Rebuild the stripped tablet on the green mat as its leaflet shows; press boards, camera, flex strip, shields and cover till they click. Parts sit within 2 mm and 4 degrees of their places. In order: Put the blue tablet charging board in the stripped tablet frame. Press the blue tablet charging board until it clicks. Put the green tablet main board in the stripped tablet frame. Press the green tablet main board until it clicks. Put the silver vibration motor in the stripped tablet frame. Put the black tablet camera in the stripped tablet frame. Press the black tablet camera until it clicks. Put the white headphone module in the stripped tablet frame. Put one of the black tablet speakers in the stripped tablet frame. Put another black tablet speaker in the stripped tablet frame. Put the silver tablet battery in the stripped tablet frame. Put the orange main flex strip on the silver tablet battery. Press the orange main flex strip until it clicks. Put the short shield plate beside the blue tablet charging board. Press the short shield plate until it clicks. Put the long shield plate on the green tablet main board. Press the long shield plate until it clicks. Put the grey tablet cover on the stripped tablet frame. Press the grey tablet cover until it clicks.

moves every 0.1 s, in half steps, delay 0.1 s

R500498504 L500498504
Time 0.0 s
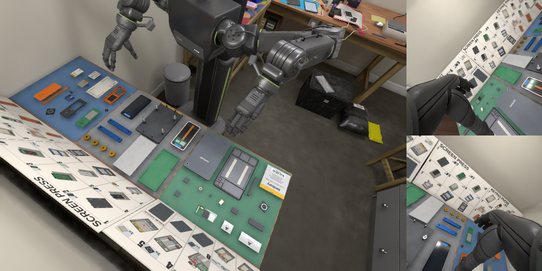C558 R444618392500600500431500428081t513490603i518589604m503589605r489590602l476588586e413566470 L541613332500600500569500572080t513510603i518411604m503410605r489410602l476412586e613584396

Rm500499500
Ri498500500m500484499r500491501l500498501
Ri496500500m500463488r500464495l502480506
R500500502i496500500m501452468r502446473l505455497
Ri497500500m502463463r502455456l506448474
Rm502483472l504465460
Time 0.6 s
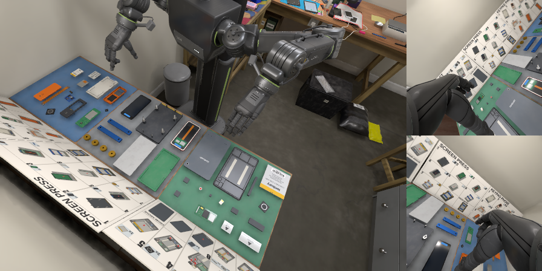C558 R444618392500600500431500428065t513490603i514589604m504546586r490544589l479556590e413566470 L541613332500600500569500572080t513510603i518411604m503410605r489410602l476412586e613584396

Rr501496480
Rm500498494l500499486
Rm500500496r500501495l500501495
R486506506t500506501i500495501e498496510
R462520507500498500500t500509500i499490498e487502522
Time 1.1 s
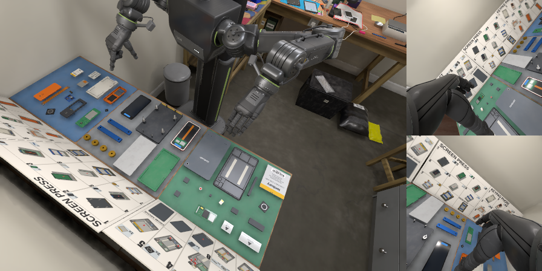C558 R444618392500600500431500428060t513489603i513589604m505536564r492534557l482532551e413567469 L541613332500600500569500572080t513510603i518411604m503410605r489410602l476412586e613584396

R434536512500494500500t500511495i500488494r500500499e469522535
R412550518498492500500t500513489i500487488
R399558521498492500500t500512487i500489488
R397562523498492500500t500508494i500498499
R397562523500492500500t500507499i501494499m500500498r500500499l501500499
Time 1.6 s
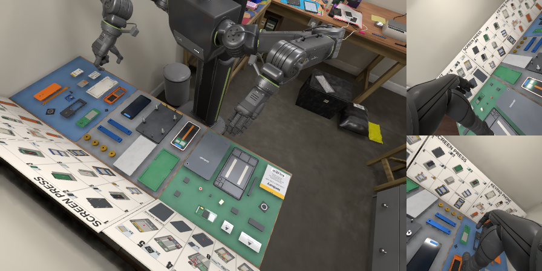C558 R427628394500600500434500425032t513508594i513569593m505537563r492534555l482533550e406572477 L541613332500600500569500572080t513510603i518411604m503410605r489410602l476412586e613584396

R395560523500492502500t499499499i500499498m500500499r500499500l501500500e465550553
R391560523500494502500t500502499i500498499r500499500e471548553
R389562525498494502500t501509497i501493499m500500499r500500498l500500499e475546551
R389564525498492500500t500501498i500500499m500500501r500501500l500500501
R391564523498492500500
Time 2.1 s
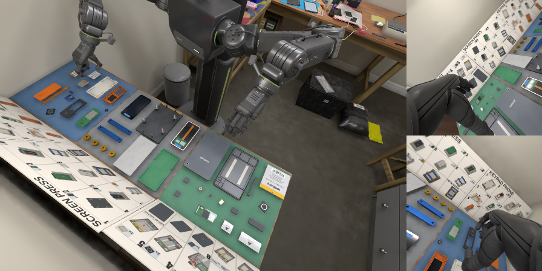C558 R404642399500600500439500421023t513515592i514564593m505537561r492533554l482533549e399584489 L541613332500600500569500572080t513510603i518411604m503410605r489410602l476412586e613584396

R391566523500492500500r500500501l500500501
R391564521498492502500
R391564521498492502500t500499500
R391560521498494502500e494534510
R400564517500494502500
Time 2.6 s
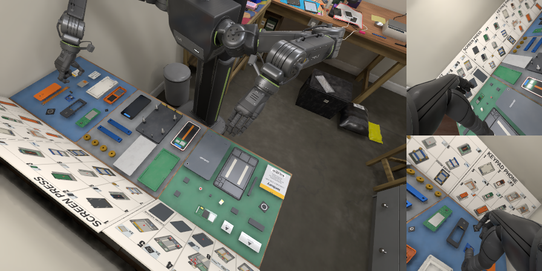C558 R380656403500600499444500417028t513512591i513567592m505537563r492534555l482533550e395594497 L541613332500600500569500572080t513510603i518411604m503410605r489410602l476412586e613584396

R410572514498494502500
R436580508
R464584505
R486578502
R498566500e500526482
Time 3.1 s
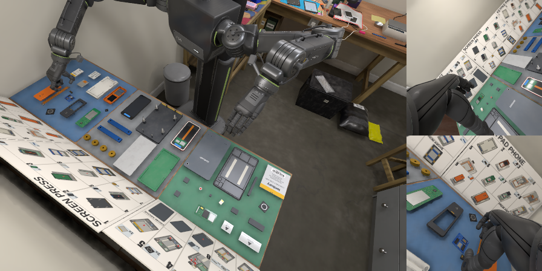C558 R364673405500600499447499415028t513511591i513567592m505537563r492534555l482533550e394603495 L541613332500600500569500572080t513510603i518411604m503410605r489410602l476412586e613584396

R500544500
hold
R502506500500500500500
R502500502
hold
hold
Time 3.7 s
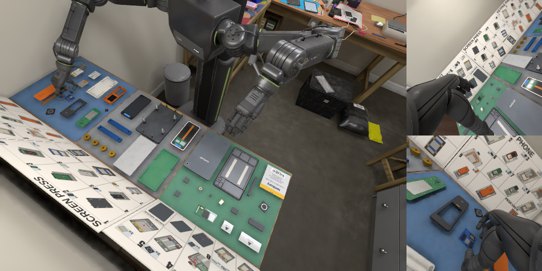C558 R364681405500600499447499415028t513511591i513567592m505537563r492534555l482533550e394607492 L541613332500600500569500572080t513510603i518411604m503410605r489410602l476412586e613584396

hold
hold
hold
R502496502
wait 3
R500500502
R498502502500502500500
R496506500500504500500
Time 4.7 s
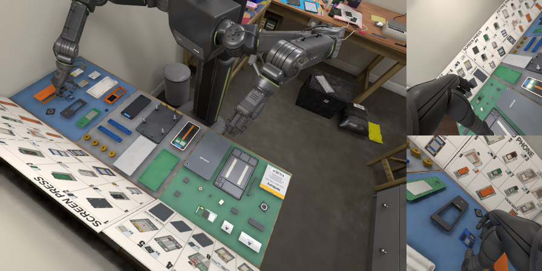C558 R364680405500600499447499415028t513511591i513567592m505537563r492534555l482533550e394607493 L541613332500600500569500572080t513510603i518411604m503410605r489410602l476412586e613584396

R496508500500506500500
R494510498500508502500
R494510498500508502500
R496512496500508500500
R498512498500508500500
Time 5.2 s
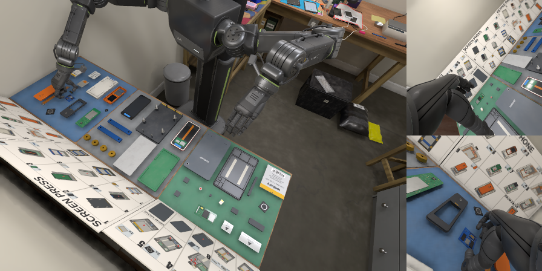C558 R363683405499600499443499418028t513511591i513567592m505537563r492534555l482533550e394608491 L541613332500600500569500572080t513510603i518411604m503410605r489410602l476412586e613584396

R498512498
R498512500
R498512500
R498512500
R498514502
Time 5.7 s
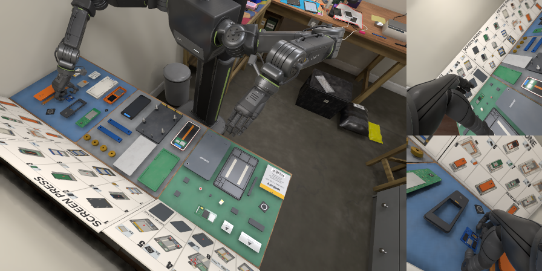C558 R362686404499600499440499420028t513511591i513567592m505537563r492534555l482533550e394609489 L541613332500600500569500572080t513510603i518411604m503410605r489410602l476412586e613584396

R498514502
R500514502
R502512502
R500498502
hold
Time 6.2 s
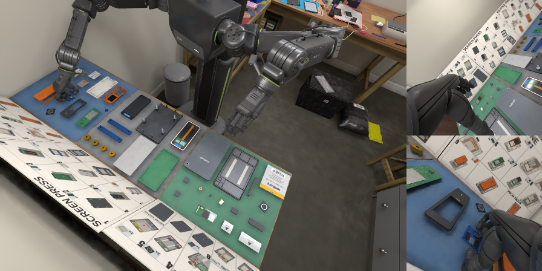C558 R362687404499600499440499420028t512512590i513567591m505537563r492534555l482533550e395611488 L542613332500600500569500572080t513510603i518411604m503410605r489410602l476412586e613584396

Rt501499500
hold
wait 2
R502500502
R502502502
hold
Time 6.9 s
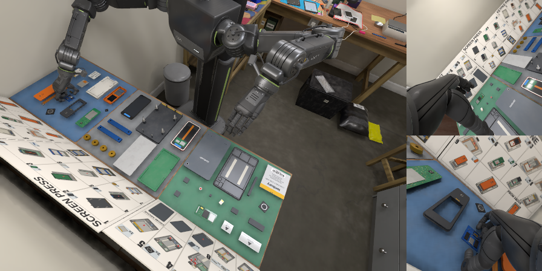C558 R362687404499600499440499420028t513511590i513567591m505537563r492534555l482533550e394611488 L541613332500600500569500572080t513510603i518411604m503410605r489410602l476412586e613584396

hold
Rt501505500i501495500
hold
R500504502
Rt500503500i500495500
R500502502t500502500i500495500
Rt500502500
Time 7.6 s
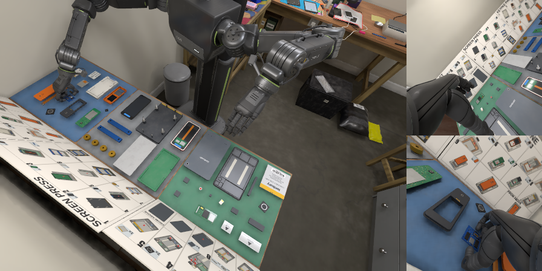C558 R362688404499600499440499420022t514515590i514563591m505537563r492534555l482533550e395611488 L541613332500600500569500572080t513510603i518411604m503410605r489410602l476412586e613584396

Rt500502500i500495500
Rt500503500
Rt500504500i500495500
Rt500503500i500498500
Rt500501499m500500499l500500499
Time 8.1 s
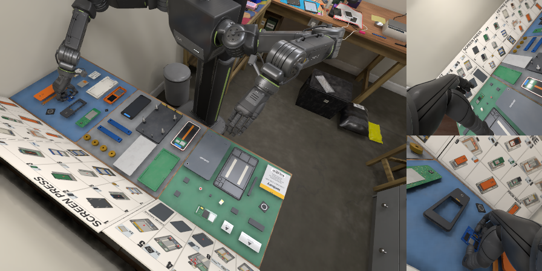C558 R362688404499600499440499420017t514518591i514559591m505537563r492534555l482533550e395611488 L541613332500600500569500572080t513510603i518411604m503410605r489410602l476412586e613584396

Rt500502499i500497499m500500497r500500498l500500498
R500496502t500503499i500496499
R500490502m500500497r500500497l501500498
R500484502m500500497l501500498
R502480502
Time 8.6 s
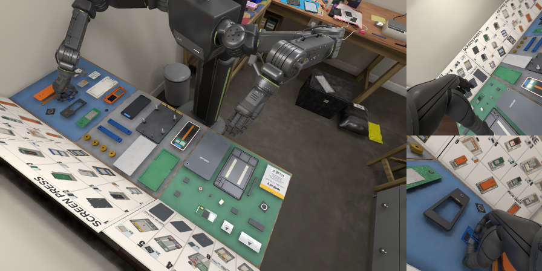C558 R362687404499600499440499420017t514519591i514559592m505537560r492534553l482533548e394611488 L541613332500600500569500572080t513510603i518411604m503410605r489410602l476412586e613584396

R502476504t500502499m500500498r500501498l500501498
R502472504
R502462502
R500446502
R510434500
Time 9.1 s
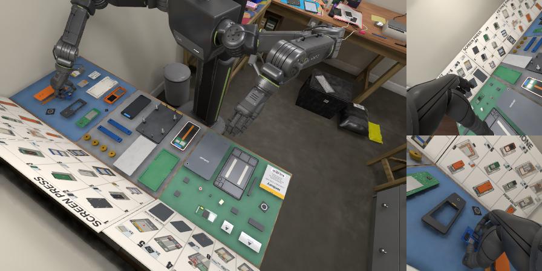C558 R362682404499600499440499420017t514519591i514559592m505537557r492534551l482534546e394608490 L541613332500600500569500572080t513510603i518411604m503410605r489410602l476412586e613584396

R532426499500502500500
R562438498500504500500e502460514
R588460500t500503500i500497500
R502498502500500500500t500501501i500499501m500500506r500499505l500499504
Rt501504501i501496501
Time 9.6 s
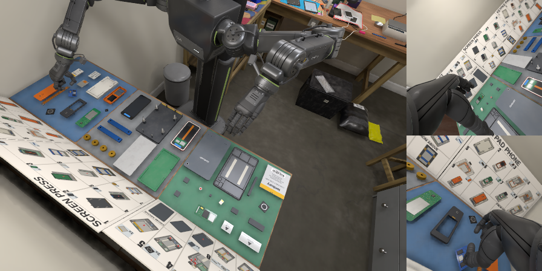C558 R371669403499600499439498421013t514521590i515555591m505537557r492534551l482534546e394601494 L541613332500600500569500572080t513510603i518411604m503410605r489410602l476412586e613584396

R458512503t501504500i501496500
Rt501505500i501495500
Ri500495500
Rt500503500i500495500
R502500502t500498500i500502500
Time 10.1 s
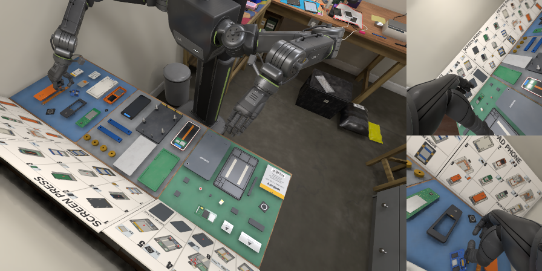C558 R367670404499600499439499420004t515526591i516549592m505537563r492533555l482533550e394602493 L541613332500600500569500572080t513510603i518411604m503410605r489410602l476412586e613584396

R494514502t499492501i498512500
R488528502t499487500i498517500
R484542502t498487500i498516500
R484546504
R486544504
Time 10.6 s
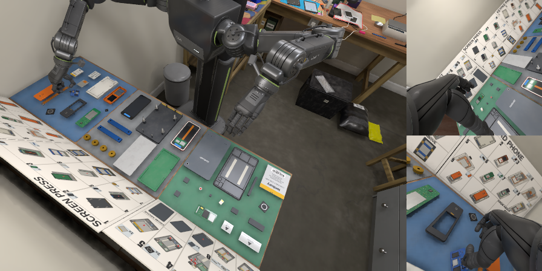C558 R365674404499600499439499420021t514516591i514563592m505537563r492533555l482533550e394604492 L541613332500600500569500572080t513510603i518411604m503410605r489410602l476412586e613584396

R488536504t500498500
R492524502
hold
hold
hold
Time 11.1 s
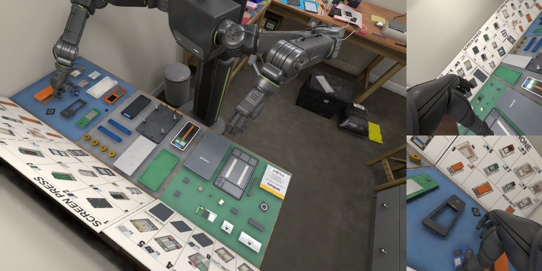C558 R362681404499600499439499420028t513512591i513567592m505537563r492533555l482533550e394608490 L541613332500600500569500572080t513510603i518411604m503410605r489410602l476412586e613584396

R502472502t500499500i500501500
R502444504500498500500t499498500i499502500
R504420508500490504500
R506416512500478506500
R508436516500460514500
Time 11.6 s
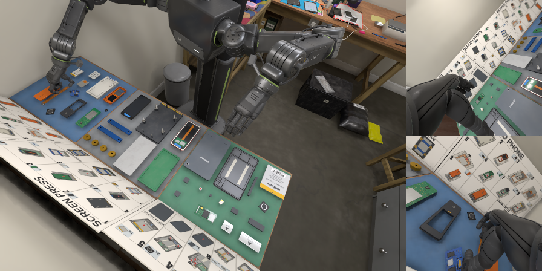C558 R363672404498600499442498419030t512510591i513569592m505537563r492533555l482533550e394605493 L541613332500600500569500572080t513510603i518411604m503410605r489410602l476412586e613584396

R510462516502444518500e501484536
R512484516501434522500e499498528
R512494516501430524500e499504526
R512498516499430524500
R512502518499430524500
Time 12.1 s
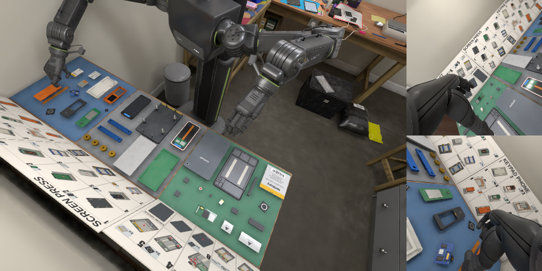C558 R364665407484599496483493402031t512510591i513569592m505537563r492533555l482533550e394602500 L541613332500600500569500572080t513510603i518411604m503410605r489410602l476412586e613584396

R510510518501432524500
R510522518501436522500
R508546514500456516500
R504568510
R502574508
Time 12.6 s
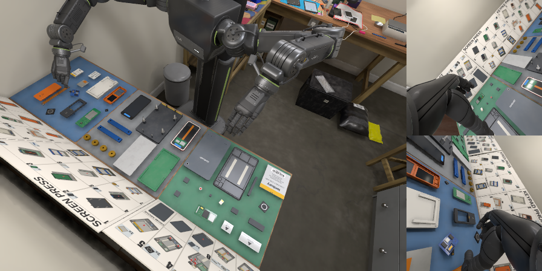C558 R366671410472595486528494404031t512510591i513569592m505537563r492533555l482533550e394609505 L541613332500600500569500572080t513510603i518411604m503410605r489410602l476412586e613584396

R502564504500498500500
R502538502
hold
hold
hold
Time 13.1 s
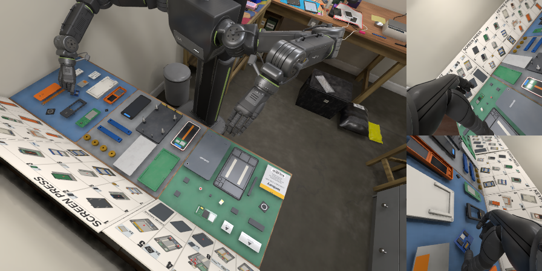C558 R366681411472595486530494405031t512510591i513569592m505537563r492533555l482533550e394615504 L541613332500600500569500572080t513510603i518411604m503410605r489410602l476412586e613584396

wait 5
R502500502e498494494
R500504502504508504500
R500508502510514506500
R500510502512520508500
R502512500514520508500
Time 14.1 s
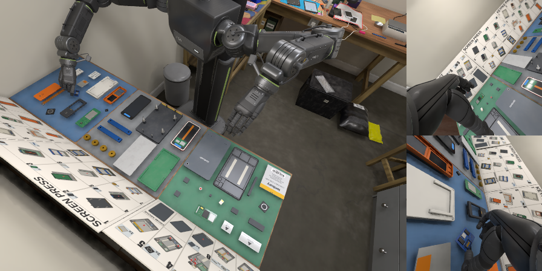C558 R366682411470595490525498403031t512510591i513569592m505537563r492533555l482533550e394613502 L541613332500600500569500572080t513510603i518411604m503410605r489410602l476412586e613584396

R500512500510518508500
R500512500
R500512500
R502514502
R502514502
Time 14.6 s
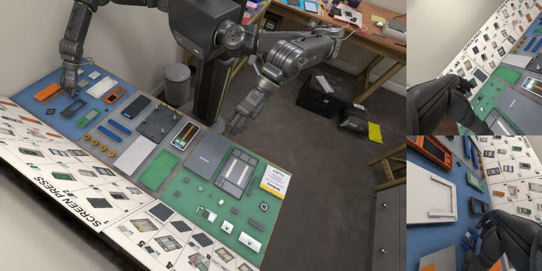C558 R366685411465594498515504401031t512510591i513569592m505537563r492533555l482533550e394609498 L541613332500600500569500572080t513510603i518411604m503410605r489410602l476412586e613584396

hold
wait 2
Rt501502500i501497500
Rt501505500i501495500
Ri501495500
Rt501505500i501495500
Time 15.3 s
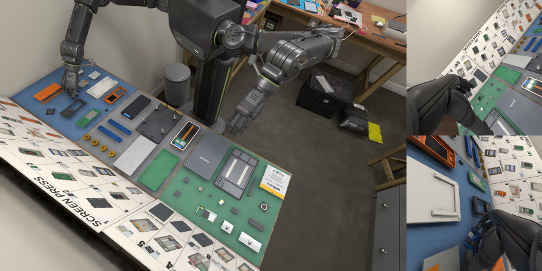C558 R366687411465594498516504401028t513511591i513566592m505537563r492533555l482533550e394610498 L541613332500600500569500572080t513510603i518411604m503410605r489410602l476412586e613584396

Ri500495500
Rt500500499i500499500
Rt500501499i500497499m500500498r500500499l500500499
Rm500500497r500500498l500500498
Rt500502500r500500497
Rt500503500i501497499m500500497l501500498
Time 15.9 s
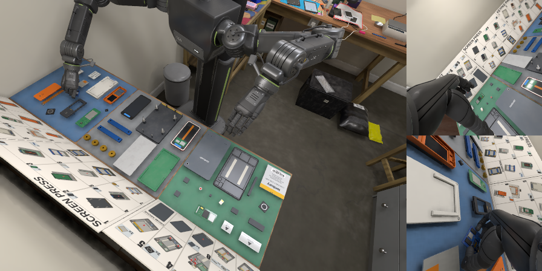C558 R366686411465594498516504401022t514515590i514562591m505537561r492533554l482533548e394610498 L541613332500600500569500572080t513510603i518411604m503410605r489410602l476412586e613584396

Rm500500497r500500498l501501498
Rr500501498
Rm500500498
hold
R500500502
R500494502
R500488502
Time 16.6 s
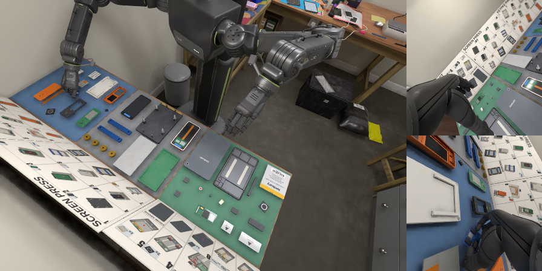C558 R366686411465594498515504401022t514515591i514562591m505537557r492534551l482534546e394610498 L541613332500600500569500572080t513510603i518411604m503410605r489410602l476412586e613584396

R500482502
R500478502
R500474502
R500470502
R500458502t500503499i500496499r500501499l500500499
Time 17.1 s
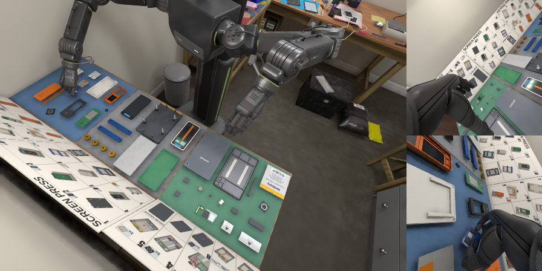C558 R366683411465594498516504401021t514516591i514561591m505537557r492534551l482534546e394609499 L541613332500600500569500572080t513510603i518411604m503410605r489410602l476412586e613584396

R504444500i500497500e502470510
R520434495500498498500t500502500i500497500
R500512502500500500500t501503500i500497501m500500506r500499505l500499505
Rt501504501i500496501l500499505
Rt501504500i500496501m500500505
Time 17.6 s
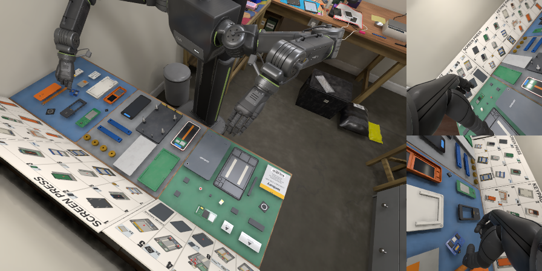C558 R367674410465594498516504401015t514519590i515556591m505537557r492535551l482534546e394604501 L541613332500600500569500572080t513510603i518411604m503410605r489410602l476412586e613584396

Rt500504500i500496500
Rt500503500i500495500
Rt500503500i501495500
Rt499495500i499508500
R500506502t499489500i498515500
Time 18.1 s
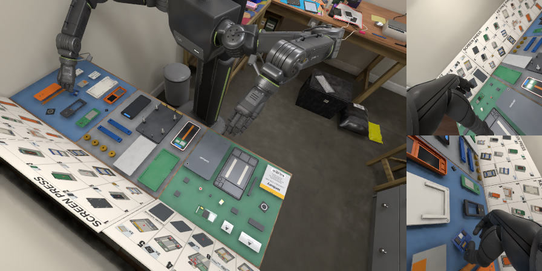C558 R366679411465594498516504401006t514525591i515550592m505537562r492534555l482533550e394607500 L541613332500600500569500572080t513510603i518411604m503410605r489410602l476412586e613584396

R500508502t498487501i498518500
Rt498490501
R502502502t498494500
hold
Rt500498500
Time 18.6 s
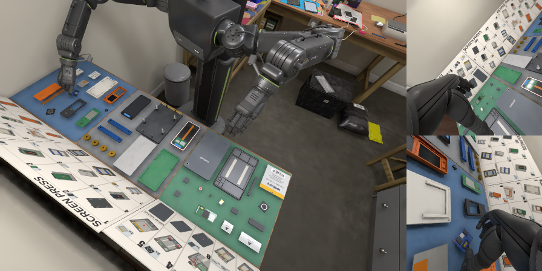C558 R365680411465594498516504401029t512511591i513568592m505537562r492534555l482533550e394607500 L541613332500600500569500572080t513510603i518411604m503410605r489410602l476412586e613584396

Rt501499500
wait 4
R500500502500502500500
R498506502500506502500
R498510502500510504500
R498514502500512504500
R498514502498512504500
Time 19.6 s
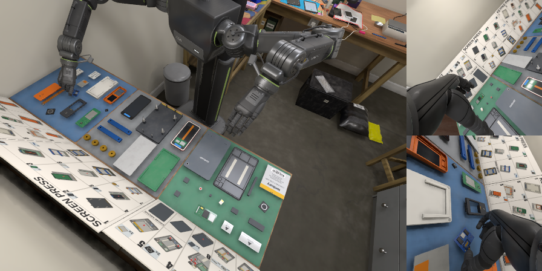C558 R365681411464593499513504401031t513509591i513568592m505537562r492534555l482533550e394607499 L541613332500600500569500572080t513510603i518411604m503410605r489410602l476412586e613584396

R500512502498510502500
R500512502498508502500
R500512502
R500512504
R500512504
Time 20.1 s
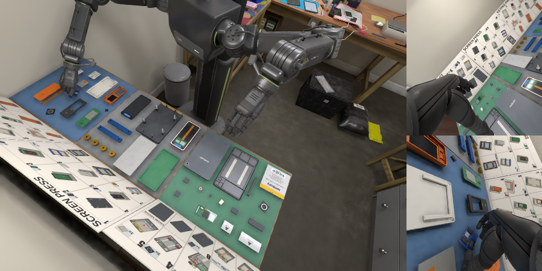C558 R365684411462593501505504400031t513509591i513568592m505537562r492534555l482533550e394609498 L541613332500600500569500572080t513510603i518411604m503410605r489410602l476412586e613584396

R500512502
hold
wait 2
R502500500
R502500498
R502500498
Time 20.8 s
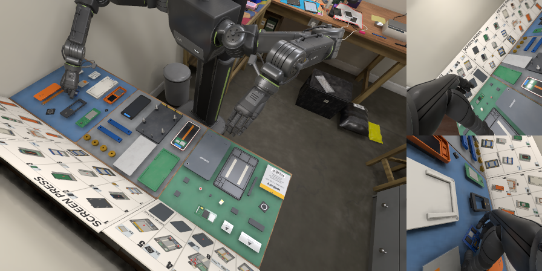C558 R365687411462593501505504400031t513509591i513568592m505537562r492534555l482533550e394610498 L541613332500600500569500572080t513510603i518411604m503410605r489410602l476412586e613584396

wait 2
R502500502
hold
Rt500502500i500497500
Rt500504500i500495500
hold
Rt501505500i501495500
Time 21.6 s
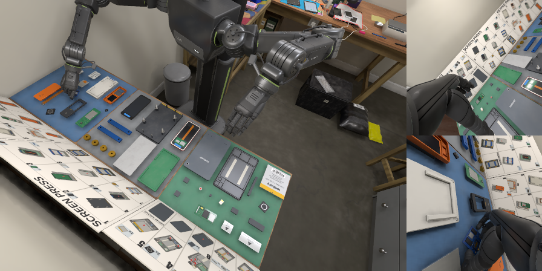C558 R365687411462593501505503400028t513511591i513566592m505537562r492534555l482533550e394610497 L541613332500600500569500572080t513510603i518411604m503410605r489410602l476412586e613584396

Rt501504500i501495500
Rt500501499i500499499
Rt500501499i500497499m500500499r500500499l500500499
Rt500502499i500496498m500500497r500500497l500500498
Rt501504499
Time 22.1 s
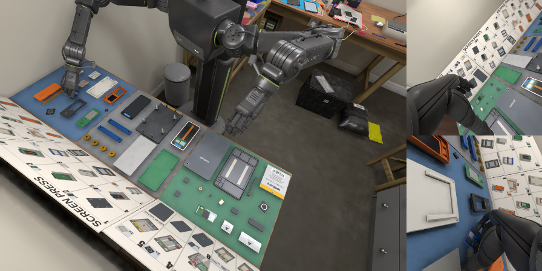C558 R365687411462593501505504400024t513514591i513563591m505537562r492534555l482533550e394610497 L541613332500600500569500572080t513510603i518411604m503410605r489410602l476412586e613584396

Rm500500497l501500498
Ri500496500m500500497r499500498l501500498
Rt500502500i500497500r499500498
Rt500502500i500497500m500500497r500500498l500500498
Rt500503501i500497501m500500505r500500504l500500503
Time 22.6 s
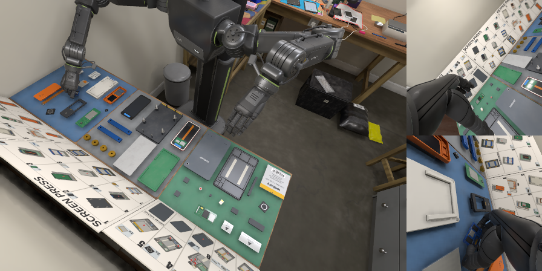C558 R365687411462593501505504400018t514518590i514559591m505537558r492534552l483533547e394610497 L541613332500600500569500572080t513510603i518411604m503410605r489410602l476412586e613584396

Rt500499501i500496501
Ri500496501
Rt500498500i500495500
Ri501495500
Ri501495500
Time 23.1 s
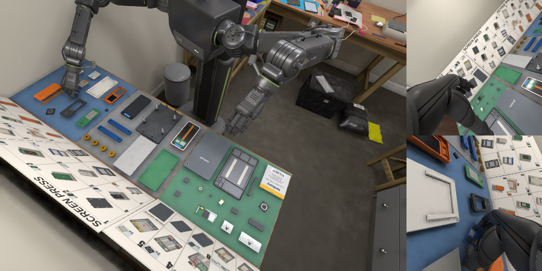C558 R365687411462593501505504400015t513517591i515553592m505537562r492534555l482533550e394610497 L541613332500600500569500572080t513510603i518411604m503410605r489410602l476412586e613584396

Ri501495500
Ri500495500
Ri500495500
Ri500495499
Rt500501500i500499499
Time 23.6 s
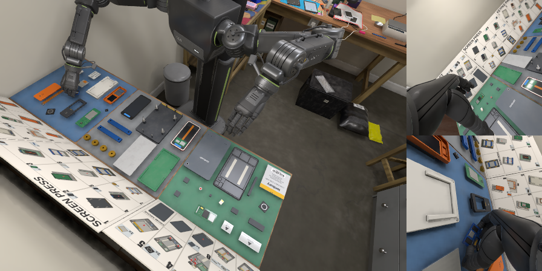C558 R365687411462593501505504400013t513516591i515547592m505537562r492534555l482533550e394610497 L541613332500600500569500572080t513510603i518411604m503410605r489410602l476412586e613584396

Ri500501500
Rt500499500i500502500
Rt500498500i500502500
Rt500497500i500503500
Rt499497500i499504500
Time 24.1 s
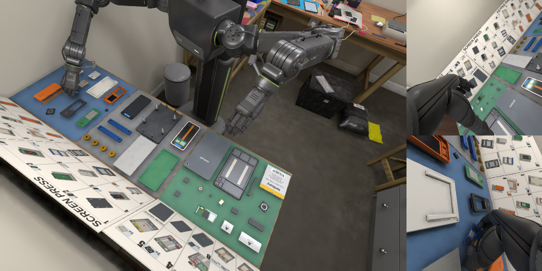C558 R365687411462593501505504400014t514516591i516548592m505537562r492534555l482533550e394610497 L541613332500600500569500572080t513510603i518411604m503410605r489410602l476412586e613584396

Rt498495500i499509500
Rt499490505i497521498
Rt500491506i497525497
Rt501495504
R500500502t500497502i499505500
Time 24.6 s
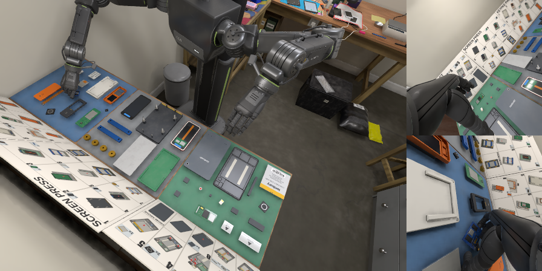C558 R365687410462593501505503400032t512507594i513567591m505537562r492534555l482533550e394610497 L541613332500600500569500572080t513510603i518411604m503410605r489410602l476412586e613584396

R498494504i500496502
R498486504t501496501
R500474504500500500500
R502468502t500501498
R502474502t500503496
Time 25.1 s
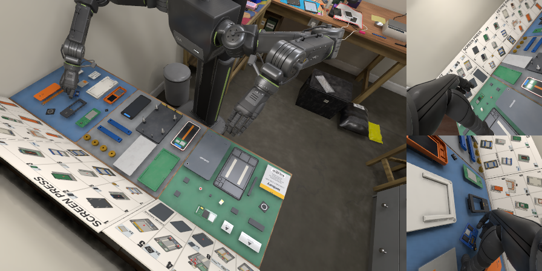C558 R365684411462593501505504400037t513504596i513570592m505537562r492534555l482533550e394609498 L541613332500600500569500572080t513510603i518411604m503410605r489410602l476412586e613584396

Rt500505496
Rt499504496
Rt500503498
hold
hold
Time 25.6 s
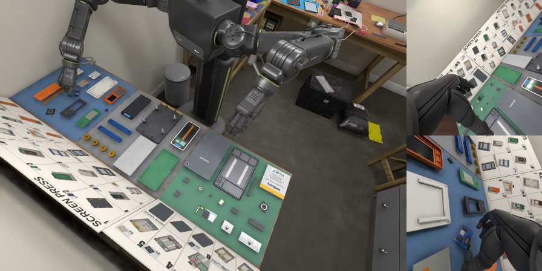C558 R365681411462593502505504400031t513510591i513569592m505537562r492534555l482533550e394608499 L541613332500600500569500572080t513510603i518411604m503410605r489410602l476412586e613584396

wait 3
R502502502500496498500
R502506500500488496500
R504508500500482492500
R502510498498480492500
R504510498498480492500
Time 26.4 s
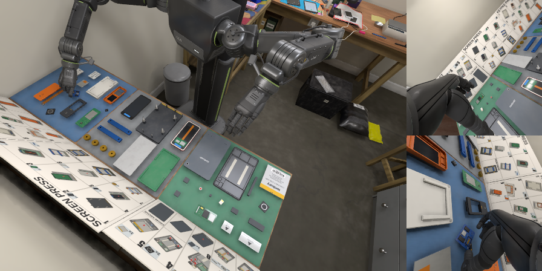C558 R365683410465594499513504401031t513510591i513569592m505537562r492534555l482533550e394608498 L541613332500600500569500572080t513510603i518411604m503410605r489410602l476412586e613584396

R504512500498486494500
R504512500
R502514502
R502514502
R502512502
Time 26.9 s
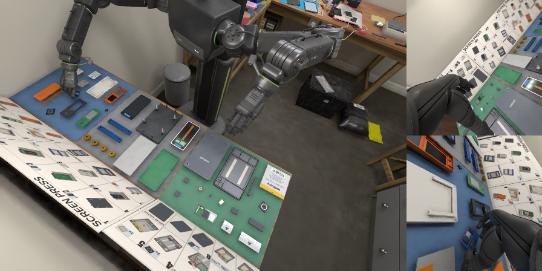C558 R366686410469595496520503402031t513510591i513569592m505537562r492534555l482533550e394611498 L541613332500600500569500572080t513510603i518411604m503410605r489410602l476412586e613584396

hold
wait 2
Rt500502500i500497500
R500500502t501504500i501496500
hold
Rt501505500i501495500
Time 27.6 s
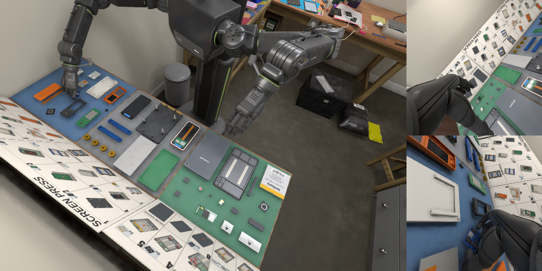C558 R366687410469595496520503402027t513512591i513567592m505537562r492534555l482533550e394612498 L541613332500600500569500572080t513510603i518411604m503410605r489410602l476412586e613584396

Ri500495500
Ri500495500
Rt499499499i500499499
Rt500502499i501496499m500500498r500500498l500500498
Rm500500497
Rr500500497
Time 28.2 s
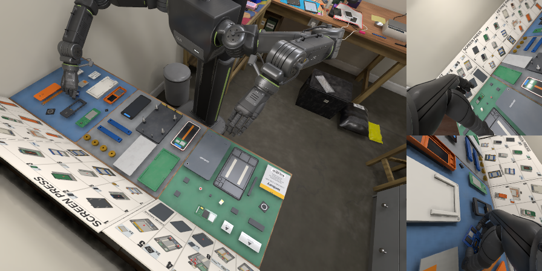C558 R366687410469595496520503402023t513514590i514564591m505537562r492534554l482533549e394612498 L541613332500600500569500572080t513510603i518411604m503410605r489410602l476412586e613584396

Ri500498500m500500497l500500498
Rm500500497r500500498
R502498502r500501498
R502492502l500501499
R500484500e500488500
R500478500i500497499e500484500
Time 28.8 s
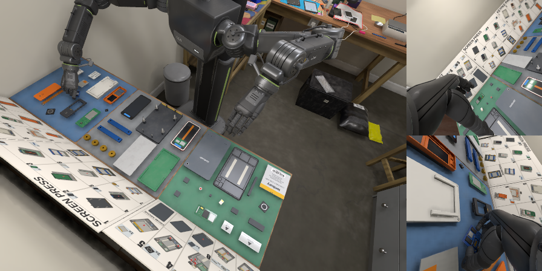C558 R366687410469595496520503402023t513515590i513564592m505537557r492535551l482533547e394612498 L541613332500600500569500572080t513510603i518411604m503410605r489410602l476412586e613584396

R502476502t500502500
R502472502
R502470504t500502500i500497500
R500456502t500502500
R500500502t501504500i501496501m500499505r500499505l501499504
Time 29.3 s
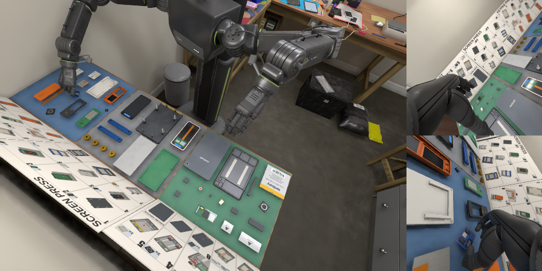C558 R366682410468595496520503402019t514517590i514560591m505537557r492535551l482534546e394609499 L541613332500600500569500572080t513510603i518411604m503410605r489410602l476412586e613584396

R502516500t501504500i501496500
Rt501504500i501495500
Rt500503500i500495500
Rt500503500i500495500
Ri500495500
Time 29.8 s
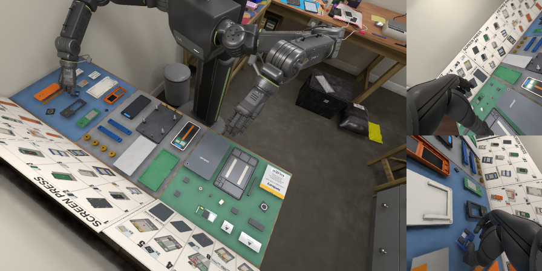C558 R366682410469595496520503402011t514522590i515554591m505536562r492534556l482533550e394610499 L541613332500600500569500572080t513510603i518411604m503410605r489410602l476412586e613584396

Rt500498500i500504500
R500494504t499491500i498512500
R500492504t498486501i498518500
R500492504500500498500t498489501
Rt499493500
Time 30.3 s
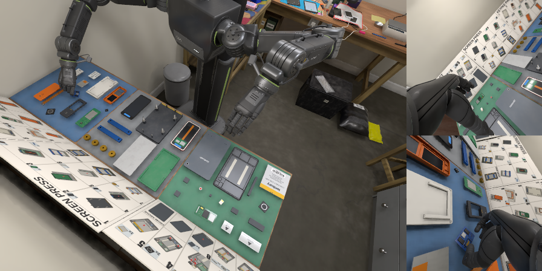C558 R366681410469595496520503402020t514516591i514562592m506536562r492534556l482533550e394609499 L541613332500600500569500572080t513510603i518411604m503410605r489410602l476412586e613584396

hold
hold
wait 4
R502500500
R502504500498502502500
R502508500496506504500
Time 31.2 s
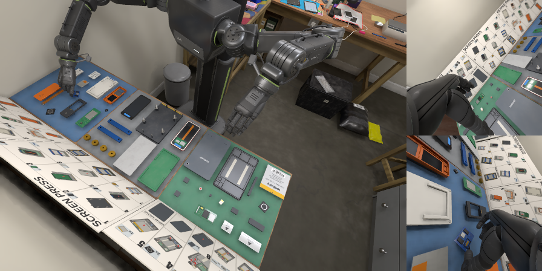C558 R366681410469595496520502402030t513510591i513569591m505536562r492534556l482533550e394609499 L541613332500600500569500572080t513510603i518411604m503410605r489410602l476412586e613584396

R502512502496508504500
R502512502496506502500
R502512500496504502500
R502514502
R500514500
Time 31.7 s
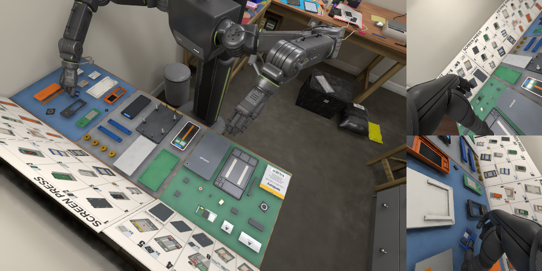C558 R366684410467594495516500401030t513510591i513569591m505536562r492534556l482533550e394610499 L541613332500600500569500572080t513510603i518411604m503410605r489410602l476412586e613584396

R500512500500502500500e500498490
R500512500
R502508502
R502506502
hold
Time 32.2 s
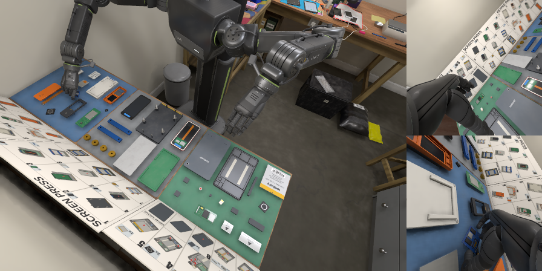C558 R366687409467594495515500401030t513510591i513569591m505536562r492534556l482533550e394610498 L541613332500600500569500572080t513510603i518411604m503410605r489410602l476412586e613584396

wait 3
Rt501505500i501495500
hold
Ri500495500
Rt500504500i500495500
Ri500495500
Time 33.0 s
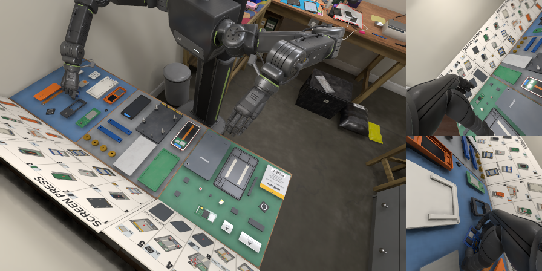C558 R366687409467594495515500401024t514514591i514565592m505536562r492534556l482533550e394610497 L541613332500600500569500572080t513510603i518411604m503410605r489410602l476412586e613584396

Rt499499500i500499500
Rt500501499i500498499m500500499r500500499l500500499
Rt500502499i500497499m500500497r500500497l500500498
Rt501504499i501496499
Ri501496499m500500497l500500498
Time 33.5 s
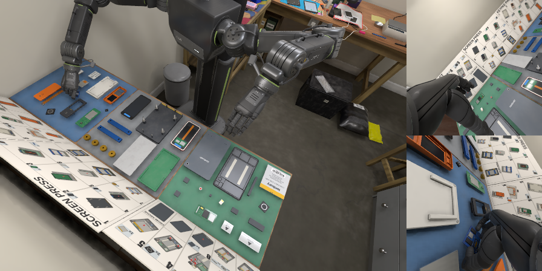C558 R366687409467594495515500401022t513515590i514562591m506536560r492534554l482533549e394610497 L541613332500600500569500572080t513510603i518411604m503410605r489410602l476412586e613584396

Rm500500497r500500498l501500498
Ri500496499r500500498
Rt500504499i500496499m500500498r500500498l500500498
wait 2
Ri501495499m500501499r500501498l500501499
R500500502
R500498502
hold
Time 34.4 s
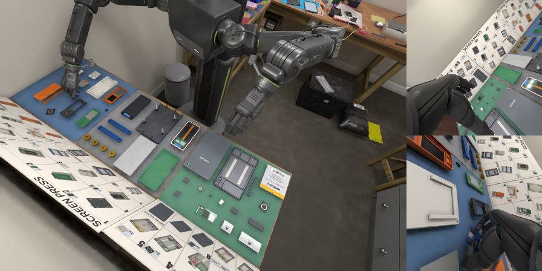C558 R366686410467594495515500401021t514516590i514562591m506537555r492534549l482534545e394610498 L541613332500600500569500572080t513510603i518411604m503410605r489410602l476412586e613584396

R500496502
hold
R500494502
R502492502
R502490502
R502492502
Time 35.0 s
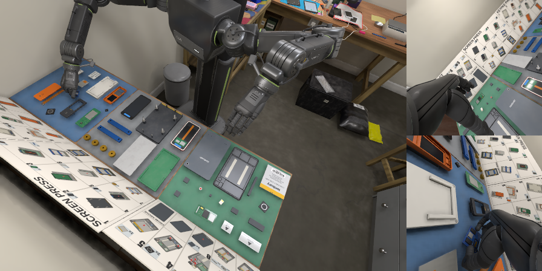C558 R366686410467594495515500401021t514516590i514562591m506537555r492535549l482534545e394610498 L541613332500600500569500572080t513510603i518411604m503410605r489410602l476412586e613584396

hold
hold
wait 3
R502490502
R502482502
R500476502
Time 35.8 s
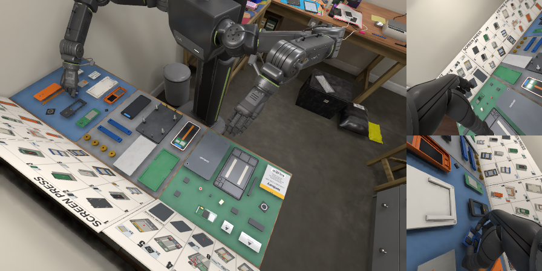C558 R366685410467594495515500401021t514516590i514562591m506537555r492535549l482534545e394609498 L541613332500600500569500572080t513510603i518411604m503410605r489410602l476412586e613584396

R500476502t501503500i500495499r500501500l500500499
R500474502
R502468500
R504452498
R512440496500498500500
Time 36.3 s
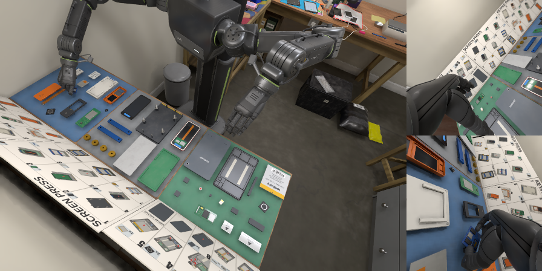C558 R366679410467594495515500401021t514516591i514561592m506537555r492535549l482534544e394607500 L541613332500600500569500572080t513510603i518411604m503410605r489410602l476412586e613584396

R536440489500494496500
R565450480502490492500e502470494
R589468472502486490500
R601484469504484490500
R607494467504484490500
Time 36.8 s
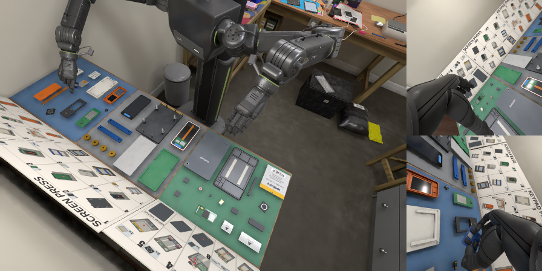C558 R376668406470595494520500402021t514516591i514561592m506537555r492535549l482534544e394602500 L541613332500600500569500572080t513510603i518411604m503410605r489410602l476412586e613584396

R607496467504484488500
R605496467504484488500e503490458
R603498467502484488500e503494456
R601498467502482488500e505492454
R601498467502482488500
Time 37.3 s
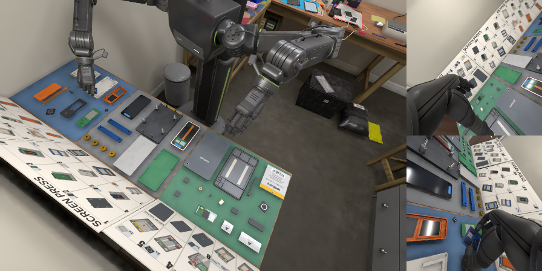C558 R399667398478597494532501405021t514516591i514561592m506537555r492535549l482534544e395600492 L541613332500600500569500572080t513510603i518411604m503410605r489410602l476412586e613584396

R601498467504484488500
R605496469504484488500
R607500469502484488500e513496442
R607500469502484488500
R607500467502484488500
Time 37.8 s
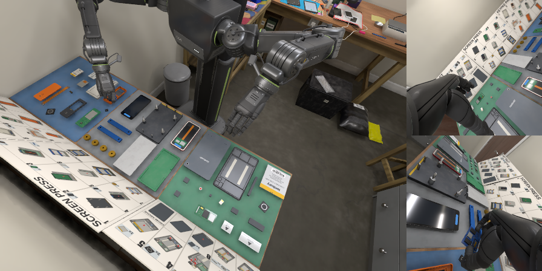C558 R422667391488599495544501410021t514516591i514561592m506537555r492535549l482534544e397599481 L541613332500600500569500572080t513510603i518411604m503410605r489410602l476412586e613584396

R607500467502484488500
R607500467502484488500
R603500467502484488500e530510431
R597500468502484490500
R589500472502486490500
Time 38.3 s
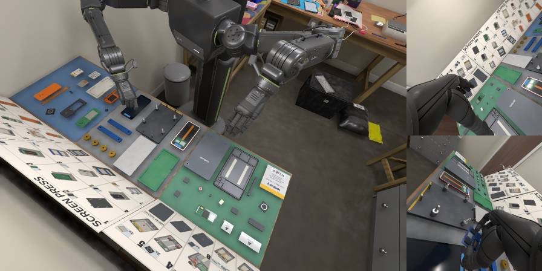C558 R446668383497600496554499416021t514516591i514561592m506537555r492535549l482534544e402600466 L541613332500600500569500572080t513510603i518411604m503410605r489410602l476412586e613584396

R579498478502488492500
R566498484502490492500
R542500491t499503499
hold
hold
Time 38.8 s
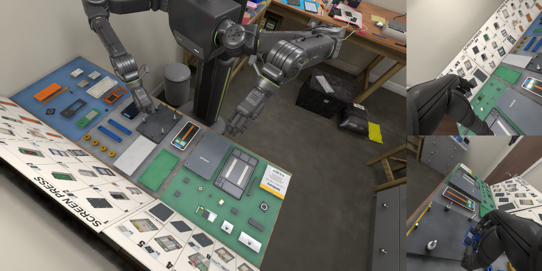C558 R462668377503600499561498421021t514516591i514561592m506537555r492535549l482534544e407603455 L541613332500600500569500572080t513510603i518411604m503410605r489410602l476412586e613584396

R500498502
hold
B500501501
B500507509
B499518523
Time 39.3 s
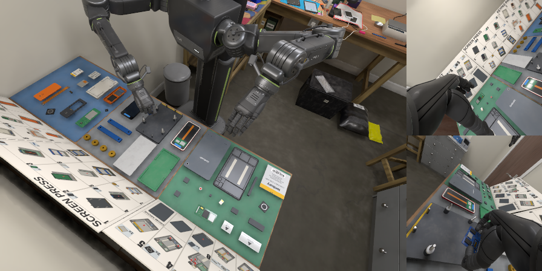C558 R463668377503600499562497421021t514516591i514561592m506537555r492535549l482534544e408603455 L542613332500600500569500573080t513510603i518411604m503410605r489410602l476412586e613584396

B498530540
B497540554
B496548564
B495552569
B495552570
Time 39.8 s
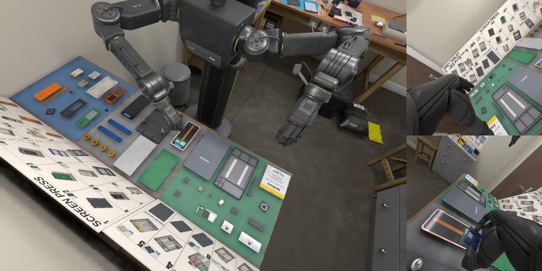C558 R502668354503600499576497435021t514516591i514561592m506537555r492535549l482534544e432603419 L588613326500600501553500585080t513510603i518411604m503410605r489410602l476412586e646584404

B495549565
B496542556
B497532543
B499520527
hold
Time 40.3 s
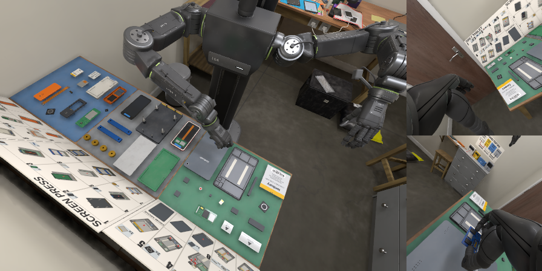C558 R540668341503600500587498450021t514516591i514561592m506537555r492535549l482534544e457603395 L630613329499600500537500593080t513510603i518411604m503410605r489410602l476412586e670584415

hold
hold
hold
hold
hold
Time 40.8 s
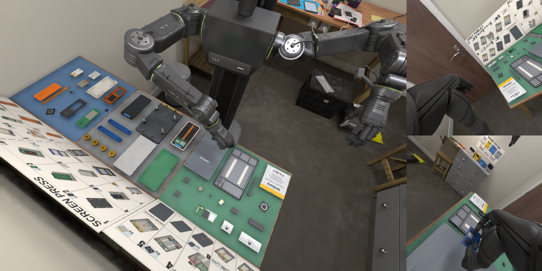C558 R540668341503600500587497451021t514516591i514561592m506537555r492535549l482534544e460603392 L630613329500600500536500593080t513510603i518411604m503410605r489410602l476412586e673584416

hold
hold
hold
hold
hold
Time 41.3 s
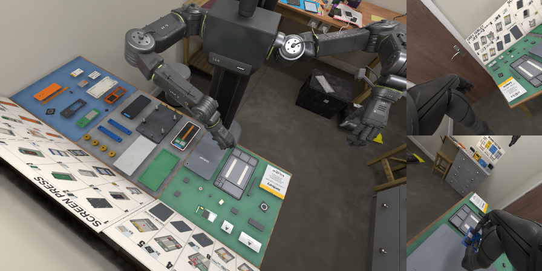C558 R541668341503600500587497451021t514516591i514561592m506537555r492535549l482534544e460603392 L630613329500600500536500593080t513510603i518411604m503410605r489410602l476412586e673584416

R522498499
R546498495
R572498492
R586498490
R594498490e581496464
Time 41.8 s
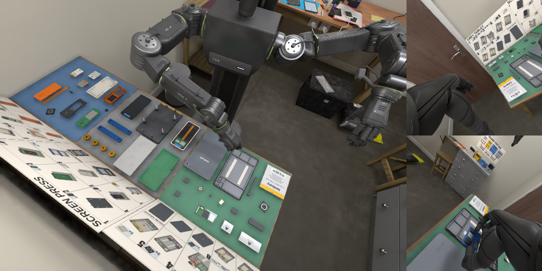C558 R549668339503600500587497451021t514516591i514561592m506537555r492535549l482534544e465603389 L630613329500600500536500593080t513510603i518411604m503410605r489410602l476412586e673584416

R596502492
R590518492
R578536494e567550478
R552556497e542580489
R524564501e520594499
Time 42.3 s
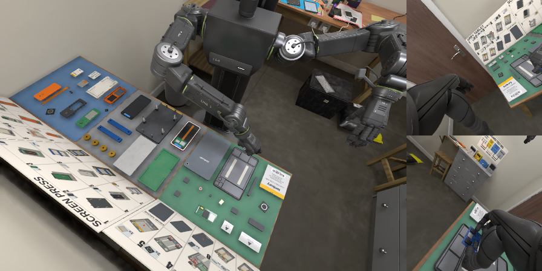C558 R569672337503600500587498451021t514516591i514561592m506537555r492535549l482534544e483606382 L631613329500600500536500593080t513510603i518411604m503410605r489410602l476412586e673584416

R504562502498500500500e506586506
R496552502e500572510
R498532502
R498516502
hold
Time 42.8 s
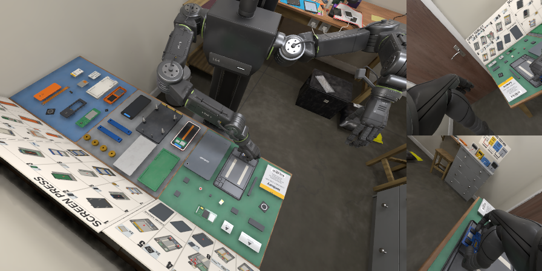C558 R570683337503600500587497451021t514516591i514561592m506537555r492535549l482534544e485622383 L630613329500600500536500593080t513510603i518411604m503410605r489410602l476412586e673584416

hold
hold
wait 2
R498500500502500498500
R498504500508498496500e504522504
R496508498510496494500
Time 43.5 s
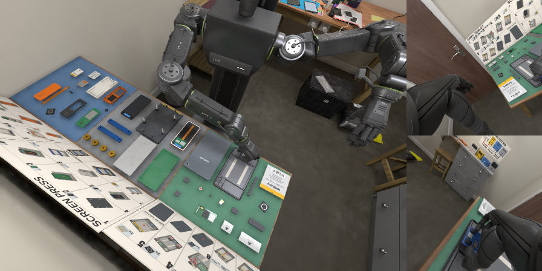C558 R570683337503600500587497451021t514516591i514561592m506537555r492535549l482534544e485623383 L631613329500600500536500593080t513510603i518411604m503410605r489410602l476412586e673584416

R498512500510496494500e508534506
R498514500e506530506
R500512502e508530506
R500512502e506526506
R500512502e506524506
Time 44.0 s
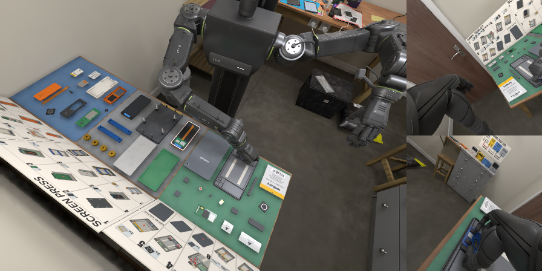C558 R570686336506600506588497453020t514516591i514561592m506537555r492535549l482534544e485630384 L630613329500600500536500593080t513510603i518411604m503410605r489410602l476412586e673584416

R498512504e504522506
R498498502e502496498
hold
hold
hold
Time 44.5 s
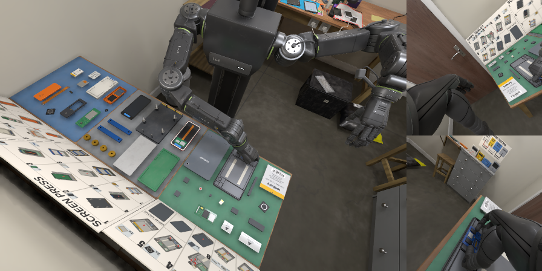C558 R570686336506600506588498452020t514516591i514561591m506537555r492535549l482534544e486631385 L631613329500600500536500593080t513510603i518411604m503410605r489410602l476412586e673584416

hold
hold
R494496504500502500500
R490494504500504500500e492506504
R490496504e492516508
R494500504e500520506
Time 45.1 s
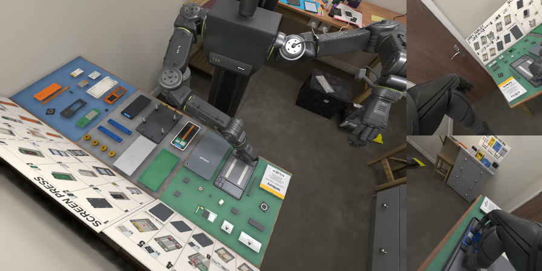C558 R570686336506600506587498452020t514516591i514561592m506537555r492535549l482534544e485631385 L631613329500600500536500593080t513510603i518411604m503410605r489410602l476412586e673584416

R498502502e504516504
hold
hold
hold
hold
R498498500
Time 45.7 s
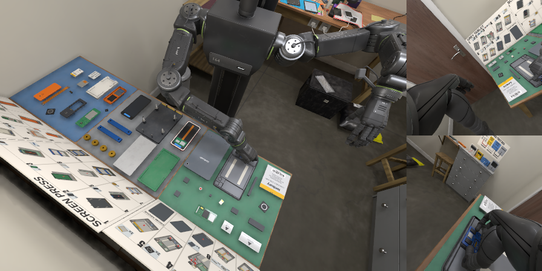C558 R569686336506600506587498451020t514516591i514561592m506537555r492535549l482534544e484633386 L630613329500600500536500593080t513510603i518411604m503410605r489410602l476412586e673584416

R496496498500498500500
R496500498
R498502502
hold
R498502504
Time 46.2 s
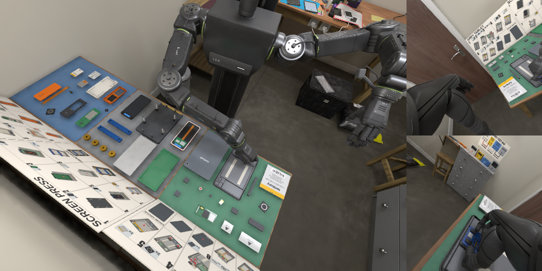C558 R569686336506600506587498452020t513516591i514561592m506537555r492535549l482534544e485633386 L630613329500600500536500593080t513510603i518411604m503410605r489410602l476412586e673584416

hold
hold
Ri500497499l500500501
Rt499498500i500501499m500500503r500499502l501499502
Rt498495501i499506500m500499506r500498503l501499505
Rt500493501i499508500m500499506r500499502l500500503
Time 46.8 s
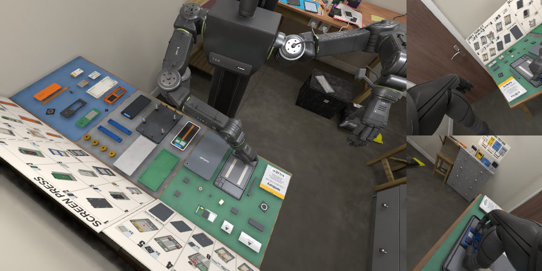C558 R569686336506600506587498452021t513516590i514561591m506537557r492535550l482533545e484634386 L630613329500600500536500593080t513510603i518411604m503410605r489410602l476412586e673584416

Rt499493501i499508500m500500504r500500502l500500503
Rt500493501i500504500r500500502
R498502502t499493500i500501500
Rr500500502l500500501
Rt500493500
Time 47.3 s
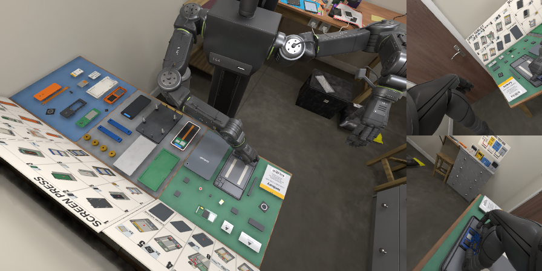C558 R569686336506600506588498452029t512511591i513570591m506537562r492534553l482533549e485633386 L631613329500600500536500593080t513510603i518411604m503410605r489410602l476412586e673584416

Rt500496500r500500502
Rt501500500
Rt501500499
Rt501501499
hold
R500492502
R500480504
R500476504
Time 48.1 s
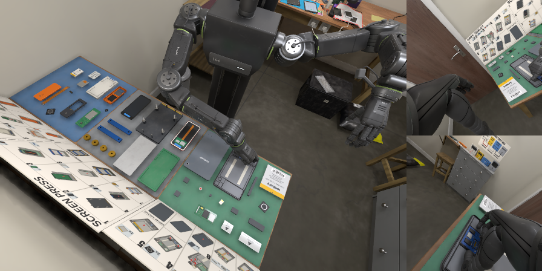C558 R568686336506600506587498452032t513509591i513569591m506537562r492534555l482533550e485634386 L630613329500600500536500593080t513510603i518411604m503410605r489410602l476412586e673584416

Rt500501500
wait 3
R500498502
hold
Rt500499500
hold
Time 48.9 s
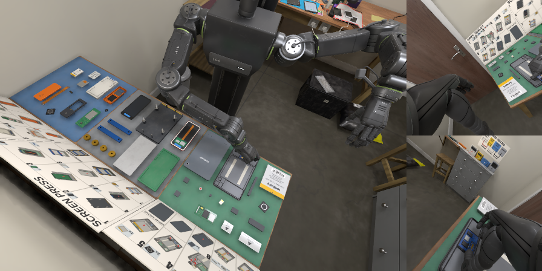C558 R569683336506600506587498452031t513509591i513569591m506537562r492534555l482533550e484632385 L630613329500600500536500593080t513510603i518411604m503410605r489410602l476412586e673584416

hold
Rt501506500i501495500
Rt501512500i501489500
Ri501488500
Rt501510499i501488500
Ri502489500
Ri501495500
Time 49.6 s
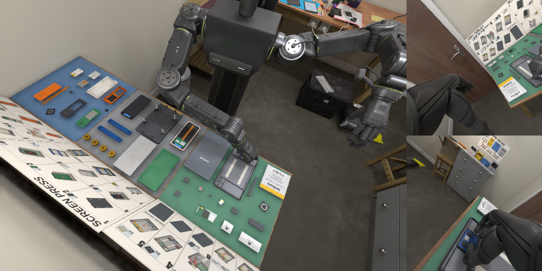C558 R569683336506600506587498452012t514522591i514556592m506537562r492534555l482533550e484632385 L630613329500600500536500593080t513510603i518411604m503410605r489410602l476412586e673584416

Rt500503500i500495500
Rt500505501i500499500
Rt500500499i501494498r500500499
Rt500499500i500499500r499500500
Rt500502500
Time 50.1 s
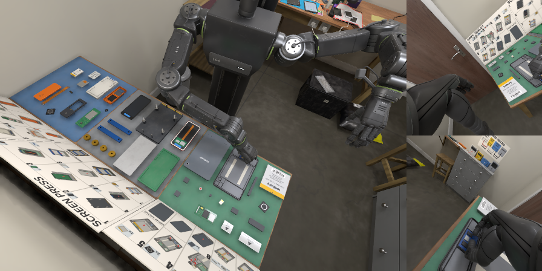C558 R569683336506600506587498452004t514526590i516548591m506537562r492534555l482533550e484632385 L630613329500600500536500593080t513510603i518411604m503410605r489410602l476412586e673584416

hold
Rt500503500
Rt501506497i501494497m500500499r500500499l501500499
R498500502t500501500i500501500m500500501r501500500l501500500
R498504500i500501500
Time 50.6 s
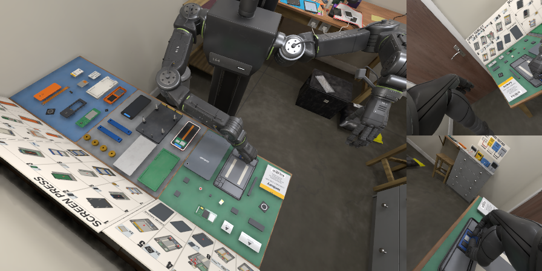C558 R569683336506600506587498452000t515530590i516547591m506537562r491534555l482533549e484632385 L630613329500600500536500593080t513510603i518411604m503410605r489410602l476412586e673584416

R498510500m500500501r500500501
R500512500
R500512502
R500512502
R500512502
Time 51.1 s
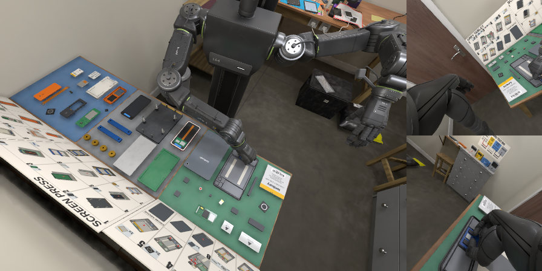C558 R569686336506600506587498452001t515529591i515549591m506537563r492534556l482533550e485633386 L630613329500600500536500593080t513510603i518411604m503410605r489410602l476412586e673584416

R500512502
R500498502
R500498502
Rt500500501i500500501
hold
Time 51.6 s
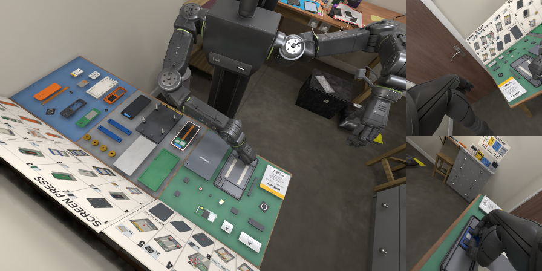C558 R569686336506600506587498452001t514529590i515549591m506537563r492534556l482533550e485634386 L631613329500600500536500593080t513510603i518411604m503410605r489410602l476412586e673584416

hold
hold
Rt500501500
R500492502
R500486502
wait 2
R498496502t500499500
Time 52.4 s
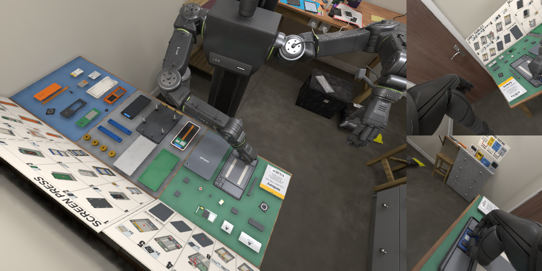C558 R569685336506600506587498452000t515530590i515549592m506537563r492534556l482533550e485633385 L631613329500600500536500593080t513510603i518411604m503410605r489410602l476412586e673584416

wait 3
Li499500500m500506500r500501500
Li498500500m500528495r500517501l501507503
Li496500500m501547477r501544490l503531505
Li496500500m502544463r502554465l506551489
Lm502526466r502539456l505547465
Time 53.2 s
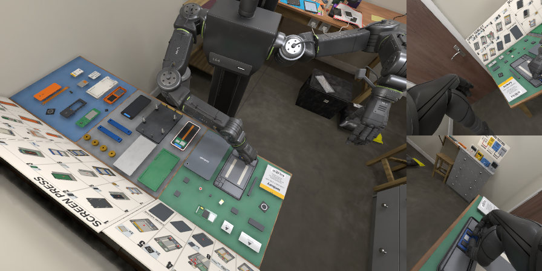C558 R569684336506600506587498452001t514529591i515549592m506537563r492534556l482533550e485633385 L630613329500600500536500593073t513510603i516411604m503438600r490428603l477422590e673584416

Lr501515464l503525460
Lm500502493l501505474
Lm500501495l500500493
Lm500500496r500499498l501500498
L498502498500500502500
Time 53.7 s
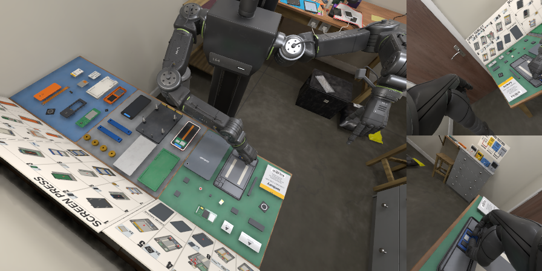C558 R569684336506600506587498452001t514529591i515549592m506537563r492534556l482533550e485633385 L630613329500600500536500593060t513511603i513412604m505464565r491467557l482468552e673584416

L496508488500498506500e504516482
L495520472502496510500l500500499e507530464
L489536454502494516500e509548448
L480554433503494520500e506560428
L466570417505494524500e500574410
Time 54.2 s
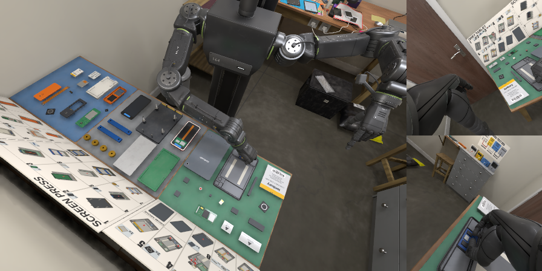C558 R569684336506600506587498452001t514529591i515549592m506537563r492534556l482533550e485633385 L630616325494600501534501594060t513511603i513412604m505463562r491466556l482468551e674588411

L446586405509494524500e489584390
L421600396511494524500e471586373
L391610393513496520500e449588361
L361616394514498514500e428584352
L332616402512502506500e404574352
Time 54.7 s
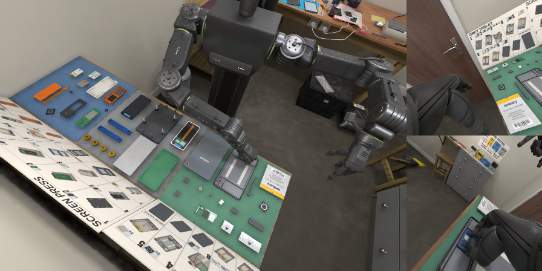C558 R569684335506600506587498452001t514529591i515549592m506537563r492534556l482533550e485633385 L616635304476597509531499595060t513511603i513412604m505463562r491466556l482468550e670606387

L310608415508506498500e382560357
L294596431502510492500e363544367
L287582447496512486500e351526382
L291566463490512482500e343510398
L303548477485512478500e346498420
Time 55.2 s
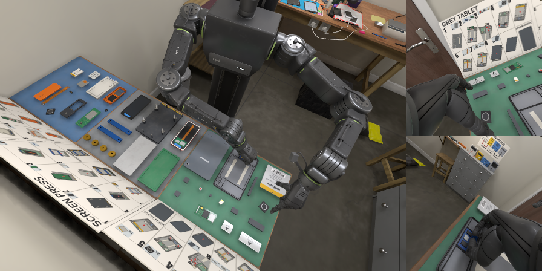C558 R569684335506600506587498452001t514529591i515549592m506537563r492534556l482533550e484633385 L576659285477596518536491593060t513511603i513412604m505463562r491466556l482468550e644618356

R500498504 L320530487481514478500e353490440
L342516494479514479500e361484455
L366506499478512481500e379484471
L392500501478510485500e400482482
L420496504482508490500e426486490
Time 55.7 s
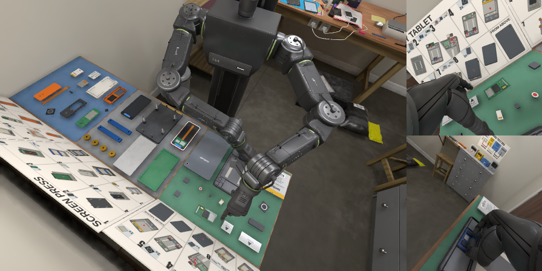C558 R569684336506600506587498452001t514529591i515549592m506537563r492534556l482533550e485633385 L539667281494600508544495590060t513511603i513412604m505463562r491466556l482468550e613616343

L450494505486504494500
L476496503
hold
hold
hold
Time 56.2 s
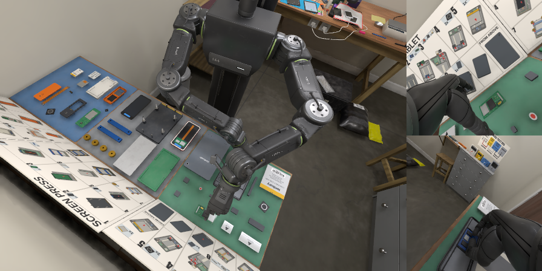C558 R569684336506600506587498452001t514529591i515549592m506537563r492534556l482533550e485633385 L528666281500600499547501588060t513511603i513412604m505463562r491466556l482468550e604614342

hold
hold
L498496506
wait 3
R492472506 L498500500t500498501i500502501
R482450508498502500500 L496502498t500493501i500507499
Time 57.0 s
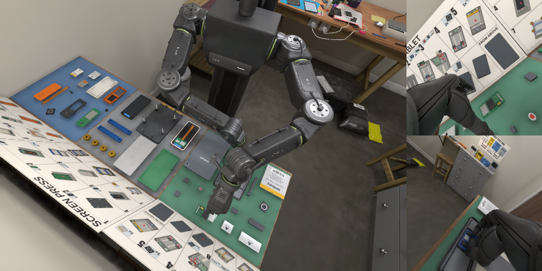C558 R569684336506600506587498452001t514529591i515549592m506537563r492534556l482533550e485633385 L528666281499600499547501588060t513511603i513412604m505463562r491466556l482468550e604614342

R456444517500510498500 L496506498t500490498i500512494
R427458524502520498500 L494508496t500488494i500512490
R401472534502528498500 L494508496i500510488
R383482537502532498500e389486549 L492510496i500503494
R375488541504532498500 L494512496i500503495
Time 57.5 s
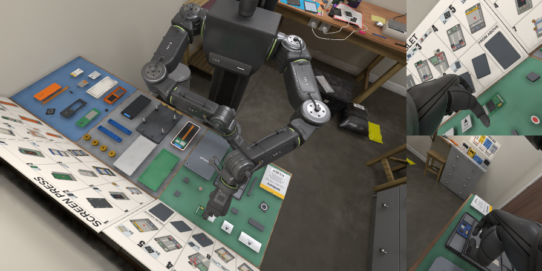C558 R556675340508600505581497441001t514529591i515549592m506537563r492534556l482533550e472629388 L527668280499600499547501588032t517491603i513429594m505463562r491466556l482468550e602615342

R371488541504534496500 L496514494t499505491i500501498
R373488541504534496500 L496514494t499500487
R373488541504534498500 L498514494500502498500t499498493
R373488541504534498500 L498516496t500496494
R373488541504534498500e420482596 L498516498t500497501i500504499r500500499
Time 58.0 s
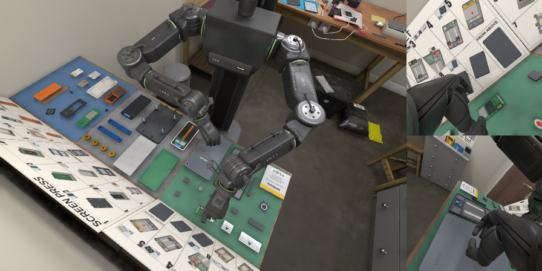C558 R528672348512599504563496423001t514529591i515549592m506537563r492534556l482533550e448627404 L526671278500600500547500588033t513493593i513431591m505463562r491466556l482468550e599617342

R375486543504534498500e425480602 L498516500t500500499i499500500
R375484543504534498500e433472604 L498514500t500499499i500499500
R373484545504534498500 L500514500
R373486545504534498500 L500514500i500499500
R373490545504534498500 L500514502
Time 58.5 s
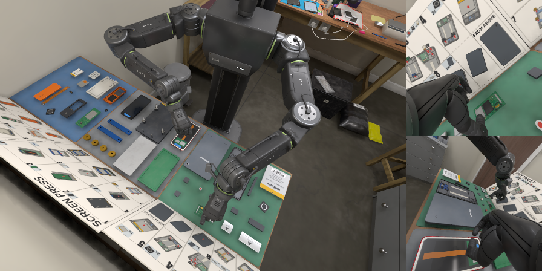C558 R500669357515599502541496409001t514529591i515549592m506537563r492534556l482533550e432623427 L526675277501600500548500588031t513490591i513431591m505463562r491466555l482468550e597619342

R375490543504534496500 L500512502
R375490543504534496500 L502512502
R375490541504534498500 L502512502
R377488541504532498500 L502512502
R381486539504532498500 L502510500
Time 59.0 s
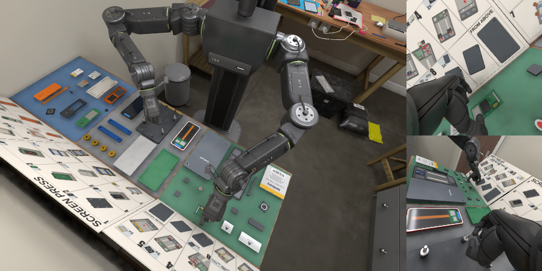C558 R473667366518598500516498401001t514529591i515549592m506537563r492534556l482533550e425617452 L525678277501600500547500588030t513490591i513431591m505463562r491466555l482468550e596620342

R391486537502530498500 L502508500
R403486534502526500500 L502508500
R415488528502522500500 L502508502
R427490522502520500500 L502506502
R454494515 L502504502
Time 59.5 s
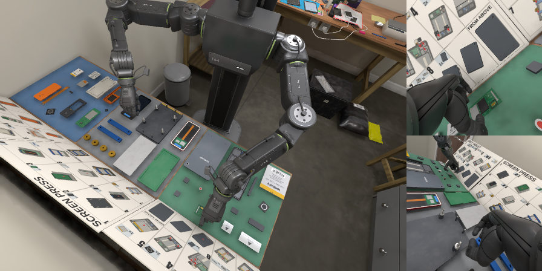C558 R450664373519598498496499400001t514529591i515549592m506537563r492534556l482533550e426612469 L525680277500600500547500588030t513490591i513431591m505463562r491466555l482468550e596622343

hold
R496498504500502500500
hold
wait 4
R504498500 L506498500
R506498500
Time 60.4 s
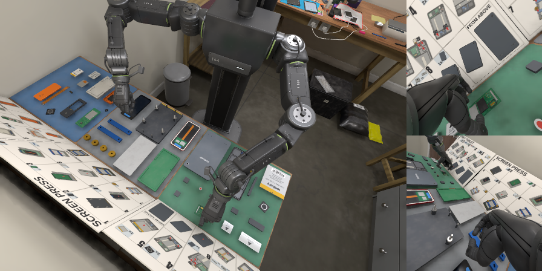C558 R446664374520598498491499400001t514529591i515549592m506537563r492534556l482533550e426611472 L525681277501600500547500588030t513490591i513431591m505463562r491466555l482468550e596622343

hold
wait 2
L502500502
L502504502
L500508500500500502500
L500512500
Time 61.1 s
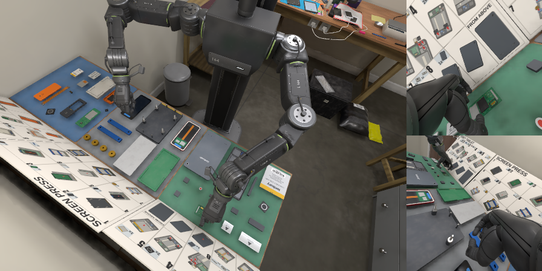C558 R446664374520598498491499400001t514529591i515549592m506537563r492534556l482533550e426611472 L526681277501600500547500588030t513490591i513431591m505463562r491466555l482468550e596622343

L500512500
L500512500
L502512500
L502512500
L502514500
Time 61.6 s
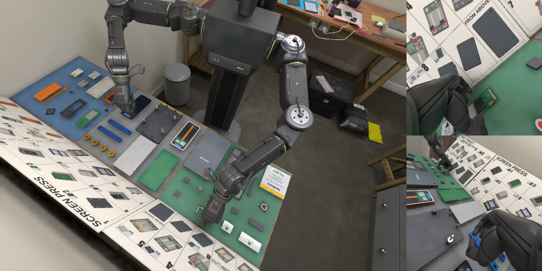C558 R446664374520598498491499400001t514529591i515549592m506537563r492534556l482533550e426611472 L525684276500600500547500588030t513490591i513431591m505463562r491466555l482468550e595624343

L502514502500498502500
L502514502
L504512502
L504512500
L502498502t499500500
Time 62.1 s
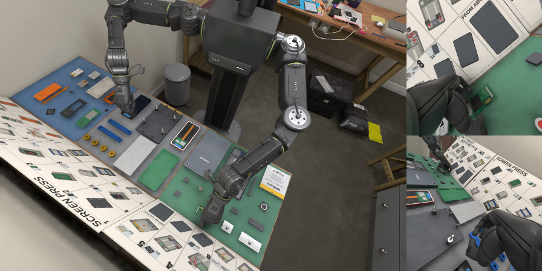C558 R446664374520598498491499400001t514529591i515549592m506537563r492534556l482533550e426611472 L525687276499600500547501588030t513490591i513431591m505463562r491466555l482468550e594626344

hold
L502498500
hold
hold
hold
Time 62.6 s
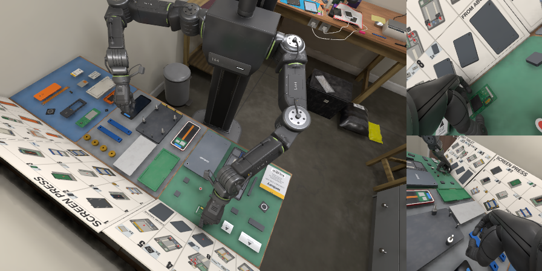C558 R446664374520598498491499400001t514529591i515549592m506537563r492534556l482533550e426612472 L525687276499600500547501588030t513490591i513431591m505463562r491466555l482468550e594626344

hold
L502500502
L502502502
hold
L504504502
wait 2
Lt501498499i500504500
Lt501495499i500505500
Lt501494500
Li501505500
Li501505500
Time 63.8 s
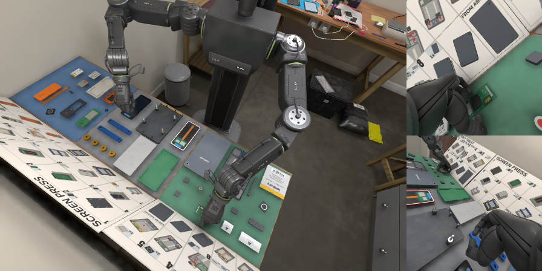C558 R446664374520598498491499400001t514529591i515549592m506537563r492534556l482533550e426612472 L526687276499600500547501588025t513487590i513435591m505463562r491466555l482468550e594626344

hold
L502502500t501497500i501505500
Lt500502500i500505500
Li500502500
Lt500499499m500500499l500499499
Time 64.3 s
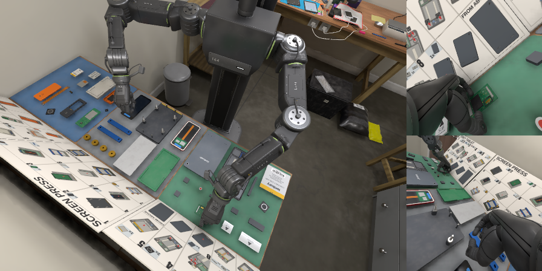C558 R446664374520598498491499400001t514529591i515549592m506537563r492534556l482533550e426612472 L525687276499600500547501588021t513486591i514440591m505463562r491466555l482468550e594626344

L502498502t500497499i500501499m500500497r500500498l501500498
Lt500496500i500502500
L502498502m500500497r500500498l501500498
Li501504499m500500497r500500498l500500498
L502498502
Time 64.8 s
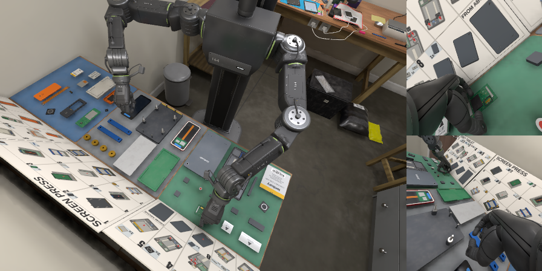C558 R446664374520598498491499400001t514529591i515549592m506537563r492534556l482533550e426612472 L525687276499600500547501588020t513485591i514440592m505463559r491466553l483467548e594626344

L502496502
L502492502r500499498l500499499
L502488502
L502484502
L502480502
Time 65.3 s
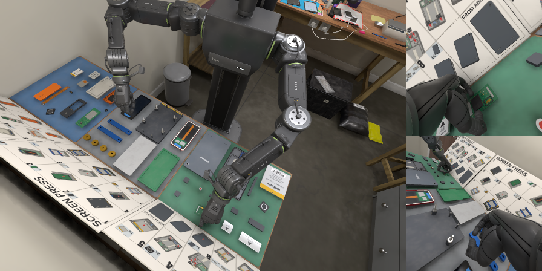C558 R446664374520598498491499400001t514529591i515549592m506537563r492534556l482533550e426612472 L525686276499600500547501588020t513485591i514440592m505463557r492466551l482467546e594626344

L504474502
L508468506
L520466516500502500500
L541472537
L563480554500504500500
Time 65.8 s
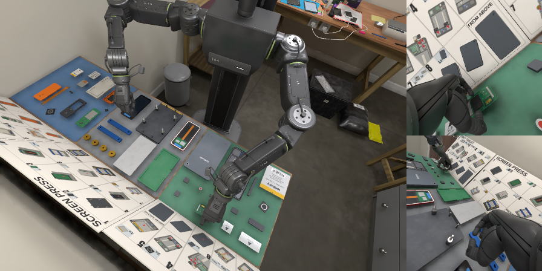C558 R446664374520598498491499400001t514529591i515549592m506537563r492534556l482533550e426611472 L526681277499600500547501588020t513484591i514440592m505463557r492465550l482466546e597623343

L580490566500504500500
L586496570502504500500e610490517
L584500572502504500500e603490523
L576502568502504500500e589490524
L567508560502504500500t501497499i500503500m500500499l500500499
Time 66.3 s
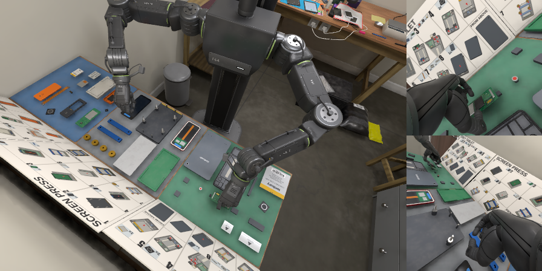C558 R446664374520598498491499400001t514529591i515549592m506537563r492534556l482533550e426611472 L542678290499600499549502587017t513483591i515443591m505463557r492465550l482466546e620621345

L553514545502504500500t501499500i500500501m500500504r500501504l500501503
L482498484500500500500t501495500i500504501m500500505r500501505l500501504
Li500504501m500500505
L465490473t500495500
Lt500496500i500505500
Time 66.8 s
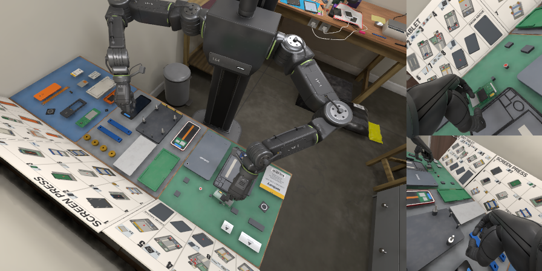C558 R446663374519598498491499400001t514529591i515549592m506537563r492534556l482533550e426612472 L546679294499600499550502586011t514479590i515446592m505464561r492466555l482467549e626621347

Lt500497500i500505500
Lt501500500i500501500
Lt500507501i499489500
Lt499513501i498483499
Lt497513500i498483499
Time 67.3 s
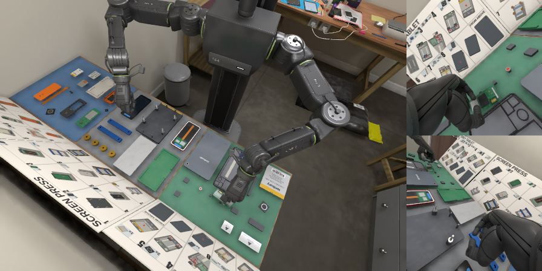C558 R446663374519598498491499400001t514529591i515549592m506537563r492534556l482533550e426612472 L545679293499600498550502587008t515477591i515448592m505464562r492466555l482467550e625621347

Lt498509500
hold
Lt500502500i500498500
hold
hold
hold
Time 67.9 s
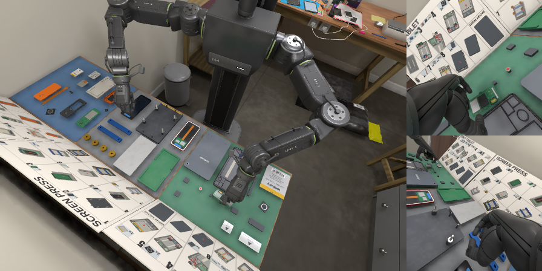C558 R446664374520598498491499400001t514529591i515549592m506537563r492534556l482533550e426612472 L545679293499600499550502587030t513490591i513431591m505463562r492466555l482467550e625621347

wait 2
L486508484
L473518467
L465524459
L469524463
L481516476
hold
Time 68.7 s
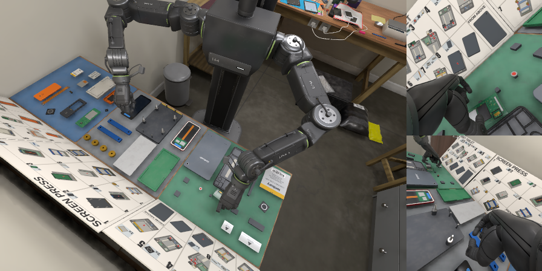C558 R446664374520598498491500400001t514529591i515549592m506537563r492534556l482533550e426612472 L540682287499600499550501587030t513490591i513431591m505463562r492466555l482467550e617623345

hold
hold
hold
hold
L502502502
L502506502
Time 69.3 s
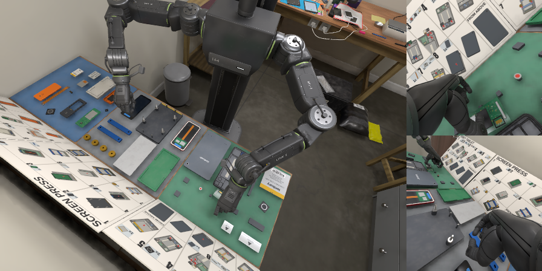C558 R446664374520598498491499400001t514529591i515549592m506537563r492534556l482533550e426612472 L539683286499600499550502587030t513490591i513431591m505463562r492466555l482467550e615624344

L502510502
L502512502
L502512502
L502510502
L502498500
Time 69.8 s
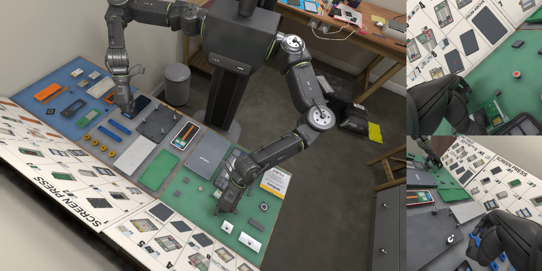C558 R446664374520598498491499400001t514529591i515549592m506537563r492534556l482533550e426612472 L539685286499600498550502587030t512490591i513431591m505463562r492466555l482467550e614624344

L502498500
Lt501501500
hold
hold
hold
L500500500
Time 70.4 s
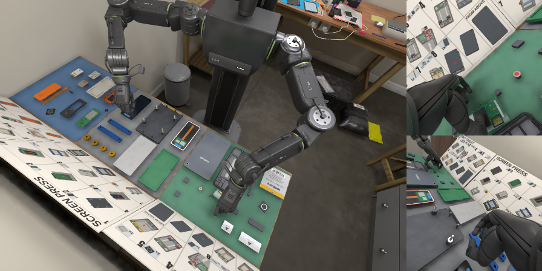C558 R446664374520598498491499400001t514529591i515549592m506537563r492534556l482533550e426612472 L539685286499600499550502587031t513491591i513431591m505463562r492466555l482467550e614624344

L498500498
L494500494
L494502492t500499500
L492502490
L492502490
L492502490
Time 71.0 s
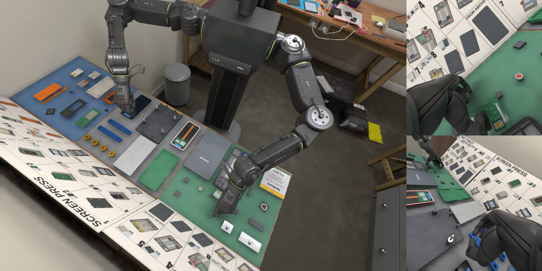C558 R446663374520598498491499400001t514529591i515549592m506537563r492534556l482533550e426612472 L538685284499600499550502587031t513491591i513431591m505463562r492466555l482467550e613625344

L492502490
L492502490t500498499
L492502490
L494502492
hold
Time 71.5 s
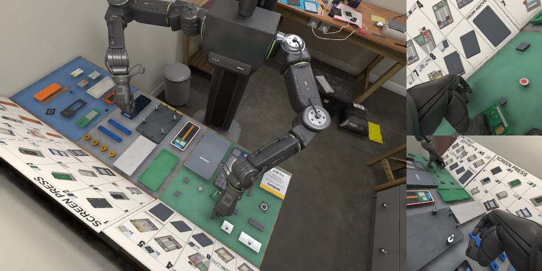C558 R446664374520598498491499400001t514529591i515549592m506537563r492534556l482533550e426612472 L536685282499600499550501587030t512490591i513431591m505463562r492466555l482467550e610625344

L500502498
hold
hold
L502494502
L502488504t501501500
L504484506
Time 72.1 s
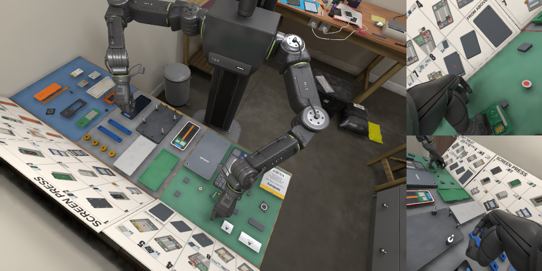C558 R446664374520598498491499400001t514529591i515549592m506537563r492534556l482533550e426612472 L535684282499600499550502587029t512489590i513431591m505463562r492466555l482467550e609625344

L508484512t500501500
L512486516
L515488520
L517492526
L519494528
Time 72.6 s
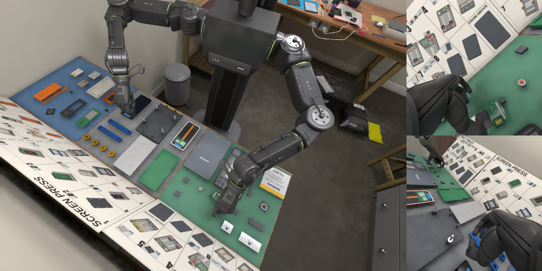C558 R446664374520598498491499400001t514529591i515549592m506537563r492534556l482533550e426612472 L537682284499600498550502587030t513490591i513431591m505463562r492466555l482467550e612624344

L513496522
L508498512500500500500
hold
hold
hold
L494490488t500502501i500497502
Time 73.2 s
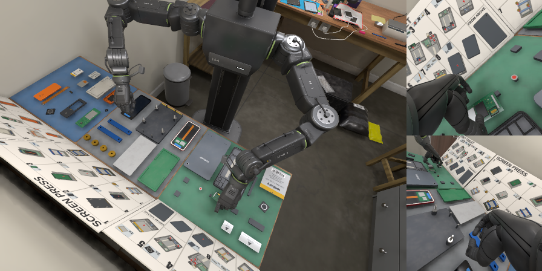C558 R446664374520598498491499400001t514529591i515549592m506537563r492534556l482533550e426612472 L539681288499600498550502587030t513490591i513431591m505463562r492466555l482467550e617623345

L489482476t500507506i500495506
L483480466i500495506
L483486466t500505505i500496505
L489494478
hold
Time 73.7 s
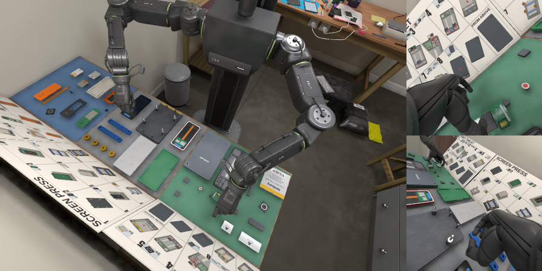C558 R446664374520598498491499400001t514529591i515549592m506537563r492534556l482533550e426612472 L536679282499600499550502586039t513497596i513425598m505463562r492466555l482467550e612622344

hold
L502498500
hold
hold
hold
L498502494t500502503i500498503
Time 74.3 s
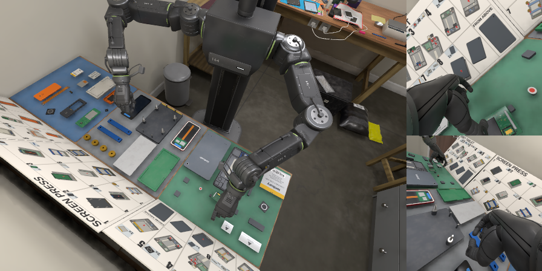C558 R446664374520598498491499400001t514529591i515549592m506537563r492534556l482533550e426612472 L536678281499600498550502587040t513497597i513424599m505463562r492466555l482467550e610623343

L496504488t500506507i500495507
L496504488t501507507
Lt502505504
Lt500501501i500498501
Lt499501500
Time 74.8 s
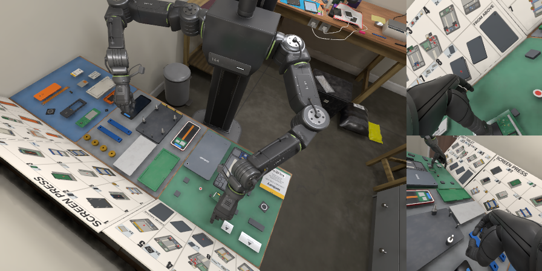C558 R446664374520598498491499400001t514529591i515549592m506537563r492534556l482533550e426612472 L535679279499600498550502587050t514504605i513419605m505463562r492466555l482467550e608623343

hold
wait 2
L500500502
L500502502
L498504502
L498508502
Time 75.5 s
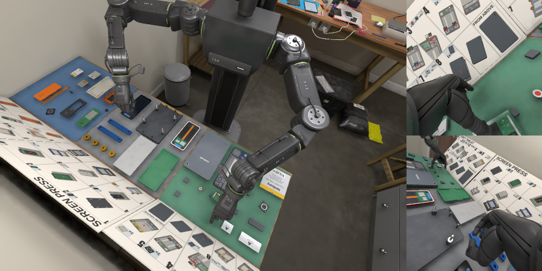C558 R446664374520598498491499400001t514529591i515549592m506537563r492534556l482533550e426612472 L534680279499600498550502587052t513505604i513416606m505463562r492466555l482467550e608623343

L500508502
L502510500
L502508500
L502506502
L502498502
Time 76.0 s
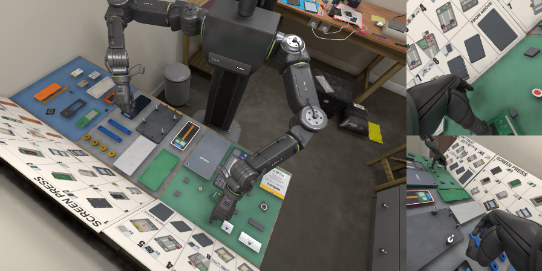C558 R446664374520598498491499400001t514529591i515549592m506537563r492534556l482533550e426612472 L534681279499600498550502587053t513505604i513416606m505463562r492466555l482467550e607624343

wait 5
Lt500499500
hold
L502500502
L500500500
L498502498t501500500
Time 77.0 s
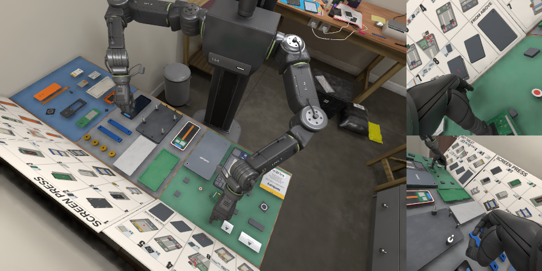C558 R446664374520598498491499400001t514529591i515549592m506537563r492534556l482533550e426612472 L534681279499600498550502587052t512505604i513416606m505463562r492466555l482467550e607624343

L498502496
L496500496
L496500494t501498501
hold
L498500496
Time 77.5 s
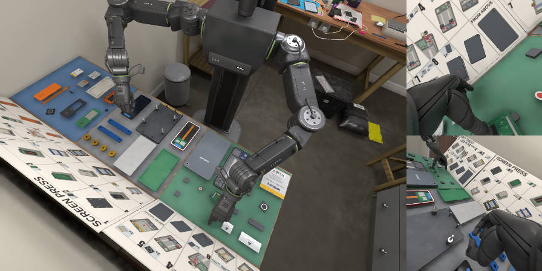C558 R446664374520598498491499400001t514529591i515549592m506537563r492534556l482533550e426612472 L533682278499600498550502587054t513507604i513416606m505463562r492466555l482467550e605624343

Lt500497501
hold
Lt500497501
Lt500496501
L502498502
Lt500496500
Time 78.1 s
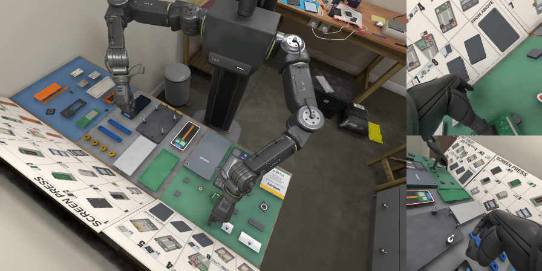C558 R446664374520598498491499400001t514529591i515549592m506537563r492534556l482533550e426612472 L533681277499600498550502587053t513506605i513416606m505463562r492466555l482467550e604624343

L502494502
L504490502
L504484502
L504484502t500502500
Lt500503500
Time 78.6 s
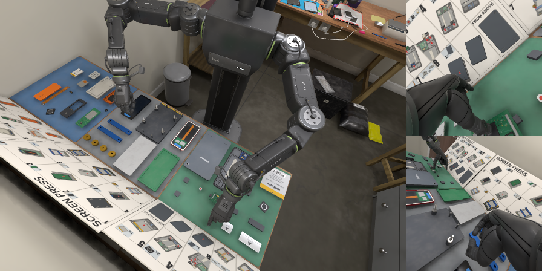C558 R446664374520598498491499400001t514529591i515549592m506537563r492534556l482533550e426612472 L533680277499600498550502587049t513502605i513416606m505463562r492466555l482467550e605624343

hold
hold
L510498514500504500500t500499500
L519498528502508500500t500495498i500505497
L527504543504514498500t500491493i500510491
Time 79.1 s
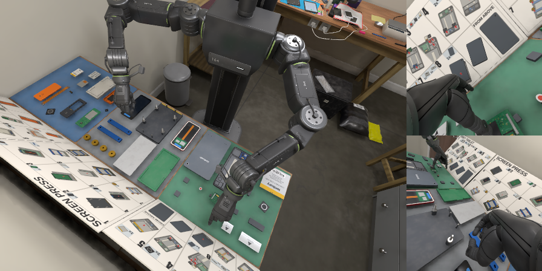C558 R446664374520598498491499400001t514529591i515549592m506537563r492534556l482533550e426612472 L534679278499600498551502586051t513504605i513417606m505463562r492466555l482467550e606623343

L531508547504516498500t500489487i500510488
L529510543504516498500t500491490i500507492
L523508537502512498500t500494499i500505500m500500499r500500499l501500499
L513506524502508500500t500500498i500500498m500500501r500500501l501500500
Lt500499498i500501498r500500501
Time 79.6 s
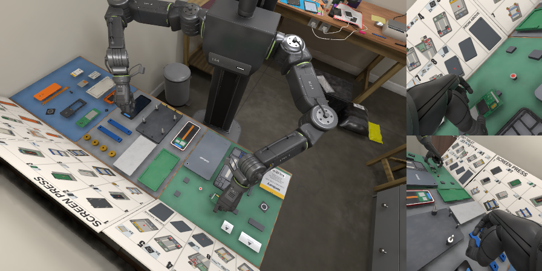C558 R446664374520598498491499400001t514529591i515549592m506537563r492534556l482533550e426612472 L539681287500600500560500580031t513491596i513430597m505463562r492466555l482467550e616624345

L504500504502502500500t500492497i501507497m500500499r500500499l500500499
Lt500501499i500499498m501500500r500500499l500500501
Lt500499499i500499500m500500499r500500499
Lt500495498i500505498m500500499r500500499l500500499
Lt500501498i500499498m500500501r500500501l500499500
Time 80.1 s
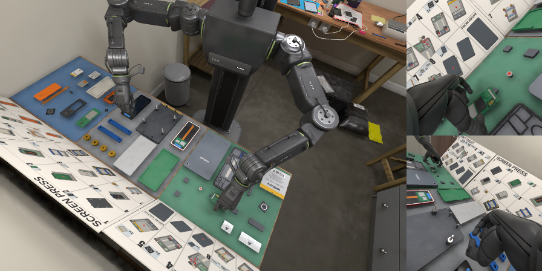C558 R446664374520598498491499400001t514529591i515549592m506537563r492534556l482533550e426612472 L539681288500600501561499579029t513489593i513431594m505464562r492466555l482467550e617624345

Lt500498500i500503499m500500499r500499500l500500499
Lt500505499i500496499m500500501r500500501l500500501
L502500502
L502508498
L502518496498498500500
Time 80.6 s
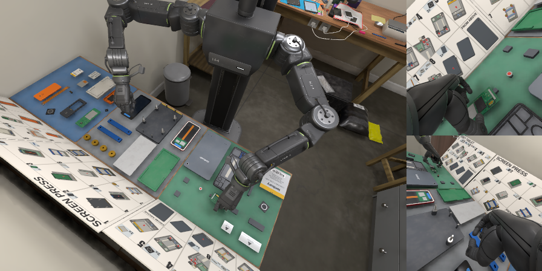C558 R446664374520598498491499400001t514529591i515549592m506537563r492534556l482533550e426612472 L539681288500600501561499579029t513490591i513432591m505464562r492466555l482467550e617624345

L502516496
hold
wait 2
L502500502
L500504502
L500508502502502500500
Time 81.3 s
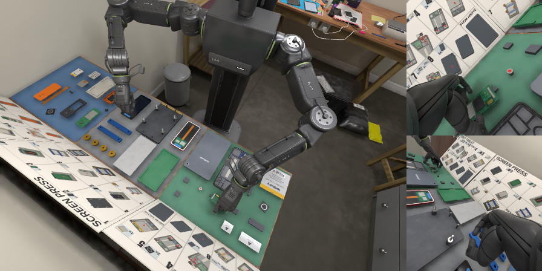C558 R446664374520598498491499400001t514529591i515549592m506537563r492534556l482533550e426612472 L540683287500600500560500580030t513490591i513431591m505463562r492466555l482467550e616625345

L500510502
L502512502
L502510502
hold
hold
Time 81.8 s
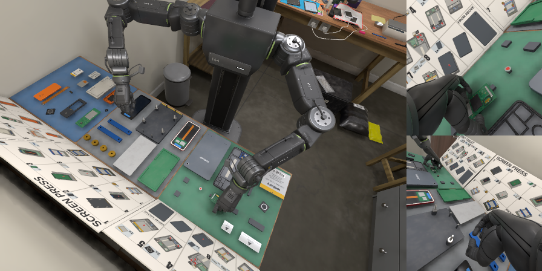C558 R446664374520598498491499400001t514529591i515549592m506537563r492534556l482533550e426612472 L539686287500600501561499579030t513490591i513431591m505463562r492466555l482467550e616626345

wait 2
Lt500497500i500503500
L500498500t500495500i500505500
hold
Lt501495500i501505500
Li501505500
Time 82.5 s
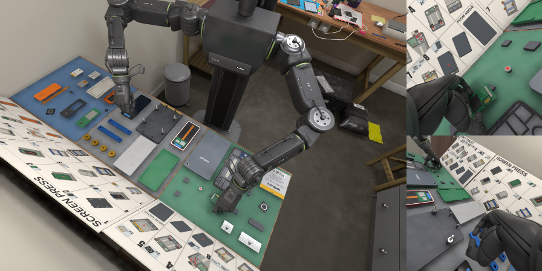C558 R446664374520598498491499400001t514529591i515549592m506537563r492534556l482533550e426612472 L539686287500600501561499579024t513486591i513436591m505463562r492466555l482467550e615626345

Li501505500
L502498502t500502500i500501500
Lt499499499i500502499m500500499r500500499l500500499
Li500503499m500500497r500500497l501500498
Lt500496499i500504499
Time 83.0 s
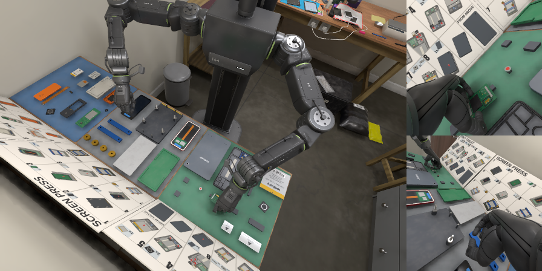C558 R446664374520598498491499400001t514529591i515549592m506537563r492534556l482533550e426612472 L539686287500600501561499579021t513485591i514439591m505463562r492466555l482467550e615626345

Li501504499m500500497l501500498
Li501505499m500500497r500500498l500500498
Lt501497499r500500498l500500498
Lm500500497r500500498l500500498
Lt500497499r500499498
hold
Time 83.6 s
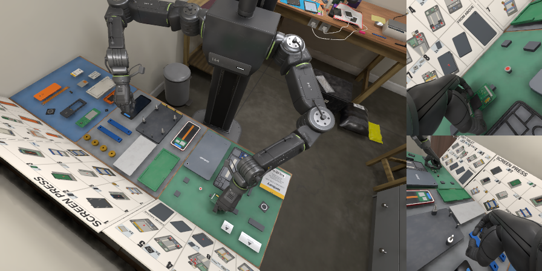C558 R446664374520598498491499400001t514529591i515549592m506537563r492534556l482533550e426612472 L539686287500600501561499579019t514483590i514440591m505463556r492467551l482467546e615626345

hold
Lm500499499r500499499l500499499
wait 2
L502498500
hold
L502496500
L502494502
L502494502
L502494502
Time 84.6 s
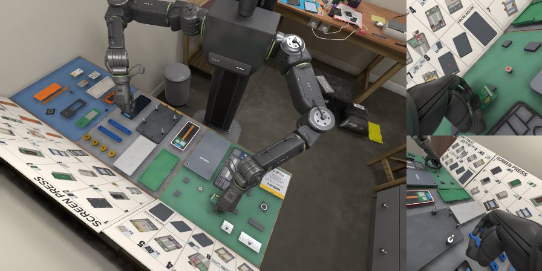C558 R446664374520598498491499400001t514529591i515549592m506537563r492534556l482533550e426612472 L539685287500600501561499579019t514483591i514440592m505462555r492465549l482466545e615626345

L502494500
L502490500
L502488502
L502486502
L502488502
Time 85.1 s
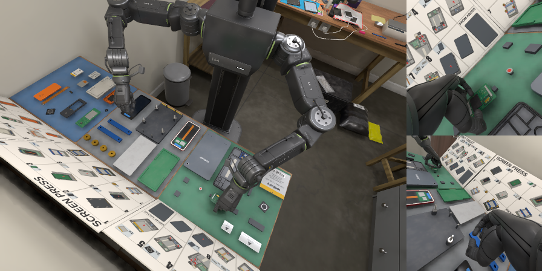C558 R446664374520598498491499400001t514529591i515549592m506537563r492534556l482533550e426612472 L539684287500600501561499579019t514483591i514440592m505462555r492465549l482466545e616626345

hold
hold
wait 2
L502492504e500490498
L504486506i500504499
L508482508t500499499m500501501
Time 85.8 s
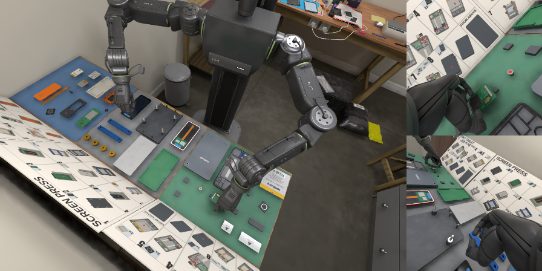C558 R446664374520598498491499400001t514529591i515549592m506537563r492534556l482533550e426612472 L539683287500600501561499579019t514483591i514440592m505462555r492465549l482466545e616625345

L512482512r500500501
L518484514500498500500i501503499l500500501
L521486521502496500500m500500501
L533492531502492498500
L543496541504490496500i500503499
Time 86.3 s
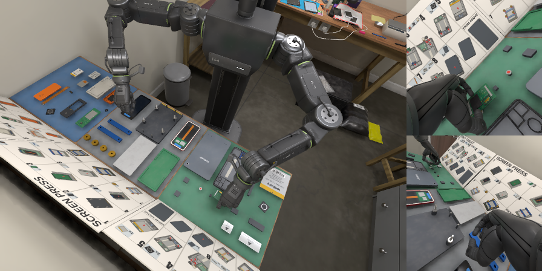C558 R446664374520598498491499400001t514529591i515549592m506537563r492534556l482533550e426612472 L542679289500600501560499580018t514483590i514440592m505463556r492465550l482466545e620622345

L549504547504488496500m500500501
L549510547506488496500
L535520537
L521526525
L510522512
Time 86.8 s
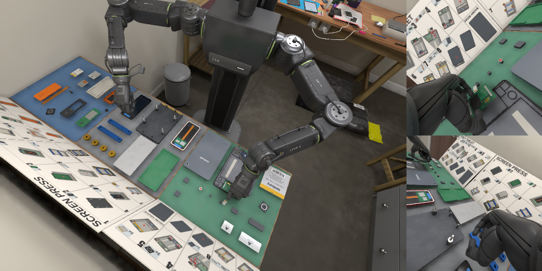C558 R446664374520598498491499400001t514529591i515549592m506537563r492534556l482533550e426612472 L551681299503600504553495585018t514483590i514440592m505463557r492465550l482466546e630623349

hold
hold
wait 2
L502500502
L502504504500500498500
L502508504502500498500
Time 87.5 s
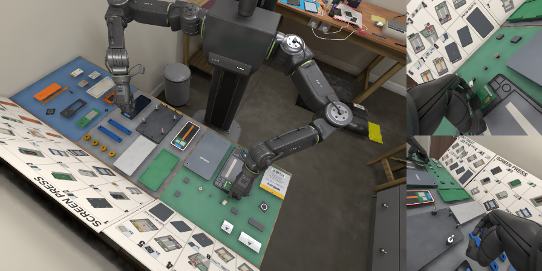C558 R446664374520598498491499400001t514529591i515549592m506537563r492534556l482533550e426612472 L552683300503600505553494585018t514483590i514440592m505463557r492465550l482466546e631624349

L502510504
L502510502
L502510502
L502510502
L502510502
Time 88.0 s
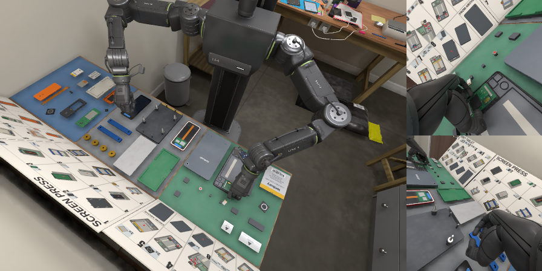C558 R446664374520598498491499400001t514529591i515549592m506537563r492534556l482533550e426612472 L552686300504600506553493585018t514483590i514440592m505463557r492465550l482466546e630624349

L502498502
hold
hold
hold
hold
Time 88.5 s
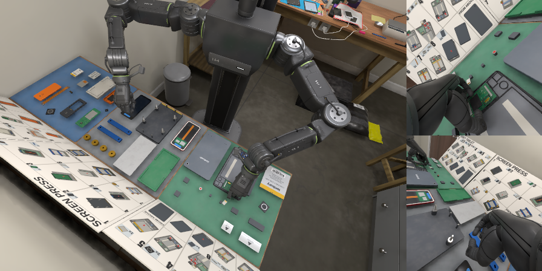C558 R446664374520598498491500400001t514529591i515549592m506537563r492534556l482533550e426612472 L552686300504600506553493585018t514483591i514440591m505463557r492465550l482466546e630625350

hold
Lr500500501
Lt499500500i500501500m500500501l501500501
Lt499504500i500496500m500500503r500500502l501501502
Lt499506501i499492500m500500505r499500503l500501503
Lt499507500i499490500r499500502l500501503
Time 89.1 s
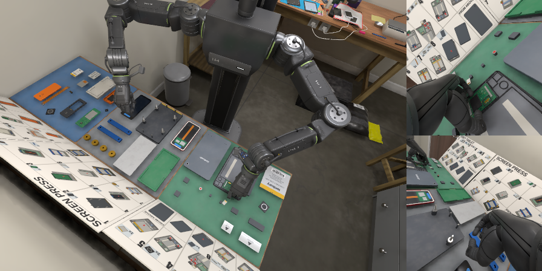C558 R446664374520598498491499400001t514529591i515549592m506537563r492534556l482533550e426612472 L552686300504600506553493585020t513485591i514440591m505463559r492465552l482467547e630625350

L500500502t499506500i499490500r500500502
Lt499503500i499492500
Lt500501500r500500501l500500501
Lr500501501
Li500502500
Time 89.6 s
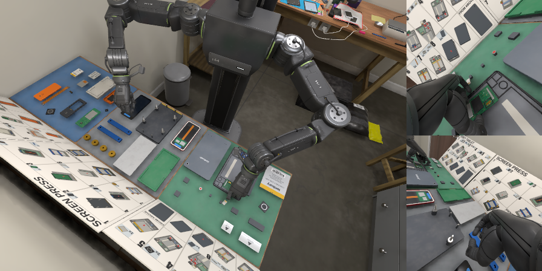C558 R446664374520598498491500400001t514529591i515549592m506537563r492534556l482533550e426612472 L552686300504600506553493585033t512491591i513428591m505463562r492465554l482467550e630625350

L502498502
Lr500500501
hold
hold
L502488502
L502478502
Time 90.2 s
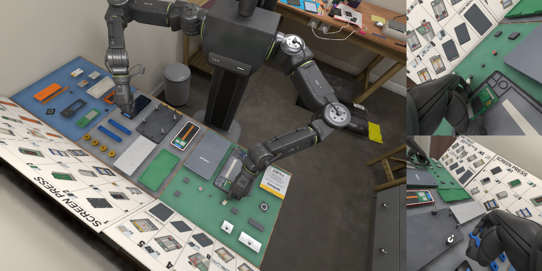C558 R446664374520598498491499400001t514529591i515549592m506537563r492534556l482533550e426612472 L552686300504600506553493585031t512491591i513430591m505463562r492466556l482467550e630625350

L502478502
hold
hold
L502498500
hold
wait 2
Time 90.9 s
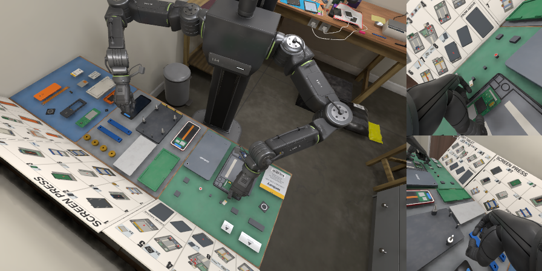C558 R446664374520598498491499400001t514529591i515549592m506537563r492534556l482533550e426612472 L552683300504600506553493585031t512491591i513430591m505463562r492466556l482467550e631623349

L490498512t501495499i501506500
L477498521t501489500i501511501
L469498527t502488500i502512501
L469500525t501490500i501512500
L480500517t501494500i501511500
Li500506500
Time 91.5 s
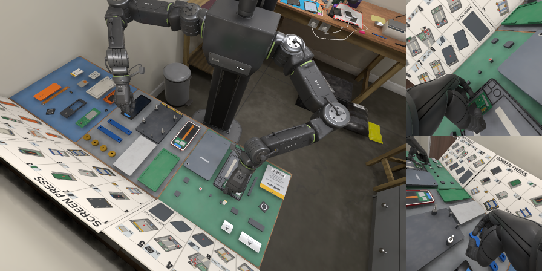C558 R446664374520598498491499400001t514529591i515549592m506537563r492534556l482533550e426612472 L548683304504600506553493585014t514479591i514442592m505463562r492466556l482467550e629624349

Lt501497500i501505500
Lt500494500
Lt500500498i501506497r500500499
Lt500501500i500501500r500501500
Lt500498500
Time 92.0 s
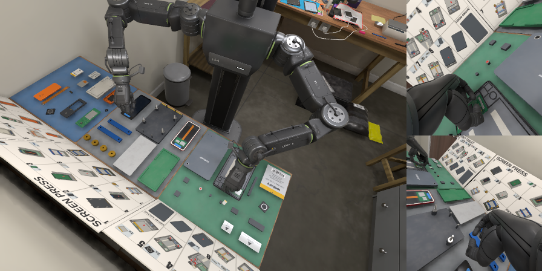C558 R446664374520598498491499400001t514529591i515549592m506537563r492534556l482533550e426612472 L547683305504600506553493585003t515473591i515451591m505463562r492466556l482467550e628625348

L500502502
L500506502t500497500
L498508502t501494497i501506497m500500499r500499499l500500499
L498510502t500499500i500499500m500500501r500499500l501500500
L500510502i500499500
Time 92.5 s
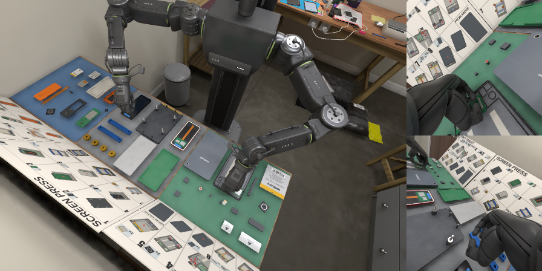C558 R446664374520598498491499400001t514529591i515549592m506537563r492534556l482533550e426612472 L546684305504600506553493585001t515471590i515452591m505463562r492467555l482467550e627625348

L502510502m500500501l500500501
L502510502
L502510502
L502498502
hold
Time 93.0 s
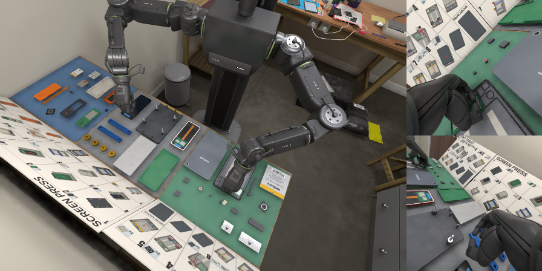C558 R446664374520598498491499400001t514529591i515549592m506537563r492534556l482533550e426612472 L546686305504600505553493585001t515470590i516451591m505463563r492466556l482467550e627626348

Li499499501
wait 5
L502502500
L500502500
L500504498
L498502496
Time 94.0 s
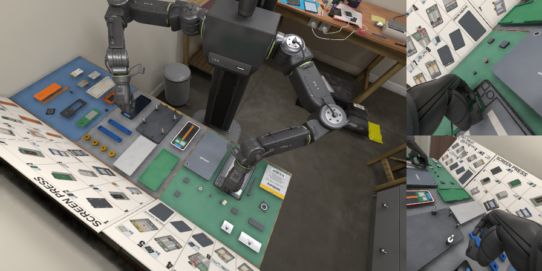C558 R446664374520598498491499400001t514529591i515549592m506537563r492534556l482533550e426612472 L546686305504600506553493585001t515471591i515451591m505463563r492466556l482467550e627626348

L498502496
L496502496i499498501
L498502496
L498502496i499498502
L498502494
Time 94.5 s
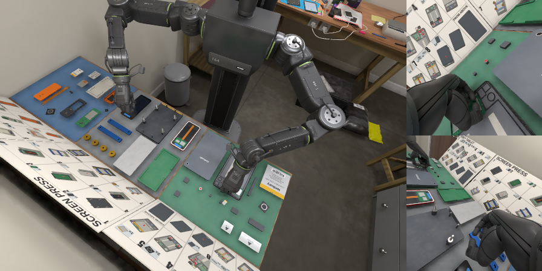C558 R446664374520598498491499400001t514529591i515549592m506537563r492534556l482533550e426612472 L545686304504600506553493585001t515471591i515451591m505463563r492466556l482467550e626626348

hold
Li500500499
hold
Li500501499
hold
L502498502
L502494502
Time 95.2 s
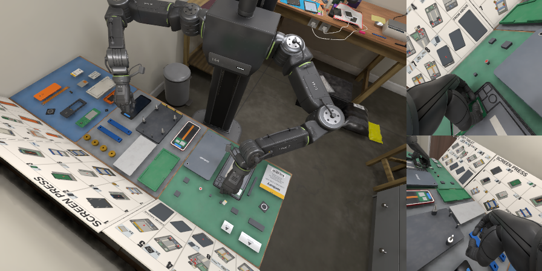C558 R446664374520598498491499400001t514529591i515549592m506537563r492534556l482533550e426612472 L545686303504600506553493585001t515471590i515451592m505463563r492466556l482467550e625626348

L500490502
L500484502
L502480502
L502482500
hold
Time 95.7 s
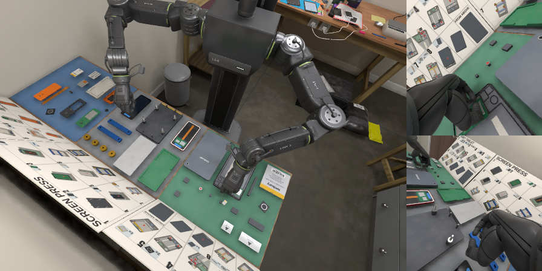C558 R446664374520598498491499400001t514529591i515549592m506537563r492534556l482533550e426612472 L545683303504600506553493585001t515471591i515451592m505463563r492466556l482467550e626626348

hold
hold
L522500491
L542500481
L561500474
L563498472
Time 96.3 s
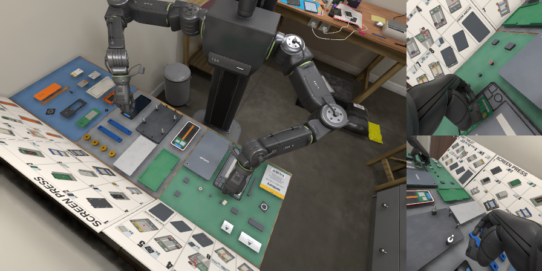C558 R446664374520598498491499400001t514529591i515549592m506537563r492534556l482533550e426612472 L548683302504600506553493585001t515471591i515451592m505463563r492466556l482467550e628625348

L559498475
L549498479
L530498489
L516498494
hold
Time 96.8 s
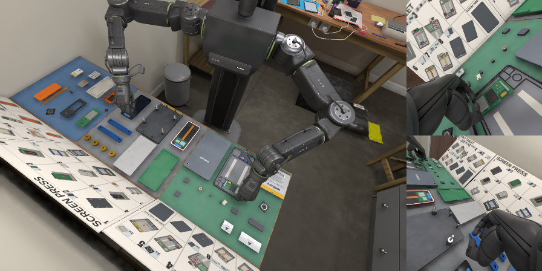C558 R446664374520598498491499400001t514529591i515549592m506537563r492534556l482533550e426612472 L559683296504600506553493585001t515471591i515451592m505463563r492466556l482467550e634624351

hold
hold
L500502502
L500506502
L500510502
L502512502
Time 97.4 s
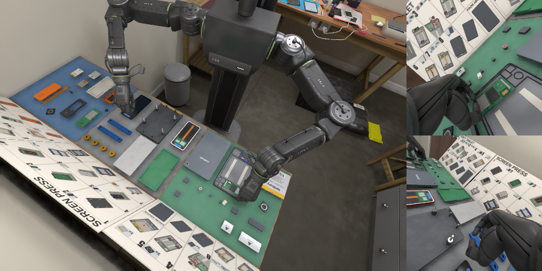C558 R446664374520598498491499400001t514529591i515549592m506537563r492534556l482533550e426612472 L559683296504600506553493585001t515471591i515451592m505463563r492466556l482467550e634624351

L502512502
L502510502
L502510502
L502510502
L502512502
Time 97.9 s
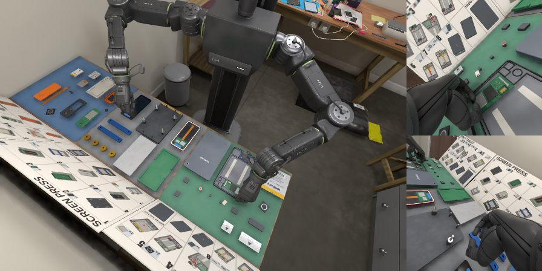C558 R446664374520598498491499400001t514529591i515549592m506537563r492534556l482533550e426612472 L560686296504600505553493585001t515471590i515451591m505463563r492466556l482467550e634625351

L502498502
hold
hold
hold
Li500499501
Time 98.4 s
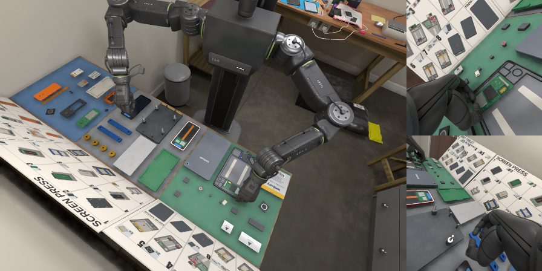C558 R446664374520598498491499400001t514529591i515549592m506537563r492534556l482533550e426612472 L560686296504600506553493585001t515471591i515451591m505463563r492466556l482467550e634625351

hold
L500500500
hold
L500502500
L500502500
L498502498i499499501
L498500496
L498502496i499498501
L498502496
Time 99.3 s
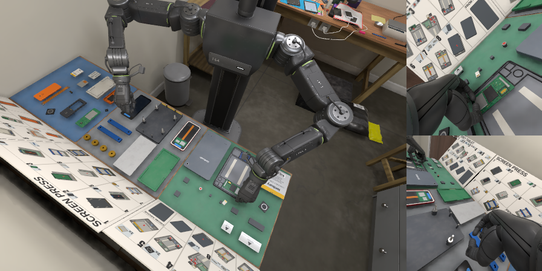C558 R446664374520598498491499400001t514529591i515549592m506537563r492534556l482533550e426612472 L559686296504600506553493585001t515471591i515451591m505463563r492466556l482467550e634625351

L498502496
hold
hold
hold
Li500501500
L502500502
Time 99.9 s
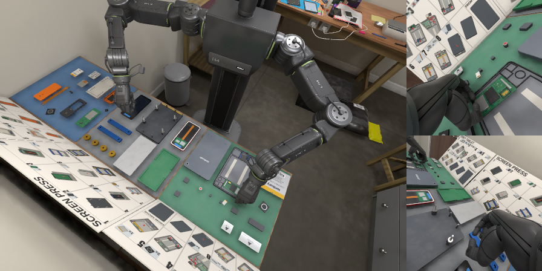C558 R446664374520598498491499400001t514529591i515549592m506537563r492534556l482533550e426612472 L559686295504600506553493584001t514471590i515450592m505463563r492466556l482467550e633625351

L502496502i500501499
L502492502
L500486500
L502482502
L502482502
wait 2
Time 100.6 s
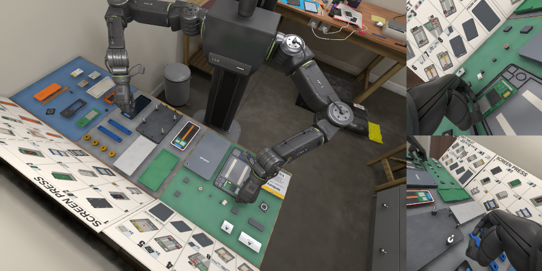C558 R446664374520598498491499400001t514529591i515549592m506537563r492534556l482533550e426612472 L559683295504600505553493585001t515471591i515451591m505463563r492466556l482467550e633625351

hold
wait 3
L484498516
L467498529
L451498541
L447498545
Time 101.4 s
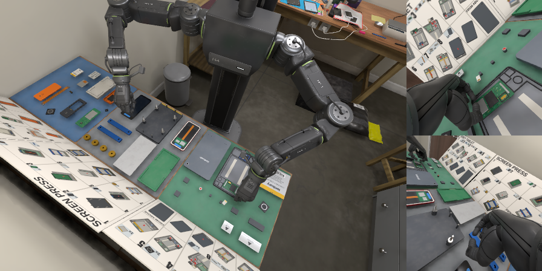C558 R446664374519598498491499400001t514529591i515549592m506537563r492534556l482533550e426612472 L556683297504600506553493585001t515471591i515451591m505463563r492466556l482467550e632625351

L451498543
L461498537
L477498523
L492498512
L498498504500500500500
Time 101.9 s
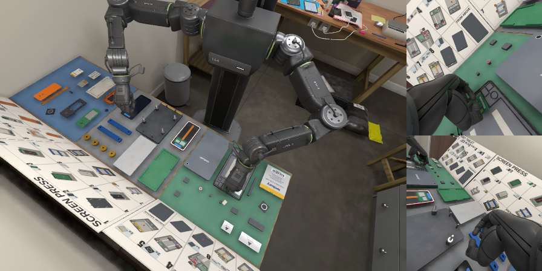C558 R446664374520598498491499400001t514529591i515549592m506537563r492534556l482533550e426612472 L547683305504600505553493585001t515471591i515451591m505463563r492466556l482467550e628627349

hold
hold
hold
L502504500
L502508500
L500510500
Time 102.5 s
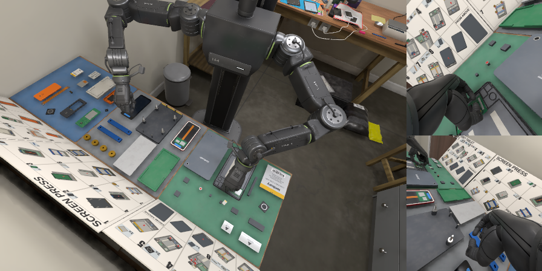C558 R446664374520598498491499400001t514529591i515549592m506537563r492534556l482533550e426612472 L546683305504600505553493585001t515471591i515451591m505463563r492466556l482467550e628627349

L500510500
L502510500
L504512500
L504512502
L502512502
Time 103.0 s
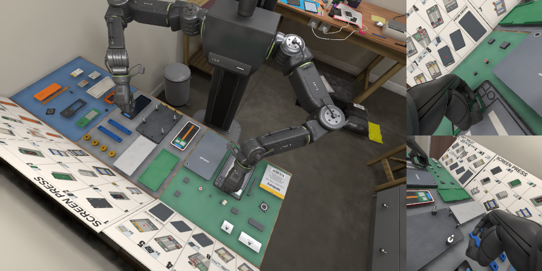C558 R446664374520598498491499400001t514529591i515549592m506537563r492534556l482533550e426612472 L546685305504600506553493585001t515471591i515451591m505463563r492466556l482467550e627628349

L502498502
Li500500501
hold
Li500500501
hold
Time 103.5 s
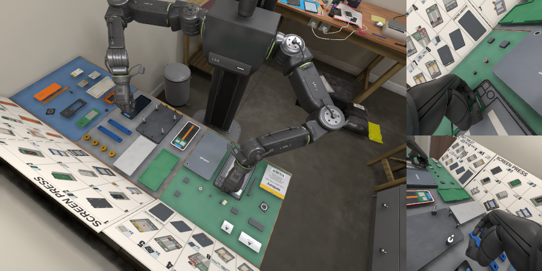C558 R446664374520598498491500400001t514529591i515549592m506537563r492534556l482533550e426612472 L546686305504600506553493585001t515471591i515451591m505463563r492466556l482467550e627628349

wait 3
L502502500
L500502500
L500502498
L498500496i499499501
L498502496
L498502496
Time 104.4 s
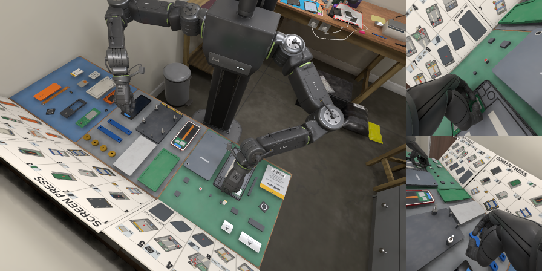C558 R446664374520598498491499400001t514529591i515549592m506537563r492534556l482533550e426612472 L546686304504600506553493585001t515471591i515452591m505463563r492466556l482467550e627628349

L498500496
L498500496i499498502
L498502494
L498502496i499497502
Li500500499
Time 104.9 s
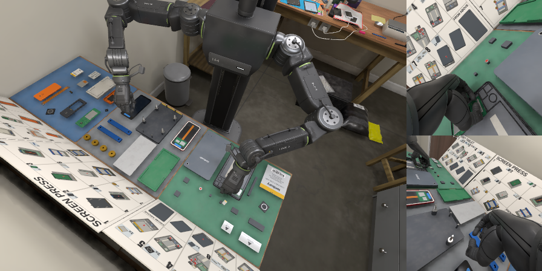C558 R446664374520598498491499400001t514529591i515549592m506537563r492534556l482533550e426612472 L545686303504600506553493585001t515471590i515450593m505463563r492466556l482467550e626628349

hold
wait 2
L502494502
L502488502
L502482502
L502480502
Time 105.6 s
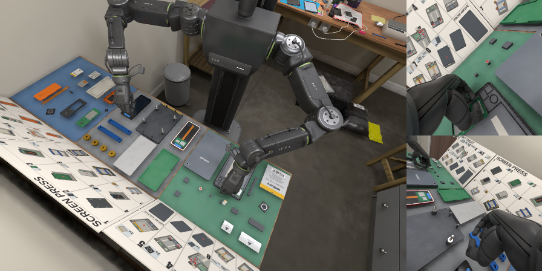C558 R446664374520598498491499400001t514529591i515549592m506537563r492534556l482533550e426612472 L545685303504600505553493585001t515471591i515450592m505463563r492466556l482467550e625628348

hold
hold
L500498500
hold
hold
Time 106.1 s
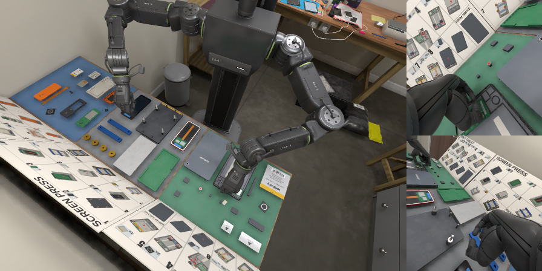C558 R446664374520598498491499400001t514529591i515549592m506537563r492534556l482533550e426612472 L545683303504600506553493585001t515471591i515450592m505463563r492466556l482467550e626627348

hold
L502498502
L512498496
L532496489
L551496479
L563498472
L563500472
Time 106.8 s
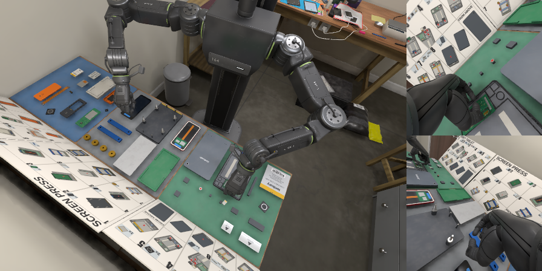C558 R446664374520598498491499400001t514529591i515549592m506537563r492534556l482533550e426612472 L549682301504600505553493585001t515471591i515450592m505463563r492466556l482467550e629627349

L555500475
L540500483
hold
hold
L502498500
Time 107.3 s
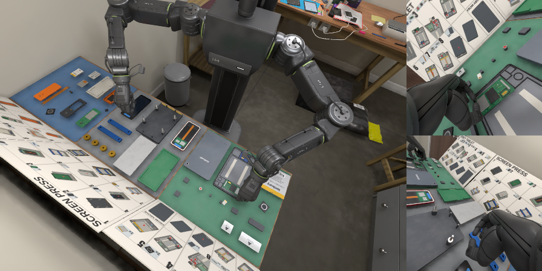C558 R446664374520598498491499400001t514529591i515549592m506537563r492534556l482533550e426612472 L559683296504600506553493585001t515471591i515450592m505463563r492466556l482467550e634626352

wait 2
L502502502
L502506502
L502510502
L500510502
L500510502
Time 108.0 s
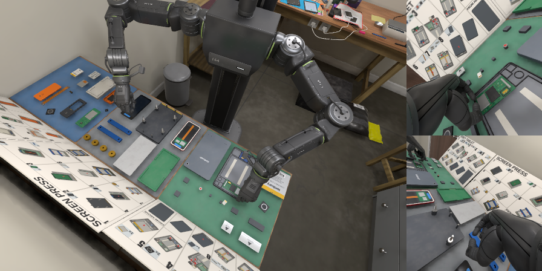C558 R446664374520598498491499400001t514529591i515549592m506537563r492534556l482533550e426612472 L560684296504600506553493585001t515471591i515450592m505463563r492466556l482467550e634626352

L500510502
L500512502
L500512502
L502512502
L502498502
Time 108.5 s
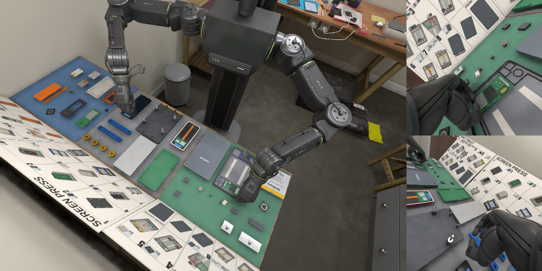C558 R446664374520598498491499400001t514529591i515549592m506537563r492534556l482533550e426612472 L559686296504600505553493585001t514471590i515451591m505463563r492466556l482467550e634627352

hold
hold
hold
hold
hold
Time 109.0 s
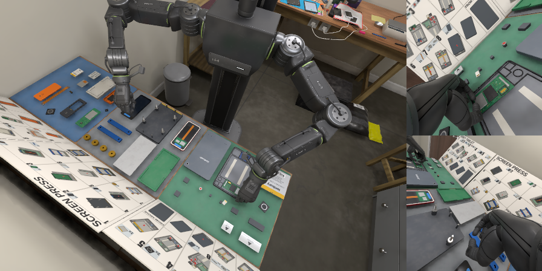C558 R446664374520598498491499400001t514529591i515549592m506537563r492534556l482533550e426612472 L559686296504600505553493585001t515471591i515451591m505463563r492466556l482467550e634627352

Li500500501
hold
L500502500
hold
L498502498
L498502498
L498502496i499498501
L498500496
Li499497501
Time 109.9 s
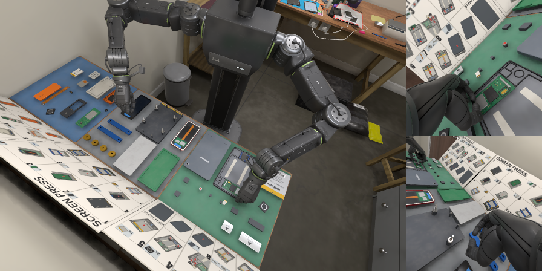C558 R446664374520598498491499400001t514529591i515549592m506537563r492534556l482533550e426612472 L559686295504600505553493585000t515471591i515452591m505463563r492466556l482467550e633627352

hold
L500500500
Li500501500
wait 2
L500494502
L500488502
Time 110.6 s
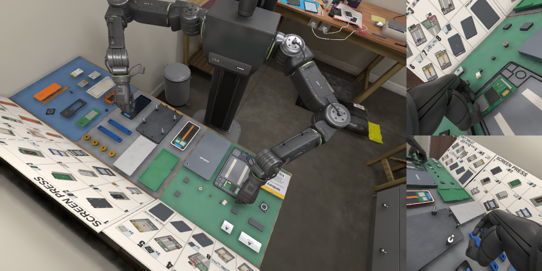C558 R446664374520598498491499400001t514529591i515549592m506537563r492534556l482533550e426612472 L559686295504600505553493585001t514471591i515450592m505463563r492466556l482467550e633627351

L500484502
L502482500
L502486500
hold
hold
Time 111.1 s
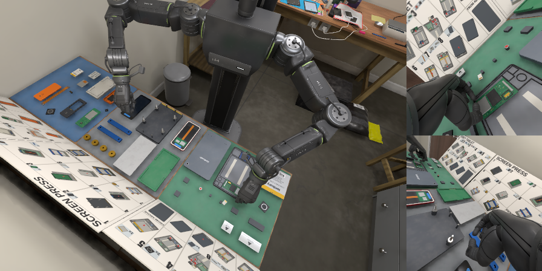C558 R446664374520598498491499400001t514529591i515549592m506537563r492534556l482533550e426612472 L558683295504600505553493585001t515471591i515450592m505463563r492466556l482467550e633626351

hold
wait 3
L486498516
L467498531
L453496543
L447496547
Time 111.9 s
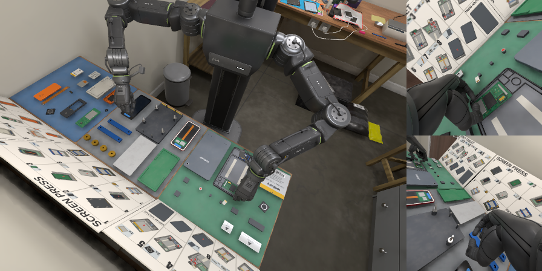C558 R446664374519598498491499400001t514529591i515549592m506537563r492534556l482533550e426612472 L555683298504600505553493585001t515471591i515450592m505463563r492466556l482467550e632627351

L453496543
L461498537
L477498523
hold
hold
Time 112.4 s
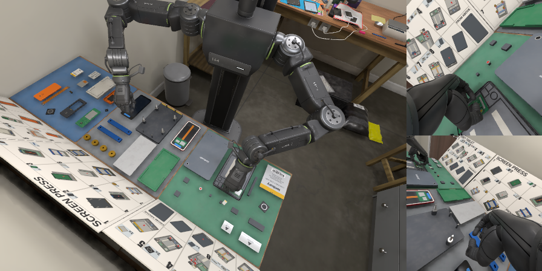C558 R446664374520598498491499400001t514529591i515549592m506537563r492534556l482533550e426612472 L546682305504600505553493585001t515471591i515450592m505463563r492466556l482467550e628628349

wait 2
L500502500
L500506500
L500510500
L502512500
L502512498
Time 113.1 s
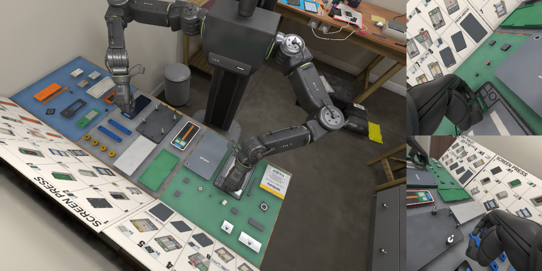C558 R446664374520598498491499400001t514529591i515549592m506537563r492534556l482533550e426612472 L546684305504600506553493585001t515471591i515450592m505463563r492466556l482467550e627629349

L502512498
L502512500
L502510502
L502498502
Li500499500
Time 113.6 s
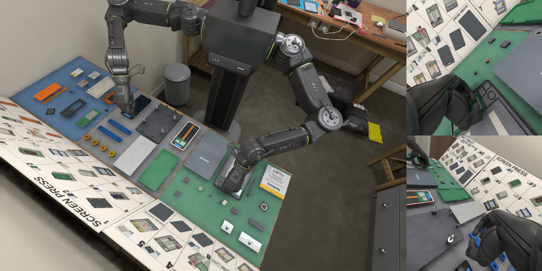C558 R446664374520598498491499400001t514529591i515549592m506537563r492534556l482533550e426612472 L546686304504600505553493585001t515471591i515451591m505463563r492466556l482467550e627630350

hold
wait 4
L502500502
L502502502
hold
L500502498
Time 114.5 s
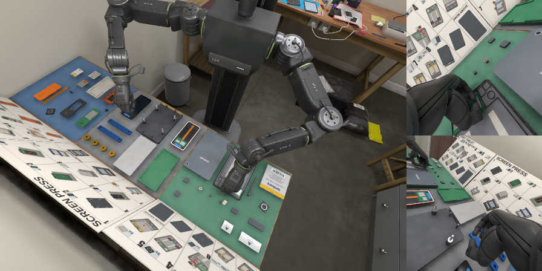C558 R446664374520598498491499400001t514529591i515549592m506537563r492534556l482533550e426612472 L546686305504600505553493585001t515471591i515450591m505463563r492466556l482467550e627630350

L498504496
Li500500501
L498502496
L498502496
L496502496
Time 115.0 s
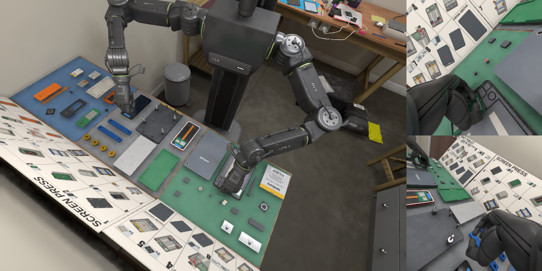C558 R446664374520598498491499400001t514529591i515549592m506537563r492534556l482533550e426612472 L546686304504600505553493585001t515471590i516452591m505463563r492466556l482467550e626630349

L496500496
Li499498502
Li499499501
L500500500
Li500500499
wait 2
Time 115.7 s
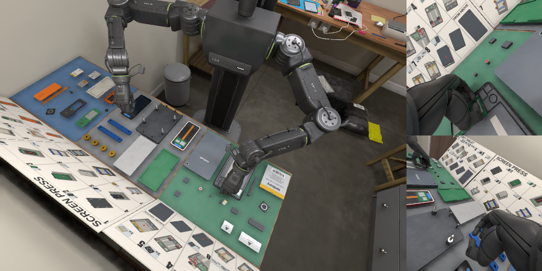C558 R446664374520598498491499400001t514529591i515549592m506537563r492534556l482533550e426612472 L545686303504600506553493585001t515471590i515450592m505463563r492466556l482467550e625630349

L502496502
L502490502
L502484500
L502480500
L502484500
hold
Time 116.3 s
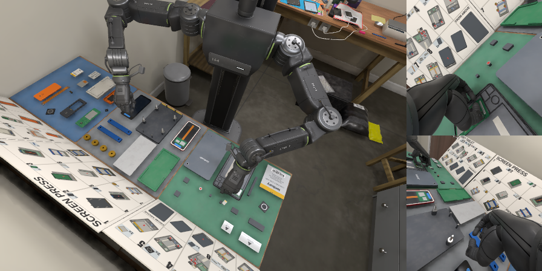C558 R446664374520598498491499400001t514529591i515549592m506537563r492534556l482533550e426612472 L545683303504600505553493585001t515471591i515450592m505463563r492466556l482467550e626629349

hold
hold
L520498493
L538498483
L557498475
L565500472
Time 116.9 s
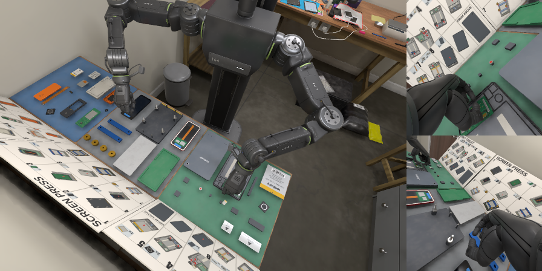C558 R446664374520598498491499400001t514529591i515549592m506537563r492534556l482533550e426612472 L547683302504600505553493585001t515471591i515450592m505463563r492466556l482467550e627629349

L559498473
L549498477
L530498487
hold
hold
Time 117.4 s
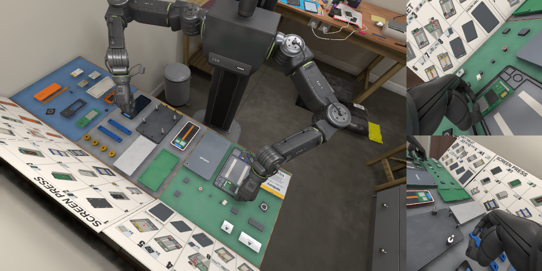C558 R446664374520598498491499400001t514529591i515549592m506537563r492534556l482533550e426612472 L559683296504600506553493585001t515471591i515450592m505463563r492466556l482467550e634627352

hold
hold
hold
hold
L500500502
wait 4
L502502502
L504506502
L506508502
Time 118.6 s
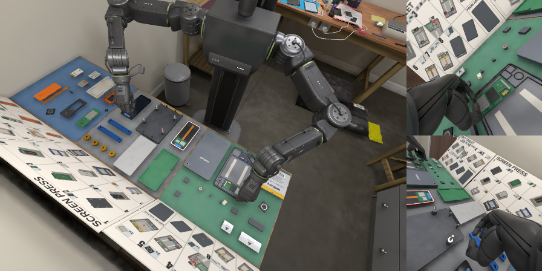C558 R446664374520598498491499400001t514529591i515549592m506537563r492534556l482533550e426612472 L559683296504600505553493585001t515471591i515450592m505463563r492466556l482467550e634628352

L506510502
L504510502
L504510502
L504510502
L502510500
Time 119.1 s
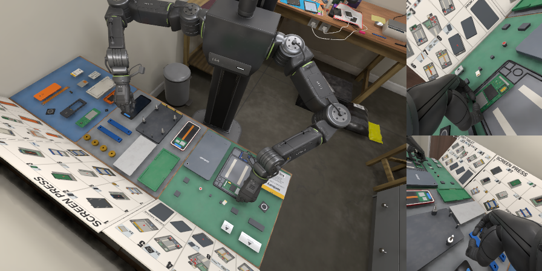C558 R446664374520598498491499400001t514529591i515549592m506537563r492534556l482533550e426612472 L560685296504600506553493585001t515471591i515450592m505463563r492466556l482467550e634628352

L502498502
Li500500501
L502498500
hold
Li500500501
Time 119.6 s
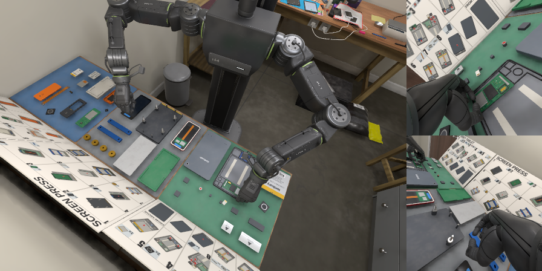C558 R446664374520598498491499400001t514529591i515549592m506537563r492534556l482533550e426612472 L560685296504600505553493585001t515471591i515451592m505463563r492466556l482467550e634629353

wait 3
L502502502
L502502500
L500502500i499499500
L498502498
L498500498
L498500496
L498502496
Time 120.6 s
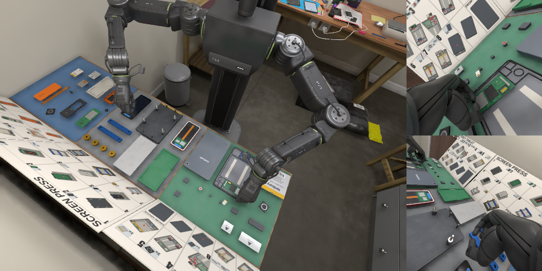C558 R446664374520598498491499400001t514529591i515549592m506537563r492534556l482533550e426612472 L560686296504600506553493585001t515471591i515451591m505463563r492466556l482467550e634629352

Li499499501
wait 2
L500494500i499498502
L500490500
L500484502
L500482502i500500499
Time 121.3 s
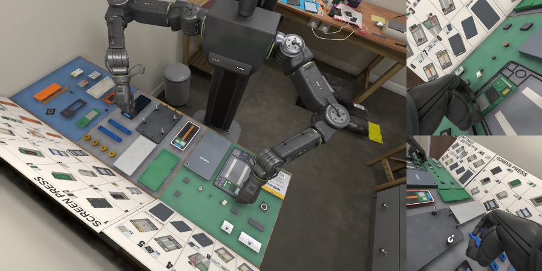C558 R446664374520598498491499400001t514529591i515549592m506537563r492534556l482533550e426612472 L559685295504600505553493585001t515471591i515450593m505463563r492466556l482467550e633629352

L502484504i500501499
L502492502
hold
hold
hold
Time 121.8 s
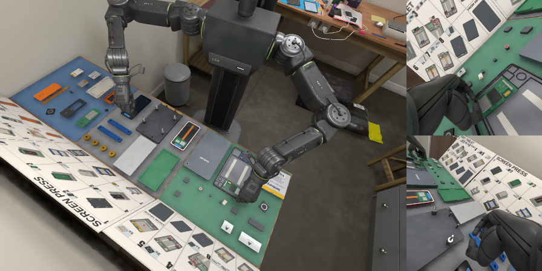C558 R446664374520598498491499400001t514529591i515549592m506537563r492534556l482533550e426612472 L559683295504600505553493585001t515471591i515450592m505463563r492466556l482467550e634628352

L488498512
L475498523
L467498531
L469498529
L480498519
L490498510
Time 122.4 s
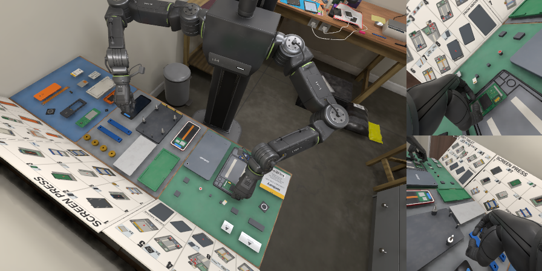C558 R446664374520598498491499400001t514529591i515549592m506537563r492534556l482533550e426612472 L554683299504600505553493585001t515471591i515450592m505463563r492466556l482467550e632629351

L498498504
hold
hold
L502500502
L502506502
L502510502
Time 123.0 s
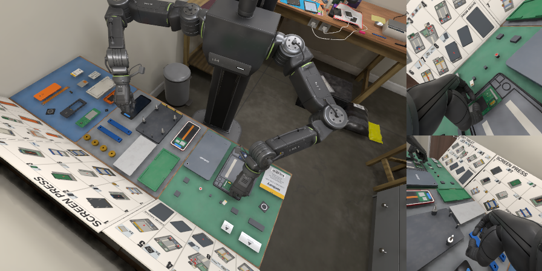C558 R446664374520598498491499400001t514529591i515549592m506537563r492534556l482533550e426612472 L553683300504600505553493585001t515471591i515450592m505463563r492466556l482467550e631629351

L502512502
L502510502
L502510502
L502510500
L502510500
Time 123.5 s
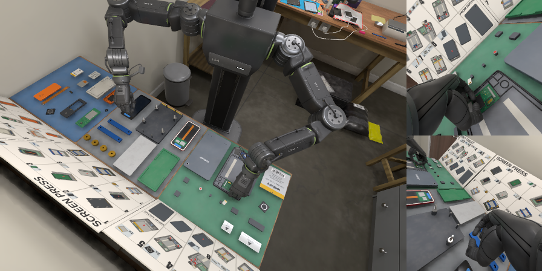C558 R446664374520598498491499400001t514529591i515549592m506537563r492534556l482533550e426612472 L553685300504600506553493585001t515471591i515450592m505463563r492466556l482467550e631630351

L502512500
L502514502
hold
L502500500
hold
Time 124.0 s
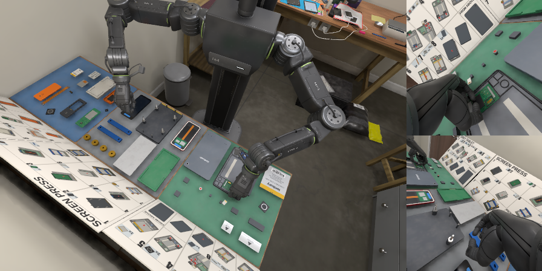C558 R446664374520598498491499400001t514529591i515549592m506537563r492534556l482533550e426612472 L553686300504600505553494585001t515471590i515451591m505463563r492466556l482467550e631631351

hold
L502500502
Li500498501
hold
L502498502i500498501
L502492502
L502488502
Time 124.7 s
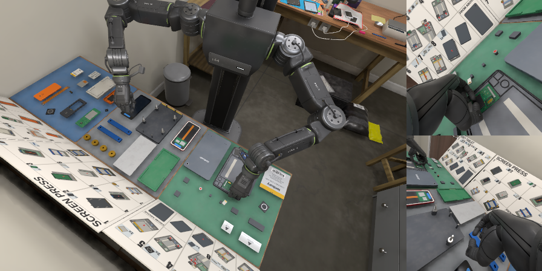C558 R446664374520598498491499400001t514529591i515549592m506537563r492534556l482533550e426612472 L553686300504600506553493585001t515470591i516451591m505463563r492466556l482467550e631630351

hold
Li500501500
L500496500
hold
hold
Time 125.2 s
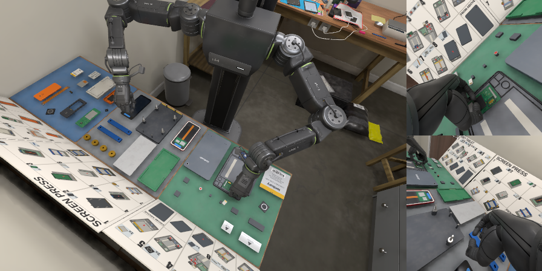C558 R446664374520598498491499400001t514529591i515549592m506537563r492534556l482533550e426612472 L553684300504600505553493585001t515471591i515450592m505463563r492466556l482467550e631630351

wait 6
L508496504
L512492506
L512492504
hold
hold
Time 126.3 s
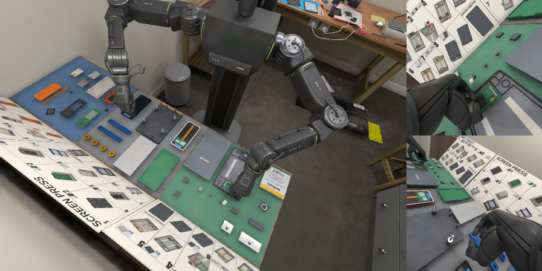C558 R446664374520598498491499400001t514529591i515549592m506537563r492534556l482533550e426612472 L554683301504600505553493585001t515471591i515450592m505463563r492466556l482467550e632629352

hold
hold
L484498512
L466500519
L455500523
L459500521
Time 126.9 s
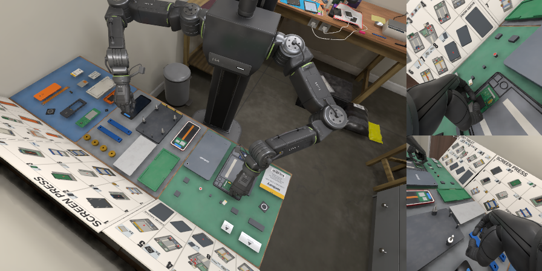C558 R446664374519598498491499400001t514529591i515549592m506537563r492534556l482533550e426612472 L552683302504600506553493585001t515471591i515450592m505463563r492466556l482467550e631630351

L474500515
hold
hold
hold
hold
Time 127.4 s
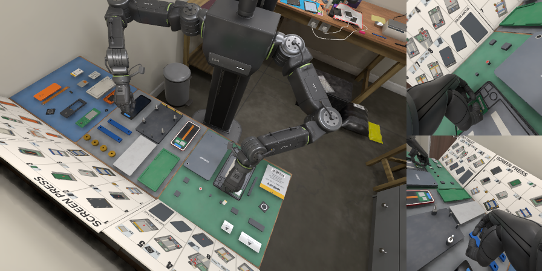C558 R446664374520598498491499400001t514529591i515549592m506537563r492534556l482533550e426612472 L546683304504600505553493585001t515471591i515450592m505463563r492466556l482467550e627631350

hold
hold
L502498500
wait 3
L502502502
L502506502
L502510502
L502510500
L502510500
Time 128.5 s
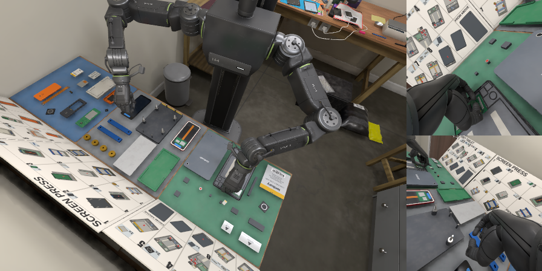C558 R446664374520598498491499400001t514529591i515549592m506537563r492534556l482533550e426612472 L546685304504600505553493585001t515471591i515450592m505463563r492466556l482467550e627631350

L502510502
L502512502
L502512502
L502498502
hold
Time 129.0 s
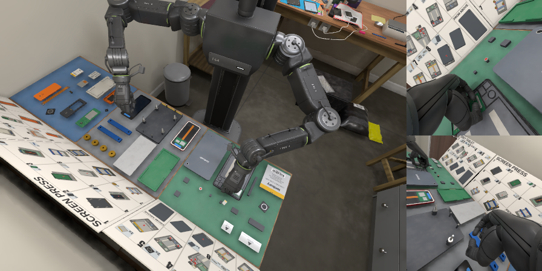C558 R446663374520598498491499400001t514529591i515549592m506537563r492534556l482533550e426612472 L546686304504600505553494585001t514470590i515450592m505463563r492466556l482467550e627632350

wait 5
L500500502
L500502500
hold
L500502498
L498502498t501501501
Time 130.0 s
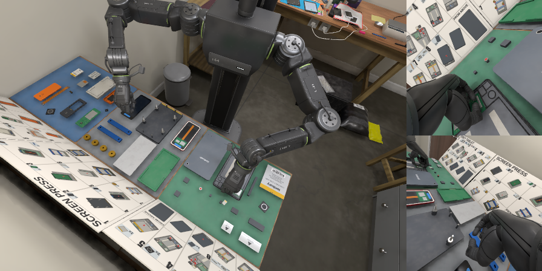C558 R446664374520598498491499400001t514529591i515549592m506537563r492534556l482533550e426612472 L546686304504600505553493585001t514470590i515451592m505463563r492466556l482467550e627632350

L498502496
L498502496
L496502496
L496502496
L496502496t501499500
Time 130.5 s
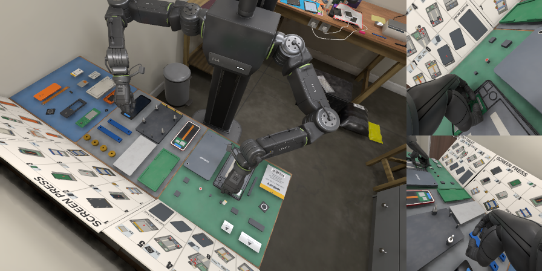C558 R446664374520598498491499400001t514529591i515549592m506537563r492534556l482533550e426612472 L546686303504600505553493585002t515472591i515451592m505463563r492466556l482467550e626632350

Lt501498500
L500500500
hold
hold
L502494502i499499500
L502488502t500498499
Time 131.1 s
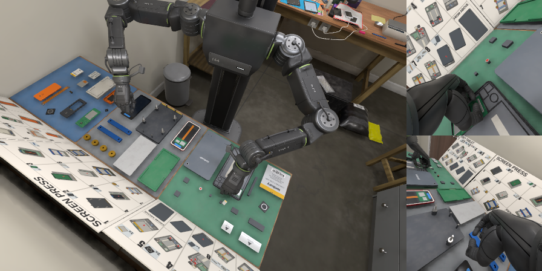C558 R446664374520598498491499400001t514529591i515549592m506537563r492534556l482533550e426612472 L545686303504600505553493585001t515471591i515451592m505463563r492466556l482467550e625633350

L500482502
L500480502
Lt500501500
L502492500
hold
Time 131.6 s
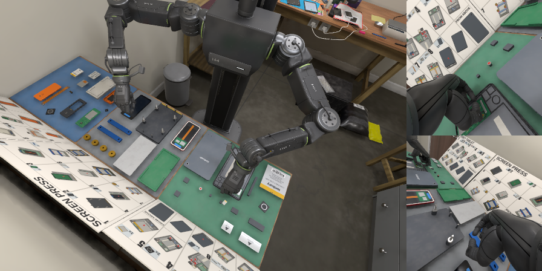C558 R446664374520598498491499400001t514529591i515549592m506537563r492534556l482533550e426612472 L545683303504600505553493585000t515470590i515450592m505463563r492466556l482467550e626631350

hold
hold
L520498493
L538498481
L557500471
L563500470
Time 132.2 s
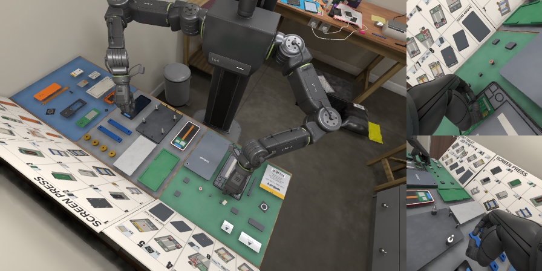C558 R446664374520598498491499400001t514529591i515549592m506537563r492534556l482533550e426612472 L548683301504600505553493585001t515471590i515450592m505463563r492466556l482467550e627631350

L557500473
L546500481
L528500491
L514498496
L504498500
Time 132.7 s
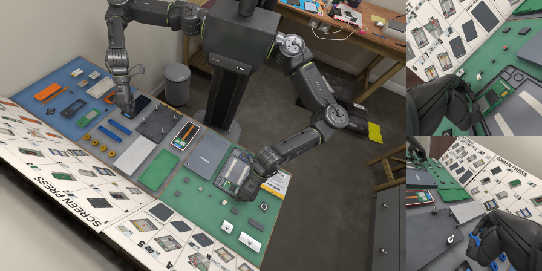C558 R446664374520598498491499400001t514529591i515549592m506537563r492534556l482533550e426612472 L559683296504600506553493585001t515471590i515450592m505463563r492466556l482467550e634630352

hold
hold
L502502502
L504506502
L504510502
L504512502
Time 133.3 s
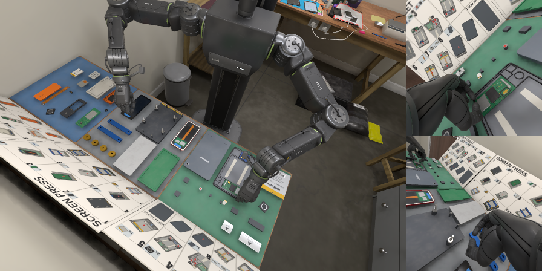C558 R446664374520598498491499400001t514529591i515549592m506537563r492534556l482533550e426612472 L559684296504600505553493585001t515471590i515450592m505463563r492466556l482467550e634630353

L504512502
L502514502
L502514502
L502498502
L502498502i500500501
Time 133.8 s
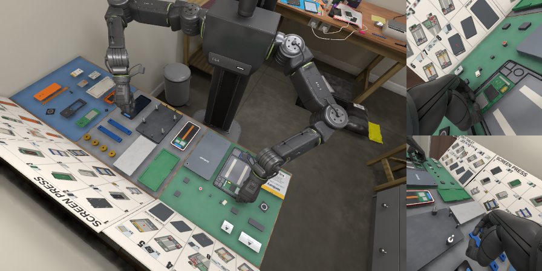C558 R446663374520598498491499400001t514529591i515549592m506537563r492534556l482533550e426612472 L560686296504600505553494585001t515471590i515450591m505463563r492466556l482467550e634631353

hold
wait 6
L502502500
L500502500
L498502498
Li499499501
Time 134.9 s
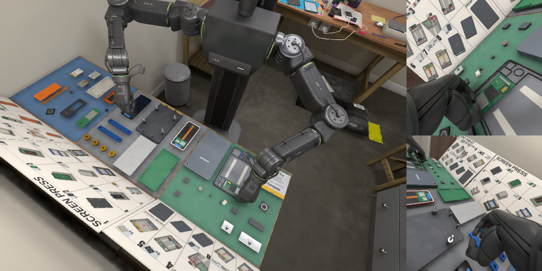C558 R446664374520598498491499400001t514529591i515549592m506537563r492534556l482533550e426612472 L560686296504600505553493585001t515471590i515451591m505463563r492466556l482467550e634631353

L498500498
L498500498i499498502
L498502498
hold
hold
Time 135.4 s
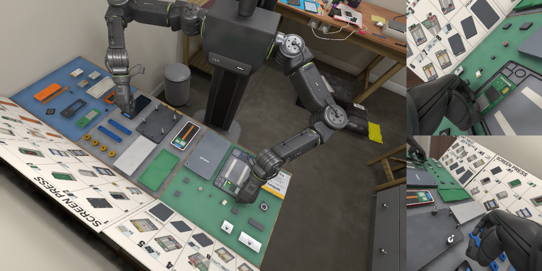C558 R446664374520598498491499400001t514529591i515549592m506537563r492534556l482533550e426612472 L559686295504600506553493585001t515471590i515451592m505463563r492466556l482467550e633631353

L502498502i500500499
L500494502
L500488502
L500482502
L500480502
hold
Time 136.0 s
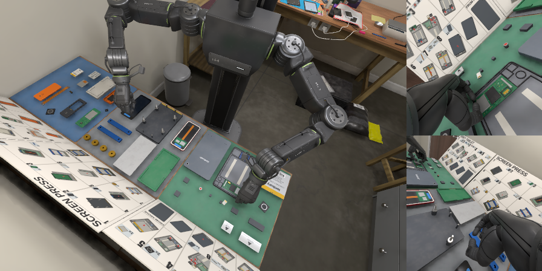C558 R446664374520598498491500400001t514529591i515549592m506537563r492534556l482533550e426612472 L559684295504600506553493585001t515471590i515450592m505463563r492466556l482467550e633630352

L502492500
hold
L502498500
hold
L498498504
L488498514
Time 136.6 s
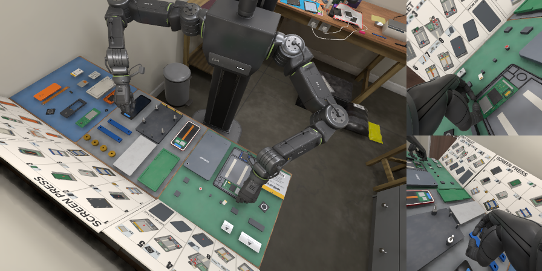C558 R446664374520598498491499400001t514529591i515549592m506537563r492534556l482533550e426612472 L559683295504600505553493585001t515471590i515450592m505463563r492466556l482467550e633630352

L475498525
L467498529
L469498529
L480498517
L492500510
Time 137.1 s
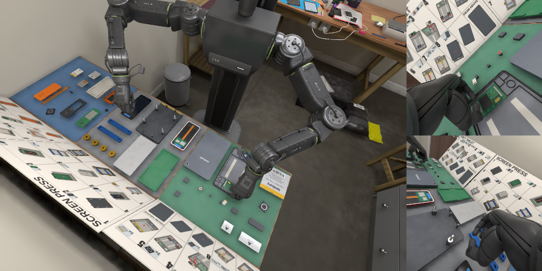C558 R446664374520598498491499400001t514529591i515549592m506537563r492534556l482533550e426612472 L554683299504600505553493585001t515471590i515450592m505463563r492466556l482467550e631631352

hold
hold
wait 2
L502502502
L502506502
L504510502
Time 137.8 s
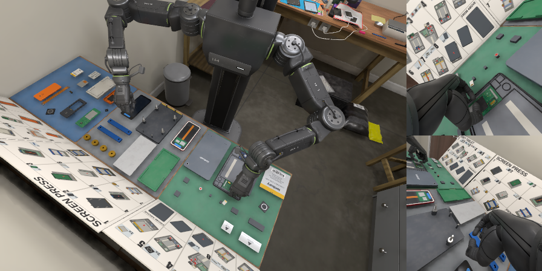C558 R446664374520598498491499400001t514529591i515549592m506537563r492534556l482533550e426612472 L553683300504600505553493585001t515471590i515450592m505463563r492466556l482467550e631631352

L502512502
L502512502
L502512504
L502512504
L500512502
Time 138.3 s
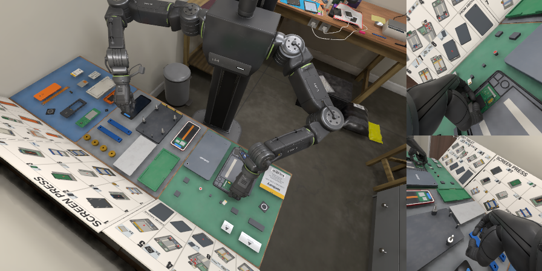C558 R446664374520598498491499400001t514529591i515549592m506537563r492534556l482533550e426612472 L553685300504600505553493585001t515471590i515450592m505463563r492466556l482467550e631632352

L500514502
L500516502
L502500502t500496499i500503500m500500499r500500499l501500499
L502498502t501493497i501506498m500500497r500500497l501500498
Lt501491496i501508497
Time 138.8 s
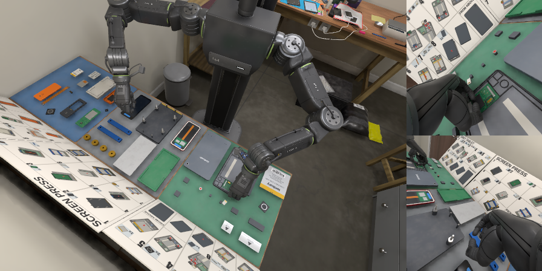C558 R446664374520598498491499400001t514529591i515549592m506537563r492534556l482533550e426612472 L553686300504600505553494585001t514471589i515451590m505463563r492466556l482467550e631633352

Lt501493497m500500497l501500498
Lm500500497r500500498l501500498
Li501504498r500500498
L500496502t500505503i499495503m500500502r500500502l500500502
L500490502i499495502m500500502
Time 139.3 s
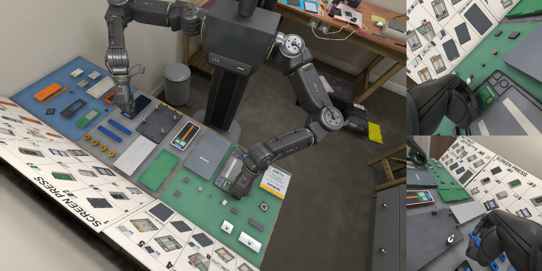C558 R446664374520598498491499400001t514529591i515549592m506537563r492534556l482533550e426612472 L553686300504600505553493585000t515465588i516455589m505463558r492466552l483467547e631633352

L502486502
Lm500500502r500500502l500500501
hold
hold
Lm500500501
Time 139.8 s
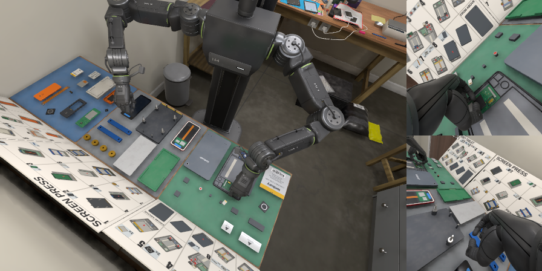C558 R446664374520598498491499400001t514529591i515549592m506537563r492534556l482533550e426612472 L553684301504600505553493585001t515470591i515450591m506464561r492466556l482467550e631632352

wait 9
L494496508490498506500t499506500i499495500
L490492512482498512500t499511500i499490500
L490492512482498512500
hold
hold
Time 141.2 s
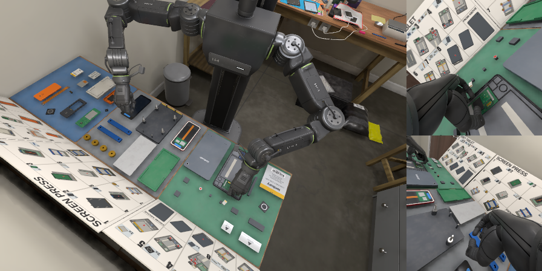C558 R446664374520598498491499400001t514529591i515549592m506537563r492534556l482533550e426612472 L551683302499600498552502585013t514479591i514442592m506464562r492466556l482467550e633633353

hold
hold
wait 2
L502502502
L502506504
L502510504
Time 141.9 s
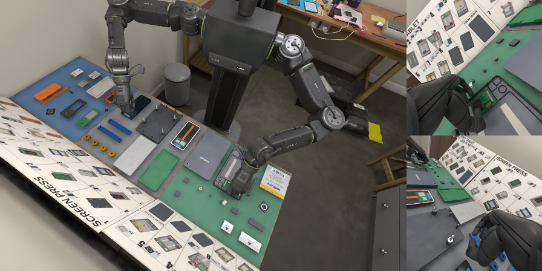C558 R446664374520598498491499400001t514529591i515549592m506537563r492534556l482533550e426612472 L551684302498600496552504585016t514481591i514440592m506464562r492466556l482467550e633633354

L502510504
L502510502
L502510502
L502510502
L502498502
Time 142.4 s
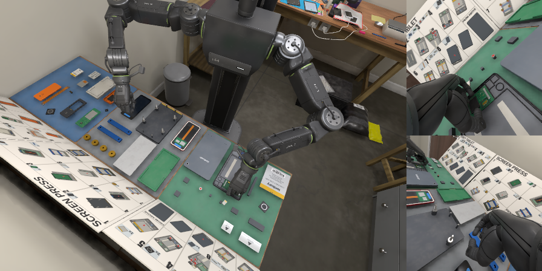C558 R446664374520598498491499400001t514529591i515549592m506537563r492534556l482533550e426612472 L551686302498600496552504585016t514481590i514440592m506464562r492466556l482467550e633634354

hold
hold
hold
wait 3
L500500500
L500502498
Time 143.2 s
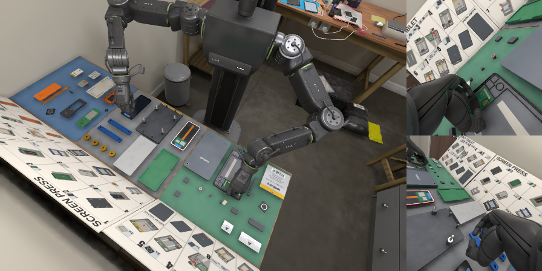C558 R446664374520598498491499400001t514529591i515549592m506537563r492534556l482533550e426612472 L551686302498600496552504585016t514481591i514440592m506464562r492466556l482467550e633634354

L498502496
L498502496
L498502494
L498500494
L498500496
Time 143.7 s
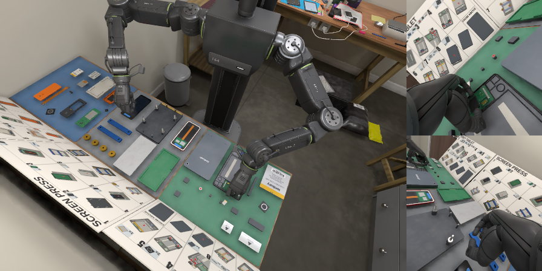C558 R446664374520598498491499400001t514529591i515549592m506537563r492534556l482533550e426612472 L551686301498600497552504585016t514481591i514440592m506464562r492466556l482467550e632635354

L496500496
hold
hold
hold
L502498502
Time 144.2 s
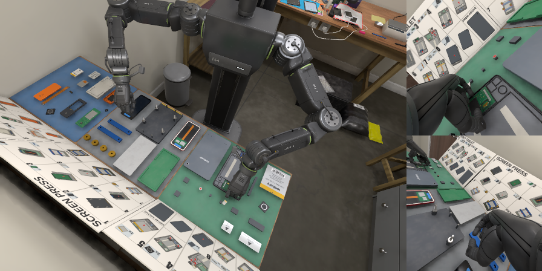C558 R446664374520598498491499400001t514529591i515549592m506537563r492534556l482533550e426612472 L550686300498600497552504585017t514481591i514440592m506464562r492466556l482467550e631635353

L502494502
L502490500
L502482500
L502476502
L502480502
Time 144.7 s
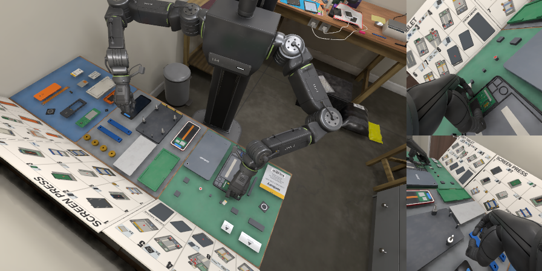C558 R446664374520598498491499400001t514529591i515549592m506537563r492534556l482533550e426612472 L550685300498600496552504585017t514481591i514440592m506464562r492466556l482467550e632634353

hold
hold
hold
hold
L508498500t501494500i501506500
L514498496t501489499i501510500
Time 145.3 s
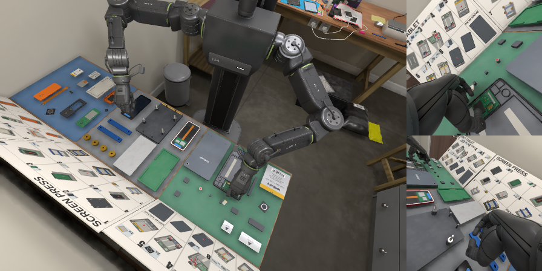C558 R446664374520598498491499400001t514529591i515549592m506537563r492534556l482533550e426612472 L550682300498600496552504585017t514481591i514440592m506464562r492466556l482467550e632633353

L514500496t500495498i500504498r500500499
L510500498t500501500i500501500r499500500
Lt500502500i500503500
Lt500500501
Lt500497500
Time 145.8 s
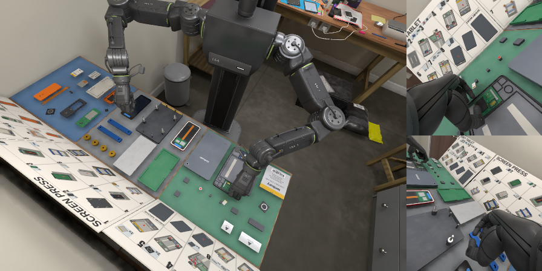C558 R446664374520598498491499400001t514529591i515549592m506537563r492534556l482533550e426612472 L552682299498600496552504585008t514476590i515448591m506464562r491466555l482467550e633633353

Lt500496500i500502500r501500500
Lt500496500
L502502500t501496498i501505498r500500499
L502506500t501490494i502512493m500500498r500500498l500500498
L502510502t500501500i500501500m500500501r499500500l500499500
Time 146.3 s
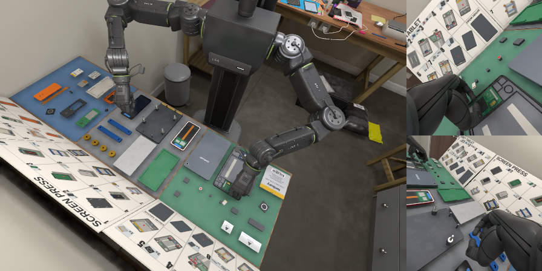C558 R446664374520598498491499400001t514529591i515549592m506537563r492534556l482533550e426612472 L552683299498600496552504585000t515469589i517455590m506463562r492466555l482467550e633633354

L502512502t499501502i498496502r500500501l500500501
L502512502l500500501
L502512502t500501501
L502512502
L502512502
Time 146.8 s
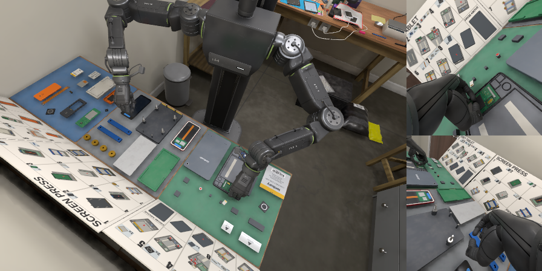C558 R446664374520598498491499400001t514529591i515549592m506537563r492534556l482533550e426612472 L552685299498600496552504585000t514470590i515451591m506464563r492466556l482467550e633634354

L502512502
L502512500i500499501
L502500500t500501501
hold
Lt500501502
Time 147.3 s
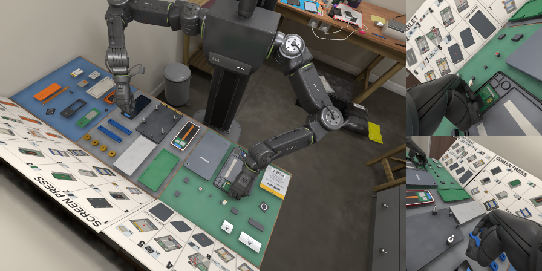C558 R446664374520598498491499400001t514529591i515549592m506537563r492534556l482533550e426612472 L552686299498600496552504585000t514470590i515451591m506464563r492466556l482467550e633635354

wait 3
L502500500i499498501
L502494500
L502488502
L502488502
Li500501500
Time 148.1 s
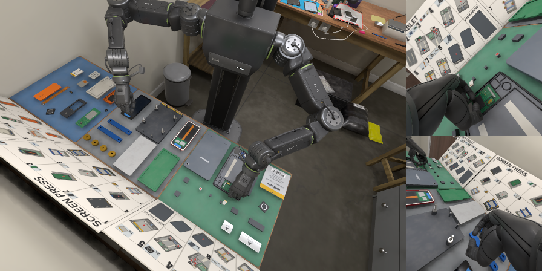C558 R446664374520598498491499400001t514529591i515549592m506537563r492534556l482533550e426612472 L552685299498600496552504585002t514471591i515449592m506464563r492466556l482467550e633634354

Lt500500499i500501499
hold
hold
L496478502t500503500i500497500
L488460502502500502500t500508501i499493500
L472454499506506508500
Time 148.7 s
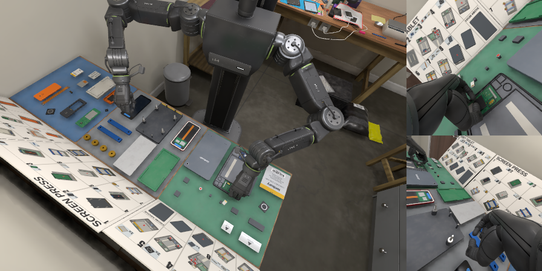C558 R446664374520598498491499400001t514529591i515549592m506537563r492534556l482533550e426612472 L552684299498600496552504585002t514471590i515450592m506464563r492466556l482467550e633634354

L456466497512512514500t500505500
L438482498518518518500
L422492498519522522500
L416498500519522524500
L416500502519522524500
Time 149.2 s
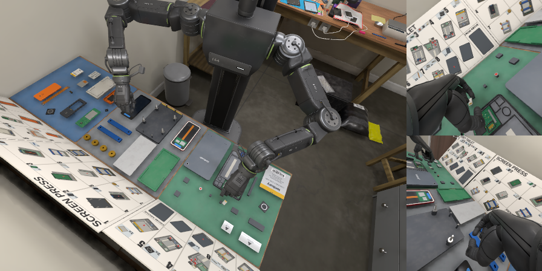C558 R446664374519598498491499400001t514529591i515549592m506537563r492534556l482533550e426612472 L541677299489599506559502580012t514478591i514443592m506464563r492466556l482467550e627633350

L426502500519522522500
L438504498517520522500
L456514499
L468520501
L484518504
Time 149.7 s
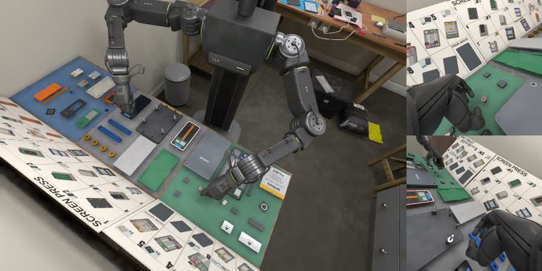C558 R446664374520598498491499400001t514529591i515549592m506537563r492534556l482533550e426612472 L525678299475594523571501570012t514478591i514443592m506464563r492466556l482467550e614636348

L494508504500500500500
L500502502
hold
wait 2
L500500502
L496502502
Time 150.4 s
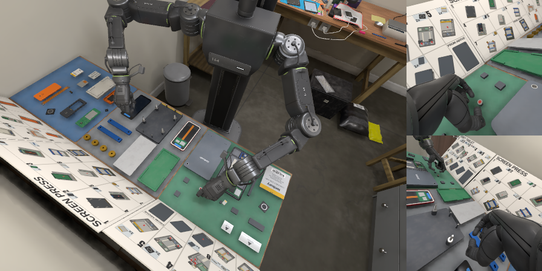C558 R446664374520598498491499400001t514529591i515549592m506537563r492534556l482533550e426612472 L522681300475594524571501570012t514478591i514443592m506464563r492466556l482467550e612638348

L494506502
L492508500498498502500
L492510500
L492510500
L494512502e490498498
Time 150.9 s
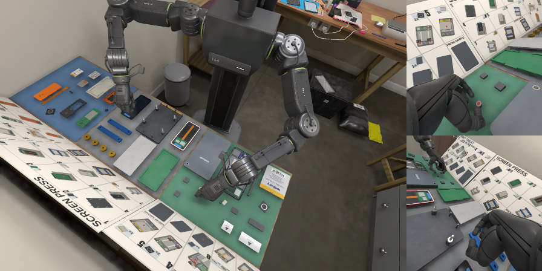C558 R446664374520598498491499400001t514529591i515549592m506537563r492534556l482533550e426612472 L521682299474594523571502571012t514478591i514443592m506464563r492466556l482467550e610639348

L496512500
L498512500
L500512500
L500510502
L500506502
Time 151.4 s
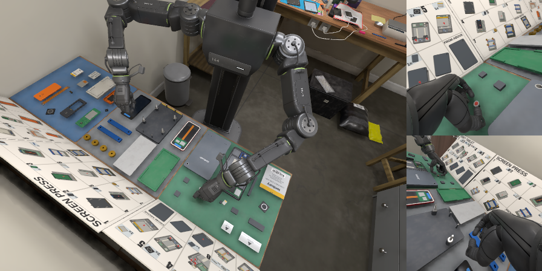C558 R446664374520598498491499400001t514529591i515549592m506537563r492534556l482533550e426612472 L519685299474594523571502571012t514478591i514443592m506464563r492466556l482467550e609639348

hold
L502500502
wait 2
L504500504
L504500506
hold
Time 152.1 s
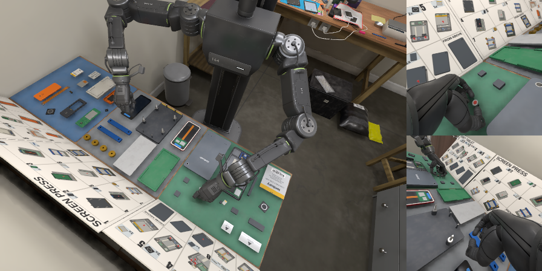C558 R446664374520598498491499400001t514529591i515549592m506537563r492534556l482533550e426612472 L519686299474594522571503571012t514478591i514443592m506464563r492466556l482467550e609639348

hold
hold
Lt500497500i500503500
Lt500495500i500505500
hold
Li500505500
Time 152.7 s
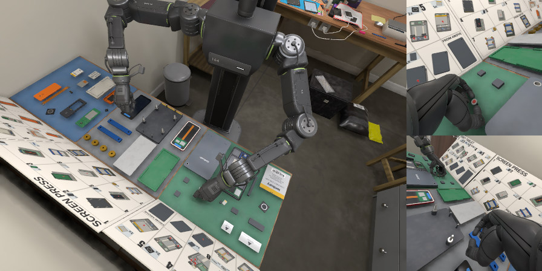C558 R446664374520598498491499400001t514529591i515549592m506537563r492534556l482533550e426612472 L519686300474594523571503571008t514475591i515446592m506464563r492466556l482467550e609639348

L502498502t500498500i500505500
Li501505500
Lt500498500i501505500
Lt500501499i500501499
Lt501498498i501503497m500500498r500500498l500500499
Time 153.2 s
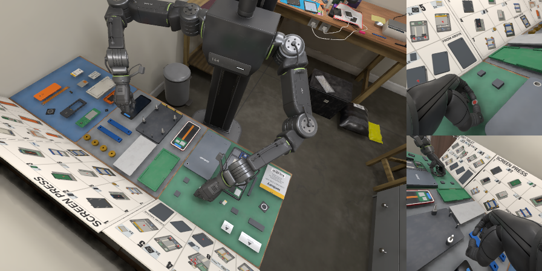C558 R446664374520598498491499400001t514529591i515549592m506537563r492534556l482533550e426612472 L519686300474594522571503571003t514473591i515451593m506464563r492466556l482467550e609639348

Li501504497m500500497l501500498
Lt501496498i501505498r500500497
Lm500500497l501500498
Lt500497499m500500497r500500498l500500498
Lr500500498l500500498
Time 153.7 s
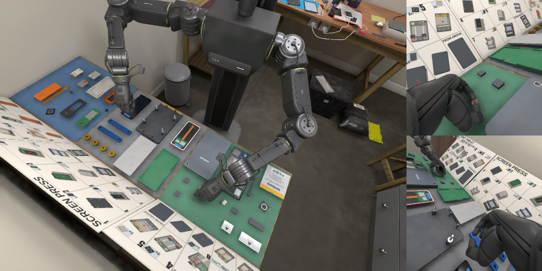C558 R446664374520598498491499400001t514529591i515549592m506537563r492534556l482533550e426612472 L519686300474594522571503571002t515472590i516452592m506463559r492466553l483467548e609639348

Lm500500497r500500498l500500498
Lr500500498
hold
L502498502m500499498r500499498l500499499
L502494502
L502492502
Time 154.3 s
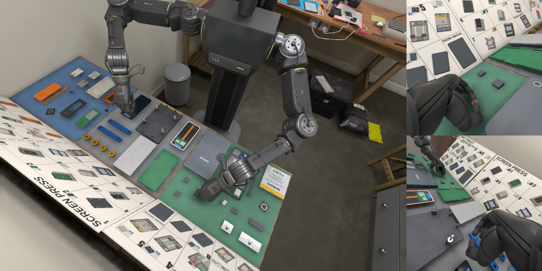C558 R446664374520598498491499400001t514529591i515549592m506537563r492534556l482533550e426612472 L519686300474594523571502571002t515472590i516452592m506463555r492466549l482467545e609639348

L502488502
L502484502
L502480502
L502484502
hold
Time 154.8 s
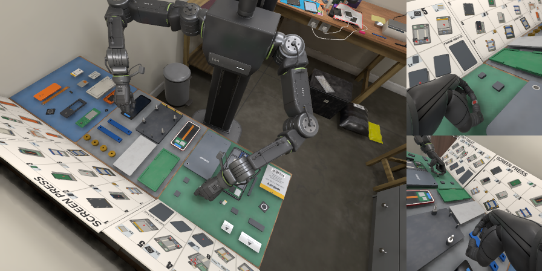C558 R446664374520598498491499400001t514529591i515549592m506537563r492534556l482533550e426612472 L519683300474594522571503571002t515473590i516453592m506462554r492465549l482466545e610638348

hold
hold
L508484504
L518472508
L538472519
L557480529
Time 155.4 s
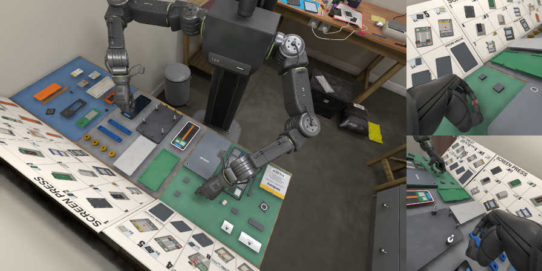C558 R446664374520598498491499400001t514529591i515549592m506537563r492534556l482533550e426612472 L520681300474594522570503571002t515473590i516453592m506462554r492465549l482466545e611637348

L571492538
L577496540502500500500
L569506536
L555512531
L537522521
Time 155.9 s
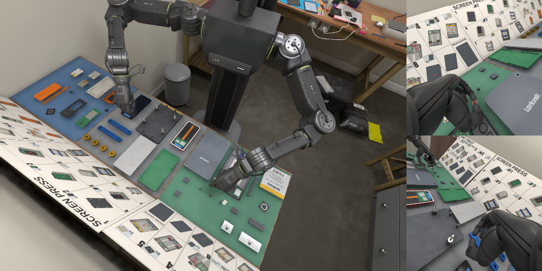C558 R446664374520598498491499400001t514529591i515549592m506537563r492534556l482533550e426612472 L534679307474594522570503571002t515473590i516453592m506462554r492465549l482466545e627636352

L522526513
L512520506
hold
hold
hold
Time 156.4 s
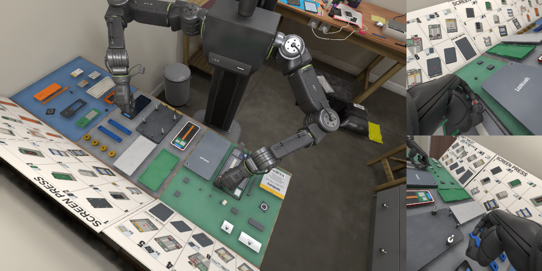C558 R446664374520598498491499400001t514529591i515549592m506537563r492534556l482533550e426612472 L539683310474594523570502571002t515473590i516453592m506462554r492465549l482466545e632637354

hold
L500502502
L500506504498500498500
L500508504
L500510504498500498500
L500510502
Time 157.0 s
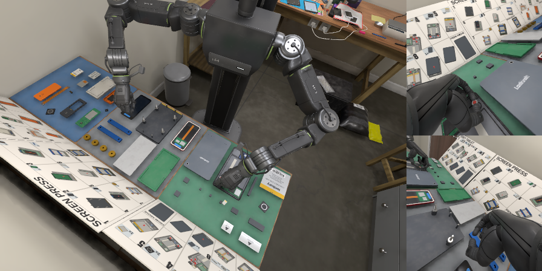C558 R446664374520598498491499400001t514529591i515549592m506537563r492534556l482533550e426612472 L539684310475594522570502571002t515473590i516453592m506462554r492465549l482466545e632638355

L500512502
L502512502
L502512502
L502512502
L502498502t501498500r500499499l500499499
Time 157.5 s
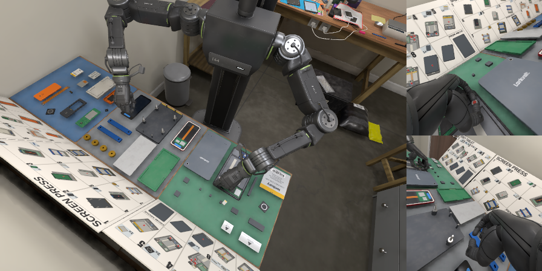C558 R446664374520598498491499400001t514529591i515549592m506537563r492534556l482533550e426612472 L539686310475594522570502571002t515473589i516453591m506462554r492465549l482466545e631639355

hold
hold
hold
hold
Lt500496499i500505498
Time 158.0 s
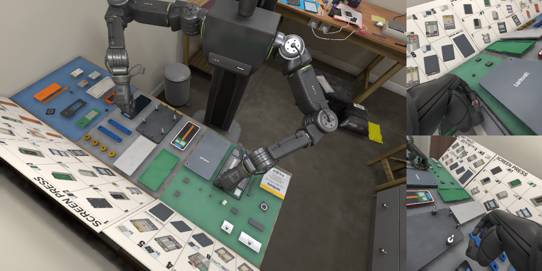C558 R446664374520598498491499400001t514529591i515549592m506537563r492534556l482533550e426612472 L539686310475594522570502571002t515473590i516453591m506462554r492465548l482465544e631639355

Lt500498500i500502500
Lm500501501r500500501l500501501
Lt500497499m500501502r500500502
Ll501501502
Li501502499
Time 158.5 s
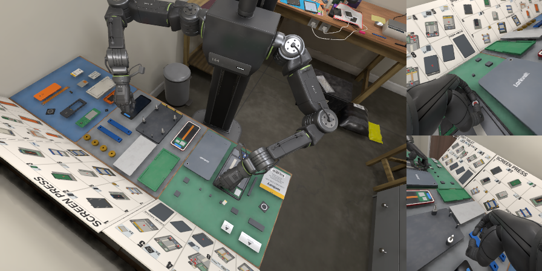C558 R446664374520598498491499400001t514529591i515549592m506537563r492534556l482533550e426612472 L539686311475594522570502571001t515473591i516454591m506463555r492465549l482466545e631639355

Lt500496498i501503498
hold
Lt500495499i500504499m500499499r500500499l500499499
Lt500497499i500502499
Lm500500501
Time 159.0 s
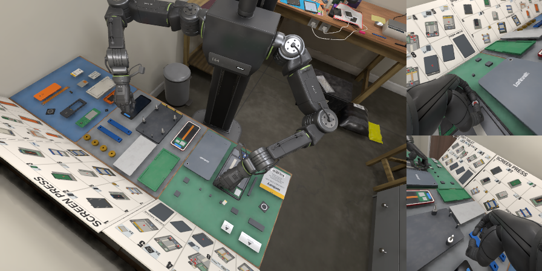C558 R446664374520598498491499400001t514529591i515549592m506537563r492534556l482533550e426612472 L539686311475594522570502571001t515473591i516454591m506463556r492465550l482466545e631639355

Li500502499r500501501l500501501
hold
Lt500496499i500503500
Lt500496498i501503499m500500499r499500500
Lt500495498i501504498r499499499l500499499
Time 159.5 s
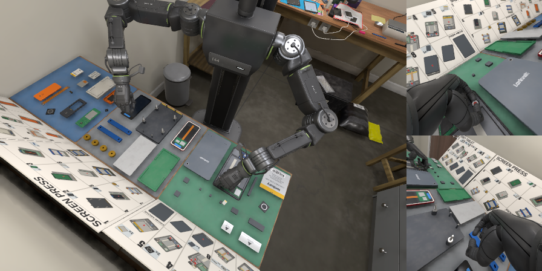C558 R446664374520598498491499400001t514529591i515549592m506537563r492534556l482533550e426612472 L539686311475594522570502571001t515472591i516454591m506463557r492466550l482467546e631639355

Lm500499498
L502498500i500504499r500499498
L502496500l500500499
L500494498t500496498i500503499
L500498500t500497498i500502499
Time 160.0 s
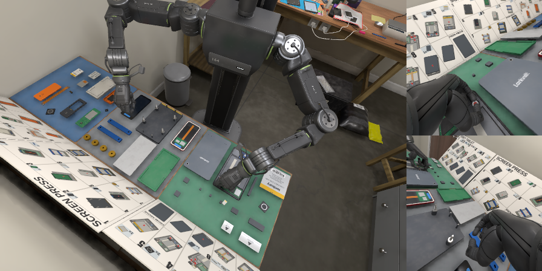C558 R446664374520598498491499400001t514529591i515549592m506537563r492534556l482533550e426612472 L539686310475594522570502571001t515473591i516455591m506462555r491464549l482466544e631639355

L500500500m500501501r500500501l501500501
Lm500501502r500501502
Li500501500
hold
hold
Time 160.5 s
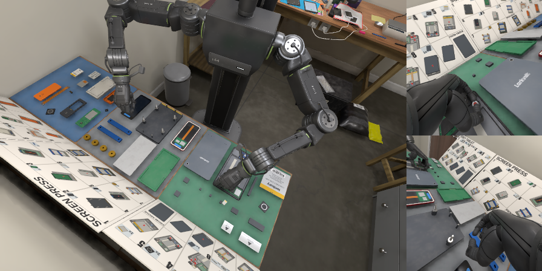C558 R446664374520598498491499400001t514529591i515549592m506537563r492534556l482533550e426612472 L539686310475594522570502571001t515473591i516454591m506463556r492465550l482466545e631639355

hold
L502500502t500497499
Lt500499500i500501500
Lt500501500i500499500
Lt500502500i500498500
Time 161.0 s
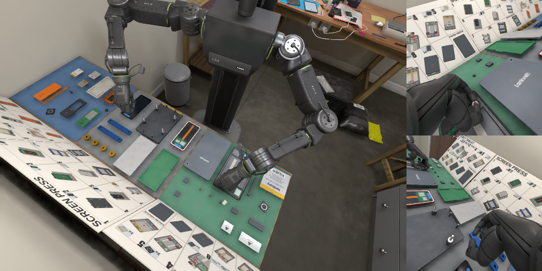C558 R446664374520598498491499400001t514529591i515549592m506537563r492534556l482533550e426612472 L539686310475594522570502571001t515473591i516454592m506463557r492465550l482466545e631639355

Lt500503500i500498500
Lt500504500i500497500
Lt500508501i499492500m500500501r500500501l500500501
Lt499508501i499492500m500500503r500501502l500501502
Lm500500504r500501503l500501503
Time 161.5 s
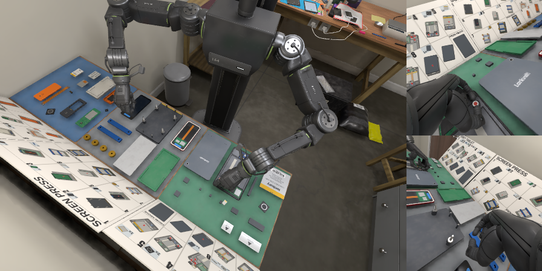C558 R446664374520598498491499400001t514529591i515549592m506537563r492534556l482533550e426612472 L539686310475594522570502571010t515478591i515448592m506463557r492465551l482466546e631639355

Lt499504500m500500504r500501503l500501503
L500496500t500499500
L500486500t500496500r500500502
L504476500m500500501l500500501
L514472502t500497500
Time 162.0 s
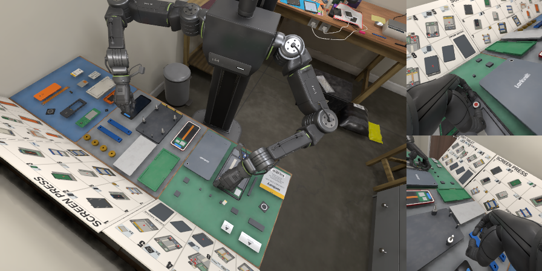C558 R446664374520598498491499400001t514529591i515549592m506537563r492534556l482533550e426612472 L539685310475594522570502571014t514480591i515444592m506463561r492467554l482467549e631638355

L522474503t500498499
L520484502
hold
hold
hold
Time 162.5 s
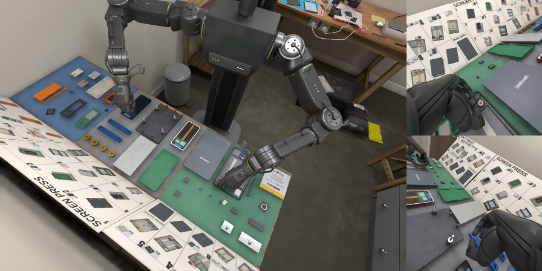C558 R446664374520598498491499400001t514529591i515549592m506537563r492534556l482533550e426612472 L542681310475594522570502571011t514477590i515444592m506463562r492466555l482467550e634636355

hold
R478498509500490500500t500496500i499504500 L508482498
R452500519500480498500t500493501i499507500 L520464493500500498500
R423502528500468498500 L544456481498504496500
R411502534500462496500t500496500 L567458472496510494500
R405502536500458496500 L585464464494514494500
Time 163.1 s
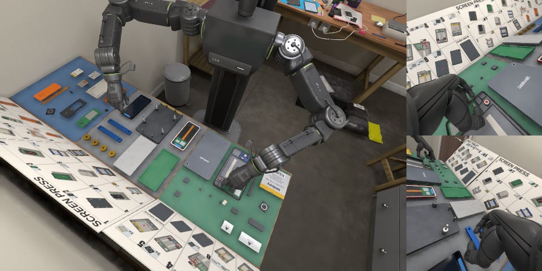C558 R437664377521598501504500400010t514523591i514556592m506537563r492534556l482533550e427611474 L546676308477595522571501570011t514477590i515444592m506463562r492466555l482467550e636634355

R403502536500456496500 L595468462494514494500
R403502536500456498500 L597468460494514494500
R407504536500458498500 L597468460494514494500
R419516532500462498500 L593470460494514494500
R435534524500468498500 L589474462494512494500
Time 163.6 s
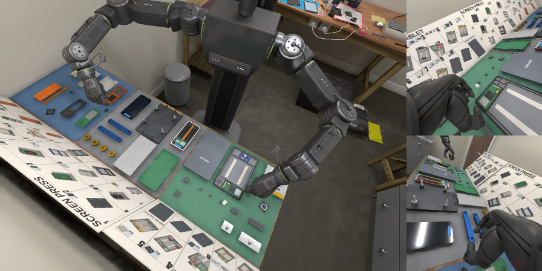C558 R416665385523597508535499407011t514522591i514556592m506537563r492534556l482533550e426612470 L567669299484597519578501562011t514477590i515444592m506463562r492466555l482467550e643629358

R462556517 L579478464494510494500
R482570510 L569480468496510494500e504482498
R496570506502498502500 L555484473496508496500
R500558502 L542486481498506496500
R500534502 L528490489
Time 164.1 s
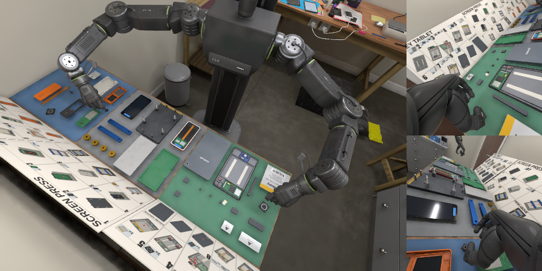C558 R409677388523597510546499411011t514522591i514556592m506537563r492534556l482533550e425617463 L583665291488598517583500556011t514477590i515444592m506463562r492466555l482467550e646625359

hold
R500502502
hold
hold
R494500502500508500500t500499500i500501500 L500500502
R488500504500516500500
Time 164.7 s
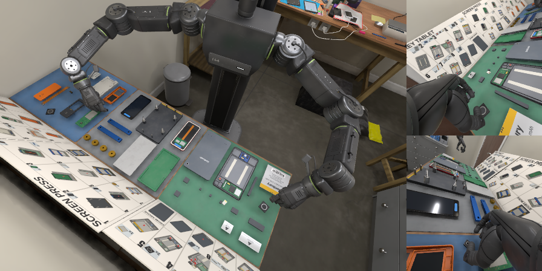C558 R408681388522597511546499411011t514522591i514556592m506537563r492534556l482533550e426619462 L585664290490598517583499555011t514477590i515444592m506463562r492466555l482467550e646624359

R488500504500516500500
hold
hold
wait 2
R502500502
R504504504
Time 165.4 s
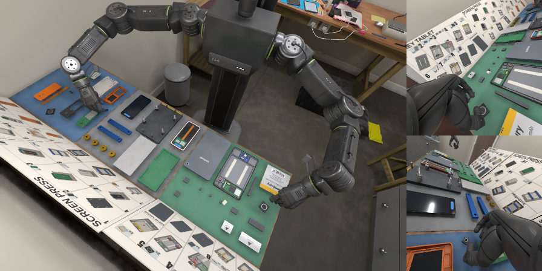C558 R407681388523597509538499408013t514522591i514557592m506537563r492534556l482533550e426619463 L585664290490598517583499555011t514477590i515444592m506463562r492466555l482467550e646624359

R508510504
R508512502500502500500
R508512502
R506512502
R504512504
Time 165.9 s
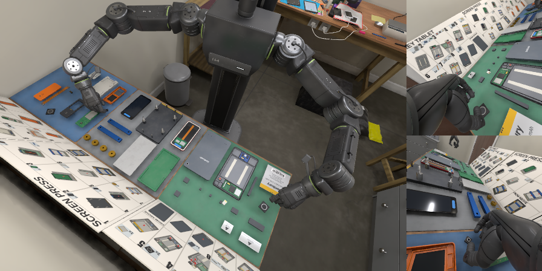C558 R408683389523597509538499407013t514522591i514557592m506537563r492534556l482533550e426619463 L585664290490598517583499555011t514477590i515444592m506463562r492466555l482467550e646624359

R504512502
R504512502
R504512502
R504512502
R502512502
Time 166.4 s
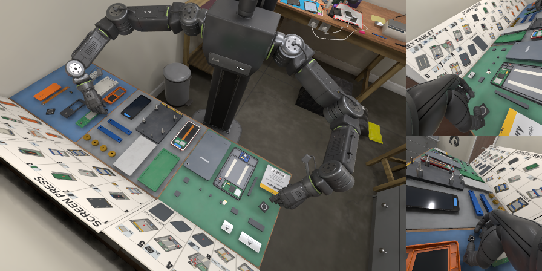C558 R408686389523597509538499407013t514522591i514557592m506537563r492534556l482533550e426620463 L585664290490598517583499555011t514477590i515444592m506463562r492466555l482467550e646624359

R502512502
R500508502
R502498502
hold
hold
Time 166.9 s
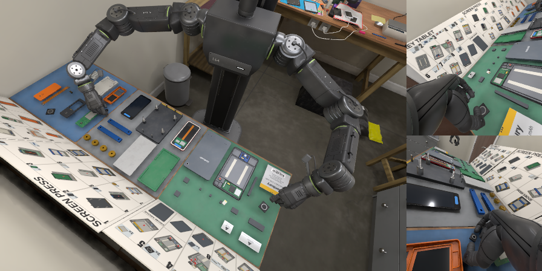C558 R408688389523597509538499407013t514522590i514557591m506537563r492534556l482533550e426621463 L585664290490598517583499555011t514477590i515444592m506463562r492466555l482467550e646624359

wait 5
R500500502i499500500
hold
hold
Rt500502500i500498500
Rt500505500i501495500
hold
R502502500i501495500
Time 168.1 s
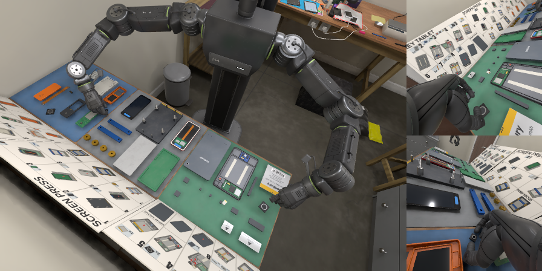C558 R408687389523597509538499407011t515523590i514556592m506537563r492534556l482533550e426620463 L585664290490598517583499555011t514477590i515444592m506463562r492466555l482467550e646624359

Ri500495500
R502500500i500495500
Rt500502500i500495500
Rt500503500i501495500
Rt500499500i500499500
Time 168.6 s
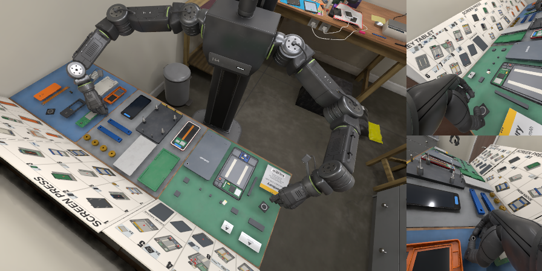C558 R408688389523597509538499407004t515526590i515549592m506537563r492534556l482533550e426620463 L585664290490598517583499555011t514477590i515444592m506463562r492466555l482467550e646624359

Rt500502499i500497498m500500499r500500499
Rt500504498i500497497m500500497r500500497l500500498
Ri501496498
Rt501505498m500500497l500500498
R500498502m500500497r500500498l500500498
Rr500500498
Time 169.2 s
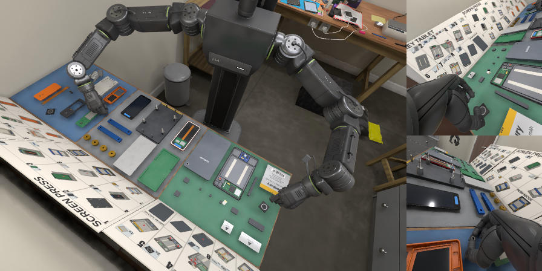C558 R408688389523597509538499407003t515526590i516548592m506537560r492534553l482533548e426620463 L585664290490598517583499555011t514477590i515444592m506463562r492466555l482467550e646624359

R500494502t500504499m500500497r500500498l500500498
R500488502t500503499i500497499r500501498
R502482502l500501499
R502480502
R502484502m500500501
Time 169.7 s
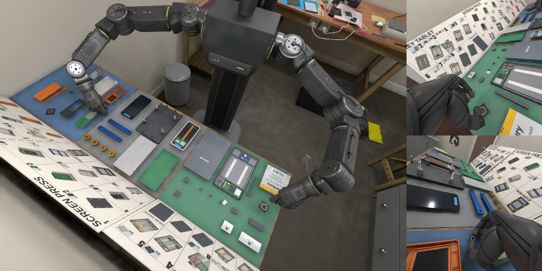C558 R408686389523597509538499407003t515526590i515548592m506537556r492534550l482534545e426620463 L585664290490598517583499555011t514477590i515444592m506463562r492466555l482467550e646624359

hold
hold
hold
R502478502
R502456500
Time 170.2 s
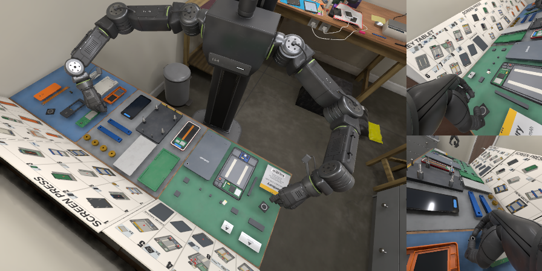C558 R408684389523597509538499407003t515526590i515548592m506537557r492535550l482534545e426619464 L585664290490598517583499555011t514477590i515444592m506463562r492466555l482467550e646624359

R506426496
R518412490500502500500
R547424471500508500500
R573450454500516500500
R596476438500520500500
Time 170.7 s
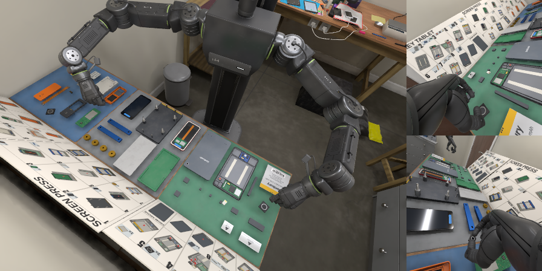C558 R413669386523597508535500406003t515526590i515548592m506537557r492535550l482534545e426615467 L585664290490598517583499555011t514477590i515444592m506463562r492466555l482467550e646624359

R602490435500520498500i501497498
R606496435500520498500t500505499i501495498m500500499
R606498435498520498500r500501499
R608500437498520500500m500501498l500500499
R608500437498520500500t501505498i501495497e497508454
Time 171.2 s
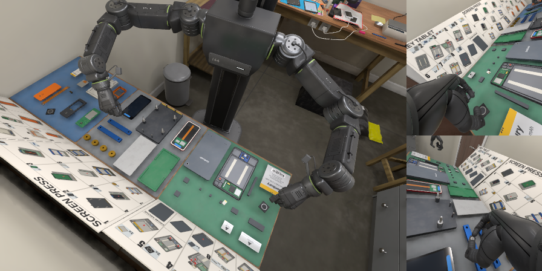C558 R435668371524597505520500402003t514526591i516547592m506537556r492535550l482534545e425616465 L585664290490598517583499555011t514477590i515444592m506463562r492466555l482467550e646624359

R608500435498520500500r500500499
R606498435498520498500
R606500435498520498500
R606500435498520500500
R606500435500520500500
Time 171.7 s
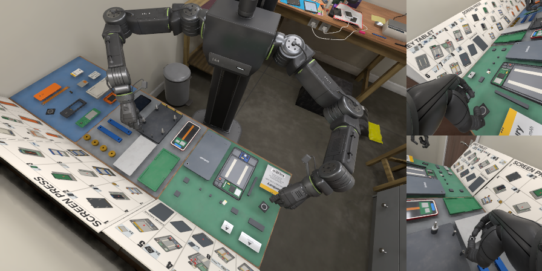C558 R458668356525597501505500400003t515526591i516547592m506538555r492535549l482534544e425618453 L585664290490598517583499555011t514477590i515444592m506463562r492466555l482467550e646624359

R606498435500520500500
R604498435498520500500
R604496435498520500500e537518395
R602496435498520500500
R602496435498522500500
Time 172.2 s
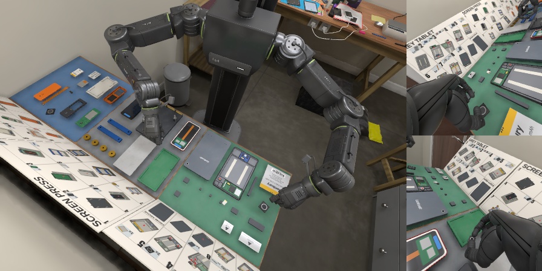C558 R481668341524597498491500400003t515527591i516546591m506538555r492535549l482534544e430624432 L585664290490598517583499555011t514477590i515444592m506463562r492466555l482467550e646624359

R602500435498522500500
R602500435498520500500
R602502437500520500500e578514402
R602502439500520500500e586510406
R604500439498520500500e594506410
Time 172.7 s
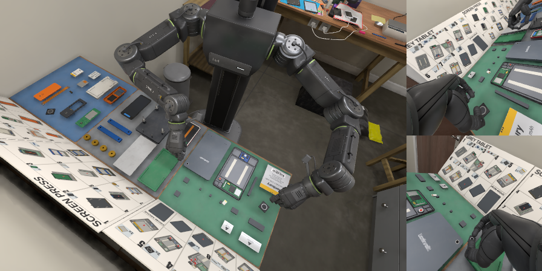C558 R506668324524597494474500403003t515527591i516546591m506538555r492535549l482534544e448628405 L585664290490598517583499555011t514477590i515444592m506463562r492466555l482467550e646624359

R604498437498520500500e602506417
R604498437498520500500t500506497i500497499m500500499e608488419
R602502437500520500500e614482427
R593514442498520500500e614486439
R579532452498518500500
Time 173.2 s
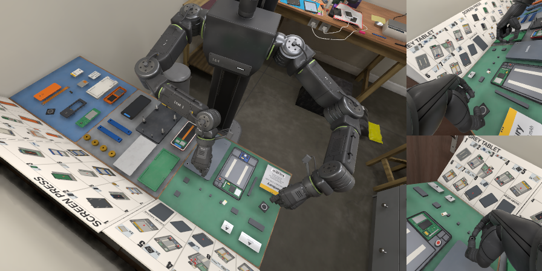C558 R527668311523597491461500408002t515527591i515547592m506538554r492535549l482534544e466627390 L585664290490598517583499555011t514477590i515444592m506463562r492466555l482467550e646624359

R553554469
R526568487
R506568498
R498554502
R498530504t501504498
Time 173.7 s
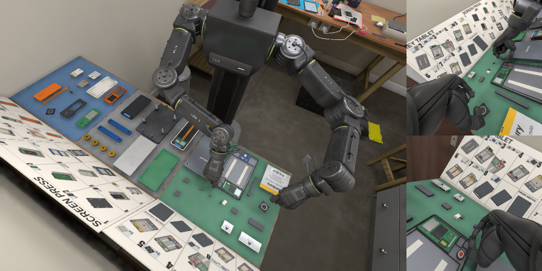C558 R536681305522597489455500411003t514527590i515547593m506538554r492535549l482534544e482631385 L585664290490598517583499555011t514477590i515444592m506463562r492466555l482467550e646624359

R500514504t501503499i501497498m500500501
Rm500499502r500500501l501500501
hold
Rm500499502r500500502
hold
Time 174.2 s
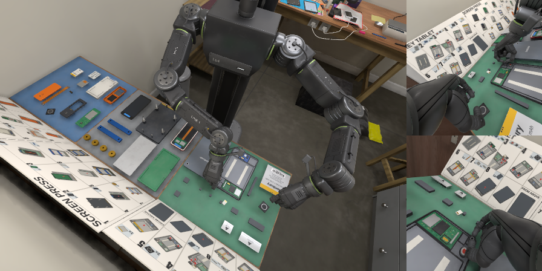C558 R536683306522597488455500411002t515527591i516547592m506537556r492535550l482534545e483633386 L585664290490598517583499555011t514477590i515444592m506463562r492466555l482467550e646624359

hold
hold
R498498502
R496498504
R494498504
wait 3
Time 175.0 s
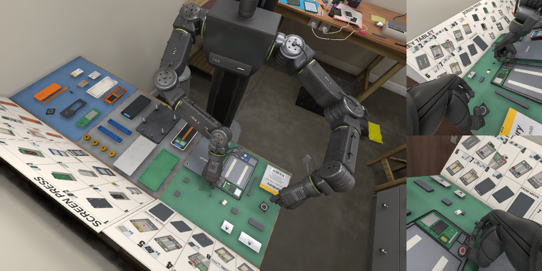C558 R535683306522597488455500411003t515527591i516548593m506536557r492535551l482534545e482633386 L585664290490598517583499555011t514477590i515444592m506463562r492466555l482467550e646624359

hold
R498500502498502492500
R498504504496506486500
R496506504494506486500
R496510504496504490500e492508506
R498510504
R500510502
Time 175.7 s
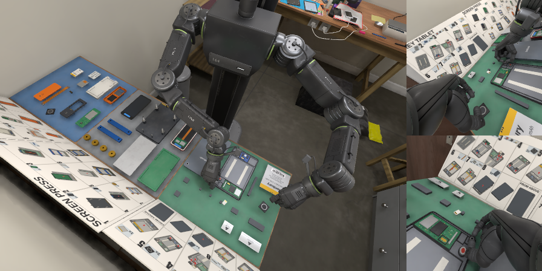C558 R535685306529595486453501412003t515527591i516548593m506536557r492535551l482534545e480635387 L585664290490598517583499555011t514477590i515444592m506463562r492466555l482467550e646624359

R498510502500500498500
R498510502
R498498502500500500500
hold
hold
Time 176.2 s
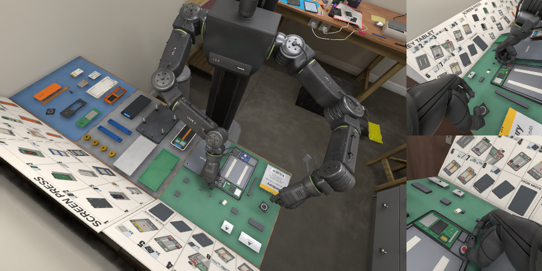C558 R535686306530594485453501412003t515526591i516547592m506536557r492535551l482534545e480636388 L585664290490598517583499555011t514477590i515444592m506463562r492466555l482467550e646624359

hold
hold
hold
hold
hold
hold
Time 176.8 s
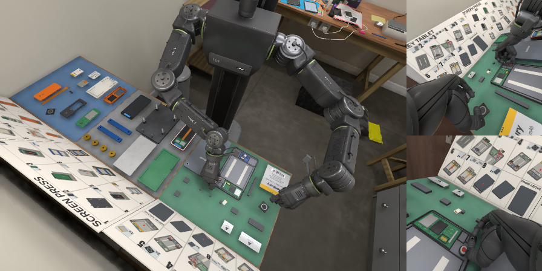C558 R535686306530594485453501412003t515526591i516547592m506536557r492535551l482534545e480636388 L585664290490598517583499555011t514477590i515444592m506463562r492466555l482467550e646624359

R500494504
R502494502
R502496502
R502502502
hold
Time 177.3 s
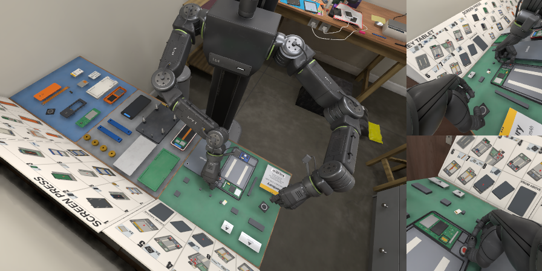C558 R535685306530594485453501412003t515526591i516548592m506536557r492535551l482534545e480635387 L585664290490598517583499555011t514477590i515444592m506463562r492466555l482467550e646624359

hold
hold
hold
hold
Rt500502499i500498499
Rt500499500i500499500
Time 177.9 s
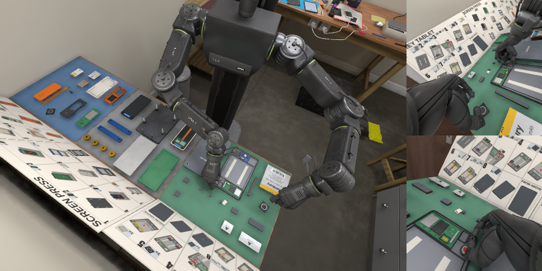C558 R536686306530594485453501412003t515526591i516548592m506536557r492535551l482534545e480636388 L585664290490598517583499555011t514477590i515444592m506463562r492466555l482467550e646624359

Ri500501500
Rt500498500i500502500
Rt500497500i500503500
Rt499493501i499509500m500500503r500500502l500500501
Rt500496500m500500504r500498503
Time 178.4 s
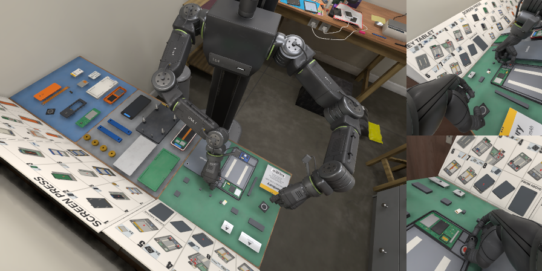C558 R536686306530594485453501412005t515525591i516549592m506536557r492535551l482534545e480636388 L585664290490598517583499555011t514477590i515444592m506463562r492466555l482467550e646624359

Rt500499499i499506499m500500504
Rt500501499m499500503r500499503l500500501
Rl500500501
R500492502l500500501
R500482502m500500501l500500501
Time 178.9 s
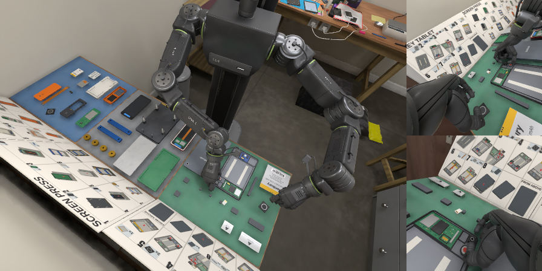C558 R536686306530594486453501412012t515522590i515557591m505536562r492534555l482534547e480636388 L585664290490598517583499555011t514477590i515444592m506463562r492466555l482467550e646624359

R500478502l500500501
Rl500500501
Rl500499502
Rl500500501
Rl500500501
Rl500499501
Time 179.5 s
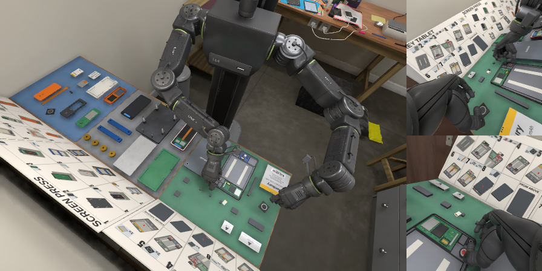C558 R536683305530594485453501412012t515522590i515557591m505536562r492534555l482534549e480635387 L585664290490598517583499555011t514477590i515444592m506463562r492466555l482467550e646624359

hold
hold
Rt500505500i500495500
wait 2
Ri501495500
Rt500501500i501495500
Rt500501500
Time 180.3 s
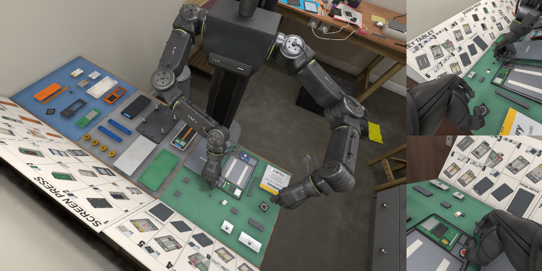C558 R536683305530594485453501412005t515526590i515552591m505536562r492534555l482533550e480635387 L585664290490598517583499555011t514477590i515444592m506463562r492466555l482467550e646624359

Rt500502500i500495500
Rt500503500i500495500
Rt500504500i500495500
Rt500504500
Rt500504500
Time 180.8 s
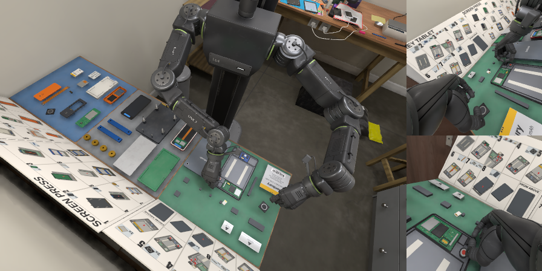C558 R536683305530594485453501412000t515529591i516545592m505536562r492534555l482533550e480635387 L585664290490598517583499555011t514477590i515444592m506463562r492466555l482467550e646624359

Rt500504500
R500500502t500504500
R500504502t500502500
R500508504t500504497i501494497m500500499l501500499
R500510504t502510493i503488492m500500498r500500498l501500498
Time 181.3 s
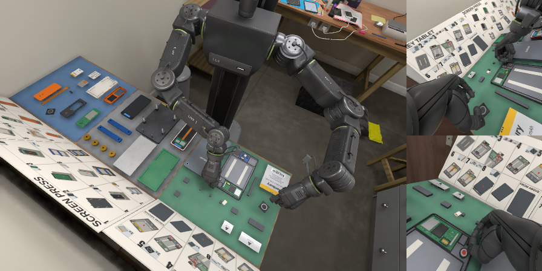C558 R536683305530594485453501412000t515534591i516544592m505536562r492534555l482533550e480635387 L585664290490598517583499555011t514477590i515444592m506463562r492466555l482467550e646624359

R500510504t503516488i504484487m500500497
R500510502t503517488i504483487m500500497r500500497l501500498
R500512502t503517488m500500497l501500498
R500514504m500500497r500500498
R500512504i504484488r500500498l500500498
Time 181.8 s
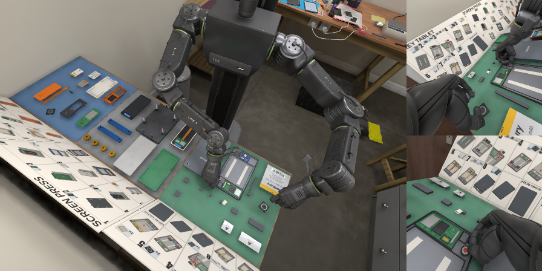C558 R536686306530594485453501412000t515534590i516542591m505536558r492534552l483533547e481636388 L585664290490598517583499555011t514477590i515444592m506463562r492466555l482467550e646624359

R500498502m500500497r500500498l500500498
Rr500500498
Rm500500498r500500498l500500498
Rm500501498r500501498l500501498
Rt503518488
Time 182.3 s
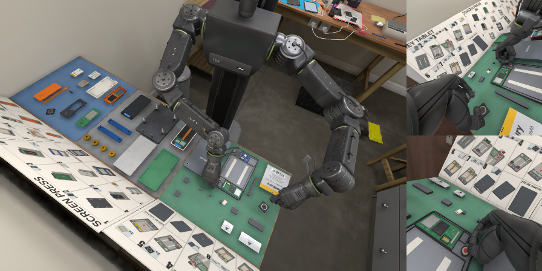C558 R536685305530594486453501412000t515534590i516541591m505536555r492533549l482533544e481636387 L585664290490598517583499555011t514477590i515444592m506463562r492466555l482467550e646624359

hold
R500496504m500501499r499501499l500501499
R498488504
R498486502
R498488502i504485487r500501499l500501500
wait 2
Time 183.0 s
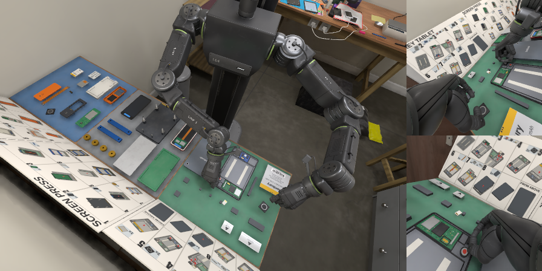C558 R536684306530594485453501412000t514534591i516542591m505538553r491535547l482535543e480635387 L585664290490598517583499555011t514477590i515444592m506463562r492466555l482467550e646624359

Rr500501500
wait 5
R494476508 L490500502500498500500t500502500i500498499
R486454516 L478502501502496502500
R459446533500496500500 L466504499502494502500i500499500
R431454552500490502500e413480530 L460506499502494502500
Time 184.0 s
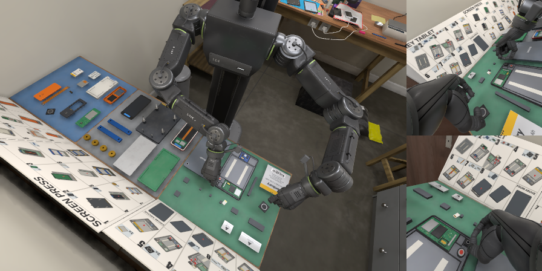C558 R535679307530594485453501412000t514534591i516542591m505538553r492536547l482535543e478634388 L583664290489598518583500556013t514479590i515442591m506463562r492466555l482467550e645625358

R408466566500488504500e393482547 L454506497502492502500
R402474574502486504500e393484557 L450508499504492504500
R400484578502486504500e394484567 L446508499504490504500
R398488579502486504500 L444510499504490504500
R398490579502486504500 L442508499504490504500
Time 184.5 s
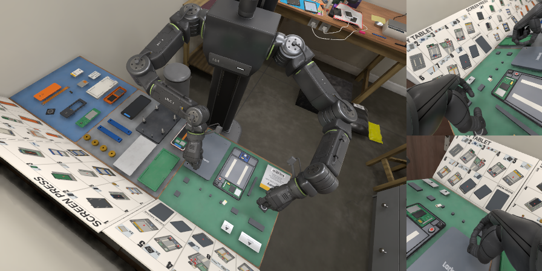C558 R515673321528595488461500408000t514534591i516542591m505538553r492536547l482535543e457630398 L573666289485597520579500561014t514479590i515442592m506463562r492466555l482467550e640627355

R396490577504486504500 L442508501504490506500
R400490578504486504500 L442508501504490506500
R402488578504488504500e428472596 L442508501502490504500
R404484578502488504500e433464600 L440510498504490504500
R402484576502486504500 L442510495504488504500
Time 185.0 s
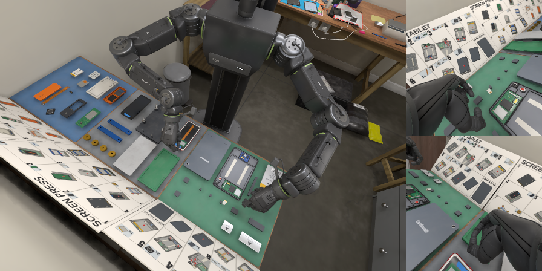C558 R493671338526596491470500405000t514534591i516542591m505538553r492536547l482535543e438627418 L560669289480596522574500567014t514479590i515442592m506463562r492466555l482467550e634629352

R400484578502486504500 L446512495504488506500
R398486579502486504500 L450512497504488506500
R398486579502486504500 L458518497502490504500
R400488580502486504500 L466524497
R402486576502488504500 L476530499
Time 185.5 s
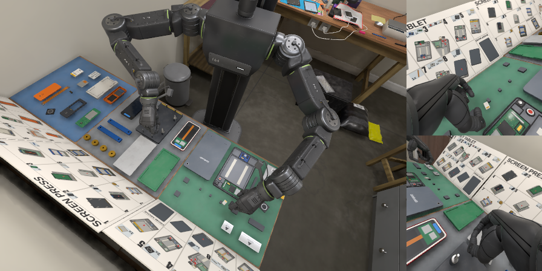C558 R472667355524597494480499402000t514534591i516542591m505538553r492536547l482535543e427619442 L548672287475594523569500573014t514479590i515442592m506463562r492466555l482467550e626631350

R404484574502488504500 L482534502
R412484566502488504500 L492532502
R422486560502490504500 L496528502
R433490552502492504500 L498522500
R443492545502494504500 L500520500
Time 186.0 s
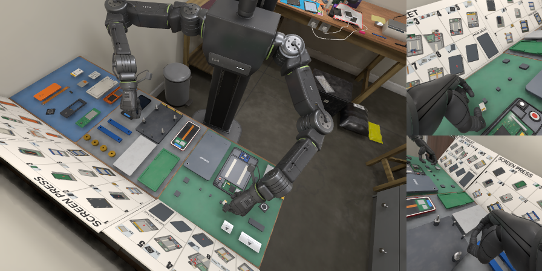C558 R452665369521598497489499401000t514534591i516542591m505538553r492536547l482535543e425613465 L545679287475594523568500573014t514479590i515442592m506463562r492466555l482467550e622635349

R463494531
R484496516500498500500 L502506502
hold
hold
hold
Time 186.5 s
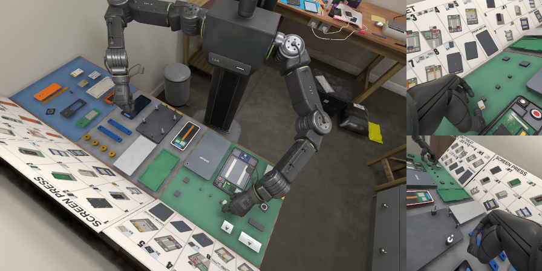C558 R446664374521598498491500400000t514534591i516542591m505538553r492536547l482535543e426611472 L545681287475594522568500573014t514479590i515442592m506463562r492466555l482467550e621636350

hold
hold
R504500502
hold
L500498502
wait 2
L500500502
L498504504502498502500
L496508504
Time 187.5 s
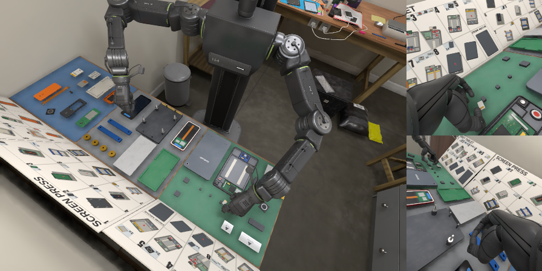C558 R446664374520598498491500400000t514534591i516542591m505538553r492536547l482535543e426612472 L545681287475594522568501573014t514479590i515442592m506463562r492466555l482467550e621636350

L494510504
L494510504
L496512504
L498512502
L498512502
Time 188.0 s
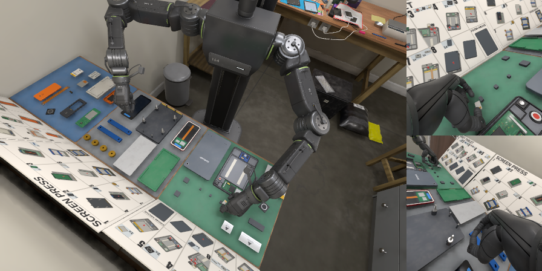C558 R446664374520598498491500400000t514534591i516542591m505538553r492536547l482535543e426612472 L543684287474594523567500574014t514479590i515442592m506463562r492466555l482467550e620637350

L498512502
L500512504
L500512502
L502512502e496500498
L502512502
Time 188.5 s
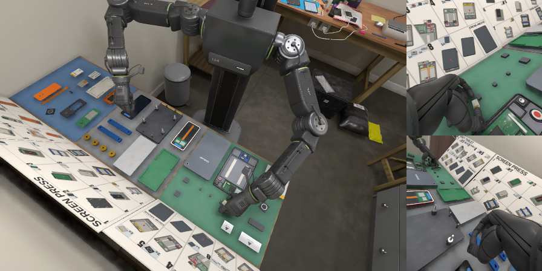C558 R446664374520598498491500400000t514534591i516542591m505538553r492536547l482535543e426612472 L543687288474594523567500574014t514479590i515442592m506463562r492466555l482467550e619638350

L502498502
hold
hold
Lt500500501
hold
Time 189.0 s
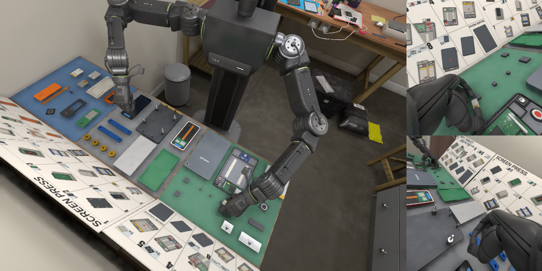C558 R446664374520598498491500400000t514534591i516542591m505538553r492536547l482535543e426612472 L543687287474594523567500574014t514479590i515442592m506463562r492466555l482467550e619638350

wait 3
L502500502
hold
Lt499499499
hold
hold
Lt500496500i500504500
Lt500496500i500505500
Li500505500
Lt501497500i501505500
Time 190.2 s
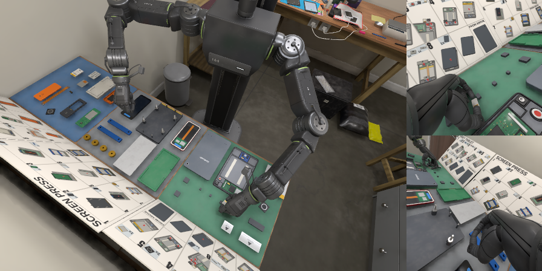C558 R446664374520598498491500400000t514534591i516542591m505538553r492536547l482535543e426612472 L543687288474594523567500574008t514475590i515446592m506463562r492466555l482467550e619638350

Li501505500
Lt500501500i500501500
L500500502t500500499i500502498
L500502502t500498498i500503497m500500497r500500498l501500498
Lt500497498
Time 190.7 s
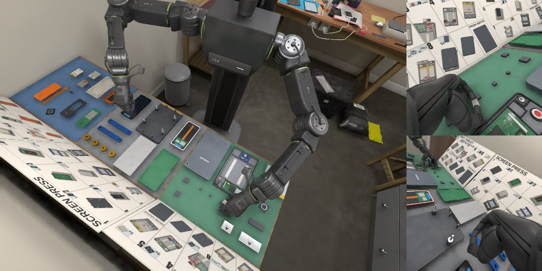C558 R446664374520598498491500400000t514534591i516542591m505538553r492536547l482535543e426612472 L543687288474594523567500574007t514475590i515449591m506463562r492466555l482467550e619638350

L502502502t500496499i501505499r500500497
Lt500496499m500500497l501500498
Lr500500498
Lm500500497r500500498l500500498
hold
Lm500500498r500500498l500500498
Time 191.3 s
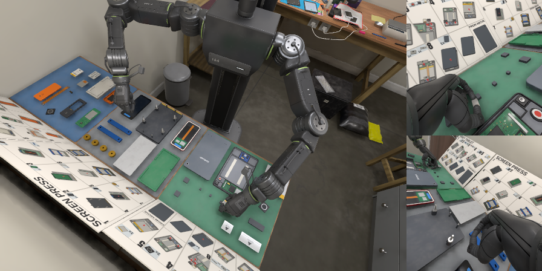C558 R446664374520598498491500400000t514534591i516542591m505538553r492536547l482535543e426612472 L543687288474594523567501574006t515475590i515449592m506463556r492467551l482467546e619638350

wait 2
L502500502
hold
L502496502
L502492502
L502484502
L502480502
L500484502
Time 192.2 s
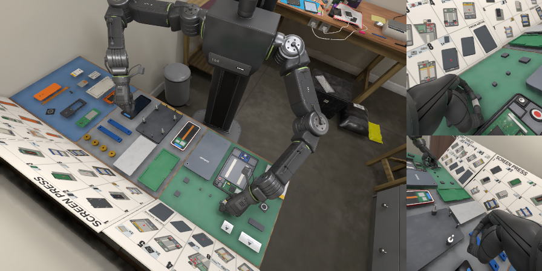C558 R446664374520598498491500400000t514534591i516542591m505538553r492536547l482535543e426612472 L543686288474594523567500574006t515475591i515449592m506463555r492467549l482467545e620638350

Lm500499499r500499499l500499500
L500496500
hold
hold
L502480510
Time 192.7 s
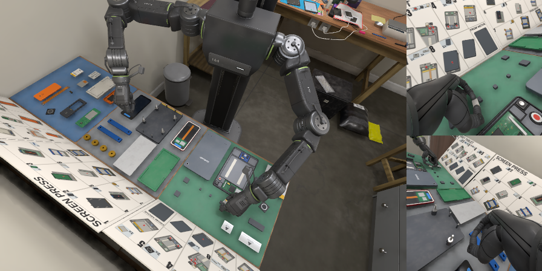C558 R446664374520598498491500400000t514534591i516542591m505538553r492536547l482535543e426612472 L543684287474594523567500574007t514475591i515449592m506462554r492466549l482466544e620637349

L499466520500498500500r500499499l500499499
L495462542500486500500
L490474562500472500500
L488488574500464500500
L488502574502466502500
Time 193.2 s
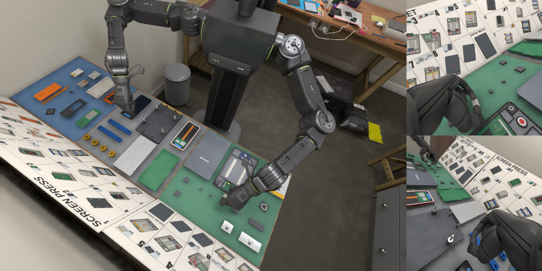C558 R446664374521598498491500400000t514534591i516542591m505538553r492536547l482535543e426612472 L542679293473594521562500579007t514475591i515449592m506462554r492465548l482465544e626635351

L489514558502476502500
L491522538
L496518520
hold
hold
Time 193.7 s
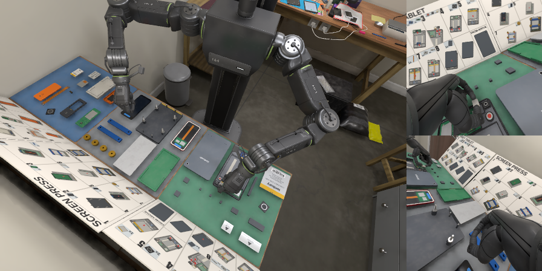C558 R446664374520598498491500400000t514534591i516542591m505538553r492536547l482535543e426612472 L539682304469594516548500588007t514475591i515449592m506462554r492465548l482465544e631637354

hold
hold
L502502502
L502506502
L500510504
L500510504
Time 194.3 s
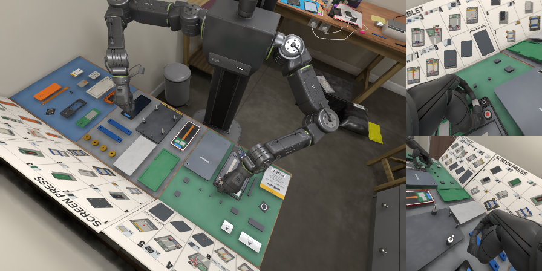C558 R446664374520598498491500400000t514534591i516542591m505538553r492536547l482535543e426612472 L539683305469594517548500588007t514475591i515449592m506462554r492465548l482465544e631637354

L500510502498500502500
L502510502
L502510502
L502510502
L500510500
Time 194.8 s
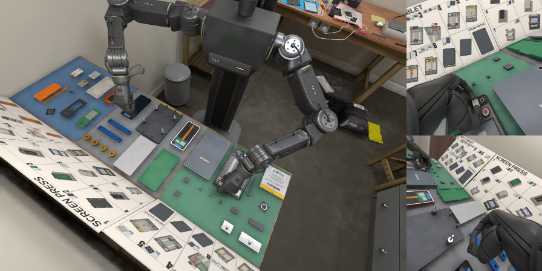C558 R446664374520598498491500400000t514534591i516542591m505538553r492536547l482535543e426612472 L539685305469594516548501588007t514475591i515449592m506462554r492465548l482465544e631638354

L500512500
L500510502
L502498502
hold
hold
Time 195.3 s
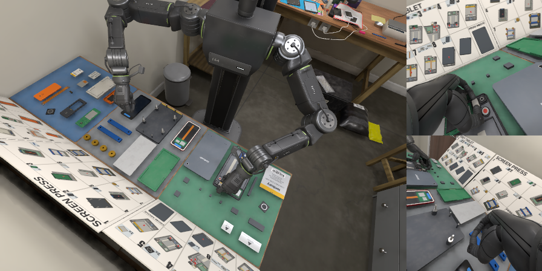C558 R446664374520598498491500400000t514534591i516542591m505538553r492536547l482535543e426612472 L539686305469594516548501588007t514475591i515449592m506462554r492465548l482465544e630639354

hold
hold
hold
L500498502
hold
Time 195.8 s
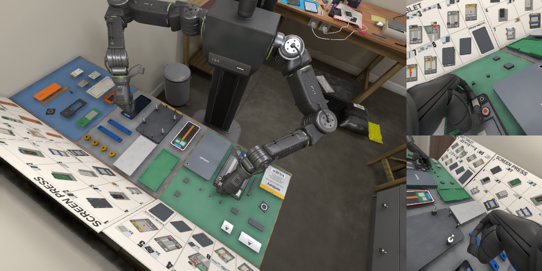C558 R446664374520598498491500400000t514534591i516542591m505538553r492536547l482535543e426612472 L539686305469594516548501588007t514475591i515449592m506462554r492465548l482465544e630639354

hold
Lt500498499i500502499
Lt501500500i500501500
Lt500501500i500499500
Lt500502500i500498500
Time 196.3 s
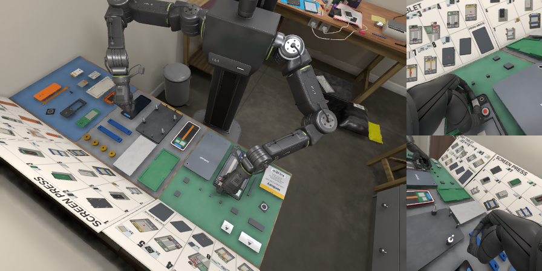C558 R446664374520598498491500400000t514534591i516542591m505538553r492536547l482535543e426612472 L539686305469594516548501588007t515475591i515449592m506462554r492465548l482465544e630639354

Lt500503500i500497500
Lt499507501i499492500m500501503r500500502l500500501
Lt499504500m500500505r500502503l500500503
Li499495499r500501505l500502504
Lt500499499m500500505l500501502
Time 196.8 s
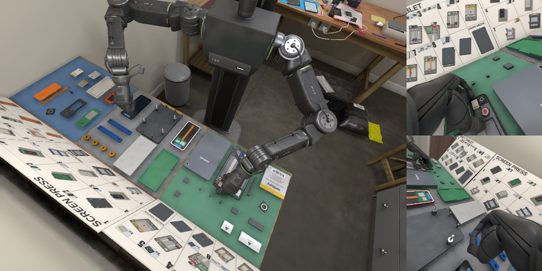C558 R446664374520598498491500400000t514534591i516542591m505538553r492536547l482535543e426612472 L539686305469594516548501588016t514481591i514442592m506463558r492466550l482465545e630639354

Lr500501503l501502503
L502494502r500500503l501501503
L502484502m499500501r500500502l500500501
L506476502l500500501
L514474502m500500501l500500501
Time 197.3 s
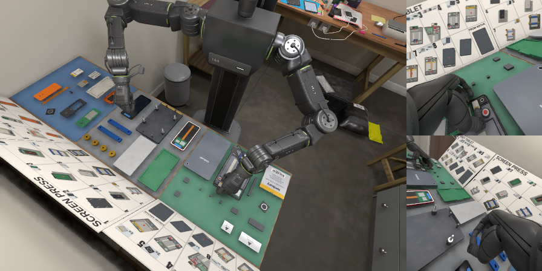C558 R446664374520598498491500400000t514534591i516542591m505538553r492536547l482535543e426612472 L539684305469594516548501588016t514480590i514441591m505463562r492467555l482467549e630639354

L518478502
hold
hold
hold
hold
hold
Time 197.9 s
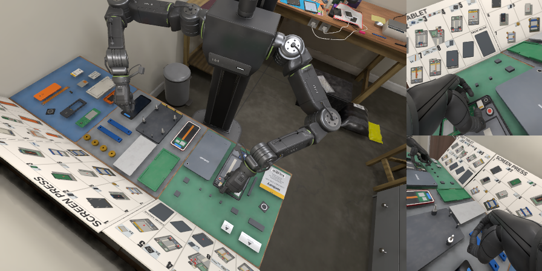C558 R446664374520598498491500400000t514534591i516542591m505538553r492536547l482535543e426612472 L541681305469594516548501588015t514480590i514441591m506463562r492466555l482467550e633637355

L516484492500502500500t499506500i499494500
L536472483500506500500t499508500i499492500
L565474470500514500500
L585486460500520500500
L601494451500524498500
L609496447500526498500
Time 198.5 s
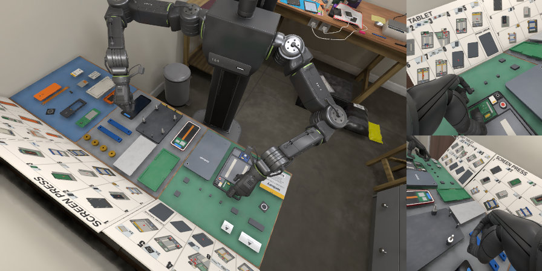C558 R446664374520598498491500400000t514534591i516542591m505538553r492536547l482535543e426612472 L550678300470594518554501584027t513488590i513433591m506463562r492466555l482467550e637633356

L609496447500526498500
L605500451500524500500
L593500454500524500500
L579502460500522500500
L557510469
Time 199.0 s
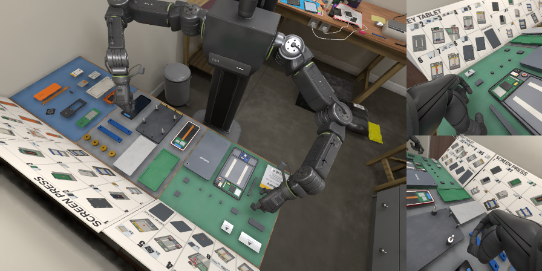C558 R446664374520598498491500400000t514534591i516542591m505538553r492536547l482535543e426612472 L573678289474594524569500573027t513488590i513433591m506463562r492466555l482467550e641632357

L536520481498508498500
L518520490
hold
L502502500
hold
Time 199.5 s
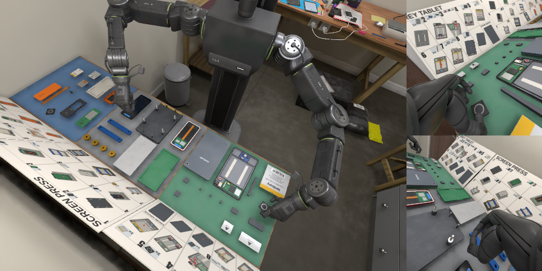C558 R446664374520598498491500400000t514534591i516542591m505538553r492536547l482535543e426612472 L581681284477594525574500568027t513488590i513433591m506463562r492466555l482467550e638633356

hold
L502500502
L502506504500498500500
L502510504
L500514504
L500514504
L500514504
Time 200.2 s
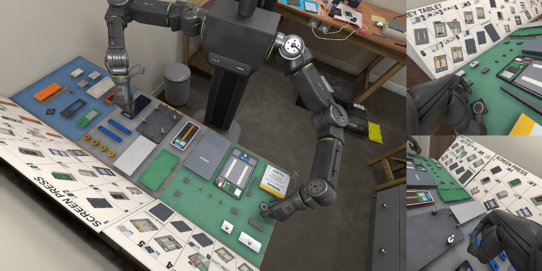C558 R446664374520598498491500400000t514534591i516542591m505538553r492536547l482535543e426612472 L582682284477594525573500568027t513488590i513433591m506463562r492466555l482467550e638634356

L502514502
L502514502
L500512502
L500512502
L500512502
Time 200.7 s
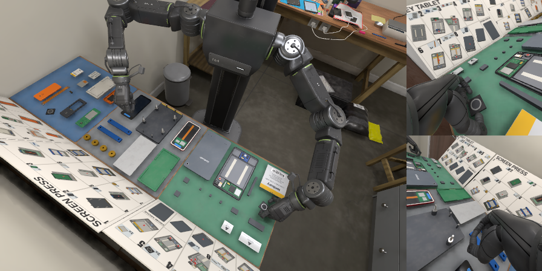C558 R446664374520598498491500400000t514534591i516542591m505538553r492536547l482535543e426612472 L582686285477594525573500568027t513488590i513433591m506463562r492466555l482467550e637635356

L500514502
L500514502
L500498502
L500498502
Lt501500500
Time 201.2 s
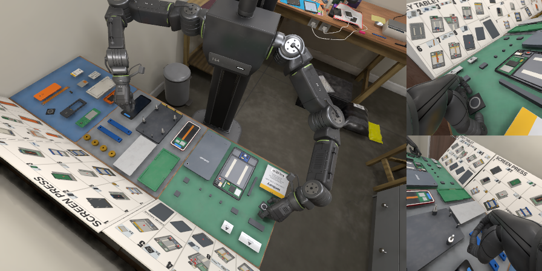C558 R446664374520598498491499400000t514534591i516542591m505538553r492536547l482535543e426612472 L582687285477594525573500568027t513488590i513433591m506463562r492466555l482467550e636636356

hold
hold
Lt499500500
hold
L500500502
hold
Lt500500501
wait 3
Lt500495500i500505500
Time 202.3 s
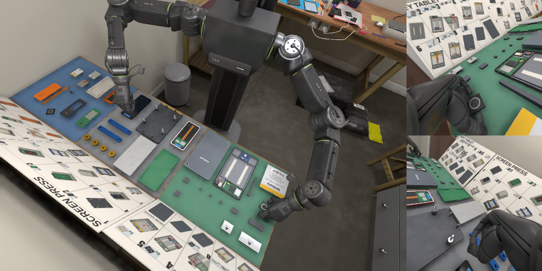C558 R446664374520598498491500400000t514534591i516542591m505538553r492536547l482535543e426612472 L582687285477594525573500568027t513488591i513433591m506463562r492466555l482467550e637636356

hold
Li501505500
Lt500497500i500505500
Li500505500
Lt500501500i501505500
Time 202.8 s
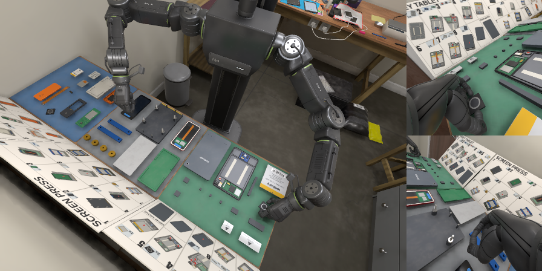C558 R446664374520598498491500400000t514534591i516542591m505538553r492536547l482535543e426612472 L582687285477594525573500568020t514484591i514439591m506463562r492466555l482467550e637636356

Lt500503500i501505500
Li501505500
L502500502t500501500i499500500
Lt500496500i500501499m500500499r500500499l500500499
Lm500500497r500500498l500500498
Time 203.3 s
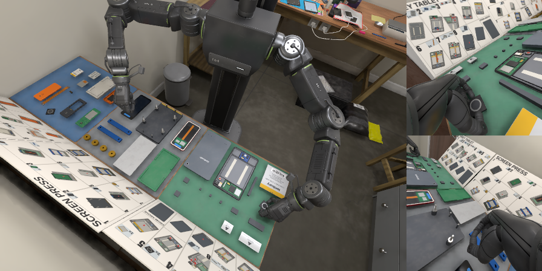C558 R446664374520598498491500400000t514534591i516542591m505538553r492536547l482535543e426612472 L581687285477594525573500568019t514486590i514444592m506463562r492466555l482467550e637636356

Li501502499
L500502502t500497499i501504499m500500497r500500497l501500498
Lt499497499i500505499m500500497l501500498
Lr500500498
Lm500500497r500500498l500500498
Li501506498
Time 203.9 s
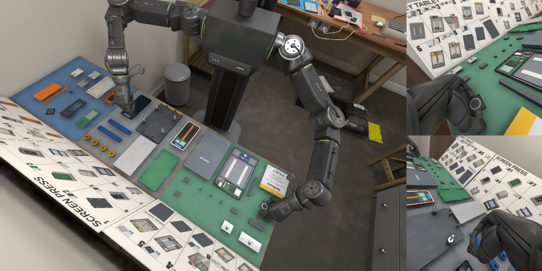C558 R446664374520598498491500400000t514534591i516542591m505538553r492536547l482535543e426612472 L582687285477594525573500568017t514483591i514443592m506463558r492466551l483467547e637636356

Lm500500498r500499498
hold
L500500502m500500498l500499499
hold
Lr499499499
L500498500
L500494500
L500488502
L500480502t499499499i501504499m500500501l500499500
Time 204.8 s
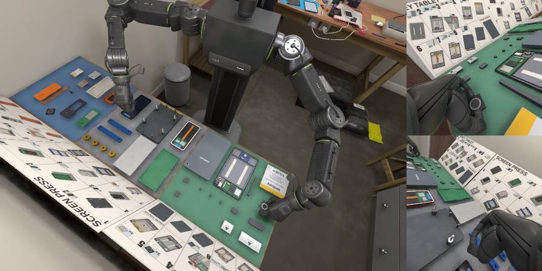C558 R446664374520598498491500400000t514534591i516542591m505538553r492536547l482535543e426612472 L582687285477594525573500568017t514482591i514443592m506463554r491465549l482466545e637636356

L500480502m500500502r500500501
Ll500500501
Lm500500502r500500502
hold
L502498502
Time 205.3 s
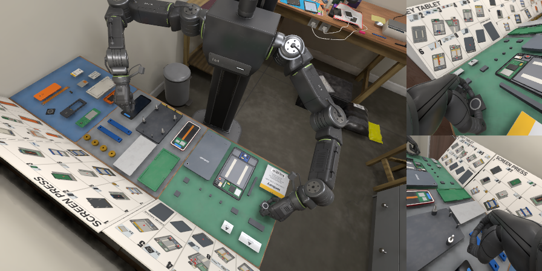C558 R446664374520598498491500400000t514534591i516542591m505538553r492536547l482535543e426612472 L581684285477594525573500568017t514483591i515443592m506463556r491465550l482466545e637635356

hold
L502488506
L500474512500498500500
L497466532500494500500
L496468560500488500500
L494478588500484500500
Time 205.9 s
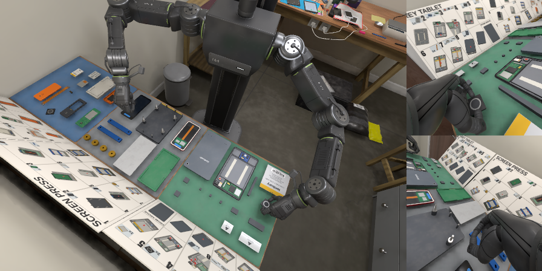C558 R446664374520598498491500400000t514534591i516542591m505538553r492536547l482535543e426612472 L581681286477594525572500569017t514483591i515443592m506463556r491465550l482466546e640633358

L489490606500482502500
L485498614500482502500i501505498
L483502618502482502500t500498498r500500499
L485502616502482502500t500496498i500507498m500500499l501500499
L489500610502482502500r500500498
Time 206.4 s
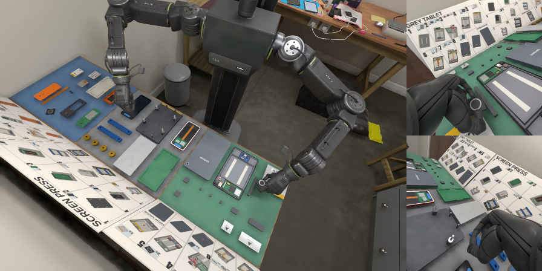C558 R446664374521598498491500400000t514534591i516542591m505538553r492536547l482535543e426612472 L579679310473594520561501579017t514483591i515443592m506463556r491465550l482466546e659625372

L491502600502484500500i500506498m500500498l500499499
L492506586502486500500
L492512566502490500500i501507497
L495518546
L497518528
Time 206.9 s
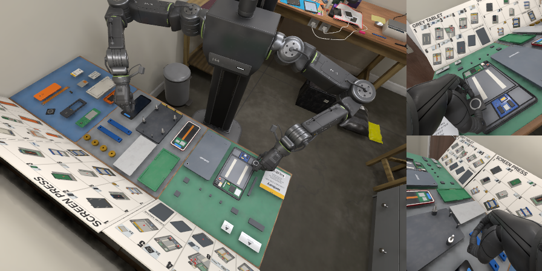C558 R446664374520598498491500400000t514534591i516542591m505538553r492536547l482535543e426612472 L577680328471594517552500585016t514482591i514442593m506463555r491465549l482465544e664621378

L500512514502500502500t499498498
Lt499499499i501505498m500500501
Lr500500501l501501501
Lm500500502
Li501506498r500500502
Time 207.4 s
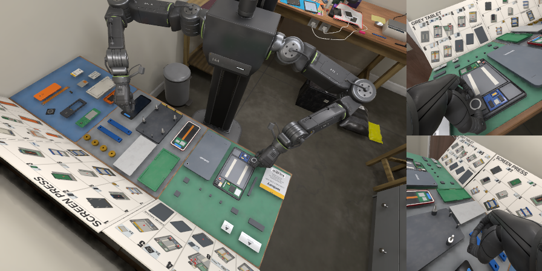C558 R446664374520598498491500400000t514534591i516542591m505538553r492536547l482535543e426612472 L576682331470594518551500586017t514482591i514443593m506463555r492465549l482465544e665621379

hold
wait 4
L500500500
hold
hold
L502500502
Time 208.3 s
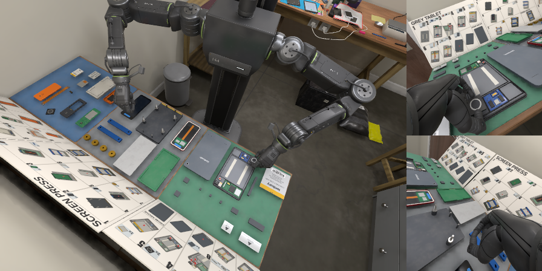C558 R446664374520598498491500400000t514534591i516542591m505538553r492536547l482535543e426612472 L576682331470594518551500586017t513483591i514443593m506463556r492465551l482466545e665621379

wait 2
L500502502502502502500
L502504502506502508500
L502508502510502512500
L504510500510502512500
L504510500
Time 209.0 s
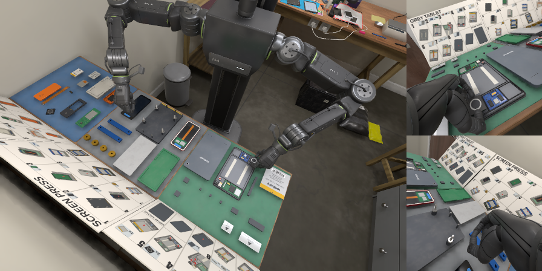C558 R446664374520598498491500400000t514534591i516542591m505538553r492536547l482535543e426612472 L576683331467592521552499585017t513483591i514443593m506463556r492465551l482466545e665621379

L502510500
L500510502
L500510502500500502500
L500510502
L502510502
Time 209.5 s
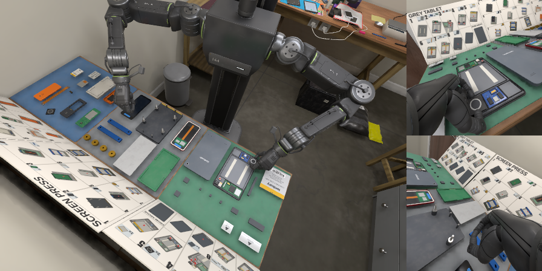C558 R446664374520598498491500400000t514534591i516542591m505538553r492536547l482535543e426612472 L576685331464590524553499585017t513483591i514443593m506463556r492465551l482466545e664622379

L500498502
L500498502
hold
L502500502
hold
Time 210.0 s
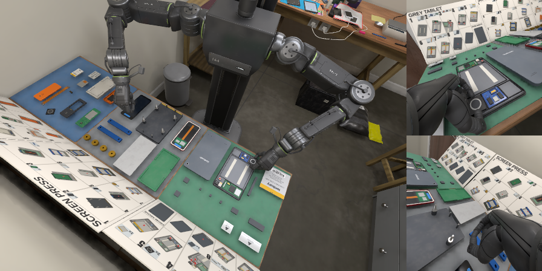C558 R446664374520598498491500400000t514534591i516542591m505538553r492536547l482535543e426612472 L576686331464590524553499585017t514483591i514443593m506463556r492465551l482466545e664622379

hold
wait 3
Lt499499500i500503499
Lt499500500i500501500
Lt500501500i500499500
Lt500502500i500498500
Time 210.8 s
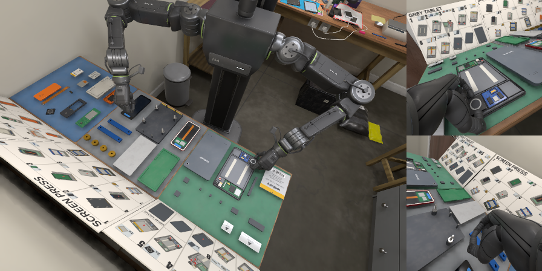C558 R446664374520598498491500400000t514534591i516542591m505538553r492536547l482535543e426612472 L576686331464590524553499585017t514483591i514443593m506463556r492465551l482466545e664622379

Lt500503500i500497500
Lt500504500i500496500
Lt500508500i499490499m500500502r500500502l500500501
Lt499508500m500500504r500501503
Lt498507500m500500505r500502503
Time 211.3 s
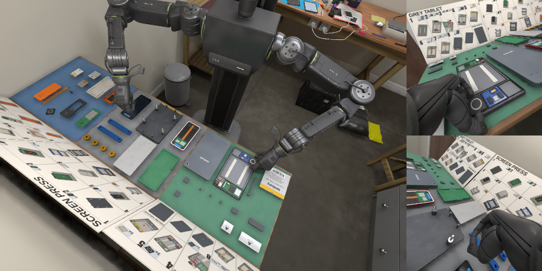C558 R446664374520598498491500400000t514534591i516542591m505538553r492536547l482535543e426612472 L577686331464590524553499585026t514488591i514436592m506463557r492465551l482466546e665622379

Lt498503499i499499499r500501503l500500501
L500494502t500497500i500501500l500500501
L500484504t501495499l500500501
L500476504i500501500m500500501r500500501l500500501
L500474502l500500501
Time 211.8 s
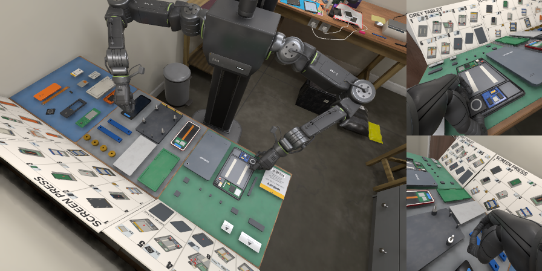C558 R446664374520598498491500400000t514534591i516542591m505538553r492536547l482535543e426612472 L576684331464590524553499585028t513489591i513433592m506463562r492466555l482466547e665621379

L500478500t500499500l500500501
L500486500l500500501
Ll500500501
L500498502
hold
Ll501501501
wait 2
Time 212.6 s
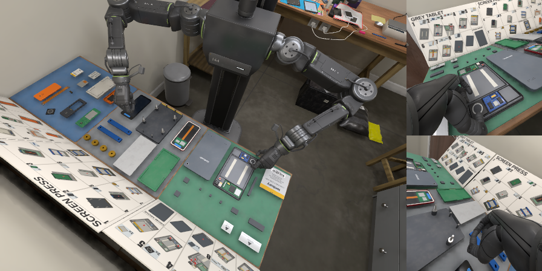C558 R446664374520598498491500400000t514534591i516542591m505538553r492536547l482535543e426612472 L576681331464590524553499585026t513487590i513434591m506463562r492466556l482467550e665620379

R472500505500510500500t503515490i503488490m500500501 L502490500
R442500509500522500500t500501497i500501497m500500503r500499503l500500502 L504480498
R410502512498534500500t499485500i498518500m500497506r500497505l501497504 L506470488
R394502513498540500500t498478501i497521501m500499508r500499504l501498506 L507470478
R386502513498544500500r500499503 L507474470498506496500
R386502511498546500500t500488500i499512500m500501504l500500503 L507480468494512494500
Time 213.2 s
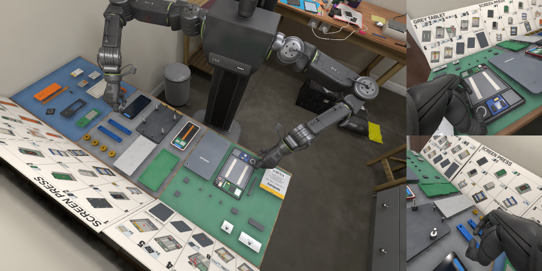C558 R433664375520598494474499403009t514524590i515555591m505536558r492534551l482533547e427611475 L577677329464590524553499585026t513487590i513434591m506463562r492466556l482467550e665618379

R386500511498546500500r500500502 L509482462492518494500
R386498513500546500500l500500501 L511482454492518494500
R386498513500546500500r500500502 L513480450492518494500
R386498511500546500500 L515480448492518492500
R386498509498546500500 L515480446492518492500
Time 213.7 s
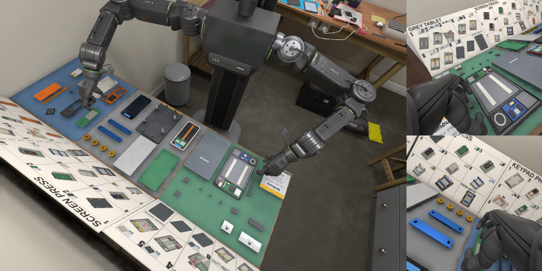C558 R407665378518597487443500418027t514512590i514567591m505537562r492534554l482533550e427611476 L579673320471593523562500578026t513487590i513434591m506463562r492466556l482467550e663621376

R384498509498546500500r500500501 L515480444492516494500
R384500509498546502500 L513480444492516494500
R384502507500546502500 L515480444492516494500
R384502509500546502500 L515482446492516492500
R386502509498546502500e491510442 L515484448494516494500
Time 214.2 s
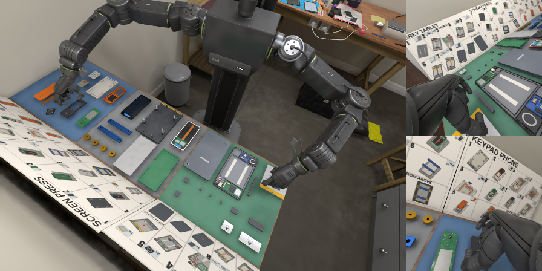C558 R382665379514597480419500442027t514512590i514567591m505537562r492534555l482533550e426613470 L583669307478595522572501569026t513487590i513434591m506463562r492466556l482467550e658624370

R386500511498546502500e494508434 L515484452494514494500
R390500509498544502500 L513486456494512494500
R402510510500540502500 L513486462492512494500
R422528508500532502500 L511486464494510496500
R450550503500520502500 L511488470494510496500
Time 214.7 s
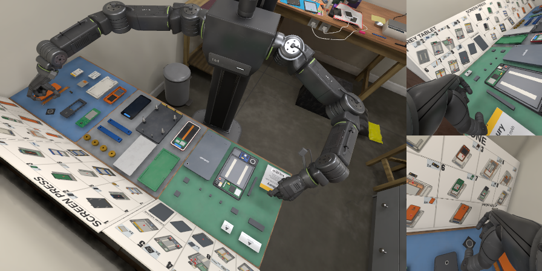C558 R356666381507597476404500471027t514512590i514567591m505537562r492534555l482533550e425615455 L586666297485597519579500561026t513487590i513434591m506463562r492466556l482467550e651626364

R476568499500510502500 L509490474496508496500
R494568498 L509492478496508496500
R500560500 L506492480496506498500
R502536502 L506494488498504498500
hold
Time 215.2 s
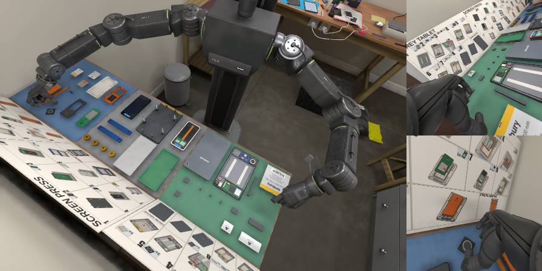C558 R350679381505597476402500480027t514512590i514567591m505537562r492534555l482533550e426621446 L588664290489598517583499556026t513487590i513434591m506463562r492466556l482467550e647627360

hold
hold
hold
R502502500
R502506500
R502510500
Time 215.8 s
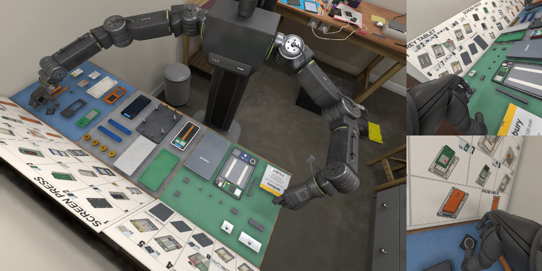C558 R350681381504597476402499480027t514512590i514567591m505537562r492534555l482533550e427622445 L588664290490598517584499555026t513487590i513434591m506463562r492466556l482467550e646627359

R502512502
R502512502
R502512502
R502512500
R504512500
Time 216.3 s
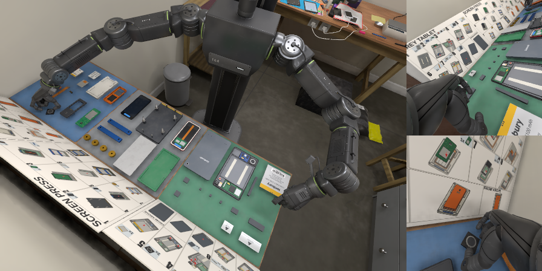C558 R350684381504597476402499480027t514512590i514567591m505537562r492534555l482533550e427624443 L588664290490598517584499555026t513487590i513434591m506463562r492466556l482467550e646627359

R502512500
R502512502
R502512502
R504510502
R502510502
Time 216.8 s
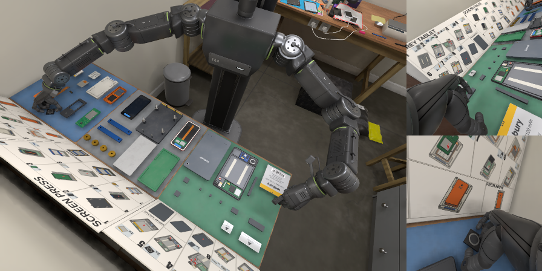C558 R350687381504597476402500480027t514512590i514567591m505537562r492534555l482533550e428626442 L588664290490598517584499555026t513487590i513434591m506463562r492466556l482467550e646627359

R502498502t499500500
hold
hold
hold
R502498502
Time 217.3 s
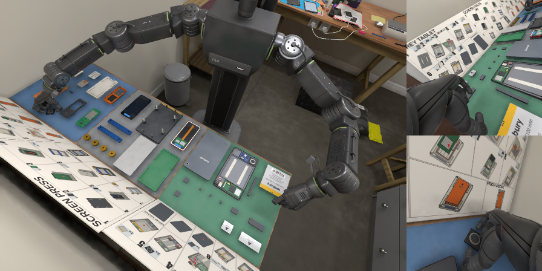C558 R350687381505597476402500480027t513512590i514567591m505537562r492534555l482533550e428626442 L588664290490598517584499555026t513487590i513434591m506463562r492466556l482467550e646627359

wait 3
R502500502
Rt499499501
hold
hold
Rt500503500i500497500
R502500502t500505500i500495500
hold
Ri500495500
Rt500502500i500495500
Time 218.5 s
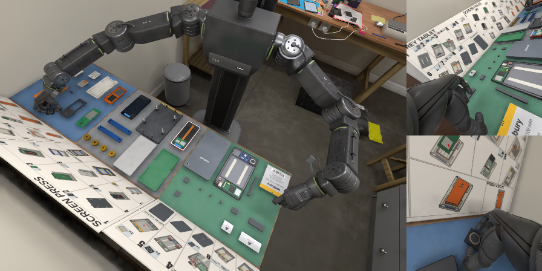C558 R350687381504597476402500480022t513515590i514563591m505537562r492534555l482533550e428626442 L588664290490598517584499555026t513487590i513434591m506463562r492466556l482467550e646627359

Ri500495500
Rt500496500i501495500
Ri501495500
Rt500502500i500499500
Rt500506499i500498498m500500497r500500498l500500498
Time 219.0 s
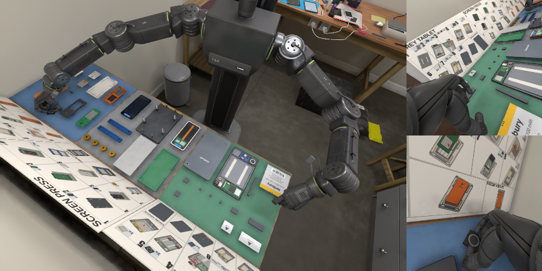C558 R350687381504597476402499480019t514515590i515556591m505537562r492534555l482533550e428626442 L588664290490598517584499555026t513487590i513434591m506463562r492466556l482467550e646627359

R502500502
Rt501505499i501496498r500500497
Rt500503499i501495499m500500497l501500498
Rr500500498
Rm500500497r500500498l501500498
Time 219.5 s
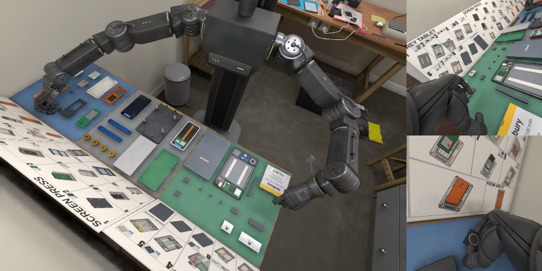C558 R350687381504597476402499480017t514518591i514558591m505537559r492534553l482533548e428626442 L588664290490598517584499555026t513487590i513434591m506463562r492466556l482467550e646627359

R502502500
Rm500500498r500500498l500500498
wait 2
R502498502
Rm500501499r500501499l500501499
R502494502
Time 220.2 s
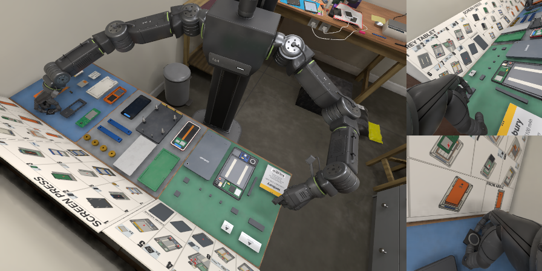C558 R350687381504597476402499480017t514518591i514558592m505537555r492534550l482533545e428626442 L588664290490598517584499555026t513487590i513434591m506463562r492466556l482467550e646627359

R502490502t499502499i500496499
R502482502t499501499m500499501l500500501
R502478500m500499502r499500501
hold
R502490502l500500501
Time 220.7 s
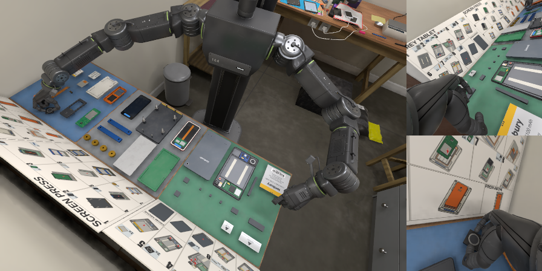C558 R350685381504597476402499480017t514518591i514558592m505537556r492535549l482534545e428625443 L588664290490598517584499555026t513487590i513434591m506463562r492466556l482467550e646627359

hold
hold
hold
R504478502
R504454500
R510424498
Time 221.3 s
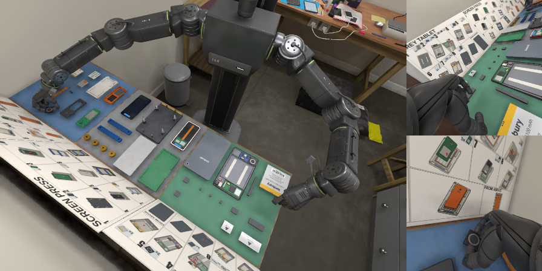C558 R350684381504597476402499480017t514518591i514558592m505537556r491535550l482534545e427624444 L588664290490598517584499555026t513487590i513434591m506463562r492466556l482467550e646627359

R524408495
R556422491500494500500
R590450486500488500500
R615478481500484500500t499502499m500500501r500500501
R627494477500484498500i501495499
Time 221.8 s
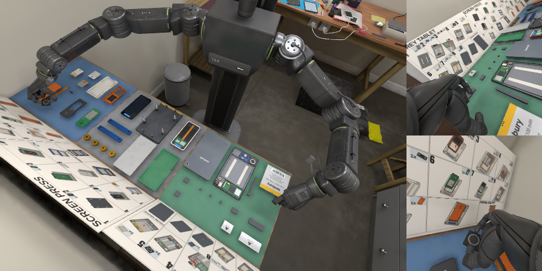C558 R358668379504597476403499478017t514518591i514558592m505537556r491535550l482534545e425617455 L588664290490598517584499555026t513487590i513434591m506463562r492466556l482467550e646627359

R629500477500484498500t499503499i501495498m500500499r500501500
R629502479500484498500i501494498r500501499l500500499
R631500479500484498500m500500498r500501498
R631500479500482498500t500503498i501495498
R631500479500482496500l501501499
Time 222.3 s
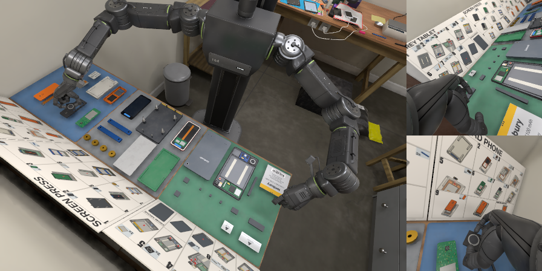C558 R385667374506597477406498467016t513518591i514558592m505537556r491535550l482534545e425615465 L588664290490598517584499555026t513487590i513434591m506463562r492466556l482467550e646627359

R631504477500484496500e498496496
R631504477500484498500
R631502477500484498500
R631500477500484498500
R631500477500484498500
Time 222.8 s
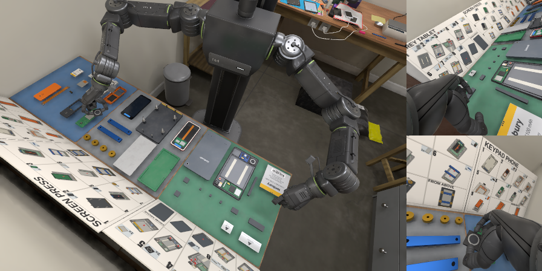C558 R413668369509597477410498456016t513519591i515558592m505537555r491536549l482535544e425614465 L588664290490598517584499555026t513487590i513434591m506463562r492466556l482467550e646627359

R629500477500484498500
R629500479502484498500
R629500479502484498500
R629498477500484498500e504514430
R627498477500484498500
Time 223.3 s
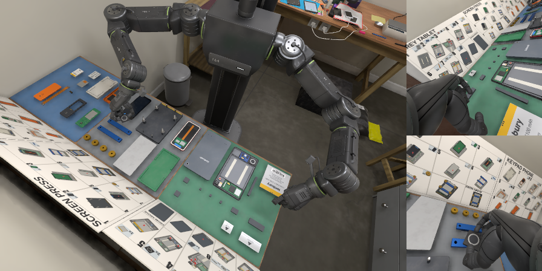C558 R444668363512597479417499445016t513519591i515558592m505537555r491536549l482535544e425619453 L588664290490598517584499555026t513487590i513434591m506463562r492466556l482467550e646627359

R625496477500484500500e510504414
R625498477500484500500e514488404
R627498475500484500500e521454388
R627500477500484498500e531434381
R627498479500484500500e543428377 Le498502500
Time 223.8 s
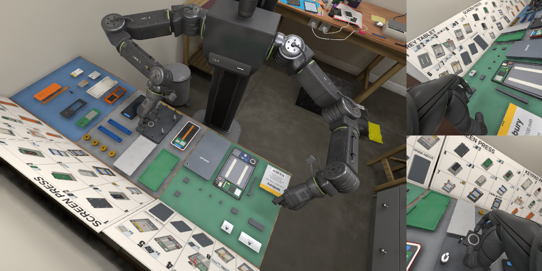C558 R469667358515597480423499436016t513519591i515558592m505537555r491536549l482535544e428617437 L588664290490598517584499555026t513487590i513434591m506463562r492466556l482467550e646627359

R623498481500484500500e559436379
R623498481502484500500e569442384
R623498479502484498500e583440388
R625498477500484498500e597432392
R623498475500484498500e613428401
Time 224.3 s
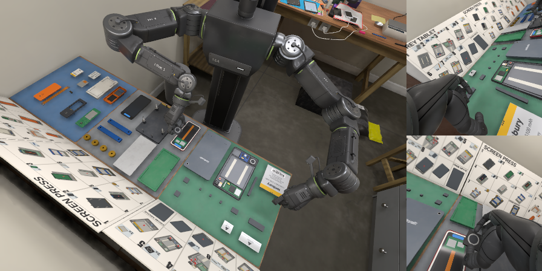C558 R497667353517597483431499428016t513519591i515558592m505537555r491536549l482535544e440603410 L588664290490598517584499555026t513487590i513434591m506463562r492466556l482467550e646627359

R621498475500484500500e622426413
R619498475500484500500e628432427
R619498477500486500500e620458439
R621498477500486500500e605486449
R623498479500484498500e595508456
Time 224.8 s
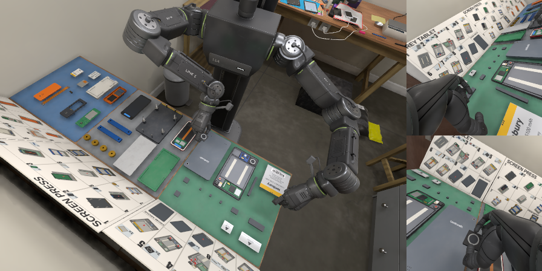C558 R524668347519597485440499420016t513519591i515558592m505537555r491536549l482535544e467588391 L588664289490598517584499555026t513487590i513434591m506463562r492466556l482467550e646627359

R623498479500484498500e585534460
R623500479498484498500e571562464
R615512481498486498500e559592467
R600526483498486498500e553614473
R568548490e536612483
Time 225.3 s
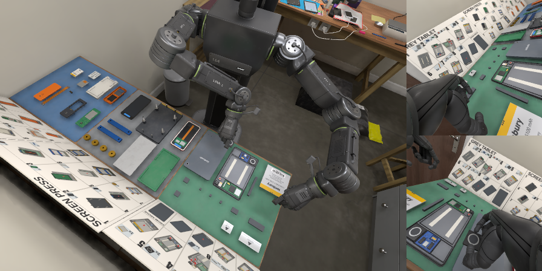C558 R551668342520597487449499414016t513519591i515558592m505537555r491536549l482535544e485596382 L588664289490598517584499555026t513487590i513434591m506463562r492466556l482467550e646627359

R534564497e520600495
R510566502e510580500
R502552502e500560504
R500534502
R498516502t500501499i500496499
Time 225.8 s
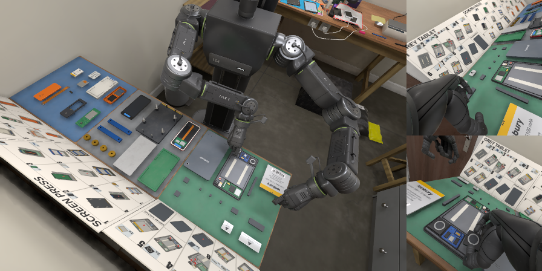C558 R560680340521597488453499412016t513519591i515558592m505537555r491536549l482535544e491616380 L588664289490598517584499555026t513487590i513434591m506463562r492466556l482467550e646627359

Rm500500501r500500501l500499501
Rr500499501
Rm500500502
Ri501496498r500499501l500500501
hold
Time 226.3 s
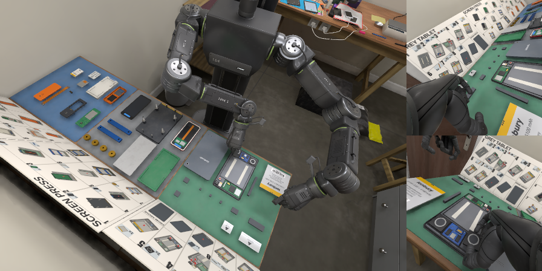C558 R560682340521597488453499412016t514518591i514558592m505537556r491535550l482534545e490618381 L588664289490598517584499555026t513487590i513434591m506463562r492466556l482467550e646627359

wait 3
R498498502
hold
hold
R498500504498500496500
R498502506496502490500e482518506
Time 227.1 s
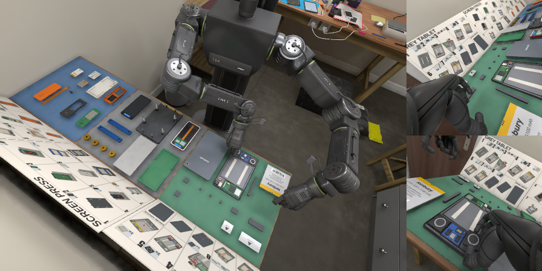C558 R560682340522597488453499412017t514518591i515558592m505537557r491534550l482534546e490618381 L588664289490598517584499555026t513487590i513434591m506463562r492466556l482467550e646627359

R498504508492502484500
R496506506490504482500e472538511
R496508506488504482500
R496508506490504484500
R498510504492502488500
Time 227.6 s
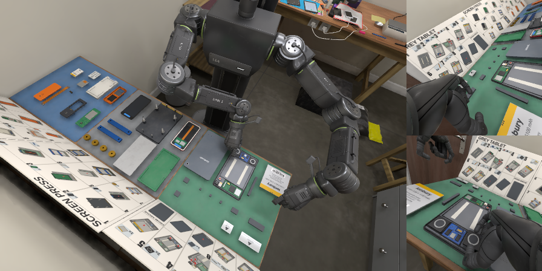C558 R560683341532593481451500413017t514518591i515558592m505537557r491534550l482534546e486623382 L588664289490598517584499555026t513487590i513434591m506463562r492466556l482467550e646627359

R500510502e490530510
R500512502
R500510502
R500512504
R500510504e502516504
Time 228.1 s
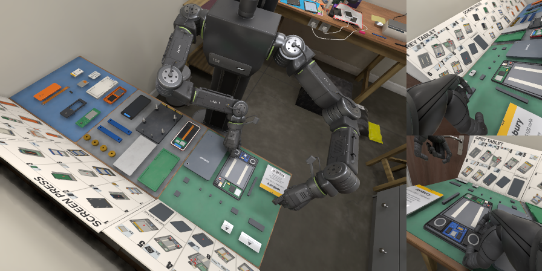C558 R560686341536591479450499413017t514518591i515558592m505537557r491534550l482534546e484629384 L588664289490598517584499555026t513487590i513434591m506463562r492466556l482467550e646627359

R500498502e500500500
hold
hold
hold
hold
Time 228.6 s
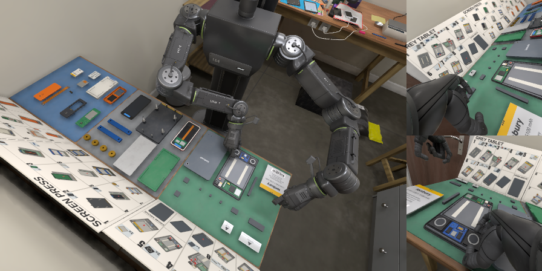C558 R560686341536591479450500413016t514519591i515558592m505537557r491534550l482534546e484629384 L588664289490598517584499555026t513487590i513434591m506463562r492466556l482467550e646627359

hold
R500498504
hold
hold
Ri500497499
Rt500501500i500499500
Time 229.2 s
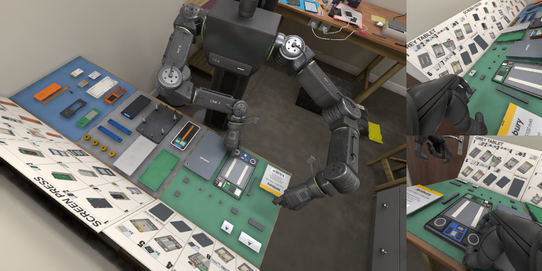C558 R560686341536591479450499413016t514519591i514558592m505537557r491534550l482534546e484629384 L588664289490598517584499555026t513487590i513434591m506463562r492466556l482467550e646627359

Rt500499500i500501500
Rt500498500
Rt500497500i500502500
Rt500497500i500503500
Rt499495500i499507500m500500501r500500501l500500501
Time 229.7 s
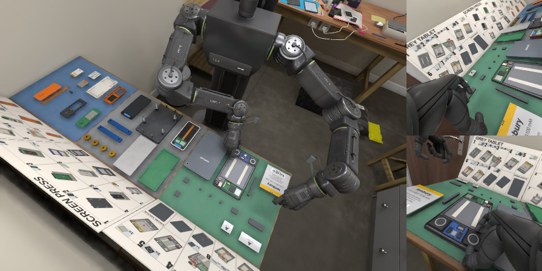C558 R560686341536591479450499413019t514516591i514560592m505537557r492534550l482534546e484629384 L588664289490598517584499555026t513487590i513434591m506463562r492466556l482467550e646627359

Rm500500503r500500502l500499502
Rm500500504r500499503l501499502
Rm500500504l501499502
R498498502r500499502l501499502
R500488502r500500502
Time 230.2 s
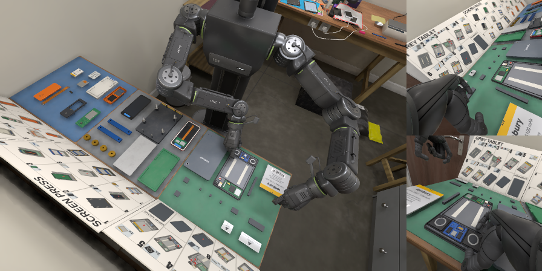C558 R560686341536591479450499413027t513512591i513566592m505537561r492533553l482533548e484629384 L588664289490598517584499555026t513487590i513434591m506463562r492466556l482467550e646627359

R500478502l500500502
R500474502
R498474502
hold
hold
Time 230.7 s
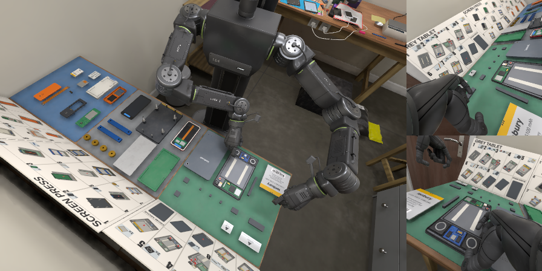C558 R560681341536591479450499413027t513512591i513566592m505537562r492534555l482533550e483627384 L588664289490598517584499555026t513487590i513434591m506463562r492466556l482467550e646627359

hold
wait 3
R498498504 L498498504 B500501500
R496498504 B500502499
R494498504 L496498506 B500504498
R494498506 L494498508 B500505498
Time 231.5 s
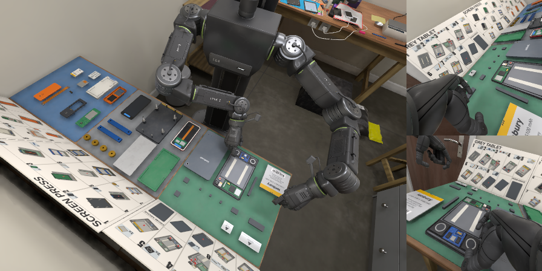C558 R560681341536591479450499413027t513512591i513566592m505537562r492534555l482533550e483627384 L588664289490598517584499555026t513487590i513434591m506463562r492466556l482467550e646627359

R492498508500498500500 L494498510500498500500 B500506498
R490498508 L494498510 B500507497
R488498508 L492498512 B500508496
R488500510500498500500 L490498512500498500500 B500509496
R486500510 L490498512 B500510496
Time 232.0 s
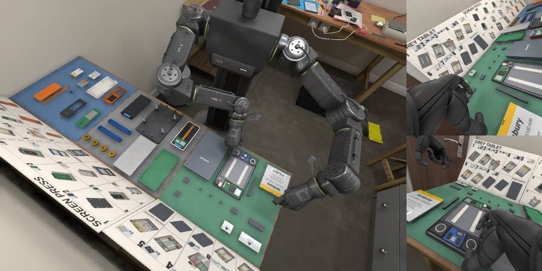C558 R561681341536591479450499413027t513512591i513566592m505537562r492534555l482533550e483627384 L588664289490598517584499555026t513487590i513434591m506463562r492466556l482467550e649627358

R484500512500498500500 L488498514500498500500 B500511496
R482498512500498500500e480494505 L488498514500498500500 B500511495
R482498514500496500500e480492505 L486498516500496500500 B499512495
R480498513e480492505 L486498518 B499514494
R480498513500496500500e478494507 L486498518 B500515494
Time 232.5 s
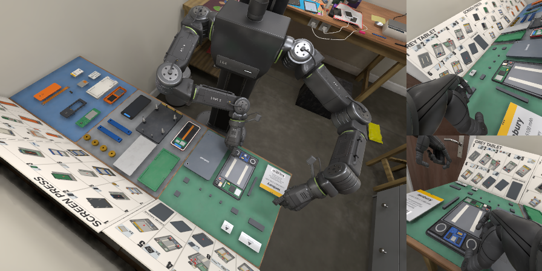C558 R561681341536591479450499413027t513512591i513566592m505537562r492534555l482533550e484626384 L589664289490598517583499555026t513487590i513434591m506463562r492466556l482467550e654627355

R480498513e476496509 L486498518500498500500 B500515494
R478500513500496500500e478496509 L482498518500496500500 B500515494
R476500515 L482498520 B500516493
R476500517500496500500 L482498520500496500500 B500516493
R476498515 L484498520500496500500 B500517493
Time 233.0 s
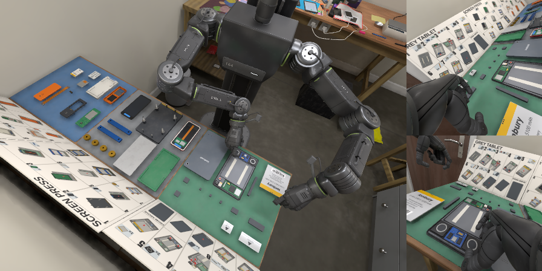C558 R561681341536591479450499413027t513512591i513566592m505537562r492534555l482533550e484625385 L589664289490598517584499555026t513487590i513434591m506463562r492466556l482467550e660627351

R476498515500496500500 L484498520 B500517493
R476498515 L481498522500496500500 B500518492
R476500517500496500500 L481498522 B499518492
R474498517500496500500 L479498521500496500500 B499518492
R476498517500496500500e474490515 L481498522 B500517493
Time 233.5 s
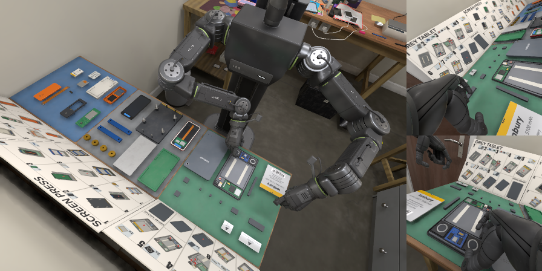C558 R561681341536591479450499413027t513512591i513566592m505537562r492534555l482533550e485624387 L589664289490598517583499555026t513487590i513434591m506463562r492466556l482467550e667627345

R474498515500496500500e476488515 L481498522500496500500 B500517493
R474500515e476488515 L482500520 B500517493
R476500515500496500500 L484498520500496500500 B500517493
R478498517 L482498520 B500517493
R476498515500496500500 L482498520500496500500 B500517493
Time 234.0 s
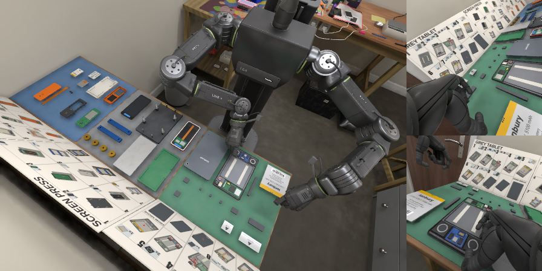C558 R562681340536591479451499413027t513512591i513566592m505537562r492534555l482533550e487622390 L590664289490598517583499555026t513487590i513434591m506463562r492466556l482467550e672627339

R476500515 L482498520 B500516493
R478500515500496500500 L484498520500496500500 B500515493
R478500515 L484498518 B500515494
R480498513500496500500 L486498518500496500500 B500514494
R482498512 L488498516 B499513494
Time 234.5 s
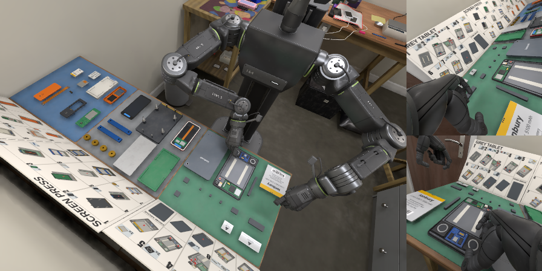C558 R562681340536591479451499413027t513512591i513566592m505537562r492534555l482533550e488622393 L590664289490598517583499555026t513487590i513434591m506463562r492466556l482467550e677627333

R482498512 L486498516 B499512495
R482498514500498500500 L488498516498498500500 B500512495
R484500512 L488498514 B500511496
R486500510500498500500e488490512 L490498512500498500500 B500510496
R488500510500498500500 L490498512500498500500 B500508496
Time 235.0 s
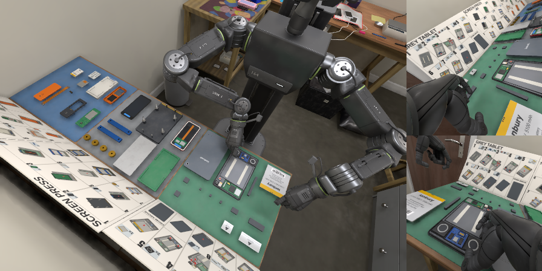C558 R562681340536591479451500413027t513512591i513566592m505537562r492534555l482533550e489621396 L590664289490598517583499555026t513487590i513434591m506463562r492466556l482467550e680628328

R490498510 L492498512 B500507497
R490500508500498500500 L492498512500498500500 B500506497
R492498506 L494498510 B500506498
R494498506 B500505498
R496498504 L496498504
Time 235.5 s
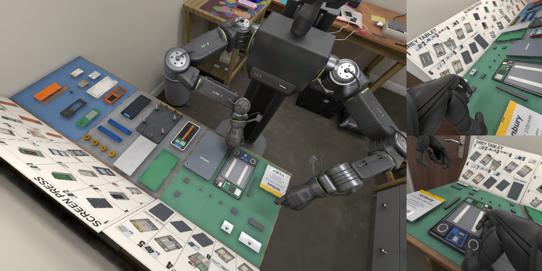C558 R562681340536591479451500413027t513512591i513566592m505537562r492534555l482533550e490620398 L590664289490598517583499555026t513487590i513434591m506463562r492466556l482467550e681628325

R496500504 L496498504 B500501499
hold
hold
R500498502
hold
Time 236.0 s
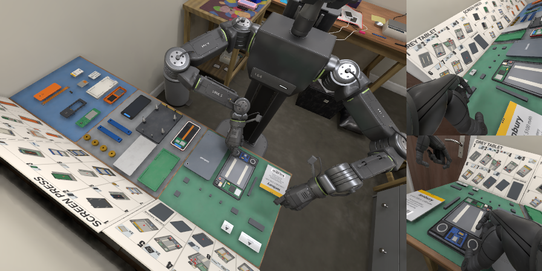C558 R561681341536591479451500413027t513512591i513566592m505537562r492534555l482533550e490620399 L589664289490598517583499555026t513487590i513434591m506463562r492466556l482467550e681628325

hold
hold
R504484498t500497500i499503499 L520502514500488502500t499504500i499497500
R512470492 L539504527502476504500
R533464479502500504500 L555508539504468506500i500497500
R553472463504500508500e550478435 L561508546504464508500t500501500i500499500
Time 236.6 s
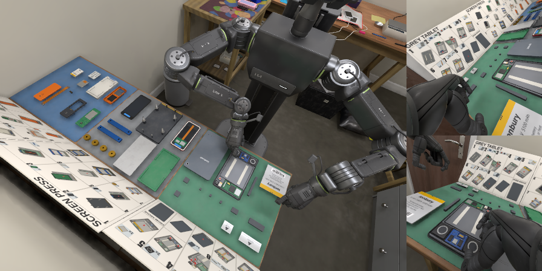C558 R562679340536591479450500413030t513510591i513568591m505537562r492534555l482533550e491619398 L592664291488598517580499560030t513490591i513432591m506463562r492466556l482467550e685627327

R565484448504500510500e572476418 L565510546506462508500
R570492440504500510500e584462414 L565510542506460508500
R570496440504500510500e584468424 L561512538506460506500
R563498446504500508500e580480438 L551518535504462506500
R555500453504500508500 L541530531504474504500
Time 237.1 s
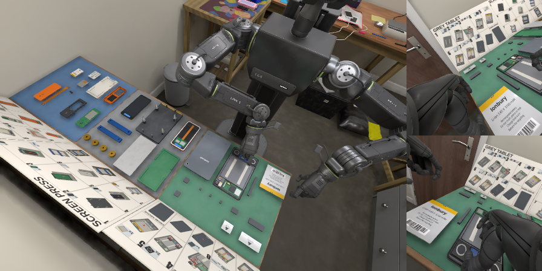C558 R575676329530594482451499413031t513509591i513569591m505537562r492534555l482533550e505612382 L606667300477596515559501581031t513491591i513431591m506463562r492466556l482467550e700619338

R547502461504500508500 L531544525502486502500
R535508471 L520550514502494500500
R524514481 L508548508
R512514490 L500532504
L498514504
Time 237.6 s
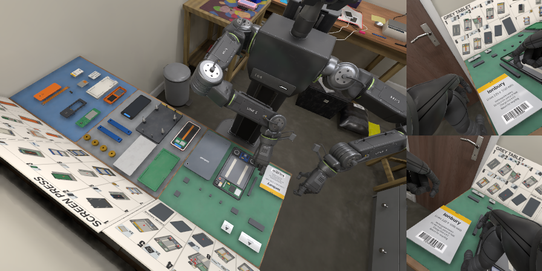C558 R585677320525596485451499413031t513509591i513569591m505537562r492534555l482533550e517613374 L612676304474596513548501588031t513491591i513431591m506463562r492466556l482467550e704616342

hold
R500498504
hold
hold
hold
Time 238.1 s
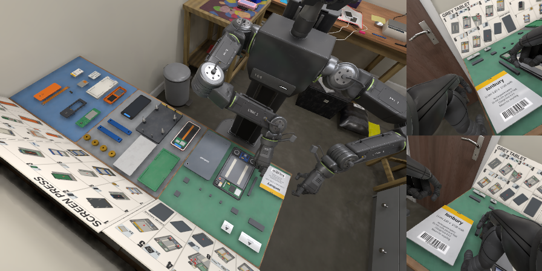C558 R586678320525596485451499413031t513509591i513569591m505537562r492534555l482533550e518614373 L612678304474596514548501588031t513491591i513431591m506463562r492466556l482467550e704616342

hold
hold
L498496504
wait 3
R500500502 L498500502
R502502500 L498504504
R502506500 L498508504
R502510500 L498510506
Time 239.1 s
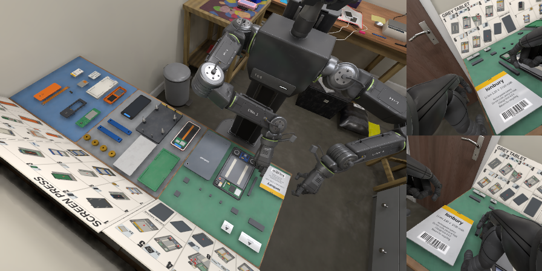C558 R586678320525596485451499413031t513509591i513569591m505537562r492534555l482533550e518614373 L612678304474596514548501588031t513491591i513431591m506463562r492466556l482467550e704617342

R502510500 L498512506502500500500
R502510498 L498512506
R502510498 L498512504
R502510500500498500500 L498512504
R502510502 L498512506
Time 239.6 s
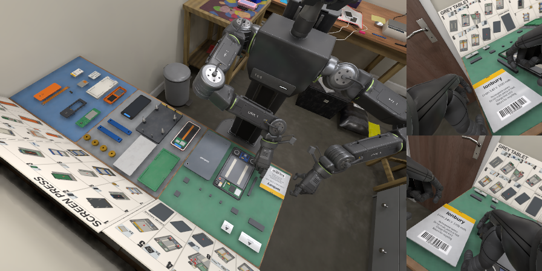C558 R586681319525596485451499413031t513509591i513569591m505537562r492534555l482533550e520616373 L611681305474595515548500588031t513491591i513431591m506463562r492466556l482467550e703618341

R502510502 L498512506
R502512500 L498512506
R502512500 L498512504
R502512500e506502498 L500512504
R500510500 L500512504
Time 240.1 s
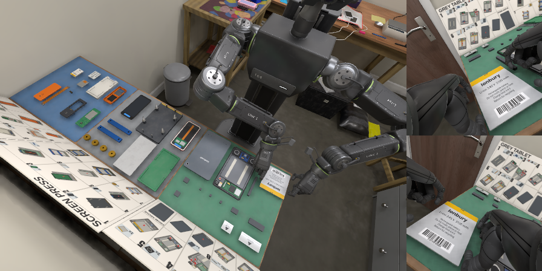C558 R587683318525596485451499413031t513509591i513569591m505537562r492534555l482533550e520618373 L611683305474595515548500588031t513491591i513431591m506463562r492466556l482467550e703620341

R500510502 L500512504
R500510502 L500512502
hold
R500498502 L498498502
Rt499499500 L498498502
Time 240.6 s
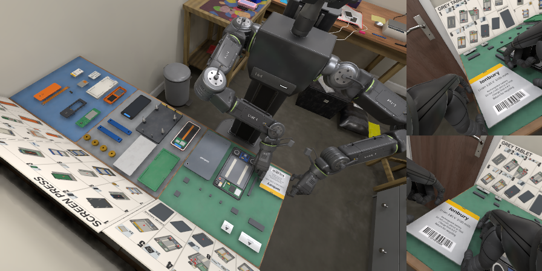C558 R587685318525596485451499413031t513510591i513569591m505537562r492534555l482533550e521618373 L611685305474595515548500588031t513490591i513431591m506463562r492466556l482467550e703620341

hold
hold
hold
Rt500499500
R498498502 L500498502500500500500
R494498504 L504498500t500501500
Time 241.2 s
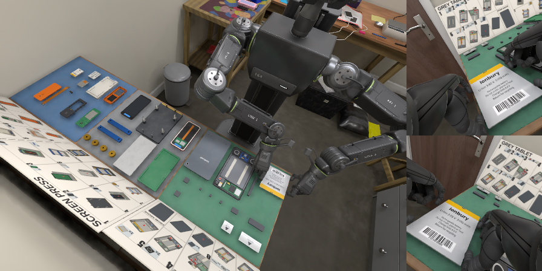C558 R587685318525596485451499413031t512509591i513569591m505537562r492534555l482533550e521618373 L611685305474595515548500588031t513491591i513431591m506463562r492466556l482467550e703620341

R494500504
R496502504 L502500502
R498506504t500501500 L500504502
R500508502 L500506502
R500508502 L500506502
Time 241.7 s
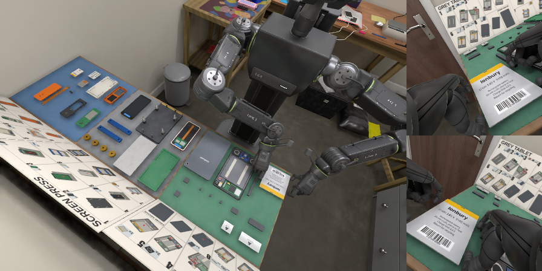C558 R586685318525596485451499413032t512509591i513569591m505537562r492534555l482533550e520618373 L612685305474595515548500588032t513491591i513431591m506463562r492466556l482467550e703620341

hold
hold
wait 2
R500500500 L498498504
R502500500 L496498504
R504498500 L494498506
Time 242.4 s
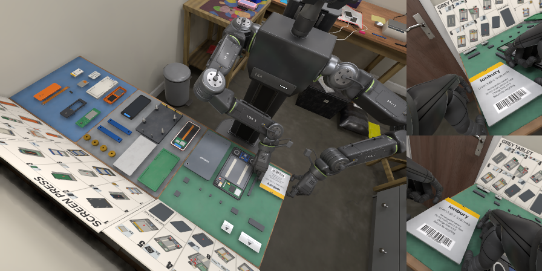C558 R587687318525596485451499413031t512509591i513569591m505537562r492534555l482533550e521619373 L612686305474595515548500588032t513491591i513431591m506463562r492466556l482467550e703620341

R506498500 L494498506
R506498498 L494498506t500499500
R506498498t501499500 L492498506
Rt502499500
Rt503499500 Lt502500500
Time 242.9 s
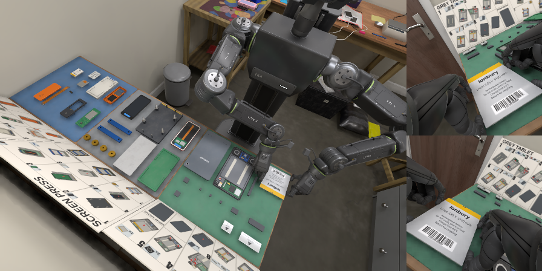C558 R587687318525596485451499413031t511509591i513570591m505537562r492534555l482533550e522619373 L611686306474595515548499588031t511491591i513430591m506463562r492466556l482467550e702621340

Ri500500501 Lt503500500
Rt504499500
R504498502 Lt504501500
hold
Rt505499500 Lt505501500
hold
R504490502 L496490506
R502480502t505499500 L494480506t505500500i500501500
R500474502 L490472506t506500500
R496472504t506499500 L484472506
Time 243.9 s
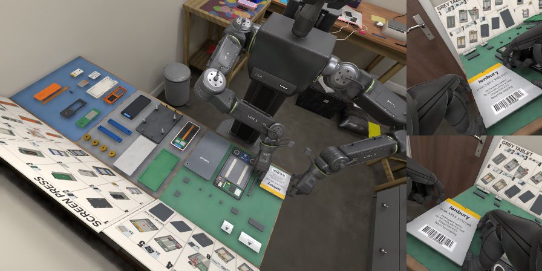C558 R587685318525596485451499413031t511509591i513570592m505537562r492534555l482533550e521619373 L611685306474595515548499588031t511491591i513430591m506463562r492466556l482467550e702620341

R488474506i500500499 L476474507
R480476507 L468478511500502500500
R462482511500502500500e468482515 L452484515t507501499
R446488515t506499500e455480523 L438488518500502500500
R431494520 L421492524500502500500
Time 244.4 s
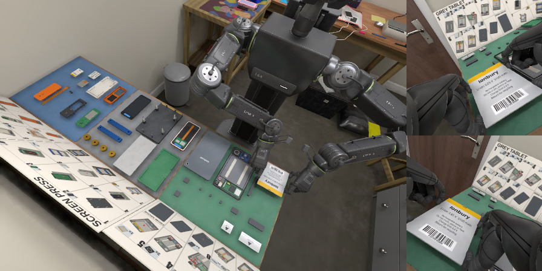C558 R582680319525596485451499413031t512509591i513570591m505537562r492534555l482533550e516616375 L605680307474595515549499587031t511490591i513430591m506463562r492466556l482467550e701622339

R423498522500502500500 L413496526500502500500t507501499
R417498526500504500500t507499499 L407496528500502500500
R417498528e439488548 L407498528500502500500t507501499
R419498528500504500500e441482551 L407498526
R421500526 L409500524500502500500t507502499
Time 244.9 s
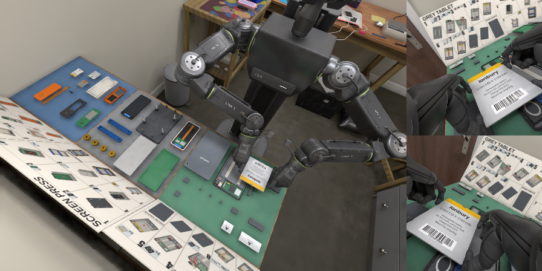C558 R564680324525596484450499414031t512510591i513570591m505537562r492534555l482533550e503613384 L587680311475595516551499586031t512490591i513430591m506463562r492466556l482467550e688635331

R429504522 L415504522
R440508518502502500500 L425508520
R458516513i500499501 L446516517
R476520509t507498499 L466520513498500502500
R492518504t507497499 L482516510t508502499
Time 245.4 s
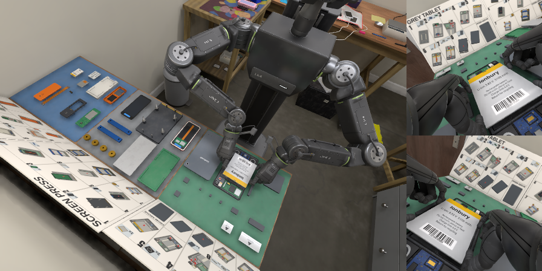C558 R549682328525596485448500414031t513510591i513570591m505537562r492534555l482533550e492612395 L572682315475595517552498585031t512491591i513431591m506463562r492466556l482467550e672645327

R500508502 L492508508
hold
Lt508501499
hold
hold
R506494498492500506500i501500499 L496496506494498506500i500499500
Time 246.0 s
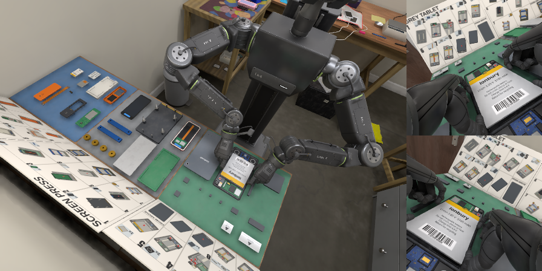C558 R548684329525596485448500414031t513509591i513569592m505537562r492534555l482533550e491613396 L571683315475595516552499585031t513491591i513431591m506463562r492466556l482467550e671647327

R506492498486500510500e506504492 L496496506488496510500
R506492500486500510500e508502490 L496496506488496510500
hold
hold
Rt506498499 Lt507501499
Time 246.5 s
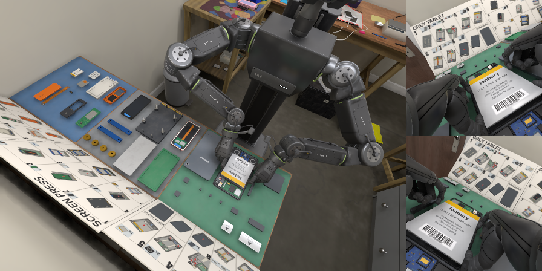C558 R548683328520596479449492414031t513509591i513570591m505537562r492534555l482533550e492613396 L571683315470595510551507586031t512491591i513430591m506463562r492466556l482467550e672648329

hold
Ri500499500
L496498506
Lt506501499
Rt506498499
Rt506498499i500501500
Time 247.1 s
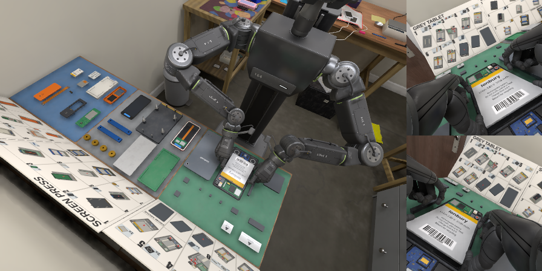C558 R548683328520596479449492414031t512509591i513569591m505537562r492534555l482533550e492613395 L571683315470595510551507586031t512491591i513430591m506463562r492466556l482467550e672648329

R506502498 L496502504498498500500e494498496
R506506498498500500500 L496506504
R504510500t506498499 L496508504
R504510500 L496510506
R504510500498502500500t506499499 L498510506
R506510500 L498512504498500500500
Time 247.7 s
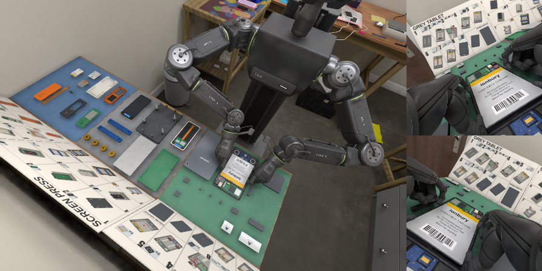C558 R548685328521595478450491414032t512509591i513570591m505537562r492534555l482533550e492615395 L571684315470595510551507586031t512491591i513430591m506463562r492466556l482467550e672648329

R504510500 L498512504t507502499
R500498502500500500500 L500498502500500500500
R502498500 L498498504
R502498498 Lt505503499
Rt504498499 L496498504
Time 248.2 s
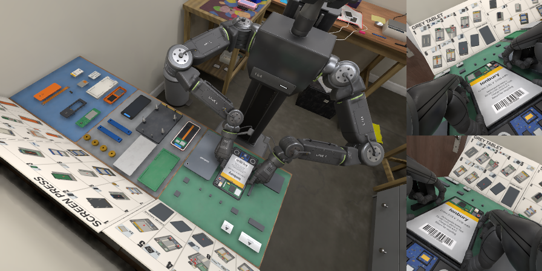C558 R548685328521595478450491414031t513509591i513570591m505537562r492534555l482533550e492615396 L571685315470595510552507585031t513491591i513430591m506463562r492466556l482467550e673648329

Lt505502499
hold
Rt504499499 L496498506
R504498500500504500500
R502498502 L498498506t505502499
Rt504499499 L500500504t505502499
R500498502t504499499 L502500502
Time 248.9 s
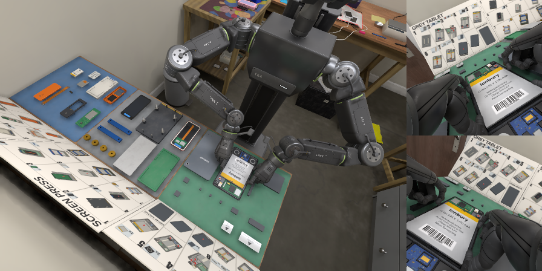C558 R548685328521595478449491414032t512509591i513570591m505537562r492534555l482533550e492615396 L571685315470595510552508585032t512491591i513430591m506463562r492466556l482467550e673648329

R498496502 L504498500
R496496504t503499499 L504496500t504502499
R494494506 L506496498
R494494506 L506494498t501501499
R496492504t501499499 L506492498
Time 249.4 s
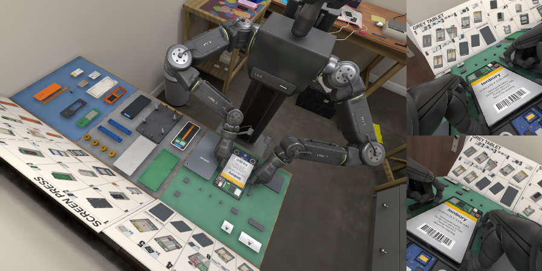C558 R547685329521595478449491415032t515509591i513570591m505537562r492534555l482533550e491615396 L572685315470595510552508585032t516492591i513430591m506463562r492466556l482467550e674647329

R498492502t499500499 L502492500t499500499
R506490498t498500500 L496492504t497500500
R514490494t498500500 L488492508t497499500
R526492489t498500500 L476494515
R534496483e523500471 L467496521
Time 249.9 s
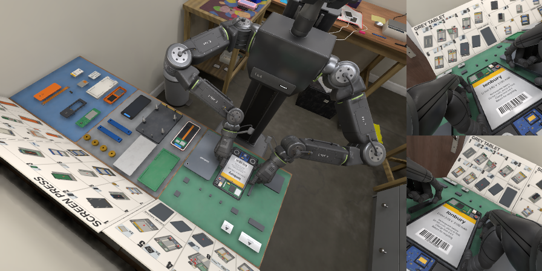C558 R548683328520595478449491415031t514509591i513570591m505537562r492534555l482533550e491614396 L572683315470595509551508585032t514491591i513430591m506463562r492466556l482467550e673647329

R534498483e527502469 L467498521
R526498487e521502477 L474498519498498500500
R516498494e512502486 L484500514
hold
R504498498500502504500
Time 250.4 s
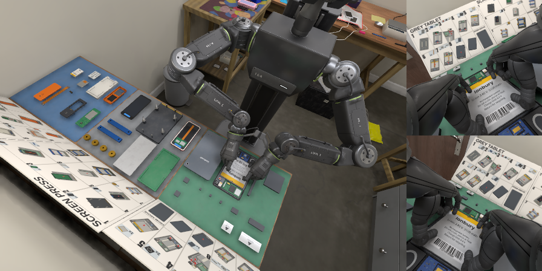C558 R554683325522595477450491414031t513509591i513570591m505537562r492534555l482533550e495615392 L566683318468594510552508585031t513491591i513430591m506463562r492466556l482467550e668650328

hold
R502500500
hold
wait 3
R500504500 L498504502
R500510500 L498508502
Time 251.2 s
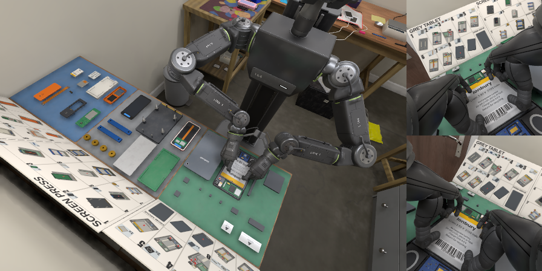C558 R554683325523595476450490414031t513509591i513570591m505537562r492534555l482533550e495615392 L566683318468594510552508585031t513491591i513430591m506463562r492466556l482467550e668650328

R500514500 L500512502
R500514500 L500512502
R500514500 L500512502
R500498502500500500500 L500498502500500500500
L498498502500498498500t499501500
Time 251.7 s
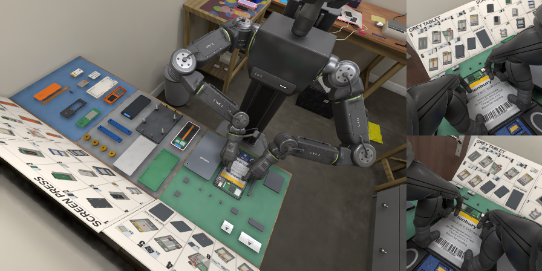C558 R554684325523595476450490414031t513510591i513570591m505537562r492534555l482533550e495617392 L566684318468594510552508585030t513490591i513430591m506463562r492466556l482467550e668651329

R500498500 L498498500498498498500
Rt500499500 Lt499501500
hold
hold
R500494502 L500494502498498496500
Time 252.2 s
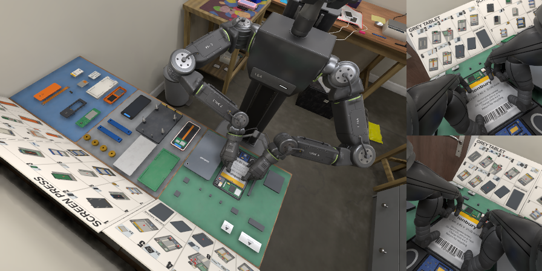C558 R554684325523594476451491414032t513509591i513570591m505537562r492534555l482533550e495617392 L566684318469594510552508585032t512491591i513430591m506463562r492466556l482467550e667651329

R500486502 L500488502
R500480500 L500482504
R500480500 L500480502
R500486500 L500486502
R500492502
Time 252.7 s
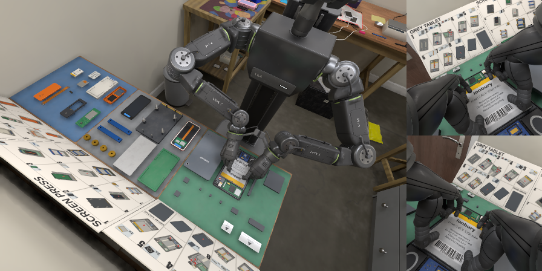C558 R554681325524594476451490413032t513509591i513570591m505537562r492534555l482533550e494615393 L566682318469595510552508585032t512491591i513430591m506463562r492466556l482467550e667650328

hold
hold
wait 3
R505500520496502506500 L510502514492498502500
R511504536492502508500e500508500 L521504527488498504500
R513510540492502508500 L523510529490498504500
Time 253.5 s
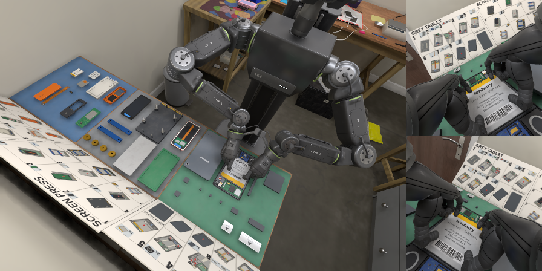C558 R554681326522594475451489414032t513509591i513570591m505537562r492534555l482533550e494615393 L566681319469595508551510585032t512491591i513430591m506463562r492466556l482467550e667650328

R509512530 L517512522
R506512516498500502500 L508512512
hold
L500502502498500500500
hold
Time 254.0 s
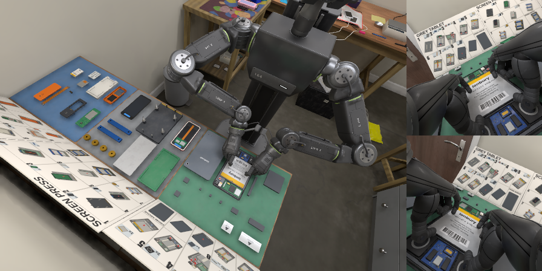C558 R556683331520594472451484414032t513509591i513570591m505537562r492534555l482533550e494618393 L569683323467594505551513585032t512491591i513430591m506463562r492466556l482467550e671652331

hold
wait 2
R498502502 L504500502
R498506502 L506502502
R498506502
hold
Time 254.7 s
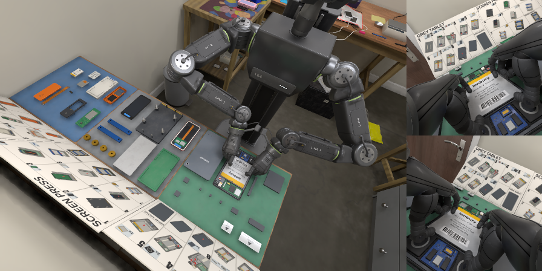C558 R555684331520594472451484414032t513509591i513570591m505537562r492534555l482533550e494618393 L570684322467594504551514585032t512491591i513430591m506463562r492466556l482467550e671652331

hold
L500500502
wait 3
R498500500 L500500500
R498502498 L498500496
R496502496 L496500494
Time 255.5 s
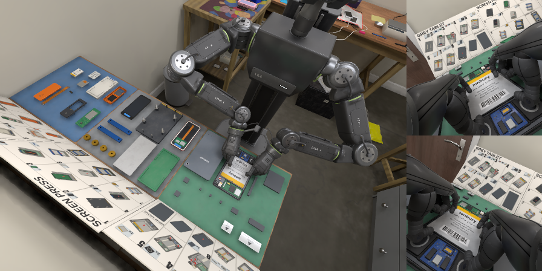C558 R555684331520594472451484414032t513509591i513570591m505537562r492534555l482533550e494618393 L570684322467594504551514585032t512491591i513430591m506463562r492466556l482467550e672652331

R496500496 L496498494
R496500496 L496498496
R496500496 L496498496
Rt499501500
R498500498
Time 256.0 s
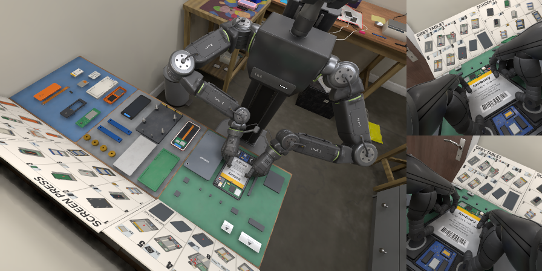C558 R554684330520594472451485414032t513508591i513570591m505537562r492534555l482533550e494618393 L569684321467594504551514585032t512491591i513430591m506463562r492466556l482467550e671652331

hold
hold
hold
R500484502 L500494502
R500464502t499502499e498476500 L500488502
R502434504e494454502 L502482504
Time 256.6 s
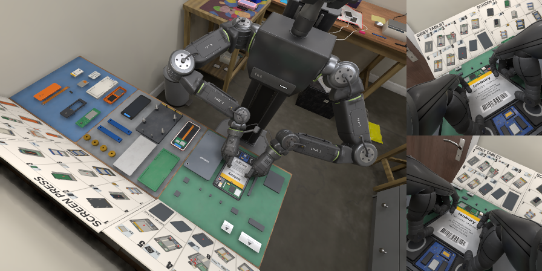C558 R554683329520594472451485414031t512509591i513570591m505537562r492534555l482533550e494618393 L569684321467594504551514585032t512491591i513430591m506463562r492466556l482467550e671652331

R498414506t500499500e488438508 L504478506
R472414515502500502500e473436531 L502472506e500498496
R437428526504500502500e456442561 L502468504e496486488
R405454536506502504500e444454589 L502462500
R389474543506502504500e443468605 L504460498
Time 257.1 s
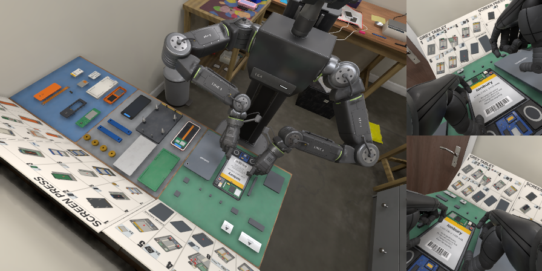C558 R548667332519594473451485414032t512509591i513570591m505537562r492534555l482533550e490606398 L570678321467594504551514585032t512491591i513430591m506463562r492466556l482467550e671650330

R383492547508502504500e449478611 L512462490500502500500
R383500549508500504500e455486617 L520466485500506498500
R381502547508500506500e465490615 L528472481502510496500
R381500547508502506500e473494613 L533478477502514494500
R381500547508502506500e481496610 L537484475502516494500t501500500
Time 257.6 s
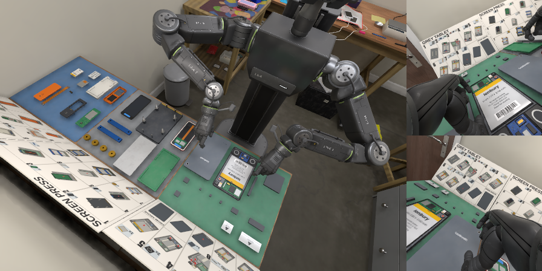C558 R522666342515596478451488414032t512509591i513570591m505537562r492534555l482533550e479601423 L573671318469595506554513583032t512491591i513430591m506463562r492466556l482467550e674644327

R383500547508502504500e489498602 L539486471500516494500
R385498543508502506500e494510596 L541488469500516494500
R385496541508502506500 L543488469500516494500
R385498541508502506500 L543488469502516494500
R381498541508502506500 L545488469502516494500
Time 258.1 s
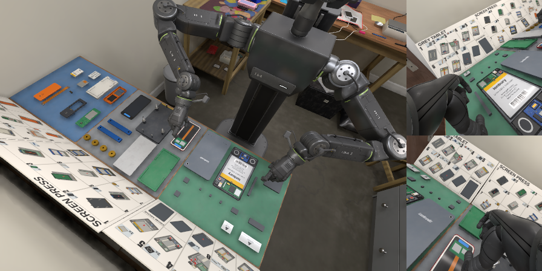C558 R496666352511598483450491414032t512509591i513570591m505537562r492534555l482533550e476602446 L582669312474596510565509576032t513491591i513430591m506463562r492466556l482467550e683634328

R381496543506500506500 L543488469500514494500
R381496545508500506500 L543488469500514494500
R379496545508502506500 L543488469500514494500
R379498545508502506500 L541488471502514494500
R379500545508502506500 L539490473502514494500
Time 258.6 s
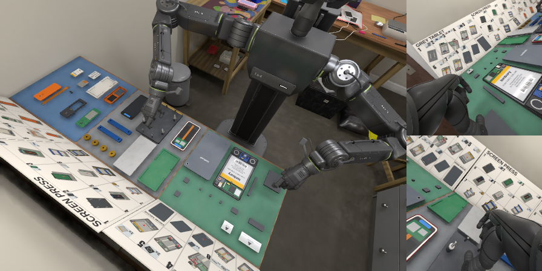C558 R469665361508599489450494414032t512509591i513570591m505537562r492534555l482533550e478605459 L591666305480597513573506568032t513491591i513430591m506463562r492466556l482467550e691627331

R381500545506502506500 L537490475500514494500
R383500545508502506500 L533490477500512496500
R383500543508502506500 L531492479500510496500
R385500543508500506500 L526492481500510496500
R387498541506500506500 L526492483500510496500
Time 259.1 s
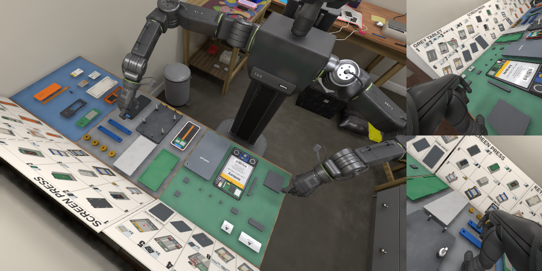C558 R442666371504600494449497414032t512509591i513570591m505537562r492534555l482533550e479606462 L599664299485598516579503561032t513491591i513430591m506463562r492466556l482467550e694622333

R397498537506500506500 L524492485500508496500
R409496534506502506500 L520494487502506498500
R421496528506502506500 L518494488502506498500
R431496524e495496466 L518496490500506498500
R454498515504500504500 L512496494
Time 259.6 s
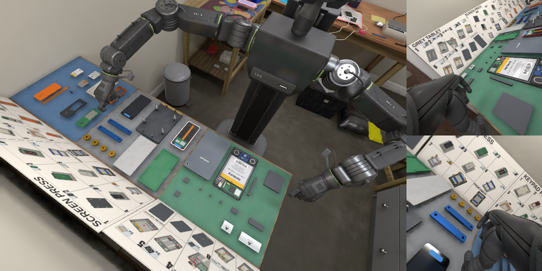C558 R421666379501600498449499414032t512509591i513570591m505537562r492534555l482533550e477606457 L603663296488598517583500556032t513491591i513430591m506463562r492466556l482467550e696621333

R478498509
hold
hold
hold
hold
hold
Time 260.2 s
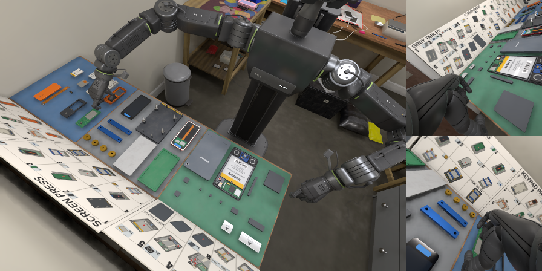C558 R416666380500600500449500414032t512509591i513570591m505537562r492534555l482533550e477606454 L604663295489598517584500555032t513491591i513430591m506463562r492466556l482467550e696620334

R504498500 L504500500
hold
R504498500 L506500500
hold
R502498500
hold
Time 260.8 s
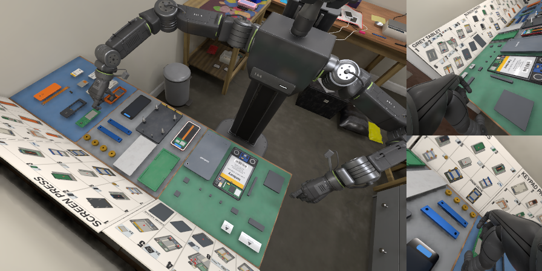C558 R417666380500600500449500414032t512509591i513570591m505537562r492534555l482533550e477606454 L605663295489598517583500555032t513491591i513430591m506463562r492466556l482467550e696620334

hold
B500497500
B502490500
B504479500
B506467500
L492498504500500498500 B507456500
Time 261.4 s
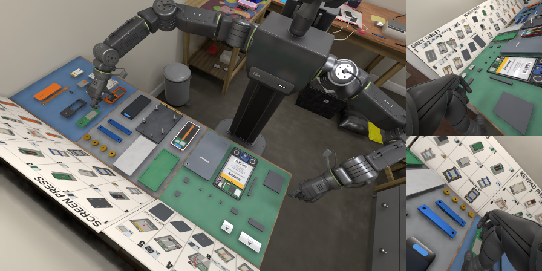C558 R414665381499600500449500414032t512509591i513570591m505537562r492534555l482533550e473606455 L602663296488598517584501555032t513491591i513430591m506463562r492466556l482467550e692620335

B509448500
B510441500
B511437500
B511435500
B511435500
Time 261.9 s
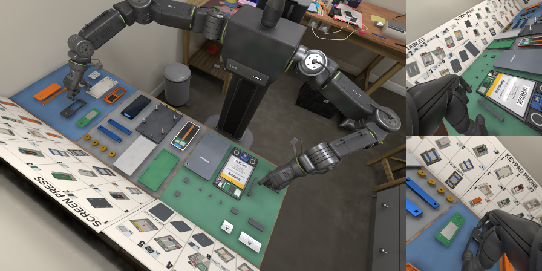C558 R387665391500600500449500414032t512509591i513570591m505537562r492534555l482533550e446606465 L575663306489598517583500555032t513491591i513430591m506463562r492466556l482467550e666620345

B510436500
B510441500
B509448501
B508456501
B506465500
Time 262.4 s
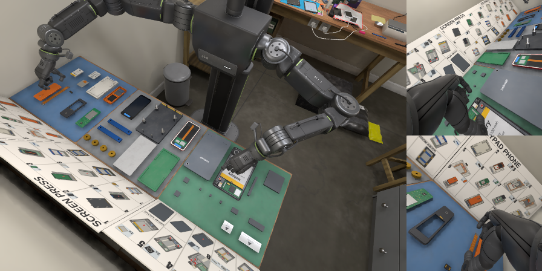C558 R356666403500600499449500414032t512509591i513570591m505537562r492534555l482533550e416606477 L544663319489598517583500555032t513491591i513430591m506463562r492466556l482467550e636620357

B504477500
B502489500
hold
hold
hold
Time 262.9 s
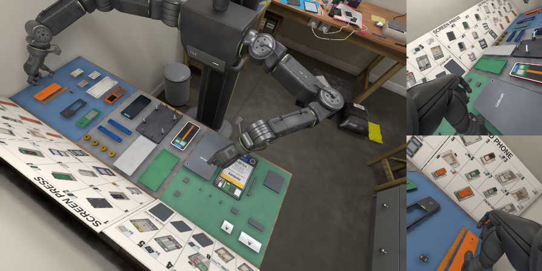C558 R346666407500600500449500414032t512509591i513570591m505537562r492534555l482533550e406606481 L534663322489598517583500555032t513491591i513430591m506463562r492466556l482467550e626620361

hold
R496524506i500501502
R494546510t501495506i500507508
R494558510t501491512i500511514
R496554508t498486512i500514511
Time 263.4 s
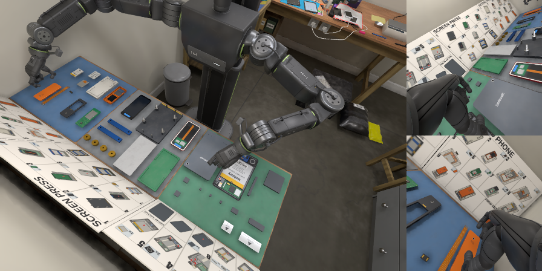C558 R346669407500600500449500414034t512508592i513572594m505537562r492534555l482533550e406607480 L534663322489598517583500555032t513491591i513430591m506463562r492466556l482467550e625620361

R498536506t499486507i500510505
R500516504t502491502i500506500
Rt501496500i500503499
Rt500498499
hold
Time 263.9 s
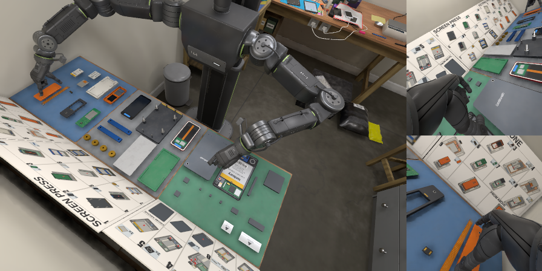C558 R345677408500600500449500414059t514491604i512588604m505537562r492534555l482533550e406610478 L534663322489598517583500555032t513491591i513430591m506463562r492466556l482467550e625620361

hold
Rt500499500
hold
hold
hold
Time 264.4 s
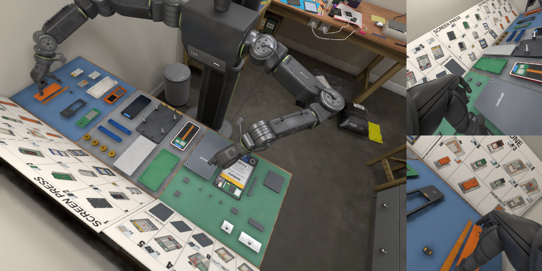C558 R345676408500600500449500414060t512489603i513587604m505537562r492534555l482533550e406610478 L534663322489598517583500555032t513491591i513430591m506463562r492466556l482467550e625620361

hold
R502500500
R504504498
R504508496
R506510494500502500500
R506510494
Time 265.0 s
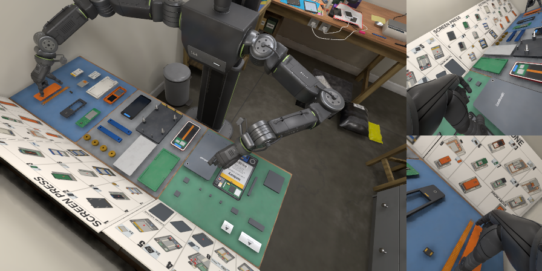C558 R345678407500600500449500414060t513490603i513587604m505537562r492534555l482533550e406610478 L534663322489598517583500555032t513491591i513430591m506463562r492466556l482467550e625620361

R506510496
R506510496
R504510498
R504510498
R504512498
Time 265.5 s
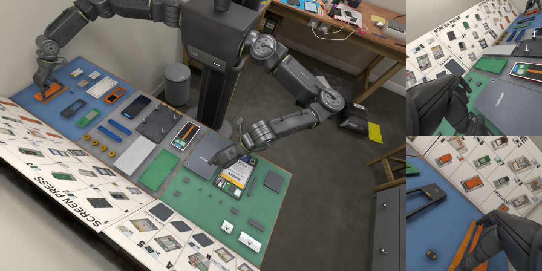C558 R346680406500600500448500415060t513490603i513587604m505537562r492534555l482533550e405611477 L534663322489598517583500555032t513491591i513430591m506463562r492466556l482467550e625620361

R504512498
R504512500
R502512502
R502512502
R502510500
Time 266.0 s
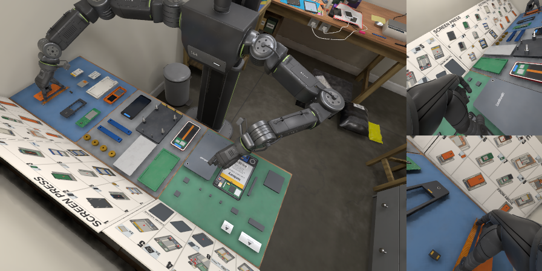C558 R346683406500600500448500414060t513490603i513587604m505537562r492534555l482533550e405612476 L534663322489598517583500555032t513491591i513430591m506463562r492466556l482467550e625620361

R502506500
R502498502
Ri501502499
hold
Ri501503499
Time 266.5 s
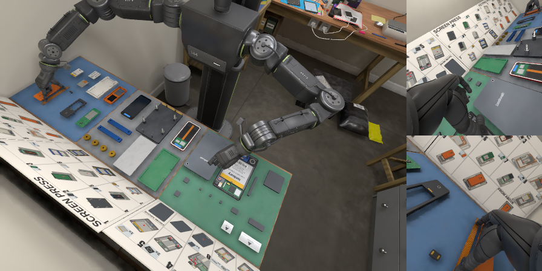C558 R346684406500600500448500415060t512489603i513587604m505537562r492534555l482533550e405612475 L534663322489598517583500555032t513491591i513430591m506463562r492466556l482467550e625620361

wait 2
Ri500503499
hold
R502500500500498500500t501500500
R508500498500490500500
R512500494500480500500i500499500
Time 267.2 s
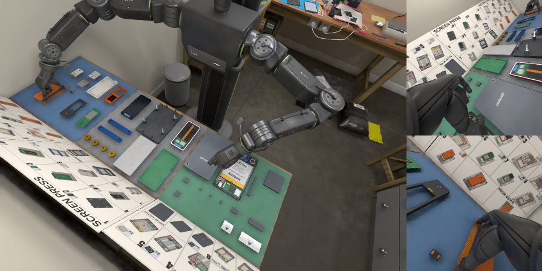C558 R346684406500600500449500414062t513489603i513591603m505537562r492534555l482533550e405612475 L534663322489598517583500555032t513491591i513430591m506463562r492466556l482467550e625620361

R518500494500472500500i500498501
R518500494500470500500
R518500494500468500500i500498501
R518500494500468500500
R520502497500468500500
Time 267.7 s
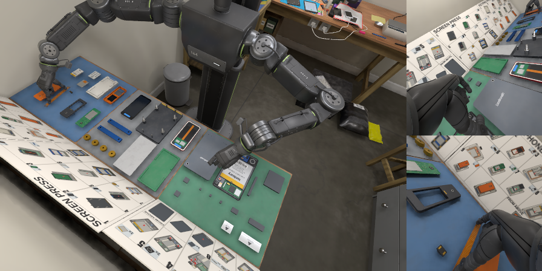C558 R349684404500600500468500405062t513489603i512590604m505537562r492534555l482533550e405614475 L534663322489598517583500555032t513491591i513430591m506463562r492466556l482467550e625620361

R520502497500470500500
R522500499498470500500t499501501i501498501
R522500499498468500500
R520502501500468500500
R520502501500468500500t500502501
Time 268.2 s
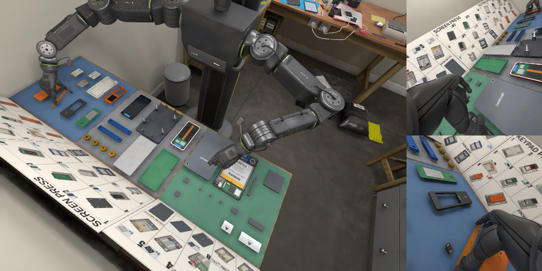C558 R354684404500600500491500400061t513489603i513588604m505537562r492534555l482533550e406616474 L534663322489598517583500555032t513491591i513430591m506463562r492466556l482467550e625620361

R520500501500470500500t500502501i500501500
R518500502500472500500
R514500502500480498500
Rt502502501
hold
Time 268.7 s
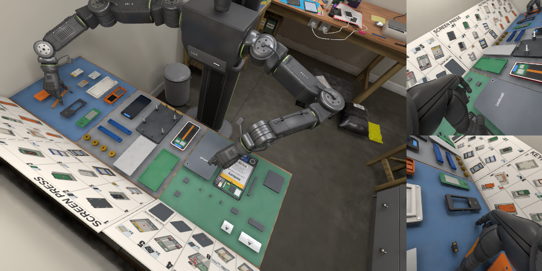C558 R357684404500600500511500401060t511489603i513588604m505537562r492534555l482533550e406618472 L534663322489598517583500555032t513491591i513430591m506463562r492466556l482467550e625620361

Rt503502501
Rt504503501
R502498502500500500500
R502494500
R500490500498502500500t503502501
R498488502500510500500
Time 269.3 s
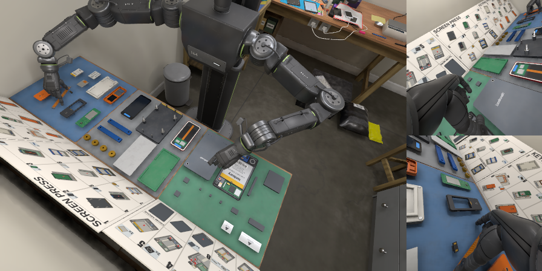C558 R357684404500600501512501401059t513490603i513588604m505537562r492534555l482533550e406618471 L534663322489598517583500555032t513491591i513430591m506463562r492466556l482467550e625620361

R494488504500520500500t501500500
R488492504502530500500t499499499
R484494506502538500500t498498499
R482496504504542500500
R482496504504544500500
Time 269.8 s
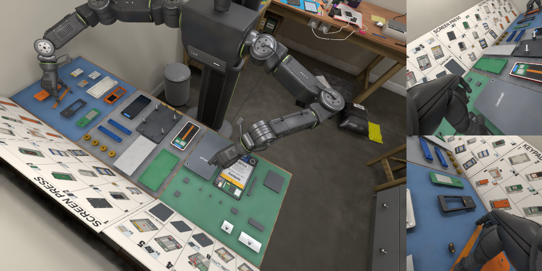C558 R355682404501600501496501400059t514491603i513588604m505537562r492534555l482533550e406616474 L534663322489598517583500555032t513491591i513430591m506463562r492466556l482467550e626620361

R482496504504544500500
R482496504504542502500
R488498504502530502500
R494498502
hold
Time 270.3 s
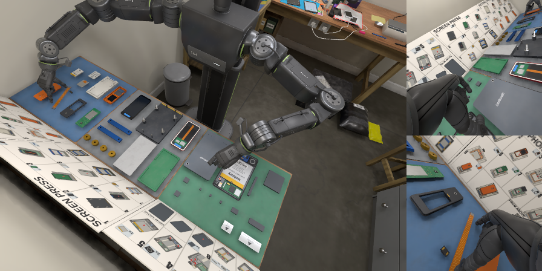C558 R351682405501600504465504406060t513489603i513588604m505537562r492534555l482533550e406614476 L534663322489598517583500555032t513491591i513430591m506463562r492466556l482467550e625620361

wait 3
R502500502
R502504502502500498500
R502508502
R502510502
R502510504
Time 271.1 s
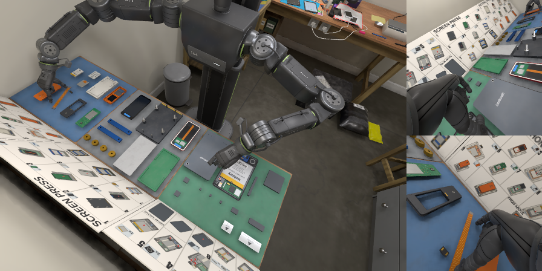C558 R351683405502600505464505407060t513489603i513588604m505537562r492534555l482533550e405614476 L534663322489598517583500555032t513491591i513430591m506463562r492466556l482467550e625620361

R502508504
R504504502500492500500
R502498500500500500500i500501499
hold
hold
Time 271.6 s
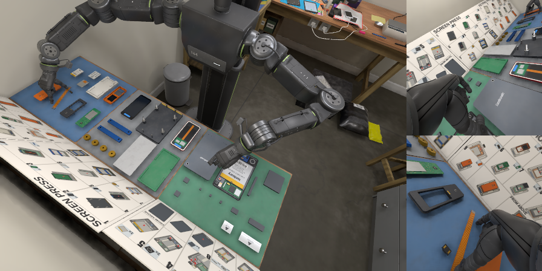C558 R351684405502600505465505406060t513489603i512588604m505537562r492534555l482533550e406615475 L534663322489598517583500555032t513491591i513430591m506463562r492466556l482467550e625620361

Ri500503499
hold
hold
R506498502500488500500i500502499
R512498500500478500500
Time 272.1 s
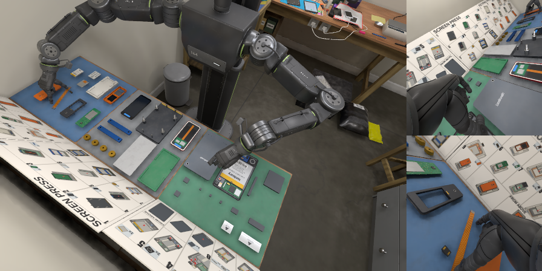C558 R351684405502600505464505407061t513489603i513589604m505537562r492534555l482533550e406615475 L534663322489598517583500555032t513491591i513430591m506463562r492466556l482467550e625620361

R514498500500470500500
R516498498500468500500
R516498498500468500500
R514498498500470500500
R510498500500480500500
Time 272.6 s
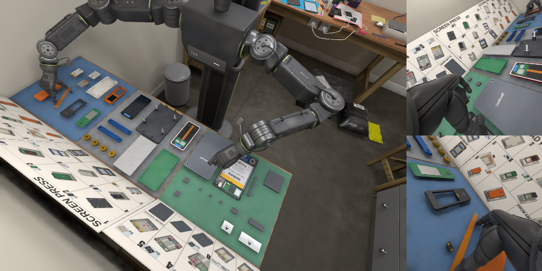C558 R353684405501600505483505402060t513489603i512588604m505537562r492534555l482533550e406616474 L534663322489598517583500555032t513491591i513430591m506463562r492466556l482467550e625620361

R506500502500490500500
hold
hold
R502498500
Ri501503499
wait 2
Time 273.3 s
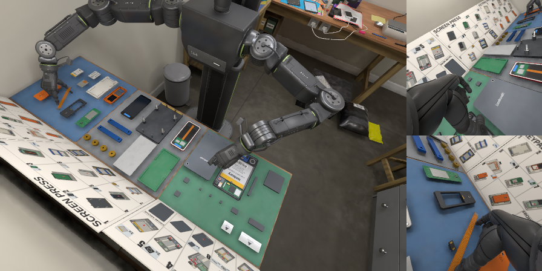C558 R354684405500600505492505400060t513489603i513588604m505537562r492534555l482533550e406617473 L534663322489598517583500555032t513491591i513430591m506463562r492466556l482467550e625620361

hold
hold
Ri500502499
hold
hold
hold
hold
hold
hold
Ri499503498
hold
hold
Ri500504498
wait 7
Ri500502499
hold
R500492502500502500500t500508501i500495501
R498480502500506500500t500512497i500490497
R498470502500518500500t500516491i500487492
R502470502500536500500t500514487i500490489
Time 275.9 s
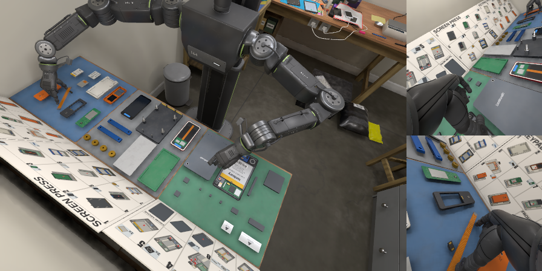C558 R354683405500600505491505401051t513496604i513583606m505537562r492534555l482533550e406617474 L534663322489598517583500555032t513491591i513430591m506463562r492466556l482467550e625620361

R506478502500552500500t500511489i500491488
R508488502500564502500t501511494i501490493
R508496500498568502500t501511498i501489497e501478524
R508500500498570502500t500505499i501491499e502482516
R506500500498568502500t500502500e500484506
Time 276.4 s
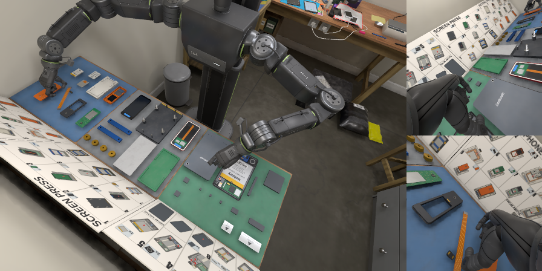C558 R355679405502600505455505411022t514515591i513564592m505537562r492534555l482533550e406612481 L534663322489598517583500555032t513491591i513430591m506463562r492466556l482467550e625620361

R506500500498568502500i501497500
R504500500498568502500i500498500
R504502500498568502500t500502500i500499500
R502502500498568504500t500501499i500498499
R504502500498568504500t500506498i501494498m500500499r500500499l500500499
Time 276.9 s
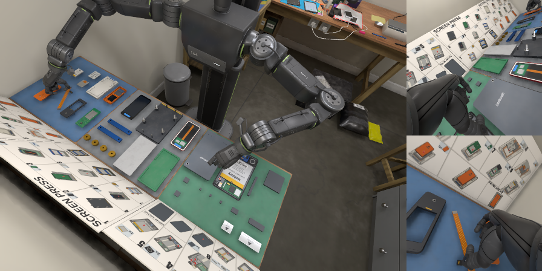C558 R355680405503600503416504445017t514518591i514558592m505537562r492534555l482533550e406610481 L534663322489598517583500555032t513491591i513430591m506463562r492466556l482467550e625620361

R506504500498570504500t500501500i500499500m500500501r500500501l501500500
R508504500498570502500t500504499i500497499m500500499r500500499l500500499e495498456
R506502500498560502500t500499501i499504501m500500501r500500501l500500501e497496456
R504500500500538502500
hold
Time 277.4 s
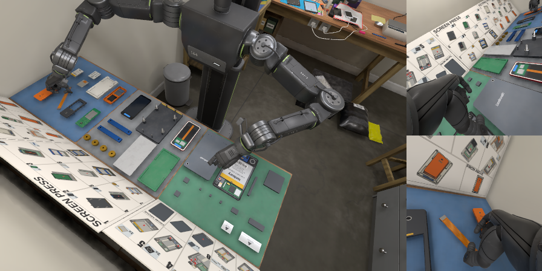C558 R356681404501600500400501493011t514522590i515555590m505537562r492534555l482533550e405610474 L534663322489598517583500555032t513491591i513430591m506463562r492466556l482467550e625620361

hold
hold
hold
R502500502
R502506502500502500500
R500510502
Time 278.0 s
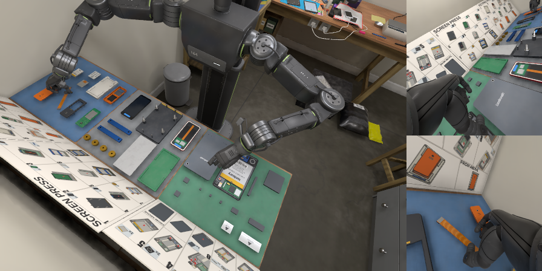C558 R356681404501600500400501501014t514521590i514558591m505537562r492534556l482533551e405610472 L534663322489598517583500555032t513491591i513430591m506463562r492466556l482467550e625620361

R500514500
R502514500500502502500
R502512500
R502512502
R500512502
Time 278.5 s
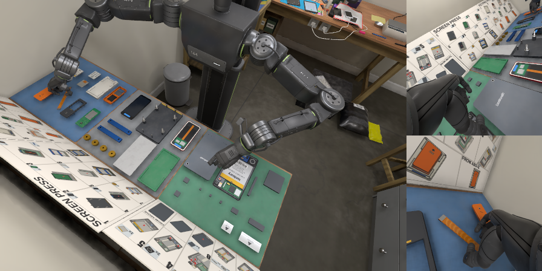C558 R356684404500600500400500502014t514521590i514558591m505537562r492534556l482533551e405611470 L534663322489598517583500555032t513491591i513430591m506463562r492466556l482467550e625620361

R500512500
R502512500
R502512500
R502512500
R502512500
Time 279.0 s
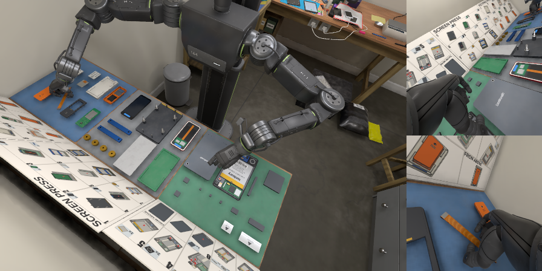C558 R356687404500600500400500502014t514521590i514558591m505537562r492534556l482533551e405612469 L534663322489598517583500555032t513491591i513430591m506463562r492466556l482467550e625620361

R502512502
R502498502i500500501
hold
hold
Ri500499501
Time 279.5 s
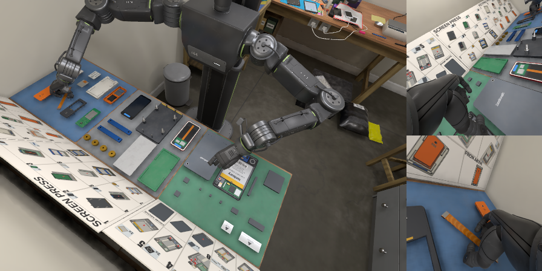C558 R356688404500600500400500502014t514521590i514558591m505537562r492534556l482533551e405613469 L534663322489598517583500555032t513491591i513430591m506463562r492466556l482467550e625620361

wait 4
R502502500
hold
hold
hold
Rt501503500i501496500
Rt501505500i501495500
hold
Ri500495500
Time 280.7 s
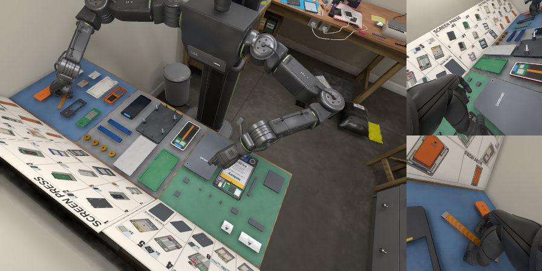C558 R356688404500600500400500502010t515524590i515556591m505537562r492534556l482533551e405613469 L534663322489598517583500555032t513491591i513430591m506463562r492466556l482467550e625620361

Ri500495500
R502500502t500501500
Rt500502500i501495500
Rt500503500i501495500
hold
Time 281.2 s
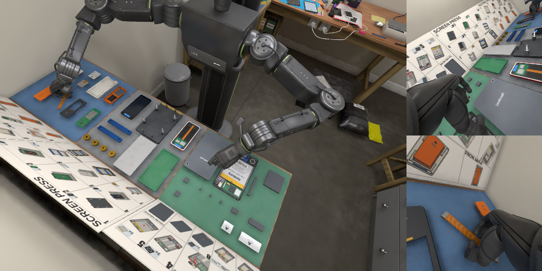C558 R356688404500600500400500502004t515527591i515550592m505537562r492534556l482533551e405613469 L534663322489598517583500555032t513491591i513430591m506463562r492466556l482467550e625620361

Rt500499500i500499500l500500499
R502502500t500500499i500499499m500500498r500500498l500500498
Rm500500497
Rt500502499i500498499r500500497l501500498
Rm500500498l501501498
R502502502r500501498
Rm500500499
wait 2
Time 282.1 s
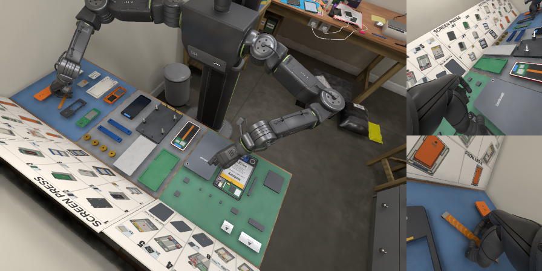C558 R356688404500600500400500502004t515527590i515550591m506537559r492534552l482534547e405613469 L534663322489598517583500555032t513491591i513430591m506463562r492466556l482467550e625620361

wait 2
R502500502
hold
R502498502
hold
R500496502
R500494502
R500490502
R500486500
R502480500
R502478500
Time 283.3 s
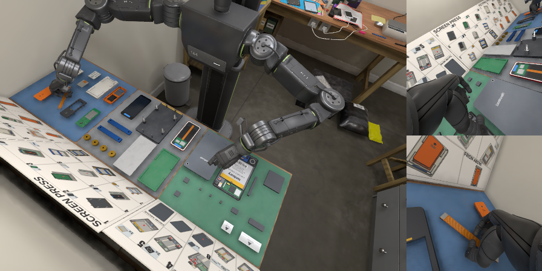C558 R356686404500600500400500502003t515527590i515549591m506537559r492534552l482534547e405612470 L534663322489598517583500555032t513491591i513430591m506463562r492466556l482467550e626620361

R502484502
hold
hold
R500498502
hold
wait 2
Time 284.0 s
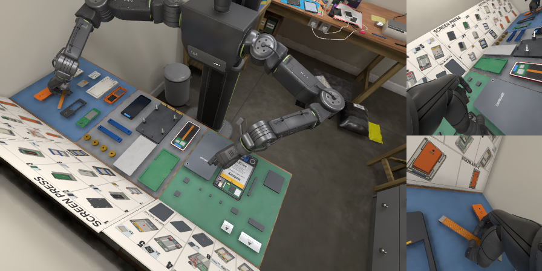C558 R356684404500600500400500502003t515527590i515549591m506537558r492534552l482534547e405611470 L534663322489598517583500555032t513491591i513430591m506463562r492466556l482467550e625620361

R502478500
R502456500
R506428500
R514416498500498500500
R526428497500488500500
R536454497500476500500
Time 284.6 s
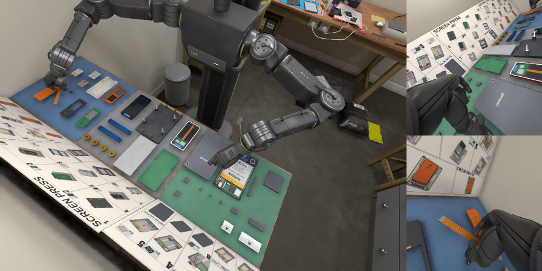C558 R357674404500600500400500502003t515527590i515549591m506537558r492534552l482534547e405609473 L534663322489598517583500555032t513491591i513430591m506463562r492466556l482467550e626620361

R542478495500466500500
R546490495500458498500
R552498495500456498500
R558500495500454498500
R560500496500454500500t501502500
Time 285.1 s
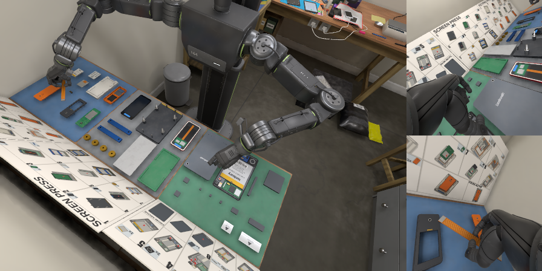C558 R366668402500600500403500477003t515527590i515549591m506537558r492534552l482534547e406608481 L534663322489598517583500555032t513491591i513430591m506463562r492466556l482467550e625620361

R562500494498454500500
R562500494498454500500
R560500494500454498500i500498500
R560498494500454498500
R562498494500454498500
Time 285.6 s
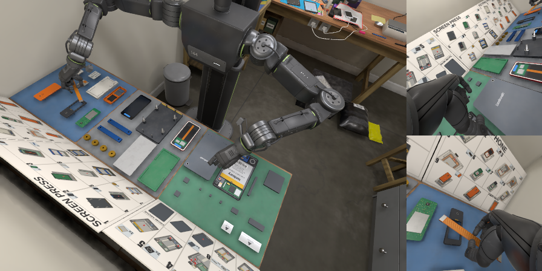C558 R379668401499600500416499445003t515527591i515549591m506537558r492534552l482534547e408609488 L534663322489598517583500555032t513491591i513430591m506463562r492466556l482467550e625620361

R562498494500456498500
R562498496500456498500
R560498496500454500500
R560498496498454500500
R560498494498454500500
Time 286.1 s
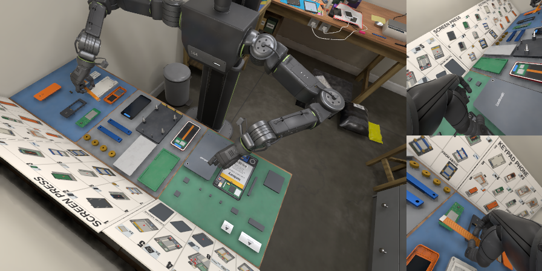C558 R393668399500600500440500420003t515527591i515549592m506537558r492534552l482534547e409609493 L534663322489598517583500555032t513491591i513430591m506463562r492466556l482467550e625620361

R560500494500454498500
R560500494500454498500
R562500494500454498500e498492496 Le498502498
R562500494500456498500
R562498494500456500500
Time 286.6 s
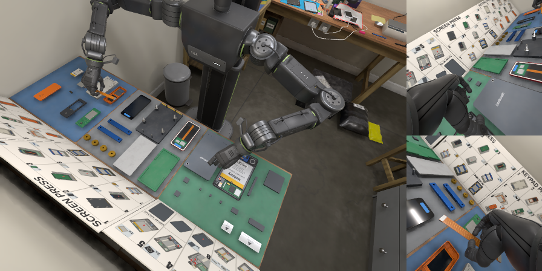C558 R406668398500600500472500404003t515527591i515549592m506537558r492534552l482534547e409609494 L534663322489598517583500555032t513491591i513430591m506463562r492466556l482467550e625620361

R562498494500454500500
R562498494500454500500
R560498492500454498500
R558498491500454498500
R558498493500454498500
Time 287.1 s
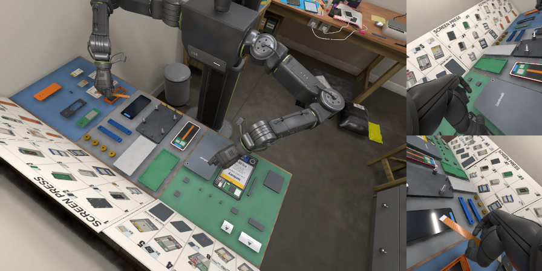C558 R419667396499600500506500400003t515527591i515549592m506537558r492534552l482534547e408608491 L534663322489598517583500555032t513491591i513430591m506463562r492466556l482467550e625620361

R558498493500454498500
R560498496500456498500
R560498494500456500500
R560500494500456500500
R560500494500454500500
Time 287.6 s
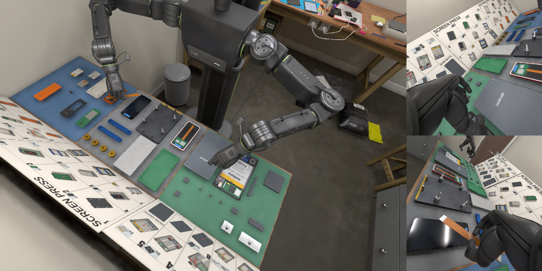C558 R432667394500600500539500408003t515527591i515549592m506537558r492534552l482534547e407608486 L534663322489598517583500555032t513491591i513430591m506463562r492466556l482467550e625620361

R560500494500454498500e493492456
R560498494500454498500e493492454
R560498494500454498500e495492448
R558500493498454500500e497496446
R558500493498454500500
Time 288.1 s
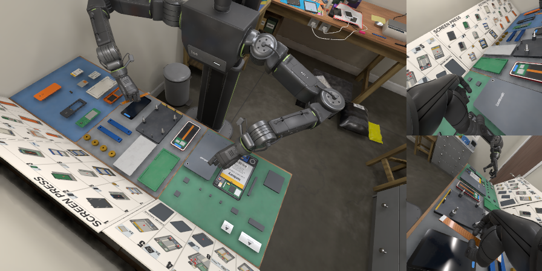C558 R445667392500600500569500427003t515527591i515549592m506537558r492534552l482534547e405606476 L534663322489598517583500555032t513491591i513430591m506463562r492466556l482467550e625620361

R556500493500458500500
R540500497500470498500
R520500499
hold
R500500502500500500500
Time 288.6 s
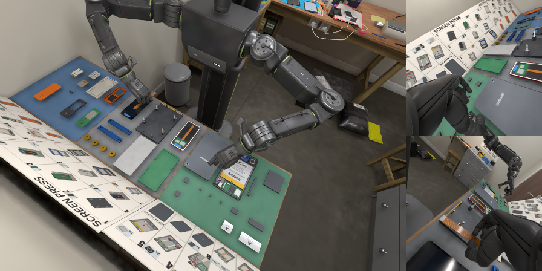C558 R455668391500600500586500448003t515527591i515549592m506537558r492534552l482534547e405606466 L534663322489598517583500555032t513491591i513430591m506463562r492466556l482467550e625621361

hold
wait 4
R498500504
hold
hold
hold
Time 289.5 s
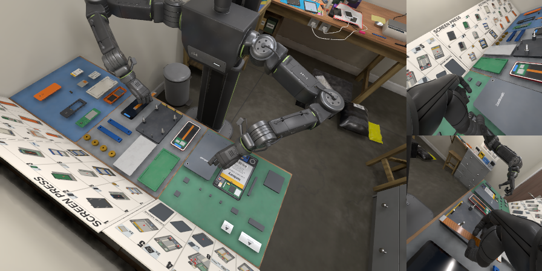C558 R455668391500600500586500448003t515527591i515549592m506537558r492534552l482534547e405606466 L534663322489598517583500555032t513491591i513430591m506463562r492466556l482467550e625621361

hold
B501505500
B501514500
B502525500
B503534500
B505543500
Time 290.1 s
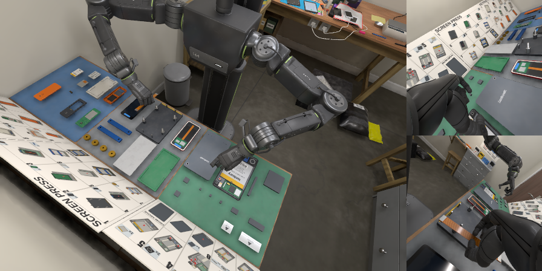C558 R459668388501600500586499448003t515527591i515549592m506537558r492534552l482534547e410606463 L538663319490598517583499555032t513491591i513430591m506463562r492466556l482467550e630621358

B505551500
B506557500
B506562500
B507566500
B507568500
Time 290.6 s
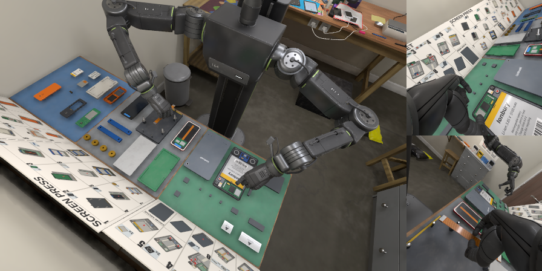C558 R481668372500600500586500448003t515527591i515549592m506537558r492534552l482534547e432606447 L561663303489598517583500555032t513491591i513430591m506463562r492466556l482467550e652621341

B507569500
B507568500
B506565499
B506560499
B505554500
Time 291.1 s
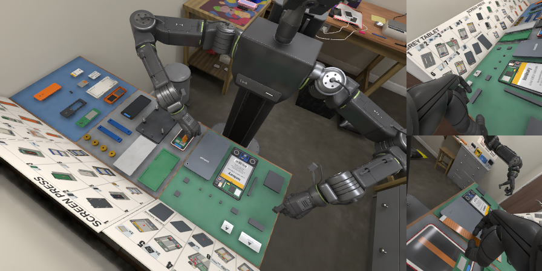C558 R511668350500600500586500448003t515527591i515549592m506537558r492534552l482534547e461606426 L590663281489598517583500555032t513491591i513430591m506463562r492466556l482467550e681621320

B505547500
B504539500
B503530500
B502521500
B501511500
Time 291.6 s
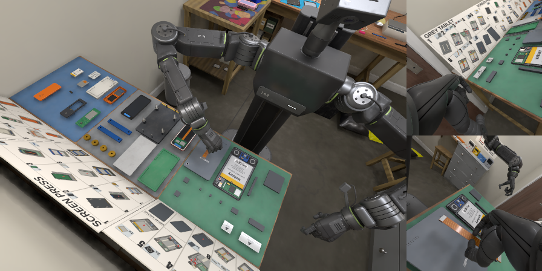C558 R530668336500600500586500448003t515527591i515549592m506537558r492534552l482534547e479606413 L609663267489598517584500555032t513491591i513430591m506463562r492466556l482467550e700621306

hold
hold
hold
hold
hold
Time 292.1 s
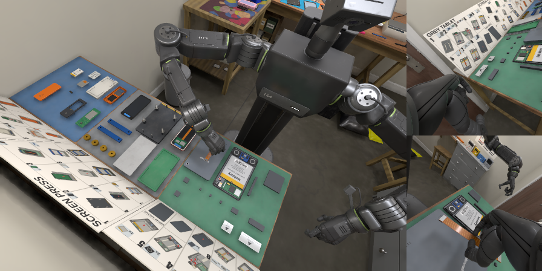C558 R531668335500600500586500448003t515527591i515549592m506537558r492534552l482534547e482606411 L610663266489598517584500555032t513491591i513430591m506463562r492466556l482467550e702621305

hold
hold
R518500492
R539500479
R561500466
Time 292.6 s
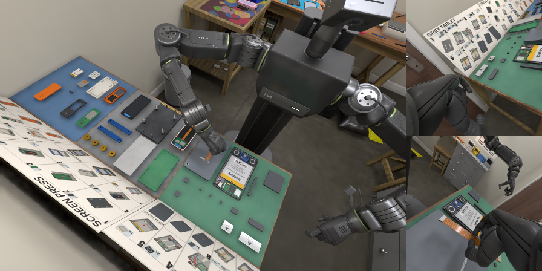C558 R532668335500600500586500448003t515527591i515549592m506537558r492534552l482534547e482606410 L611663266489598517583500555032t513491591i513430591m506463562r492466556l482467550e702621305

R575500456
R581500454e518486408
R583502454498500500500
R577514458
R569530464t499502499
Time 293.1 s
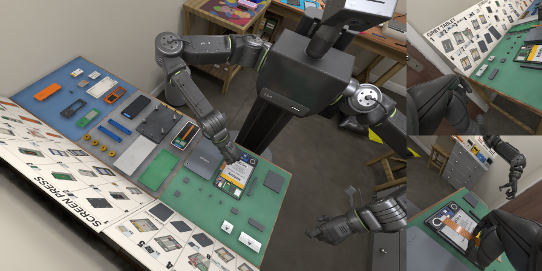C558 R547668325500600501586500448003t515527591i515549592m506537558r492534552l482534547e485604393 L611663266489598517583500555032t513491591i513430591m506463562r492466556l482467550e702620305

R549548477
R526558489
R508558498e508526480
R500548500
R500528502
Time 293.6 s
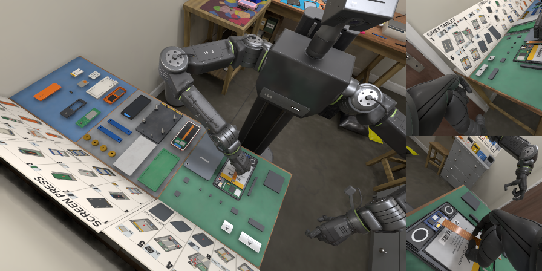C558 R557678320500600500586500448003t514527591i515549592m506537558r492534552l482534547e489608381 L611663266489598517584500555032t513491591i513430591m506463562r492466556l482467550e702620305

R500512502
hold
hold
hold
R498502502504504498500
R498504500510506494500
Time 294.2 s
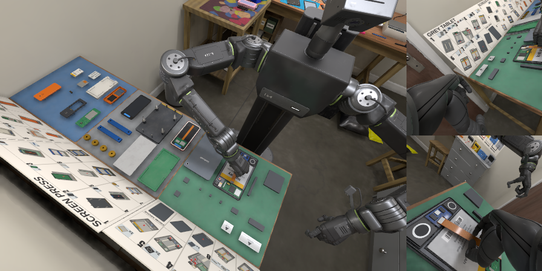C558 R557682320500600500586500448003t514527591i515549592m506537558r492534552l482534547e489610380 L611663266489598517583500555032t513491591i513430591m506463562r492466556l482467550e702621305

R498506500514508492500
R498506500514510492500
R496506500514510492500
R496506502512510492500
R498504502508506494500
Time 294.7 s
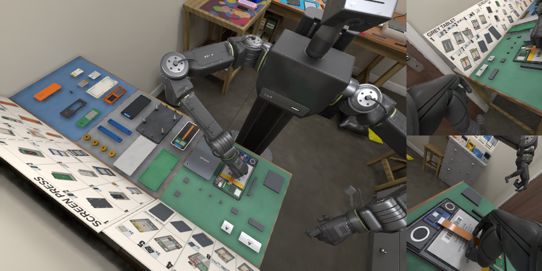C558 R557683319505599509582501443003t514527591i515549592m506537558r492534552l482534547e490612379 L611663266489598517584500555032t513491591i513430591m506463562r492466556l482467550e702621305

hold
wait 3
R500500502
R500502504
R500506504
R500508504
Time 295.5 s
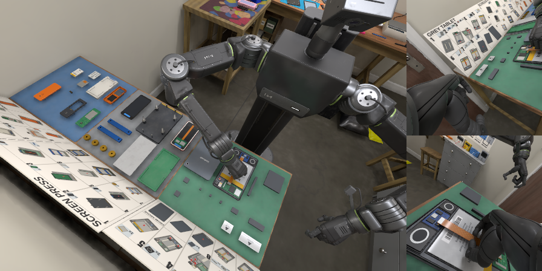C558 R557684320508599512581501441003t514527591i515549592m506537558r492534552l482534547e490613379 L611663266489598517583500555032t513491591i513430591m506463562r492466556l482467550e702621305

R498508502
R498508502
R500506502
R500508502
Rt501502500
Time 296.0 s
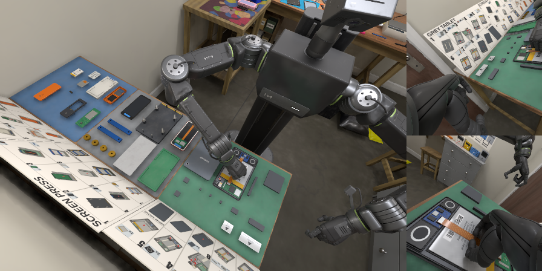C558 R557686320508599512581501441003t514528590i515549592m506537558r492534552l482534547e490614379 L611663266489598517584500555032t513491591i513430591m506463562r492466556l482467550e702621305

R500498502
hold
hold
hold
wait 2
Rt501501499
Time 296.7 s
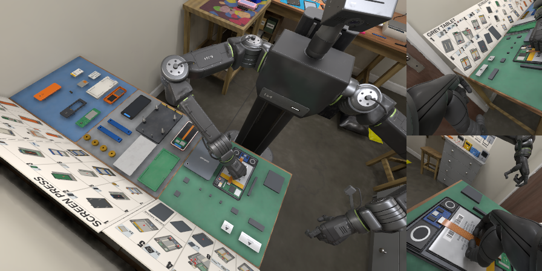C558 R557686320508599512581501441003t514527591i515549592m506537558r492534552l482534547e490614379 L611663266489598517584500555032t513491591i513430591m506463562r492466556l482467550e702621305

Ri500499500
R500500504t500499500i500501500
Rt500499500i500502500
Rt500498500i500503500
Rt500497500i500503500
Rt500494500i499507500
Rt499491501i498511500m500500502r500500502l500500501
Ri498511499m500500503l500499502
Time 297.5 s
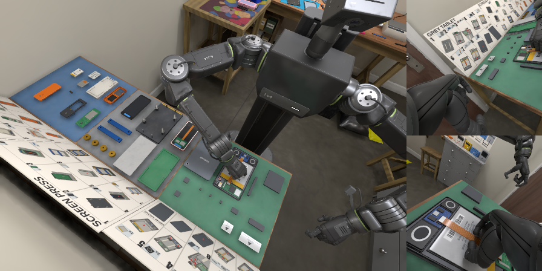C558 R557686320508599512581501441008t514525590i515553592m506537558r492534552l482534547e490614379 L611663266489598517584500555032t513491591i513430591m506463562r492466556l482467550e702621305

Ri498509499r500499502
Rt500498500i500504500m500500502r500500502
Ri500498500l500500501
Rr500500501
Ri500499501
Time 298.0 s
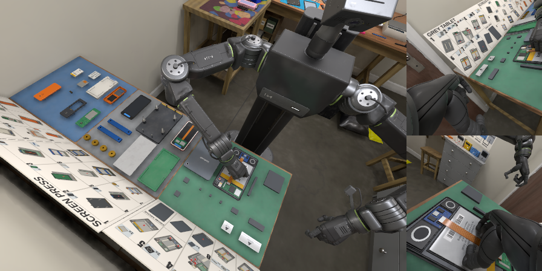C558 R557686320508599512581501441020t514518591i514564591m505537562r492534555l482533549e490614379 L611663266489598517583500555032t513491591i513430591m506463562r492466556l482467550e702621305

Rt500503500i500498500
Rt501509498i501493498m500500498r500500498l500500499
Rt500510497i501492497m500500497l501500498
Rt500498500i500501500m500500501r500500501l500500501
R500496502i499504502l500500501
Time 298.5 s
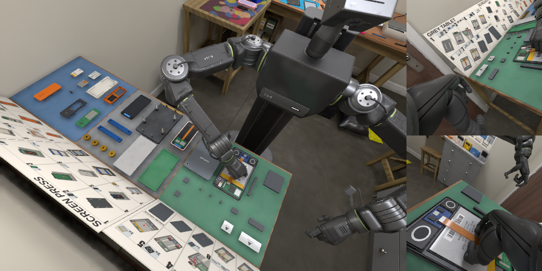C558 R557686320508599512581501441008t514525589i515555589m506537560r492534554l482533548e490614379 L611663266489598517584500555032t513491591i513430591m506463562r492466556l482467550e702621305

R500486502500504500500
R498474502500508500500
R498474502500526504500
R498482504500546506500
R500488506498560506500
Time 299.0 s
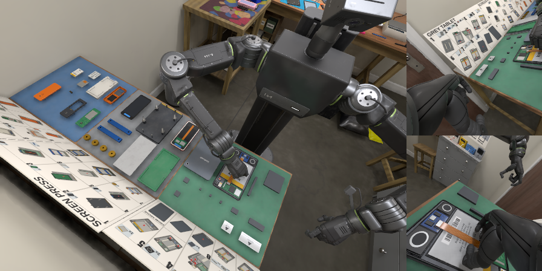C558 R556683320508599512575502434017t514518590i514560592m505537563r492534556l482533550e489611380 L611663266489598517584500555032t513491591i513430591m506463562r492466556l482467550e702621305

R502490506498566506500
R502490504498568506500
R502492502496568506500
R500492502496570508500
R500492502496570508500
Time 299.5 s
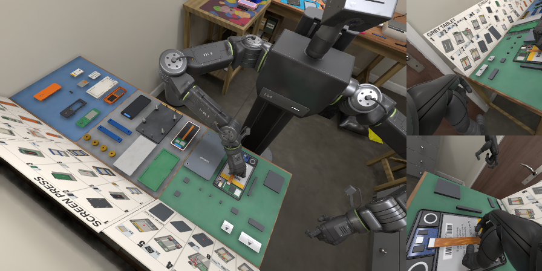C558 R556681320507600507534504406017t514518590i514560592m505537563r492534556l482533550e488611382 L611663266489598517584500555032t513491591i513430591m506463562r492466556l482467550e702621305

R500490502496570508500e515532474
R500490502496568506500e521524465
R500492502498568506500e527502449
R502492504498568508500e538478431
R504494504500568508500e554428409 Le496502498
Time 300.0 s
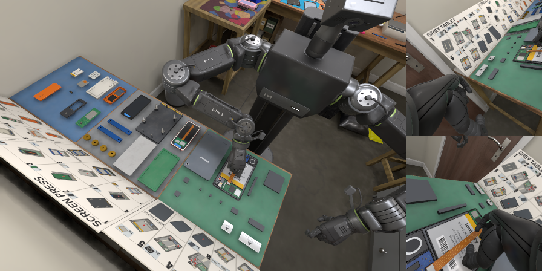C558 R556679320505600502482502402017t514518590i514560592m505537563r492534556l482533550e491617377 L611663266489598517584500555032t513491591i513430591m506463562r492466556l482467550e702621305

R502492504500564508500e577384400
R498494502500548508500e566388422
hold
hold
hold
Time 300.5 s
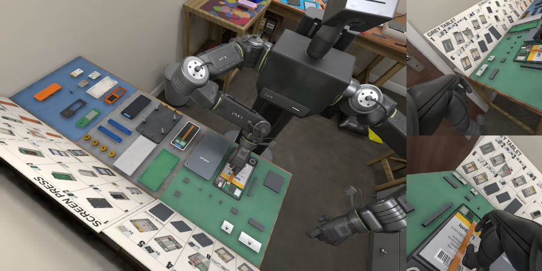C558 R557678320501600500449500414017t514518590i514560592m505537563r492534556l482533550e503600361 L611663266489598517583500555032t513491591i513430591m506463562r492466556l482467550e702621305

hold
Rt500498500i500502500
Rt499493500i499508500
Rt499488504i499513504
Rt499485510i499517511
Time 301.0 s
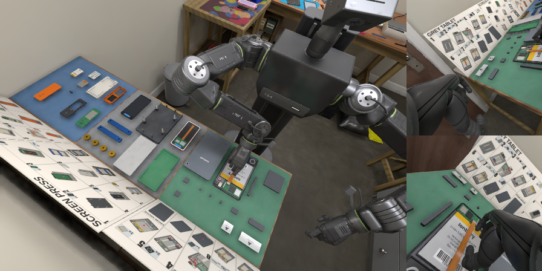C558 R556678320500600500448500414023t514515591i513564592m505537563r492534556l482533550e503600360 L611663266489598517584500555032t513491591i513430591m506463562r492466556l482467550e702621305

Rt499484513i499518513
Rt499483509i500516507
Rt501488504
Rt501494500
Rt500497499
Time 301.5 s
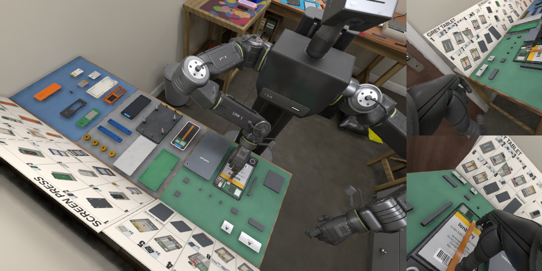C558 R556678320500600500448500414058t513491604i512587604m505537563r492534556l482533550e503600360 L611663266489598517584500555032t513491591i513430591m506463562r492466556l482467550e702621305

hold
hold
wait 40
R498502504e504496498
R498506502e508492494
R498510502e514488490
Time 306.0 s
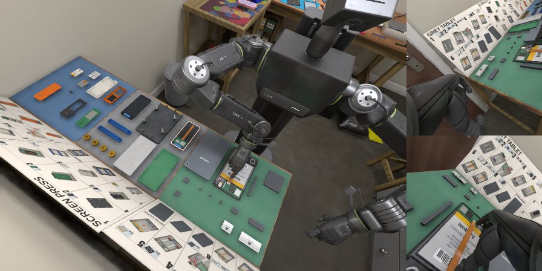C558 R556678320500600500448500414060t513489603i512587604m505537563r492534556l482533550e504599360 L611663266489598517584500555032t513491591i513430591m506463562r492466556l482467550e702621305

R500512502e512488490
R500512502e516488488
R500510500e512490490
R500512500e514490488
R498512502e514492490
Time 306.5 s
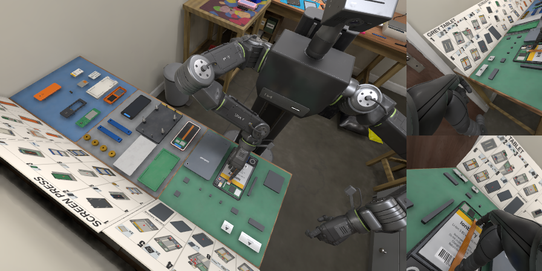C558 R556681320500600500449500414060t513489603i512587604m505537563r492534556l482533550e506597358 L611663266489598517583500555032t513491591i513430591m506463562r492466556l482467550e702621305

R498512502e514492490
R500510502e514490490
Re512492492
R498498502e498506502
Ri501502499
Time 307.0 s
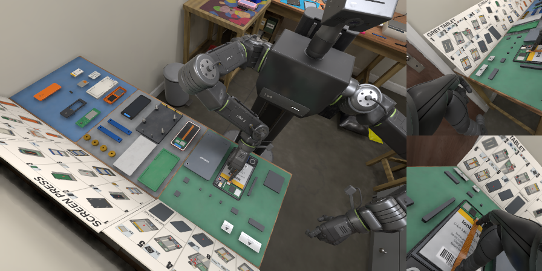C558 R556683320500600500448500414061t512489603i512588604m505537563r492534556l482533550e509594356 L611663266489598517584500555032t513491591i513430591m506463562r492466556l482467550e702621305

hold
R500500504t501501500
hold
hold
Ri500504499
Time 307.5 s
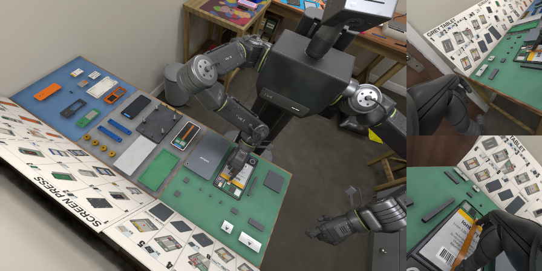C558 R556682320500600500448500414060t513490603i513587604m505537563r492534556l482533550e508595357 L611663266489598517584500555032t513491591i513430591m506463562r492466556l482467550e702621305

hold
Rt500501500
Rt500502500
Rt500503501
Rt501503501i500499501
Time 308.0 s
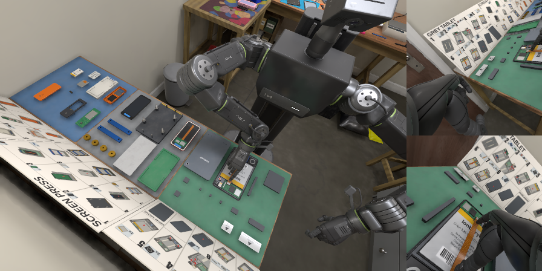C558 R556683320500600500448500414060t513491603i513591603m505537563r492534556l482533550e508595357 L611663266489598517584500555032t513491591i513430591m506463562r492466556l482467550e702621305

Rt501503501
Ri500498501
hold
hold
Rt500501500
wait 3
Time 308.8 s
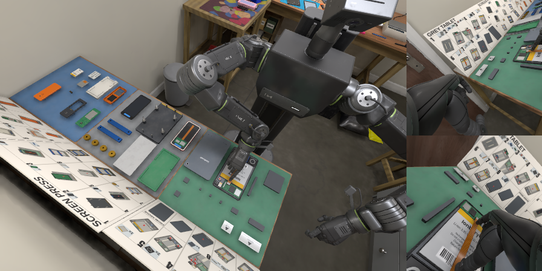C558 R556682320500600500448500414057t513493603i513589604m505537563r492534556l482533550e508595357 L611663266489598517584500555032t513491591i513430591m506463562r492466556l482467550e702621305

hold
hold
Ri499499500
hold
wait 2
Rt499501500
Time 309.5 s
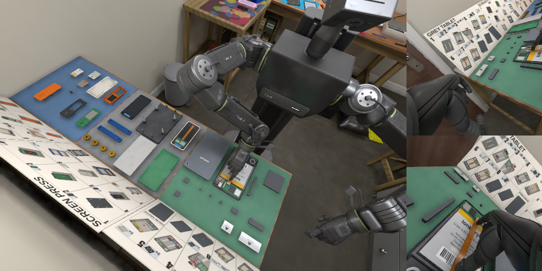C558 R556682320500600500448500414057t513493603i512589604m505537563r492534556l482533550e508595357 L611663266489598517584500555032t513491591i513430591m506463562r492466556l482467550e702621305

hold
Ri501499501
hold
hold
hold
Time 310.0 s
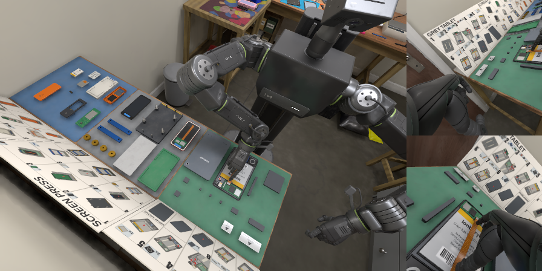C558 R556682320500600500448500414056t513494603i513589604m505537563r492534556l482533550e508595357 L611663266489598517584500555032t513491591i513430591m506463562r492466556l482467550e702621305

hold
Rt501500500
hold
R500502502e506496496
R500506502e512494492
R500508502i500500499e514488490
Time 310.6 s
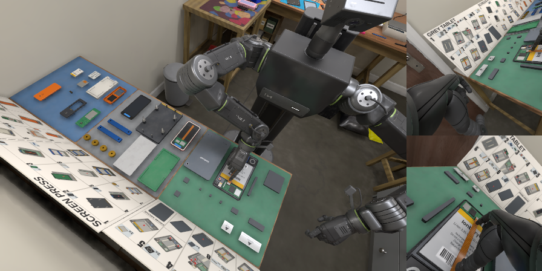C558 R556683320500600500448500414057t513493603i513589604m505537563r492534556l482533550e508595357 L611663266489598517584500555032t513491591i513430591m506463562r492466556l482467550e702621305

R500510502e514490490
R500510502
R498498502e496506502
hold
Ri500497501
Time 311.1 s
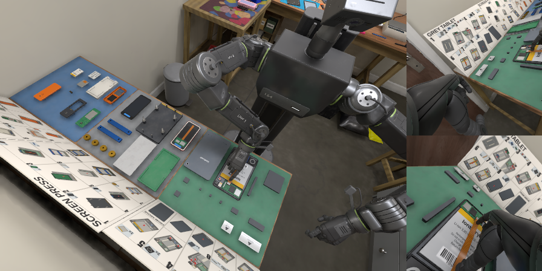C558 R556683320500600501448501414057t513493603i513589603m505537563r492534556l482533550e510593356 L611663266489598517584500555032t513491591i513430591m506463562r492466556l482467550e702621305

Ri500498501
hold
hold
Rt501501501i500498501
Ri500496501
Ri500495501
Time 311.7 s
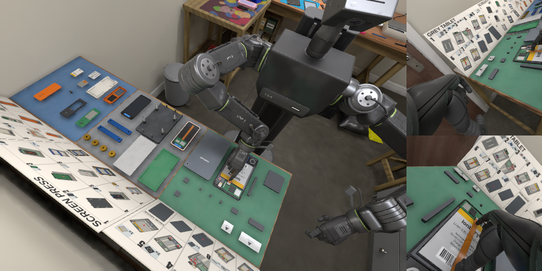C558 R556683320500600500448500414056t513493603i513587604m505537563r492534556l482533550e509594356 L611663266489598517584500555032t513491591i513430591m506463562r492466556l482467550e702621305

Rt500500499i500495501
Ri500495501
Ri500495501
Rt500499501i500494502
R500502504t499497501i500493502
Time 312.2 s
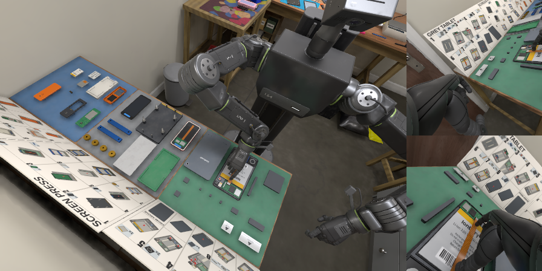C558 R556683320500600500448500414054t513493603i513583605m505537563r492534556l482533550e509594356 L611663266489598517584500555032t513491591i513430591m506463562r492466556l482467550e702621305

hold
Rt499497499i500493501
Ri501493501
Rt500497499
Rt500499500
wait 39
Ri501493501
hold
hold
Ri501494502
hold
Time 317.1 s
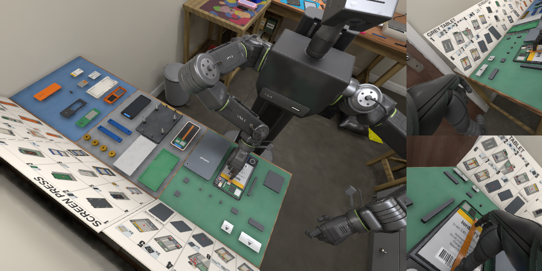C558 R556682320500600499448499414058t512489603i513582605m505537563r492534556l482533550e509594356 L611663266489598517584500555032t513491591i513430591m506463562r492466556l482467550e702621305

hold
hold
R498490508i501495501
R496478516
R493472524i501498500e498464514
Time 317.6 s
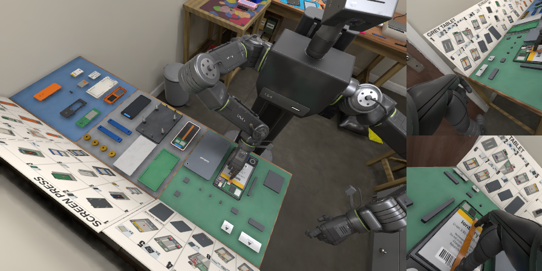C558 R556682320500600500448499414057t513489603i514580606m505537563r492534556l482533550e509593356 L611663266489598517583500555032t513491591i513430591m506463562r492466556l482467550e702621305

R491474530i499508498e510454510
R493484524i499511497e510462506
Ri499510497
hold
hold
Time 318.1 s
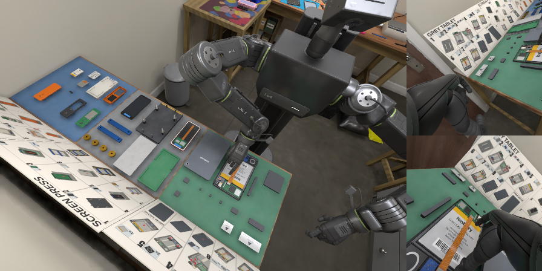C558 R555678324500600500448500414060t513489603i513586604m505537563r492534556l482533550e510586358 L611663266489598517584500555032t513491591i513430591m506463562r492466556l482467550e702621305

hold
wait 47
R502498502500484502500t500507501i499496501
R504500500500468502500t500509500i499489497
R504502498500456500500t500509499
R504506496500454498500t500507496i500492495e475506523
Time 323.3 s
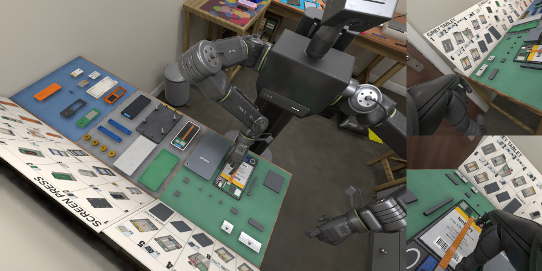C558 R555678324499600500456500410053t513495604i512584604m505537563r492534556l482533550e509586359 L611663266489598517584500555032t513491591i513430591m506463562r492466556l482467550e702621305

R504508496500454498500t500505494i500496494e463524529
R504510496498454500500t500504494i500496494e451542535
R504510496498454500500t500505493i500496494e447552541
R504512494498454500500t500505493i500495494e451554541
R504514494498454498500t500505494i501495496e457552541
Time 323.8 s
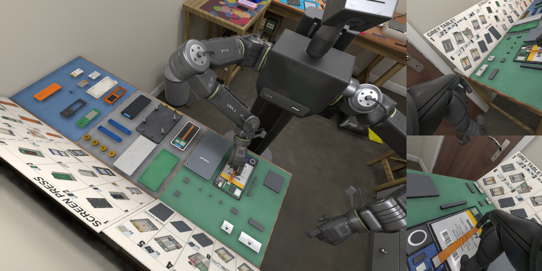C558 R556680323499600500489500401038t513504597i512573595m505537563r492534556l482533550e501591366 L611663266489598517584500555032t513491591i513430591m506463562r492466556l482467550e702621305

R504516492498458498500t500504496i501495498e465548535
R502512494498470498500t500506498i500495500e479536523
Ri500495500
R500500502t500505500i500495500
R500498504500500500500t501504500i501495500
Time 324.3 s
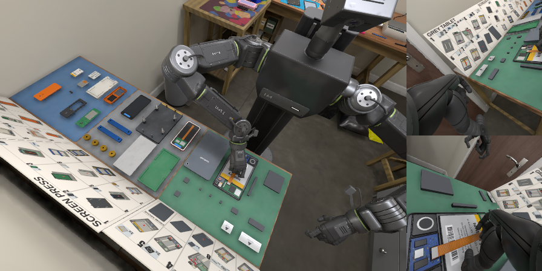C558 R557683321500600499516499401026t513512591i513565591m505537563r492534556l482533550e494599372 L611663266489598517584500555032t513491591i513430591m506463562r492466556l482467550e702621305

Rt501504500i501495500
R500498502i501495500
Rt500502500i500495500
R500500502t500502500i500495500
R500504502t500504500i500495500
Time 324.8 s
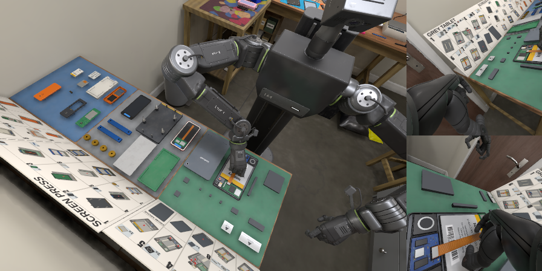C558 R557683321500600499516499401017t514517591i514557591m505537563r492534556l482533550e494599372 L611663266489598517584500555032t513491591i513430591m506463562r492466556l482467550e702621305

R500508502t501504500i501495500
R502510502t501504500i501495500
R502510502t501504500i501495500
R500510504t500504500i500495500
R500510504t500504500i500497500
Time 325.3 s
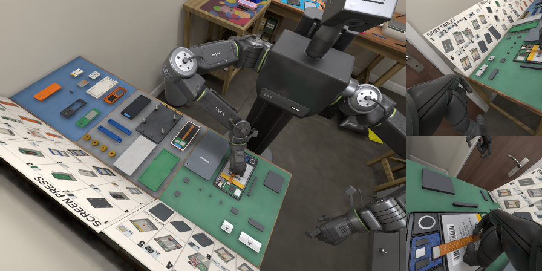C558 R557684321500600499516499401008t515522591i515550591m506537563r492534556l482533550e494601371 L611663266489598517584500555032t513491591i513430591m506463562r492466556l482467550e702621305

R500510504t500504500
R500510502500500498500t500504500
R498512502t500504500
R498514502t500504500
R498514502502502500500
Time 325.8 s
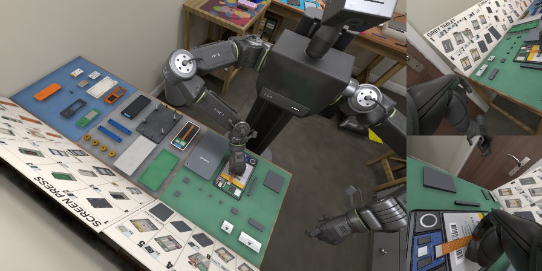C558 R558686321500600499516499401002t514527590i516547591m506537563r492534556l482533550e494603372 L611663266489598517584500555032t513491591i513430591m506463562r492466556l482467550e702621305

R500498500500500500500t500504501
Rt501499501i500501501
Rt501501500i500499500m500500498r500500498l500500499
Rt500501499i500498499m500500497l500500498
R500500504i500498500r500500497
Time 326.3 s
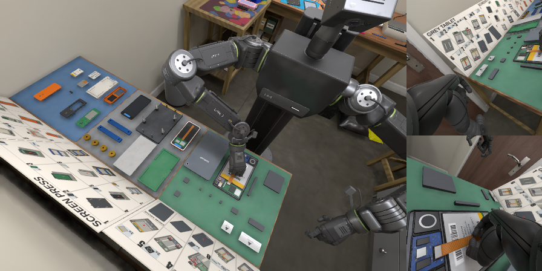C558 R557686321500600499516499401000t515530590i516547591m506537562r492534556l482533550e494603372 L611663266489598517584500555032t513491591i513430591m506463562r492466556l482467550e702621305

Rt500501500m500500497l501500498
R500496504t501507497i501493497r500500498
R500492504t500500501i500500501m500500503r500500502l500500502
R500486504t500500502i500503502m500499503r500500502
R498482502i499504502
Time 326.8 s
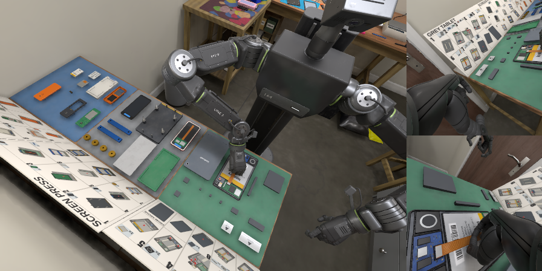C558 R558685321500600499516499401000t515533589i516543590m506537559r492534553l482533548e494603372 L611663266489598517583500555032t513491591i513430591m506463562r492466556l482467550e702621305

R498484502t500500501m500500501r500500501
R500490502
hold
hold
hold
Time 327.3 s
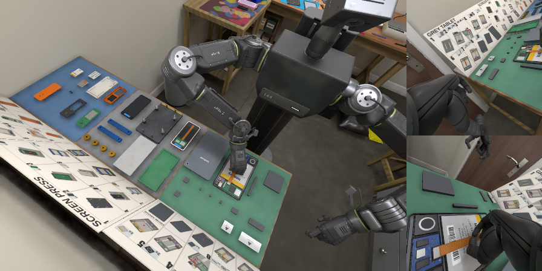C558 R558683321500600499516499401000t515532591i515547592m506536562r492534555l482533550e494601372 L611663266489598517584500555032t513491591i513430591m506463562r492466556l482467550e702621305

Re492514508
Re483548522
Re475578535 Le496504498
Re477598543
Re481602548
Re489600546
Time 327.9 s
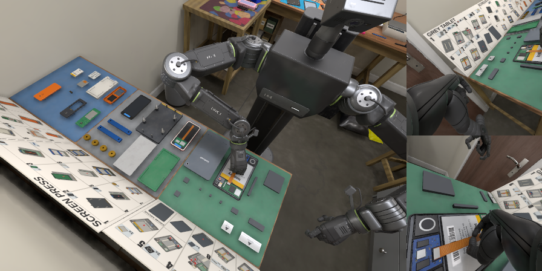C558 R558683321500600500516500401000t515532591i515547592m506536562r492534555l482533550e491611377 L611663266489598517584500555032t513491591i513430591m506463562r492466556l482467550e702621305

Re499600544
Re505600544
Re513598542
R498500502498486500500t500494500i499506500e509568536
R498500498500462500500t500489500i499511500
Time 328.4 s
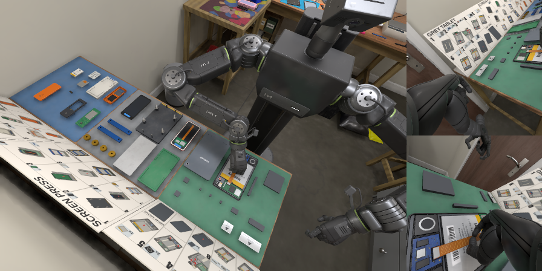C558 R558683321500600500517500401000t515532591i515547592m506536562r492534555l482533550e490633387 L611663266489598517584500555032t513491591i513430591m506463562r492466556l482467550e702621305

R496500496500442500500
R496498496500432500500t499493501
R496498496498430500500t499497500
R498498496498428498500
R496498496500428498500
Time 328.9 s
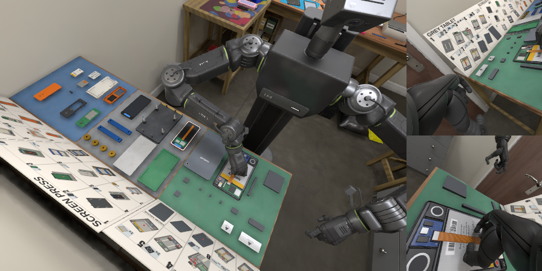C558 R557683321500600500553500415013t514521591i514558592m506536562r492534555l482533550e489632390 L611663266489598517584500555032t513491591i513430591m506463562r492466556l482467550e702621305

R496498496500430498500
R496498496500444500500
hold
hold
hold
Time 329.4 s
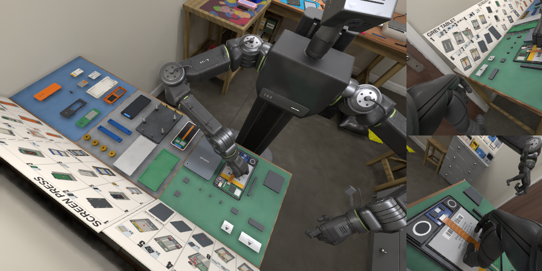C558 R556683319500600500585500448014t514521591i514558592m506536562r492534555l482533550e489627386 L611663266489598517584500555032t513491591i513430591m506463562r492466556l482467550e702621305

hold
R500500502500498500500
R502502502500496502500
R502506504502494504500
R502508504502494504500
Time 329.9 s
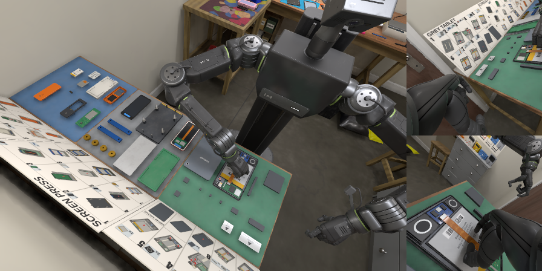C558 R556683319499600500586501450014t514521591i514558592m506536562r492534555l482533550e489627386 L611663266489598517583500555032t513491591i513430591m506463562r492466556l482467550e702621305

R502510504502496504500
R502510504
R502512504
R502510502
R500510502
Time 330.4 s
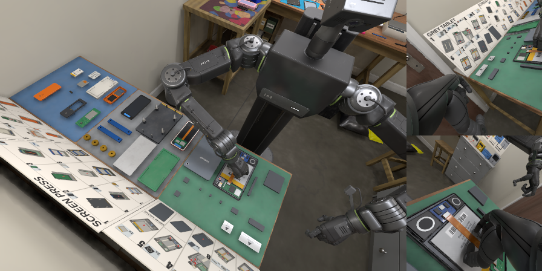C558 R557686320497600501587503452013t514521591i514558592m506536562r492534555l482533550e490628384 L611663266489598517584500555032t513491591i513430591m506463562r492466556l482467550e702621305

R500498502
hold
Ri499502501
hold
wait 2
Rt501502500i500498501
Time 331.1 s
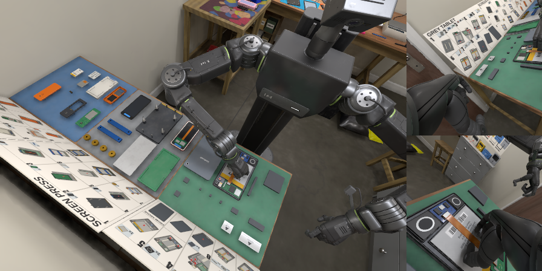C558 R557686320497600501587503452014t514521591i514558591m506536562r492534555l482533550e490628384 L611663266489598517584500555032t513491591i513430591m506463562r492466556l482467550e702621305

Rt501505500i501495500
hold
Ri501495500
Ri501495500
Rt500501500i500495500
Rt500502500i500495500
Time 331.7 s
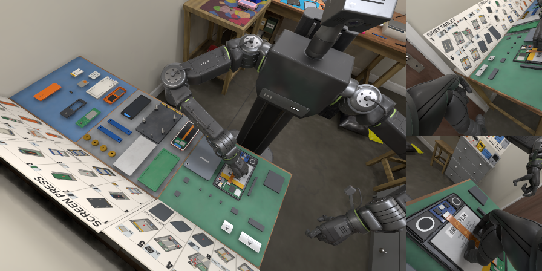C558 R557686320497600501587503452006t515526591i515552592m506536562r492534555l482533550e490628384 L611663266489598517584500555032t513491591i513430591m506463562r492466556l482467550e702621305

Rt500503500i500495500
Rt500503500i500500499
Rt500499499i501498499
Rt500499499i501498498m500500499r500500499l501500499
Rt500500499i501496499m500500498r500500498l501500498
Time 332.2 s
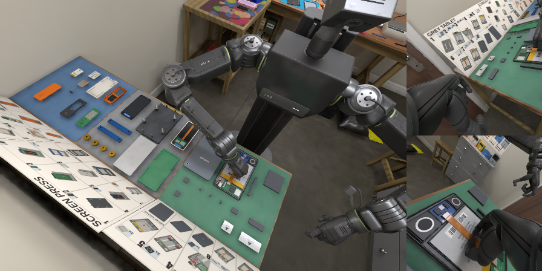C558 R557686320497600501587503452001t515529591i515549592m506536562r492534555l482533550e490628384 L611663266489598517583500555032t513491591i513430591m506463562r492466556l482467550e702621305

Ri500496499
Rm500500498r500501498
Ri500497499
hold
Rt500501500l500500499
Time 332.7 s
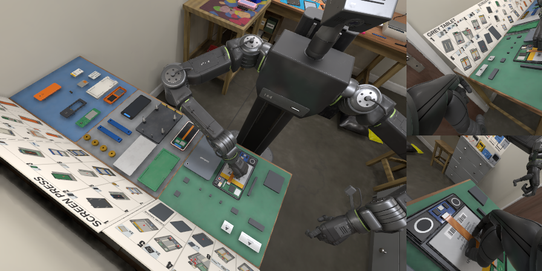C558 R557686320497600501587503452001t515528590i515547592m506536559r492534553l483533548e490628384 L611663266489598517584500555032t513491591i513430591m506463562r492466556l482467550e702621305

hold
R498500502
R498502502
Ri501497499
R498504504
hold
R498502504
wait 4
Ri500499499
Rt499497500i499503500m500500501r500500501l500500501
Rt499493502i498509500m499500503r500499502
Rt499492501i498511500r500499503
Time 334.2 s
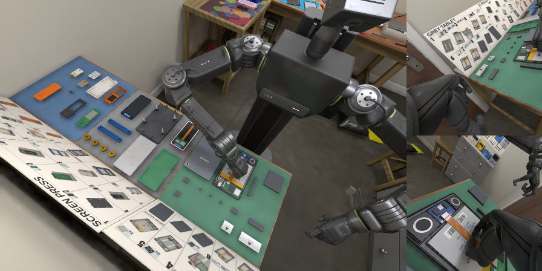C558 R557686320497600501587503452000t515529589i516547591m506536559r492535552l482533547e490628384 L611663266489598517584500555032t513491591i513430591m506463562r492466556l482467550e702621305

R500502502t499492502i498511501l500500501
Rt500493501i499508501l500500501
Rt500497500i499506501l500500502
Ri499505501
hold
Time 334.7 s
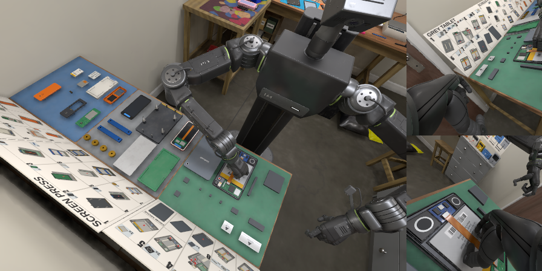C558 R557686320497600501587503452015t514520591i514558590m505536562r492534555l482533549e490628384 L611663266489598517584500555032t513491591i513430591m506463562r492466556l482467550e702621305

R500502504498502498500t500502500i500500501
R500502504498504496500t501507498i501495499m500500498r500501498l500500498
R498502504498504496500t501511496i501490497m501500497r500500497
R498500504498504496500t501511496i502490497l501500498
Rt501506499i501494499m500500497r500500498l501501498
R500500502t500492503i499507504m500500502r500500502l500500502
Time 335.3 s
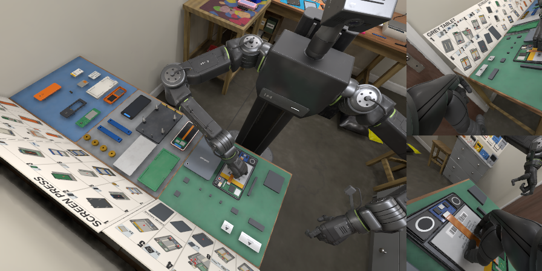C558 R556686320500600500586500450003t515528588i515551588m505536559r492534553l482533548e489629386 L611663266489598517584500555032t513491591i513430591m506463562r492466556l482467550e702621305

Rt499490504i498509504m500500504r500500502l500500502
Rt499491502l500499502
Rt499495501i499505501r499500502l500500501
R500502502t499496501
Ri499504502
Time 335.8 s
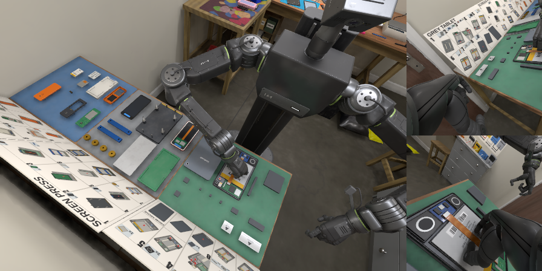C558 R556686320500600500586500449011t514522590i514556590m506536563r492534555l482533550e489629386 L611663266489598517583500555032t513491591i513430591m506463562r492466556l482467550e702621305

Rt500497501
Ri499503502
Ri499503502
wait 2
Rt500504500i500497501
Ri500496501
hold
Rt501503500i501495500
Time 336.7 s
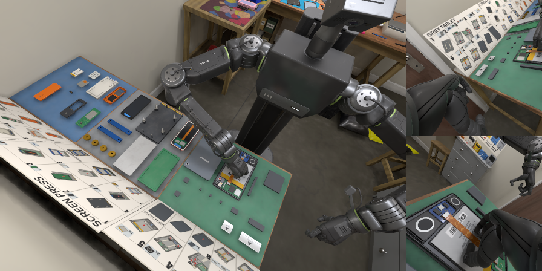C558 R557686320500600500586499449012t514522591i514556591m506536563r491534556l482533550e489629386 L611663266489598517584500555032t513491591i513430591m506463562r492466556l482467550e702621305

Ri500496500
Rt500502500i500496501
Rt500503500i500496501
Rt500503500i500498501
R500500502t500503500i500501500
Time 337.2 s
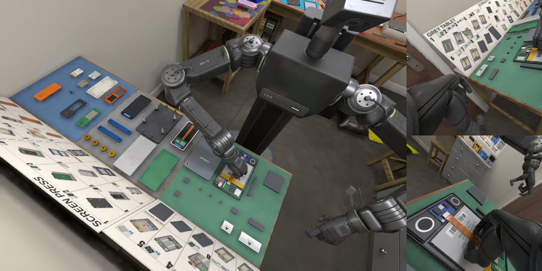C558 R557686320500600500586500449005t514525590i515550591m506536563r491534556l482533550e489629386 L611663266489598517584500555032t513491591i513430591m506463562r492466556l482467550e702621305

R498500504t500503500
Rt500500499i500498499m500500499r500500499l500500499
R498496504m500500498r500500498l500500498
R500494502
R500490502m500500498r500500498
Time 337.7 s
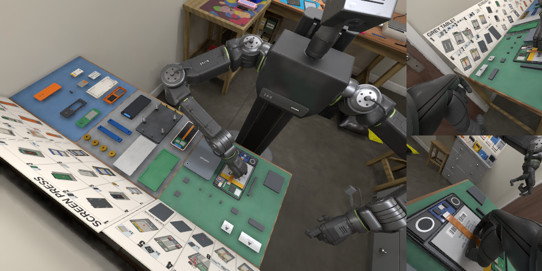C558 R557686320500600500586500449003t514528590i515551591m506536562r491534555l482533549e489629386 L611663266489598517584500555032t513491591i513430591m506463562r492466556l482467550e702621305

R500488502i500498500m500500498r500501498l501500499
R500486502t500501500
R500488502t500501501i500500501m500500502r500500502l500500502
Rt500505501i500496501
hold
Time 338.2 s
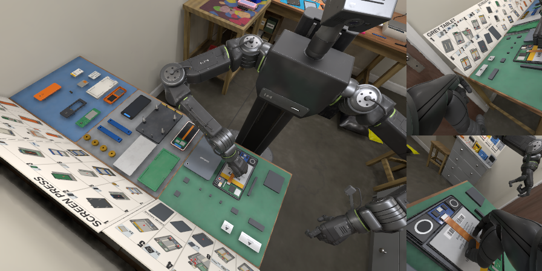C558 R556684320500600500586500449002t514528590i515548591m506536560r491534553l482533548e489628386 L611663266489598517584500555032t513491591i513430591m506463562r492466556l482467550e702621305

Rt500505500i501495500
Rt500504500
Rt500504500
Rt500504500
Rt500500499i500498499
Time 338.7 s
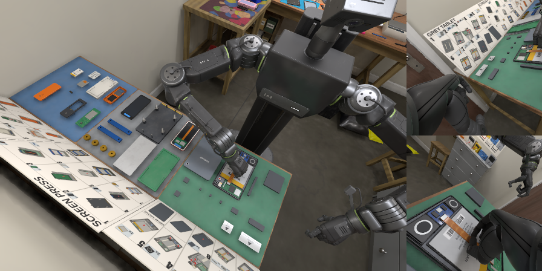C558 R556683320500600500586500449000t514533591i516543592m506536562r491534555l482533550e489628386 L611663266489598517584500555032t513491591i513430591m506463562r492466556l482467550e702621305

Rt500501499i500497498m500500499r500500499l501500499
Rm500500498r500500498l501500498
R494498494t500501499i500498499
R483500476500502500500t500496500i499505500m499500500r500500499l500500499
R471500455500504502500t500491500i498512500m499500502r500500502l500500501
R465500441500506502500t500489500i498514500r500500502
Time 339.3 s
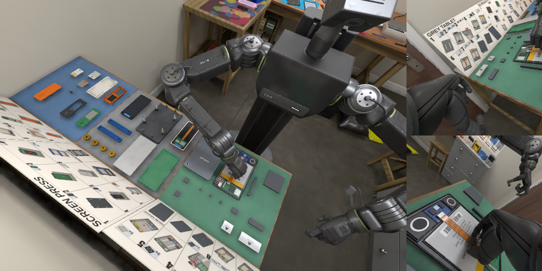C558 R555683317500600500586500449000t514532590i516545592m505536561r491534553l482533548e489628386 L611663266489598517583500555032t513491591i513430591m506463562r492466556l482467550e702621305

R463500441500506502500t500491500
R467500447l500500501
R475500461500504502500
R487500480
hold
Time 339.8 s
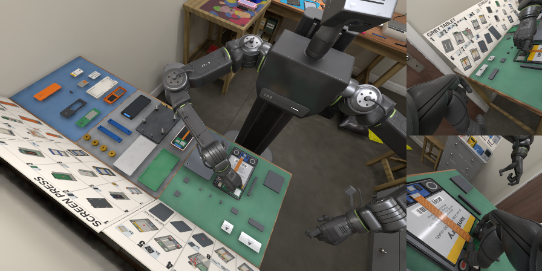C558 R548684306499600501584501446013t514522590i514557592m505536562r491534555l482533550e492628380 L611663266489598517584500555032t513491591i513430591m506463562r492466556l482467550e702621305

hold
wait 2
R500500502498500498500
R500504502498502498500
R498508504498502498500
R498512504498502498500
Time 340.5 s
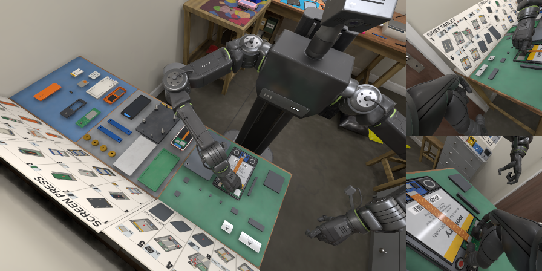C558 R548684305499600500584501445013t514521590i514557592m505536562r491534555l482533550e492629380 L611663266489598517583500555032t513491591i513430591m506463562r492466556l482467550e702621305

R500512504
R500512504
R500510504
R500498502
hold
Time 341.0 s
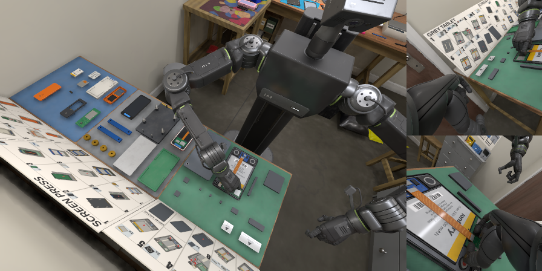C558 R548686305500600499583499444013t514521590i514557591m505536562r491534555l482533550e492630381 L611663266489598517584500555032t513491591i513430591m506463562r492466556l482467550e702621305

hold
Ri500501501
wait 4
R500502504
hold
hold
hold
Rt500505500i500495500
hold
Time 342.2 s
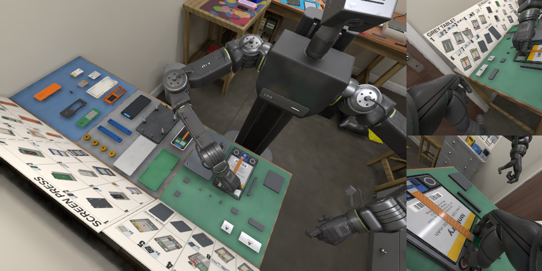C558 R548686305500600499583499444013t514521590i514557591m505536562r491534555l482533550e492630381 L611663266489598517583500555032t513491591i513430591m506463562r492466556l482467550e702621305

hold
Ri501495500
Ri501495500
Rt500501500
Rt500502500i500495500
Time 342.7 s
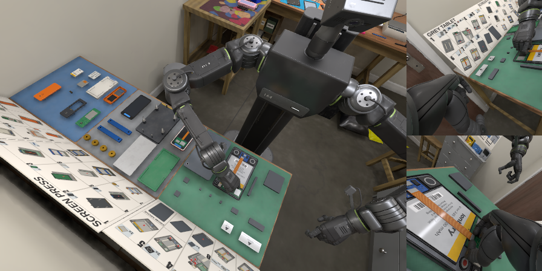C558 R548686305500600499583499444004t514526590i515551591m505536562r491534555l482533550e492630381 L611663266489598517583500555032t513491591i513430591m506463562r492466556l482467550e702621305

Rt501503500i499500500
R498500502t501503500
Rt500500499i500498499
Rt501501499i501496499m500500498r500500498l501500498
Rt500500499
Rt500501499m500500497r500500497
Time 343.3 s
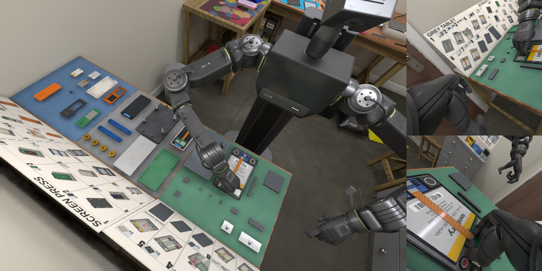C558 R548686305500600499583499445003t514528590i515550592m505536562r491534555l482533550e492630381 L611663266489598517584500555032t513491591i513430591m506463562r492466556l482467550e702621305

Rt500502499i500497499l500500498
R500498504498500500500m500500498
R498498504496500502500r500501498
R498496504m500501498l500501499
R500492504496500502500
R500490504494500504500
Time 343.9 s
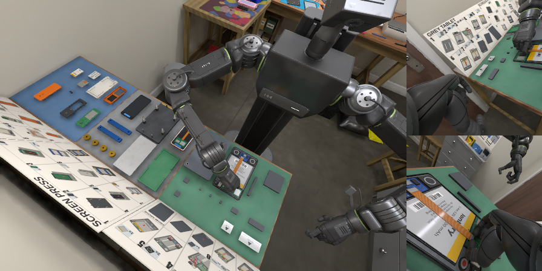C558 R548686305500600498583499444003t514527590i515550592m505536558r492534551l482533547e492630381 L611663266489598517584500555032t513491591i513430591m506463562r492466556l482467550e702621305

R502488502494500504500
R500490502494500504500t500501500i500498500
R500500502500500500500t500501501i500499501m500499506r500499505l500499504
Rt500504501i501496501
Ri501496500m500500505
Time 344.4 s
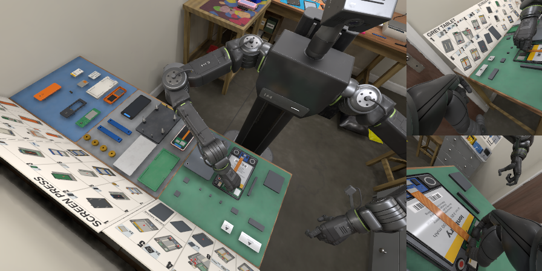C558 R548684305497600495583499445000t515529590i516547591m505537558r492534552l482534547e491629382 L611663266489598517584500555032t513491591i513430591m506463562r492466556l482467550e702621305

Rt500504500
Rt500504500i500498499
Rt500504500
Rt500500499
Rt500502498i500497498m500500498r500500498l501500499
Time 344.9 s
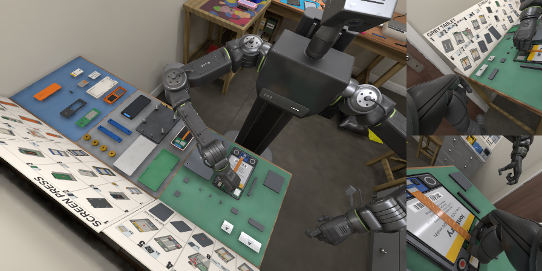C558 R548685305498600496583499444000t515534591i516544592m505537563r492534556l482533550e491629382 L611663266489598517584500555032t513491591i513430591m506463562r492466556l482467550e702621305

Ri500496498m500500497l501500498
Rr500500497
Rm500500497l500500498
Rr500500498l500500498
Rm500500498r500501498
hold
R508494514t500500499i500500499r500501500
R517488530500500498500t500495501i499506500m500500502r500500502l500500501
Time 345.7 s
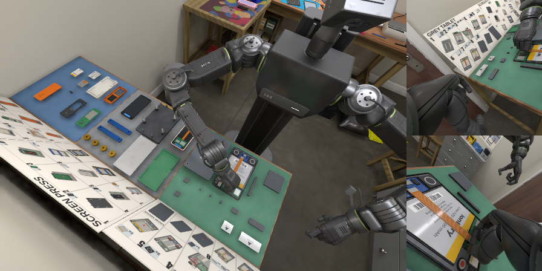C558 R548685305498600496583499444000t514534590i516543591m505537558r492534551l482533547e491629382 L611663266489598517584500555032t513491591i513430591m506463562r492466556l482467550e702621305

R531488553t500491501i498511500m500499503r500499503l500500502
R540494569502500496500t500490502i498512501m500499503l500500503
R548500581502500494500t500493501m500500502r500500502l500500501
R550502583502500494500t500497499m500500502l500500502
R546502577502500494500t500499499i500501500m500501501
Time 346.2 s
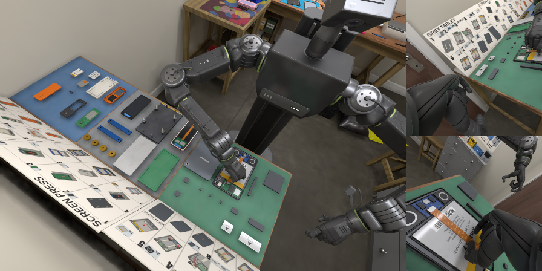C558 R554683316500600496583498444009t514524591i514555592m505536561r492533554l482533549e489629387 L611663266489598517584500555032t513491591i513430591m506463562r492466556l482467550e702621305

R540502571m500501501r500500501e493504526
R532502561502500496500
R527500551
R519500534
R512498518502500498500
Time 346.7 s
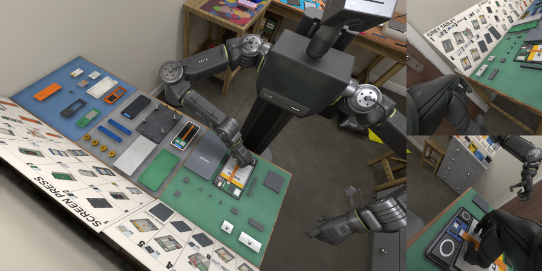C558 R563684331503600497583496444010t514523590i514556592m505537562r492534556l482533550e487631393 L611663266489598517584500555032t513491591i513430591m506463562r492466556l482467550e702621305

hold
R500498504
hold
hold
R500500502
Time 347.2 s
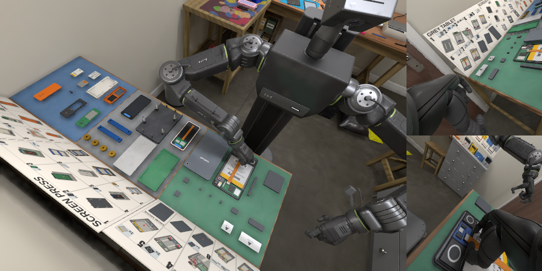C558 R564684333504600498583496444010t514523590i514556592m505537562r492534556l482533550e487631394 L611663266489598517584500555032t513491591i513430591m506463562r492466556l482467550e702621305

hold
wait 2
R500502500498498500500
R500504500498494500500
R500508498498492500500
R500510498
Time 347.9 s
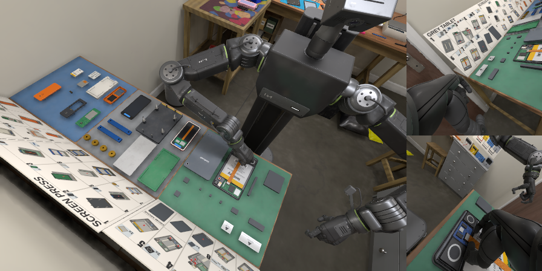C558 R564684333504600497584496446010t514523590i514556592m505537562r492534556l482533550e487631394 L611663266489598517584500555032t513491591i513430591m506463562r492466556l482467550e702621305

R500512500
R500510502
R500508504
R500498502
R500498502
hold
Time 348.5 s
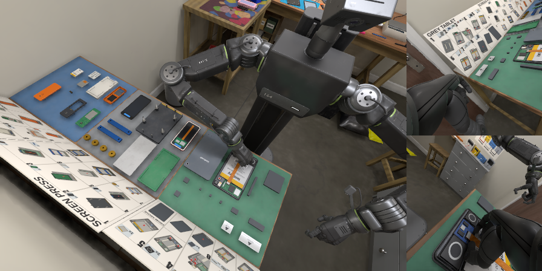C558 R564686332504600497585495447010t514524590i514556592m505537562r492534556l482533550e488632394 L611663266489598517584500555032t513491591i513430591m506463562r492466556l482467550e702621305

hold
hold
Rt501500501
hold
hold
R500502502
hold
Rt500499501
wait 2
Rt500502501i500496500
Rt500504500i501495500
Ri501495500
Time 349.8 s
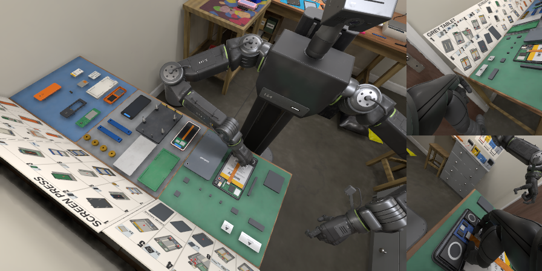C558 R564686332504600497585495447010t515524590i514555592m505537562r492534556l482533550e488632394 L611663266489598517584500555032t513491591i513430591m506463562r492466556l482467550e702621305

Rt500503500i501495500
Rt500502500i500495500
Rt500497500i500495500
Rt500499500i500498499
Rt500500499m500500498r500500498l501500498
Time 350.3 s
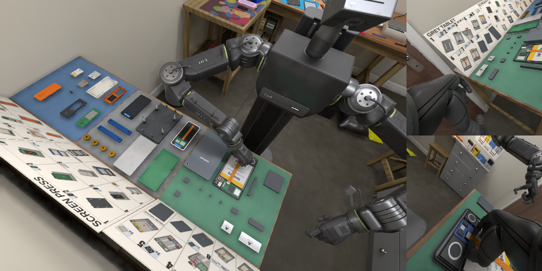C558 R564686332504600497585495447004t514526590i515549593m505537562r492534556l482533550e488632394 L611663266489598517584500555032t513491591i513430591m506463562r492466556l482467550e702621305

Rm500500497
Rt500502500i500498499r500500497
Rm500500498l500500498
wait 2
Ri500498499
Rt500501500i500499500
Rt500499500i500501500l500500501
Rt500498500i500502500
Rt500497500i500503500
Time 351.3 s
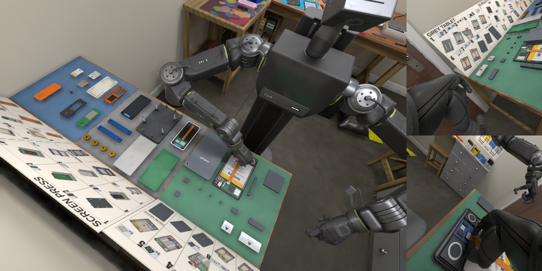C558 R564686332504600497585495447005t514526590i515549592m505537559r492534552l482533548e488632394 L611663266489598517584500555032t513491591i513430591m506463562r492466556l482467550e702621305

Rt500496501i500503500
Rt500494501i499508500m500500501r500500501
Rt499493501i498508500m500500502r500500502l500500501
Ri499505500m500500503
Rt500495501l500500501
Rr500500501l500500501
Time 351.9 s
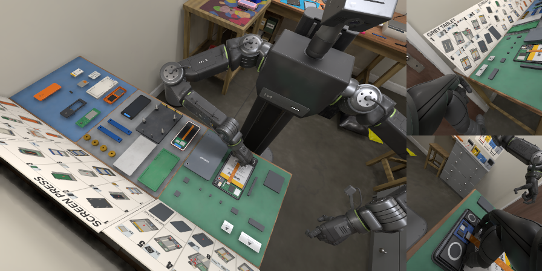C558 R564686332504600497585496447015t514519590i514558592m505537561r492534554l482533549e488632393 L611663266489598517584500555032t513491591i513430591m506463562r492466556l482467550e702621305

Ri500499500
hold
Rt500499501r500500501
Rm500500501
Rt500500501
R500498502
R498494500
R498490498t501500502
R496488494t501501501
R492488490t500503500
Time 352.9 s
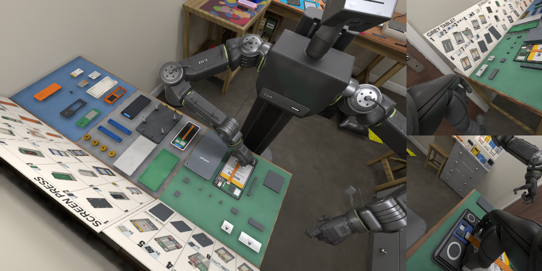C558 R564685332504600497585496447016t514518591i514557592m505537563r492533556l482533550e488632393 L611663266489598517584500555032t513491591i513430591m506463562r492466556l482467550e702621305

R490490484t500503499
R486492482t500503499
R483494474
R479494469
R477496465
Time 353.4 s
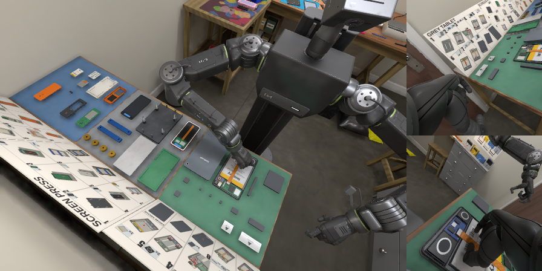C558 R562683328504600497585495447013t514521591i514557592m505537563r492533556l482533550e488630392 L611663266489598517584500555032t513491591i513430591m506463562r492466556l482467550e702621305

R477496467
R485498478
hold
hold
hold
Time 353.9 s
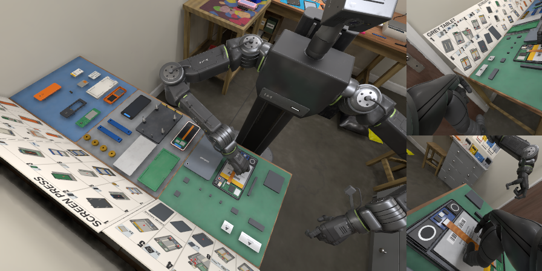C558 R558683322504600497585495447013t514522591i514557592m505537563r492533556l482533550e488630390 L611663266489598517584500555032t513491591i513430591m506463562r492466556l482467550e702621305

hold
Rt500502500i500496500
Rt500504500i501495500
Ri501495500
Rt500503500i501495500
Rt500502500i500495500
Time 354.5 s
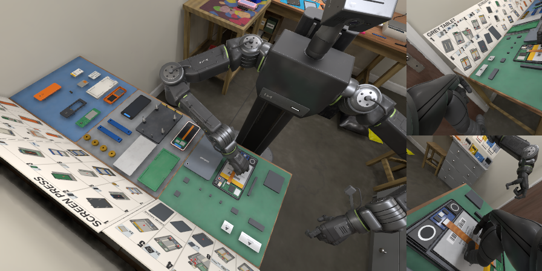C558 R558683322504600497585495447007t514525591i515552592m505537563r492533556l482533550e488630390 L611663266489598517584500555032t513491591i513430591m506463562r492466556l482467550e702621305

Rt500502500i500495500
Rt500502500i500495500
Rt500503500i501495500
Rt500504500i501495499
Rt500504500
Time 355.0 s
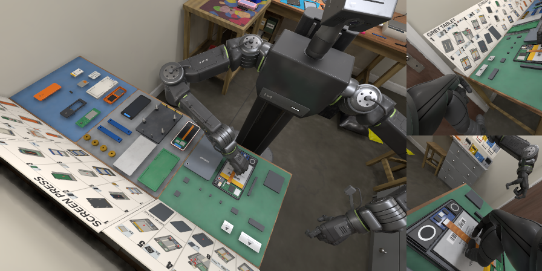C558 R558683322504600497585495447000t515529591i516544592m505537563r492533556l482533550e488630390 L611663266489598517584500555032t513491591i513430591m506463562r492466556l482467550e702621305

Rt500504499
R498502498t500504500
R496504496t500504500
R494508494t500504500
R494508494t500502499i500497499
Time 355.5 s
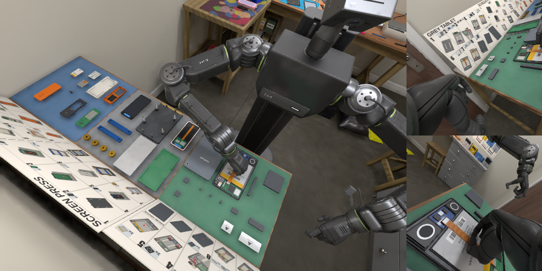C558 R557684321504600497585495447000t514533591i516543592m505537563r492533556l482533550e488630390 L611663266489598517584500555032t513491591i513430591m506463562r492466556l482467550e702621305

R496510496t501508495i501491495m500500498r500500498l501500499
R498510498t502514490i503486490m500500497r500500497l501500498
R500512502t504518487i504484487
R500512502m500500497r500500497l500500498
R500512502t504517488m500500497l500500498
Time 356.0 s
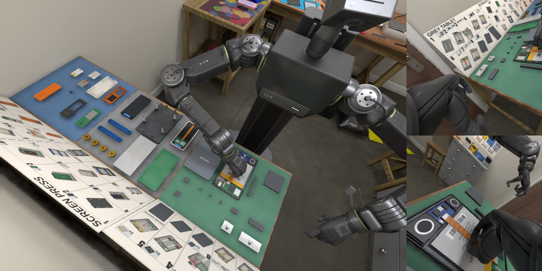C558 R557686320504600497585495447000t514535590i516542591m505537560r492533553l482533548e489631389 L611663266489598517584500555032t513491591i513430591m506463562r492466556l482467550e702621305

R500514502r500500498
R500500502m500500497r500500498l501501498
Rr500500498
Rm500500498r500500498l500500498
Rm500500498r500501498l500500498
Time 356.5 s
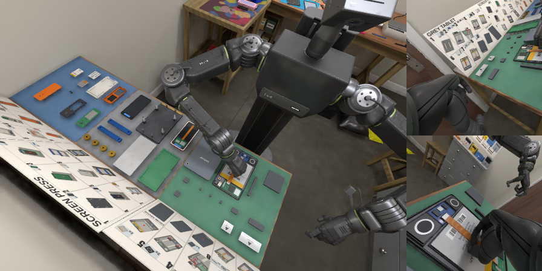C558 R557686320504600497585495447000t514534590i516542591m506537556r492533550l483534545e489631389 L611663266489598517583500555032t513491591i513430591m506463562r492466556l482467550e702621305

Rm500500498
R500500502m500500498l500501499
R500494502m500501498r499501499
R500484502
R498480502l500501499
Rr500501499
hold
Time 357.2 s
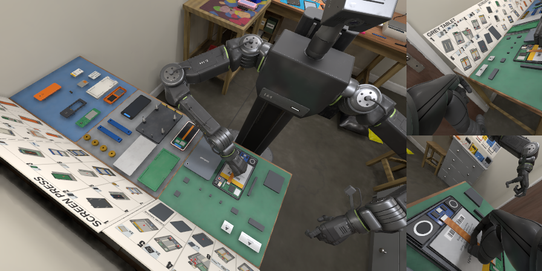C558 R557684320504600497585495447000t514534590i516542591m506538552r491535548l482535543e489630389 L611663266489598517584500555032t513491591i513430591m506463562r492466556l482467550e702621305

Rr500501499
hold
hold
R496478502 L470502501498514500500t500499500i500501500
R488458504500502500500 L438504502498528500500
R468450501502514496500 L404508504496544500500
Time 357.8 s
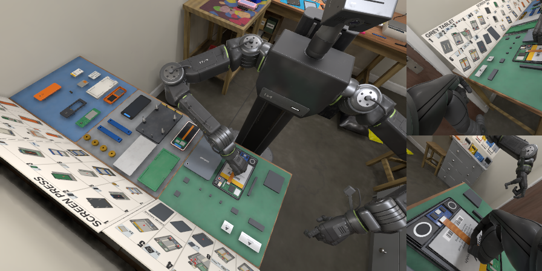C558 R556681320504600497585495447000t514534590i516542591m506538552r492536547l482535542e488630389 L608663266490598517586500551031t513491591i513430591m506463562r492466556l482467550e701622304

R448458501504530494500 L388510503496552500500
R422468502506546492500 L376510505496558502500
R404474506506556492500 L370510507496562502500
R394476507508560490500 L368510509494562502500
R392476507508562490500 L370510507494562502500e347512464
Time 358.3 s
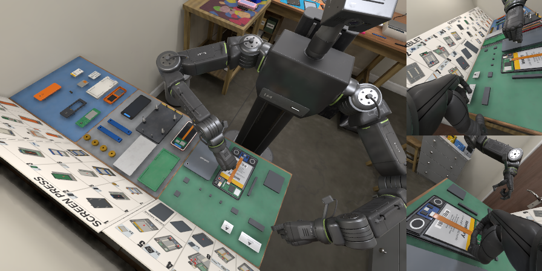C558 R542673320508600499566494425000t514534590i516542591m506538552r492536547l482535542e485625399 L583666266497598518599501512030t513490591i513431591m506463562r492466556l482467550e677633292

R390476507508562490500 L370510505494562502500e345484470
R390474507508562490500 L374512503494562502500e339462478
R392474507506560492500 L378510501494562502500e332448492
R396474507506558492500 L388512499492560502500e330442510
R406476506506552494500 L410526500494546502500e345452522
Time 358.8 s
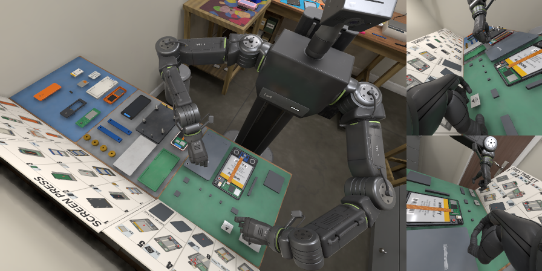C558 R518668322516599500525496403000t514534590i516542591m506538552r492536547l482535542e482620414 L555669266504599515594502465030t513490591i513431591m506463562r492466556l482467550e642630286

R420476506506546494500 L434542500494528502500e377476531
R436482504506538494500 L462552499496512502500
R452486503504530496500 L484550498
R470492501502520498500 L498536498
hold
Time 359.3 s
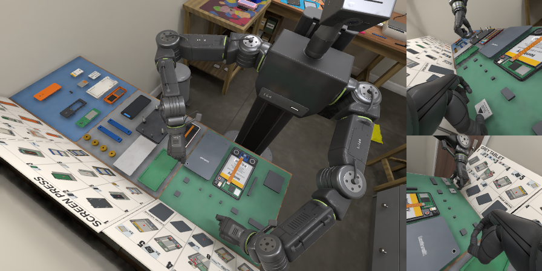C558 R502664322520598498494500400000t514534590i516542591m506538552r492536547l482535542e482617420 L543678266506599512586501448030t513490591i513431591m506463562r492466556l482467550e618626291

hold
R502498502
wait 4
R504498500
R506498500 L506498502
hold
hold
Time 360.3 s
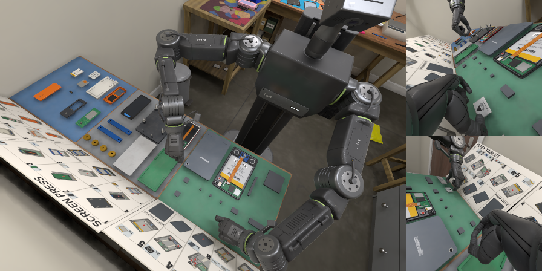C558 R501664322520598498491500400000t514534590i516542591m506538552r492536547l482535542e482617421 L543679266506599512586501449030t513490591i513431591m506463562r492466556l482467550e617627292

R504498500
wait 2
L504500504
L506504504
L506510502
L506512502
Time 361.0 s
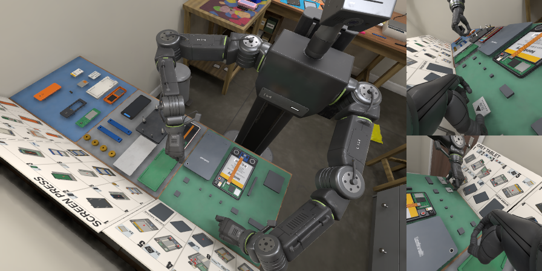C558 R501664322520598498491500400000t514534590i516542591m506538552r492536547l482535542e482617421 L544680266506599512586501449030t513490591i513431591m506463562r492466556l482467550e618627292

L504514502
L504512502
L502514502
L504514502
L504514502
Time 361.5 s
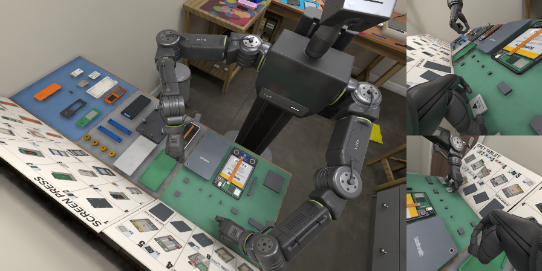C558 R501664322520598498491500400000t514534590i516542591m506538552r492536547l482535542e482617421 L544683266506599512586501449030t513490591i513431591m506463562r492466556l482467550e617629292

L504512500
L502510500
hold
hold
hold
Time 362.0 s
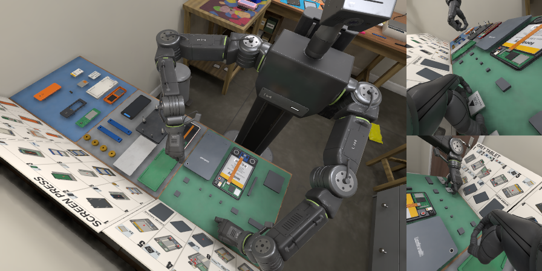C558 R501664322520598498491500400000t514534590i516542591m506538552r492536547l482535542e482617421 L544686266506599512586501449030t513490591i513431591m506463562r492466556l482467550e615630294

Lt500498500i500503500
Lt500496499i500505500
hold
Lt501495500i501505500
Li501505500
Li501505500
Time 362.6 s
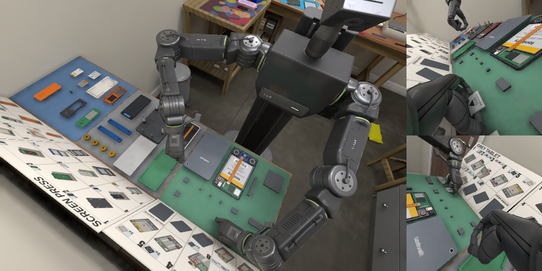C558 R501664322520598498491500400000t514534590i516542591m506538552r492536547l482535542e482617421 L544686266506599512586501449024t513486590i513436591m506463562r492466556l482467550e615630294

Lt500501500i500501500
Lt499499499i500502499m500500499r500500499
Lt499497499i500503499m500500497r500500497l500500498
Lt500497499
Lt501496499i501505499m500500497
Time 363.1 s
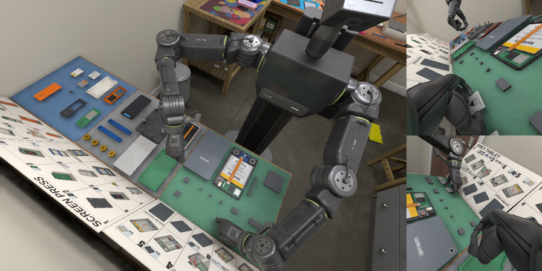C558 R501664322520598498491500400000t514534590i516542591m506538552r492536547l482535542e482617421 L544686266506599512586501449021t513485590i514439591m506463561r492466554l482467549e615630294

Lm500500497r500500498l501500498
Lr500500498
Lm500500497r500500498l501500498
hold
L504496504m500500497r500499498l500500498
hold
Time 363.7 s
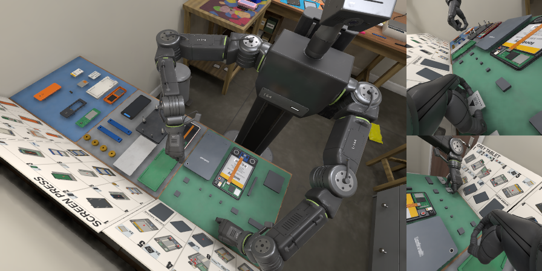C558 R501664322520598498491500400000t514534590i516542591m506538552r492536547l482535542e482617421 L544686266506599512586501449020t514483590i514439591m506463556r492467551l483467546e615630294

L504492502
L504488502
L504482502t499497499i500505499r500499499l500499500
L504480502
L502484502
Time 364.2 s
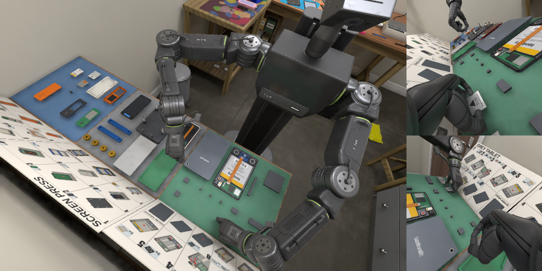C558 R501664322520598498491500400000t514534590i516542591m506538552r492536547l482535542e482617421 L544684266506599512586501449020t514483591i514439591m506463554r492466549l482467544e616629293

hold
hold
L504498502
hold
L504496504
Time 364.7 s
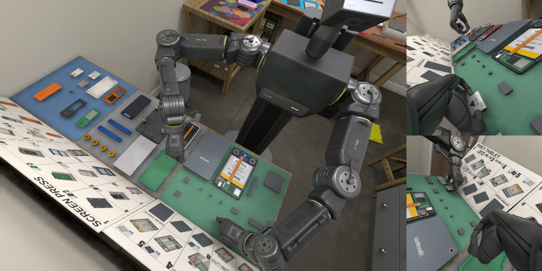C558 R501664322520598498491500400000t514534590i516542591m506538552r492536547l482535542e482617421 L544682266506599512586501449019t513483591i514439592m506463554r492465549l482466544e617628293

L508484514
L511474528
L521474557
L530482583e587504472
L537490605e593504476
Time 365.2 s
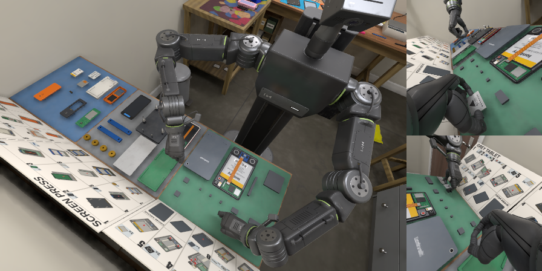C558 R501664322520598498491500400000t514534590i516542591m506538552r492536547l482535542e482617421 L545679272506599511586501449019t513483591i514439592m506463554r492465549l482466544e624628290

L543496617e584504482
R502498500 L543500621e574508490
L541500621e560504494
L541500619
L543500617
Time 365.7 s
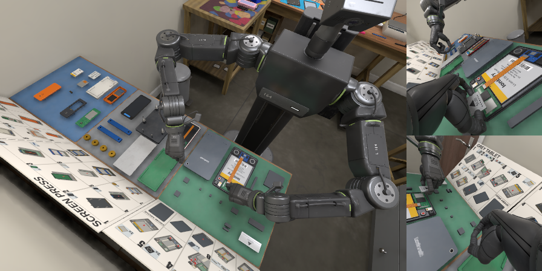C558 R501664322520598498491500400000t514534590i516542591m506538552r492536547l482535542e482617421 L554678297506599511586501449019t513483591i514439592m506463554r492465549l482466544e642629286

L543500617
L543498617502502500500
L541500615e516500500
L539500609
L536502597
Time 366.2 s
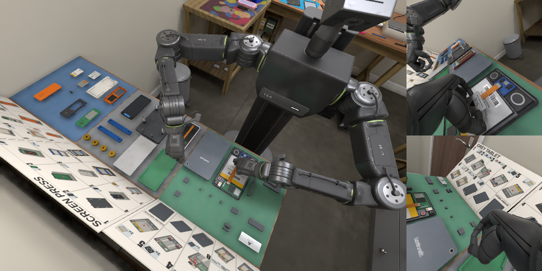C558 R501664322520598498491500400000t514534590i516542591m506538552r492536547l482535542e482617420 L563679322505599511586501449019t513483591i514439592m506463554r492465549l482466544e651629285

L530506585
L522514561
L515522538
L510518518
hold
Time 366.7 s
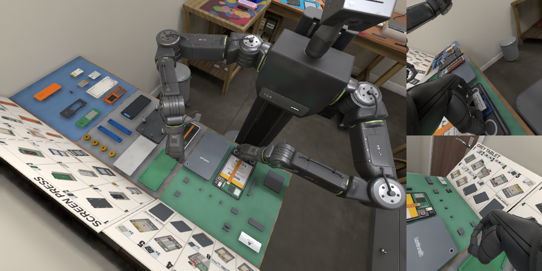C558 R501664322520598498491500400000t514534590i516542591m506538552r492536547l482535542e482617420 L568681336506599511586501449019t513483591i514439592m506463554r492465549l482466544e651632286

hold
L502500502
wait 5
L500498500
hold
hold
L502500500
hold
hold
L502500500502500494500
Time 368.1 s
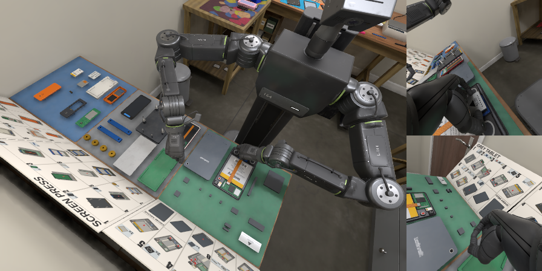C558 R501664322520598498491500400000t514534590i516542591m506538552r492536547l482535542e482617420 L568682337506599512586501448019t513483591i514439592m506463554r492465549l482466544e651633286

L500502500504500488500
L498504498506498480500
L498506498507498478500
L500508498506498480500
L502510500504498486500
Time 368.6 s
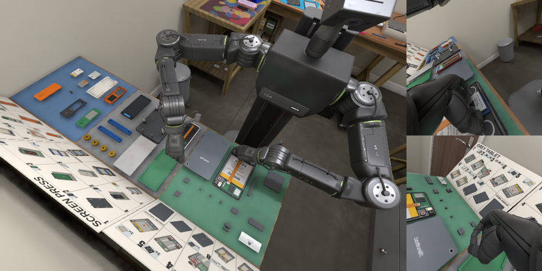C558 R501664322520598498491500400000t514534590i516542591m506538552r492536547l482535542e482617420 L568683336517597515586493449019t513483591i514439592m506463554r492465549l482466544e647632286

L502510500502498492500
L502512500
L502512500
L502512500
L502498500
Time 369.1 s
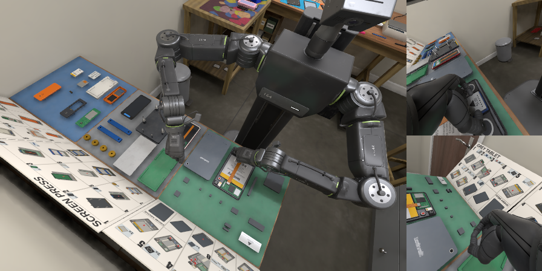C558 R501664322520598498491500400000t514534590i516542591m506538552r492536547l482535542e482617420 L568685336522596517586490450019t513484591i514440591m506463554r492465549l482466544e645633286

hold
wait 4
L502500502
hold
hold
Lt500498499i500502500
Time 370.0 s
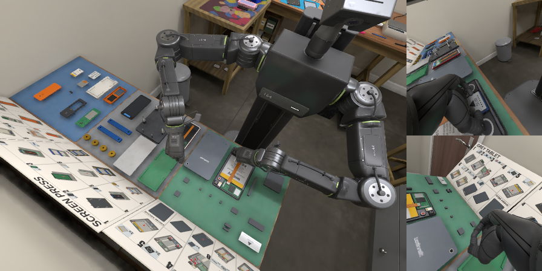C558 R501664322520598498491500400000t514534590i516542591m506538552r492536547l482535542e482617420 L568685336522596517586490450019t513484591i514440591m506463554r492465549l482466544e645633286

Lt500499500i500500501
Lt500501500i500499500
Lt500502500i500498500
Lt500503500i500497500
Lt499504500i499496500
Lt498506500i498491500m500500503r500500502l500500501
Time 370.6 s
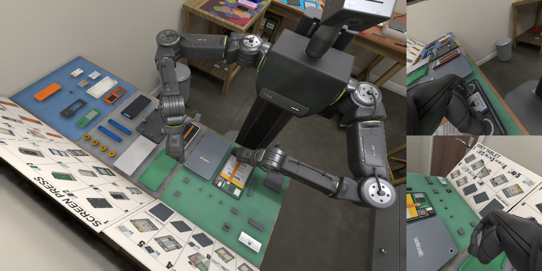C558 R501664322520598498491500400000t514534590i516542591m506538552r492536547l482535542e482617420 L568685336522596517586490450023t513486591i514438591m506463554r492465549l482466544e645633287

Li499490500m500500505
Lt500502500i499491500m500501506r500502503l500501504
Li499493500m500500505r500502503
L502496502r500502503
L502486502i499496501m500500502r500500502
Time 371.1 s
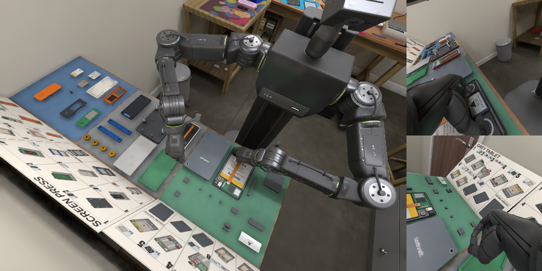C558 R501664322520598498491500400000t514534590i516542591m506538552r492536547l482535542e482617420 L568685336521596517586490450031t512491591i513429590m506464561r492467552l482467548e645633286

L502482502l500500502
L502484502i500502501r500500501
Li500504500r500500501
hold
Li500503500r500499501
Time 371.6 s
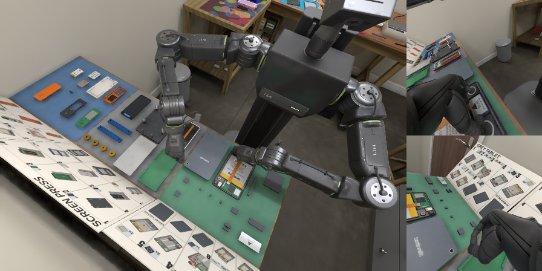C558 R501664322520598498491500400000t514534590i516542591m506538552r492536547l482535542e482617420 L568683336522596517586490450031t512490591i512429591m506464562r492467554l482467550e645632286

L502500500
Li500501500
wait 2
Lt501496499i501505500
Lt501490499i501511500
Lt501489499i501512500
Lt501489500i501512500
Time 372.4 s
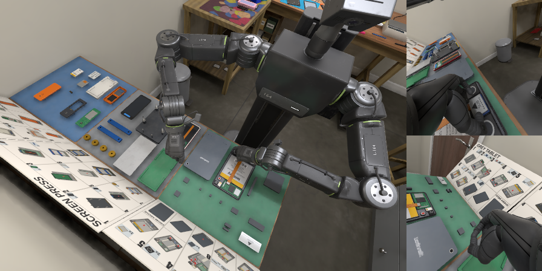C558 R501664322520598498491500400000t514534590i516542591m506538552r492536547l482535542e482617420 L568683336522596517586490450021t513485591i514437592m506464562r492466555l482467550e645632286

Li501511500
Li501505500
Lt501496500i501505500
Lt500494500
Lt500501499i501506498l500500499
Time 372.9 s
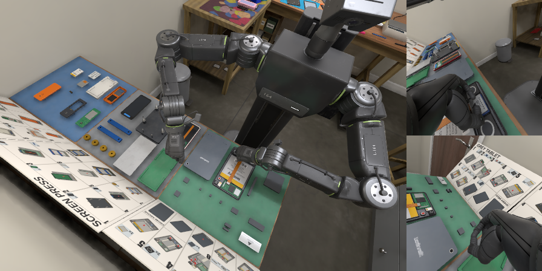C558 R501664322520598498491500400000t514534590i516542591m506538552r492536547l482535542e482617420 L568683336522596517586490450005t515475591i515449592m506464562r492466555l482467550e645632286

Lt500502500i500501500l501500500
Lt500498500
Lt500497500
hold
Lt501494497i501506497m500500499r499500499l500500499
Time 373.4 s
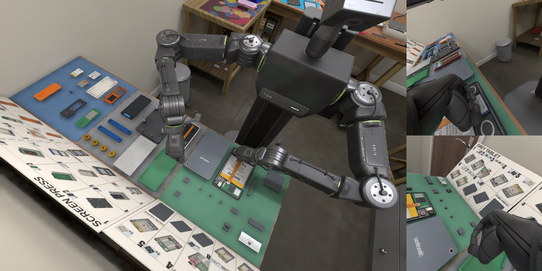C558 R501664322520598498491500400000t514534590i516542591m506538552r492536547l482535542e482617420 L568683336522596517586490450002t514472591i515451592m506464562r492466555l483467550e645632286

L502502500t500499500i500499500m500499500r499500500l499500500
L502506500
L502510498
L502512498l501500500
L502512498l501500500
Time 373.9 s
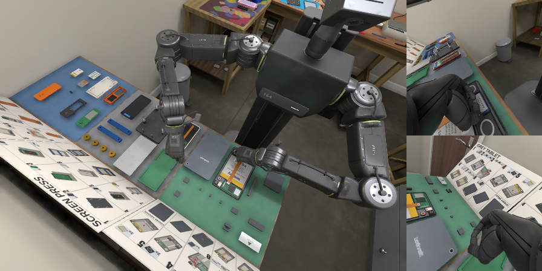C558 R501664322520598498491500400000t514534590i516542591m506538552r492536547l482535542e482617420 L568684336522596517586490450001t515471590i516451592m506463562r491466555l482467550e645632286

L502512500
L502512502
L502516502
L502500500i499499502
hold
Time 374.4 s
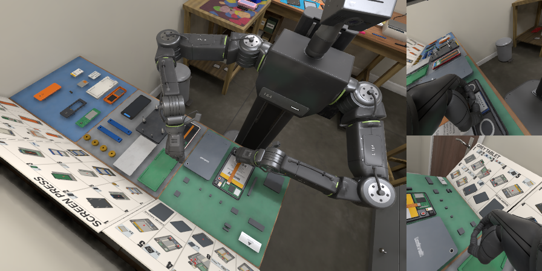C558 R501664322520598498491500400000t514534590i516542591m506538552r492536547l482535542e482617420 L567685336521596517586490450001t515471590i516452590m506463562r491466555l482467550e645633287

Lt500499501
Lt500499500i499498502
hold
L502500500
hold
L502496500i499497502
L502490500
L502488500
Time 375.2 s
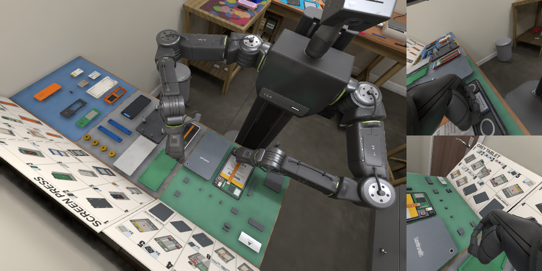C558 R501664322520598498491500400000t514534590i516542591m506538552r492536547l482535542e482617420 L567685336522596517586490450001t515470591i515450592m506463562r491466555l482467550e645633287

Li500500499
Li500501499
Li500502499
hold
L502498500t500502500i500499499
L502482494t499508501i499493499
L500464482t499513501i498487500
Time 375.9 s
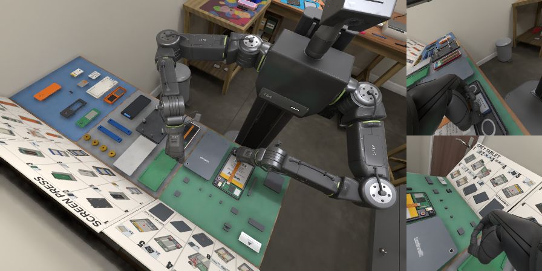C558 R501664322520598498491500400000t514534590i516542591m506538552r492536547l482535542e482617420 L567684336522596517586490450001t515470590i515450592m506463562r491466555l482467550e645632286

L501460462500486502500t499515500i498485500
L501470442502466504500t499510499
L502484418504448506500t499506499
L505492396504438506500
L501498382502434506500
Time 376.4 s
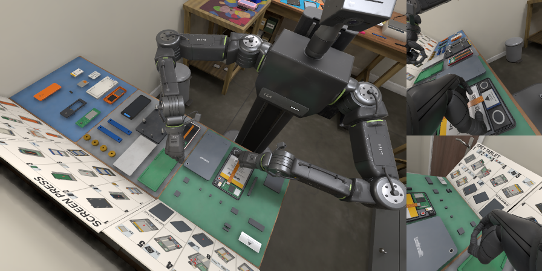C558 R501664322520598498491500400000t514534590i516542591m506538552r492536547l482535542e482617420 L567677327517596521593492464025t513486590i513434592m506463562r491466555l482467550e652629285

L499500376502432506500e554488503
L497500376502432506500
L497498376502432506500
L497498376502432508500
L497498376502432508500
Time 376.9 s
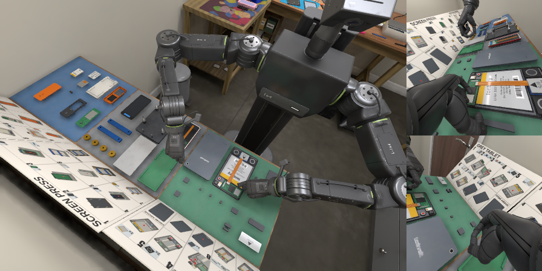C558 R501664322520598498491500400000t514534590i516542591m506538552r492536547l482535542e482617420 L566677300500596528599496514026t513487590i513434592m506463562r491466555l482467550e663627286

L499500376502430508500
L501502378500432506500
L501502382500434506500
L501500388500436506500
L498498404502440506500e482504498
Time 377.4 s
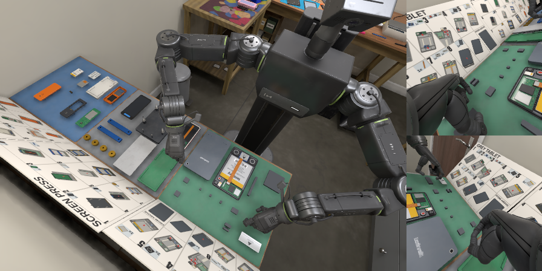C558 R501664322520598498491500400000t514534590i516542591m506538552r492536547l482535542e482617420 L565677273481595525579500561026t513487590i513434592m506463562r491466555l482467550e666629287

L498500422500444506500
L497506442500460504500
L497516456498478502500
L499516474
hold
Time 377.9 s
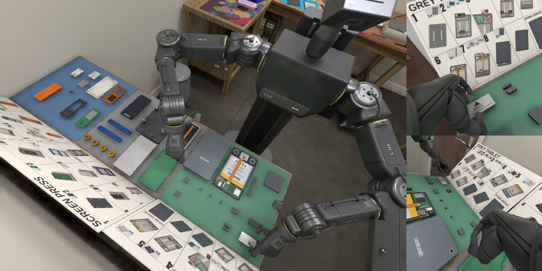C558 R501664322520598498491500400000t514534590i516542591m506538552r492536547l482535542e482617421 L564678256470594518553501585026t513487590i513434592m506463562r491466555l482467550e663630287

hold
hold
L500498502
hold
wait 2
L502500502
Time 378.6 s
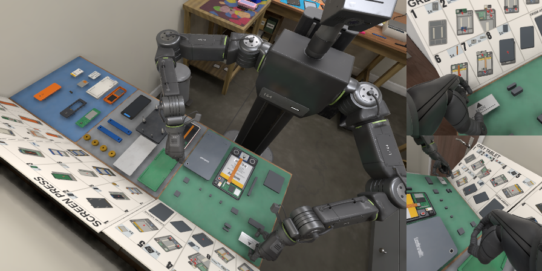C558 R501664322520598498491500400000t514534590i516542591m506538552r492536547l482535542e482617421 L563680254470594517552501585026t513487590i513434592m506463562r491466555l482467550e662631287

L500504502500498500500
L500508504
L500512504500496500500
L500512506
L500514504
L500514504502498500500
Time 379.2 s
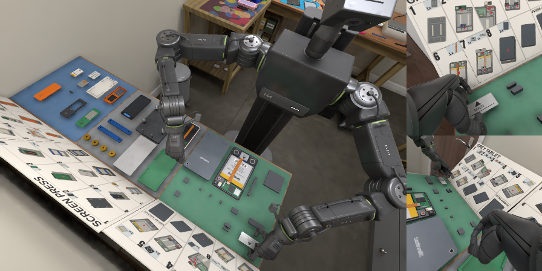C558 R501664322520598498491500400000t514534590i516542591m506538552r492536547l482535542e482617421 L563681254470594516551501586026t513487590i513434592m506463562r491466555l482467550e661632287

L500514502
L502514502
L502512502
L502510502
L502506502
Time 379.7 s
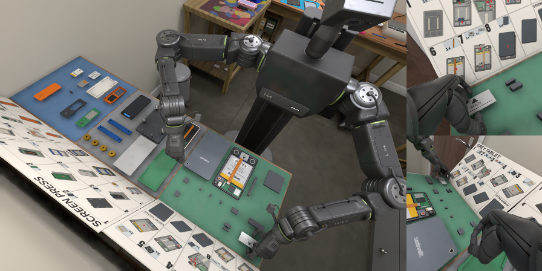C558 R501664322520598498491500400000t514534590i516542591m506538552r492536547l482535542e482617421 L563685255470594517550501587026t513487590i513434592m506463562r491466555l482467550e661634288

hold
hold
hold
Lt501496500i501505500
hold
Li501505500
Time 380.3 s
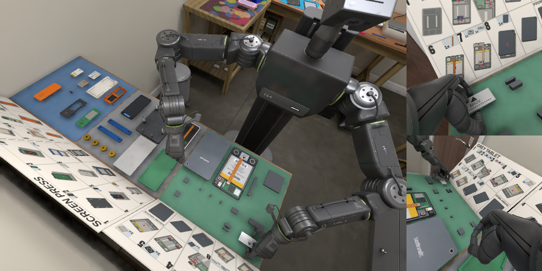C558 R501664322520598498491500400000t514534590i516542591m506538552r492536547l482535542e482617421 L563686255470594517550501587024t513486590i513436592m506463562r491466555l482467550e661634288

Lt500498500i500505500
Li500505500
Lt500499500i500505500
Lt501497500i501505500
Lt500499500i500501499
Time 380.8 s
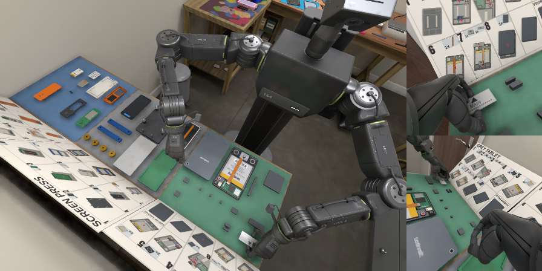C558 R501664322520598498491500400000t514534590i516542591m506538552r492536547l482535542e482617421 L563686255470594517550501587017t514483591i514443592m506463562r491466555l482467550e661634288

Lt500496499i501503498m500501498r500500498l500500498
Lm500500497
Lt500495499i501505499r500500497l501500498
Lt500496499m500500497l501500498
Lt500497499m500500497r500500498
Lr500500498l500500498
Lm500500497r500500498l500500498
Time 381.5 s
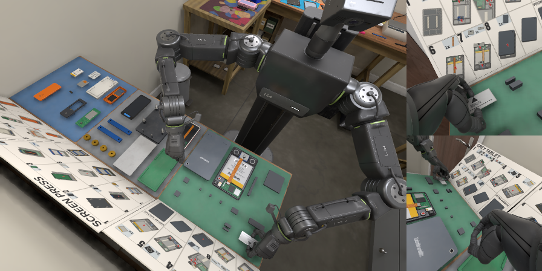C558 R501664322520598498491500400000t514534590i516542591m506538552r492536547l482535542e482617420 L563685255470594517550501587015t514481591i515443592m506463557r491466552l482467547e661634288

hold
Lm500500498r500499498l500499498
hold
L502496502
L502494502
L500488502r500499499l500499499
L500482502
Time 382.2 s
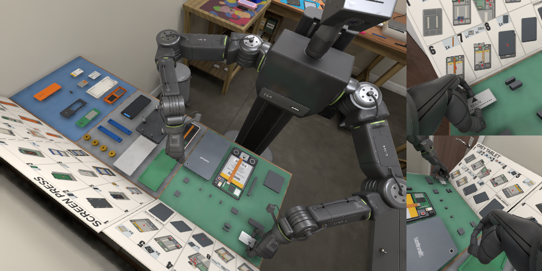C558 R501664322520598498491500400000t514534590i516542591m506538552r492536547l482535542e482617420 L563685255470594517550500587015t514481591i515442592m506463554r492466549l482466544e661634288

L502480502
L502484502
hold
hold
hold
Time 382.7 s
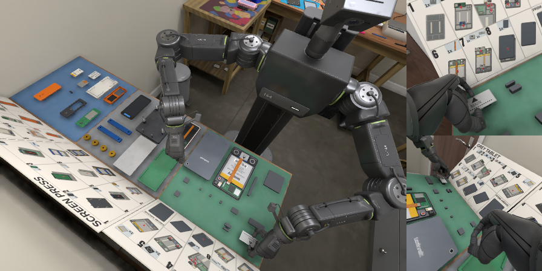C558 R501664322520598498491500400000t514534590i516542591m506538552r492536547l482535542e482617421 L563682255470594517550501587015t514481591i515442592m506463554r492465548l482465543e661633287

L498488510
L495478524
L489476552
L482482576500502500500e496500500
L476492597e486506500
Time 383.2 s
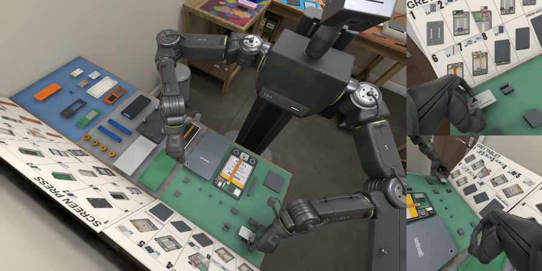C558 R501664322520598498491500400000t514534590i516542591m506538552r492536547l482535542e482617421 L562679260470594517550501587015t514481591i515442592m506463554r492465548l482465543e662632287

L473498605500502500500
L471500609500502500500
L471500609
L471500605500502500500
L474502599
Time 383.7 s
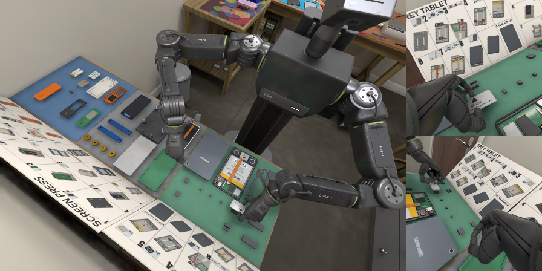C558 R501664322520598498491500400000t514534590i516542591m506538552r492536547l482535542e482617420 L555679283470594517551501586015t514481591i515442592m506463554r492465548l482465543e657635288

L478502587500502500500
L482506574
L489512550e476514505
L495520530e486510504
L500516514
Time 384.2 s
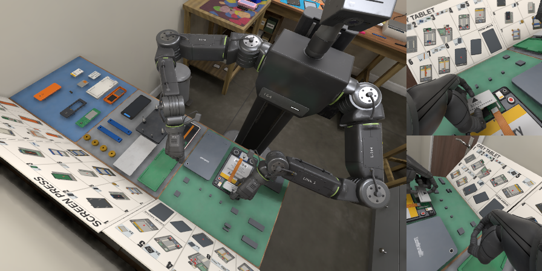C558 R501664322520598498491500400000t514534590i516542591m506538552r492536547l482535542e482617420 L551680299470594517551501586015t514481591i515442592m506463554r492465548l482465543e650641289

hold
hold
L502500502
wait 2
L502500500502502504500
L504504500504502512500
L504508500504502518500
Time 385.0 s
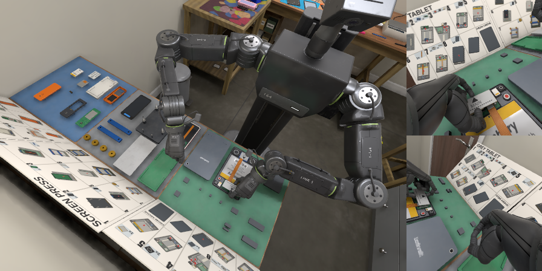C558 R501664322520598498491500400000t514534590i516542591m506538552r492536547l482535542e482617420 L551682300470594517552501586015t514481591i515442592m506463554r492465548l482465543e649642290

L504512500504500516500
L502512502502500512500
L502512502
L502512502
L502512502
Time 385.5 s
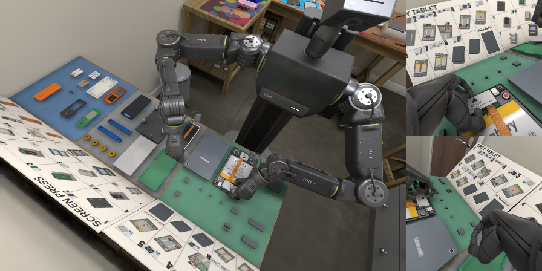C558 R501664322520598498491500400000t514534590i516542591m506538552r492536547l482535542e482617420 L550685301461590519552504585015t514481591i515442592m506463554r492465548l482465543e653645291

L502508500
L502498500
L502498500
hold
hold
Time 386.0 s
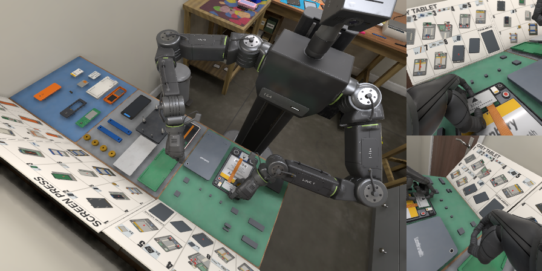C558 R501664322520598498491500400000t514534590i516542591m506538552r492536547l482535542e482617420 L551686301461590519552504585015t515481591i515442592m506463554r492465548l482465543e654645292

L502500502
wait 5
Lt499498499i500504499
Lt500499500i500501500
Lt500501500i500499500
Lt500502500i500498500
Lt500503500i500497500
Lt500504500i500497500
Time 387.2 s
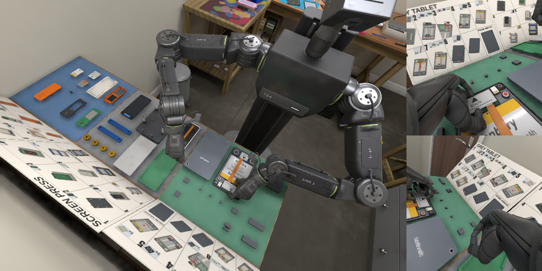C558 R501664322520598498491500400000t514534590i516542591m506538552r492536547l482535542e482617420 L551686301461590519552504585017t515481591i514441592m506463554r492465548l482465543e654645292

Lt499508501i499493500m500500502r500500502l500500501
Lt499510500i499493499m500500505l501502502
Lt499510500r500501505l500501502
Lt497508499i499498499m500500505l501502503
L502498502t497507499r500501504l500501504
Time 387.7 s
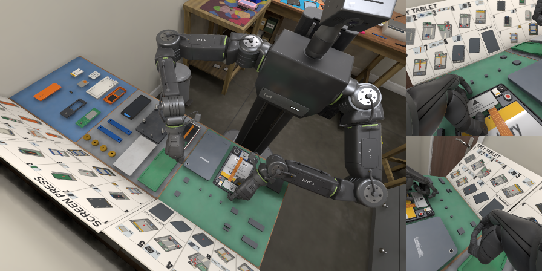C558 R501664322520598498491500400000t514534590i516542591m506538552r492536547l482535542e482617420 L550686300461590519552504585027t514488591i514433591m506463559r492465552l482467545e654645292

L502490502m500500503
L504482500r500500502
Ll500500501
Lt501497499r500500501l501500501
Lt502495499
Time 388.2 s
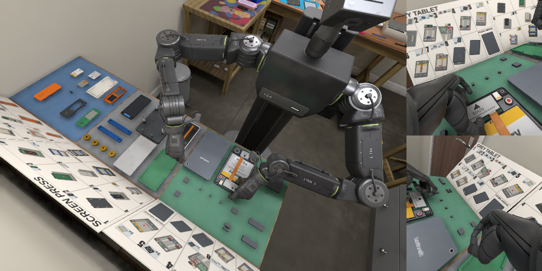C558 R501664322520598498491500400000t514534590i516542591m506538552r492536547l482535542e482617421 L551683300461590519552504585033t511493591i513433591m506463562r492466555l482468549e654645291

hold
hold
Lt500499500
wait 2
L506496508t501497500i501504500
L510494514t501491500i501509500
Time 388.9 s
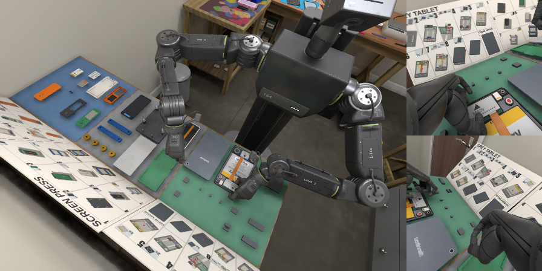C558 R501664322520598498491500400000t514534590i516542591m506538552r492536547l482535542e482617420 L551683300461590519552504585027t513488590i513433591m506463562r492466556l483468550e654645291

L510494514t501488500i501512500
Lt501490500i501512500
Li501510501
Li501505500
Lt500496500i500503500
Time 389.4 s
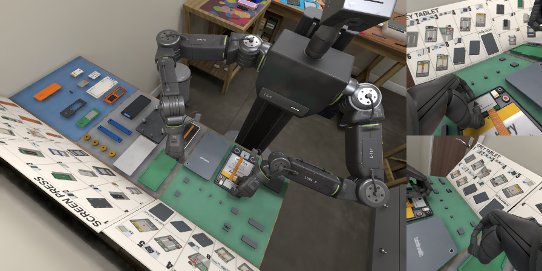C558 R501664322520598498491500400000t514534590i516542591m506538552r492536547l482535542e482617420 L552683302461590519552505585007t514476591i515449592m506463562r492466556l483468550e654645291

Lt499500500i500502499
L502500500t500499498i501507497m500500499r500500499l500499499
L502504498t501500500i500501500m499500500r500501500l500499500
L500510498t501498500
L500512498t501493498i501504499m500500499r500500499l500500499
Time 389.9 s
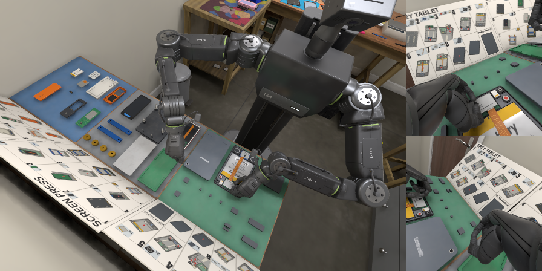C558 R501664322520598498491500400000t514534590i516542591m506538552r492536547l482535542e482617420 L552683302461590519552504585003t514474590i516453590m505463562r492466555l482467549e654645291

L500512500t500498500i500498501m500500501r500499500l500500501
L502510500t500499501
L502510500t500501501m500500501r500500501
L504512500
L502512500t499501501
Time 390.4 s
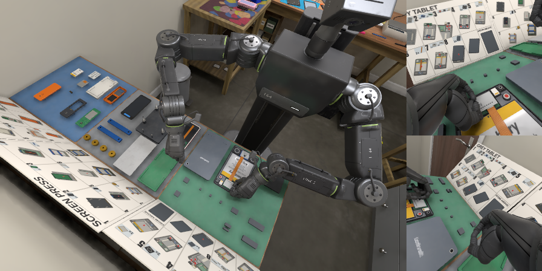C558 R501664322520598498491500400000t514534590i516542591m506538552r492536547l482535542e482617420 L551685302461590519552505585000t515470589i516451592m505463563r492466556l482467550e654646292

L502500500t499501502
hold
Lt498502503i499500501
hold
hold
hold
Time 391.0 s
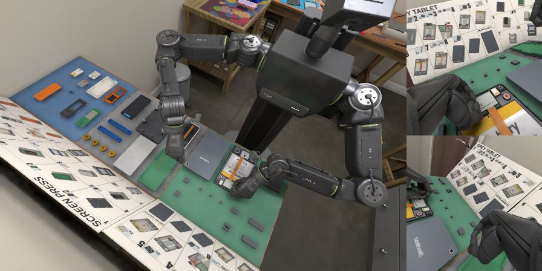C558 R501664322520598498491500400000t514534590i516542591m506538552r492536547l482535542e482617420 L551685302461590519552504585000t515470590i515451592m505463563r492466556l482467550e654646292

L502502500i500500499
L502496500
L502488500t498502502
Lt498502501
hold
Lt501499499
hold
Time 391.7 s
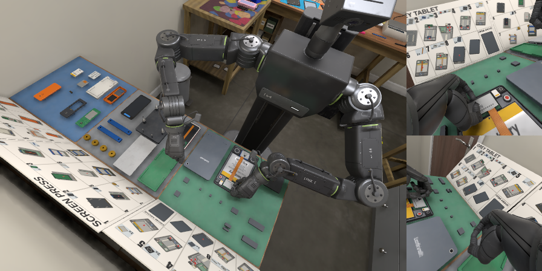C558 R501664322520598498491500400000t514534590i516542591m506538552r492536547l482535542e482617420 L551684302461590519552504585002t513472592i515451591m505463563r492466556l482467550e654646292

Lt501499499
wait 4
R513502526498512498500t504515493i503487493m500500501r500500501l500500501 L502478504t500506499i499494500
R525506553498526496500t502496510i498506510m500498503r500498502l501498502 L500458512t500511501i499489500
R534510577496538492500t499469515i495536515m500499505r500499505l501497505 L493450538498500494500t499516500i498484500
R540512585496542492500t498459511i495546510m500499505r500498507l501498506 L482456568496500488500t498517503i498482503e432478488
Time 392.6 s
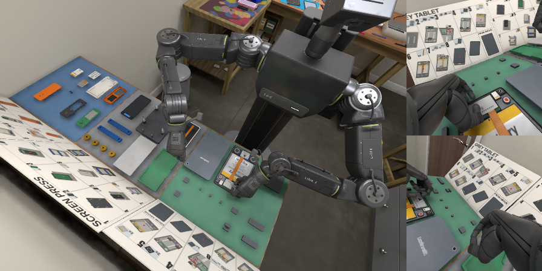C558 R503664326521598496485499401000t514534593i516542594m506538553r492535548l482535543e483617425 L551681302461590519552504585008t514475590i515446591m505463563r492466556l482467550e654645291

R538514583496544490500t499462504i498537503m500500504 L474472589496498484500t499515507i499482509e402460486
R536518577498544490500t499478498i501519497m500500505l500500503 L470484597494498484500t499515511i499482513e377408477
R530530565498536492500t500490498m500500504r500500502 L472496589494498484500t501518510i500484509e364366481
R525542551498524494500l500500501 L478502575494498484500t502515506i500490504e368356495
R517550532500512496500 L487510556496498488500t501509502i501495500e398390509
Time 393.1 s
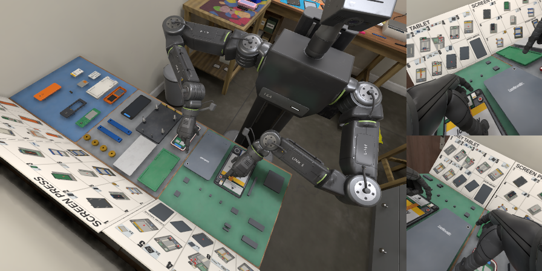C558 R510668342524596486454498411059t512491603i512588604m506537561r492533555l482533549e487614441 L546675320469594516552502586047t513500602i512416604m505463563r492466556l482467550e633631288

R510550516500506498500 L493514540t499503500e432432514
R506536506 L497510522t498502500e464468511
hold
hold
hold
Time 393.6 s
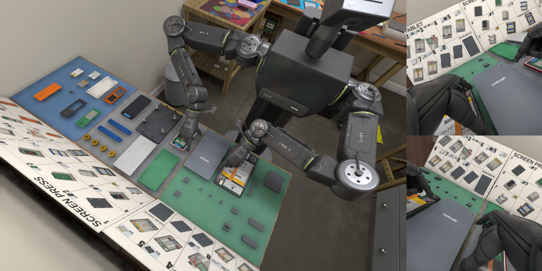C558 R512677346525595484449499414061t512490603i512589604m506537562r492534555l482533550e488615442 L544677328474596514551501586060t513510603i513412604m505463563r492466556l482467550e618616290

L502500502
hold
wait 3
R504504500 L502502500
R504508500 L500508498e494490502
R502512500 L500512498e490486504
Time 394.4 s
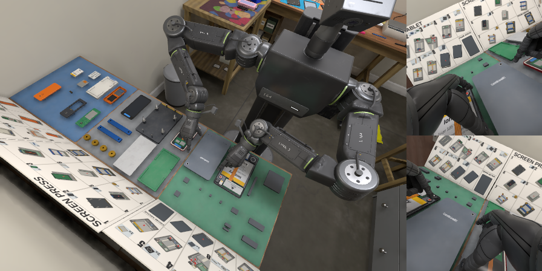C558 R512677347525596484449499414061t512490603i512589604m506537562r492534555l482533550e488615442 L544678328474596514551501586060t512511603i513411604m505463563r492466556l482467550e618616290

R502512500502500500500 L500514500e490488504
R502512500 L502514500e492494504
R502512500 L502514502
R502512500 L502514500
R502512500 L502512502
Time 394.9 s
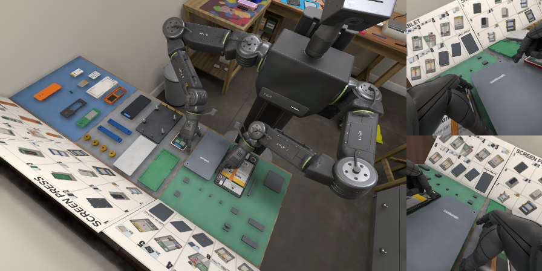C558 R512681346525596485449500414061t512490603i512589604m506537562r492534555l482533550e487616441 L543681328474596514551501586060t512511603i513411604m505463563r492466556l482467550e616615290

R502512500 L502512500
R502508500 L502508502
hold
hold
L504500500
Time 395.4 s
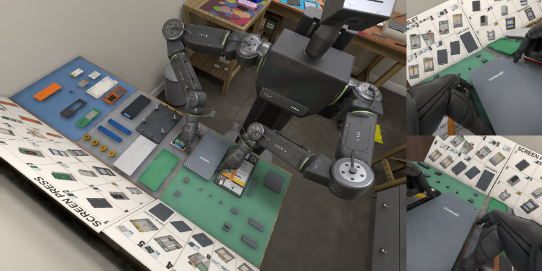C558 R512683346525596485449500414061t512490603i512589604m506537562r492534555l482533550e487617440 L543683328474596514551501586060t512511603i513411604m505463563r492466556l482467550e616616291

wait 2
R504500500 L500500502
R506500498 L498498502
R508500498 L496498504
R508498498
R508498498 L498500504
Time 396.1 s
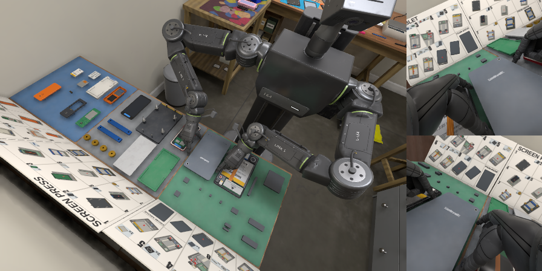C558 R513683346525596485449500414061t512490603i512589604m506537562r492534555l482533550e487617440 L543683328474596514551501586060t512511603i513411604m505463563r492466556l482467550e616617291

R508498498 L498500504
R508498496 L496498504
R508498496 L496498504t501500500
Rt502500500i501500500 Lt502500500
Rt503500500i502500500 Lt503500500i501499500
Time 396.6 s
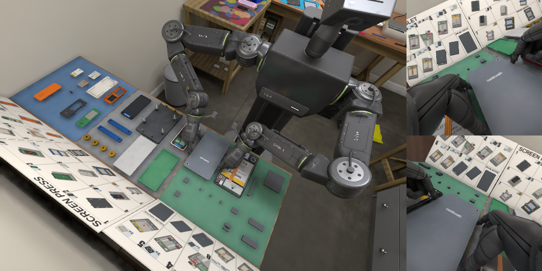C558 R514683345525596485449500414061t510489603i511589604m506537562r492534555l482533550e487618439 L542683329474596514551501586061t510511603i512411604m505463563r492466556l482467550e615617291

Rt504500500 L500498504500500500500t504500500
Rt505500501i503500501
L500498502t505500500i502500500
Rt506501500i504499501 Li503500500
Lt506500500
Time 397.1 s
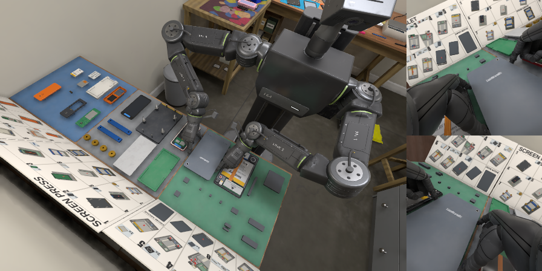C558 R514683345525596485449500414061t510489603i511589604m506537562r492534555l482533550e487618439 L542683329475596514551500586061t510510603i511411603m505463563r492466556l482467550e614617291

Rt506501500
R508498498t506501500 L498498504t507500500i504500501
hold
Rt507501500 Lt506499500
Rt506502501 Li504501501
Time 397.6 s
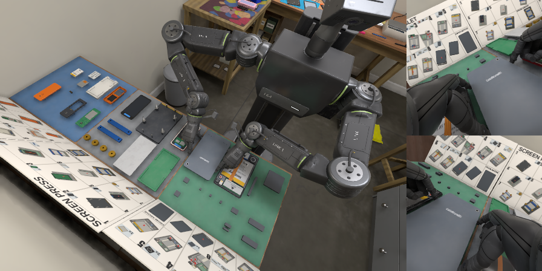C558 R514683345525596485449500414061t511490602i512589604m506537562r492534555l482533550e487618439 L542683329475596514551500586061t511510602i512410603m505463563r492466556l482467550e614617291

Rt509503501i504499501 Lt505498501
Rt507503501 Lt509498501i505501501
Lt505497501
Rt505503501 Lt509497500
Rt503503500 L498496502t507498500i505502501
R508490498t505503500 L500488502t505498500e498488500
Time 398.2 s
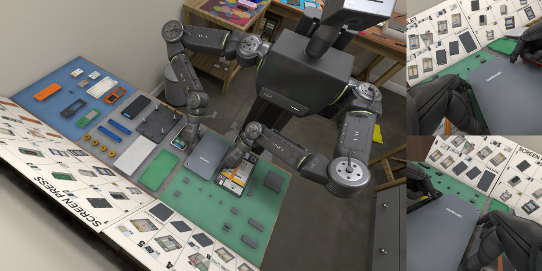C558 R514683345525596485448500414060t511491603i512590604m506537562r492534555l482533550e487618439 L542683329475596514550500586059t511509603i512410603m505463563r492466556l482467550e614617291

R510480496t504502500i505498501 L500480502t505498500e496476500
R514472494t507502500 L504474500i505502501e498464498
R520472493t505502501 L510474498t502497500e502462496
R528476489 L518476492t505498501i505503501e512468492
R538482483t506502501i505497502 L528482487t502498501e524476489
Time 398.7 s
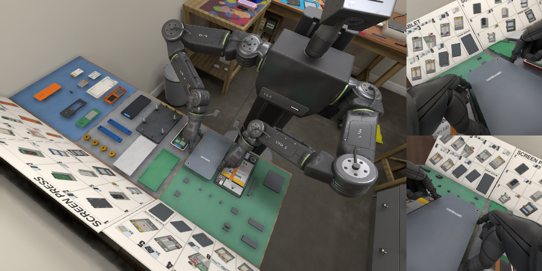C558 R515679345524596485448500414060t510491602i512590603m506537562r492534555l482533550e486617439 L543679328475596514550501586059t510508602i512410603m505463563r492466556l482467550e614612291

R553486475 L545486479e538470483
R567492468 L559492473t506498501i505504502e546458481
R579494462i505496502 L573496468i505506502e563460478
R585498460 L579498464i505508503e577470476
R589500458 L581500462502502500500i505508503e591486476
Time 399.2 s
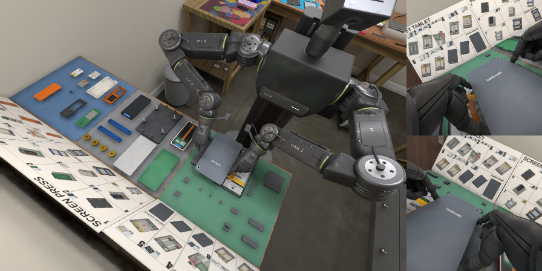C558 R526677339524596485448500414059t511491602i513589604m506537562r492534555l482533550e484622429 L555678322474596514550501587059t511509602i513412603m505463563r492466556l482467550e623604287

R587500456 L577500462t503497501i504509503e593492480
R581502460 L571504466t505498501i504509503e592504484
R571506464 L561506472t504497501e582510490
R553514473t505503501i504498501 L542514483i505508502e558516493
R534520483i504499501 L524518491t501497500i505508502e532514497
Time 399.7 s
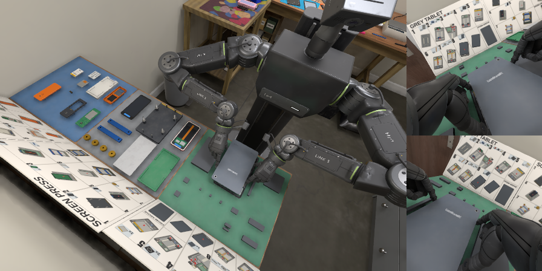C558 R542678331524596485448500414060t511490602i513588604m506537562r492534555l482533550e485632409 L571679314474596515550500587057t511509602i512415605m505463563r492466556l482467550e643604283

R518516492 L510514498t505498501
L502508502500502500500t503498500
Ri505500500 Lt505499501
hold
Lt502498501
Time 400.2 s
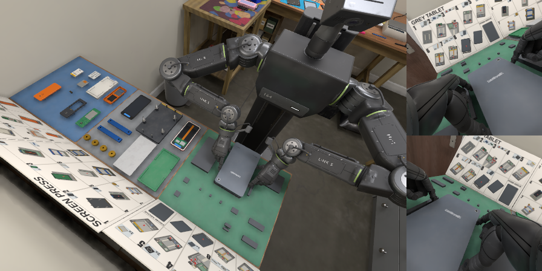C558 R545680329525596485448500414060t510490602i513588604m506537562r492534555l482533550e487635404 L573681312475596515550500587056t512509603i513417605m505463563r492466556l482467550e648606283

Lt504498500
Lt505498500
Ri504500500
hold
Ri504499501 Li505507502
Ri504497501
Ri504495502
Ri504494502 Lt504498501
Ri504494502 Lt506499500i506506501
Ri504493502 Lt505499500
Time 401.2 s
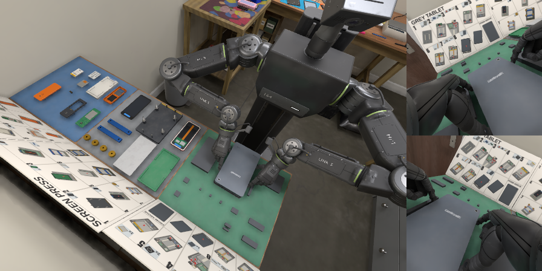C558 R545680329525596485448500414060t510489602i513587604m506537562r492534555l482533550e487635404 L573681312475596515550500587055t513508603i513418606m505463563r492466556l482467550e648606283

Ri504493502 Lt504498500
Ri504492502
R508500498i504492502
Ri504492502 Li505506502
Ri504491502
Rt505504501 Li505507502
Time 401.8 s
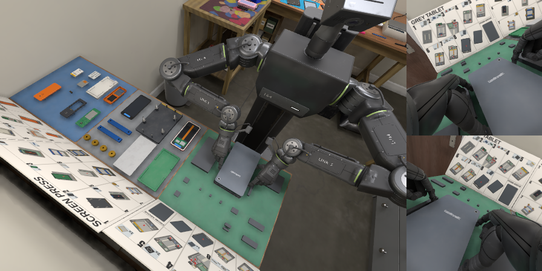C558 R545680329524596485448500415058t510489602i512584605m506537562r492534555l482533550e487635404 L573681312475596515550500587054t512508602i513418605m505463563r492466556l482467550e648606283

Rt503504501
Rt502504501 Li505505501
Rt506504501i505494502 Li504504501
Rt505503501
Rt506503501 Li504503501
Rt506503501 Li504503501
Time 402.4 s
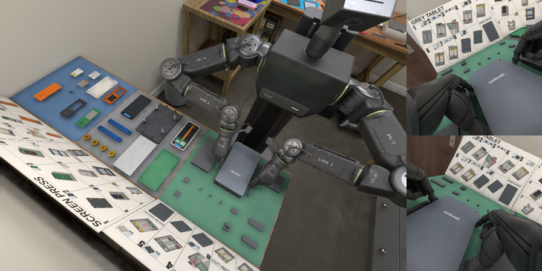C558 R545680329524596485448500415055t510491602i512581606m506537562r492534555l482533550e487636404 L573681313475596515550500587053t512507602i513420606m505463563r492466556l482467550e648606283

Ri506495501 Li504502501
Rt505502500
Rt504501500i506496501 Li504502500
Rt505501500 Li505501500
Rt506501501 Li505500500
Rt502502501
Rt504501501
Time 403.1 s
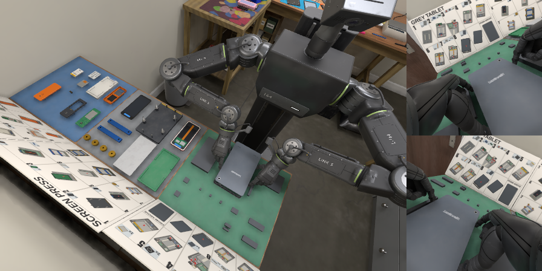C558 R544680329524596485448500415054t510492602i513581606m506537562r492534555l482533550e487636404 L573681313475596515550500587053t512507603i513419605m505463563r492466556l482467550e648606283

hold
Rt506501500 Li505502501
Rt507500500
Rt507501500i506495501
Rt506501500
hold
Ri506494502
hold
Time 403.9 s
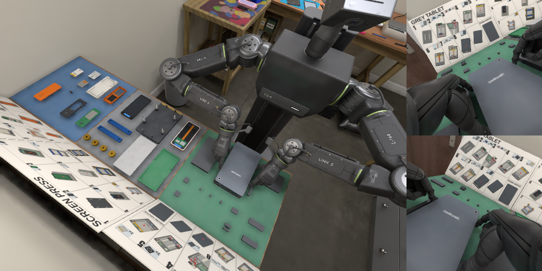C558 R544680329524596485448500415054t511493603i513581605m506537562r492534555l482533550e487636404 L573681312475596515550500587053t512507603i513418606m505463563r492466556l482467550e648606283

hold
Ri505494501
hold
Ri505495501
hold
hold
hold
hold
Li505503501
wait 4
R508502500
R510504500498498498500i505494502 L496500504498504502500
R510506500 L494502504
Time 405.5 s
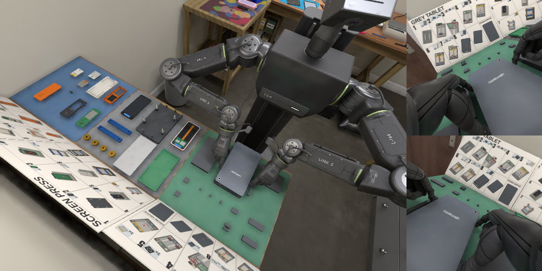C558 R544680329524596485448499415053t511493603i513581606m506537562r492534555l482533550e487636404 L573681312475596515550500587053t512507603i513419606m505463563r492466556l482467550e648606283

R510506498496500498500 L494504504496504500500
R510506498i505495501 L494504504
R510508498496500498500 L496504504498504500500
Ri505496501 Li506502501
Ri505497501
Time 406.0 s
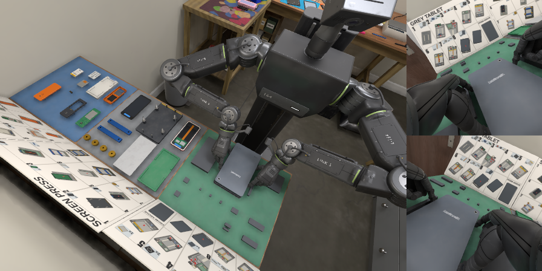C558 R545682329525595482447498415053t511493603i513581606m506537562r492534555l482533550e487637405 L573682312476596513551501586053t511507602i513419606m505463563r492466556l482467550e647606283

hold
hold
hold
Ri506498501
hold
hold
Li506502501
Ri506499500
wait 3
Ri506498501 Li506502500
Ri506497501 Li506501500
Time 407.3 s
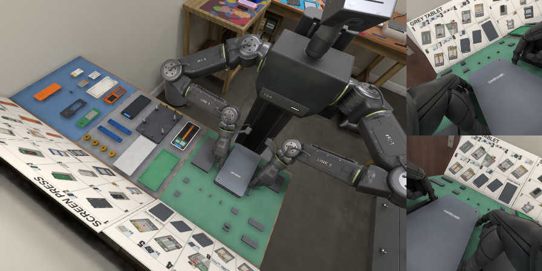C558 R545682329525595482447498416053t511493603i513583605m506537562r492534555l482533550e487637405 L573683312476596513551501586053t511506603i513418606m505463563r492466556l482467550e647606283

Ri506496502
Li506502501
Ri505495502
Ri506495501 Li506503501
Ri506496501 Li506504501
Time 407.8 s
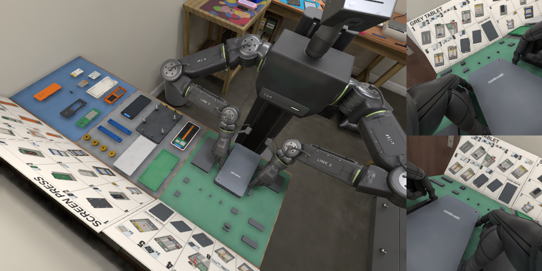C558 R545682329525595482446498416053t511493603i513582606m506537562r492534555l482533550e487637405 L573683312476596513551501586053t511506603i513418605m505463563r492466556l482467550e647606283

Li506504502
Li506505502
hold
hold
hold
hold
Li506504501
Li506503501
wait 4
Li506503501
Li506502501
hold
R506498496 L494498502
R502498494 L492496500
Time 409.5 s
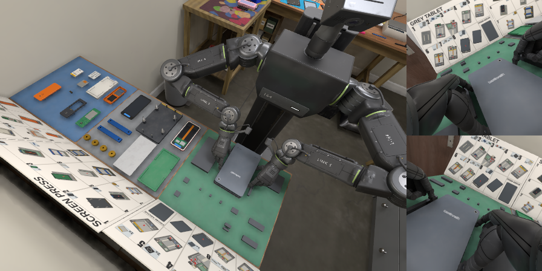C558 R545682329525595482446498416053t511493603i513582606m506537562r492534555l482533550e487637405 L573683312476596513551501586053t511507603i513418606m505463563r492466556l482467550e647606283

R500498492500496500500 L490496500500502502500
R498500492 L490496500i506501500
hold
R504500496498496498500
L496498504t504500500
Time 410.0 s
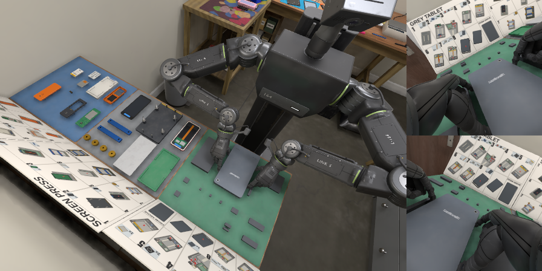C558 R543683328525595483447498415053t511493603i513582606m506537562r492534555l482533550e487637405 L572682311476596513551501586053t512507603i513418605m505463563r492466556l482467550e647606283

Li506502501
Li506503501
hold
Ri505496501 Li506504501
hold
Li505504502
Li505505502
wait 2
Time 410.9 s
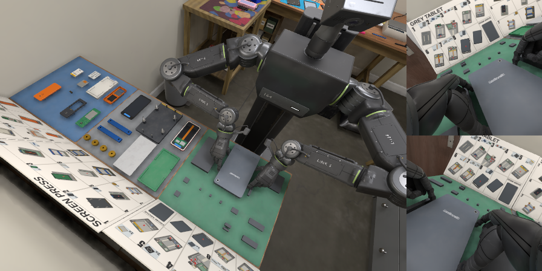C558 R543683328525595482447498415053t512493603i513581606m506537562r492534555l482533550e487637406 L572682311475596513551501586053t512507602i513419606m505463563r492466556l482467550e647606283

Li505504501
Ri504497501 Li505503501
hold
Li505502501
hold
Li505502500
Li505501500
hold
Li505501501
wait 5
Li504501500
Li504500500
hold
hold
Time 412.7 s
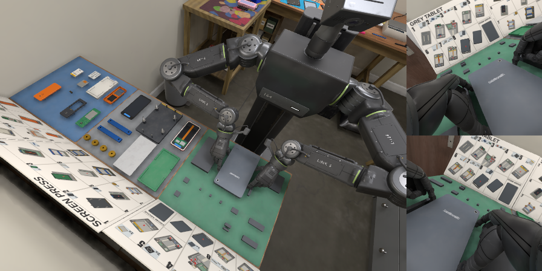C558 R543683328525595482447498415053t512493603i513581606m506537562r492534555l482533550e487637406 L572682311475596513551501586053t512507602i513418606m505463563r492466556l482467550e647606283

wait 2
Li505501501
hold
L496500504
R508500498500496502500 L496502504500500502500
R508502498 L496506504500500504500
R508506498 L496510504
R506510500 L496512504
R506510500 L496512504
R506510500 L496510506i505500500
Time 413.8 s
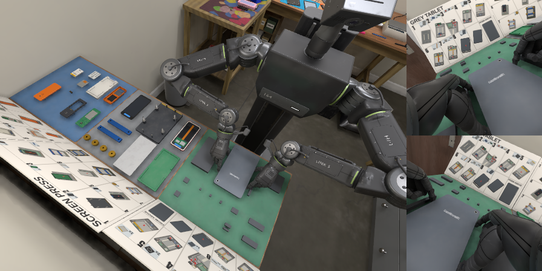C558 R543684328524596483448497415053t512493603i513581606m506537562r492534555l482533550e487637405 L572684311474596513550502587053t512507602i513418606m505463563r492466556l482467550e647608283

R502496500500500500500 L500498502500500500500i504499500
L498498504
R502496500 L498498502498500502500
hold
hold
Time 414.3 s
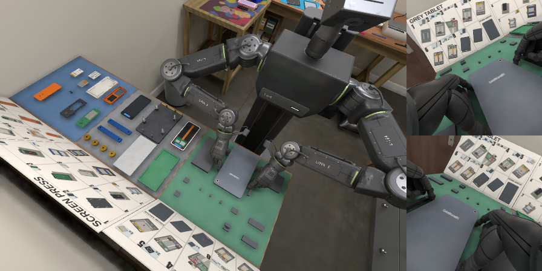C558 R543684328524596483448498415053t513493603i515581606m506537562r492534555l482533550e487637406 L572684311475596513550501587053t512507602i514418606m505463563r492466556l482467550e647609283

Ri502498501
Li502499500
hold
Ri501498500
Ri501499500
Ri501500500 Li502499500
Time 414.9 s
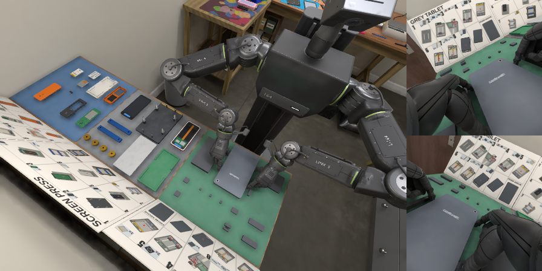C558 R543684328524596483448498415053t513493603i514581606m506537562r492534555l482533550e487637406 L572684311474596513550502587053t512507602i514418606m505463563r492466556l482467550e647609283

Ri501500500
Ri501500500 Li501499500
hold
Ri501500500
Ri500500499 Li501499499
Li501498499
hold
Ri500500501
Ri500498501 Li501499500
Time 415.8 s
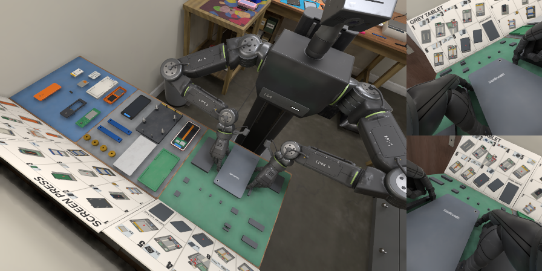C558 R543684328524596483448498415053t513493603i513582605m506537562r492534555l482533550e487637406 L572684311474596513550502587054t512507602i513418605m505463563r492466556l482467550e647609283

Ri500497501 Li501500500
hold
Li501501501
Ri501498501
Li501502501
hold
Li501501500
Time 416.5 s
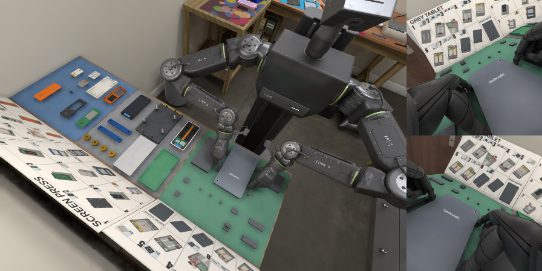C558 R543684328524596483448498414053t513493603i513580606m506537562r492534555l482533550e487637406 L572684311474596513550502587053t512507602i513419606m505463563r492466556l482467550e647609283

Ri501499500 Li501500500
hold
Ri501500500
Li501500500
Ri501500500 L496500504
R502500500i501500500 Li501499500
R502502500 Li502499500
R502504500 L498502504
Ri501500500
R504502500
L498502504
L498502504498502502500
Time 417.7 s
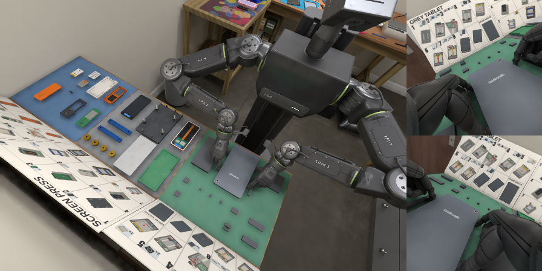C558 R543684328524596483448498414053t513493603i513581606m506537562r492534555l482533550e487637406 L572684311474596513550502587053t511507602i513418606m505463563r492466556l482467550e647609283

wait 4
Li503500500
hold
Ri501499500
hold
Li503501501
hold
Ri501498501 Li503502501
hold
hold
Ri501498501 Li503501500
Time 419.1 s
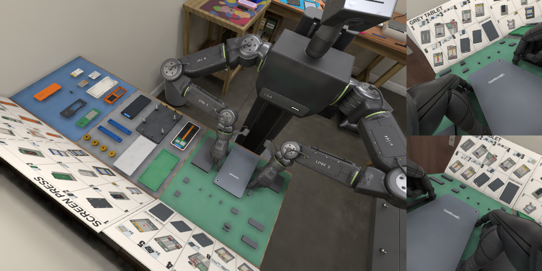C558 R543684328524596483448498414053t513493603i513581606m506537562r492534555l482533550e487637406 L572684311474596513551502586053t512507602i513419606m505463563r492466556l482467550e647609283

hold
Ri501498500
Ri501499500
Ri501500500
Li503502501
R502500500i501500500 L500502504
R500500502 L500500504
L502500502i503503501
R498498504 L502500502i502503501
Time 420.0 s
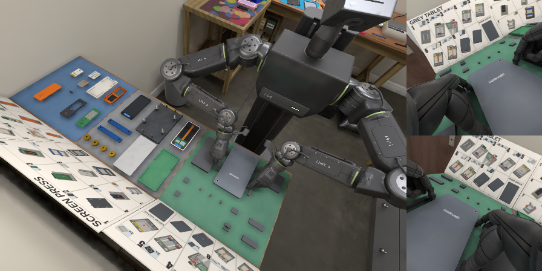C558 R543684328524596483448498414053t513493603i513581606m506537562r492534555l482533550e487637406 L572684311474596513551502586053t513507602i514419606m505463563r492466556l482467550e648609283

R498498504 L504498500
R496496506 L506496500
R494494506i499506499 L506494498
R494492506i499507498 L508492498i500501500
R496484504t498498501i499507498 L506484498t499502501i499496499
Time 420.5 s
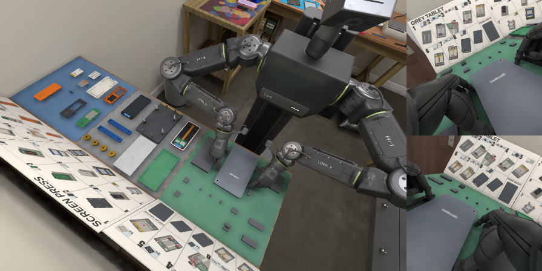C558 R542684329524595483448498414054t516493603i513584605m506537562r492534555l482533550e487637407 L573684310474596513551503586052t515507602i515421607m505463563r492466556l482467550e649609283

R502478502t497497501 L502478500t498503501i498491498
R508476498 L494476506t497503501i498491498
R518480492t498498500 L486480512e478486501
R530488485 L474488517i499498499e460488501
R537494479 L465494521
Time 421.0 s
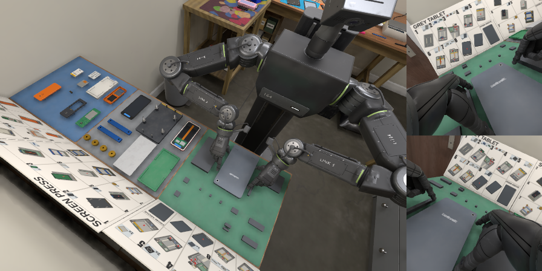C558 R543680328524596483448498415060t513490603i513588604m506537562r492534555l482533550e486635406 L572680311474596512551503586060t513510603i513412604m505463563r492466556l482467550e649606283

R534498481 L468498519
R526498487 L476498517
R516498494 Li500497499
L496498506
hold
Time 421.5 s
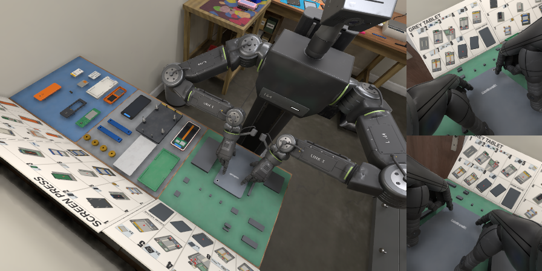C558 R549679325524596483448498415060t513489603i513588604m506537562r492534555l482533550e489638398 L566679314474596512551503586059t513510603i513413605m505463563r492466556l482467550e641606283

hold
hold
hold
hold
R500500502
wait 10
R500500500
R500504500 L500504500502500498500
R500508500502500498500 L500508500
R502510500504500498500 L502510502504500498500
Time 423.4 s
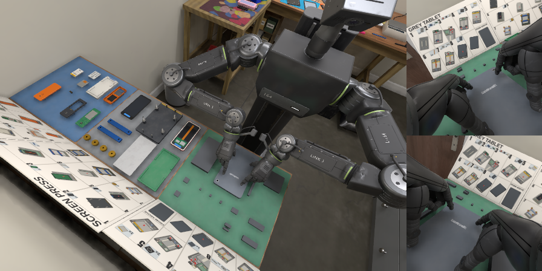C558 R549680325524595483448498415060t513489603i513588604m506537562r492534555l482533550e489639398 L566680314474596513551502586060t513510603i513412604m505463563r492466556l482467550e640606283

R502510500 L502510502
R502510500 L502510502
R500508500 L502510502
R500508502 L502510502
R500508502 L500510502
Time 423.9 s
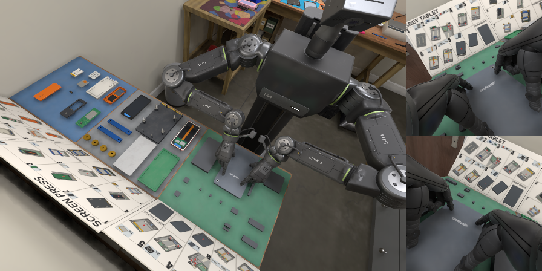C558 R549682325525596484448500414060t513489603i513588604m506537562r492534555l482533550e489639398 L566682315475596515551500586060t513510603i513412604m505463563r492466556l482467550e640608283

R500510502 L500512502
R500500500 L500500500
hold
Ri499502499
L502500502
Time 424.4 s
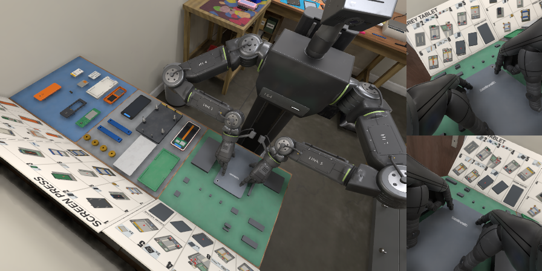C558 R549682325525596484448500414061t513489603i513588604m506537562r492534555l482533550e489640399 L566682314475596515551500586060t513511603i513411604m505463563r492466556l482467550e641608283

R502500502t499501500
Li500499499
hold
R500496502i499503499 L500496502t499500500i500498499
R500488502t498501500 L500490502
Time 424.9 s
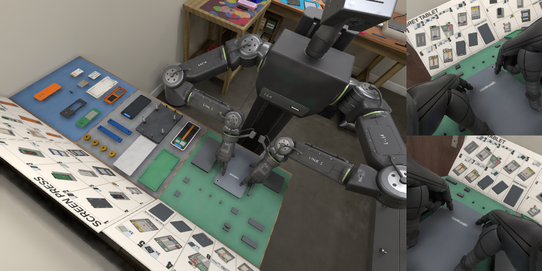C558 R549682325525596484448500414060t513489603i513588604m506537562r492534555l482533550e489640399 L566682314475596515551500586060t513511603i513413604m505463563r492466556l482467550e641608283

R500482502 L500482502
R502480502t500500501i501500500 L500478502i500498499
R502484502 L502482502
Rt501499500
R502496500 Li500497499
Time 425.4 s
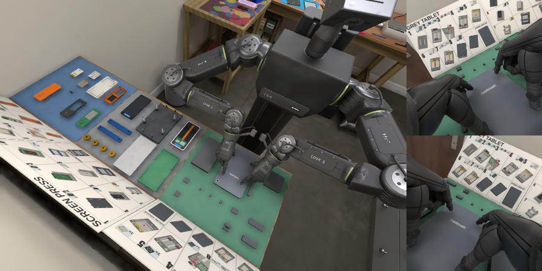C558 R548679325525596484448500415060t512490604i513590604m506537562r492534555l482533550e489639398 L566679315475596514551500586059t512511603i513414605m505463563r492466556l482467550e641606283

Ri500499500 L500498502
hold
hold
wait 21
R498474504e490474496 L506476498e510476500
R490450510e482446498 L514452492e526458501
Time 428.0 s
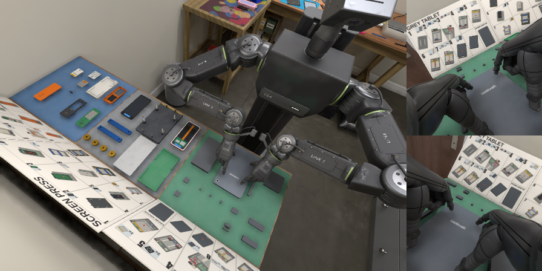C558 R549679325525596484448500415061t512489603i513589604m506537562r492534555l482533550e489638398 L566679315475596514551500586060t512511603i513412604m505463563r492466556l482467550e641606283

R469432521e469416521 L534432481e560444502
R451434529e469418551 L555428469e594444506
R457454523e479442549 L573434460e622450515
L571448460
L549470473
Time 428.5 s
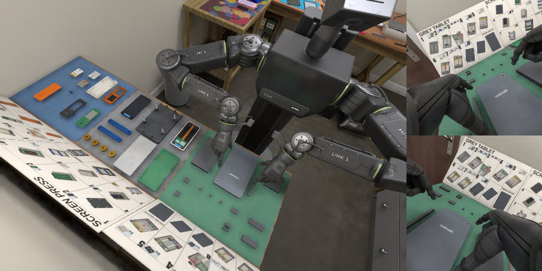C558 R542667329525596484448499415061t512489603i513589604m506537562r492534555l482533550e484625404 L574666310474596514551501586060t512511603i513412604m505463563r492466556l482467550e655596284

L522488487
hold
hold
hold
hold
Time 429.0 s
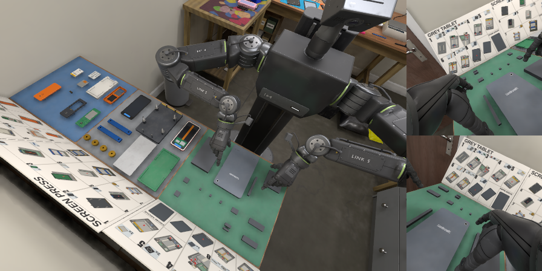C558 R541667329525596484448500415061t512489603i513589604m506537562r492534555l482533550e483624405 L580662306475596515551500586060t512511603i513412604m505463563r492466556l482467550e666594286

hold
hold
hold
hold
hold
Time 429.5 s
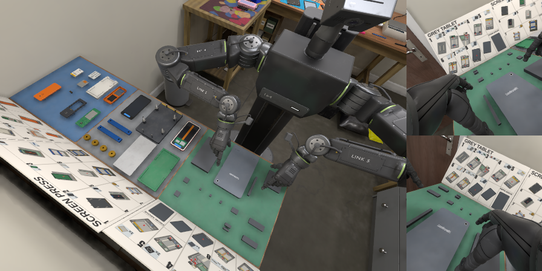C558 R541667329525596484448500414061t512489603i513589604m506537562r492534555l482533550e483624405 L580662306475596514551500586060t512511603i513412604m505463563r492466556l482467550e666594286

hold
hold
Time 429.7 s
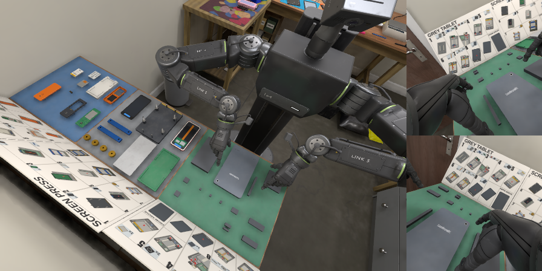C558 R541667329525596484448500415061t512489603i513589604m506537562r492534555l482533550e483624405 L580662306475596514551500586060t512511603i513412604m505463563r492466556l482467550e666594286

hold
hold
hold
hold
hold
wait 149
done
